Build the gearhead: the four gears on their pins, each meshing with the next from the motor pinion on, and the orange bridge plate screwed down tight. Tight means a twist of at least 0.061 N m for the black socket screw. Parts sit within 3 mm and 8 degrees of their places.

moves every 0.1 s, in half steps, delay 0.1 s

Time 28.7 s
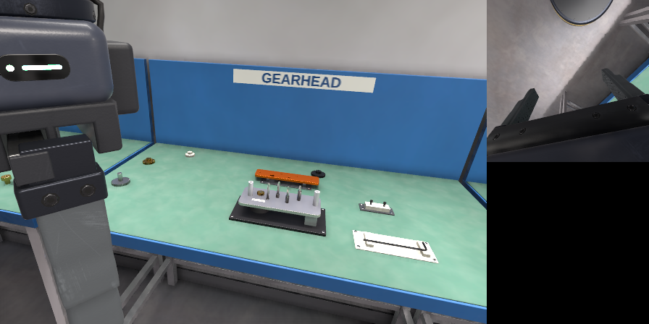C523 R470527285500600500440500580110e388451285

hold
R500494500
R500480500e500482500
R500464500e500464500
R498454500e498456500
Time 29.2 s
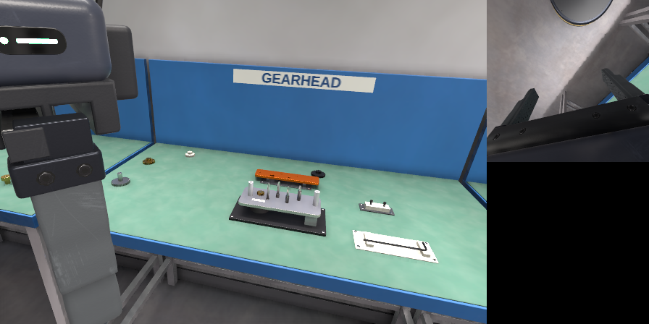C523 R471525285500600500440500580110e388449285

R498450500e498458500
R500454500e500458500
R500462500e502458500
R500474498e502462500
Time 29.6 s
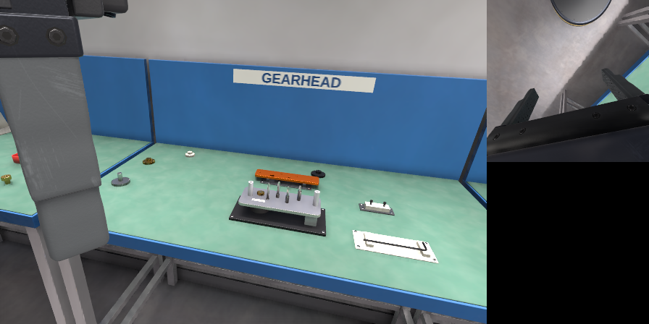C523 R470515285500600500440500580110e388440285

Re502480500
hold
hold
R498496500
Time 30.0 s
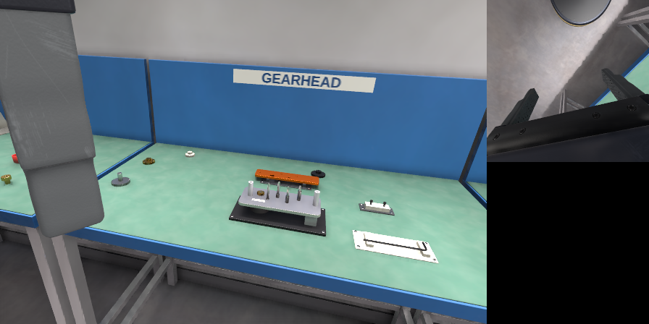C523 R471512285500600500440500580110e388435285

hold
B501500501
R500500500 B505498504
B512495510
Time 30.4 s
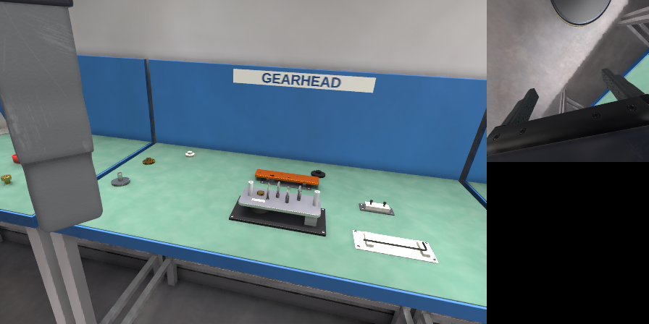C523 R470511285500600500440500580110e388435285

B521492517
B529489523
B536486529
B543484535
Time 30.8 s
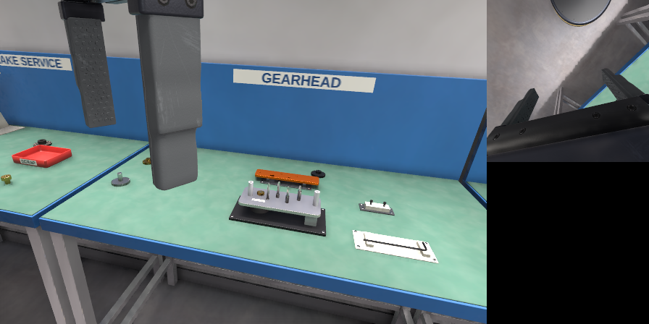C523 R480512295500600500436500577110e396435289

B549482539
B554480543
B558479547
B562478551
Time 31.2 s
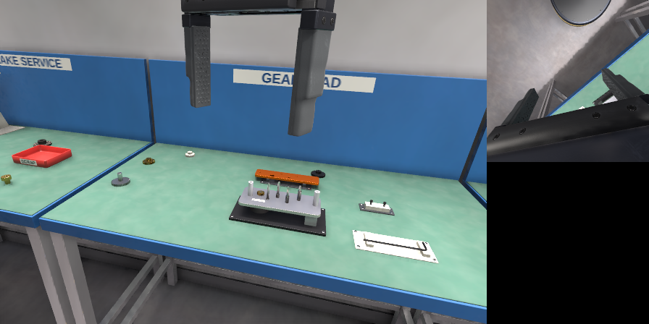C523 R499512317500600500427500568110e415435300

B565477553
B567477554
B566477553
B565477552
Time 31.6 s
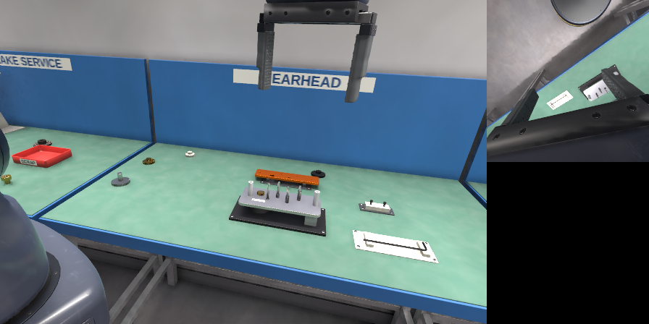C523 R519512349500600500417500556110e439435318

B564477552
B562478551
B559479548
B555480544
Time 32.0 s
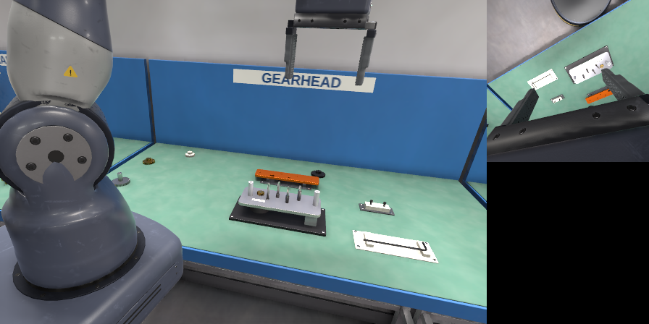C523 R534512382500600500409500542110e459435340

B549482540
B542484534
B536486529
B529489524
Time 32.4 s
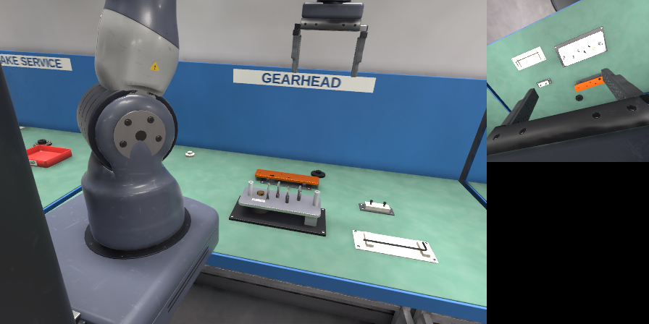C523 R541512409500600500405500531110e472435359

B521492518
B514495511
hold
hold
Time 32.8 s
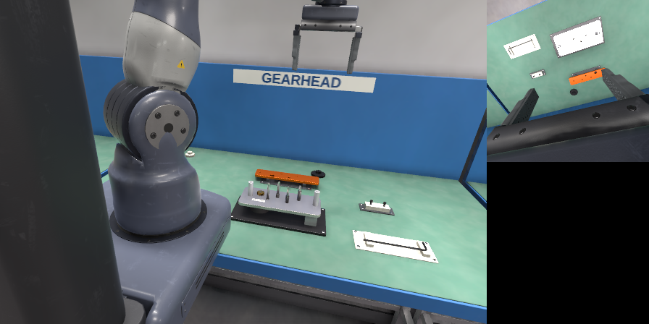C523 R543512420500600500404500527110e477435368

hold
hold
hold
R484514516500500500497
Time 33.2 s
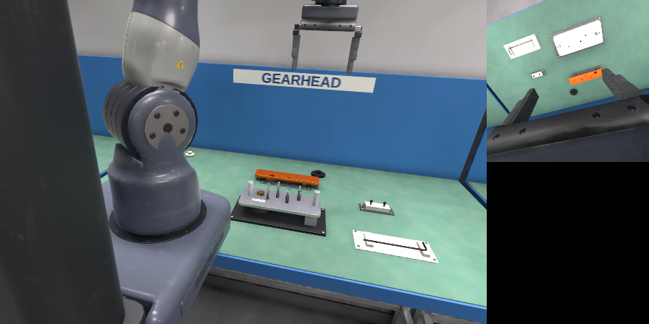C523 R543512419500600500404500527110e477435368

R465528535500502500492
R449542553
R441548563500502500495
R435554567500504500500
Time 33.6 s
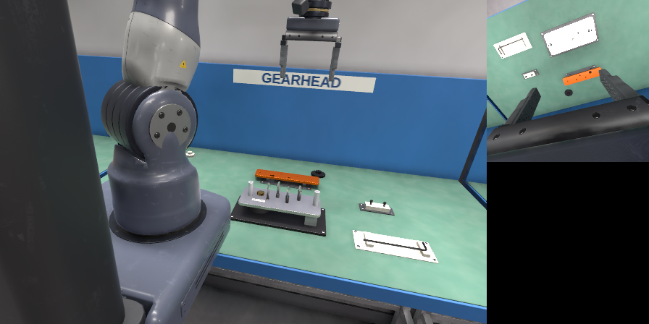C523 R534519428500600500404500528098e477435370

R437554563502504500495
R437556563
R439558563502502500495
R439556563500504500500
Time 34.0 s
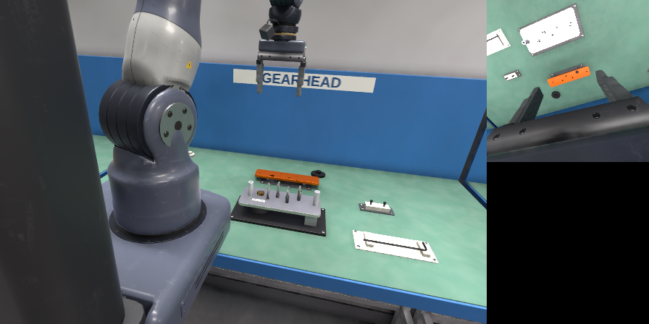C523 R521531442500600500405501530088e477437377

R439554561500504502495
R439552559
R439550557502502500495
R439552563502502500500
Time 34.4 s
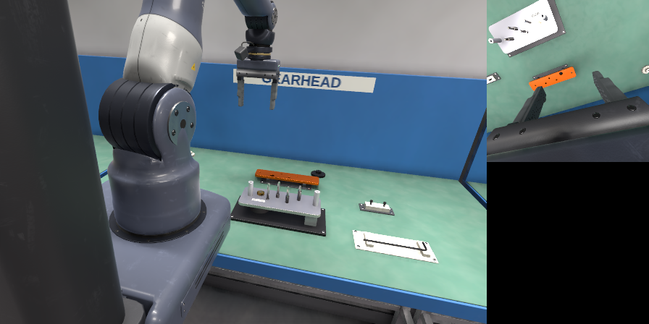C523 R507543456500600499405500532078e478440389

R441554567502504500495
R441556567
R441554563502502502495
R439554561502502502500
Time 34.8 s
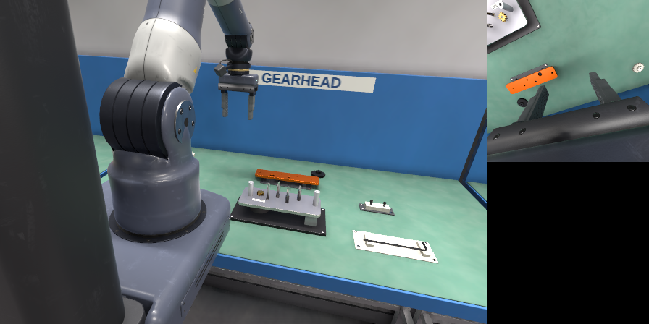C523 R494555470501600499406501535068e476446402

R439554563502504500495
R439552561500504500500
R439550561500502500494
R437550563502502500500
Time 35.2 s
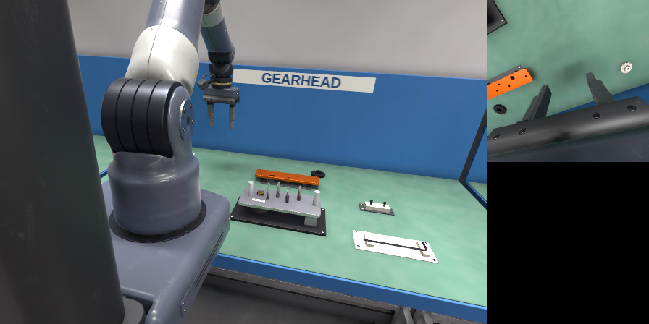C523 R481567484500600499407501537058e472456416

R437552565502504502495
R437554563
R439554561502502500495
R439552559502502500500
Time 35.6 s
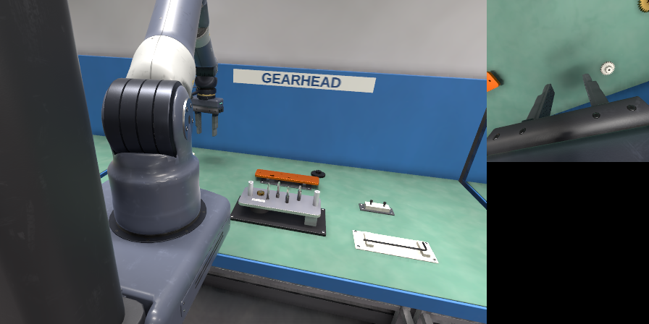C523 R467579499500600499408500539047e466469429

R441552561502502500496
R439554561500504500500
R443552555
R459546539502502502500
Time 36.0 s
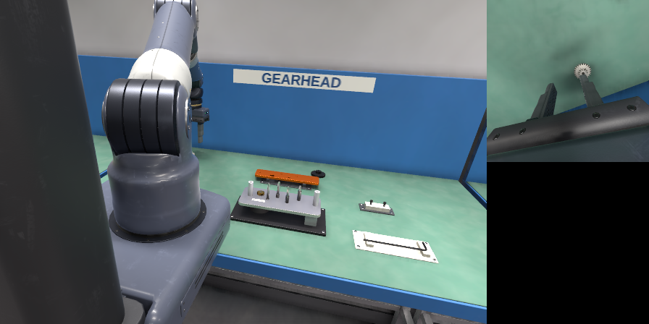C523 R454591512501600499409501541042e459486439

R476536522
R490518508
R498504500502500500503
R502498498
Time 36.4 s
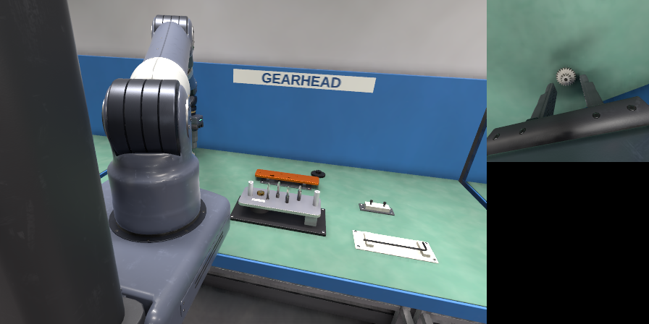C523 R449597517500600500409500542042e455497443

R502498498500500500496
hold
hold
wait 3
R502496498
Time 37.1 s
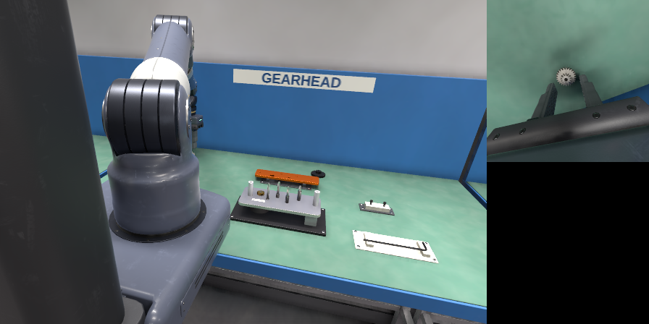C523 R449597517500600500409500542040e455497443

hold
R502496496
hold
hold
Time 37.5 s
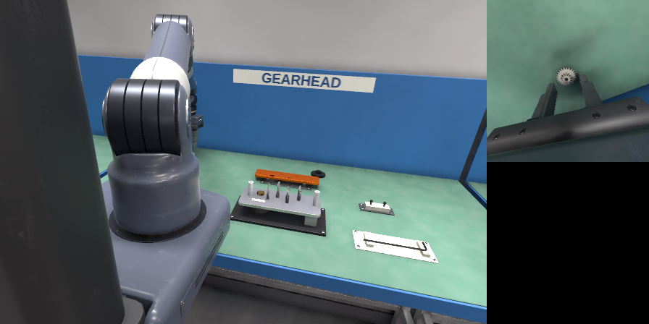C523 R449597516500600500409500542040e455496443

R504518498500500500503
R508534498500502500494
R506534498
R502520496
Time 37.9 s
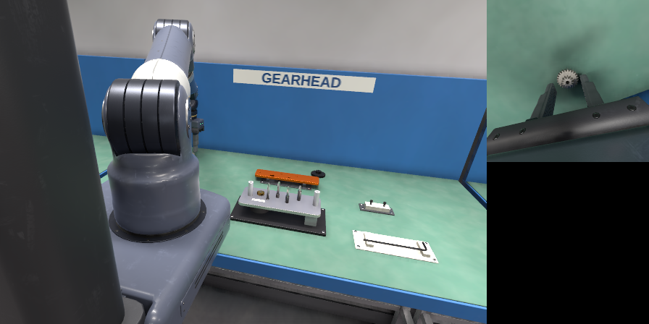C523 R450602516500600499409500542038e455499444

R500512496
R500508498
hold
hold
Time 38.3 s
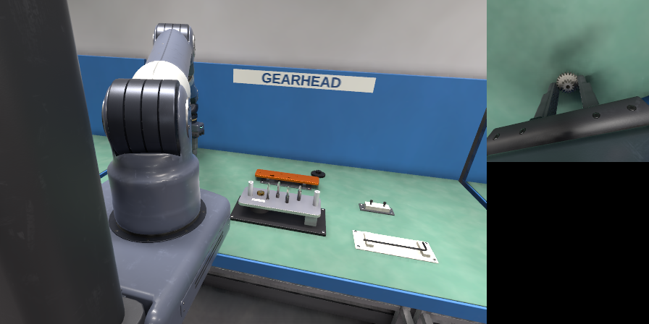C523 R450605516500600500409500542034e455501445

R502500498500500500466
hold
hold
hold
hold
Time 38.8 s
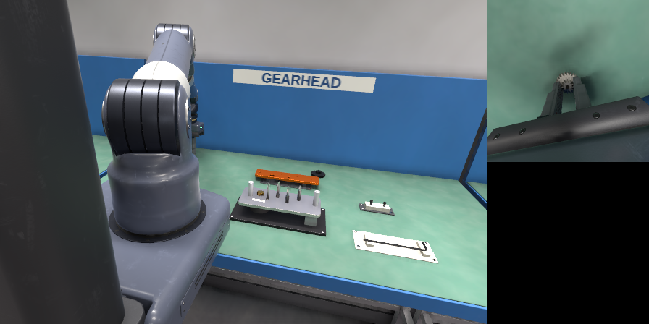C523 R450605516500600500409500542020e455501445

hold
R500498496
R500486496
R502470496
R502462498
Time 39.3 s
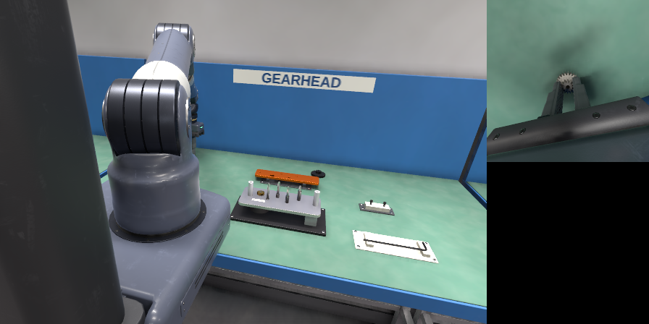C523 R450604516500600499409500542019e455501444

R502466498
R500480496
R500490498
hold
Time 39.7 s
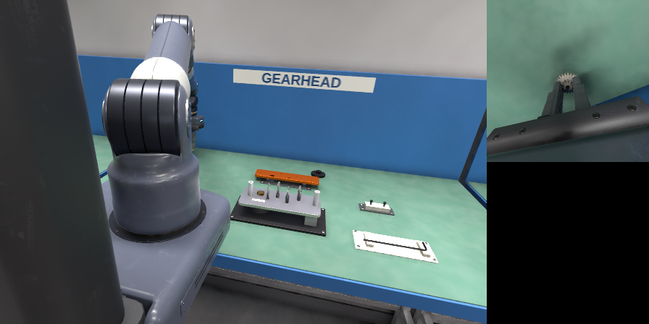C523 R450598516500600500409500542019e455496443

hold
R514478480500508500500
R527458457500516500500
R543456437502526500500
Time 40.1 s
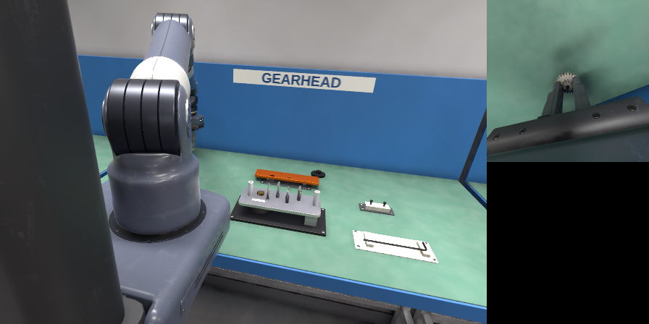C523 R451596515500600499410501544019e456494442

R552468421500534500500
R556476415500536500500
R556480415500538500500
R560480411498538500500
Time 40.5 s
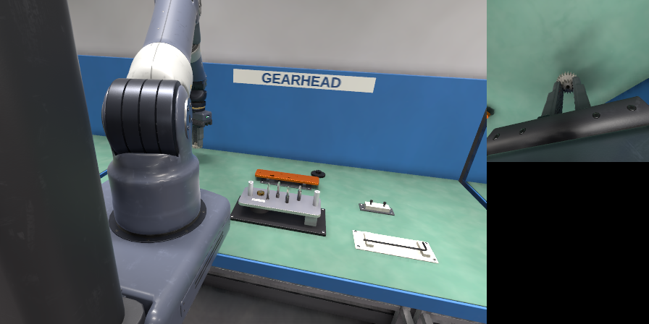C523 R461589499500600501423500564019e462476434

R562480411498538500500
R560484413500538500500
R558486413500538500500
R556486411498536500500
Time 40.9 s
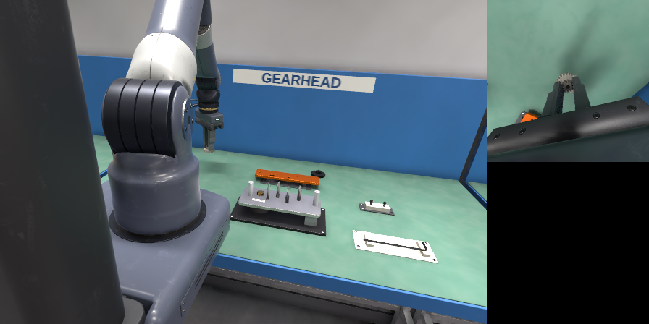C523 R474585481500600500444500583019e469463424

R556484411498536500500
R558484413500538500500
R560486415500538500500
R560486413500538498500
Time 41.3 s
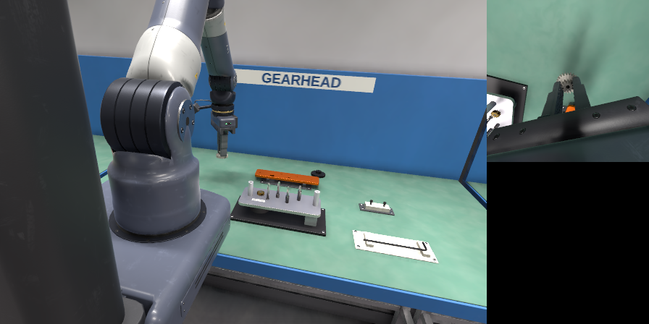C523 R486582462500600500470500595019e475455414

R560486409498538498500
R556484409498536500500
R554482411500536500500
R554484413500538500500
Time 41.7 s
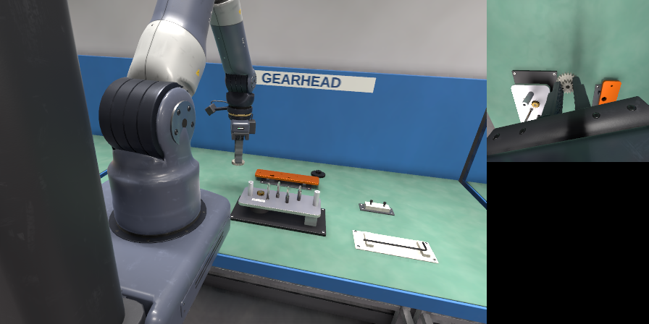C523 R499579443500600500498500600019e482448403

R556486417498538500500
R558490419498536498500
R558494423498534498500
R545504437498528500500
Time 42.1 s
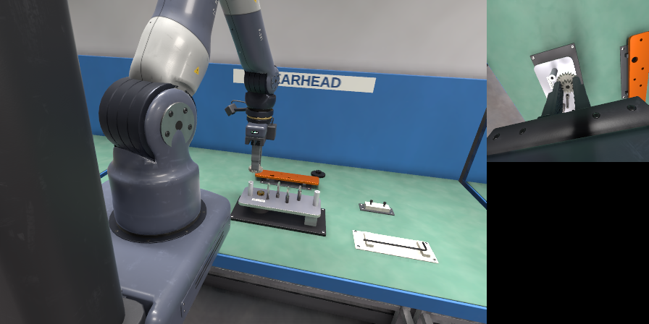C523 R511576424500600500526500597019e487444391

R529512455500520500500
R514510478500510498500
hold
hold
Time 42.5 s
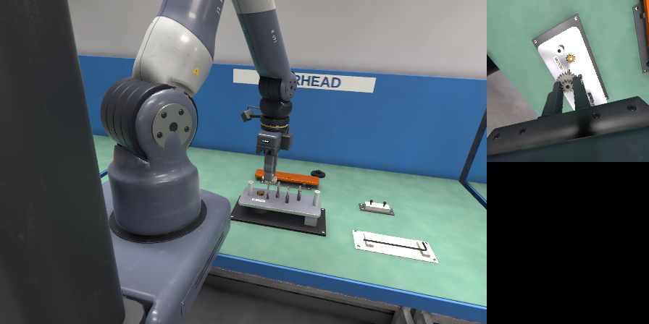C523 R518578414500600500541500591019e492444387

hold
hold
R500500500
R500502502
hold
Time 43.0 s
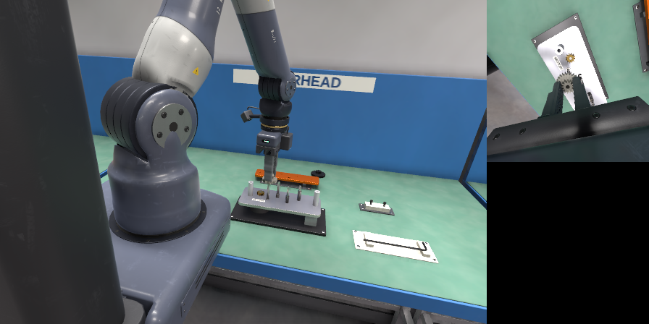C523 R518578414500600500541500591019e492444387

hold
hold
R500504500
R498506502
R498504502
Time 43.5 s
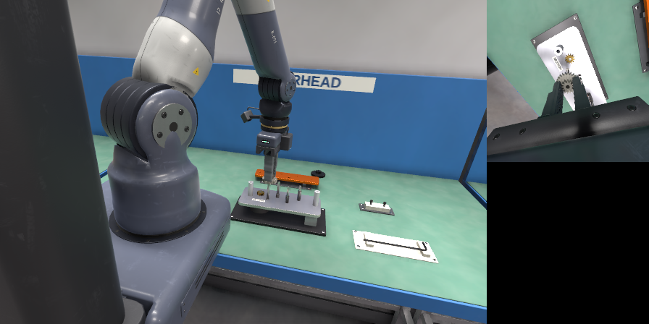C523 R518579415500600500541500591019e492444388

R500502500
hold
hold
R500504498
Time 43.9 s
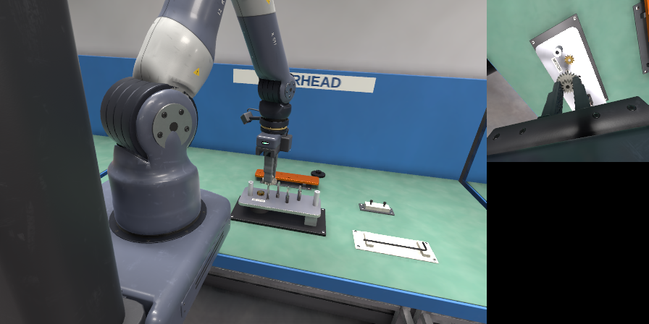C523 R518579415500600500541500591019e493444389

R498508498500498500500
R498510498
R500508498
R500506498
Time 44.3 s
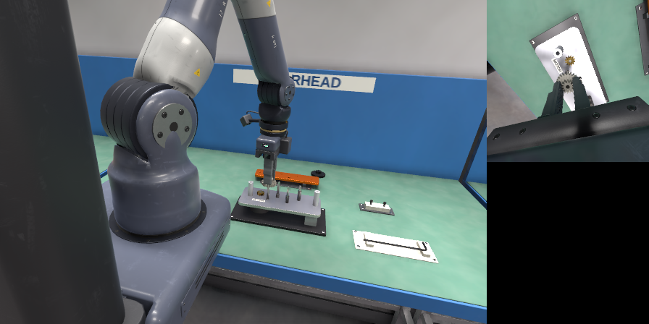C523 R517581415500600500540500592019e493445390

hold
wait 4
R500500496
hold
hold
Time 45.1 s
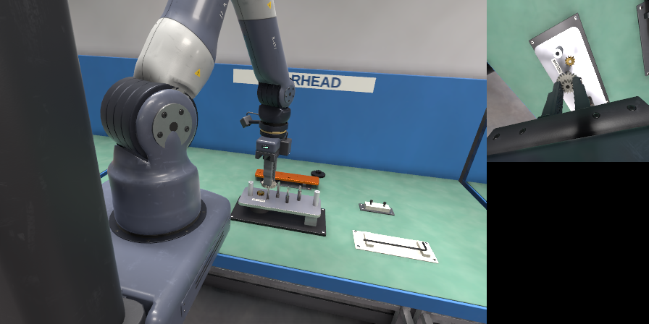C523 R517582415500600500540500592019e494446390

R500510496
R500522496
R500528496
R500526494
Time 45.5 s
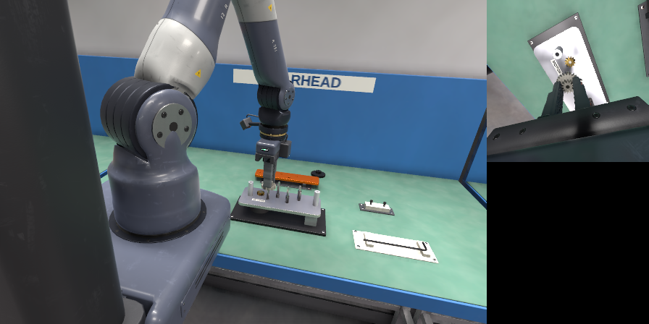C523 R517584415500600501540499592019e495447392

R500524494
R500522496
R498518496
R498514496
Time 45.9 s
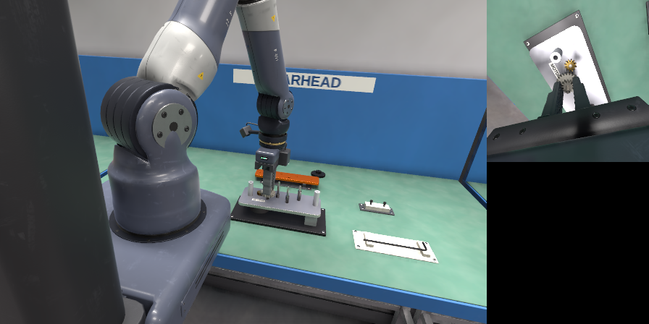C523 R517589415500600501540499592019e499450395

R498512498
R498510498498500500514
R498506498500500500507
hold
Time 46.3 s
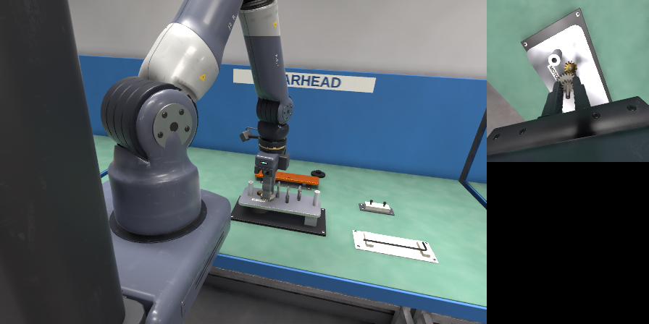C523 R517591415500600500540500592019e500452397

R500502498
hold
hold
R500474498
R498444500
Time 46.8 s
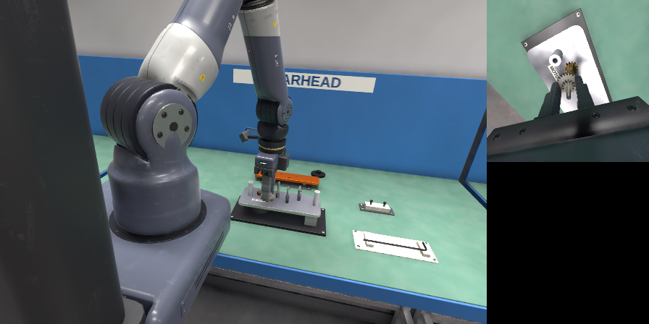C523 R517592415500600500540500592026e500452397

R490422508500500500500
R474422519500498500505
R451454539
R429494555500498502500
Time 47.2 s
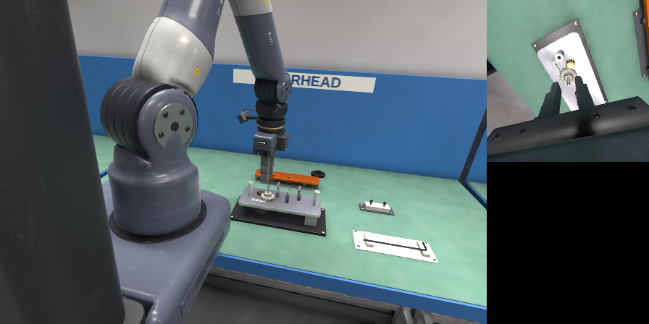C523 R515577417500600500539500592028e490443388

R419514566498496502500
R417516568500496500500
R415518566502496500500
R413518566
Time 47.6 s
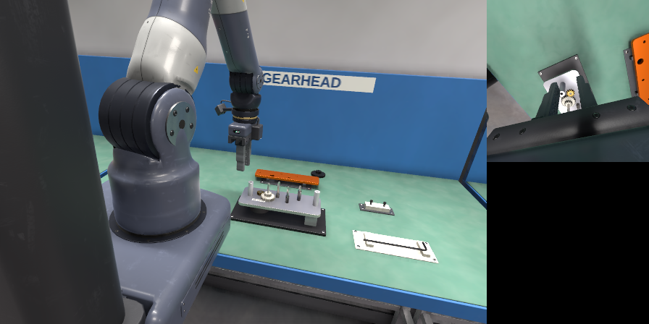C523 R501577428500600499538501593031e481444395

R413518566500496502500
R415518566500496502505
R417518566500496502500
R417518566502496502500
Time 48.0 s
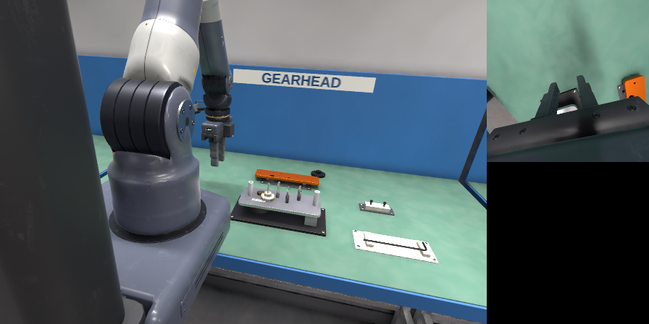C523 R480581444501600499535500594036e472448406

R417518564
R417520562502496500500
R417520560
R417516562500496502500
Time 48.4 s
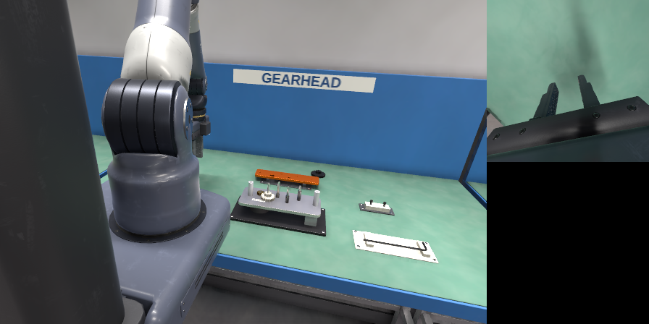C523 R462585458501600500532500595036e462454415

R419510564500496502500
R419508562502496502504
R419508562
R421510560500496500500
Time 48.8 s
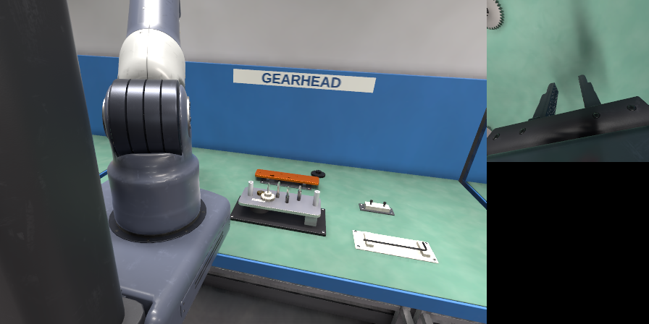C523 R444588472500600500529500596040e452462422

R423512562500496500500
R423514566502496502500
R423516564
R423518558500496500500
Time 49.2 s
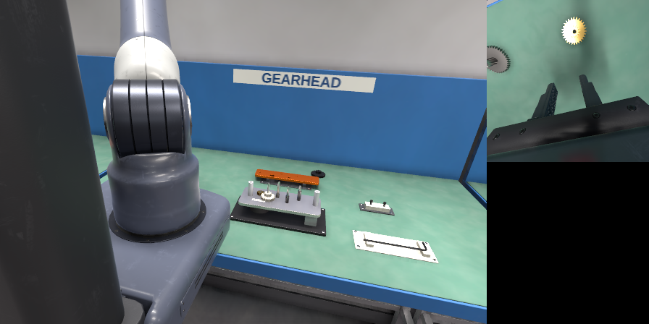C523 R427591486500600500527500596040e443472429

R443524539
R466528523
R488516508502500502500
R498504502
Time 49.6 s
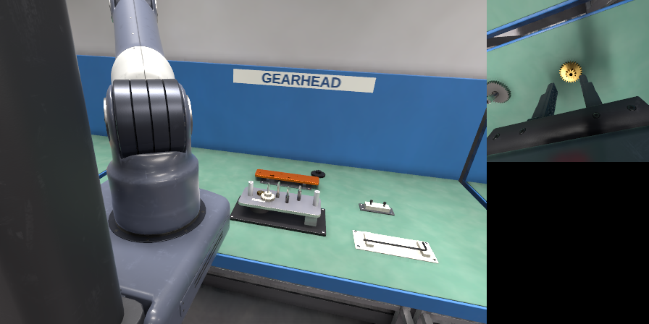C523 R414597496501600499525501597040e435484434

hold
hold
hold
hold
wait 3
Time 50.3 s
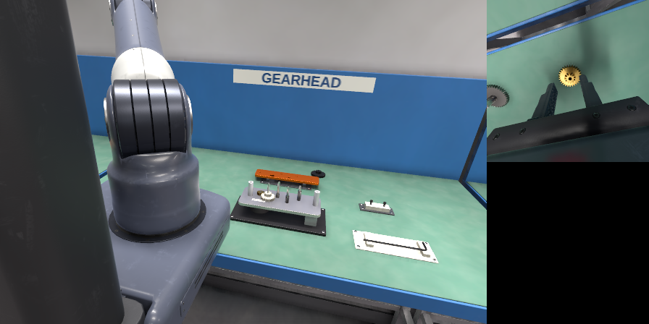C523 R414597496500600500525500597040e435485434

R504514500500490500503
R506530502500482500494
R506532502500486500500
R502524500
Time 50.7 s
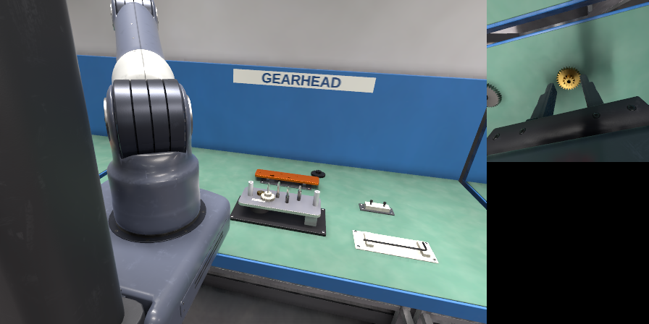C523 R414602497500600499517500598038e435487436

R500516498
R498508498
hold
hold
R500502498500500500466
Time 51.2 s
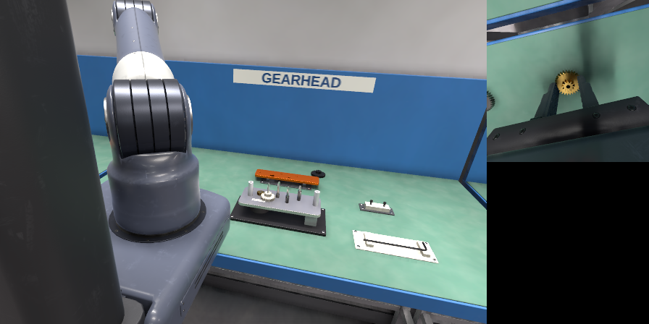C523 R414605497500600500516500599034e435490437

hold
hold
hold
hold
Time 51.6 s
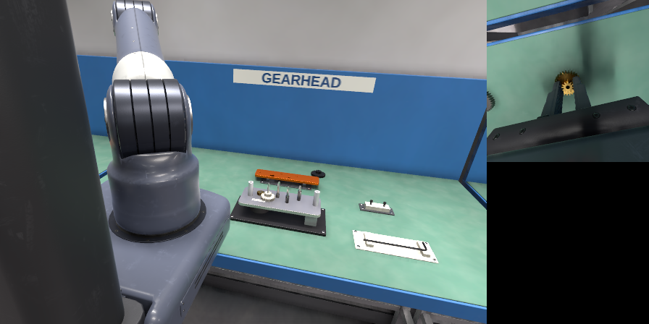C523 R414605497500600500516500599020e435490437

hold
R502498496
R502486496
R500470496
R500462500
R500466500
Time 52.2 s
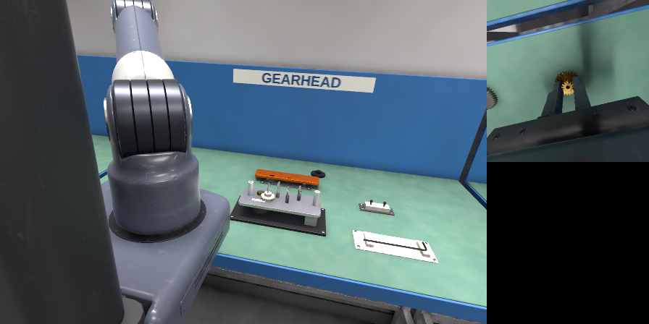C523 R414603497500600500516500599019e435488436

R500480500
hold
hold
hold
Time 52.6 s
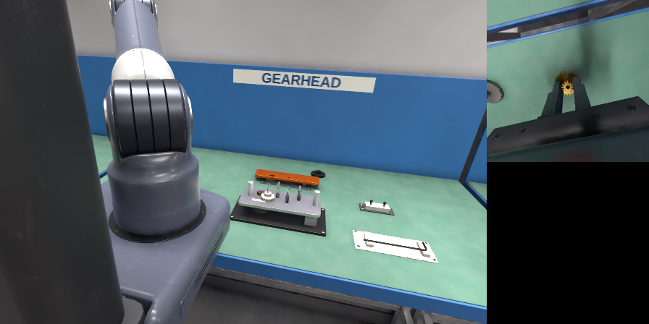C523 R414598497500600500516500599019e435486435

R518476486
R537458471
R561456455
R575468444500498500500
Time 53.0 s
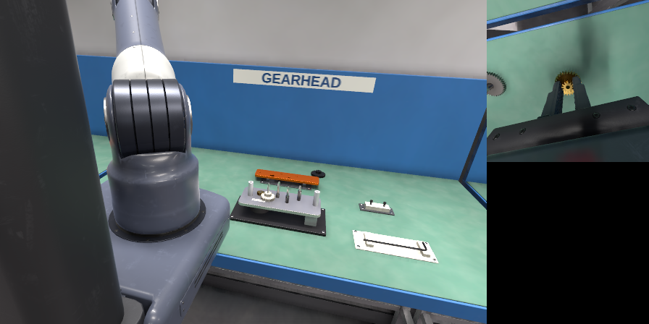C523 R418594494500600500516500599019e438480433

R587476440
R589480438500498500500
R589480436
R589480436498498500500
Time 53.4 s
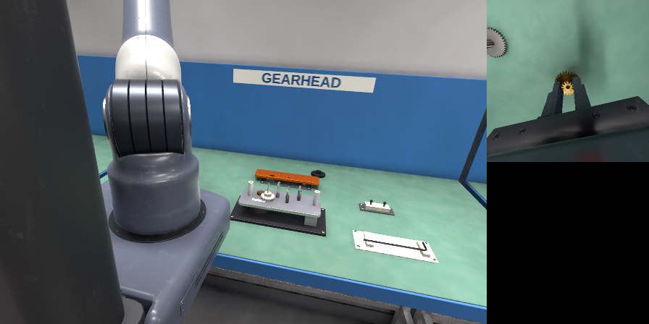C523 R435588482500600501515500599019e447467426

R589482436
R587484440500498498500
R587484438500496498500
R583486436
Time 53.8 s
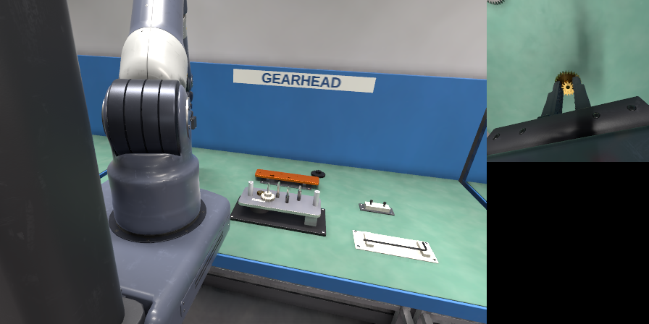C523 R454585469500600500514500599019e458458419

R583484438
R587482440500498500500
R587480442
R589480442
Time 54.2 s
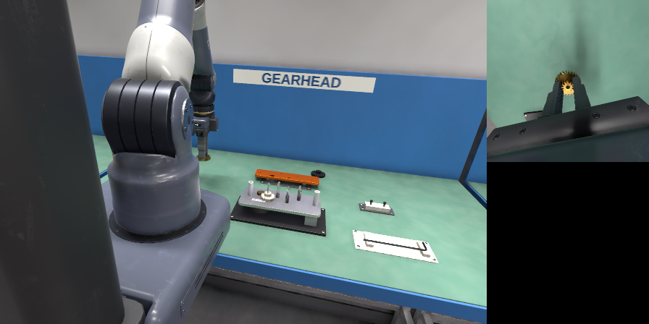C523 R472582456500600500512500599019e468451411

R591482438498498498500
R591484434
R589488434500498500500
R589490434500498500500
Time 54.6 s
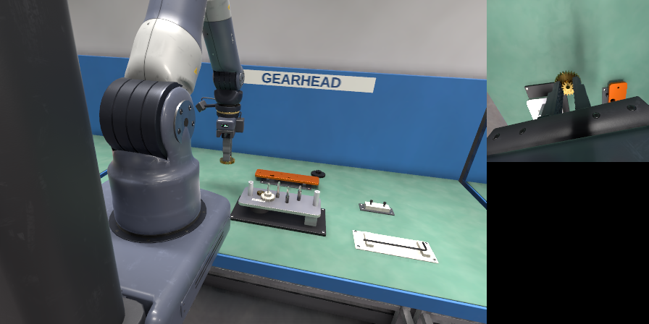C523 R492578442500600500511500599019e478447402

R585490438500498498500
R585492438
R585496436498498498500
R583502436498496500500
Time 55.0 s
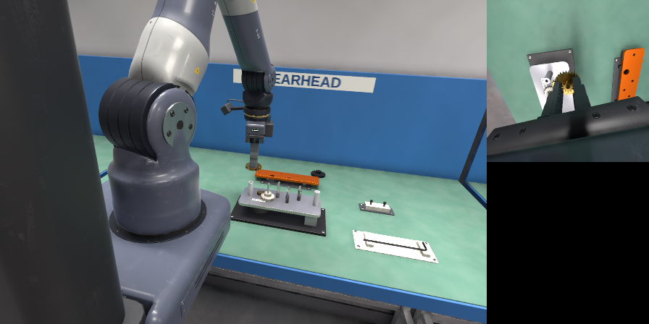C523 R510576429500600501509499600019e487444393

R565508451
R545514467
R524510486
R508504498500500498500
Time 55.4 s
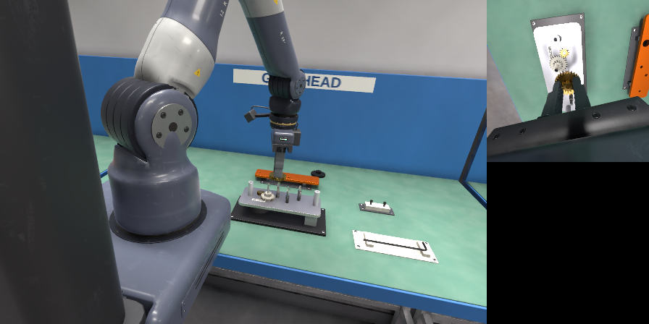C523 R524578418499600500508500600019e495446389

R500500500
hold
hold
hold
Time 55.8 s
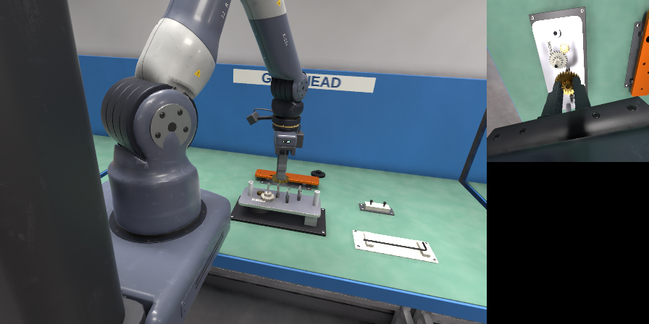C523 R525579417500600500508500600019e496446389

hold
R498500502
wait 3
R498504498
R496510498
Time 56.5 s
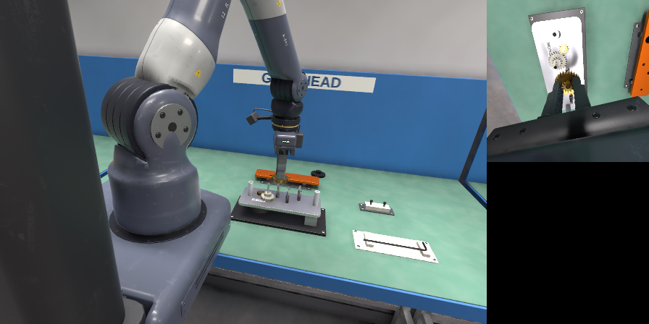C523 R525579418500600500508500600019e496446389

R496512498
R498510500
hold
hold
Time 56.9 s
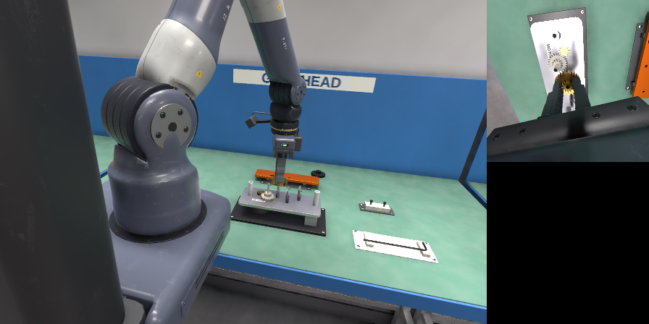C523 R524581418500600500508500600019e497447391

hold
R498512500
R498524500
R498528500
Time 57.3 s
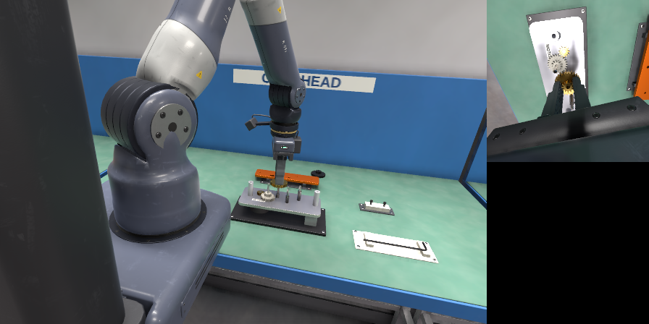C523 R524583418500600500508500600019e498448392

R498524500
R498518500
R498514500
R498512500
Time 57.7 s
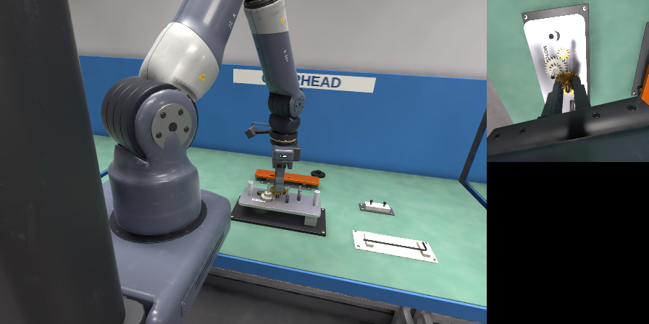C523 R524588418500600500508500600019e501451395

R498510500500500500515
R498506500500500500507
hold
hold
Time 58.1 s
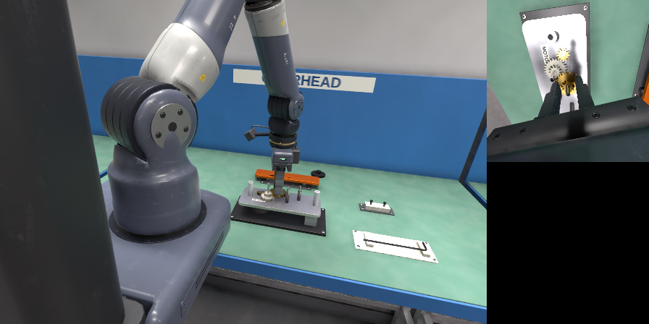C523 R524589418500600500508500600026e502452396

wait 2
R498474500
R498446502500500500505
R512434520
R531446539
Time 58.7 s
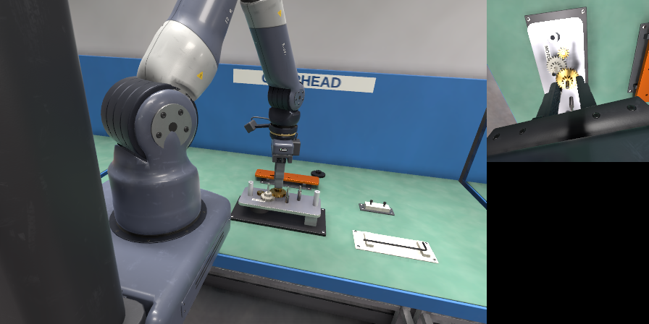C523 R524582418500600500508500600031e498449393

R545478561
R556508575
R560524581
R560526581
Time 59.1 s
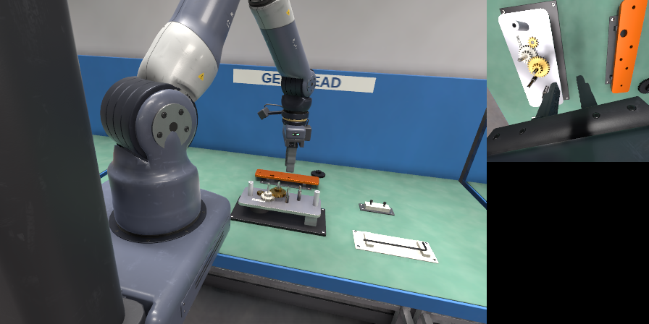C523 R535579433500600499508501600031e499451395

R560524581502500500506
R562524583502500500505
R560526581
R560528581
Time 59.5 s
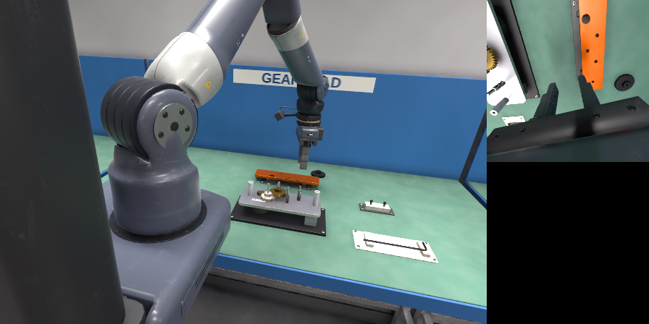C523 R546584448500600500508500600036e508463406

R562526577
R566522577500500500503
R562522575
R555524569502500498500
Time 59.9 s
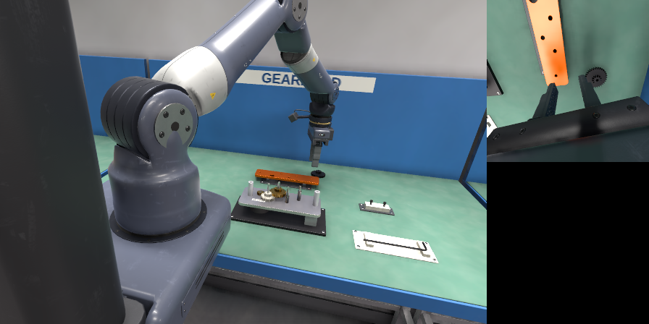C523 R562590468499600499508501600039e515480416

R541530551
R527530531
R512518514
hold
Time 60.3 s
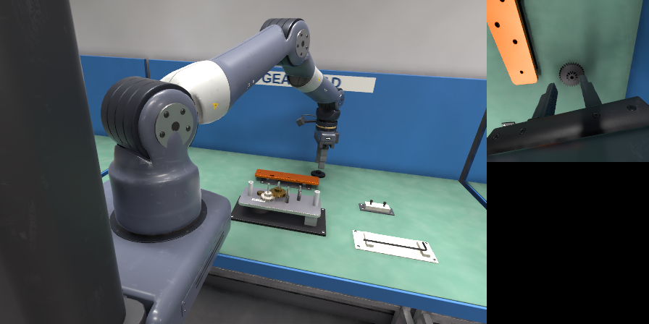C523 R569596477500600499508501600039e520497422

R500498498502500500504
hold
R500498498500500500497
hold
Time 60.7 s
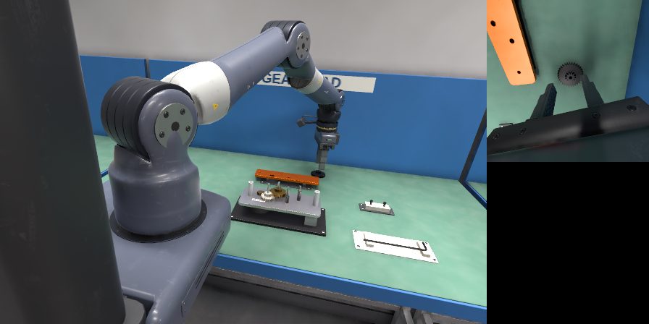C523 R570597478499600500508500600043e520498422

hold
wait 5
R500506500500512500500
R500516500500524498503
R498522502500528500500
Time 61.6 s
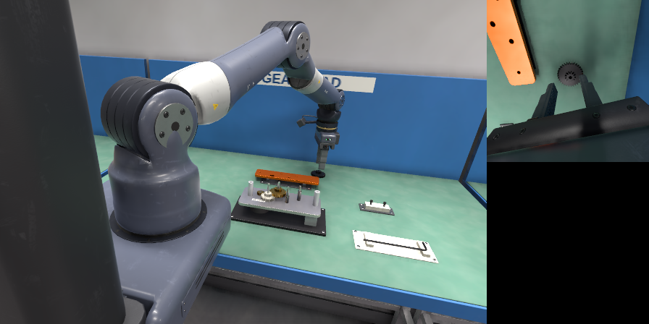C523 R570598478500600500511500599040e521499422

R496520502500526500491
R498520502500518500500
R498518500
R500514500
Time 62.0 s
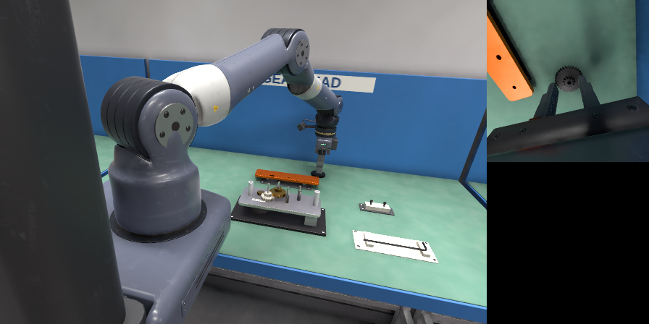C523 R570602479500600499529501596033e521503423

R500508500
hold
hold
R498500498500500500467
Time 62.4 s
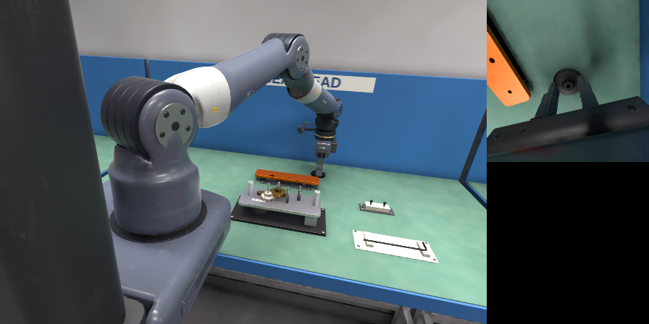C523 R570605479500600500529500596033e521504424

hold
hold
hold
hold
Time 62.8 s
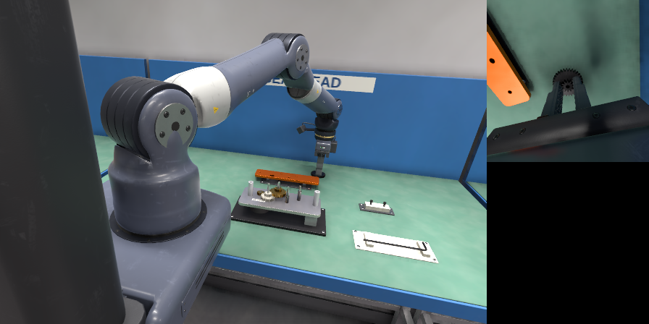C523 R570605479500600500529500596020e521504424

hold
R500492498
R500476500
R500464502
R500464502
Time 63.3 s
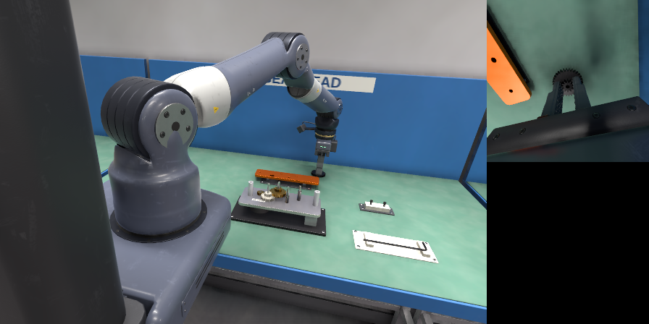C523 R570603479500600499529501596019e521503423

R502474500
hold
R500494498
hold
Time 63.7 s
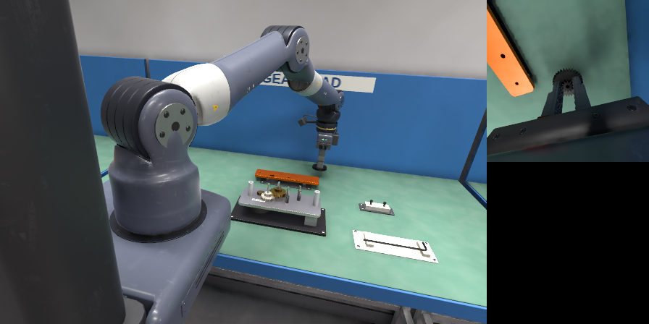C523 R570598479500600499529501596019e521501423

hold
R488476480
R477454460502498500500
R465446435502496500500
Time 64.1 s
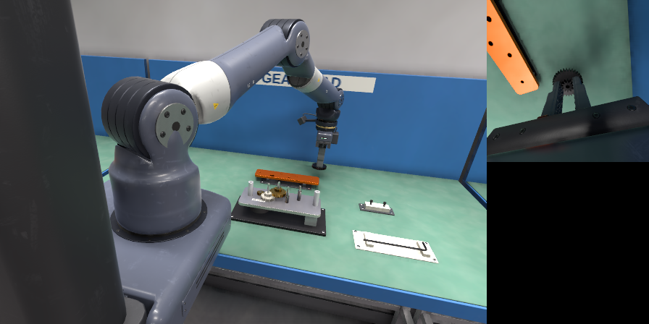C523 R569595477500600500529500596019e520497422

R454458415500496500500
R446466409498496500500
R442472411498494500500
R442474411498494500500
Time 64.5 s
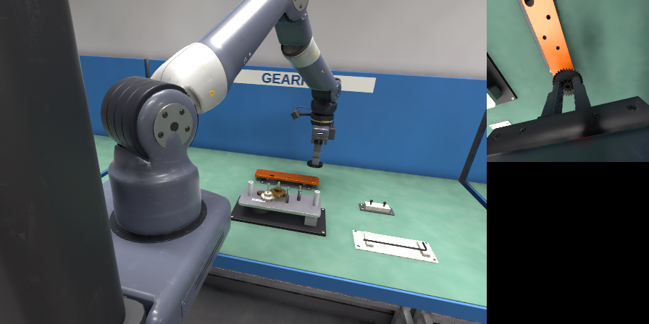C523 R558586459500600500526500597019e515475413

R446474409500494500500
R448472409500496502500
R448470407498496502500
R448472407498496500500
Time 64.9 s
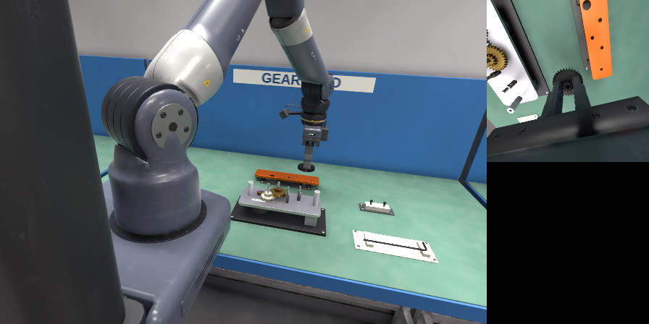C523 R547581440500600501522500598019e508460402

R448476403500496500500
R444482405500494500500
R444490411
R457502433498496502500
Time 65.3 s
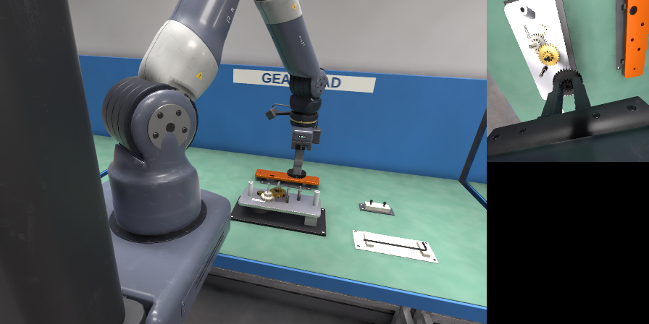C523 R537577422500600501519499598019e500448390

R471512453
R488510476
hold
R500500500
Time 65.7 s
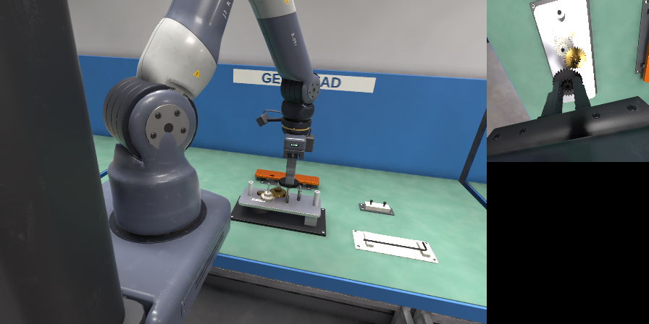C523 R530578411500600500517500599019e498446385

hold
hold
R500504500
R500508502
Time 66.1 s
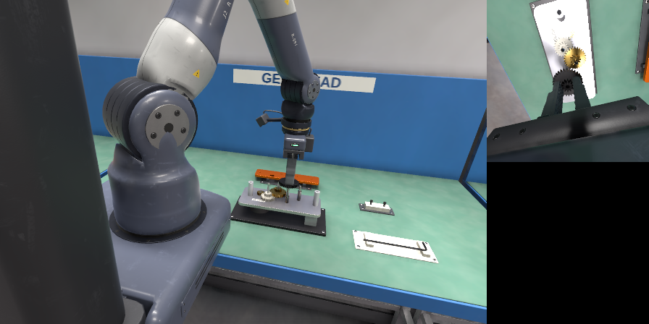C523 R530578411500600500517500599019e498446386

R500506502500498500500
hold
hold
R498502498
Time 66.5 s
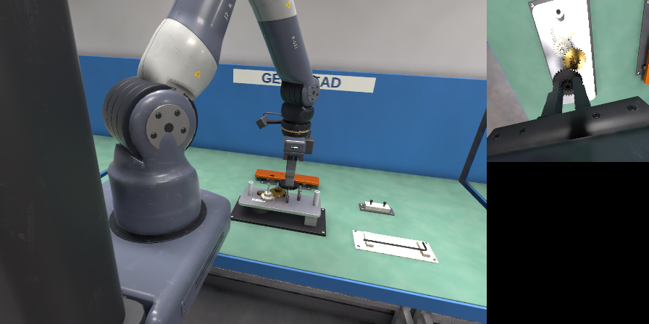C523 R530580412500600500516500599019e499447387

R498506498
R500508498
R500508498500502500500
hold
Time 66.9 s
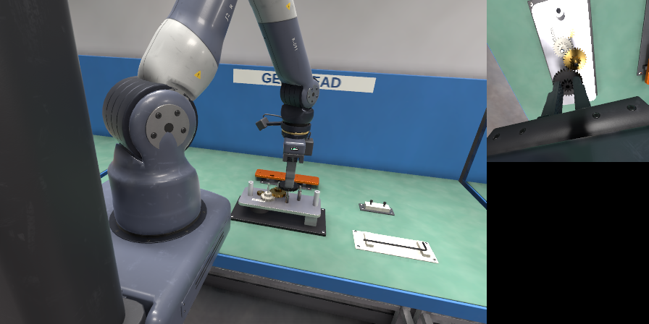C523 R530581411500600500516500599019e500447387

hold
hold
R498512498
R498524498
R498524498
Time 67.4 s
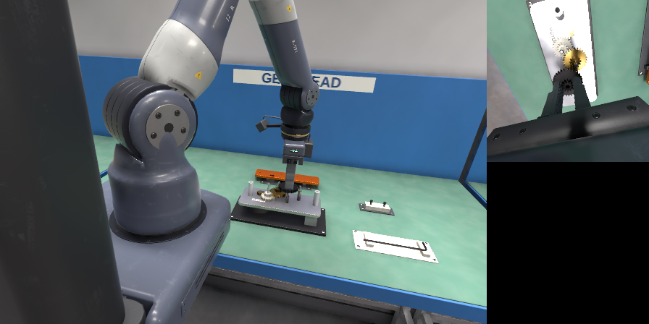C523 R530582411500600500517500599019e501448388

R498516498
R496510498
R496510498500500500515
R496508498500500500507
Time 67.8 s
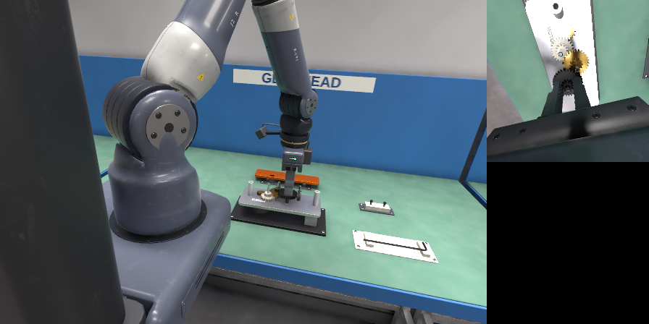C523 R530587411500600500517500599019e504450390

hold
hold
hold
hold
R500474498
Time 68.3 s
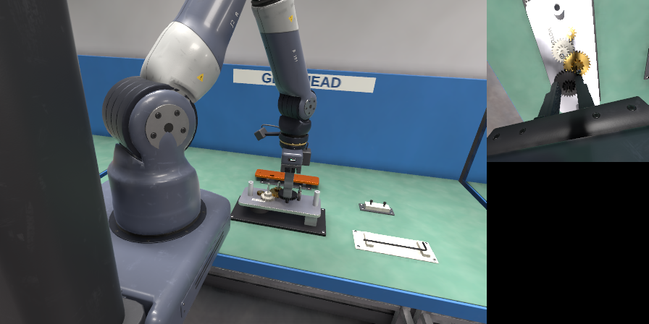C523 R529587411500600500517500599026e504451391

R496446500
R466440511500500500504
R432456521
R409480530500502500500
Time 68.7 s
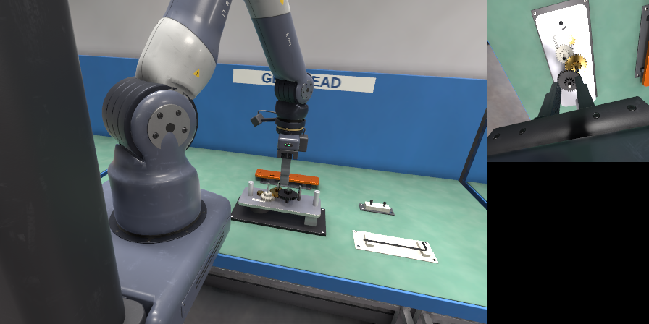C523 R524577413500600500517500599030e497445386

R401500534
R397512538
R393514538500502502500
R393516536
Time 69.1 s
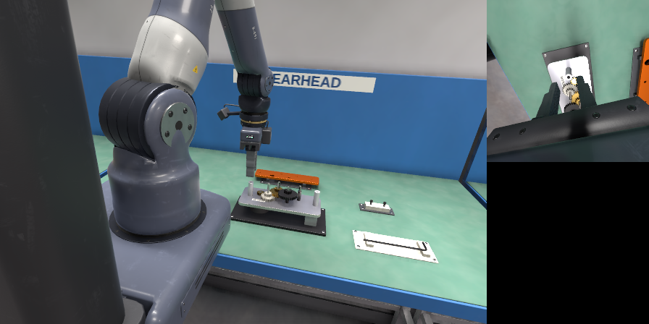C523 R503578421501600500518500598030e485442389

R393516534502502502504
R395516536502502500500
R397516536500502502500
R397516536500502502500
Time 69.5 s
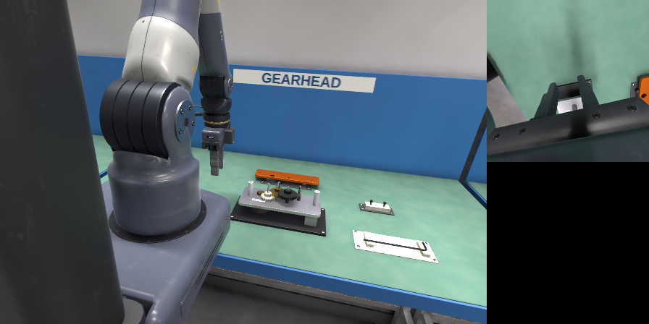C523 R480581428501600500520500598034e474443397

R397518534
R397516536502502502500
R397512538
R395510538500504502500
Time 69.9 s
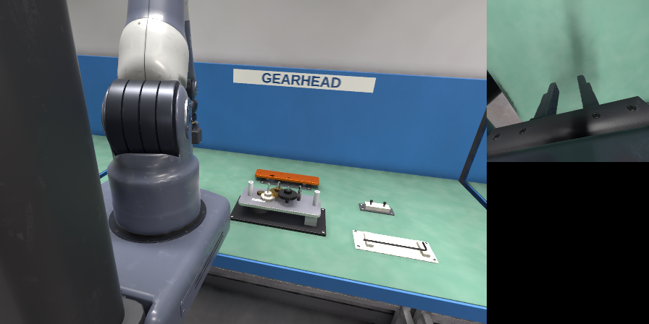C523 R458584436501600500521500598034e461447404

R393512536
R393514536
R393514536502502502500
R397514536
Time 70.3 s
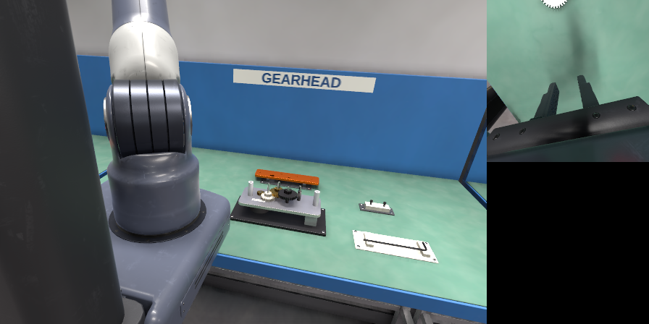C523 R437587443501600500523500597034e447451409

R397516536500502502504
R397516536
R403516532500502502500
R422520526
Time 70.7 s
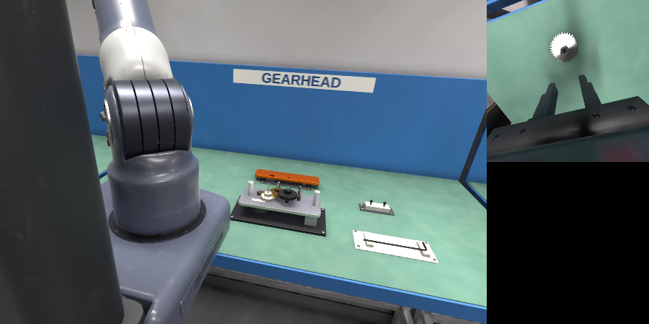C523 R412591452501600500524500597038e434459413

R448524517
R474516509
hold
R502498500502500500503
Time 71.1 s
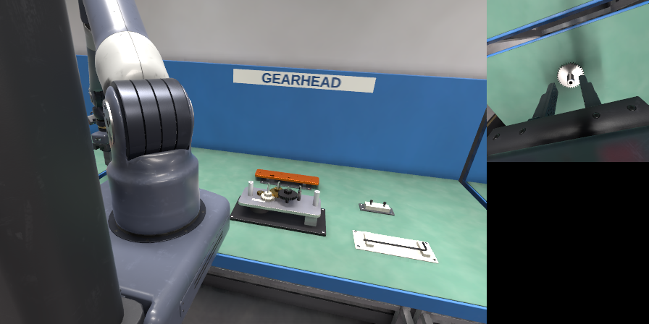C523 R402595455500600499525501597038e426465416

hold
R500498498500500500496
hold
hold
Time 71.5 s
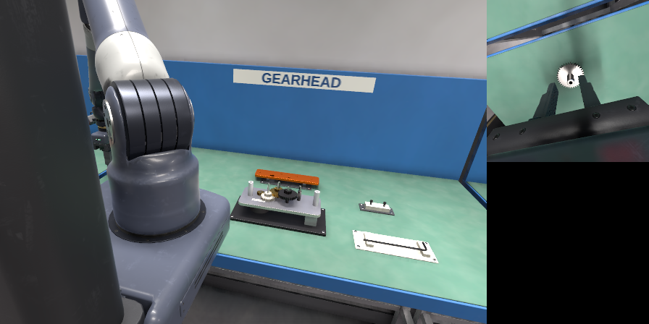C523 R402594455500600500525500597037e426465416

hold
hold
hold
R504498500
R506498500
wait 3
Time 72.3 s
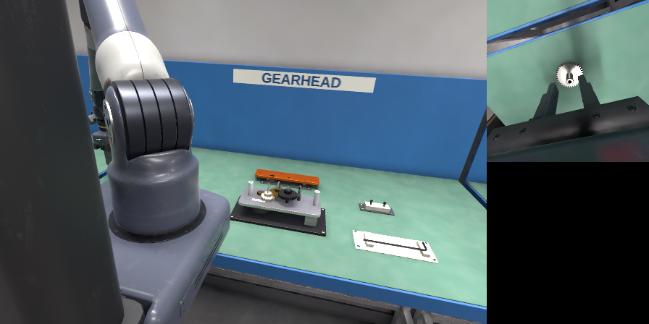C523 R402594456500600500525500597036e427465416

R504514500500500500503
R508530502500500500495
R506536502
R504532500500500502495
R502526498
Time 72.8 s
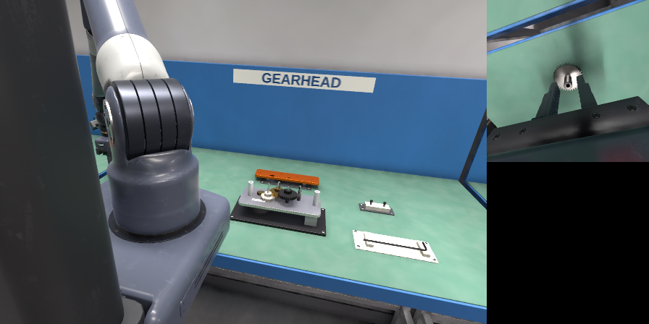C523 R403599456501600500525500597031e426468419

R502522496
R502514498
R502508498
hold
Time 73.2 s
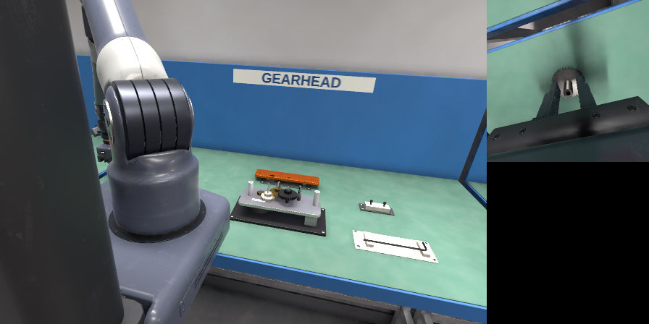C523 R403604456500600500525501597030e425472421

R502504498
hold
R502504498500500500471
hold
hold
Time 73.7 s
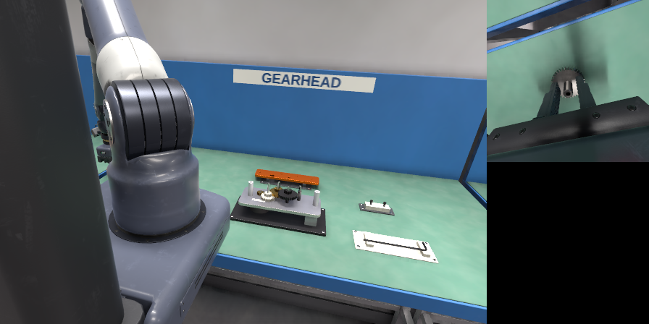C523 R403605456500600500525500597024e424472421

hold
R502500496
R502486496
R502470496
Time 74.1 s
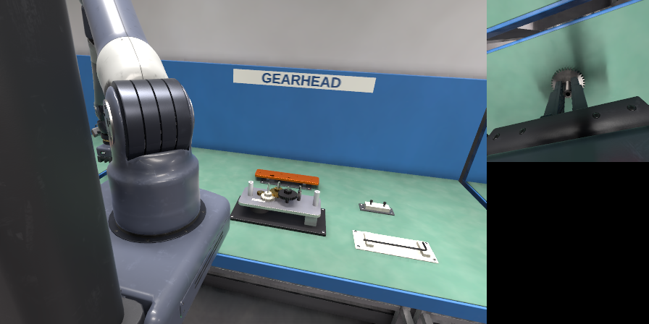C523 R403605456500600500525500597014e424472421

R500462498
R500468498
R500480498
hold
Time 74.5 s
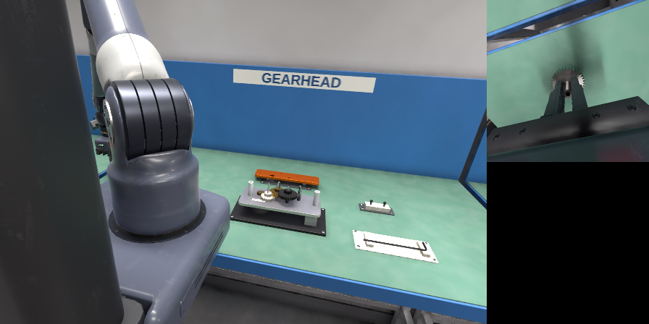C523 R403598456500600500525500597014e426467418

hold
hold
R522478494
R546460487
R574458479
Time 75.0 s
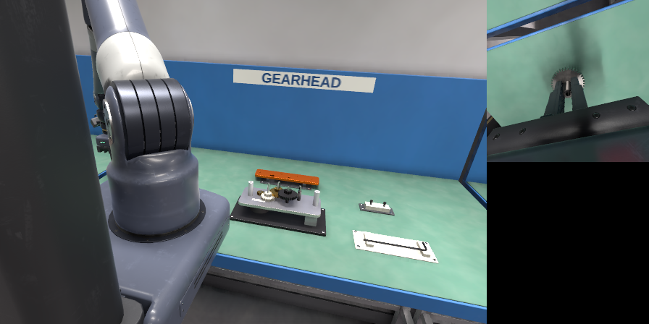C523 R406595455500600500525500597013e427465417

R593468472
R601476468
R601478466
R603480464500498498500
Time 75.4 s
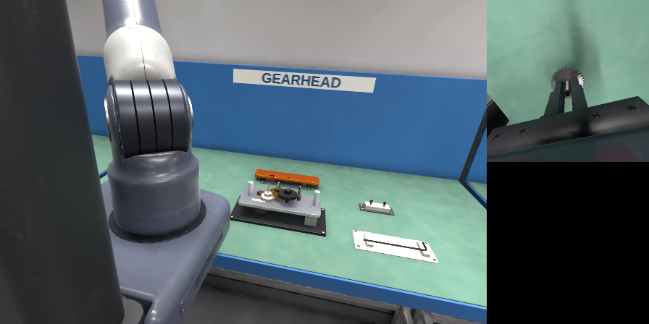C523 R425589449499600500525500597014e439456413

R607480464
R607480466
R605480466
R605484466
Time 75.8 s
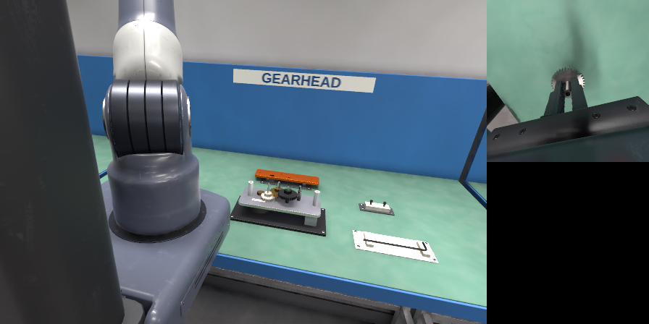C523 R448585442500600500524500597013e452450408

R607488468500498498500
R607486470
R607484472
R605482472
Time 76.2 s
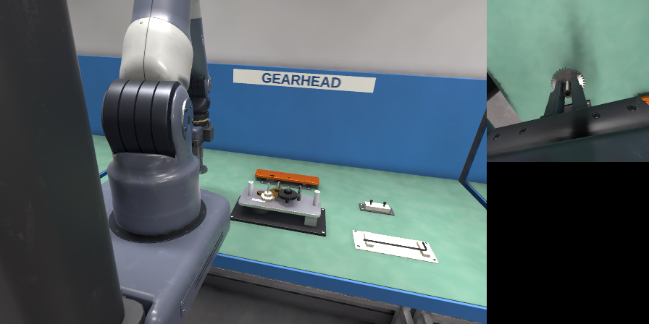C523 R471582435500600500523500597013e466446403

R605480470
R605484466498498500500
R609492464
R609496464
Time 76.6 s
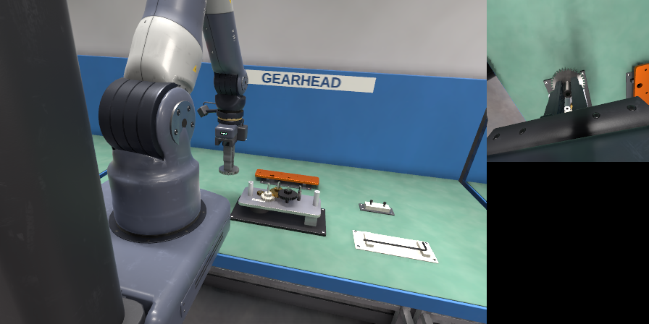C523 R494579428499600500523500597014e478443396

R605496464
R605496468500498498500
R607498468
R609498470
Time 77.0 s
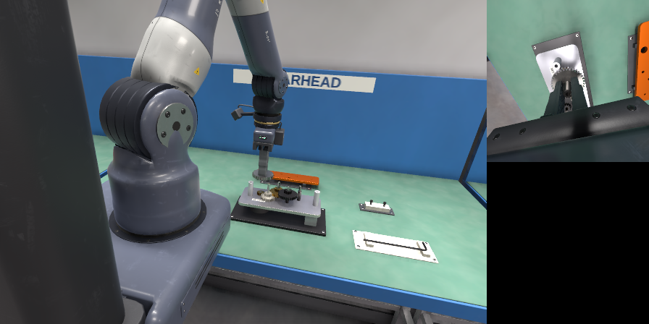C523 R514578421499600500522500598013e490444391

R605498472
R586504476
R558510483
R530508491
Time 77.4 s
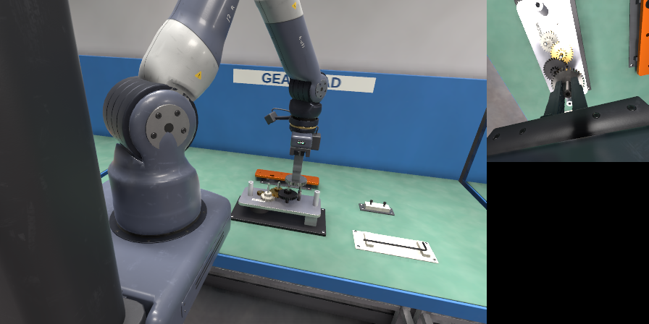C523 R536579415499600500522500598013e501448387

hold
hold
hold
hold
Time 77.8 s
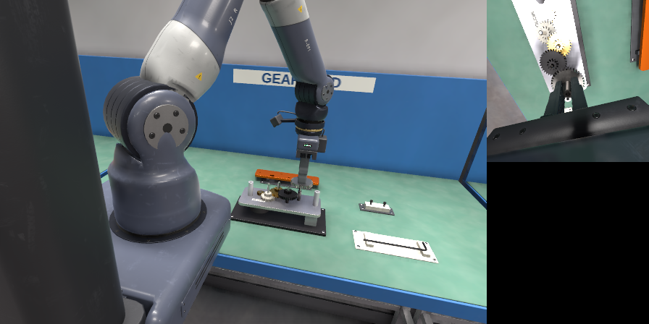C523 R538579414500600500522500598013e503449387

hold
R498498500
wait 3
R496506500500498500500
R494514500
R496514500
R500510500
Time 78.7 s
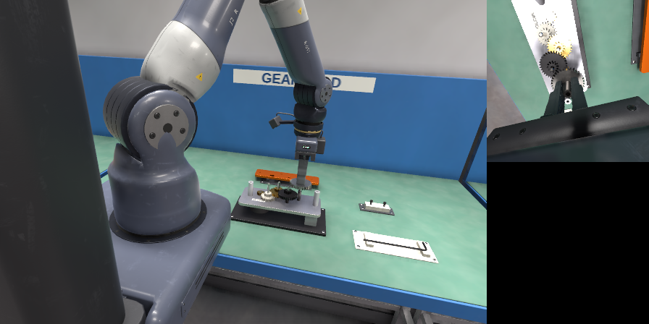C523 R538581414500600500521500598013e504450388

hold
R498502498
hold
hold
R498502498
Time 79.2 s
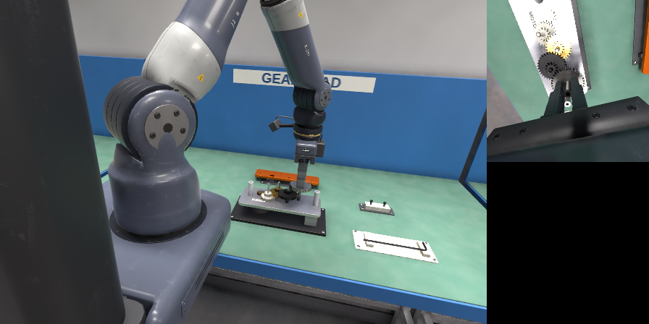C523 R538583415500600500521500598013e505451389

R498506498
R498508498
R496508500
R496506500
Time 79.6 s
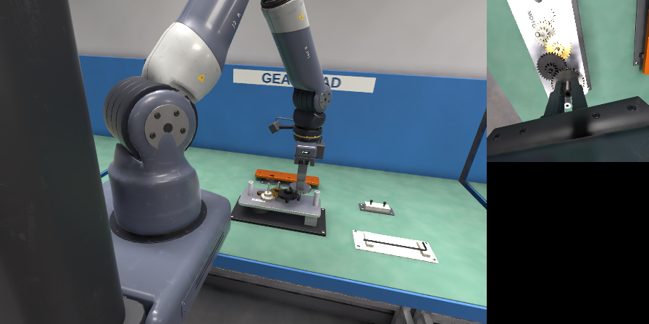C523 R538584415500600500521500598013e506451390

R496506502500500500514
R496504502500500500508
R496504500
hold
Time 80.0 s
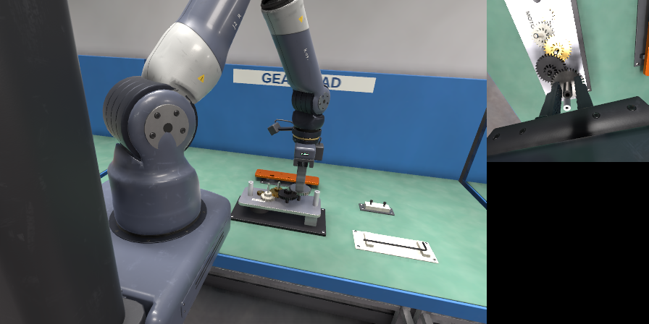C523 R538585415500600500521500598023e506452391

hold
hold
R498476500
R498448504500500500508
R497438526
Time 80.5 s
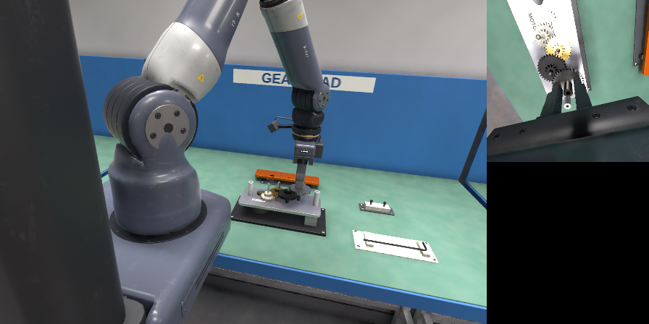C523 R537582415500600500521500598022e505451390

R493454552500502500515
R492488580
R490520598500502502512
R490538598
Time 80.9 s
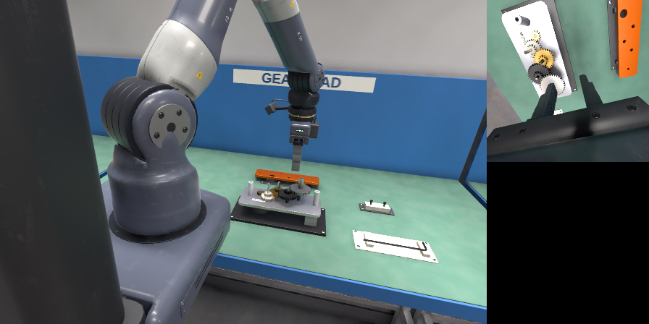C523 R536575428500600500522500598045e499448391

R488542592502502500509
R486546586
R486548584502502500509
R488546586500504500500
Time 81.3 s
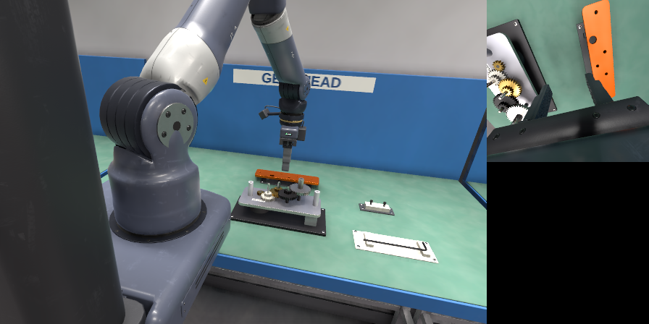C523 R533585448500600500523500597063e501458406

R488542584
R491538564
R495534540
R498518516
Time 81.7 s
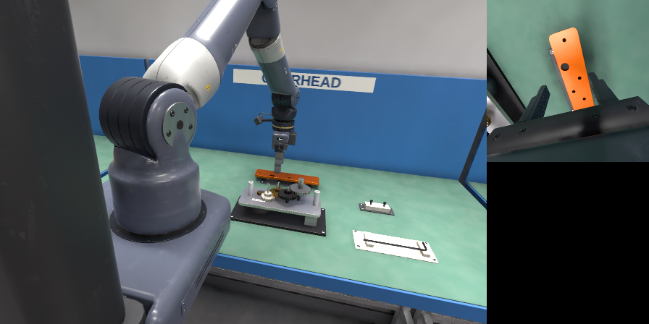C523 R531594464500600499525501597068e502470418

R500506504502500500505
hold
R500498498
R500498498500500500497
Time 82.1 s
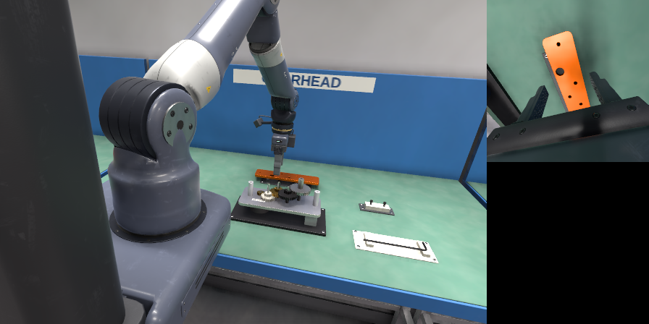C523 R531596466500600500525500597073e502472420

hold
hold
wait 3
R500498496
hold
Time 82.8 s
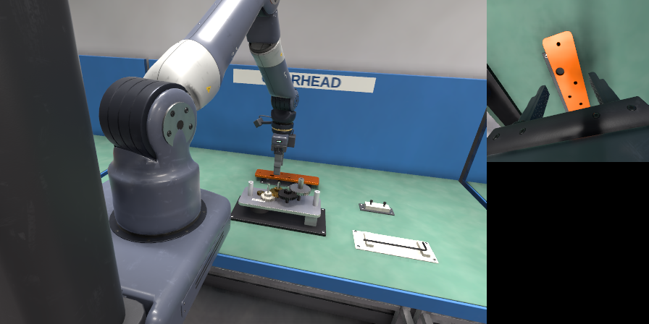C523 R531596466500600499525501597070e502472420

hold
hold
R498516502502500500497
R498534506502500500504
R498538504
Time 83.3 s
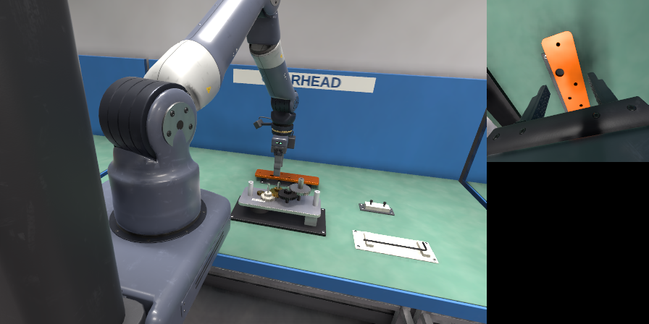C523 R531598466500600500525500597064e503473420

R500526502
R500514498
hold
hold
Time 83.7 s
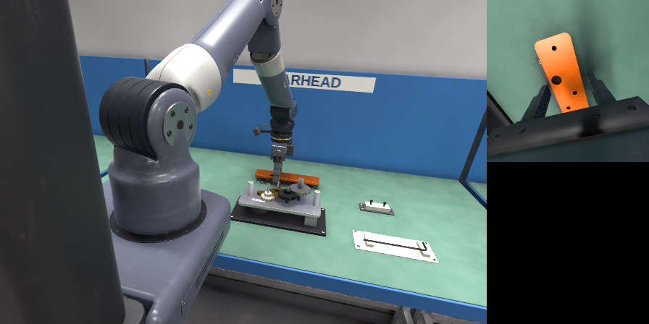C523 R531604467500600500525500597064e504478423

R500498498500500500460
R500498498500500500460
R498498498500500500460
R498498498500500500460
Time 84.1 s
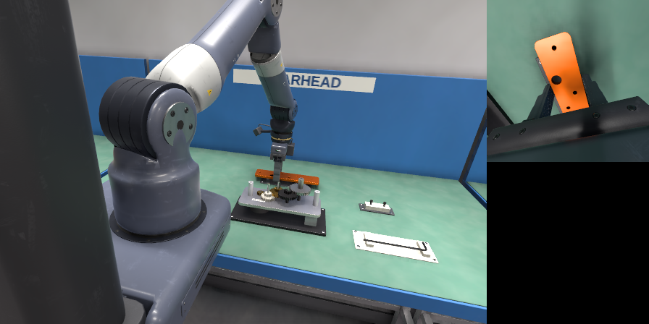C523 R531604467500600500525500597049e504478423

R500498500500500500490
R500498500500500500490
R500496498500500500490
R500482498
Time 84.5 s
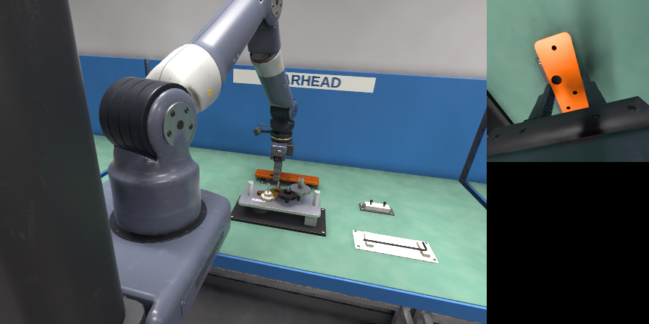C523 R531604467500600500525500597047e504478423

R500468500
R500464500
R500468498
R500482498
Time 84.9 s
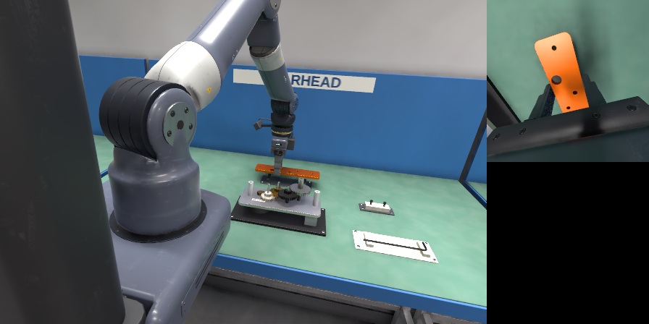C523 R531598467500600500525500597047e503474421

R500492498
hold
hold
R500484486500480498500
R499470474500458498500
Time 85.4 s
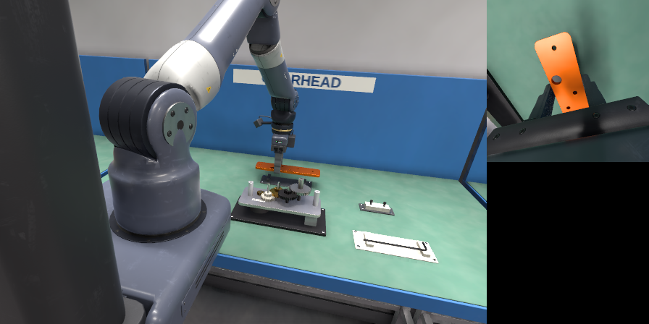C523 R531597467500600500525500597047e502473421

R501464464500440500500
R501468458500428500500
R501468454500424500500
R501468454498422500500
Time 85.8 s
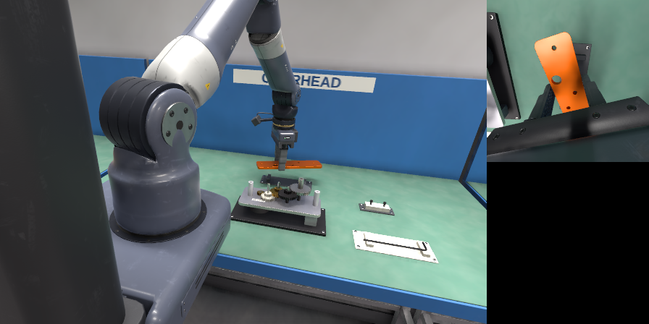C523 R531590460500600500483500599047e501466415

R503470456498422500500
R503470456500422500500
R501470454500422500500
R499470454500422500500
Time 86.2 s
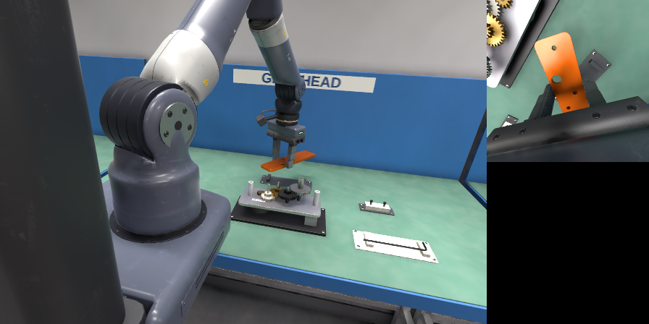C523 R532584451500600500431500573047e500459408

R501472456500422500500
R503472456500420500500
R503476456500422500500
R501480458500422500500
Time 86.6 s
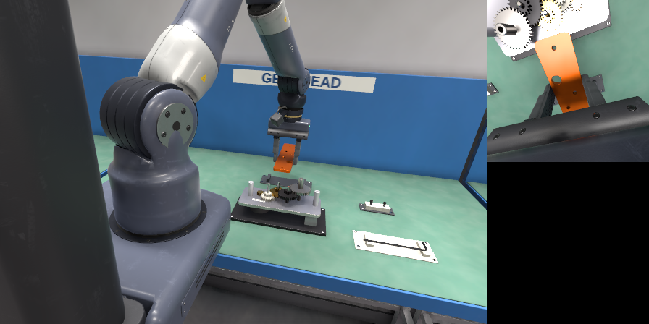C523 R532578441500600500402500521047e499453401

R501486460500422498500
R503492462500422498500
R501496458500422500500
R501498458500424500500
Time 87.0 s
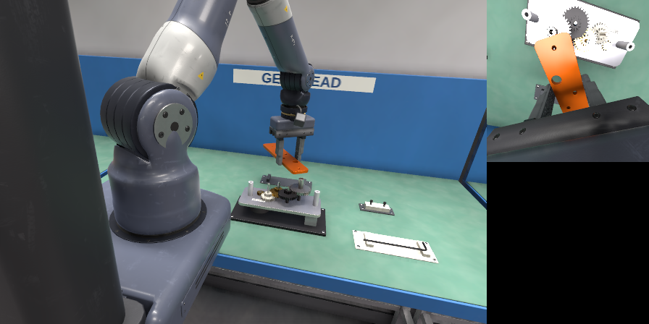C523 R532576433500600500407500463047e498450395

R501498456500422500500
R501498456500422500500
R501498452500424500500
R501500448500430500500
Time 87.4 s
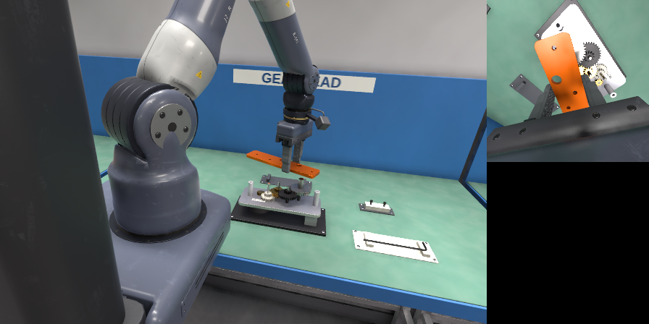C523 R533575423500600500443500418047e498447390

R501508452500456500500
R501516462500482500500
R500512478
hold
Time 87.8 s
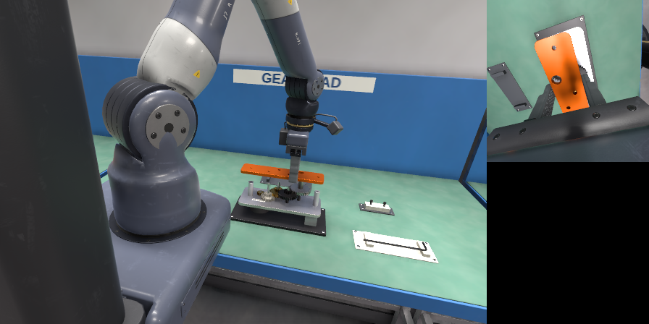C523 R533578413500600500475500403047e499446386

hold
hold
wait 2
R500500500
R500500502500498502500
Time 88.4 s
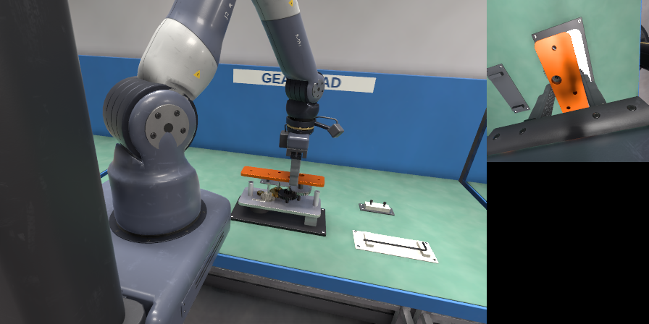C523 R533578413500600500475500403047e499446386

hold
R498498500500500500500
R498498498
hold
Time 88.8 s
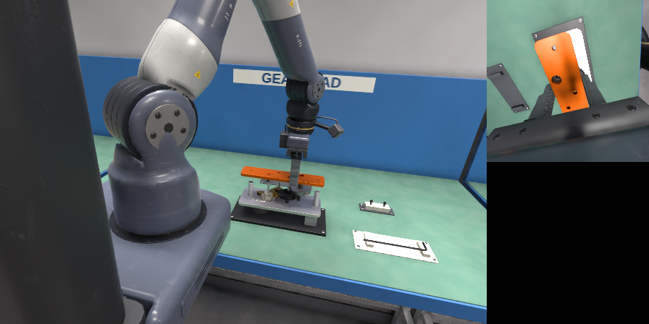C523 R533578413500600500475500403047e500447386

R498494498
R494492498
hold
hold
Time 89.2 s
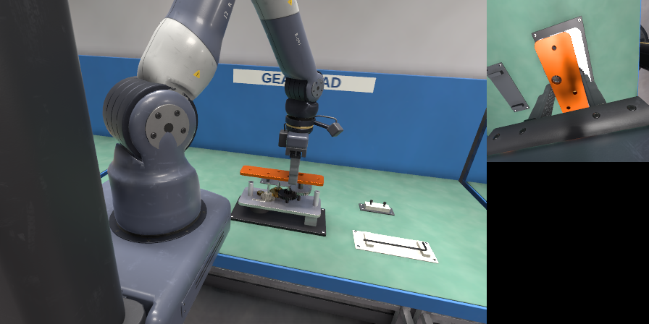C523 R532577413500600500475500403047e499446386

hold
R494504500
R490508502
R492510502
R498508500
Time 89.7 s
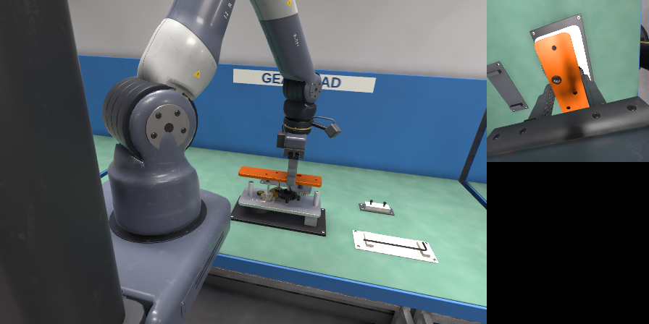C523 R531579413500600500475500403047e499446387

R500510500
hold
hold
hold
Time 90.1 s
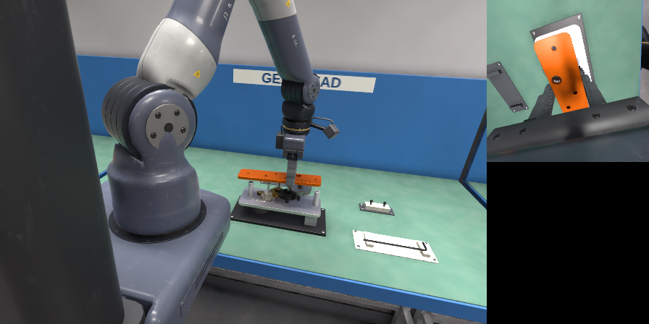C523 R531579413501600500475500403047e499447387

R498496498
R498488498
R500488498
hold
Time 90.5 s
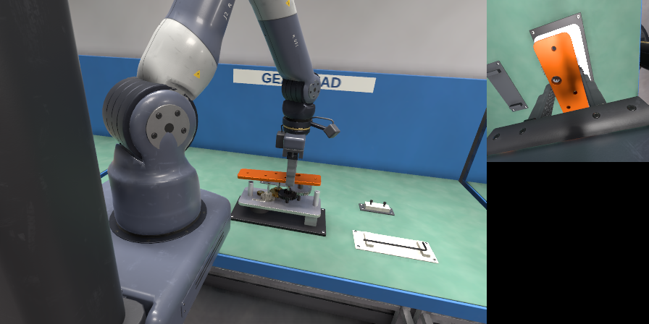C523 R531578413500600500475500403047e498446386

hold
R504498500
R506498500
hold
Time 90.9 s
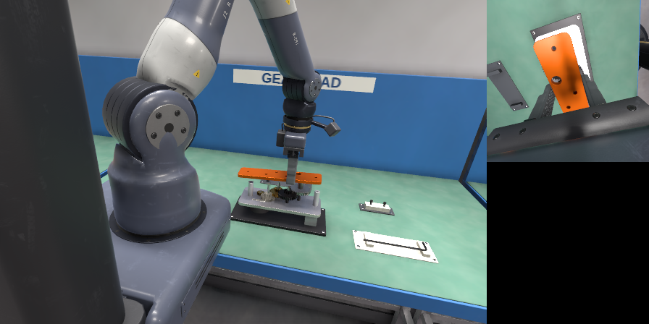C523 R531577413500600500475500403047e498446386

R502498498
hold
hold
R496504500
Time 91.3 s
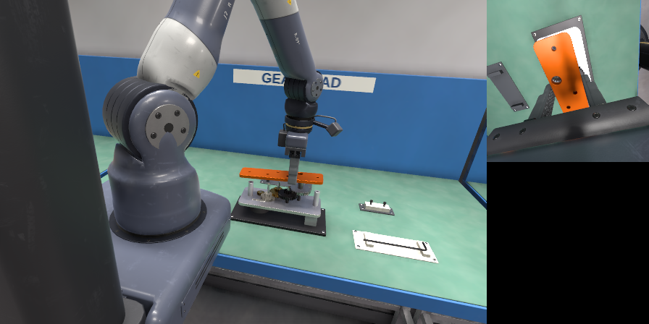C523 R532577413500600500475500403047e499446386

R492508502
R494510502
R498510500
hold
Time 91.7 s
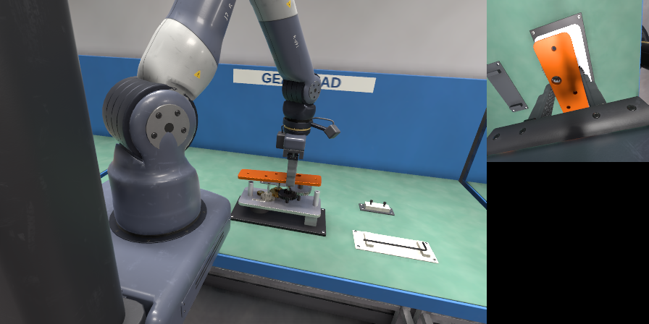C523 R531579413500600500475500403047e499447387

hold
R500496498
R500488498
R502488500
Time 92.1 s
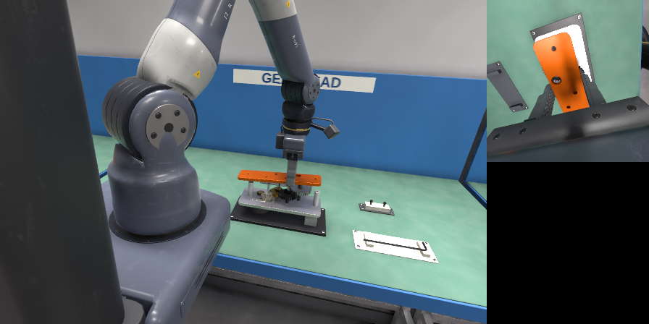C523 R531579413501600500475500403047e499447387

hold
hold
hold
R502498498
R504498498
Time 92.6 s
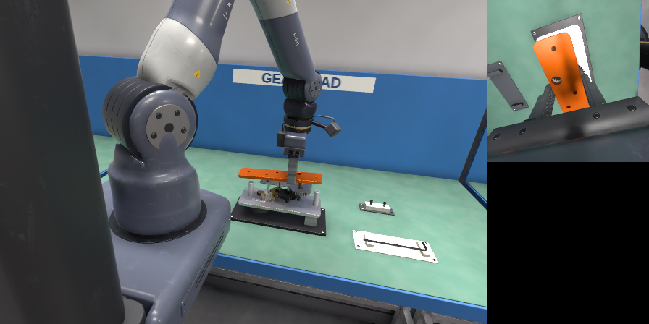C523 R532578413500600500475500403047e498446386

R504498498
hold
hold
hold
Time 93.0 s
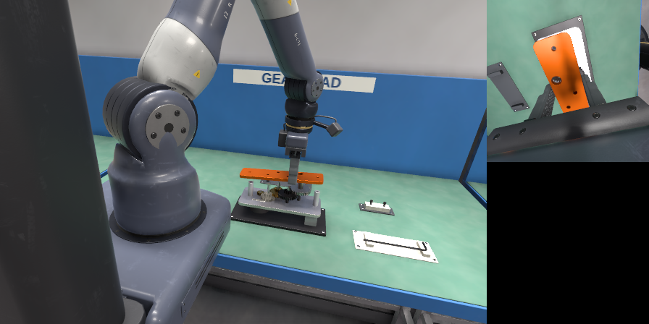C523 R532578413500600500475500403047e499446386

R494502498
R490506498
R494510500
R498510500
R500506498
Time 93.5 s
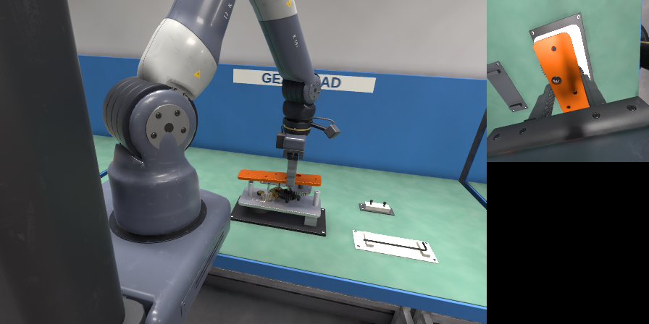C523 R531579413500600500475500403047e499447387

hold
hold
R500496500
R498488500
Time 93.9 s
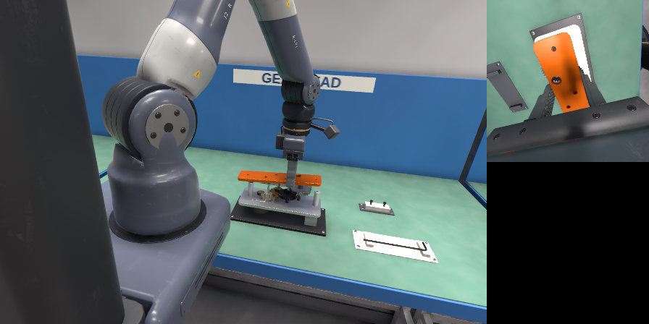C523 R531579413501600500475500403047e499447387

R500488500
R500492500
hold
hold
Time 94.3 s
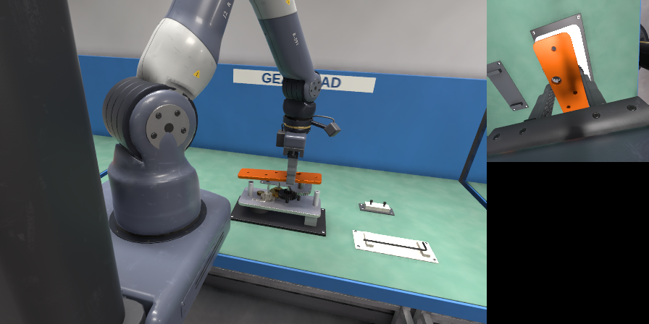C523 R531578413500600500475500403047e498446386

R502498498
R504498498
hold
hold
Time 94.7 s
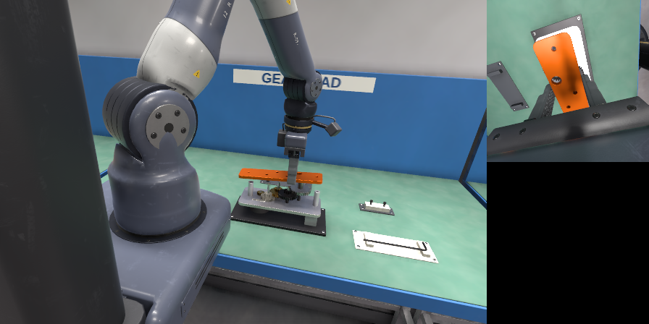C523 R532577413500600500475500403047e498446386

hold
R502504500
R504510500
R502512498
R498510498
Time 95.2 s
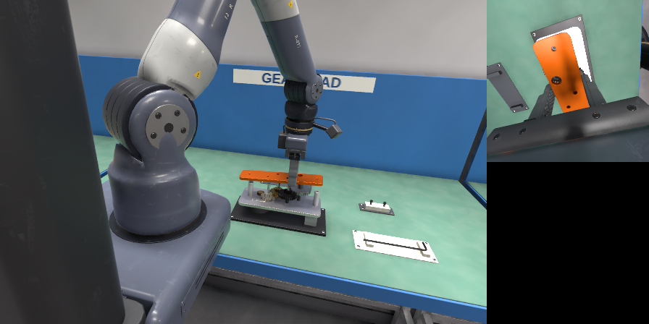C523 R532579413500600500475500403047e500447387

hold
hold
R498498498
R498490498
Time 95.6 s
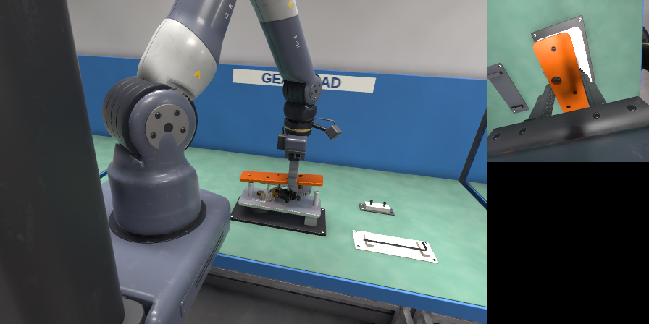C523 R532579413501600500475500403047e500447387

R500490498
hold
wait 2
R498500500
R498504502
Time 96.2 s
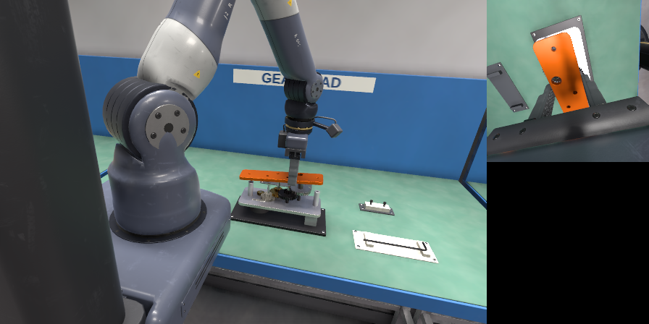C523 R532578413500600500475500403047e499446386

R500506502
R502508500
hold
hold
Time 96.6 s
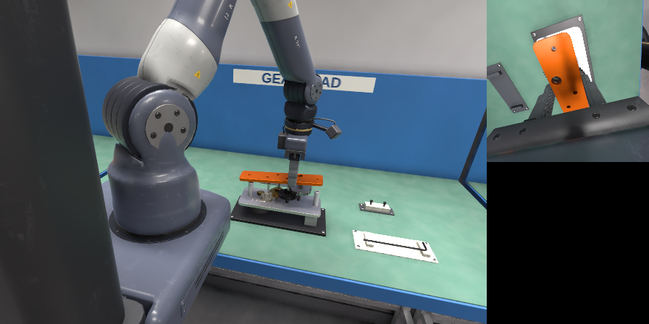C523 R532579413501600500475500403047e500447387

hold
R500494498
R500486498
R500486498
hold
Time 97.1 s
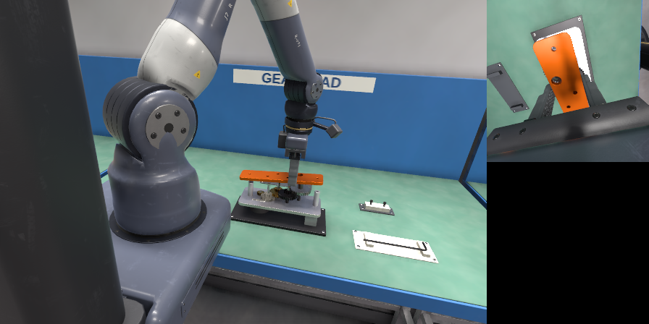C523 R532578413500600500475500403047e499446386

hold
hold
R502500500502500510500
R504502500504500516500
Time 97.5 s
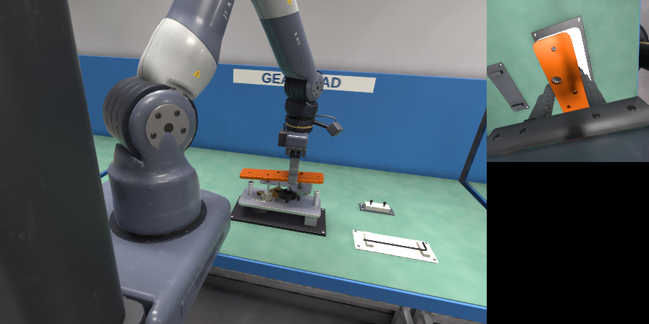C523 R532577413499600500475500403047e499446386

R506500500504500512500
R502498500
hold
hold
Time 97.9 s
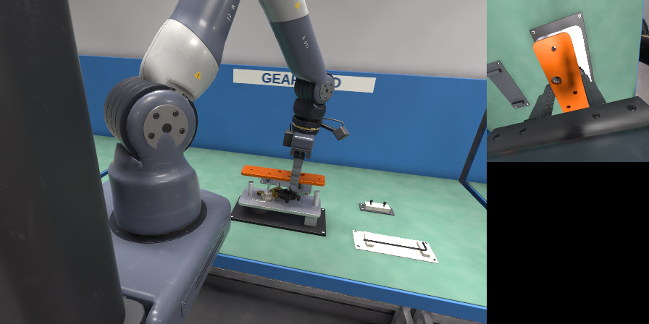C523 R533578413492600502475500403047e502447385

R498504498
R498510498
R498512498
R498510498
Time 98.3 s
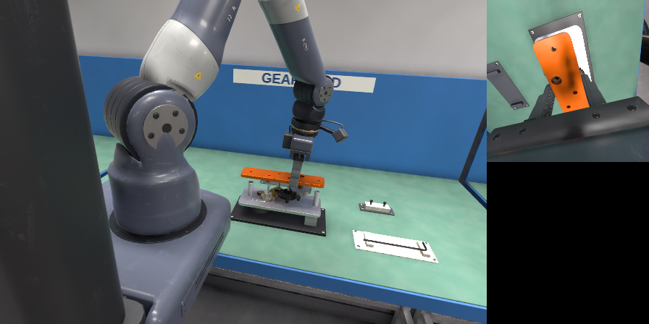C523 R533579413493600502475500403047e502448386

hold
R498500498
hold
hold
R498506498
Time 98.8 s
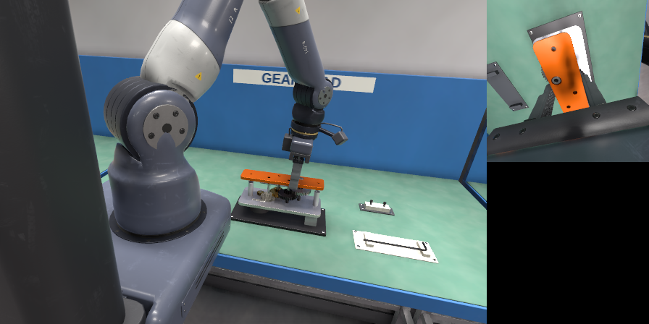C523 R533580413493600502475500403047e503449387

R500512498
R500514498
R498510500
R498508500
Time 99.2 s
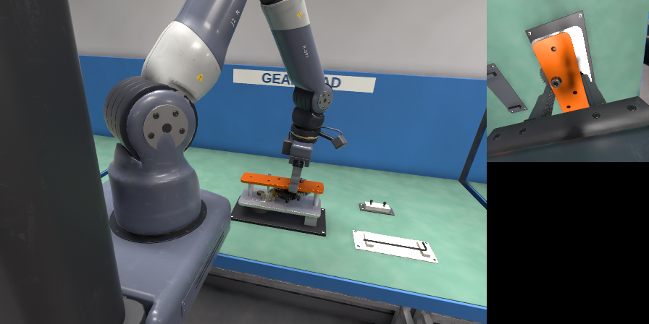C523 R533583413492600502475500403047e505450388

R498510500
R498508500
R498504498
hold
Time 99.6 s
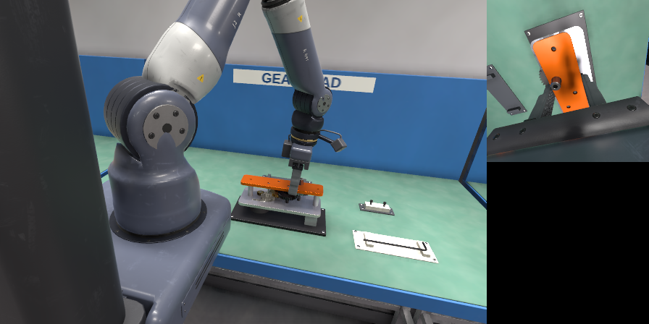C523 R533585413492600502475500403047e506451389

hold
R498504498500500500515
R498504498500500500510
hold
hold
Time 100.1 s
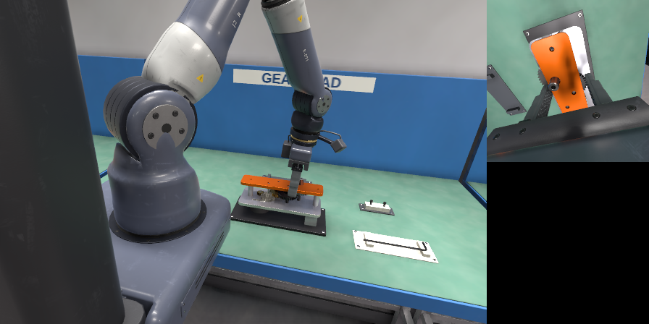C523 R533585412493600502475500403061e506451389

R500488500
R502462500
R520448506498500500493
R552454511498500498500
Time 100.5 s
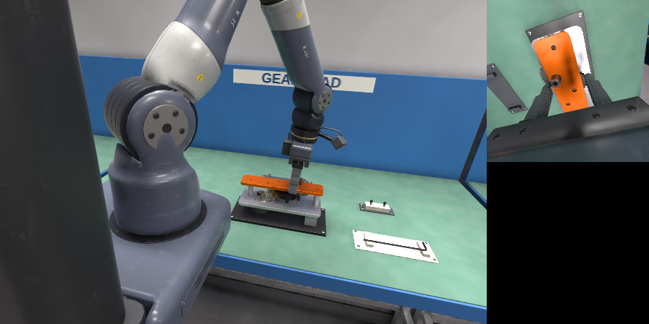C523 R533582413492600502475500403057e504449387

R578476516500500498493
R590496518500500496500
R594514520500500496494
R596526522500500496500
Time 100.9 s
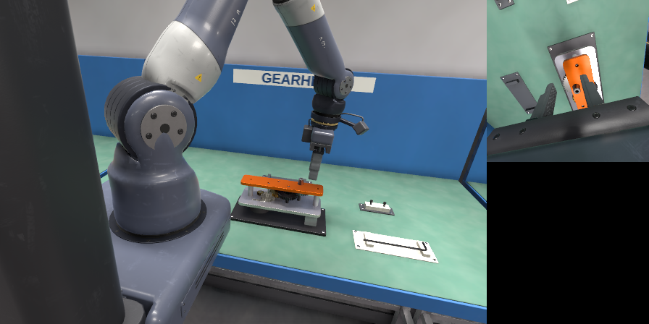C523 R545575415494600502475500403043e507451386

R594532520498500496496
R592536516498500496500
R592540514500500496496
R592542516500500496500
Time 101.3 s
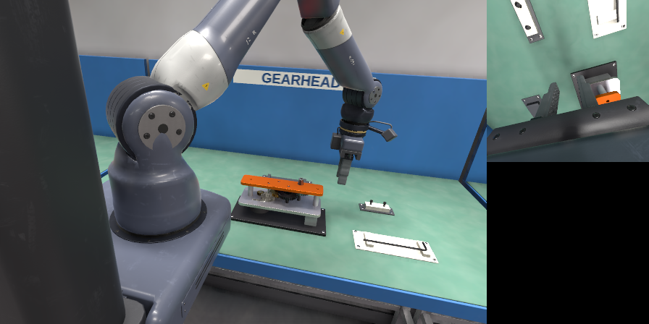C523 R569582420496600500475499403033e520463390

R588544518500500494496
R582546516
R564546511500500496500
R538546505
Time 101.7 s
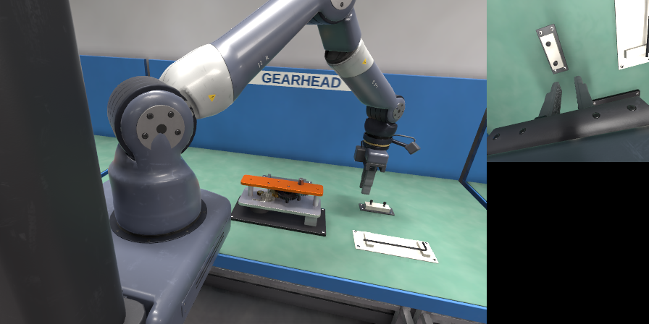C523 R588592424499600500475500403025e532478394

R516532504
R504512500
hold
hold
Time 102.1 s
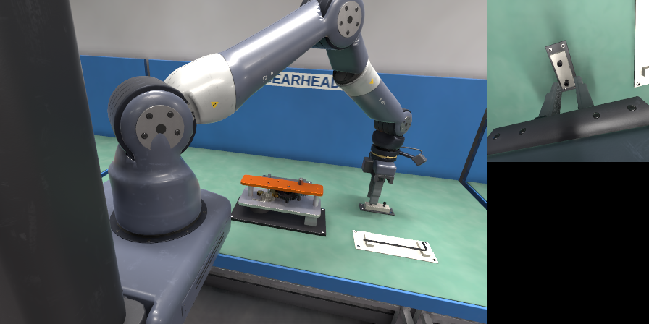C523 R594599425499600500475500403025e536486395

R498498500
hold
hold
R496498500
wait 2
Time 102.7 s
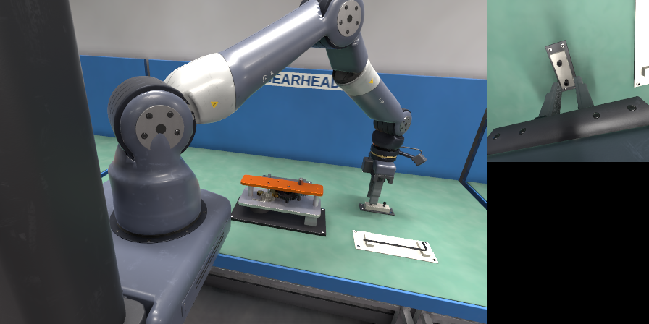C523 R593599425500600500475500403025e536486395

hold
R502506500
R502512502500500500475
R500510502
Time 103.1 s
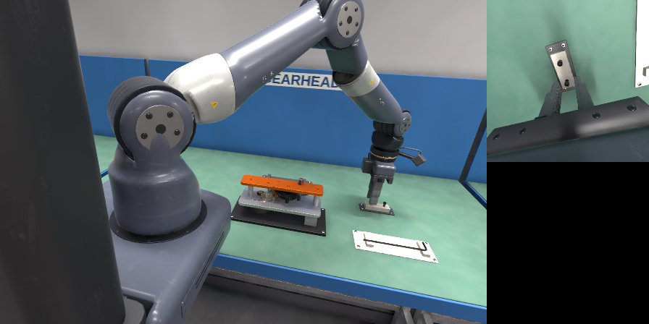C523 R594600425500600500475500403025e536487395

hold
hold
hold
hold
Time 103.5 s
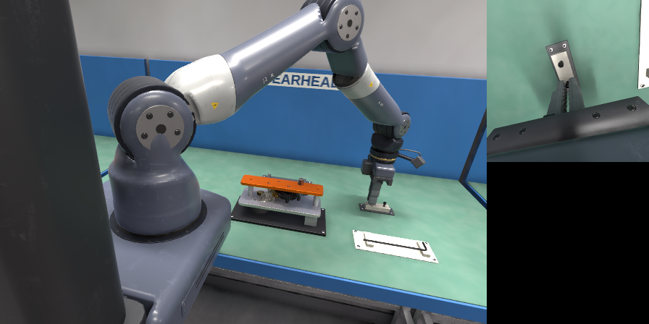C523 R594601425500600500475500403007e536488395

R500496498
R500488500
R500476500
R500466500
R500464500
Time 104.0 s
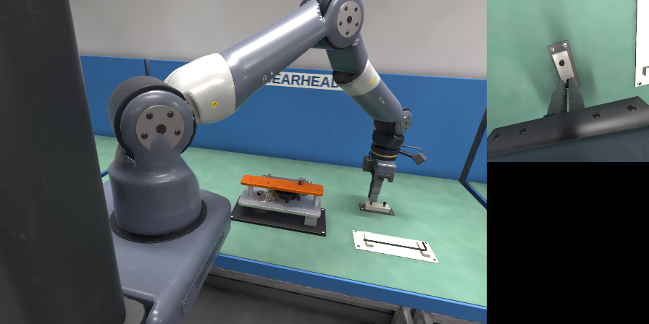C523 R594598425500600500475500403007e536486395

R500476500
hold
hold
hold
R484478494500496500500
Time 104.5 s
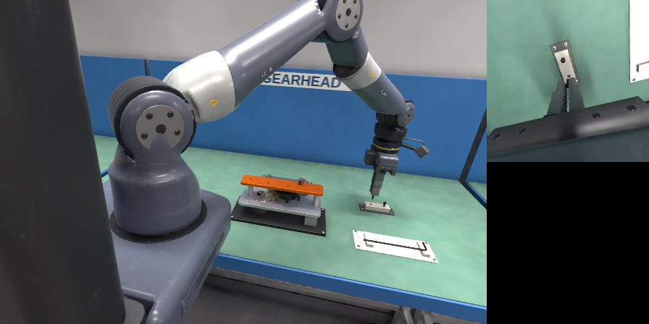C523 R594594426500600500475500403007e535484394

R464460489500488500500
R440454477500480498500
R421460468500472500500
R413458468500468500500
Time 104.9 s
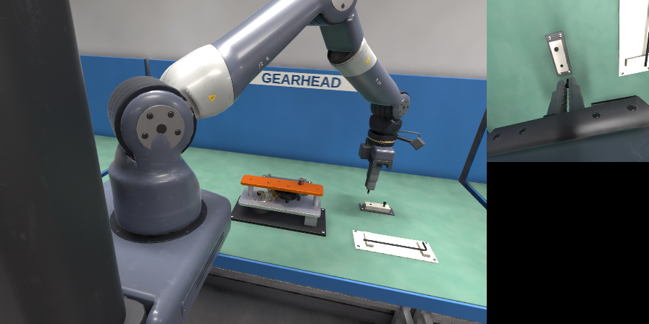C523 R587588423500600500483500401007e530474393

R411458470500466502500
R409458470500468502500
R407458468500468502500
R407462468500468500500
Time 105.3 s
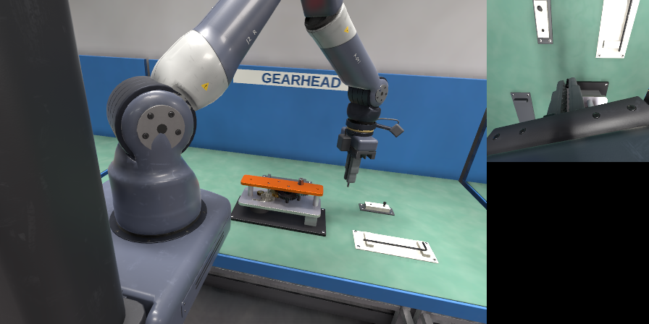C523 R568579417500600500508500400007e517459388

R413472470500468500500
R434490477498476502500
R454502487498484502500
R478506492500492500500
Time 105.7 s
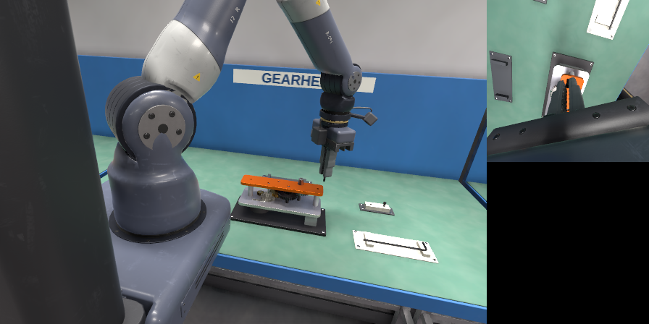C523 R551573410500600500529500404007e505448383

R494502496
hold
hold
hold
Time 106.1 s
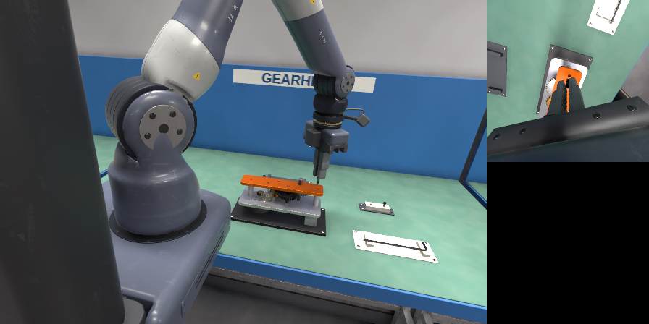C523 R548574410500600500533500406007e504448383

hold
hold
R502500500
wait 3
R500510496
R500518494
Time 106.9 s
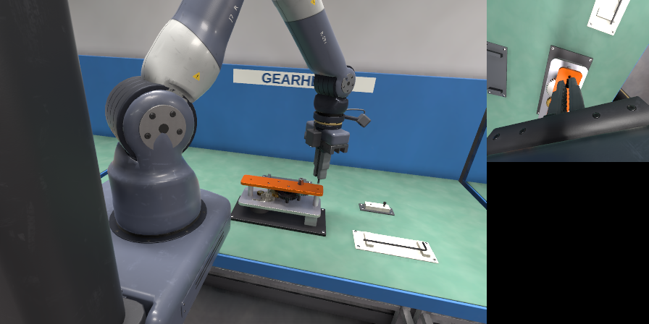C523 R548574410500600500533500406007e505448383

R500514494
hold
hold
hold
R498506500
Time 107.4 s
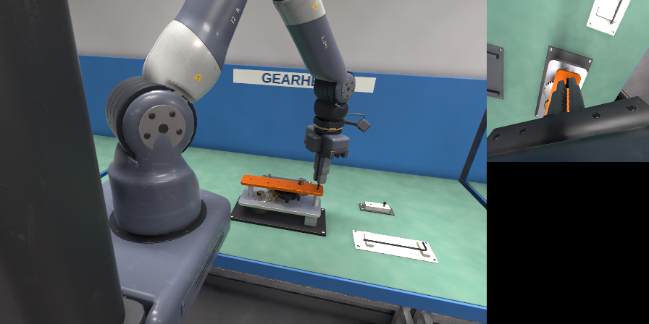C523 R548577409500600500533500406007e506449383

R496512502
hold
R498502500
hold
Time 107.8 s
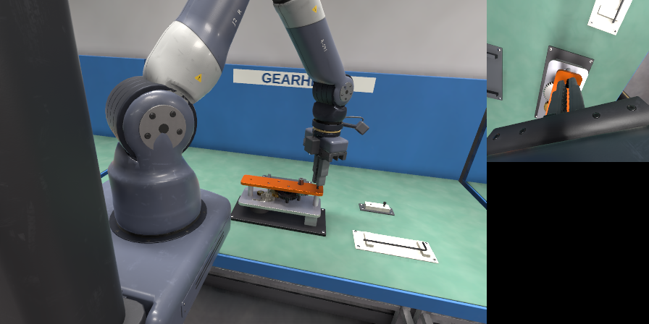C523 R548578409500600500533500406007e507450384

hold
R498506498
R500512496
R500510498
hold
R498500500
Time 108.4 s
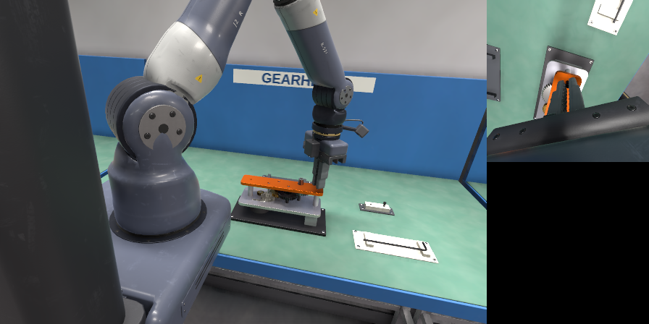C523 R548580409500600500533500406007e508451385

hold
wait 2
R498502498
R498506498
R498510500
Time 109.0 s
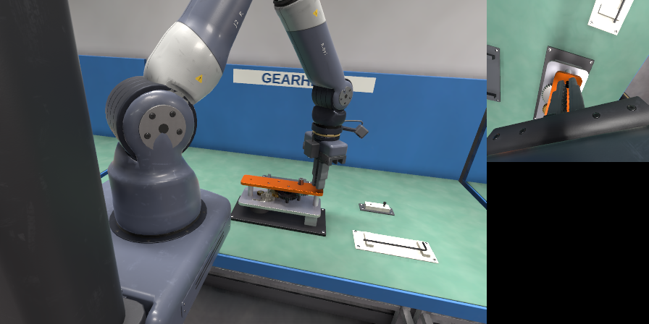C523 R548581409501600500533500406007e508451385

R498508502500506502500
R498506500500546502500
R498506500500588502500
R498506500500608502500
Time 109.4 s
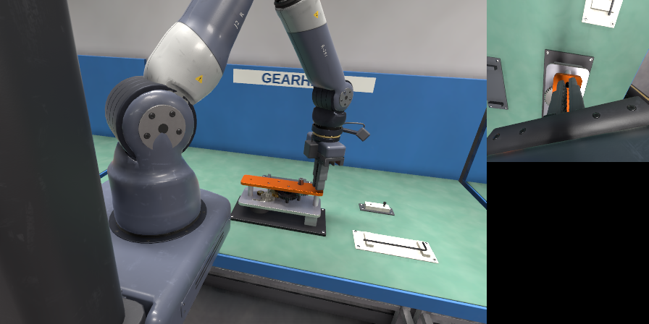C523 R548581409500600500510500401007e509451385

R498506500500612500500
R498506500500612500500
R498504500500612500500
R498504500500614502500
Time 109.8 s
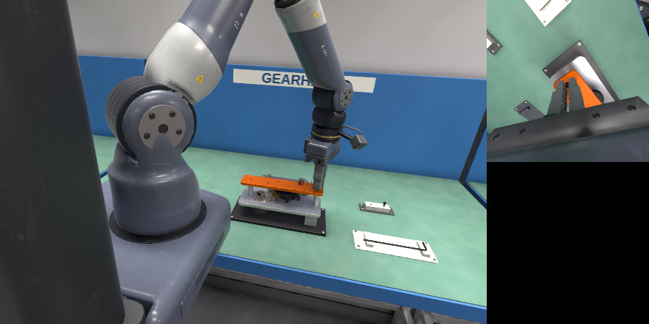C523 R548581409500600500434500425007e509451385

R498504498500614500500
R498504498500614500500
R498502498500606500500
R498502500500582502500
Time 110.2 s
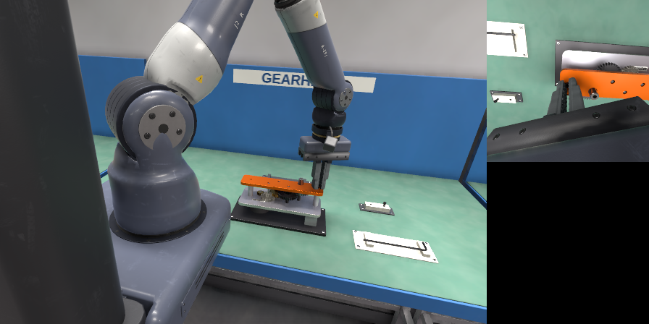C523 R548581409500600500400500499007e509451385

R496502500500558502500
R496502500500570500500
R496502500500594500500
R496502498500604500500
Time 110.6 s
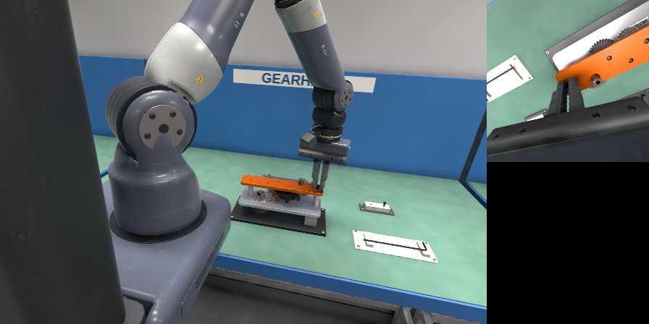C523 R548581409500600500410500544007e509451385

R496502498500608500500
R496502498500608500500
R496502500500610502500
R496502500502608502500
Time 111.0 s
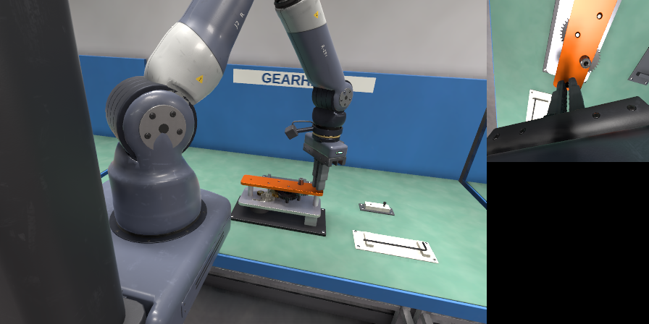C523 R548581409501600500477501597007e509451385

R496502500502608500500
R496502500500608500500
R498502500500608500500
R498502500500608502500
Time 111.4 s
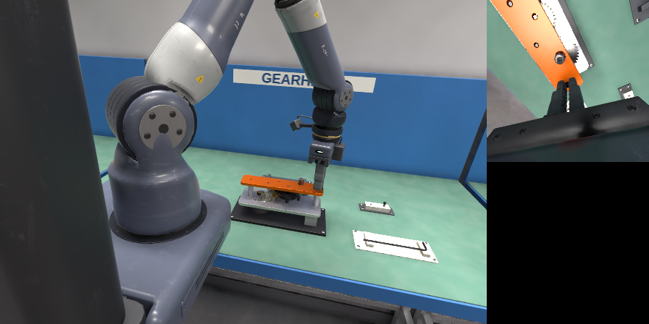C523 R548581409500600500555500584007e509451385

R498502500500608502500
R498502500500608500500
R498502500500608500500
R498502500500608500500
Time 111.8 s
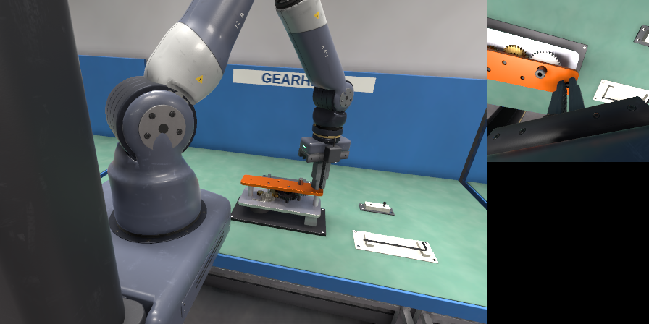C523 R548581409500600500598500519007e509452385

R498502500500608500500
R498500500500608500500
R498500500500600500500
R498500500500562500500
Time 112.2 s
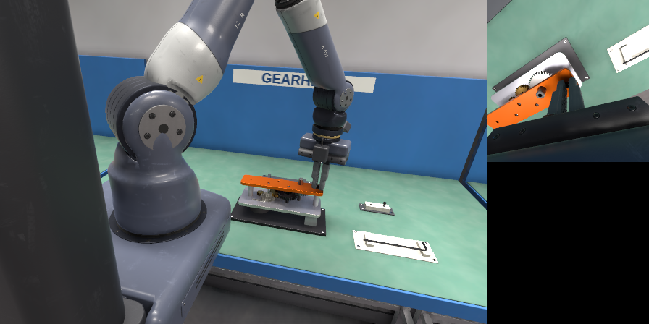C523 R548581409500600500582500443007e509452385

R498500500500522500500
R498500500500504500500
hold
R498500500500500500514
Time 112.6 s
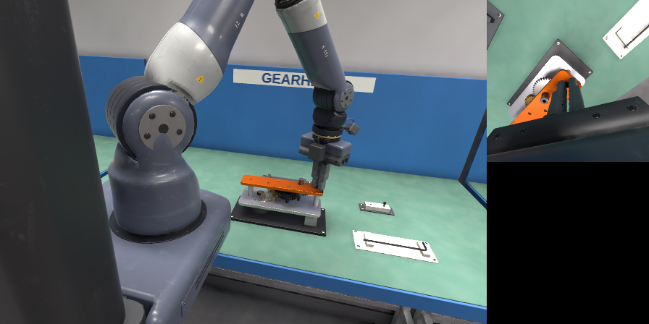C523 R548581409500600500570500428007e509452385

R498500500500500500508
hold
hold
R500500498500492500500
R500500498500454500500
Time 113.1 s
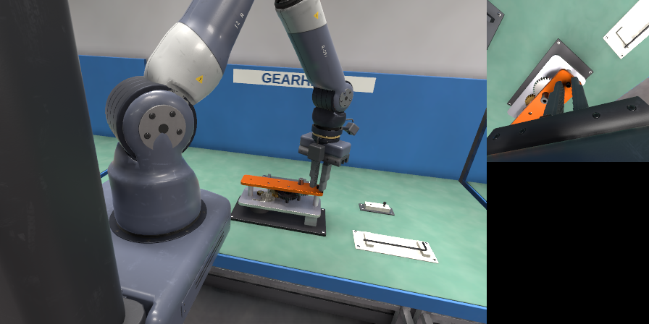C523 R548582409500600500570500428015e509452385

R500500498500412500500
R500498500500392500500
R500498500500390500500
R500498500500388500500
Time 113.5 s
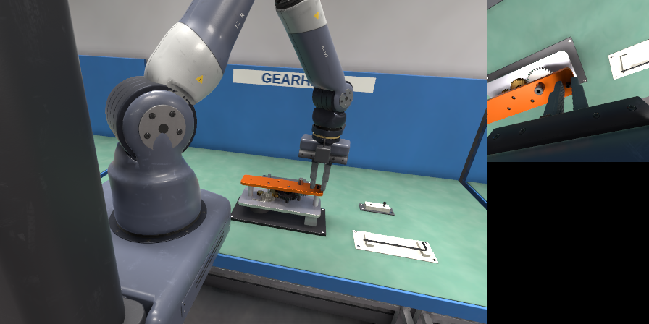C523 R548582409500600500597500475015e509452385

R498500500500390500500
R498500500500390500500
R500500500500388500500
R500500500500388500500
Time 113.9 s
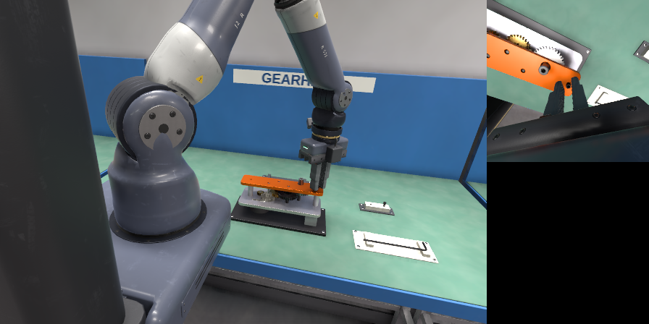C523 R548582409500600500589500545015e509452385

R498500500500388502500
R498500498500388502500
R500498498500390500500
R500498498500390500500
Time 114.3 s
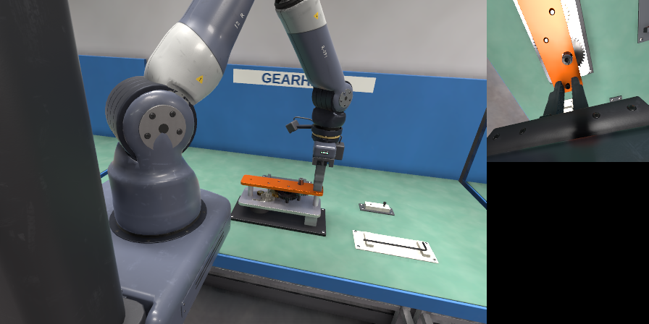C523 R548582409500600500515500599015e509452385

R500498500500388500500
R500500500500390500500
R500500500500388500500
R500500498500388500500
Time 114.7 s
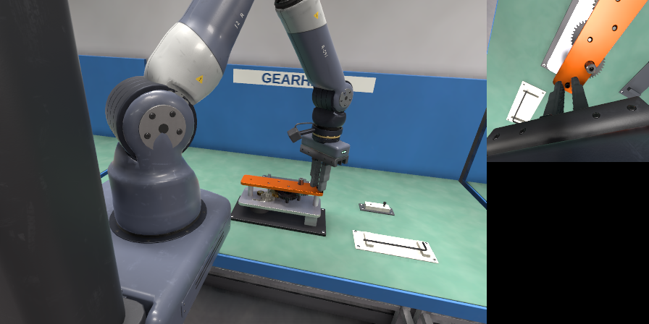C523 R548582409500600500437500578015e509452385

R500500498500388500500
R498500498500388500500
R498500498500388500500
R498498498500388500500
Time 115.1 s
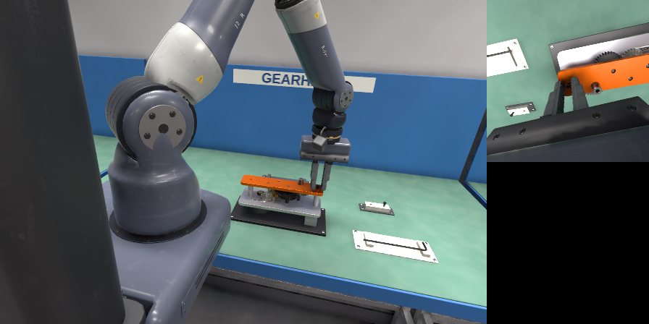C523 R548582409500600500401500516015e509452385

R498498500500390500500
R498500502500390500500
R500502502500390500500
R500500500500388500500
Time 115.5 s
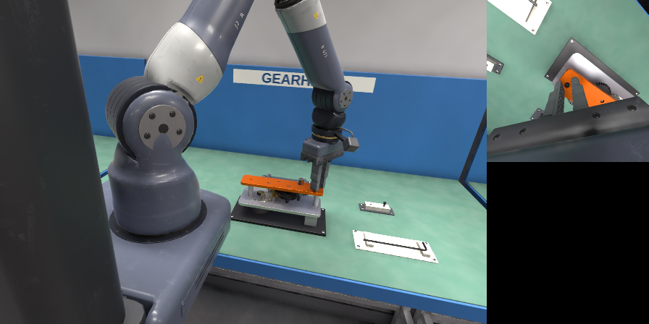C523 R548582409500600500429500430015e509452385

R500500498500388500500
R498500498500390500500
R498500498500396500500
R498498498500434500500
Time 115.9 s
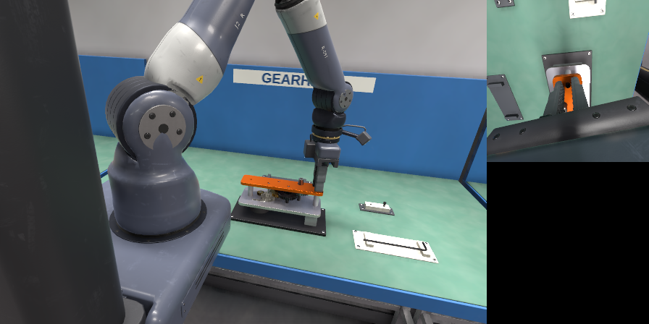C523 R548582409500600500505500400015e509452385

hold
hold
R500500500500500500485
hold
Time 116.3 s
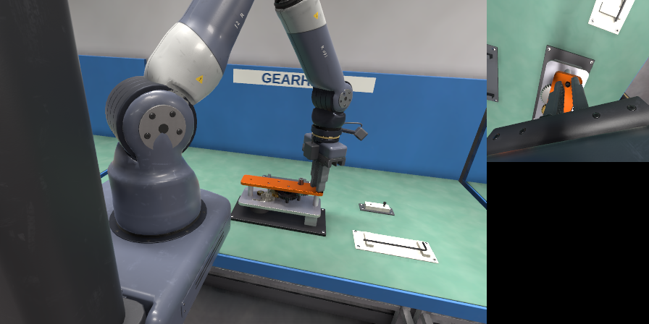C523 R547582409500600500533500406015e509452385

hold
hold
R500500500502508500500
R500500500500548500500
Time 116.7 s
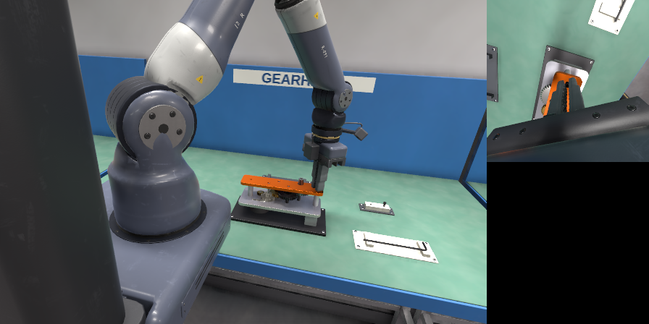C523 R548582409500600499533500406007e509452385

R500500502500588500500
R500500500500608500500
R500500500500610500500
R500500500500612500500
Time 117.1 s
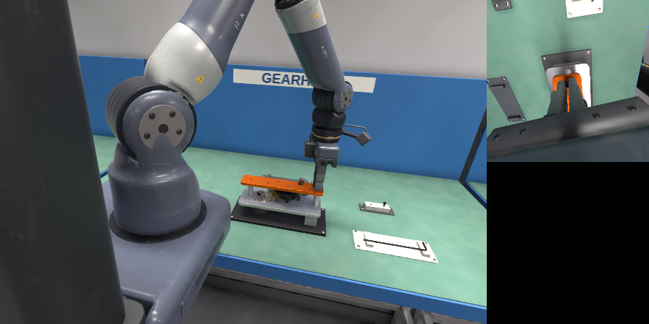C523 R548582409500600500480500402007e509452385

R500498498500612500500
R500498498500612500500
R500498496500612500500
R500498496500610500500
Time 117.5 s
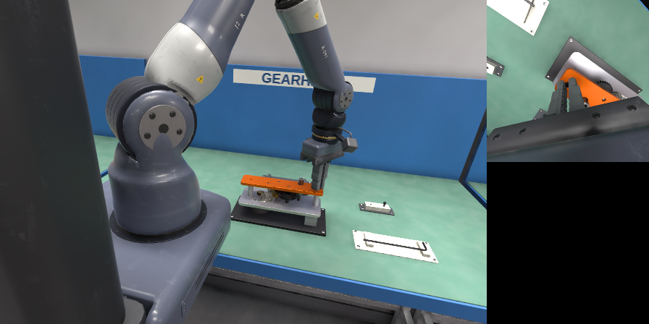C523 R548582409500600500419500441007e509452385

R498498496498610500500
R498498496498610500500
R498498496500612500500
R496498496500612500500
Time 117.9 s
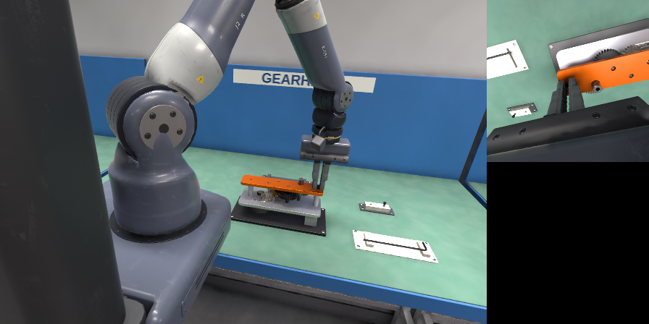C523 R548582409500600500404500530007e509452385

R496498496500612500500
R496498496500612502500
R496498498500612502500
R494498498500610502500
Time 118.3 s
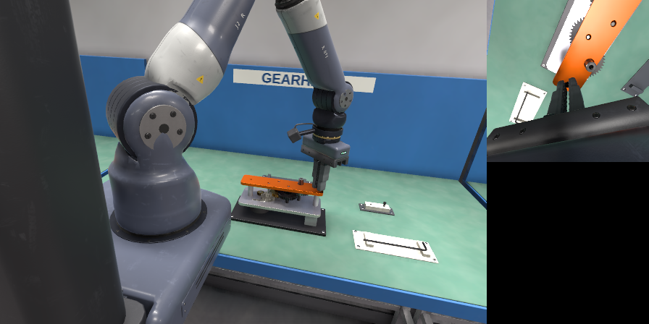C523 R548582409500600500459500591007e509452385

R494498498500610500500
R494498500500612500500
R494498500500610502500
R494498502500610502500
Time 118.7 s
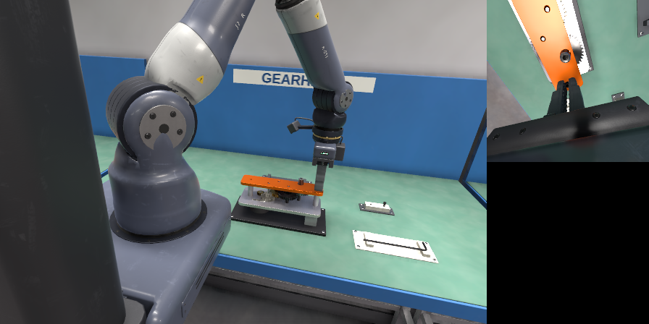C523 R548582409501600500540500592007e509452385

R494498502502612500500
R494498502502612500500
R494498502502612500500
R494496504500610500500
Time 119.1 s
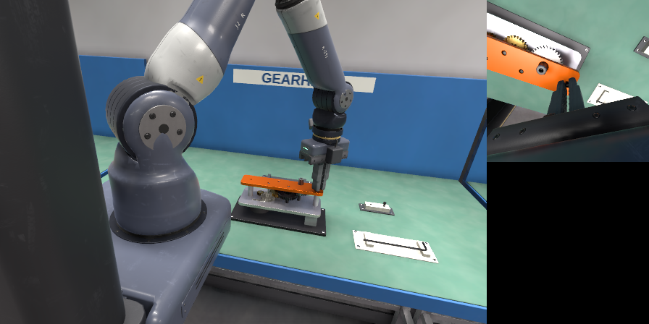C523 R548582408500600500595500532007e509452385

R496496504500612500500
R496496504502612500500
R498496504502604500500
R498496502502564500500
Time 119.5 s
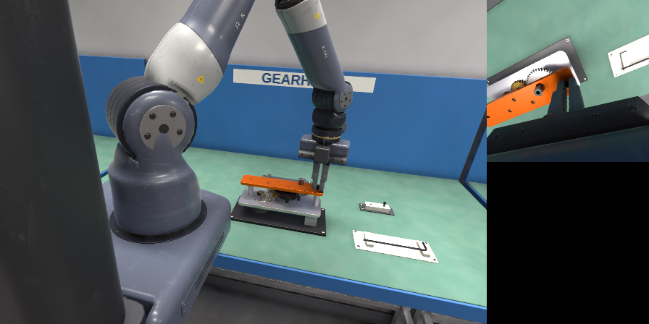C523 R548582408500600499592500461007e509452385

R498496502502522500500
hold
hold
R498496502500500500514
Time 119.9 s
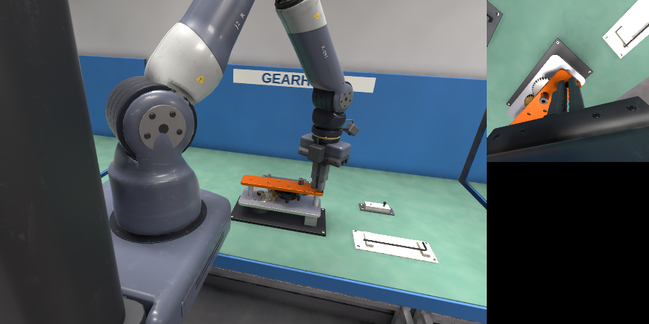C523 R548582409500600500570500428007e509452385

R498496502500500500508
hold
hold
R500500500502474500500
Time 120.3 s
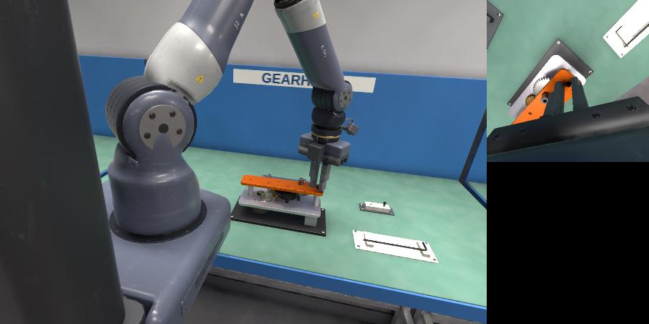C523 R548582409500600499569500428015e509451385

R500500500502430500500
R500500498500400500500
R500500498500390500500
R498498500500388500500
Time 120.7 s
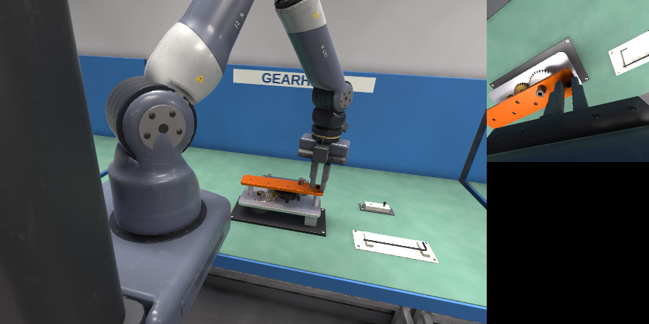C523 R548582409500600500590500455015e509452385

R498498500500386500500
R498498498500390500500
R500500498500390500500
R500500498500390500500
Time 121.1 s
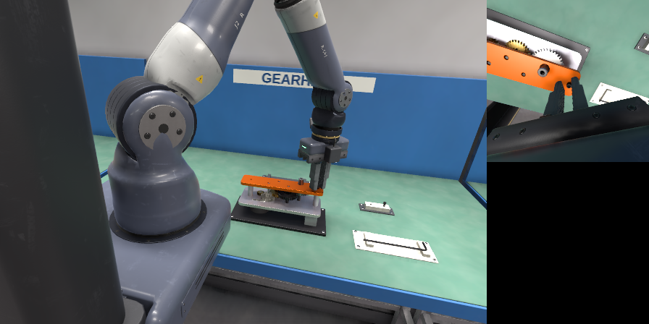C523 R548582409500600500589500546015e509451385

R500500500500388500500
R498500500500388500500
R500500500500390500500
R500498498500388500500
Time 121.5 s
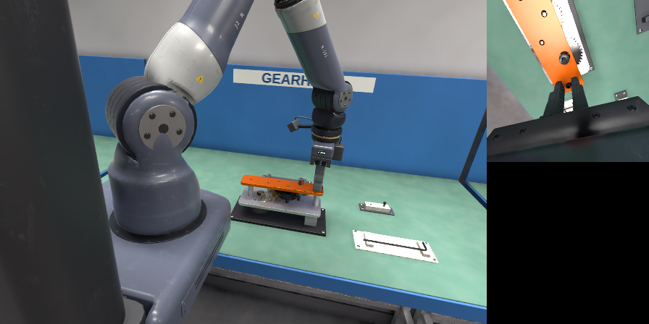C523 R548582409500600500525500597015e509451385

R500498498500388500500
R498498498500390500500
R500500498500388500500
R500500498500390500500
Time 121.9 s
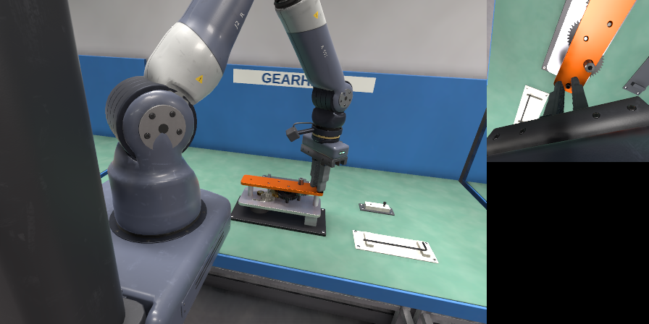C523 R548582409500600500445500584015e509451385

R500500500500388500500
R500500500500390500500
R500498500500388500500
R500498500500388500500
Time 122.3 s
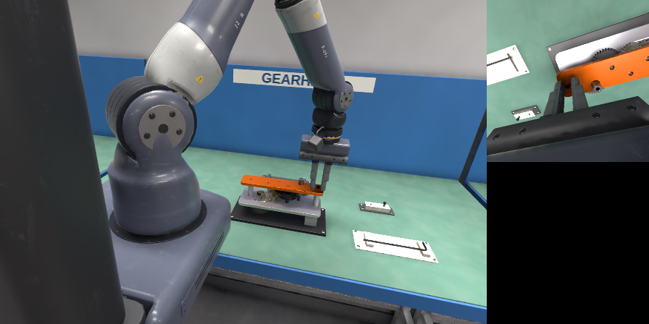C523 R548582409500600500403500526015e509452385

R498498500500388500500
R498500498500390500500
R500500498500388500500
R500500498500390500500
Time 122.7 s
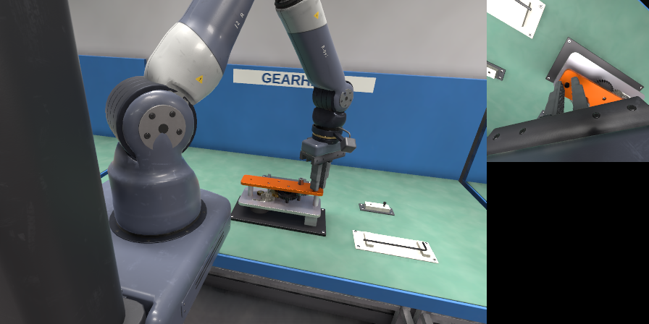C523 R548582409500600500422500437015e509451385

R500500498500390498500
R498500500500390500500
R498500500500388500500
R498500500500414500500
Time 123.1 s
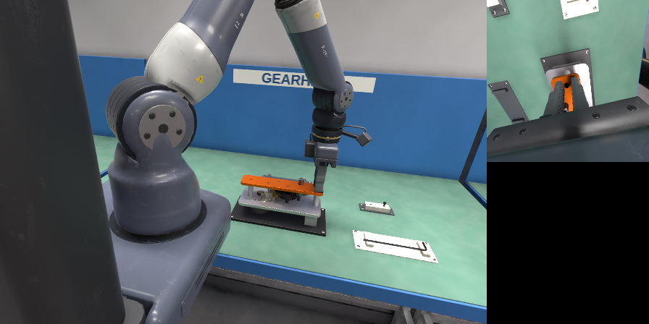C523 R548582408500600500494500400015e509452385

R498498500500458500500
R500498500
hold
R500500498500500500485
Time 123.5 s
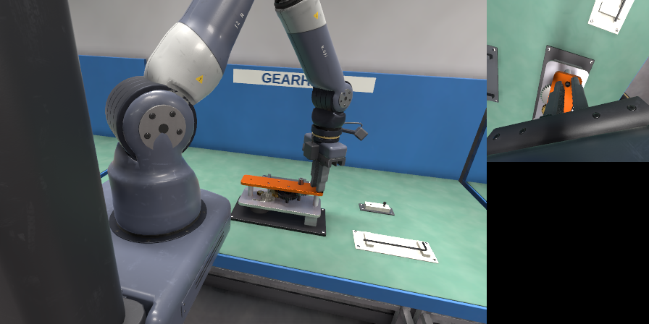C523 R548582409500600500533500406015e509452385

hold
hold
hold
R498500498500524500500
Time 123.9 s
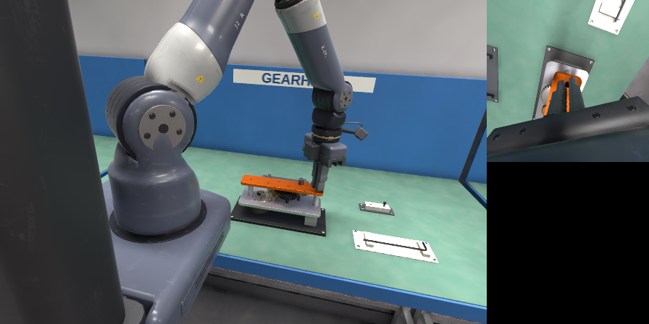C523 R548582409500600500533500406007e509452385

R500500498500570500500
R500500498500600500500
R500500498500610500500
R500500498500612500500
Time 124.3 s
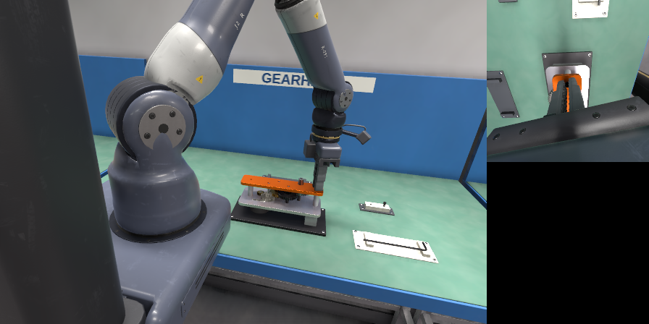C523 R548582409500600500490500401007e509452385

R498498496500612500500
R498498496500612500500
R498498496498612500500
R498498496498612500500
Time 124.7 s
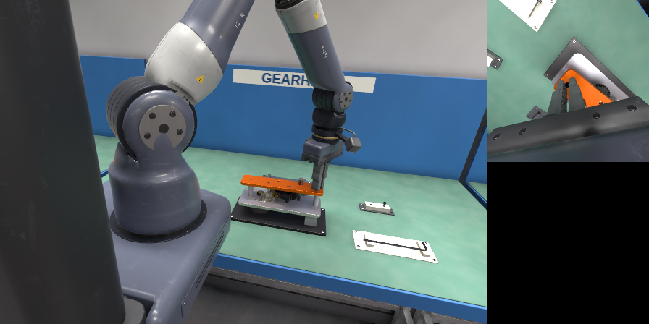C523 R548582409500600501420500441007e509452385

R496498496500612500500
R496498496500612500500
R496498496500612502500
R496498498500612502500
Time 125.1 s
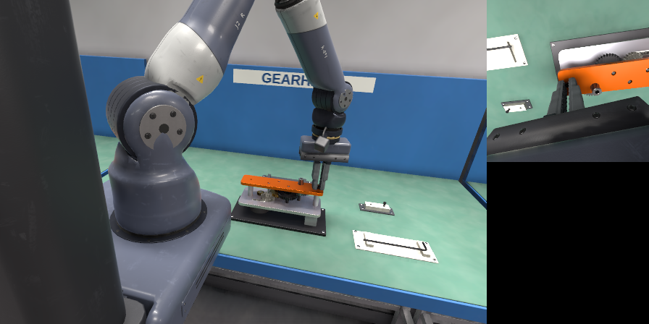C523 R548582409501600501402501520007e509452385

R496498498498612502500
R496496498500612502500
R494496498500610500500
R494496498500612500500
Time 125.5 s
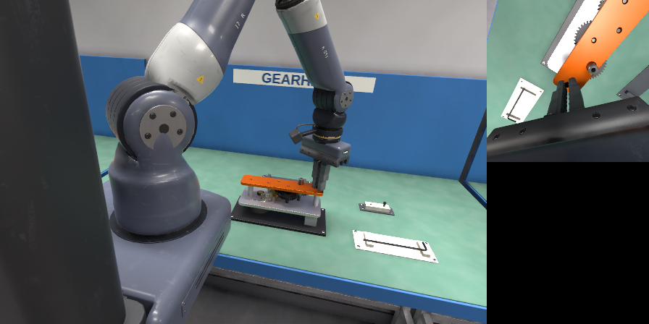C523 R548582409500600500449500586007e509452385

R494496498500612502500
R494496500500612502500
R494496500500612502500
R494498500502610500500
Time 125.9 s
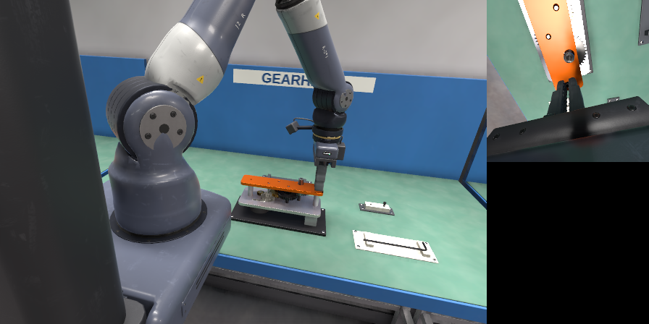C523 R548582409500600499530500595007e509452385

R494498500502612500500
R494498500500612502500
R496498500500612502500
R496498500502612500500
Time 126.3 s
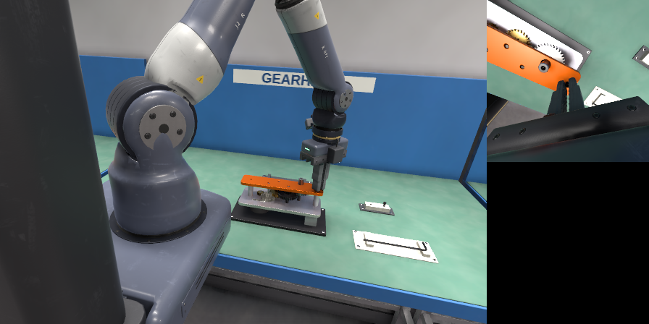C523 R548582409500600500591500542007e509452385

R496496500502612500500
R496496500500610500500
R496498502500612500500
R498498502500588500500
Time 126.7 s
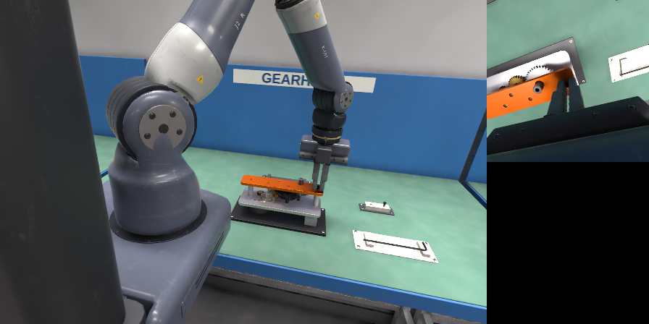C523 R548582409500600500592500461007e509452385

R498498502500542500500
hold
hold
R498498500500500500514
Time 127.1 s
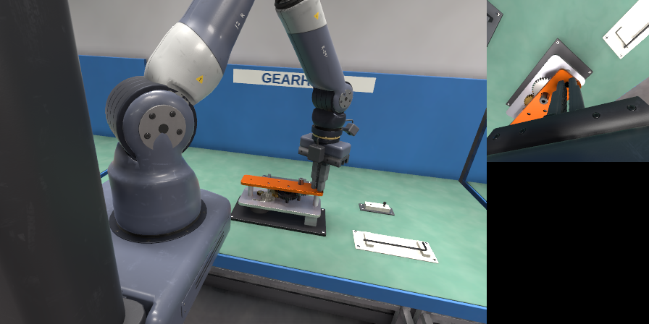C523 R548582409500600500570500429007e509452385

R498498500500500500508
hold
hold
R500498500500492500500
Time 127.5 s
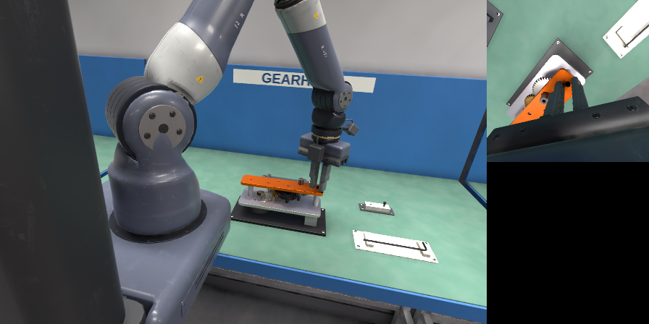C523 R548582409500600500570500428015e509452385

R500498500500454500500
R498500498500412500500
R498500498500392500500
R500498500500390500500
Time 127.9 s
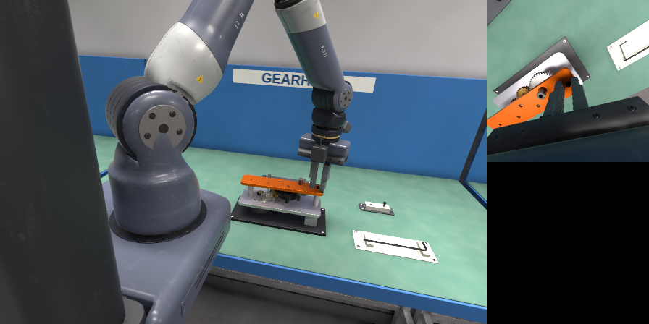C523 R548582409500600500590500456015e509452385

R500498502500388500500
R500500500500390502500
R500500500500390502500
R500500500500388500500
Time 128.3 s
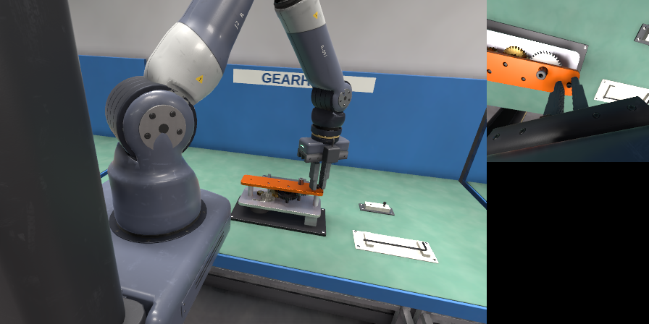C523 R548582409500600500593500537015e509452385

R500498500502388500500
R500498498500388500500
R500498498500388500500
R500500500500390500500
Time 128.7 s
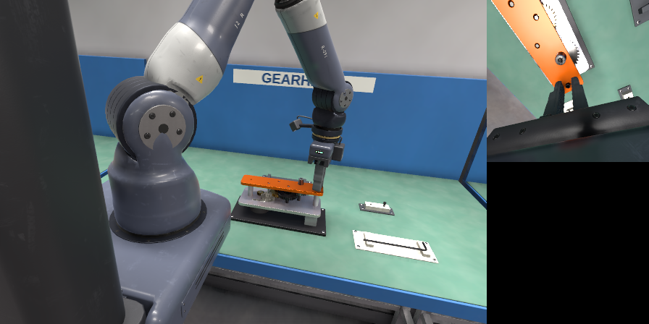C523 R548582409500600500535500594015e509452385

R500500500500390500500
R498500500500388500500
R498500500500390500500
R498500500500388500500
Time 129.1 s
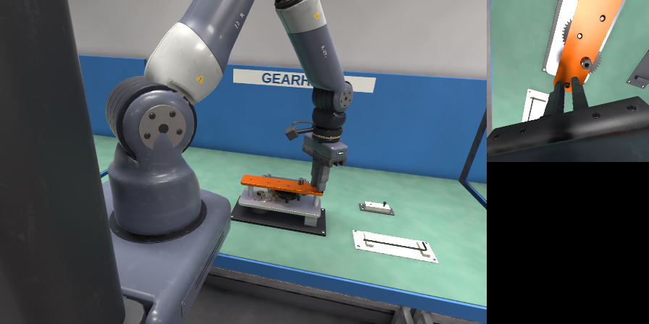C523 R548582409500600500464500593015e509452385

R500500498500388500500
R500500498500388500500
R500498498500390500500
R498498498500388500500
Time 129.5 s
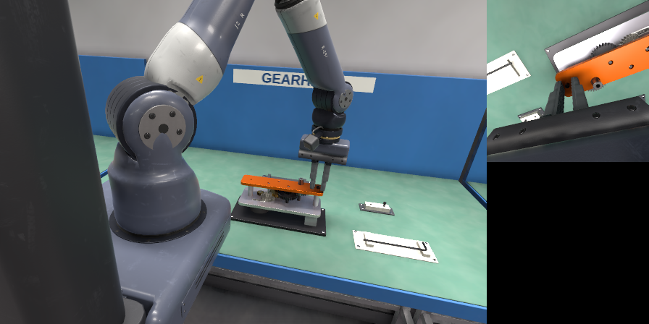C523 R548582409500600500403500526015e509452385

R498498498500390500500
R498500500500388500500
R500500500500388500500
R500500500500390500500
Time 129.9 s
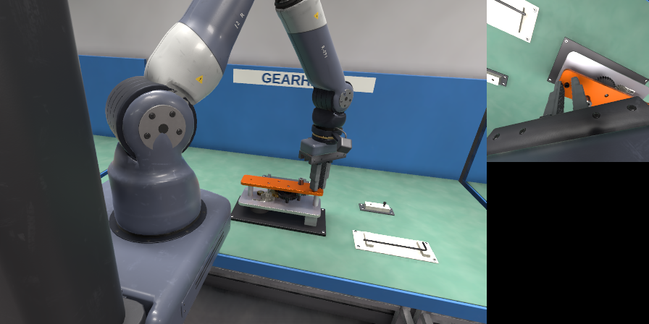C523 R548582409500600500416500445015e509452385

R500498498500390500500
R498498498500390500500
R500498498500390500500
R500500500500396500500
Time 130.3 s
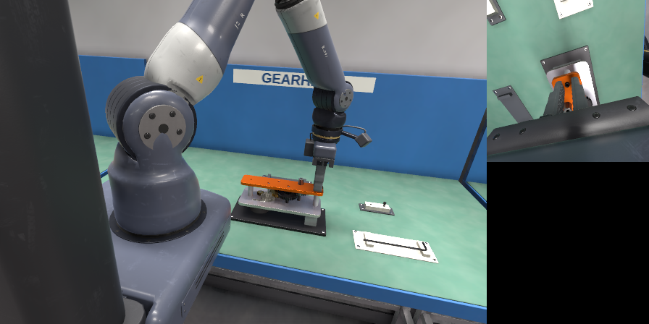C523 R548582409499600500484500401015e509452385

R500500500502434500500
R500498500502476500500
R500498498
R498500498500500498485
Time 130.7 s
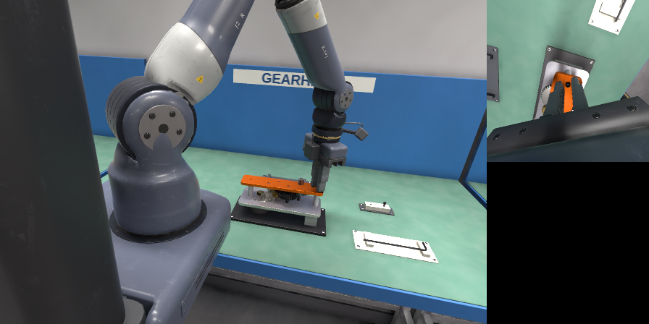C523 R548582409500600500533500406015e509452385

hold
hold
hold
R500498500500508500500
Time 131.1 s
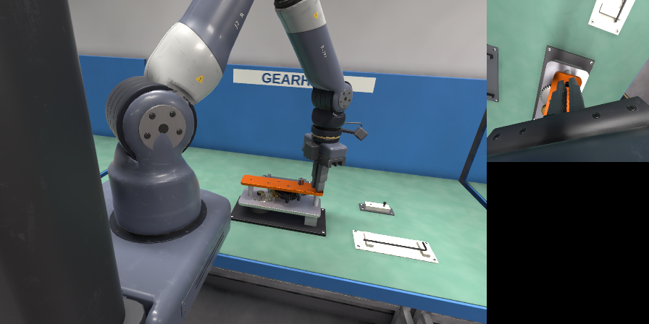C523 R548582409500600500533500406007e509451385

R500498500500546500500
R500498500500588500500
R500498498500608500500
R500498498500612500500
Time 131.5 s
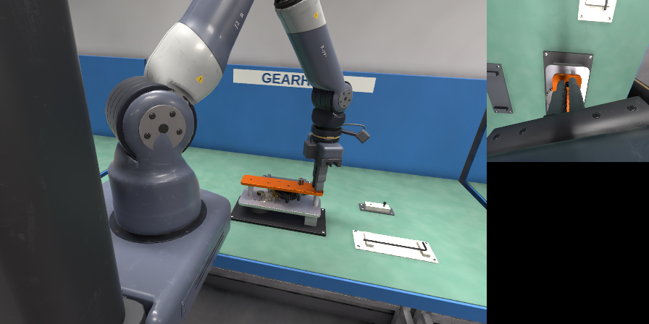C523 R548582409500600500500500400007e509452385

R500498498500610500500
R498498496500612500500
R498498496500612500500
R498498496500612500500
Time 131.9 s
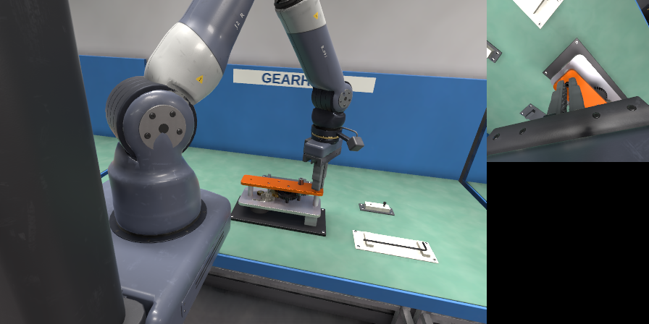C523 R548582409500600500426500433007e509452385

R498498496500612502500
R498498496500612502500
R498498496500610500500
R496498496498610500500
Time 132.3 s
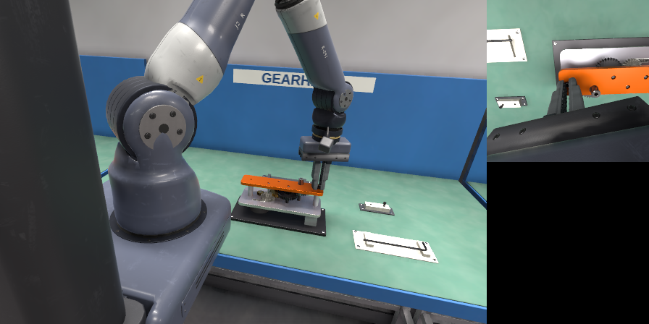C523 R548582409500600500400500510007e509452385

R496500496500612502500
R496500496500612502500
R496500496500612502500
R496500498500610502500
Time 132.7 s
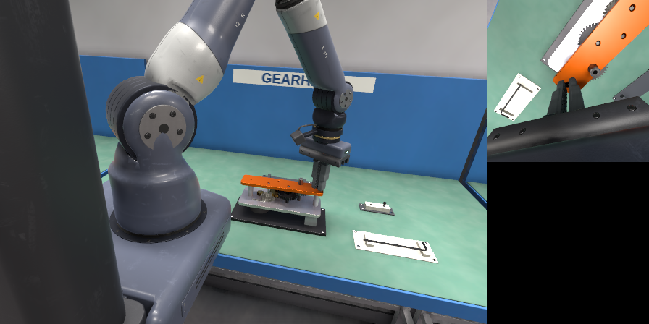C523 R548582409501600500441500581007e509452385

R494500498500612502500
R494500498500612500500
R496498498500612500500
R496498500500610502500
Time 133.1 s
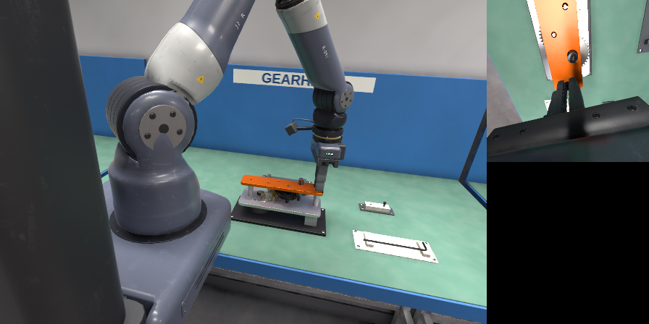C523 R548582409501600500520500598007e509452385

R494498500500610502500
R494498500502610500500
R496498500502612500500
R496498500500612500500
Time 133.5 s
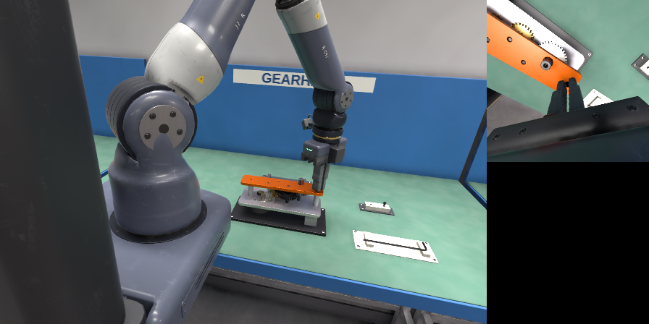C523 R548582409500600500580500560007e509452385

R496496500500612500500
R496496500500610500500
R496496500502610500500
R496498500502604500500
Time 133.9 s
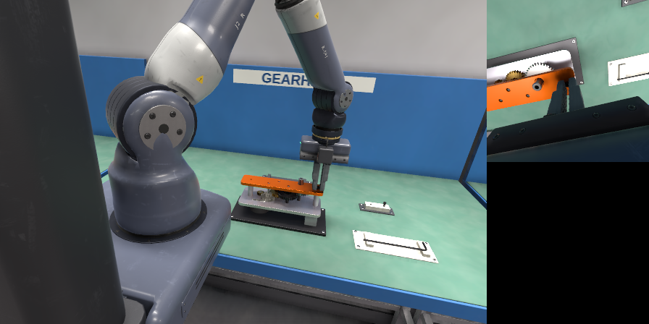C523 R548582408500600499596500471007e509452385

R498498500500566500500
hold
R498498500
hold
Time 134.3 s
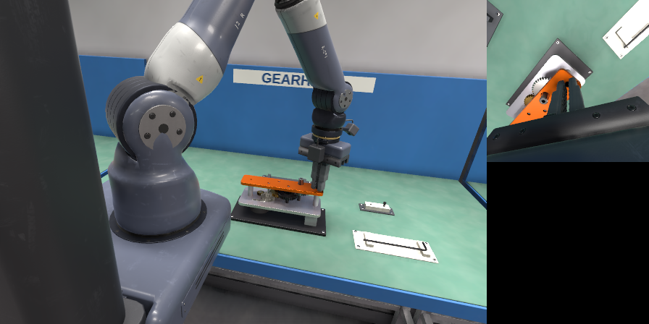C523 R548582409500600500570500429007e509452385

R498498500500500500514
R498498500500500500508
hold
hold
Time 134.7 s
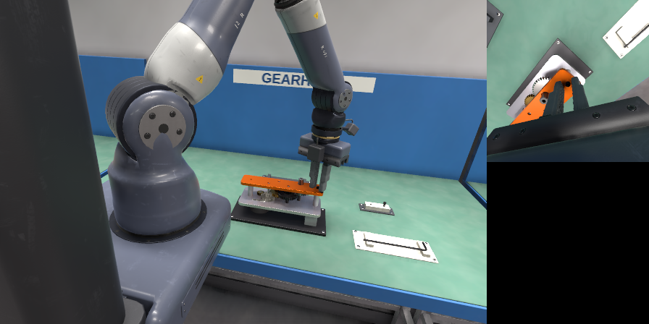C523 R548582409500600500570500428016e509452385

R500498498500492500500
R500498500500454500500
R500498500500412500500
R500500500500394500500
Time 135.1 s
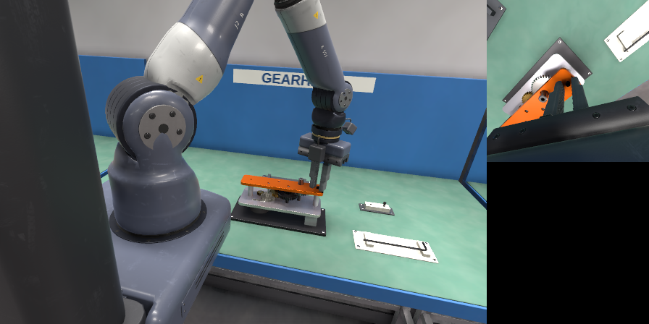C523 R548582409500600500580500440015e509451385

R500500500500390500500
R500500500500388500500
R500500500500390500500
R500500498500390502500
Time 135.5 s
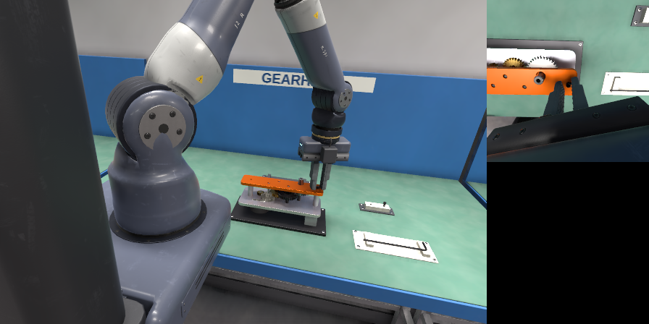C523 R548582409500600500599500517015e509452385

R500498498500390502500
R500498498500390500500
R498500500500390500500
R498500498500388500500
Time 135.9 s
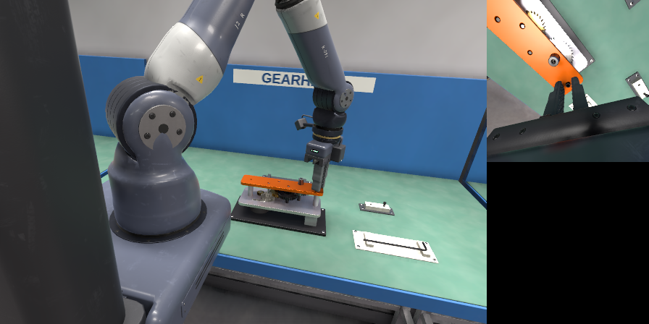C523 R548582409500600500554500584015e509452385

R498500498500388500500
R498500498500388500500
R498500500500388500500
R500498500500388500500
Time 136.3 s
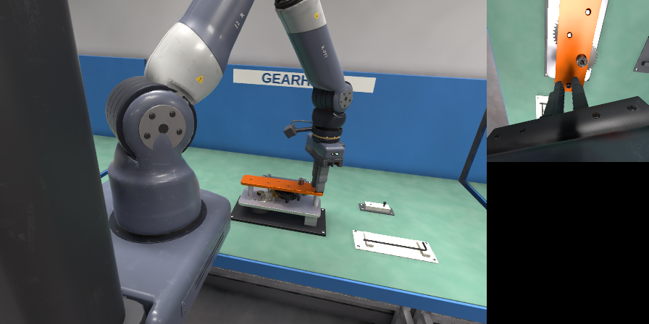C523 R548582409500600500474500597015e509452385

R500498500500390500500
R500498500500390500500
R498500500500388500500
R498500500500388500500
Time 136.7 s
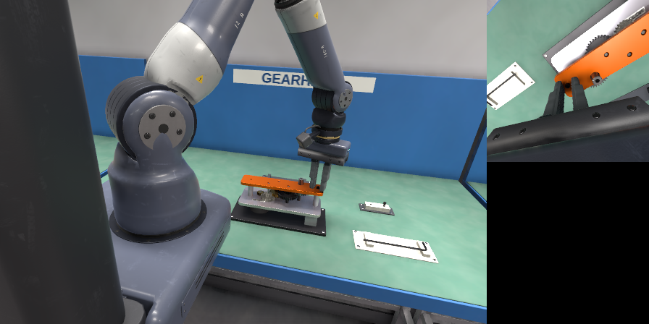C523 R548582409500600500411500545015e509452385

R500500498500390500500
R500500498500390500500
R500500498500388500500
R500498498500388500500
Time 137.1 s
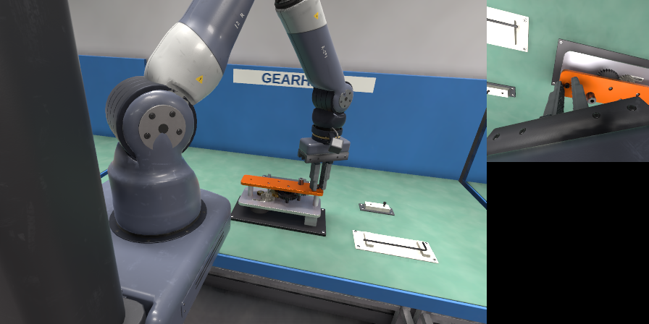C523 R548582409500600500406500465015e509452385

R500498498500388500500
R498500500500388500500
R498500500500388500500
R498500500500388500500
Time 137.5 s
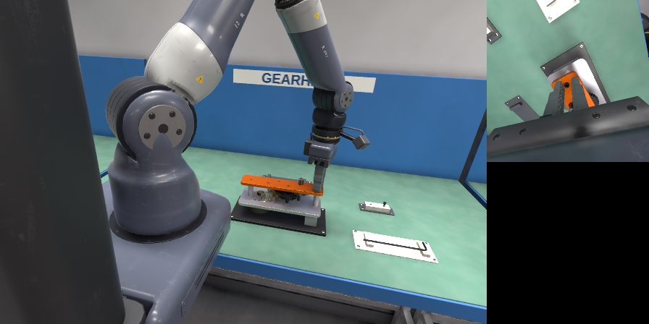C523 R548582409500600500463500407015e509452385

R500498500500396500500
R500498500500434500500
hold
hold
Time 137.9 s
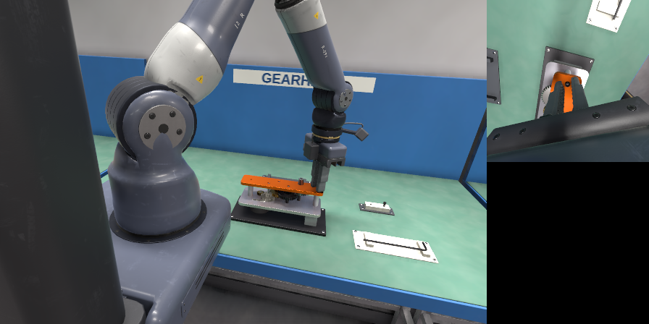C523 R548582409500600500532500405015e509452385

R498500498500500500485
hold
hold
R500498500
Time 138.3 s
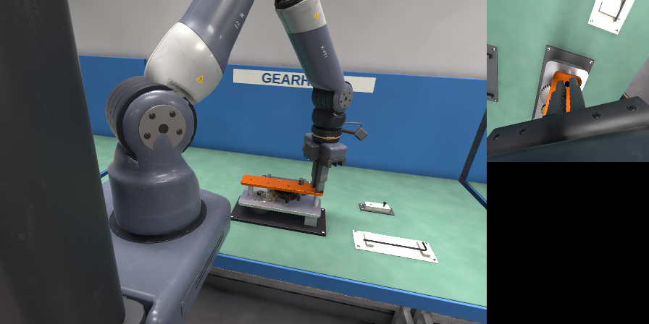C523 R547582409500600500533500406008e509452385

R500498500500508500500
R500498500500546500500
R502498500500588500500
R502498500500608498500
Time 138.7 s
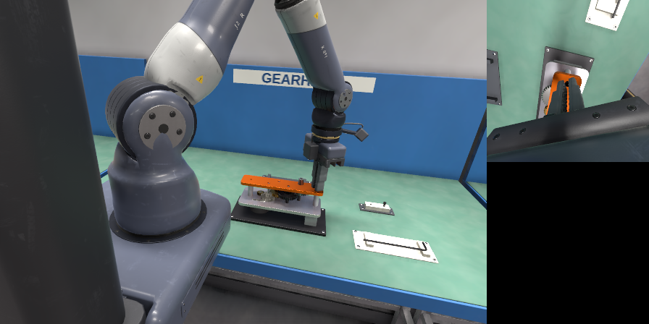C523 R547582409500600499520500402007e509452385

R502498500500612498500
R502498498500612498500
R500498498500610500500
R500498498500610500500
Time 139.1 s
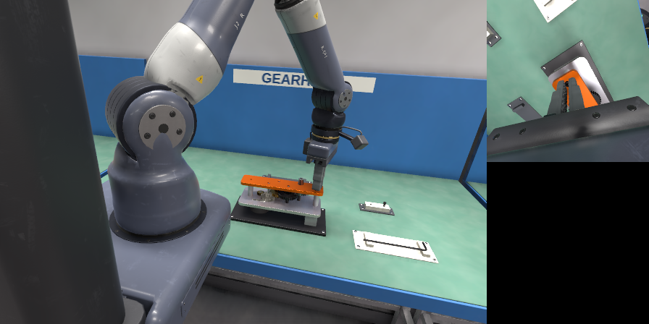C523 R548582409500600500441500419007e509452385

R500498496500612500500
R500498496500612500500
R500498494500610500500
R498498494498612500500
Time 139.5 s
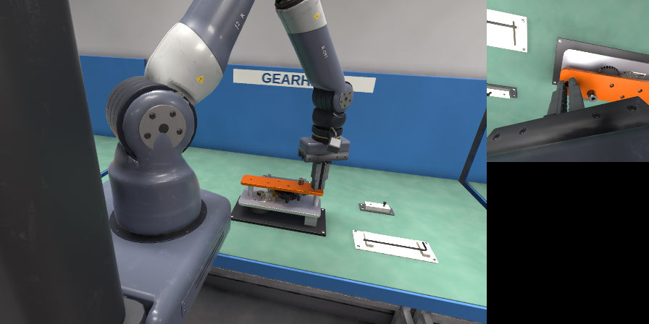C523 R548582409500600500401500489007e509452385

R498498494498612500500
R498498494500610500500
R498498494500612502500
R496498496500612502500
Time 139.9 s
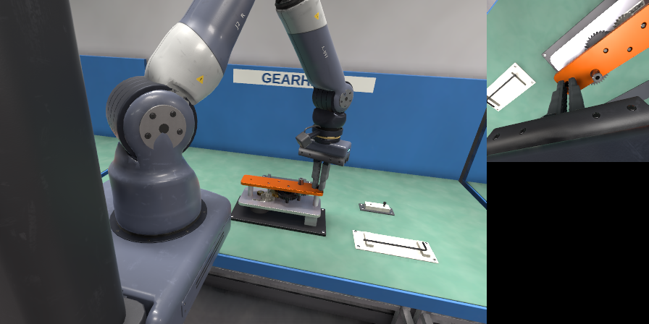C523 R548582409501600500418500558007e509452385

R496496496498610502500
R496498496500610500500
R496498498500612500500
R496498498500610502500
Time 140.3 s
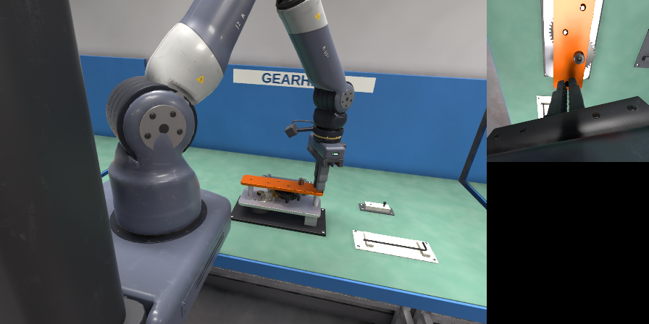C523 R549582409501600500499500600007e509452385

R494498498500612502500
R494498500500612500500
R494498500500612500500
R494498500500612500500
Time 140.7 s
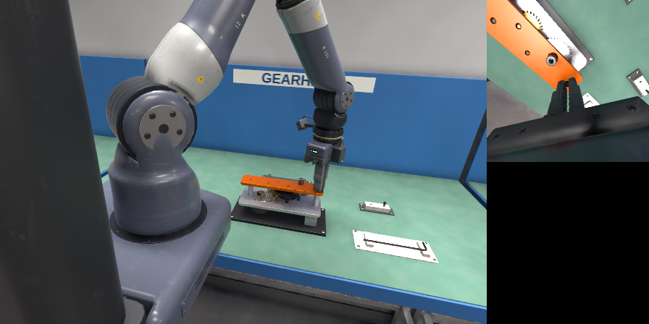C523 R548582408500600500573500568007e509452385

R494498502502610500500
R496498502502610500500
R496498502502610500500
R496498502500612500500
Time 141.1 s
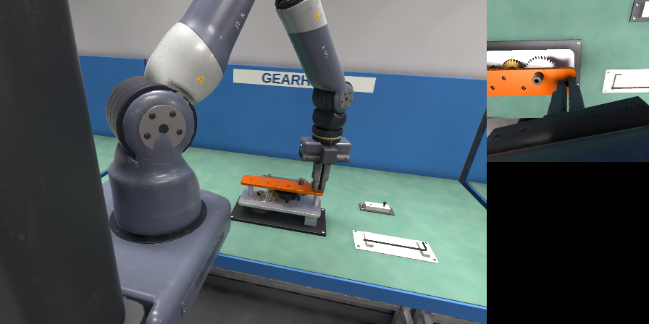C523 R548582408500600500600500491007e509452385

R498498502500606500500
R498498502500566500500
R500498502502524500500
hold
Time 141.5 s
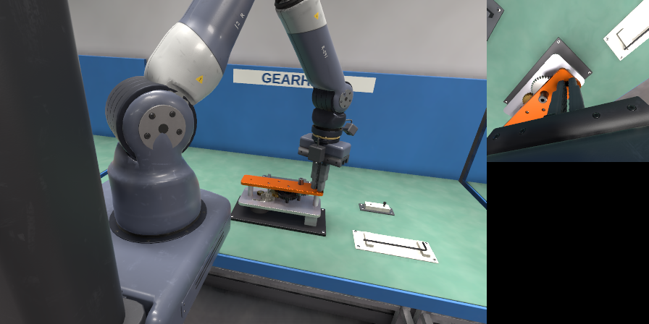C523 R548582408500600499571500430007e509452385

hold
R500498502500500500514
R500498502500500500508
hold
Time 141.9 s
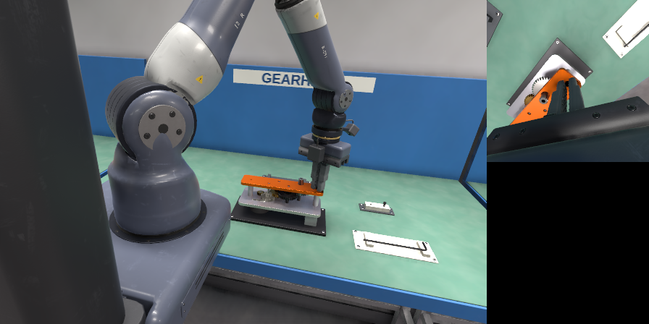C523 R548582409500600500569500428011e509452385

hold
R498500498500490500500
R500498500500452500500
R500498500500412500500
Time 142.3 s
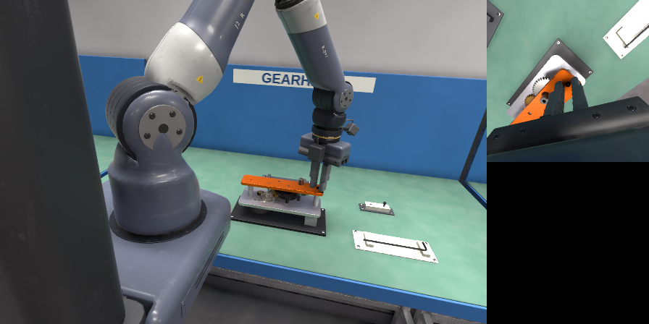C523 R548582409500600500571500430015e509452385

R500498500500394500500
R500500500500388500500
R498500500502388500500
R498500500502390500500
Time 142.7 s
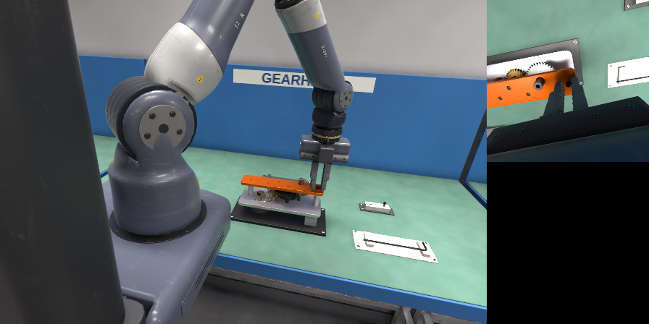C523 R548582409500600499599500485015e509452385

R498498498500390500500
R500498498500388500500
R500500498500388500500
R500500498500388500500
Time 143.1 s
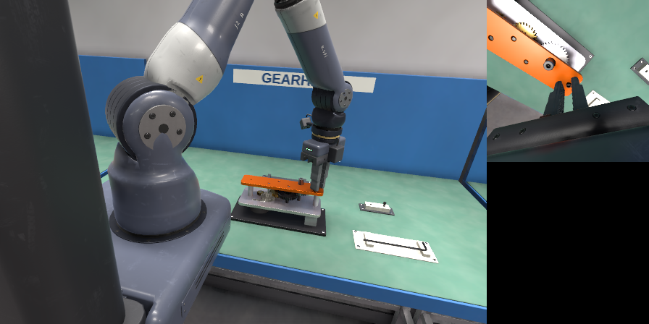C523 R548582409500600500570500571015e509451385

R498500498500388500500
R500498498500390500500
R500498500500390500500
R500500500500388500500
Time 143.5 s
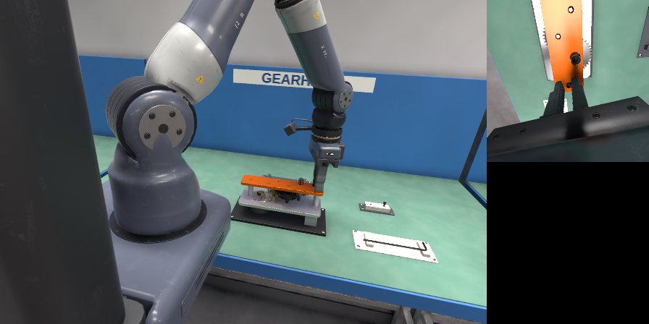C523 R548582409500600500494500600015e509451385

R500500500500388500500
R500500498500390500500
R500500498500390500500
R498500500500388500500
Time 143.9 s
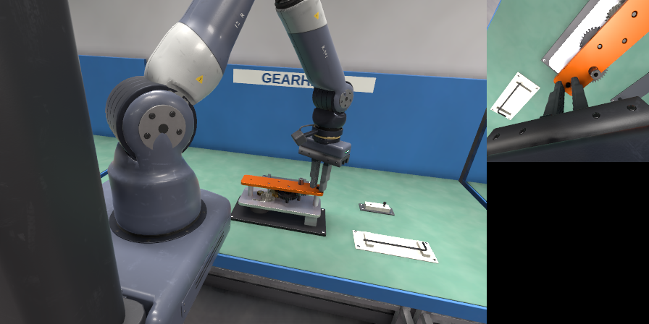C523 R548582409500600500422500563015e509452385

R498498500500388500500
R498498500500390500500
R500500498500388500500
R500500498500388500500
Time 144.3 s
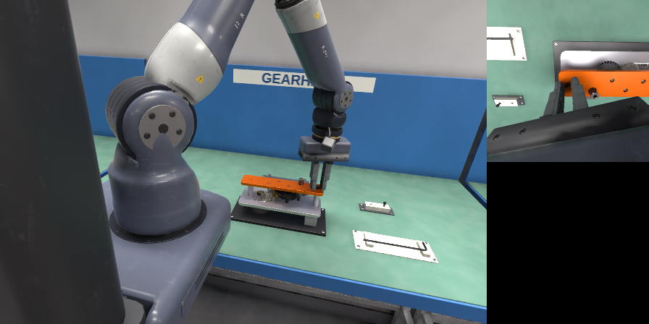C523 R548582409500600500401500484015e509452385

R500500500500388500500
R500498500500388498500
R500498500500388500500
R498498500500390500500
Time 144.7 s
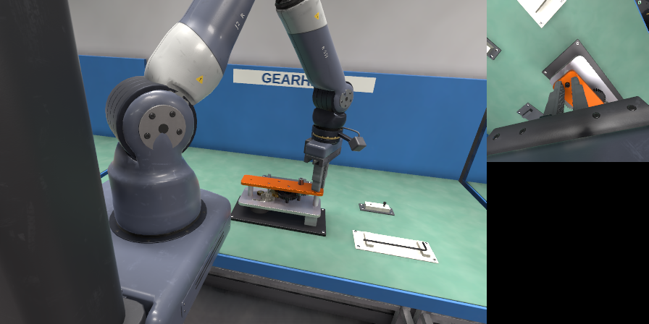C523 R548582409500600500446500416015e509452385

R498500500500390500500
R498498500500396500500
R500498500500436500500
R500498498502476500500
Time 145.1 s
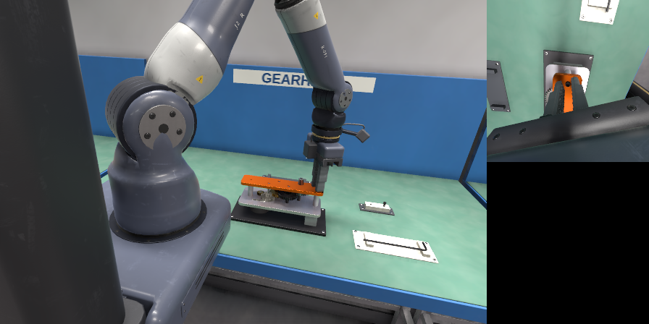C523 R548582409500600499523499403015e509452385

hold
R498500498500502500485
R498500500
R500500500500500500500
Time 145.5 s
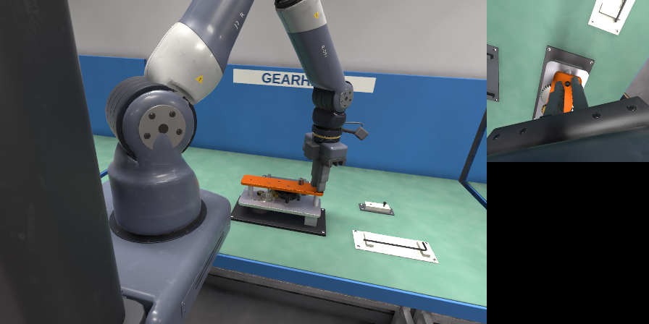C523 R548582409500600500533500406011e509451385

hold
R500498500500508500500
R500498500500546500500
R500500500500588500500
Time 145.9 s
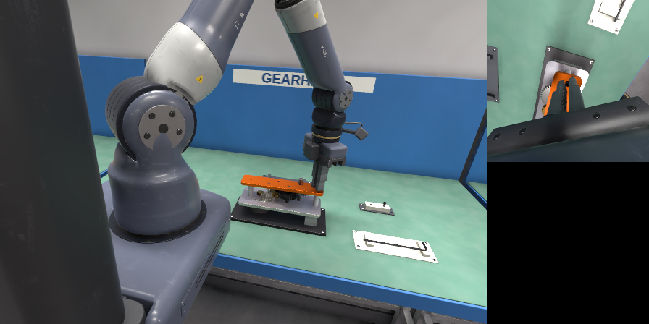C523 R548582409500600500531500405007e509452385

R500500500500608500500
R500500500500612500500
R500500498500610500500
R500500498500610500500
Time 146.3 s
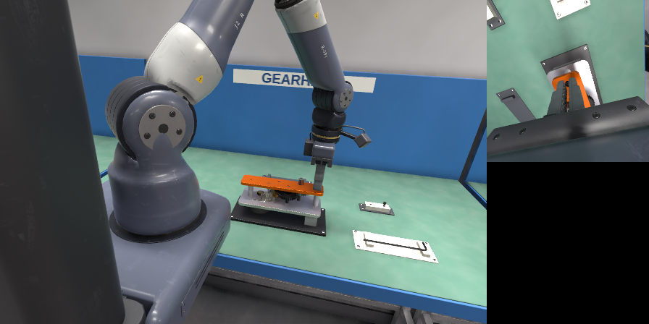C523 R548582409500600500459500409007e509452385

R500500496500612500500
R500500496500612500500
R500500496498612500500
R498498496498610500500
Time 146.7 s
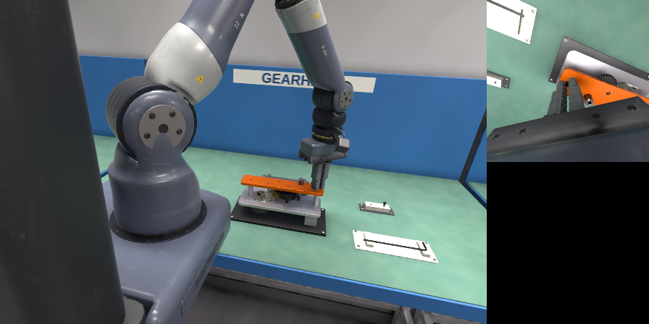C523 R548582409500600501405500469007e509452385

R498498496500610500500
R496498496500612500500
R496498496500612500500
R496500496500612502500
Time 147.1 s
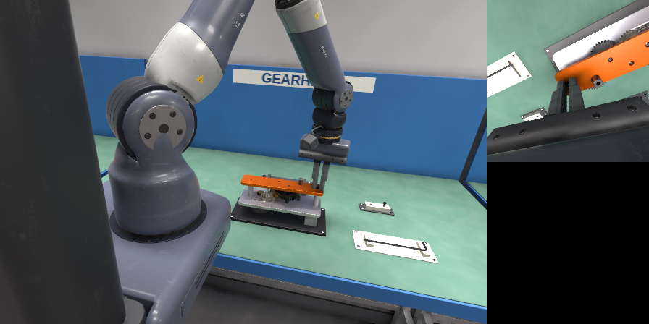C523 R548582409501600500413500549007e509452385

R496500498500612502500
R496500498500612502500
R496500500500610500500
R496500500500612500500
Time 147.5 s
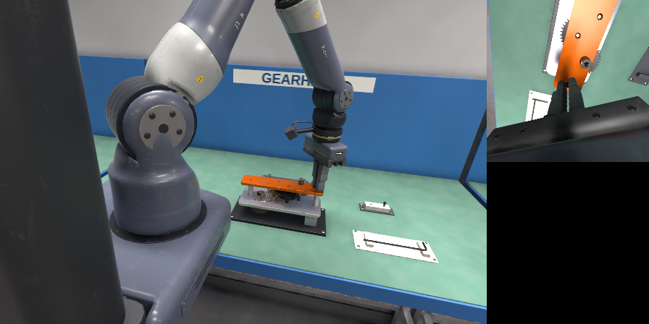C523 R548582409500600500478500598007e509452385

R498498498500612500500
R500498498500612500500
R500498498500612500500
R500498498500612500500
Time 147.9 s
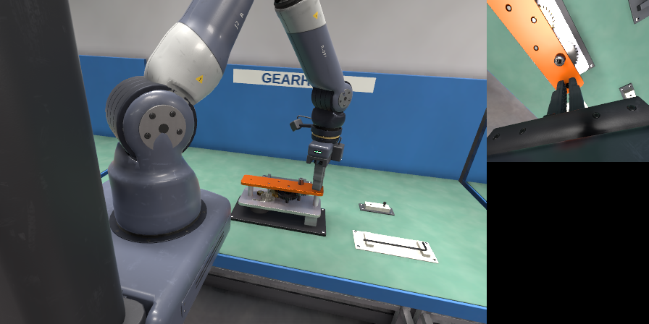C523 R548582409500600500557500582007e509451385

R500498498500612500500
R498498498500614500500
R498498498500614500500
R498498498500612500500
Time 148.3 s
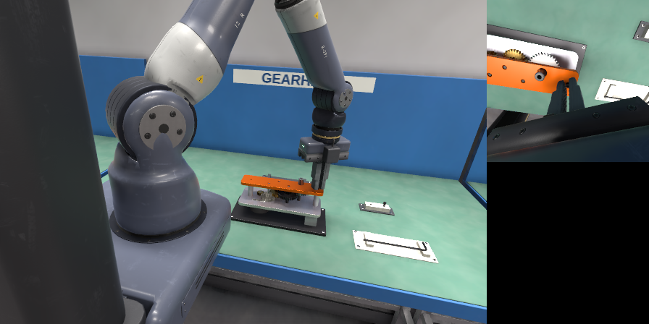C523 R548582409500600500599500512007e509452385

R496498496500612502500
R496498498500604502500
R496498498500566500500
R498498500500524500500
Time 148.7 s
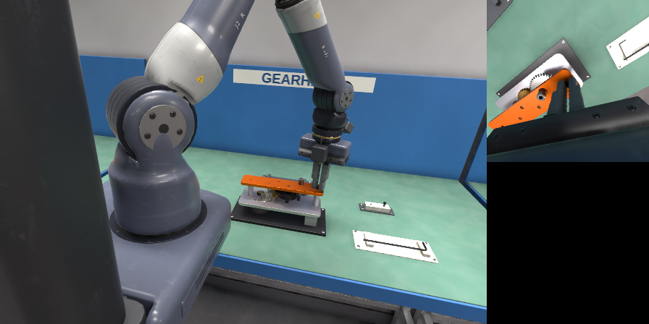C523 R548582409500600500577500436007e509452385

hold
hold
R498498500500500500515
R498498500500500500509
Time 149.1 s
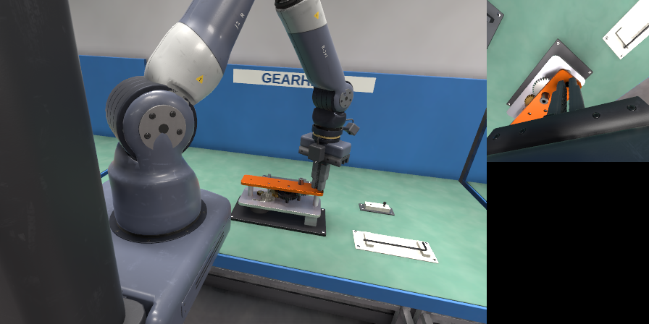C523 R548582409500600500570500429007e509452385

hold
hold
R504484500500494500500
R510458502500486500500
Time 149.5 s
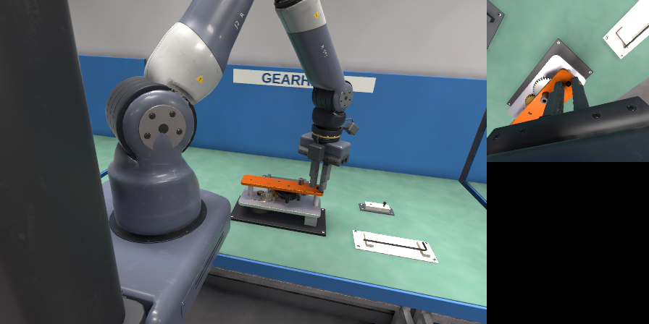C523 R548581409500600500570500429016e509451385

R526456505500462500500
R542486511500430500504
R554512515500410500500
R556522515500404500500
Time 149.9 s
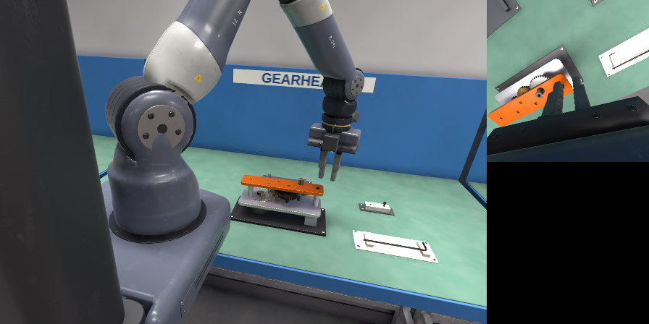C523 R555576411500600500592500460020e508450384

R556524513500402500500
R558524513500400500500
R558522515500400500500
R558520515500400500500
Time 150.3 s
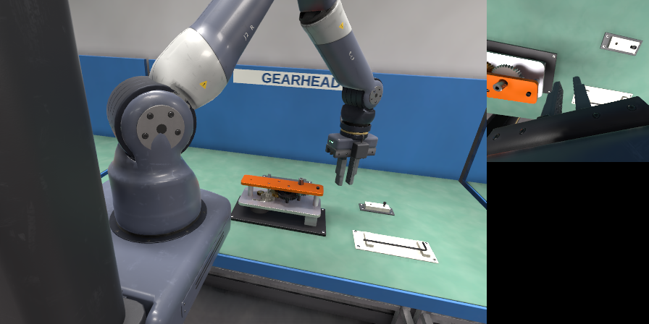C523 R568581414500600500595500532020e517458387

R558520515502402500500
R556520515502404500500
R556520515500402498505
R558522515500400498500
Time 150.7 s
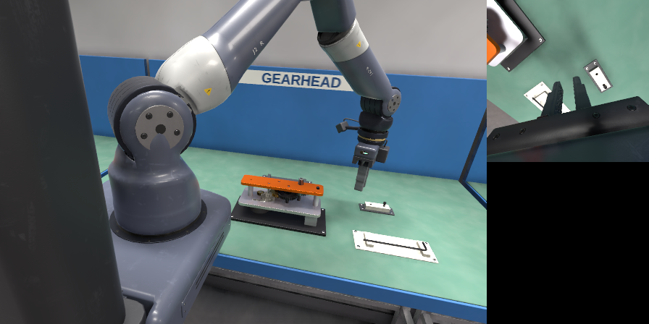C523 R580586417499600500549500587020e525467389

R558524513500400500500
R558522513500402500500
R556524513502402500500
R554526513502404500500
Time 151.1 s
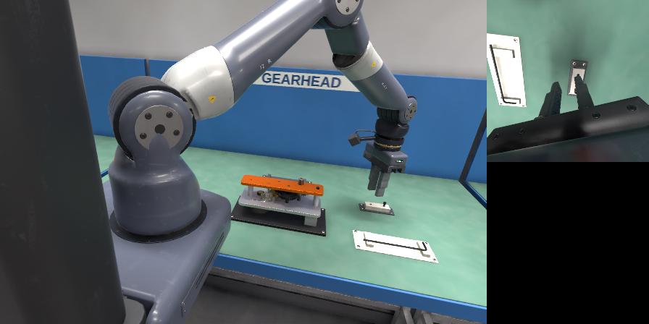C523 R592590420500600499485500599025e533478391

R544532511500422498503
R528540507500448498500
R512534504500472498496
R504516500
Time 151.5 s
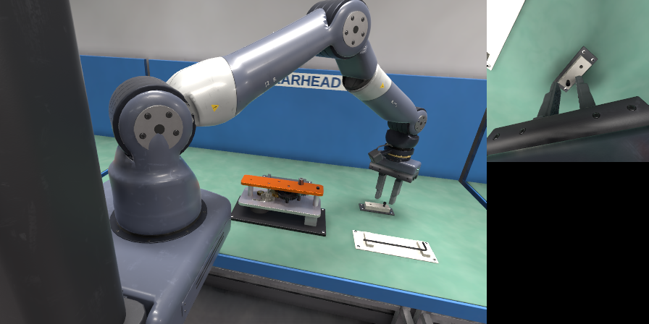C523 R602599423500600500432500573028e539490393

hold
hold
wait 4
R498496500
hold
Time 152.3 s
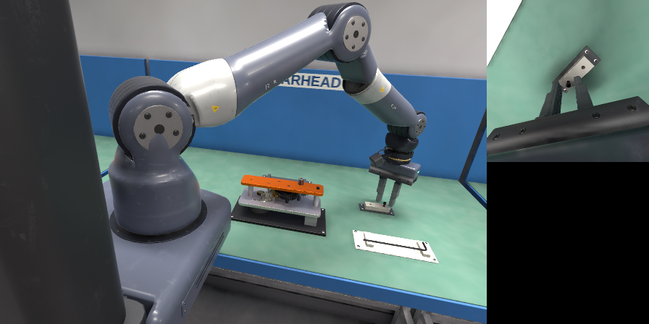C523 R602600423500600500431500572024e539492393

hold
hold
R500504498
R502510500500500500476
hold
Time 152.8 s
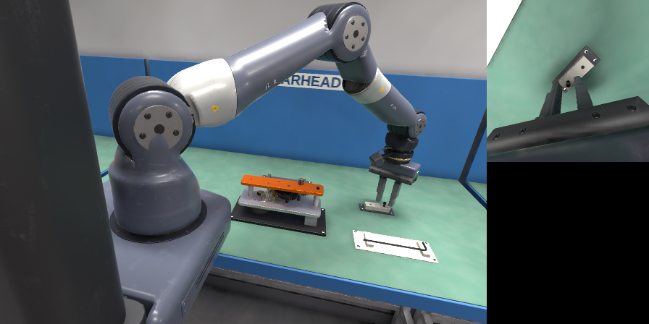C523 R602600423500600500431500572024e540492393

R498502500
hold
hold
hold
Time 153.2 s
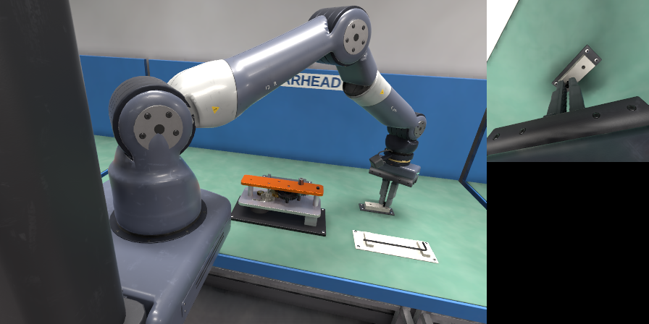C523 R602601423500600500431500572008e540493393

R498498498
R500490498
R500478498
R500466498
R500462498
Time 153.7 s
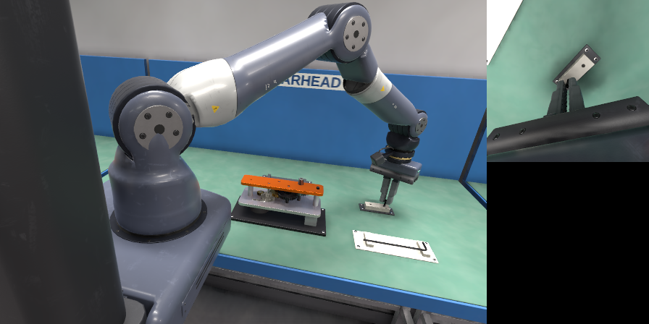C523 R602598423500600500431500572007e539492393

R500472498
hold
hold
R500498500
R496494500500496500500
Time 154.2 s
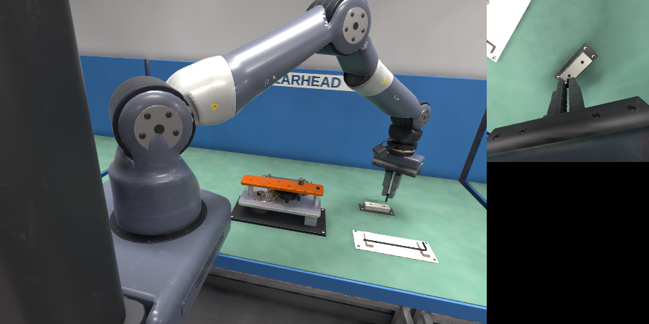C523 R603594422500600500431500572007e538489392

R480480500500482500500
R458464501500462500500
R430462499500438500500
R408466500500418500500
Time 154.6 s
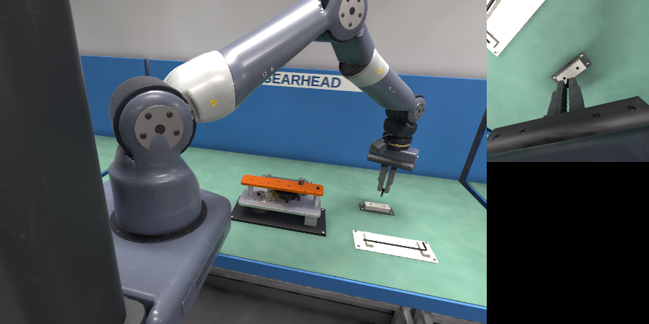C523 R597589423500600500418500557007e536483392

R400468496500408502500
R400468494500406502500
R398474494500406502500
R398478496500406500500
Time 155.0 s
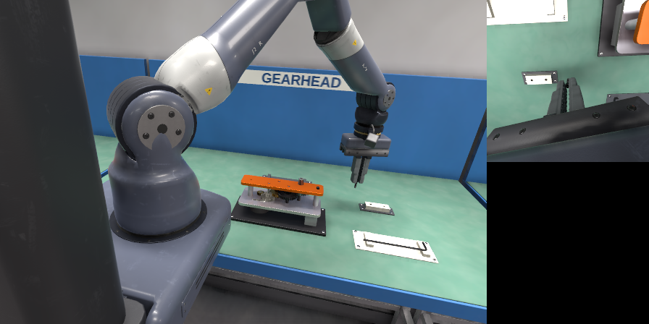C523 R576583422500600500400500492007e524467392

R398476498500404500500
R398472500500406502500
R396470498500406502500
R396472494500406500500
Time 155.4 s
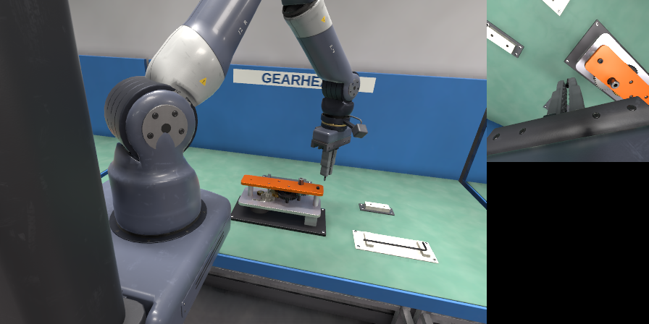C523 R556578422500600500424500435007e511455391

R396478494500406500500
R396482496498406502500
R398486496498406502500
R398490492500406502500
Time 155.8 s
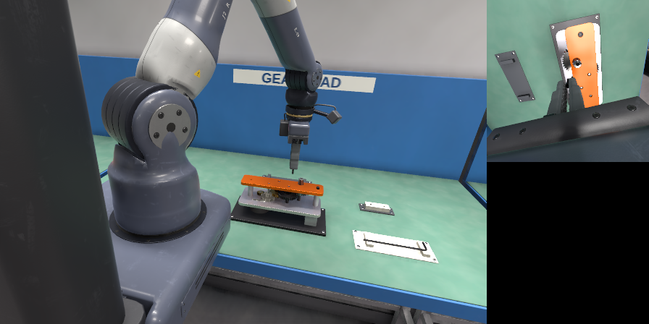C523 R531573421500600499494499400007e497446388

R402494492502408502500
R408498496500414502500
R426504497500432500500
R450508497500452500500
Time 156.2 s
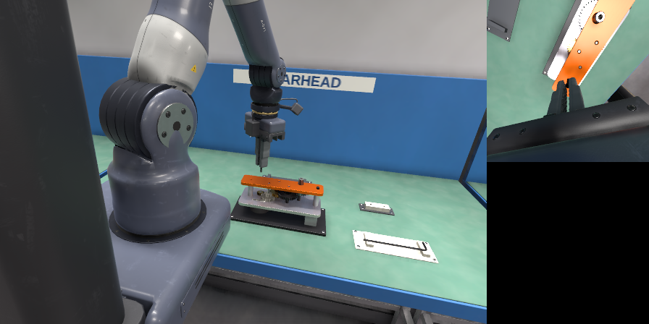C523 R510572420500600499557499418007e485441386

R476508496500476502500
hold
hold
R500498500500500500500
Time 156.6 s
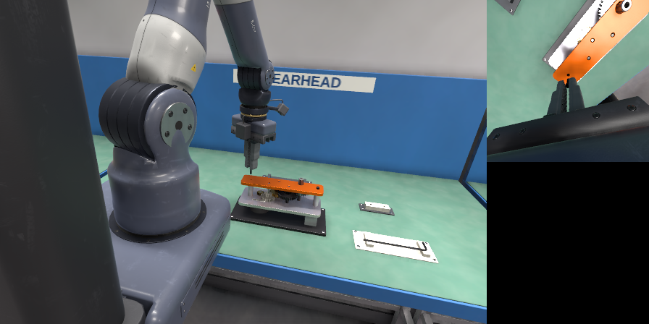C523 R505573420500600500569500427007e483441386

R500500500
R502512500
R502522500
R502516500
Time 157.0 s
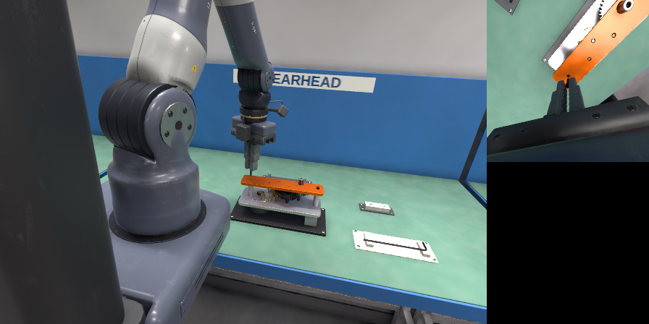C523 R506575420500600499569500428007e483441387

hold
hold
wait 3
R502502498
hold
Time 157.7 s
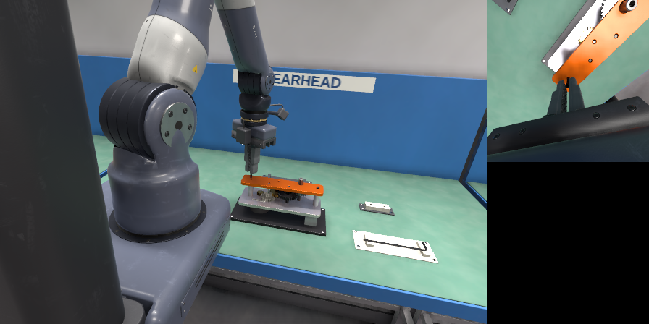C523 R506576420500600500569500428007e485442389

hold
R500498500
hold
R500502500
R498508502
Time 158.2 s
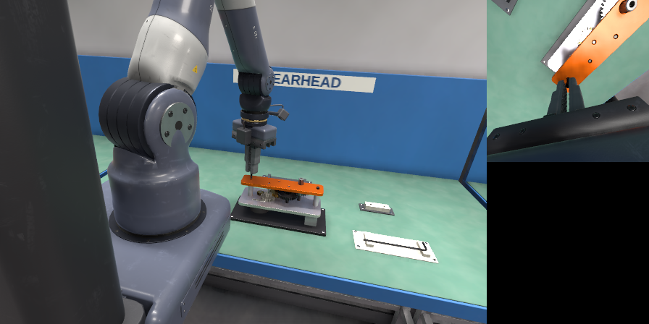C523 R506577420500600499569500428007e485442389

R498510502
hold
hold
hold
R500494498
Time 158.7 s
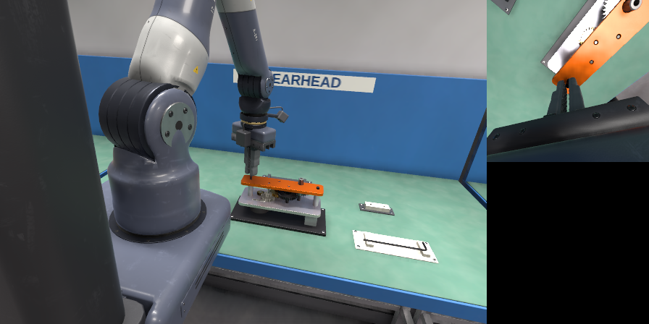C523 R506578420500600499569500427007e486443391

R502486498
R504480498
R504478498
R502486498
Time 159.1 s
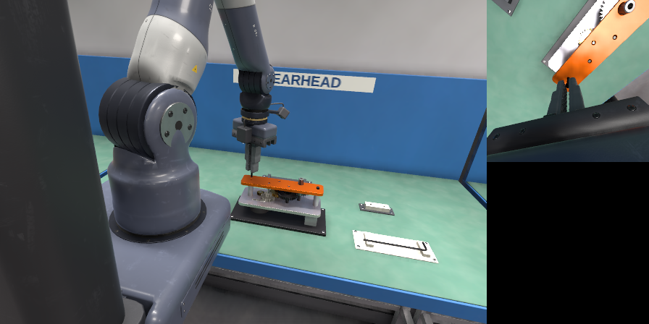C523 R506576420500600500569500428007e484442388

hold
hold
hold
R496510498
R492520498
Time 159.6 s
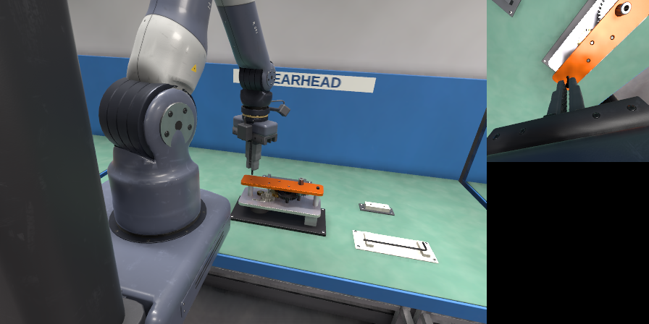C523 R506574420500600500569500428007e483441387

R494516498
R498506498
hold
hold
R498504498
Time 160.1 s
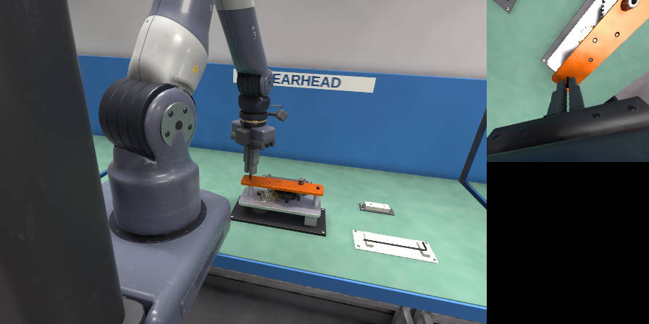C523 R505577420500600499569500428007e485442389

R498510498
hold
R498510498
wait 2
R498502498
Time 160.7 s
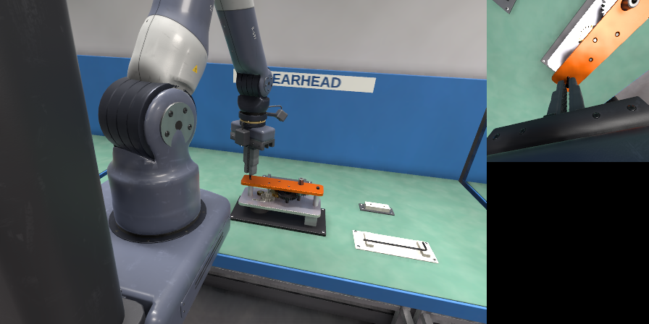C523 R505577420500600500569500427007e485442390

R498494498
R500484498
R500478498
R500484498
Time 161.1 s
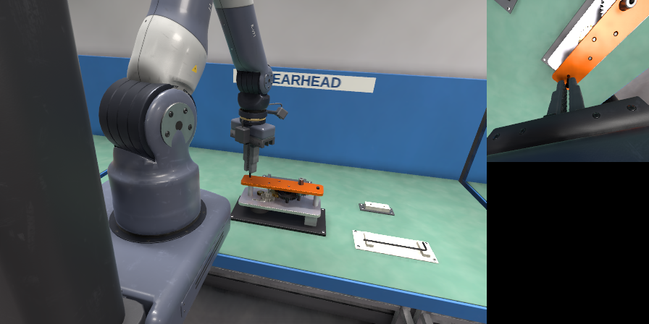C523 R505575420500600500569500428007e484442388

hold
hold
hold
R504512500
R506522502
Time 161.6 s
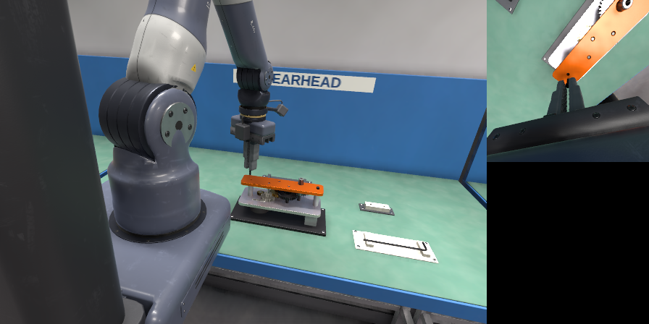C523 R505574419500600500569500428007e483441387

R506518502
hold
hold
hold
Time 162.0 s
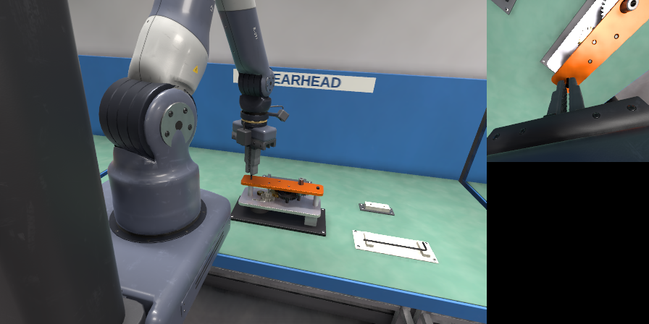C523 R506577420500600499569500428007e485442390

R500504500
R500508500
hold
hold
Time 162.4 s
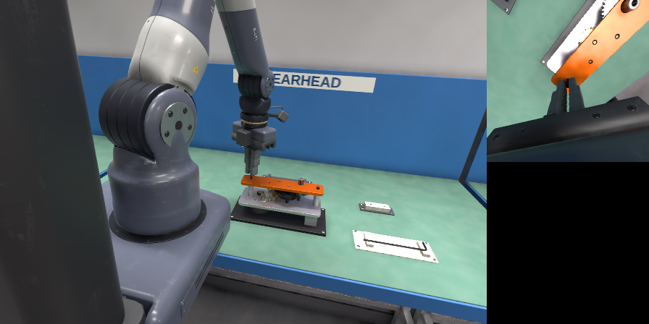C523 R506578420500600500569500428007e486443390

R498500498
hold
hold
hold
R502508498
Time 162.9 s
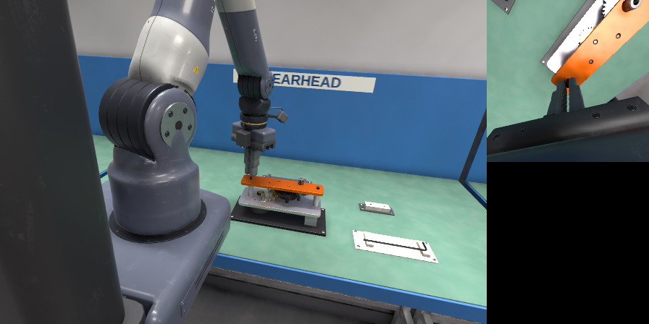C523 R506578420500600500569500428007e486443391

R502516498
hold
R500504498
hold
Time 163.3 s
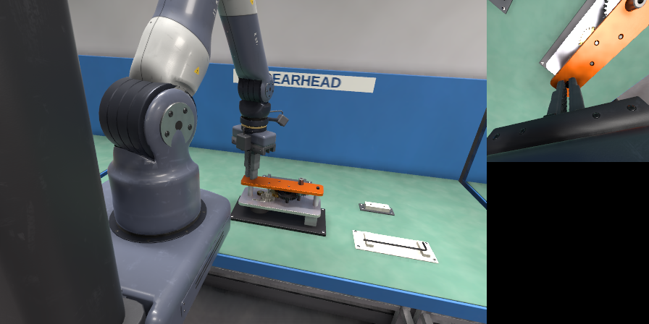C523 R506580420500600500569500428007e487444392

hold
R500502498
R500506498
R500508498
R498506498500508500500
R498506498500546500500
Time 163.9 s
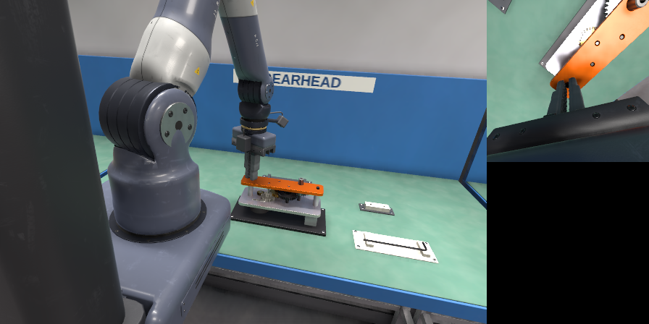C523 R506581420500600500569500428007e487445393

R498506498500586500500
R498506498500606500500
R498506498500612500500
R498506498500614500500
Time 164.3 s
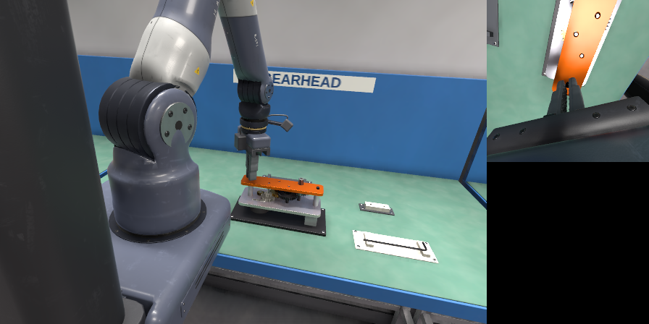C523 R506581420500600500523500403007e487445393

R498506496500614500500
R498506498500614502500
R498506498500612502500
R498506498500612500500
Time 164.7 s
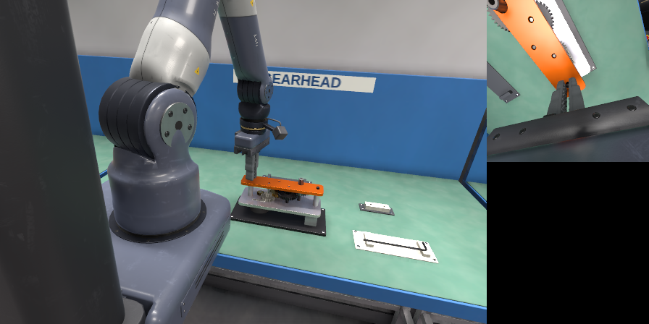C523 R506581420500600500442500418007e487445393

R498506498500608500500
R498504498500582502500
R498504498500560502500
R498502498500570500500
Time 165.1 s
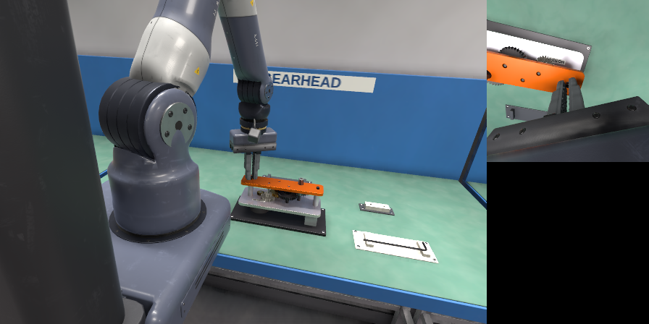C523 R506581420500600500402500479007e487445393

R498502496500592500500
R498502496500604502500
R498502496500608502500
R498502496500610500500
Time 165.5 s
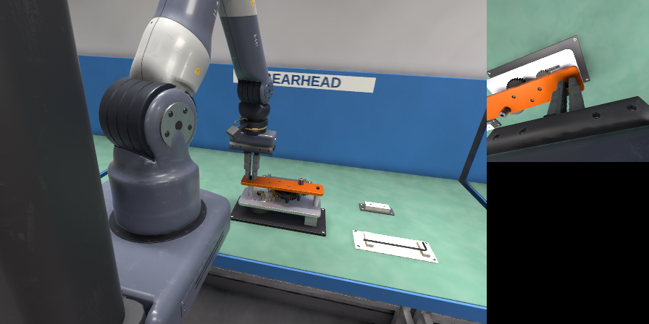C523 R506581420500600500408500540007e487445393

R498502498500610500500
R498502498500608502500
R498502496500608502500
R498502496500610500500
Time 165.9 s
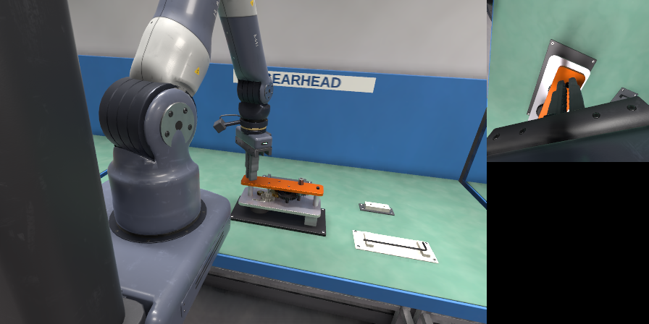C523 R506581420500600500466500594007e487445393

R498502496500608500500
R498502496500608502500
R498502496500608502500
R498500496500610500500
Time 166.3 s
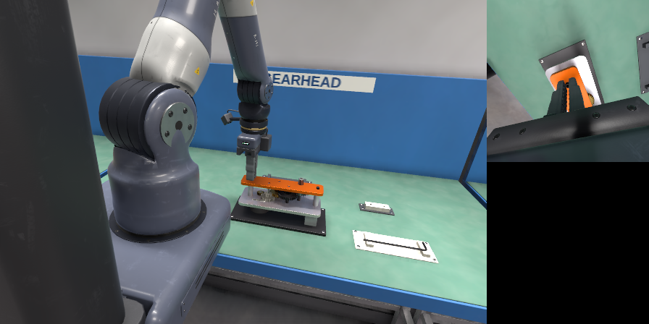C523 R506581420500600500544500590007e487445393

R498500496498610500500
R498500496500608500500
R498500496500608500500
R498502498500608502500
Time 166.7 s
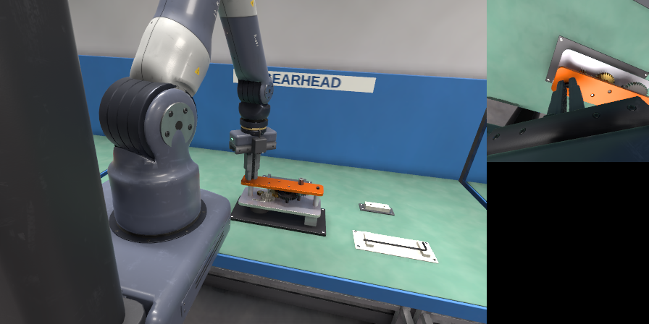C523 R506581420500600500592500539007e487445393

R498502498500602502500
R498502498500566500500
hold
hold
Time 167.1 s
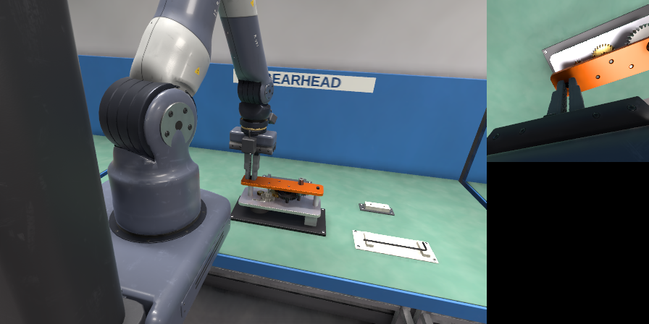C523 R506581420500600500594500465007e487445393

hold
R498502498500502502514
R498502498500502502508
hold
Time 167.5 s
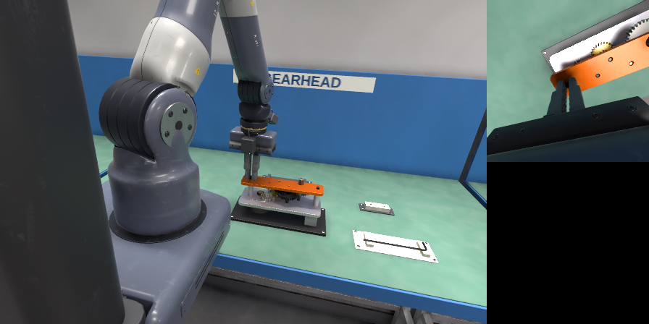C523 R506582420500600500593500462012e488445393

hold
R500498500500474500500
R500498500500430500500
R500498500500400500500
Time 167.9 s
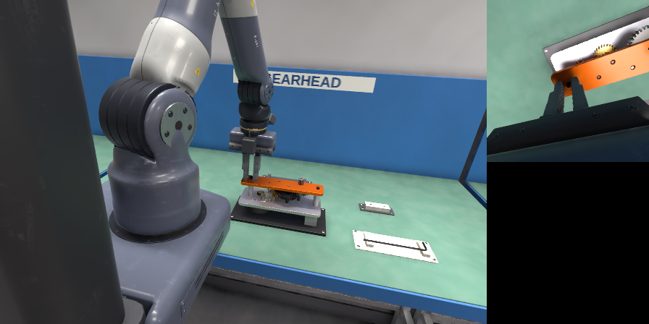C523 R506582420500600500597500477015e488445393

R500500498500390500500
R500500498500388500500
R500502500500388500500
R500502500500388500500
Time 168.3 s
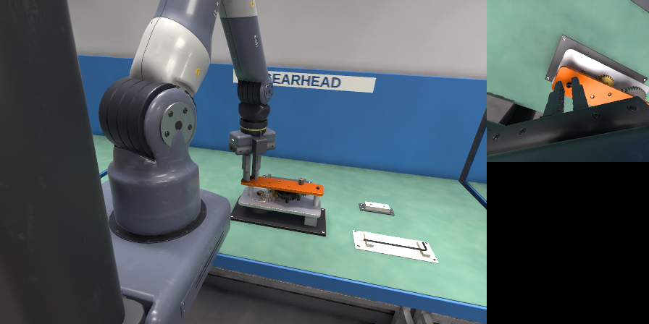C523 R506582420500600500583500555015e488445393

R500500500500390500500
R500500500500388500500
R500500498500390500500
R500500498500388502500
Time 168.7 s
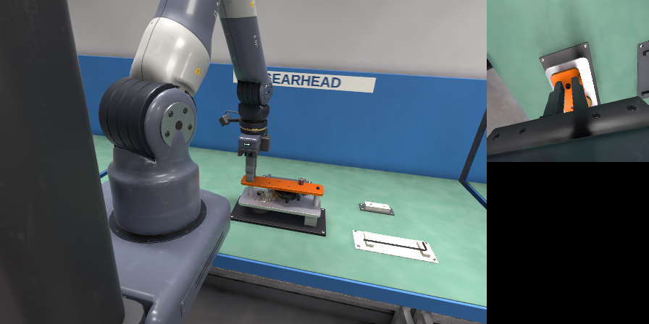C523 R506582420500600500516500599015e488445394

R500498498500388502500
R500498498500388500500
R500498500500388500500
R500500500500388500500
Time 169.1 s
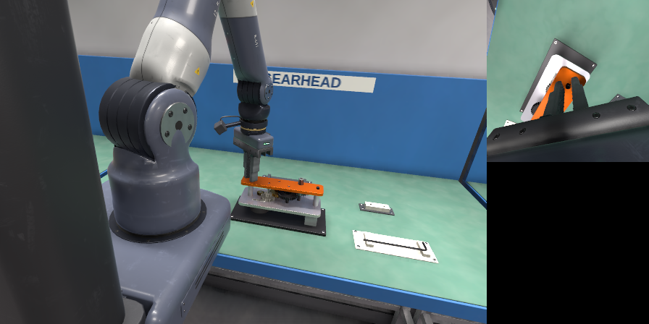C523 R506582420500600500437500578015e488445393

R500500498500388500500
R500498498500390500500
R502498498500390500500
R502500498500390500500
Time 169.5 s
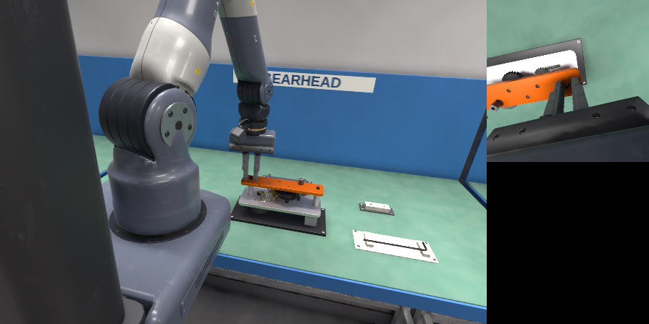C523 R506582420500600500400500505015e487445393

R500500498500390500500
R500498500500388500500
R500498500500388500500
R500500500500390500500
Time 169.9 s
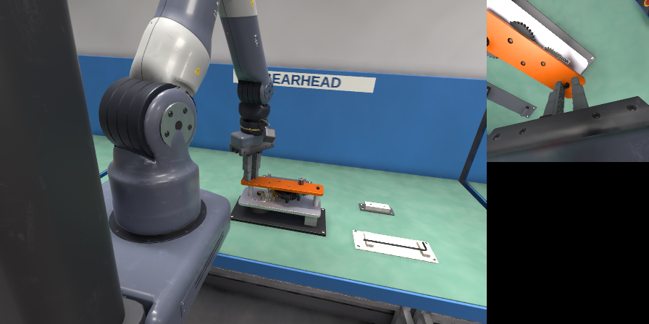C523 R506582420500600500422500437015e488445393

R500500498500390500500
R500500498500388500500
R500500500500388500500
R500500500500390500500
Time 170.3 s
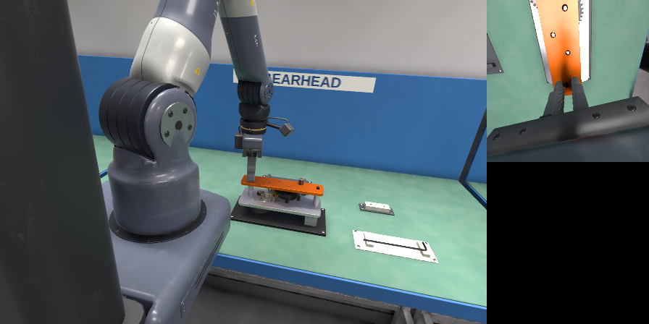C523 R506582420500600500504500400015e488445393

R500500500500388500500
R500500500500414500500
R500500500500458500500
hold
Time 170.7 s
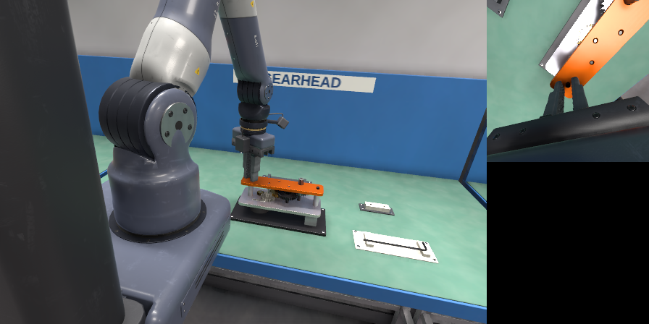C523 R506582420500600500567500426015e488445394

hold
R500498498500500500485
hold
hold
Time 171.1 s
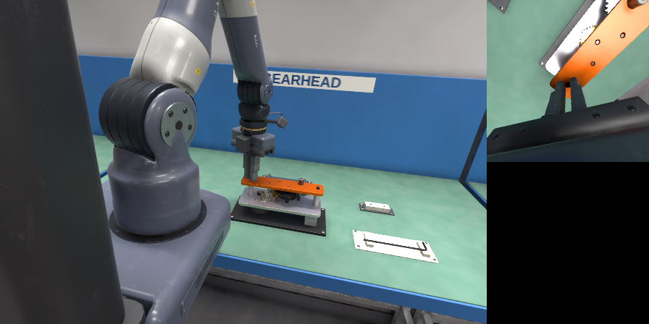C523 R506582420500600499568499427008e488445393

hold
R498500500502526500500
R498500500502570500500
R498500498500600500500
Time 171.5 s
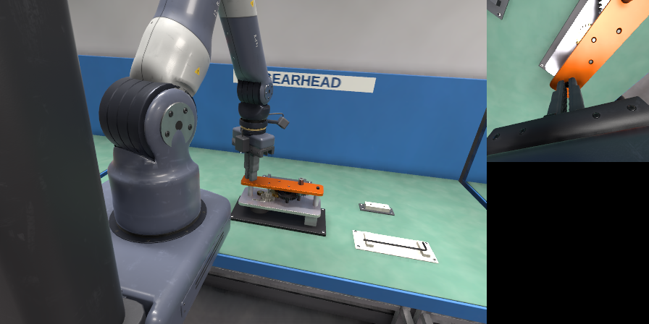C523 R506582420500600500557500418007e487445393

R500500498500610500500
R500500498500610502500
R500500498500612502500
R500500498500610500500
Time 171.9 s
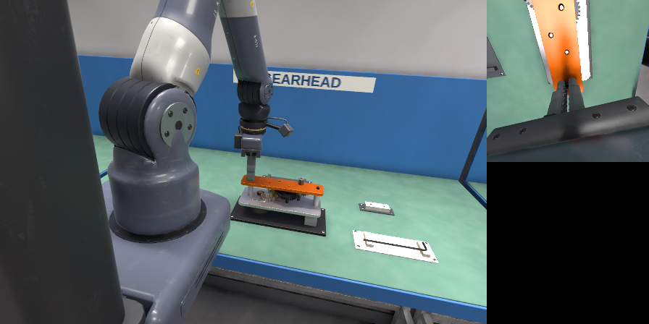C523 R506582420500600500479500402007e488445393

R500500496500612500500
R500500496500612500500
R500498496498612500500
R500498496498612500500
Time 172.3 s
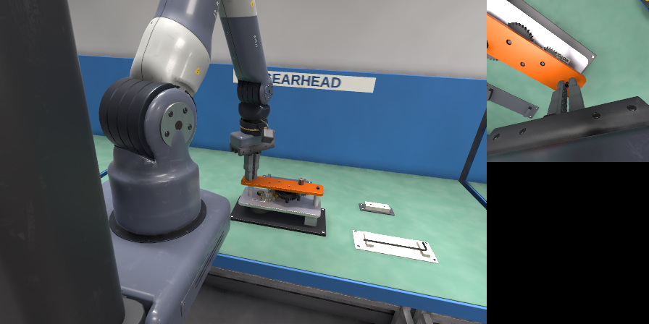C523 R506582420500600501419501441007e488445393

R498498496500610500500
R498498496500610502500
R498498496500612502500
R498500496500612500500
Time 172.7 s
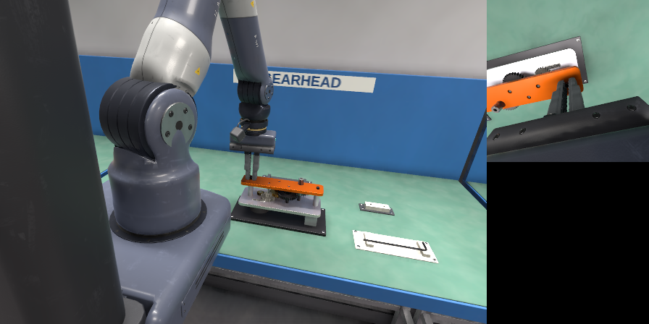C523 R506582420500600500402500520007e488445393

R498500496500610500500
R498500496500612502500
R498498498500610502500
R496498498500610502500
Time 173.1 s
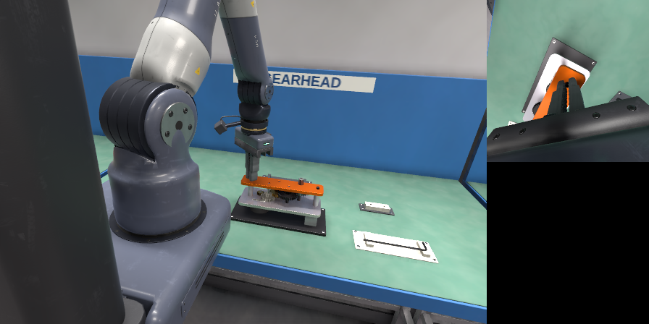C523 R506582420500600500458500591007e488445393

R496498498500612502500
R496498498500612502500
R496498498500610500500
R496498498500612500500
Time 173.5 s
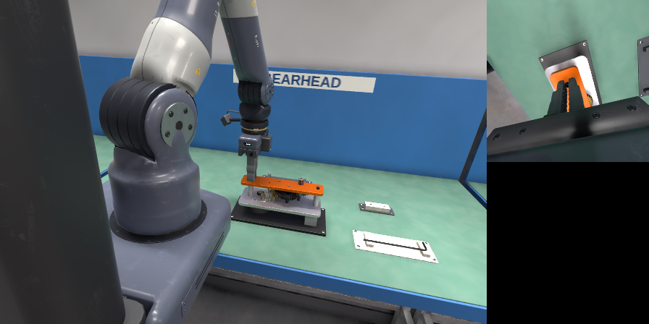C523 R506582420500600500540500592007e488445393

R496498498500612502500
R498498498500610502500
R498498500500610500500
R498498500500612500500
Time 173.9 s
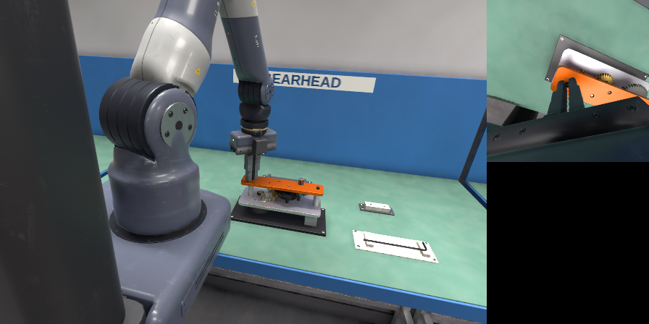C523 R506582420500600500595500532007e488445393

R498498500500612500500
R498498500500586500500
R498498498502542500500
R500498498502510500500
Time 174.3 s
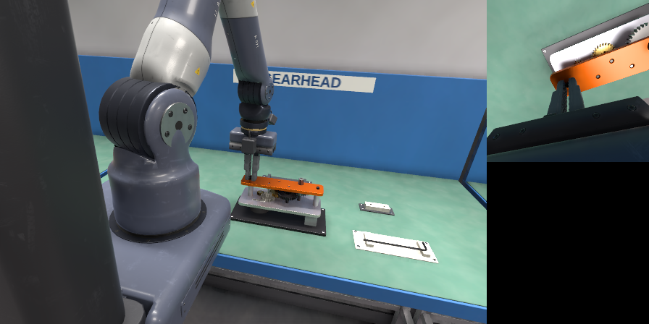C523 R506582420500600500593500464007e488445393

hold
hold
R500498498500500500514
R500498498500500500508
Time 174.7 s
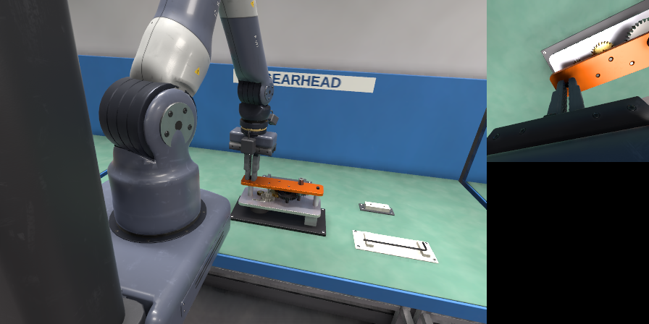C523 R506582420500600500593500463007e488445393

hold
R500500500
R500500500500476500500
R498500500500430500500
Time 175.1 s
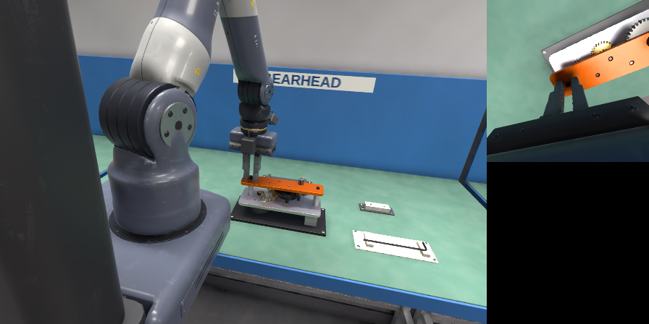C523 R506582419500600500594500465015e488445393

R498498500500400500500
R500498500500390500500
R502500500500388500500
R500500498500390500500
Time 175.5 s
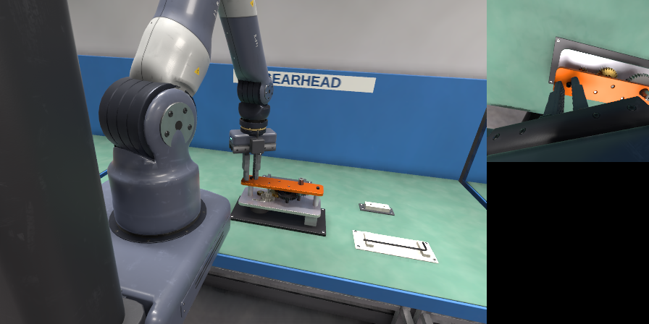C523 R506582420500600500593500536015e488445393

R500500498500388500500
R500500500500390500500
R500500500500390500500
R500500500500388500500
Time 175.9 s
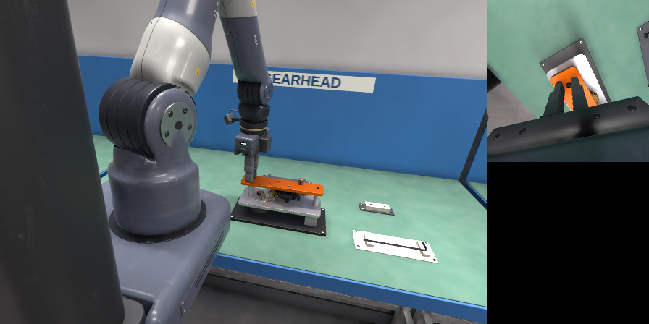C523 R506582420500600500536500593015e488445393

R500500498500388500500
R500500498500390500500
R500500500500390500500
R500500500500390500500
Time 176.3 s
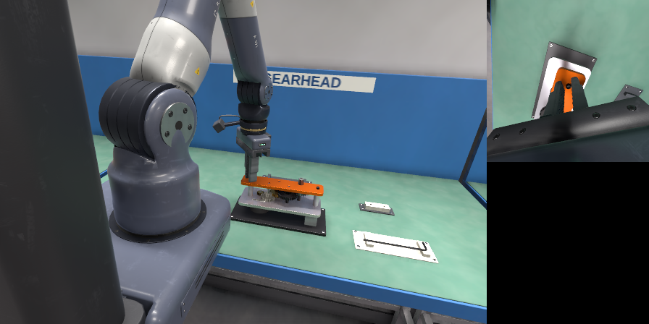C523 R506582420500600500455500589015e488445393

R500500498500388500500
R500498498500388500500
R500498498498388500500
R500498498500388500500
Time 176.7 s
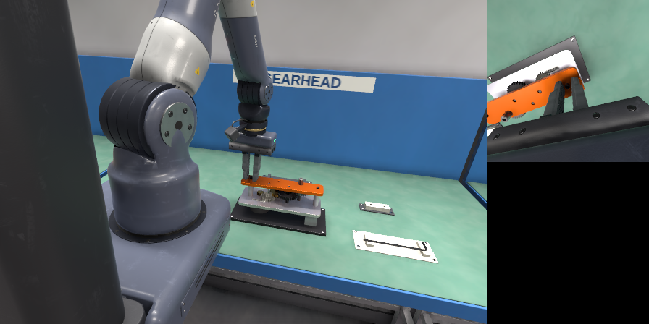C523 R506582420500600500404500526015e488445393

R500500498500388500500
R500500500500388500500
R500500500500388500500
R500500500500390500500
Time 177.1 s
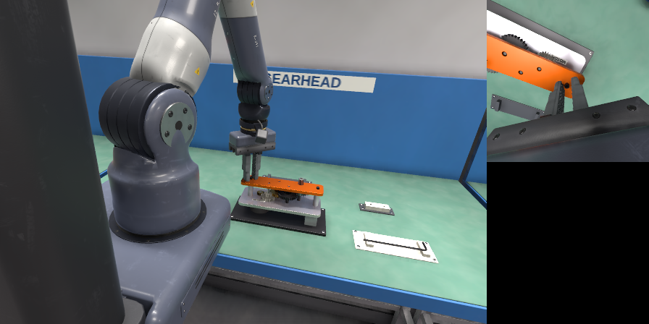C523 R506582420500600500416500445015e488445393

R502498498500390500500
R502498498500388500500
R502498500500388500500
R500500500500388500500
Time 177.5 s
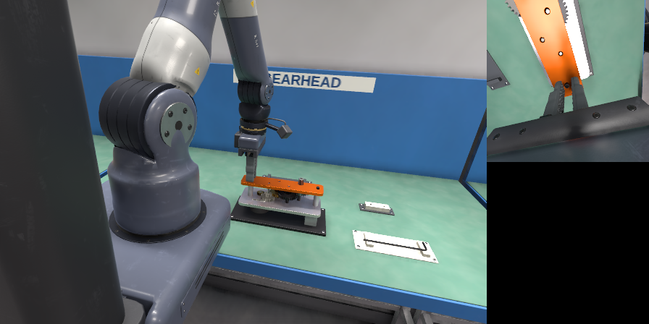C523 R506582420500600500484500401015e488445393

R500500500500390500500
R500500500500390500500
R502500500500414500500
R500500498500456500500
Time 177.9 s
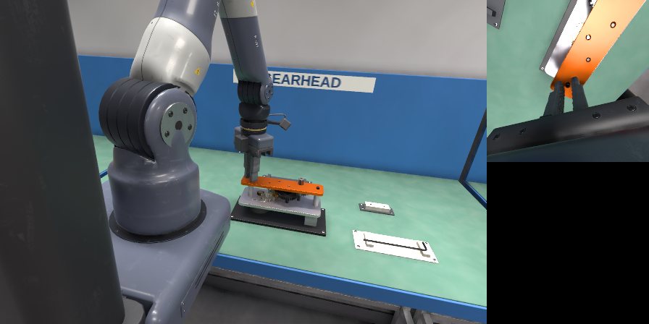C523 R506582420500600500560500420015e488445394

R500500498
hold
R500500500502500500485
hold
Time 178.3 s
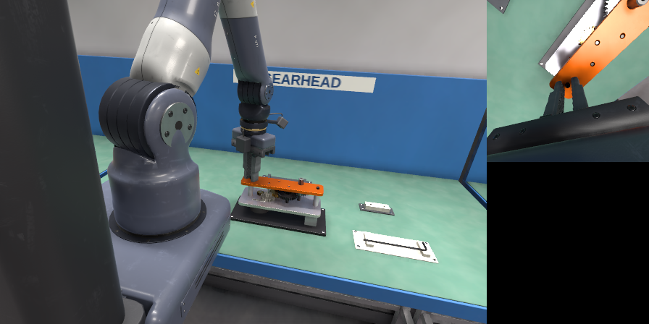C523 R506582420500600499568500427015e488445394

hold
hold
R500500498500526500500
R500500498500570500500
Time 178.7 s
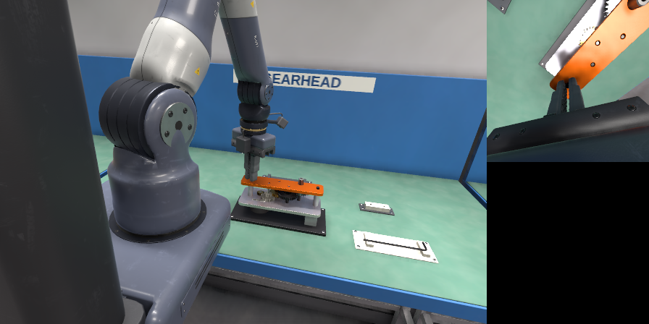C523 R506582420500600500567500426007e488445393

R500500498500600500500
R500500498500610500500
R500498498500610500500
R498498500500610500500
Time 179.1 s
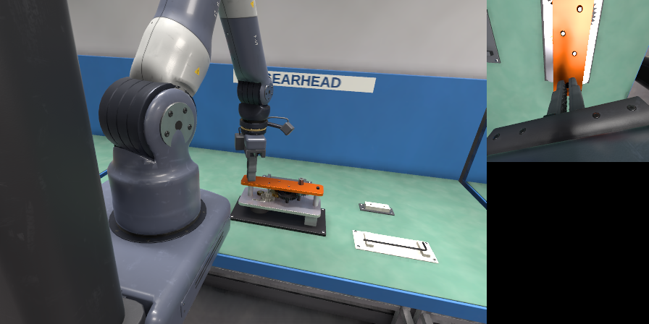C523 R506582420500600500510500401007e488445394

R498498500500612502500
R498498498500612502500
R498498498500610500500
R498498498500612500500
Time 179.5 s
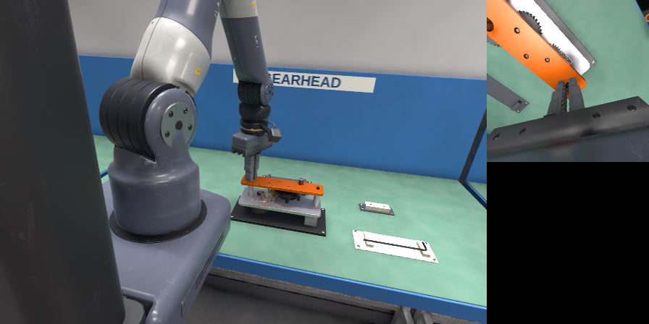C523 R506582420500600500426500433007e488445393

R498498498500612500500
R498498498500612500500
R498498498500610500500
R498498498500612500500
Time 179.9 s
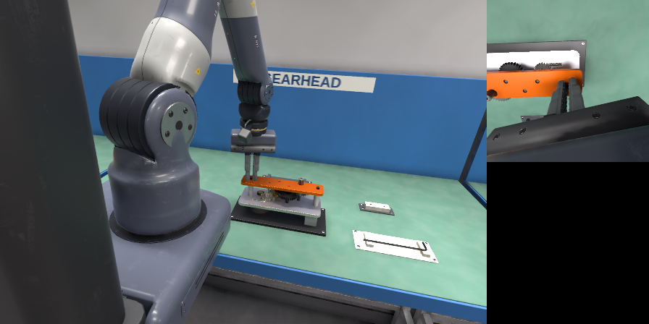C523 R506582420500600500401500510007e488445394

R498498498500612500500
R498498498500612500500
R498498498500612500500
R498498498500610500500
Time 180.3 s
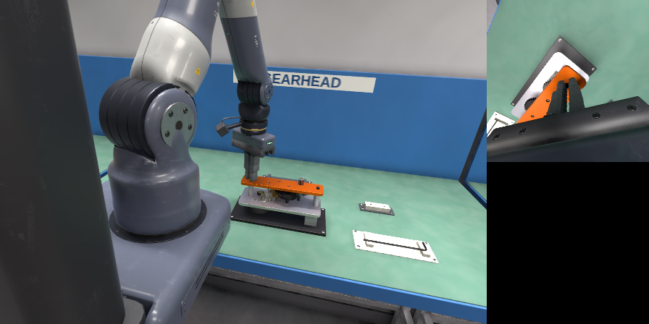C523 R506582420500600500441501581007e488445394

R498500498502612500500
R498500498502610500500
R498500498500610502500
R500498498500612502500
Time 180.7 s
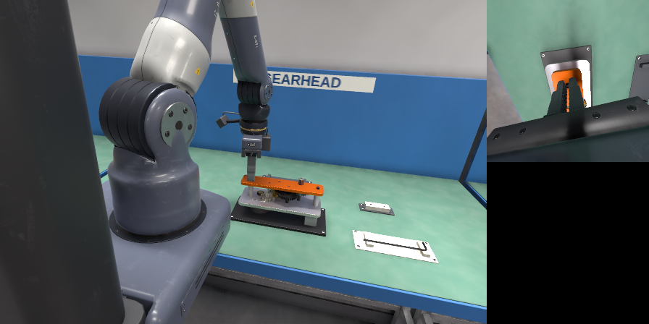C523 R506582420501600500520500598007e488445394

R500498498500612500500
R500498498500610500500
R500498498500612500500
R498498498500612500500
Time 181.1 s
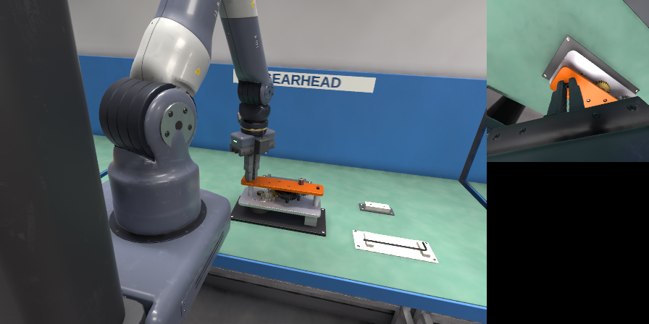C523 R506582420500600500586500551007e488445393

R498498498500612500500
R498498498500612500500
R498498498500586500500
R498498498500542500500
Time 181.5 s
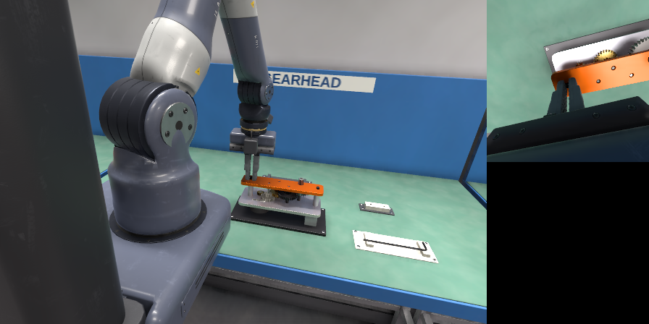C523 R506582420500600500596500472007e488445394

hold
hold
R498498498500500500515
R498498498500500500508
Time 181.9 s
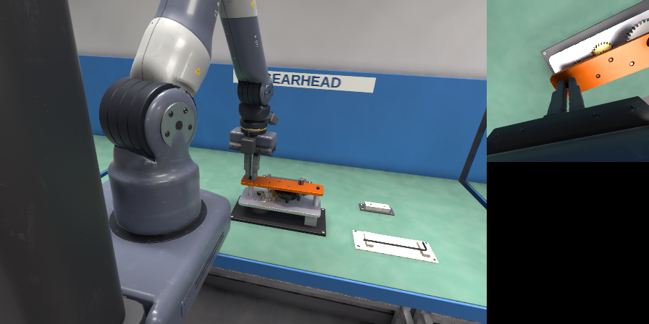C523 R506582420500600500593500462008e488445394

hold
hold
R500498498500490500500
R500498498500452500500
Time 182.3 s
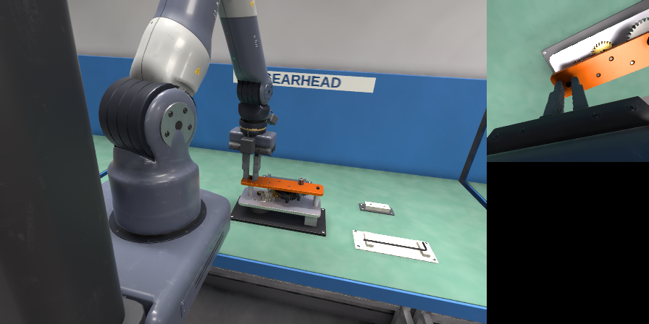C523 R506582420500600500593500463015e487445393

R502500498500412500500
R502500498500394500500
R500500500500390500500
R500500500500390500500
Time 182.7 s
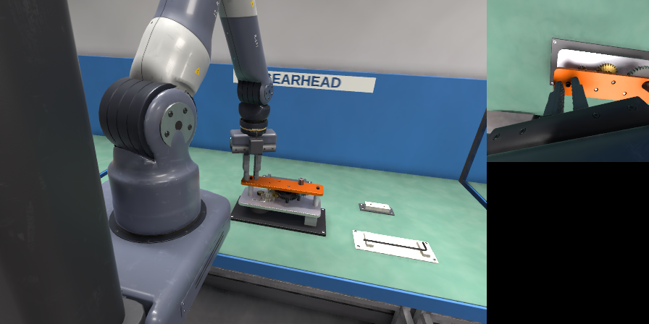C523 R506582420500600500597500526015e488445393

R500500500500388500500
R500500500500390500500
R500500500500388500500
R500500498498390500500
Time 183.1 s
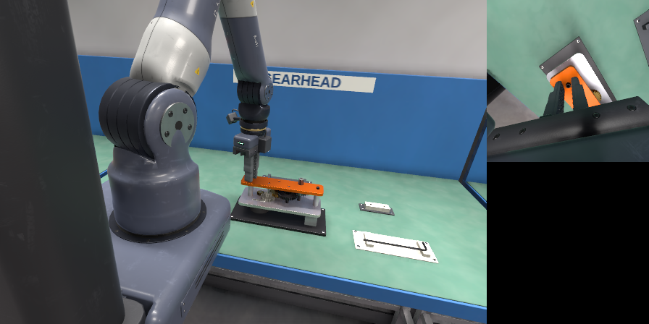C523 R506582420500600500545500589015e488445393

R500498498498388500500
R500498498500388500500
R500498500500390500500
R500500500500390500500
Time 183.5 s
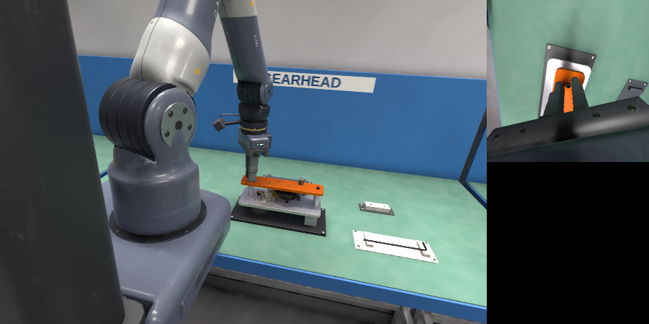C523 R506582420500600500464500593015e488445393

R502500500500388502500
R502498498500388502500
R500498498500390500500
R500500498500390498500
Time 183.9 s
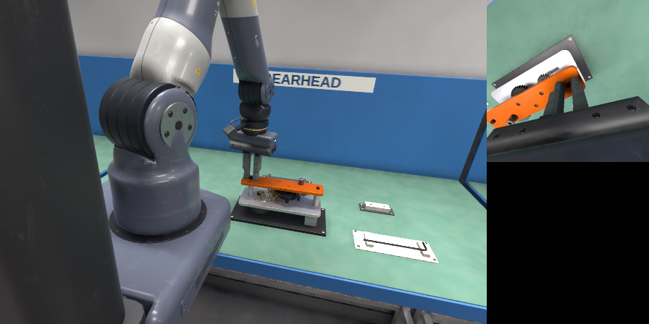C523 R506582420500600500407500536015e488445393

R500500500500388500500
R500500500500390500500
R500500500500390500500
R498500498500390500500
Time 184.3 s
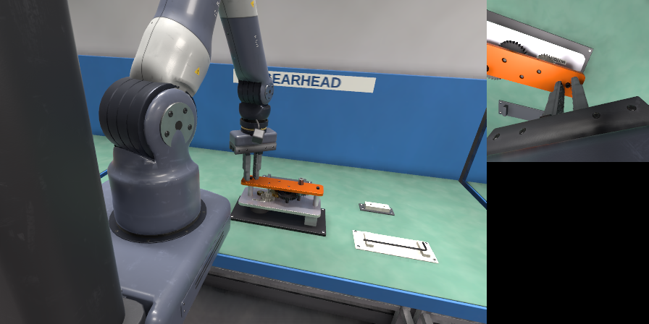C523 R506582420500600500410500456015e488445393

R500500498500388500500
R500500498500388500500
R500500498500388500500
R498498500500388500500
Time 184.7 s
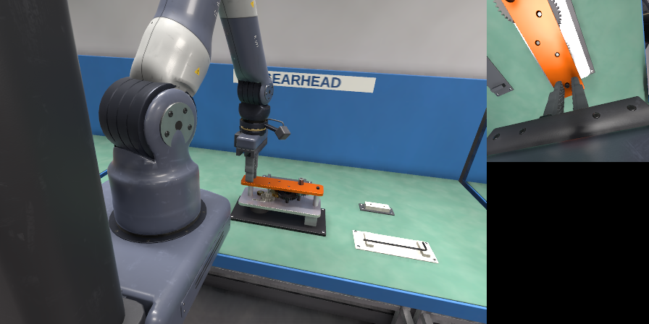C523 R506582420500600500473500404015e488445393

R500498500500388500500
R500498500500388500500
R500500498500398500500
R498500498500434500500
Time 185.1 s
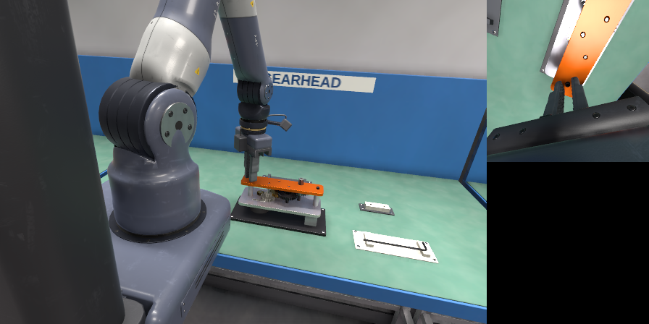C523 R506582420500600500553500415015e487445393

hold
hold
R502500500500500500485
hold
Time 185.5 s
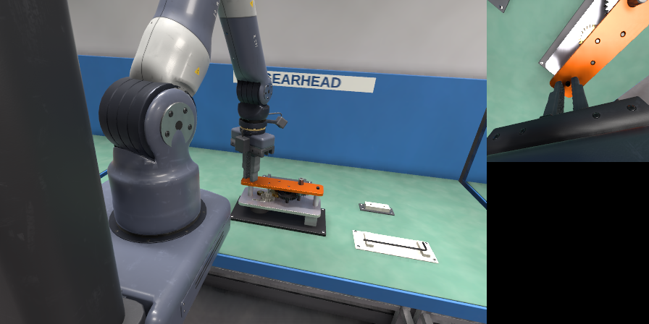C523 R505582420500600500568500427015e487445393

R500498498
hold
R498498500502508500500
R500500498502546500500
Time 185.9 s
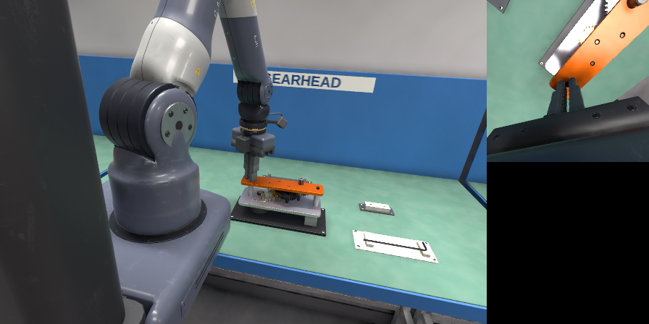C523 R506582420500600500568499427007e488445393

R500500498500588500500
R500500498500608502500
R500500498500610502500
R502500498500610500500
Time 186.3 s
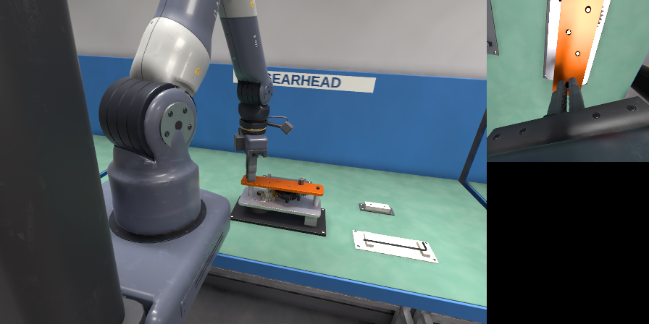C523 R506582420500600500510500401007e488445393

R502500498498612500500
R502498496498612500500
R502498496500610500500
R500498494500610500500
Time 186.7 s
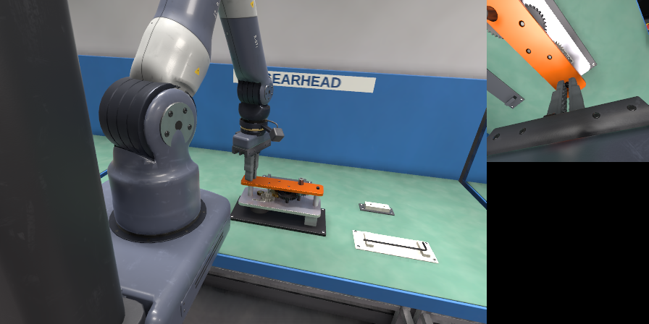C523 R506582420500600500433500426007e488445393

R500498494498612500500
R500498494498612500500
R498498494498612500500
R498498494500612502500
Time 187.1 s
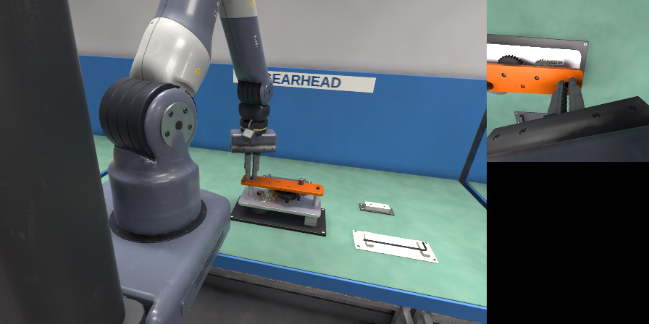C523 R506582420501600500400501500007e488445393

R498498494500610502500
R498498494498610502500
R498498494498612502500
R498498496500612500500
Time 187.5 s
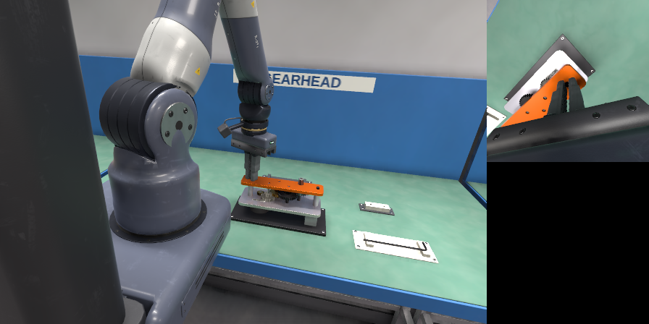C523 R506582420500600500433500574007e488445393

R496498496500610500500
R498498496500612502500
R498500496500610502500
R498500496500610502500
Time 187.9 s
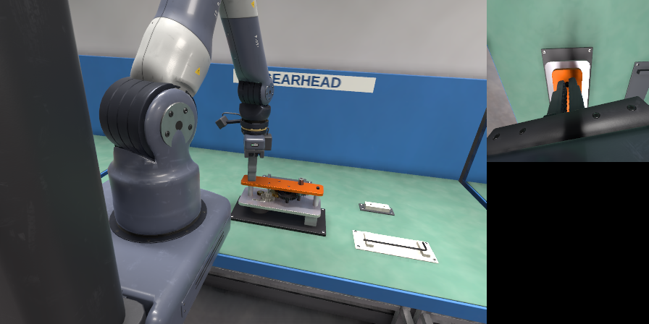C523 R506582420500600500510500599007e488445393

R498498496500610500500
R498498498500614500500
R498500498500612500500
R498498500500610500500
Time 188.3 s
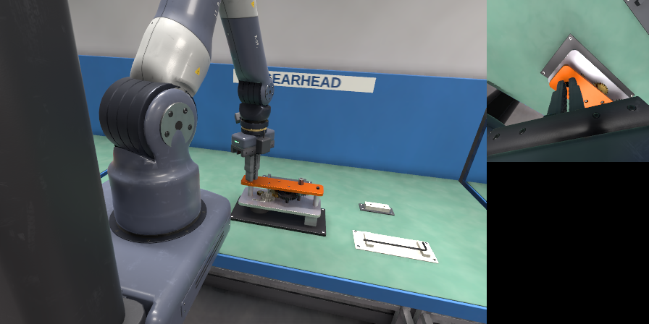C523 R506582420500600500574500567007e488445393

R498498500500612500500
R498498500500610500500
R498500500500604500500
R498500500502566500500
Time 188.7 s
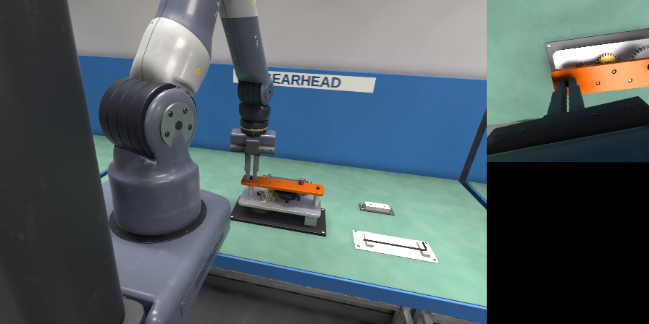C523 R506582419500600499600500491007e488445393

hold
R500500500500504500500
hold
hold
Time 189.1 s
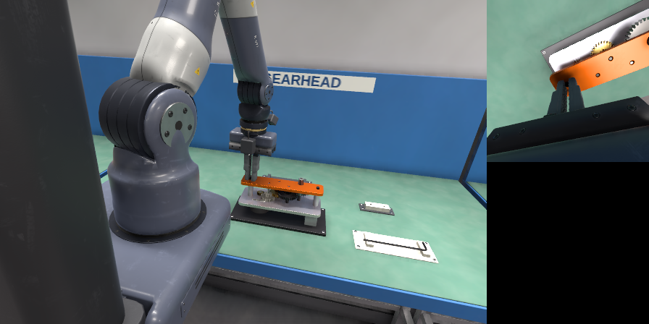C523 R506582419500600500593500462007e488445393

R500500500500498500515
R500500500500498500508
R500500500500500500500
hold
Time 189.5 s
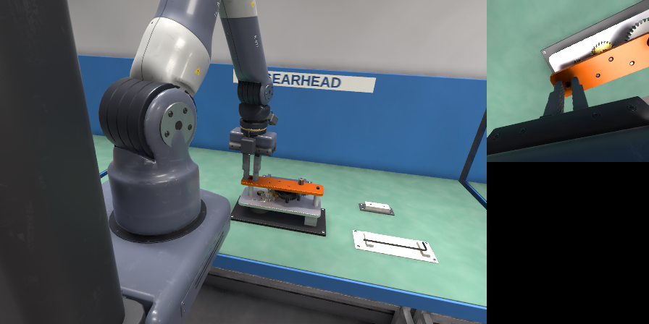C523 R506582420500600500593500463015e488445394

R500498500500492500500
R500498500500454500500
R500500500500412500500
R500500500500392500500
R500500498500390500500
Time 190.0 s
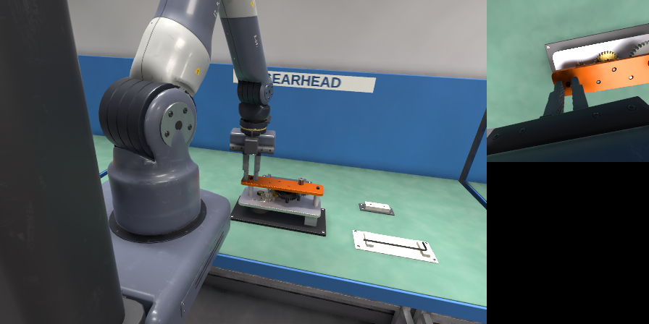C523 R506582420500600500600500496015e488445394

R500498498500390500500
R500498498500388502500
R500500500500388502500
R500500500500390500500
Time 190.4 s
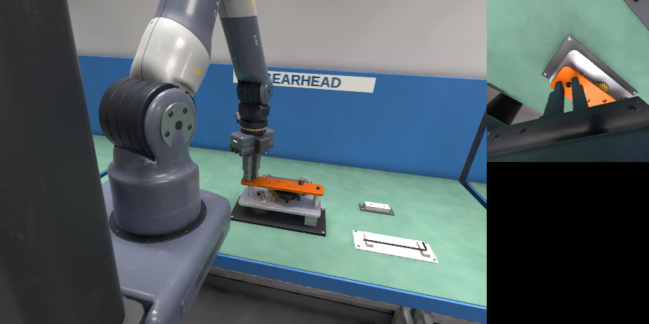C523 R506582420500600500570500571015e488445393

R500500500500388500500
R500498498500388500500
R500500500500390500500
R500500500500388500500
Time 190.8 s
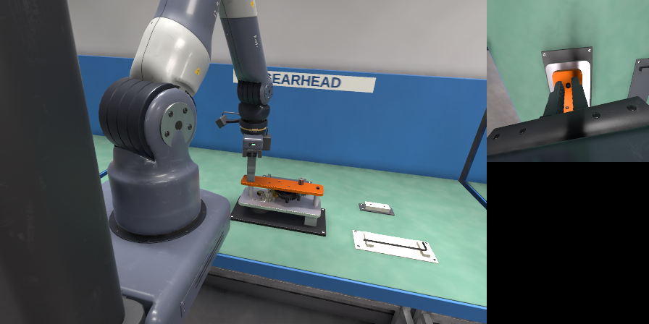C523 R506582420500600500495500600015e488445393

R500500498500388500500
R500498498500390502500
R500498498500390500500
R500500500500388500500
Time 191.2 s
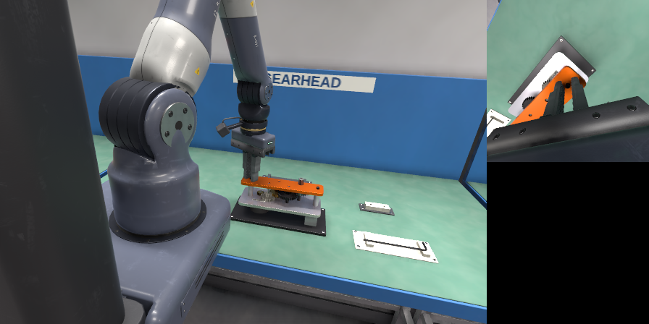C523 R506582420500600500423500563015e488445393

R500500498500390500500
R500500498500388500500
R500498498500388500500
R500498500500390500500
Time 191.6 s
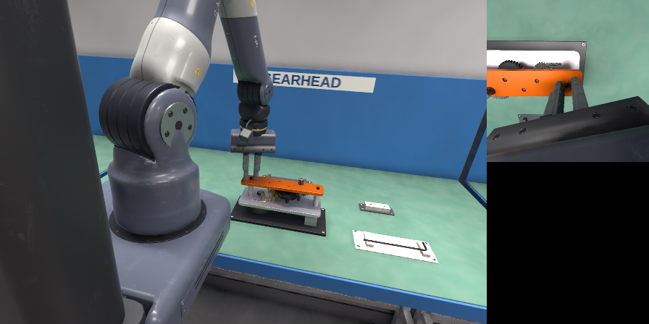C523 R506582420500600500401500485015e488445393

R500498500500388500500
R500500500500390500500
R502500500500390500500
R502500500500388500500
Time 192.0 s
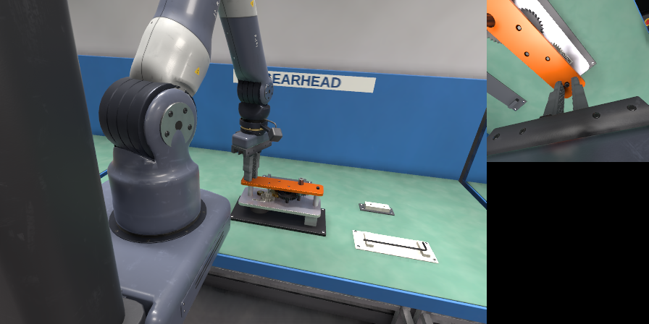C523 R506582420500600500444500417015e488445393

R500500500500390500500
R500498500500388500500
R500498500500388500500
R500498498500396500500
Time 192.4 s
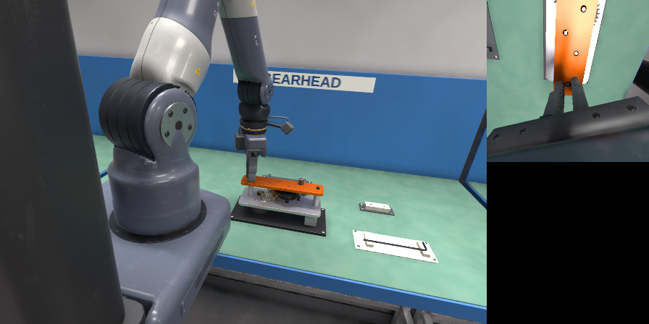C523 R506582420500600500525500403015e488445394

R500500498500436500500
R500500498502476500500
hold
R500498500500500500485
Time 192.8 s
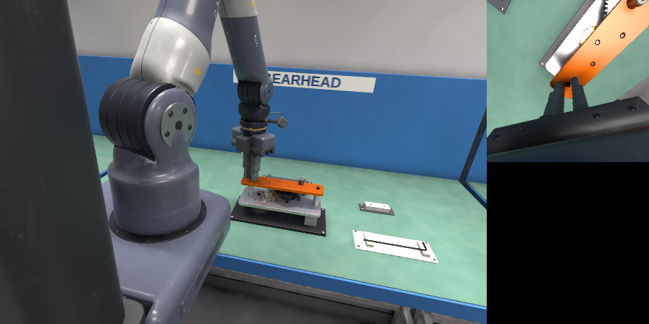C523 R506582420500600500568500427015e488445393

hold
hold
R498500500
R498500500500508500500
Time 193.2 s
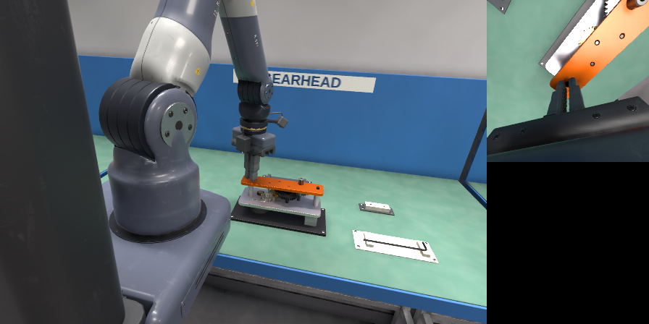C523 R506582420500600500568500427007e487445393

R498500500500546500500
R498500500500588500500
R498500500500608500500
R500500498502612500500
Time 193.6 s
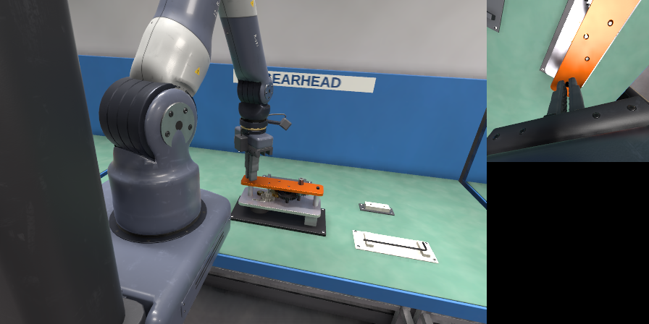C523 R506582420500600500541499409007e487445393

R500500498502612500500
R500500498500612500500
R500500498500610502500
R500500498500612502500
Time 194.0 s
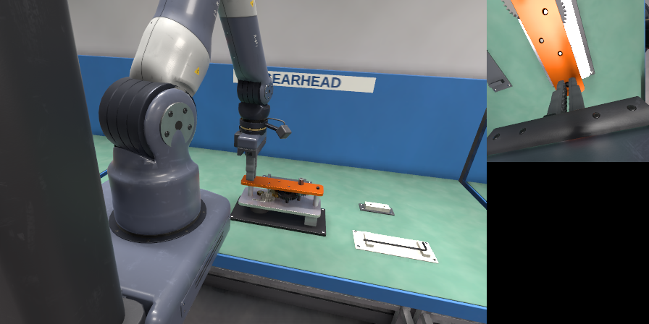C523 R506582420500600500460500408007e487445393

R500500498500612500500
R500500496498612500500
R500500496498612500500
R498500496500610500500
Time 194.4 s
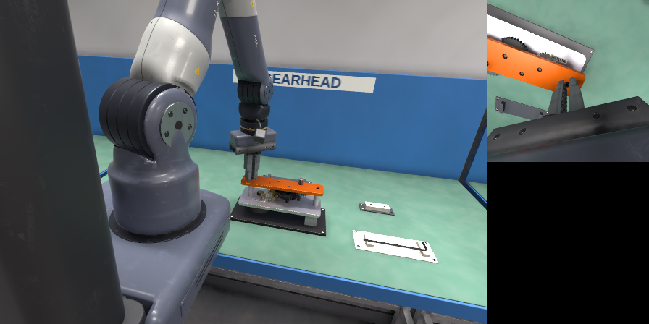C523 R506582420500600500405500470007e488445393

R498500496500610500500
R498500496500612502500
R498500496500612502500
R498500496500612502500
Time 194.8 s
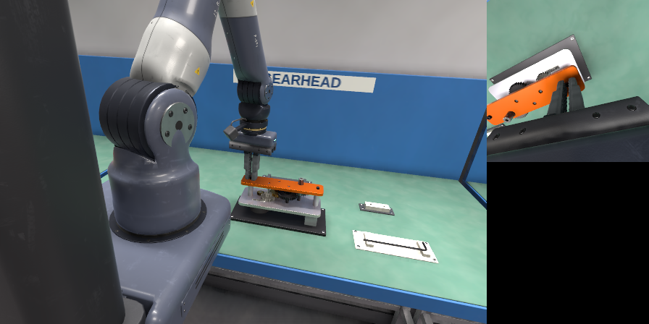C523 R506582420500600500413500549007e488445393

R498500496500610500500
R498500496500610500500
R498500498500610502500
R498500498500612502500
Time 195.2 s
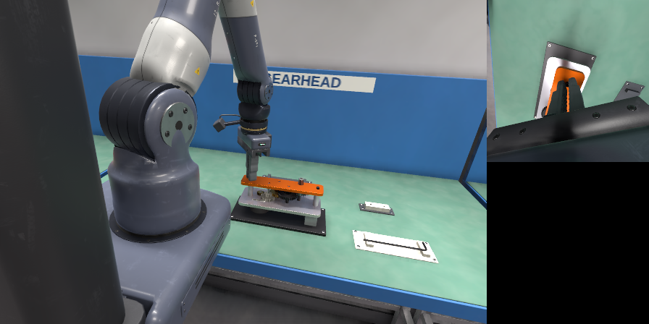C523 R506582420501600500478500598007e487445393

R498500498500612502500
R498502498500612500500
R496502498500612500500
R496502498500610500500
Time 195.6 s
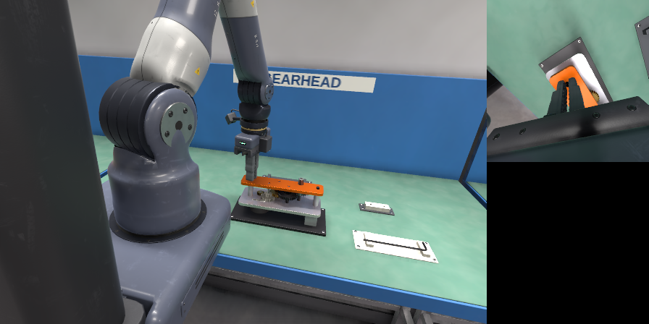C523 R506582420500600500558500581007e488445393

R496502498500610502500
R498500498500610502500
R498500498500612500500
R500500498500606500500
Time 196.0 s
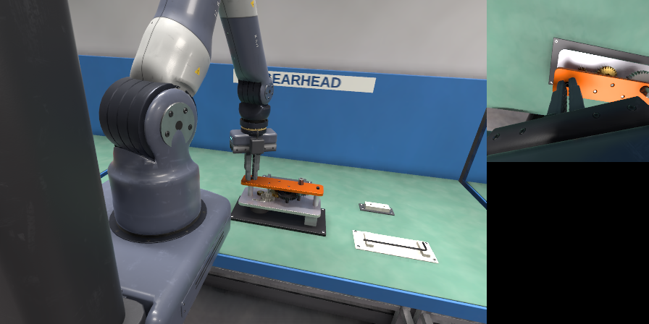C523 R506582420500600500599500512007e488445393

R500500498500564500500
hold
hold
R500500498500500500500
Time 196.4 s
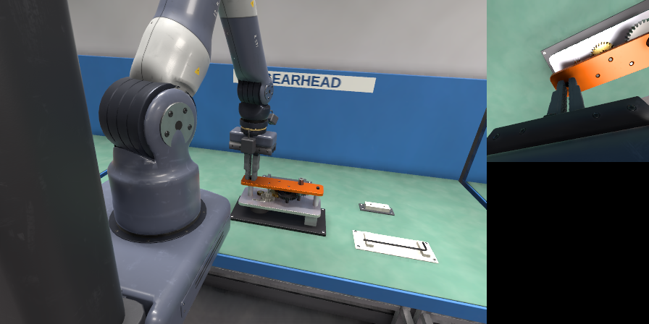C523 R506582420500600500593500463007e488445393

R500500498500500500514
R500500498500500500508
hold
hold
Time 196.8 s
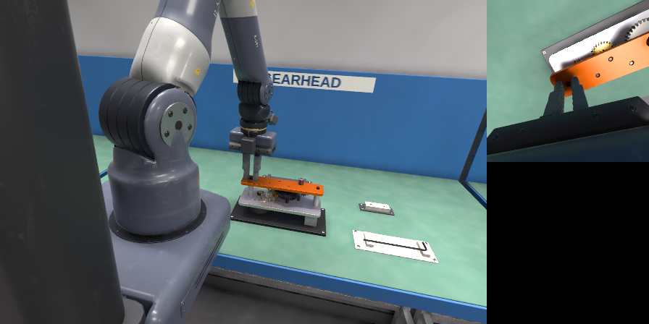C523 R506582420500600500593500463015e488445393

R500498500500492500500
R500498500500454500500
R500500500500412500500
R500500500500392500500
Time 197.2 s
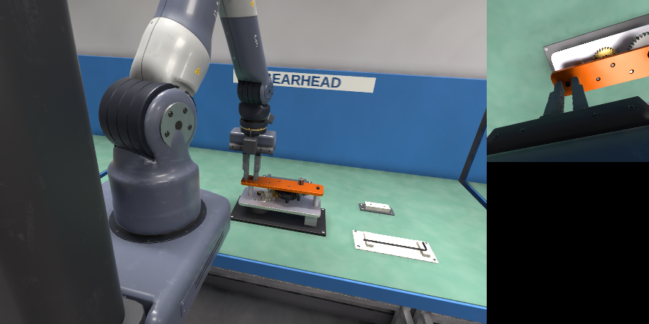C523 R506582420500600500597500476015e488445393

R500500500500390500500
R500498500500390500500
R500498498500390502500
R500500498500388502500
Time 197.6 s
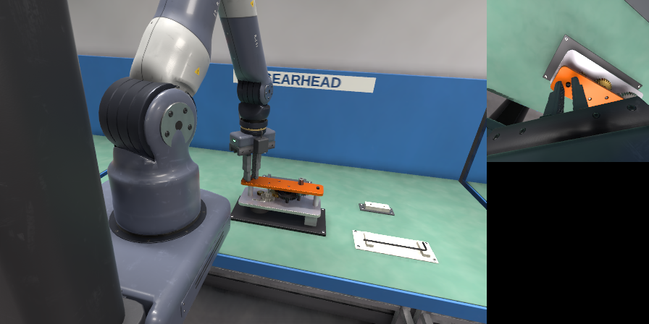C523 R506582420500600500584500555015e488445393

R500500500500390500500
R500500500500388500500
R500500498500388500500
R500500498500390500500
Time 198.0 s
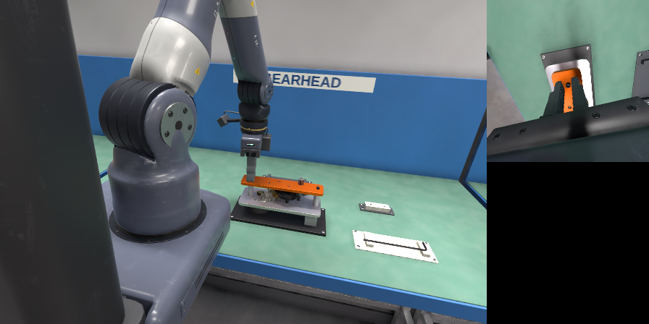C523 R506582420500600500505500600015e488445393

R500500498500388500500
R500498500500388500500
R500498500500388500500
R500500500500390500500
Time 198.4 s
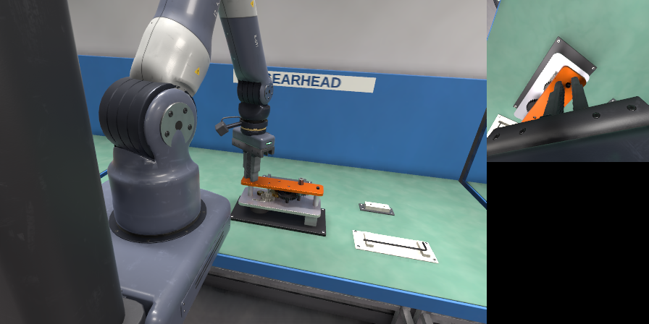C523 R506582420500600500429500571015e488445393

R500500500500388500500
R500500498500390500500
R500500498500390500500
R500500498500390500500
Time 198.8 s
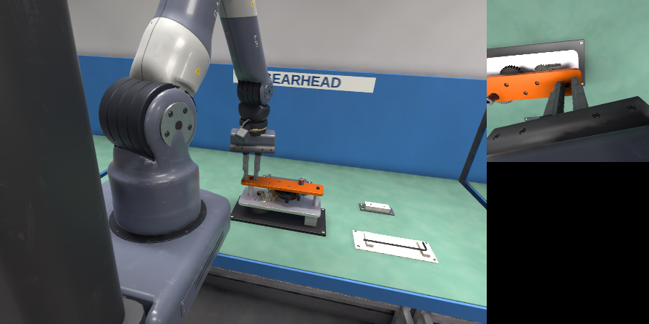C523 R506582420500600500400500495015e488445393

R500500498500388500500
R500498498500388500500
R500498500500390500500
R500498500500388500500
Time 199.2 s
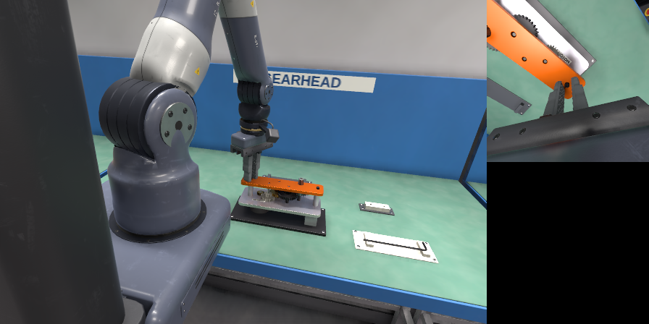C523 R506582420500600500436500423015e488445393

R500500500500388500500
R500500498500390500500
R502500498500390500500
R502500498500388500500
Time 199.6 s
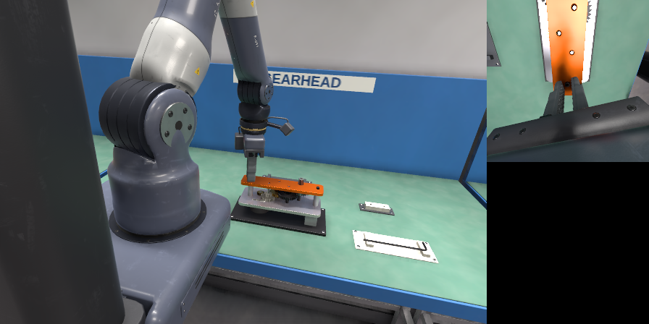C523 R506582420500600500504500400015e488445393

R500500498500398500500
R500498500500436500500
R500498500500476500500
hold
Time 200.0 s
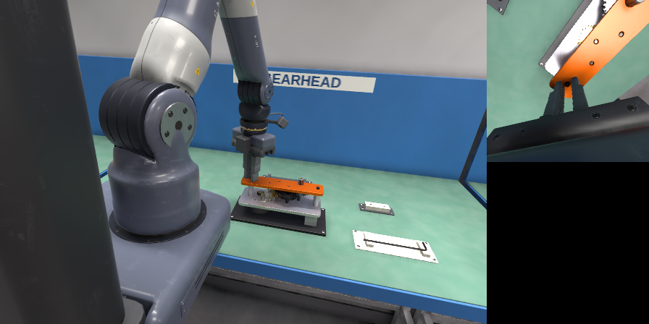C523 R506582420500600500568500427015e488445393

R500500498502500500485
hold
R500500498500500500500
hold
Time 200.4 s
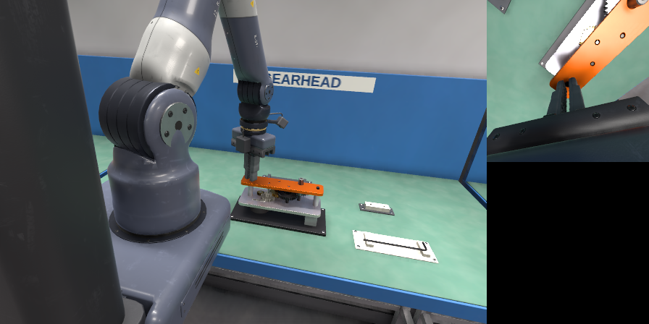C523 R506582420500600500568500427007e488445393

R500500498500508500500
R500500498500548500500
R500500498500588500500
R500500498500608500500
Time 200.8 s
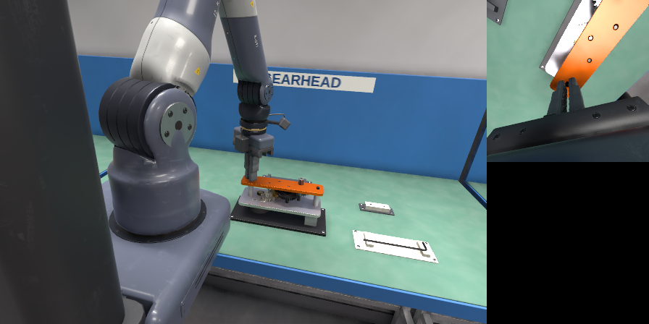C523 R506582420500600500549500413007e488445393

R500500498498610500500
R500498498498610500500
R502498498500612500500
R500498498500612500500
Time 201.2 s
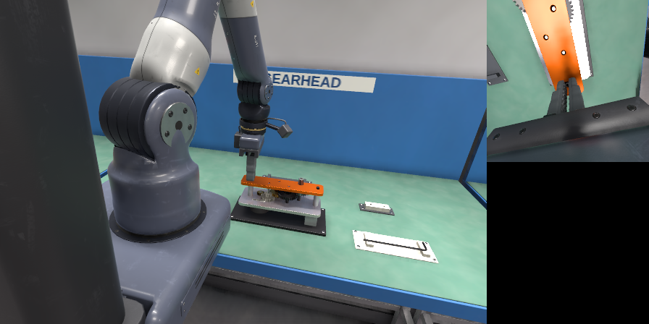C523 R506582420500600500469500405007e488445393

R500498498500610500500
R500498496500610500500
R500498496500612500500
R500498496500612500500
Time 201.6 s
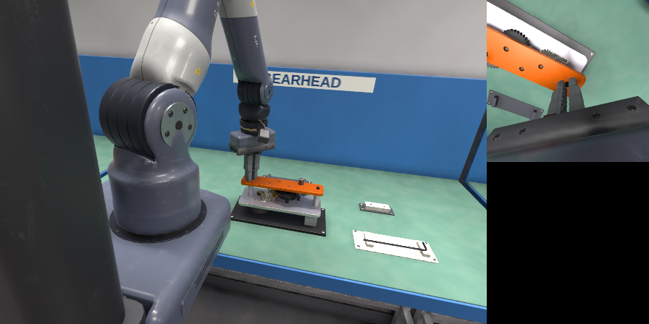C523 R506582420500600500409500459007e488445393

R500500496500612500500
R500500496500612502500
R498500496500610502500
R498500498498612500500
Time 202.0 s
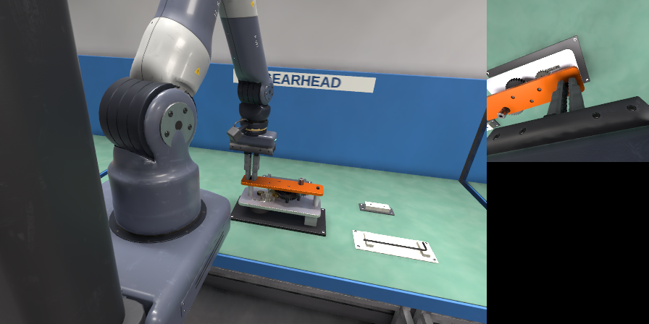C523 R506582420500600500408500540007e488445393

R498500498498612500500
R498498498500614500500
R500498498502612500500
R500498498500612500500
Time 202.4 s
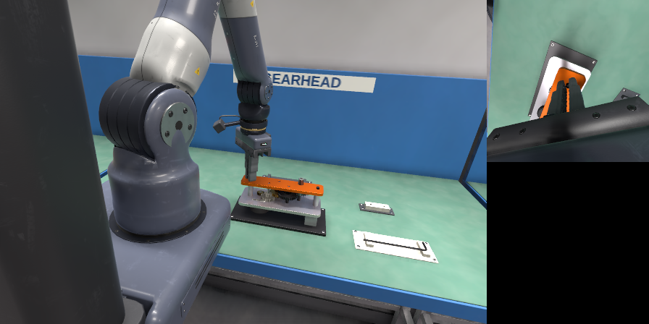C523 R505582420500600500468500595007e488445393

R500498498500612500500
R502498496500612500500
R502498496500612500500
R500500496500614500500
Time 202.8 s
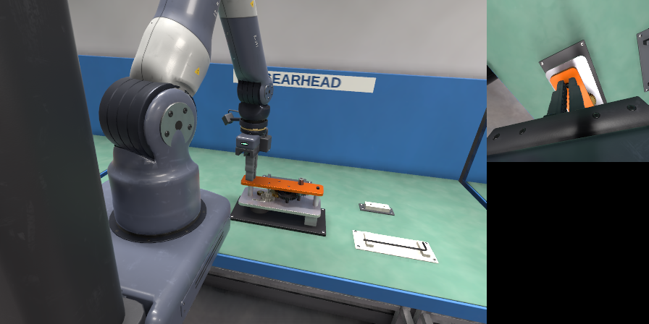C523 R506582420500600500549500587007e488445393

R500500496498612500500
R498500496498612500500
R498500496500610500500
R498498498500612500500
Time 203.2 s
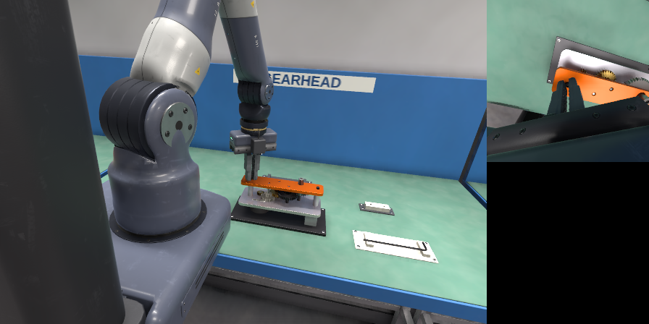C523 R506582420500600500598500522007e488445393

R498498498500606502500
R498500498500564500500
R498500498500524500500
hold
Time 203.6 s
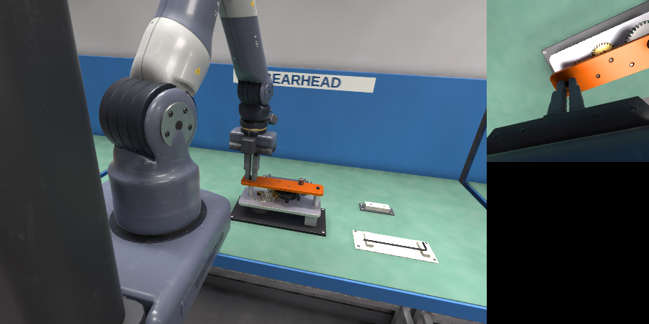C523 R506582420500600500593500464007e488445393

hold
R498500498500500500515
R498500498500500500509
hold
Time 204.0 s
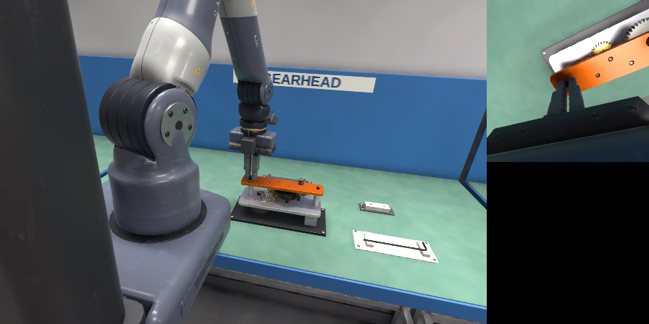C523 R506582420500600500592500462011e488445393

R500498500
R500486500
R502462500
R504438496500498500517
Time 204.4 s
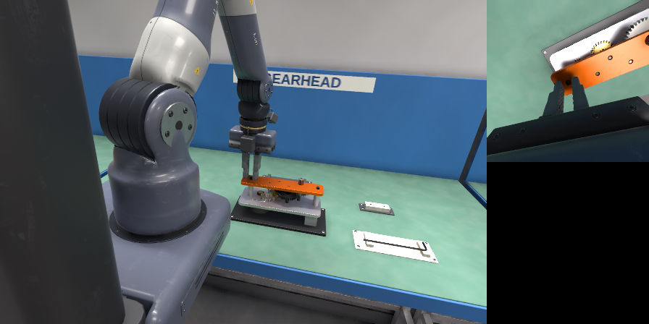C523 R506581420500600500593500462016e487444392

R502420490
R498412484500500500533
R498410480
R498422480500500502523
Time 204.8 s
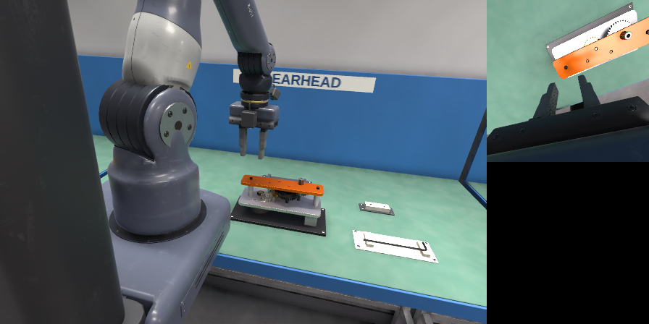C523 R506562417501600500593500463041e477437378

R496440486
R498466492498500500500
R500486496
hold
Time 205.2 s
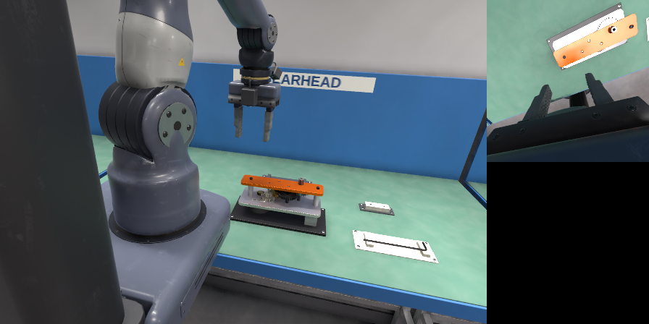C523 R505552415500600500593500463060e469434366

hold
hold
R500500500
hold
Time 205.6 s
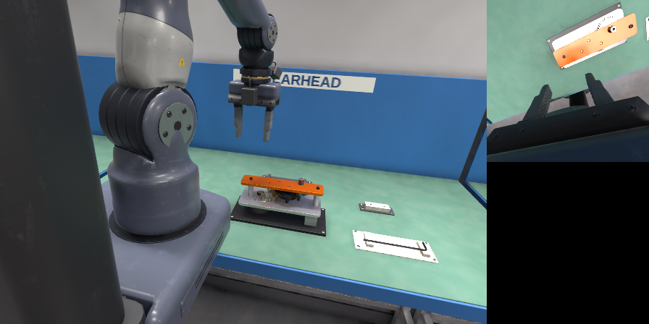C523 R505551415500600500593500463060e469434366

hold
hold
hold
hold
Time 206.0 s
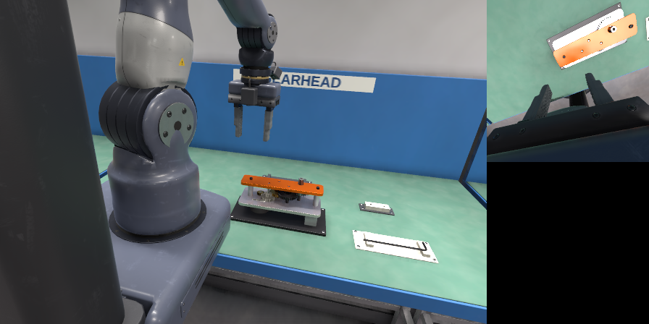C523 R505551415500600500593500463060e469434366

done
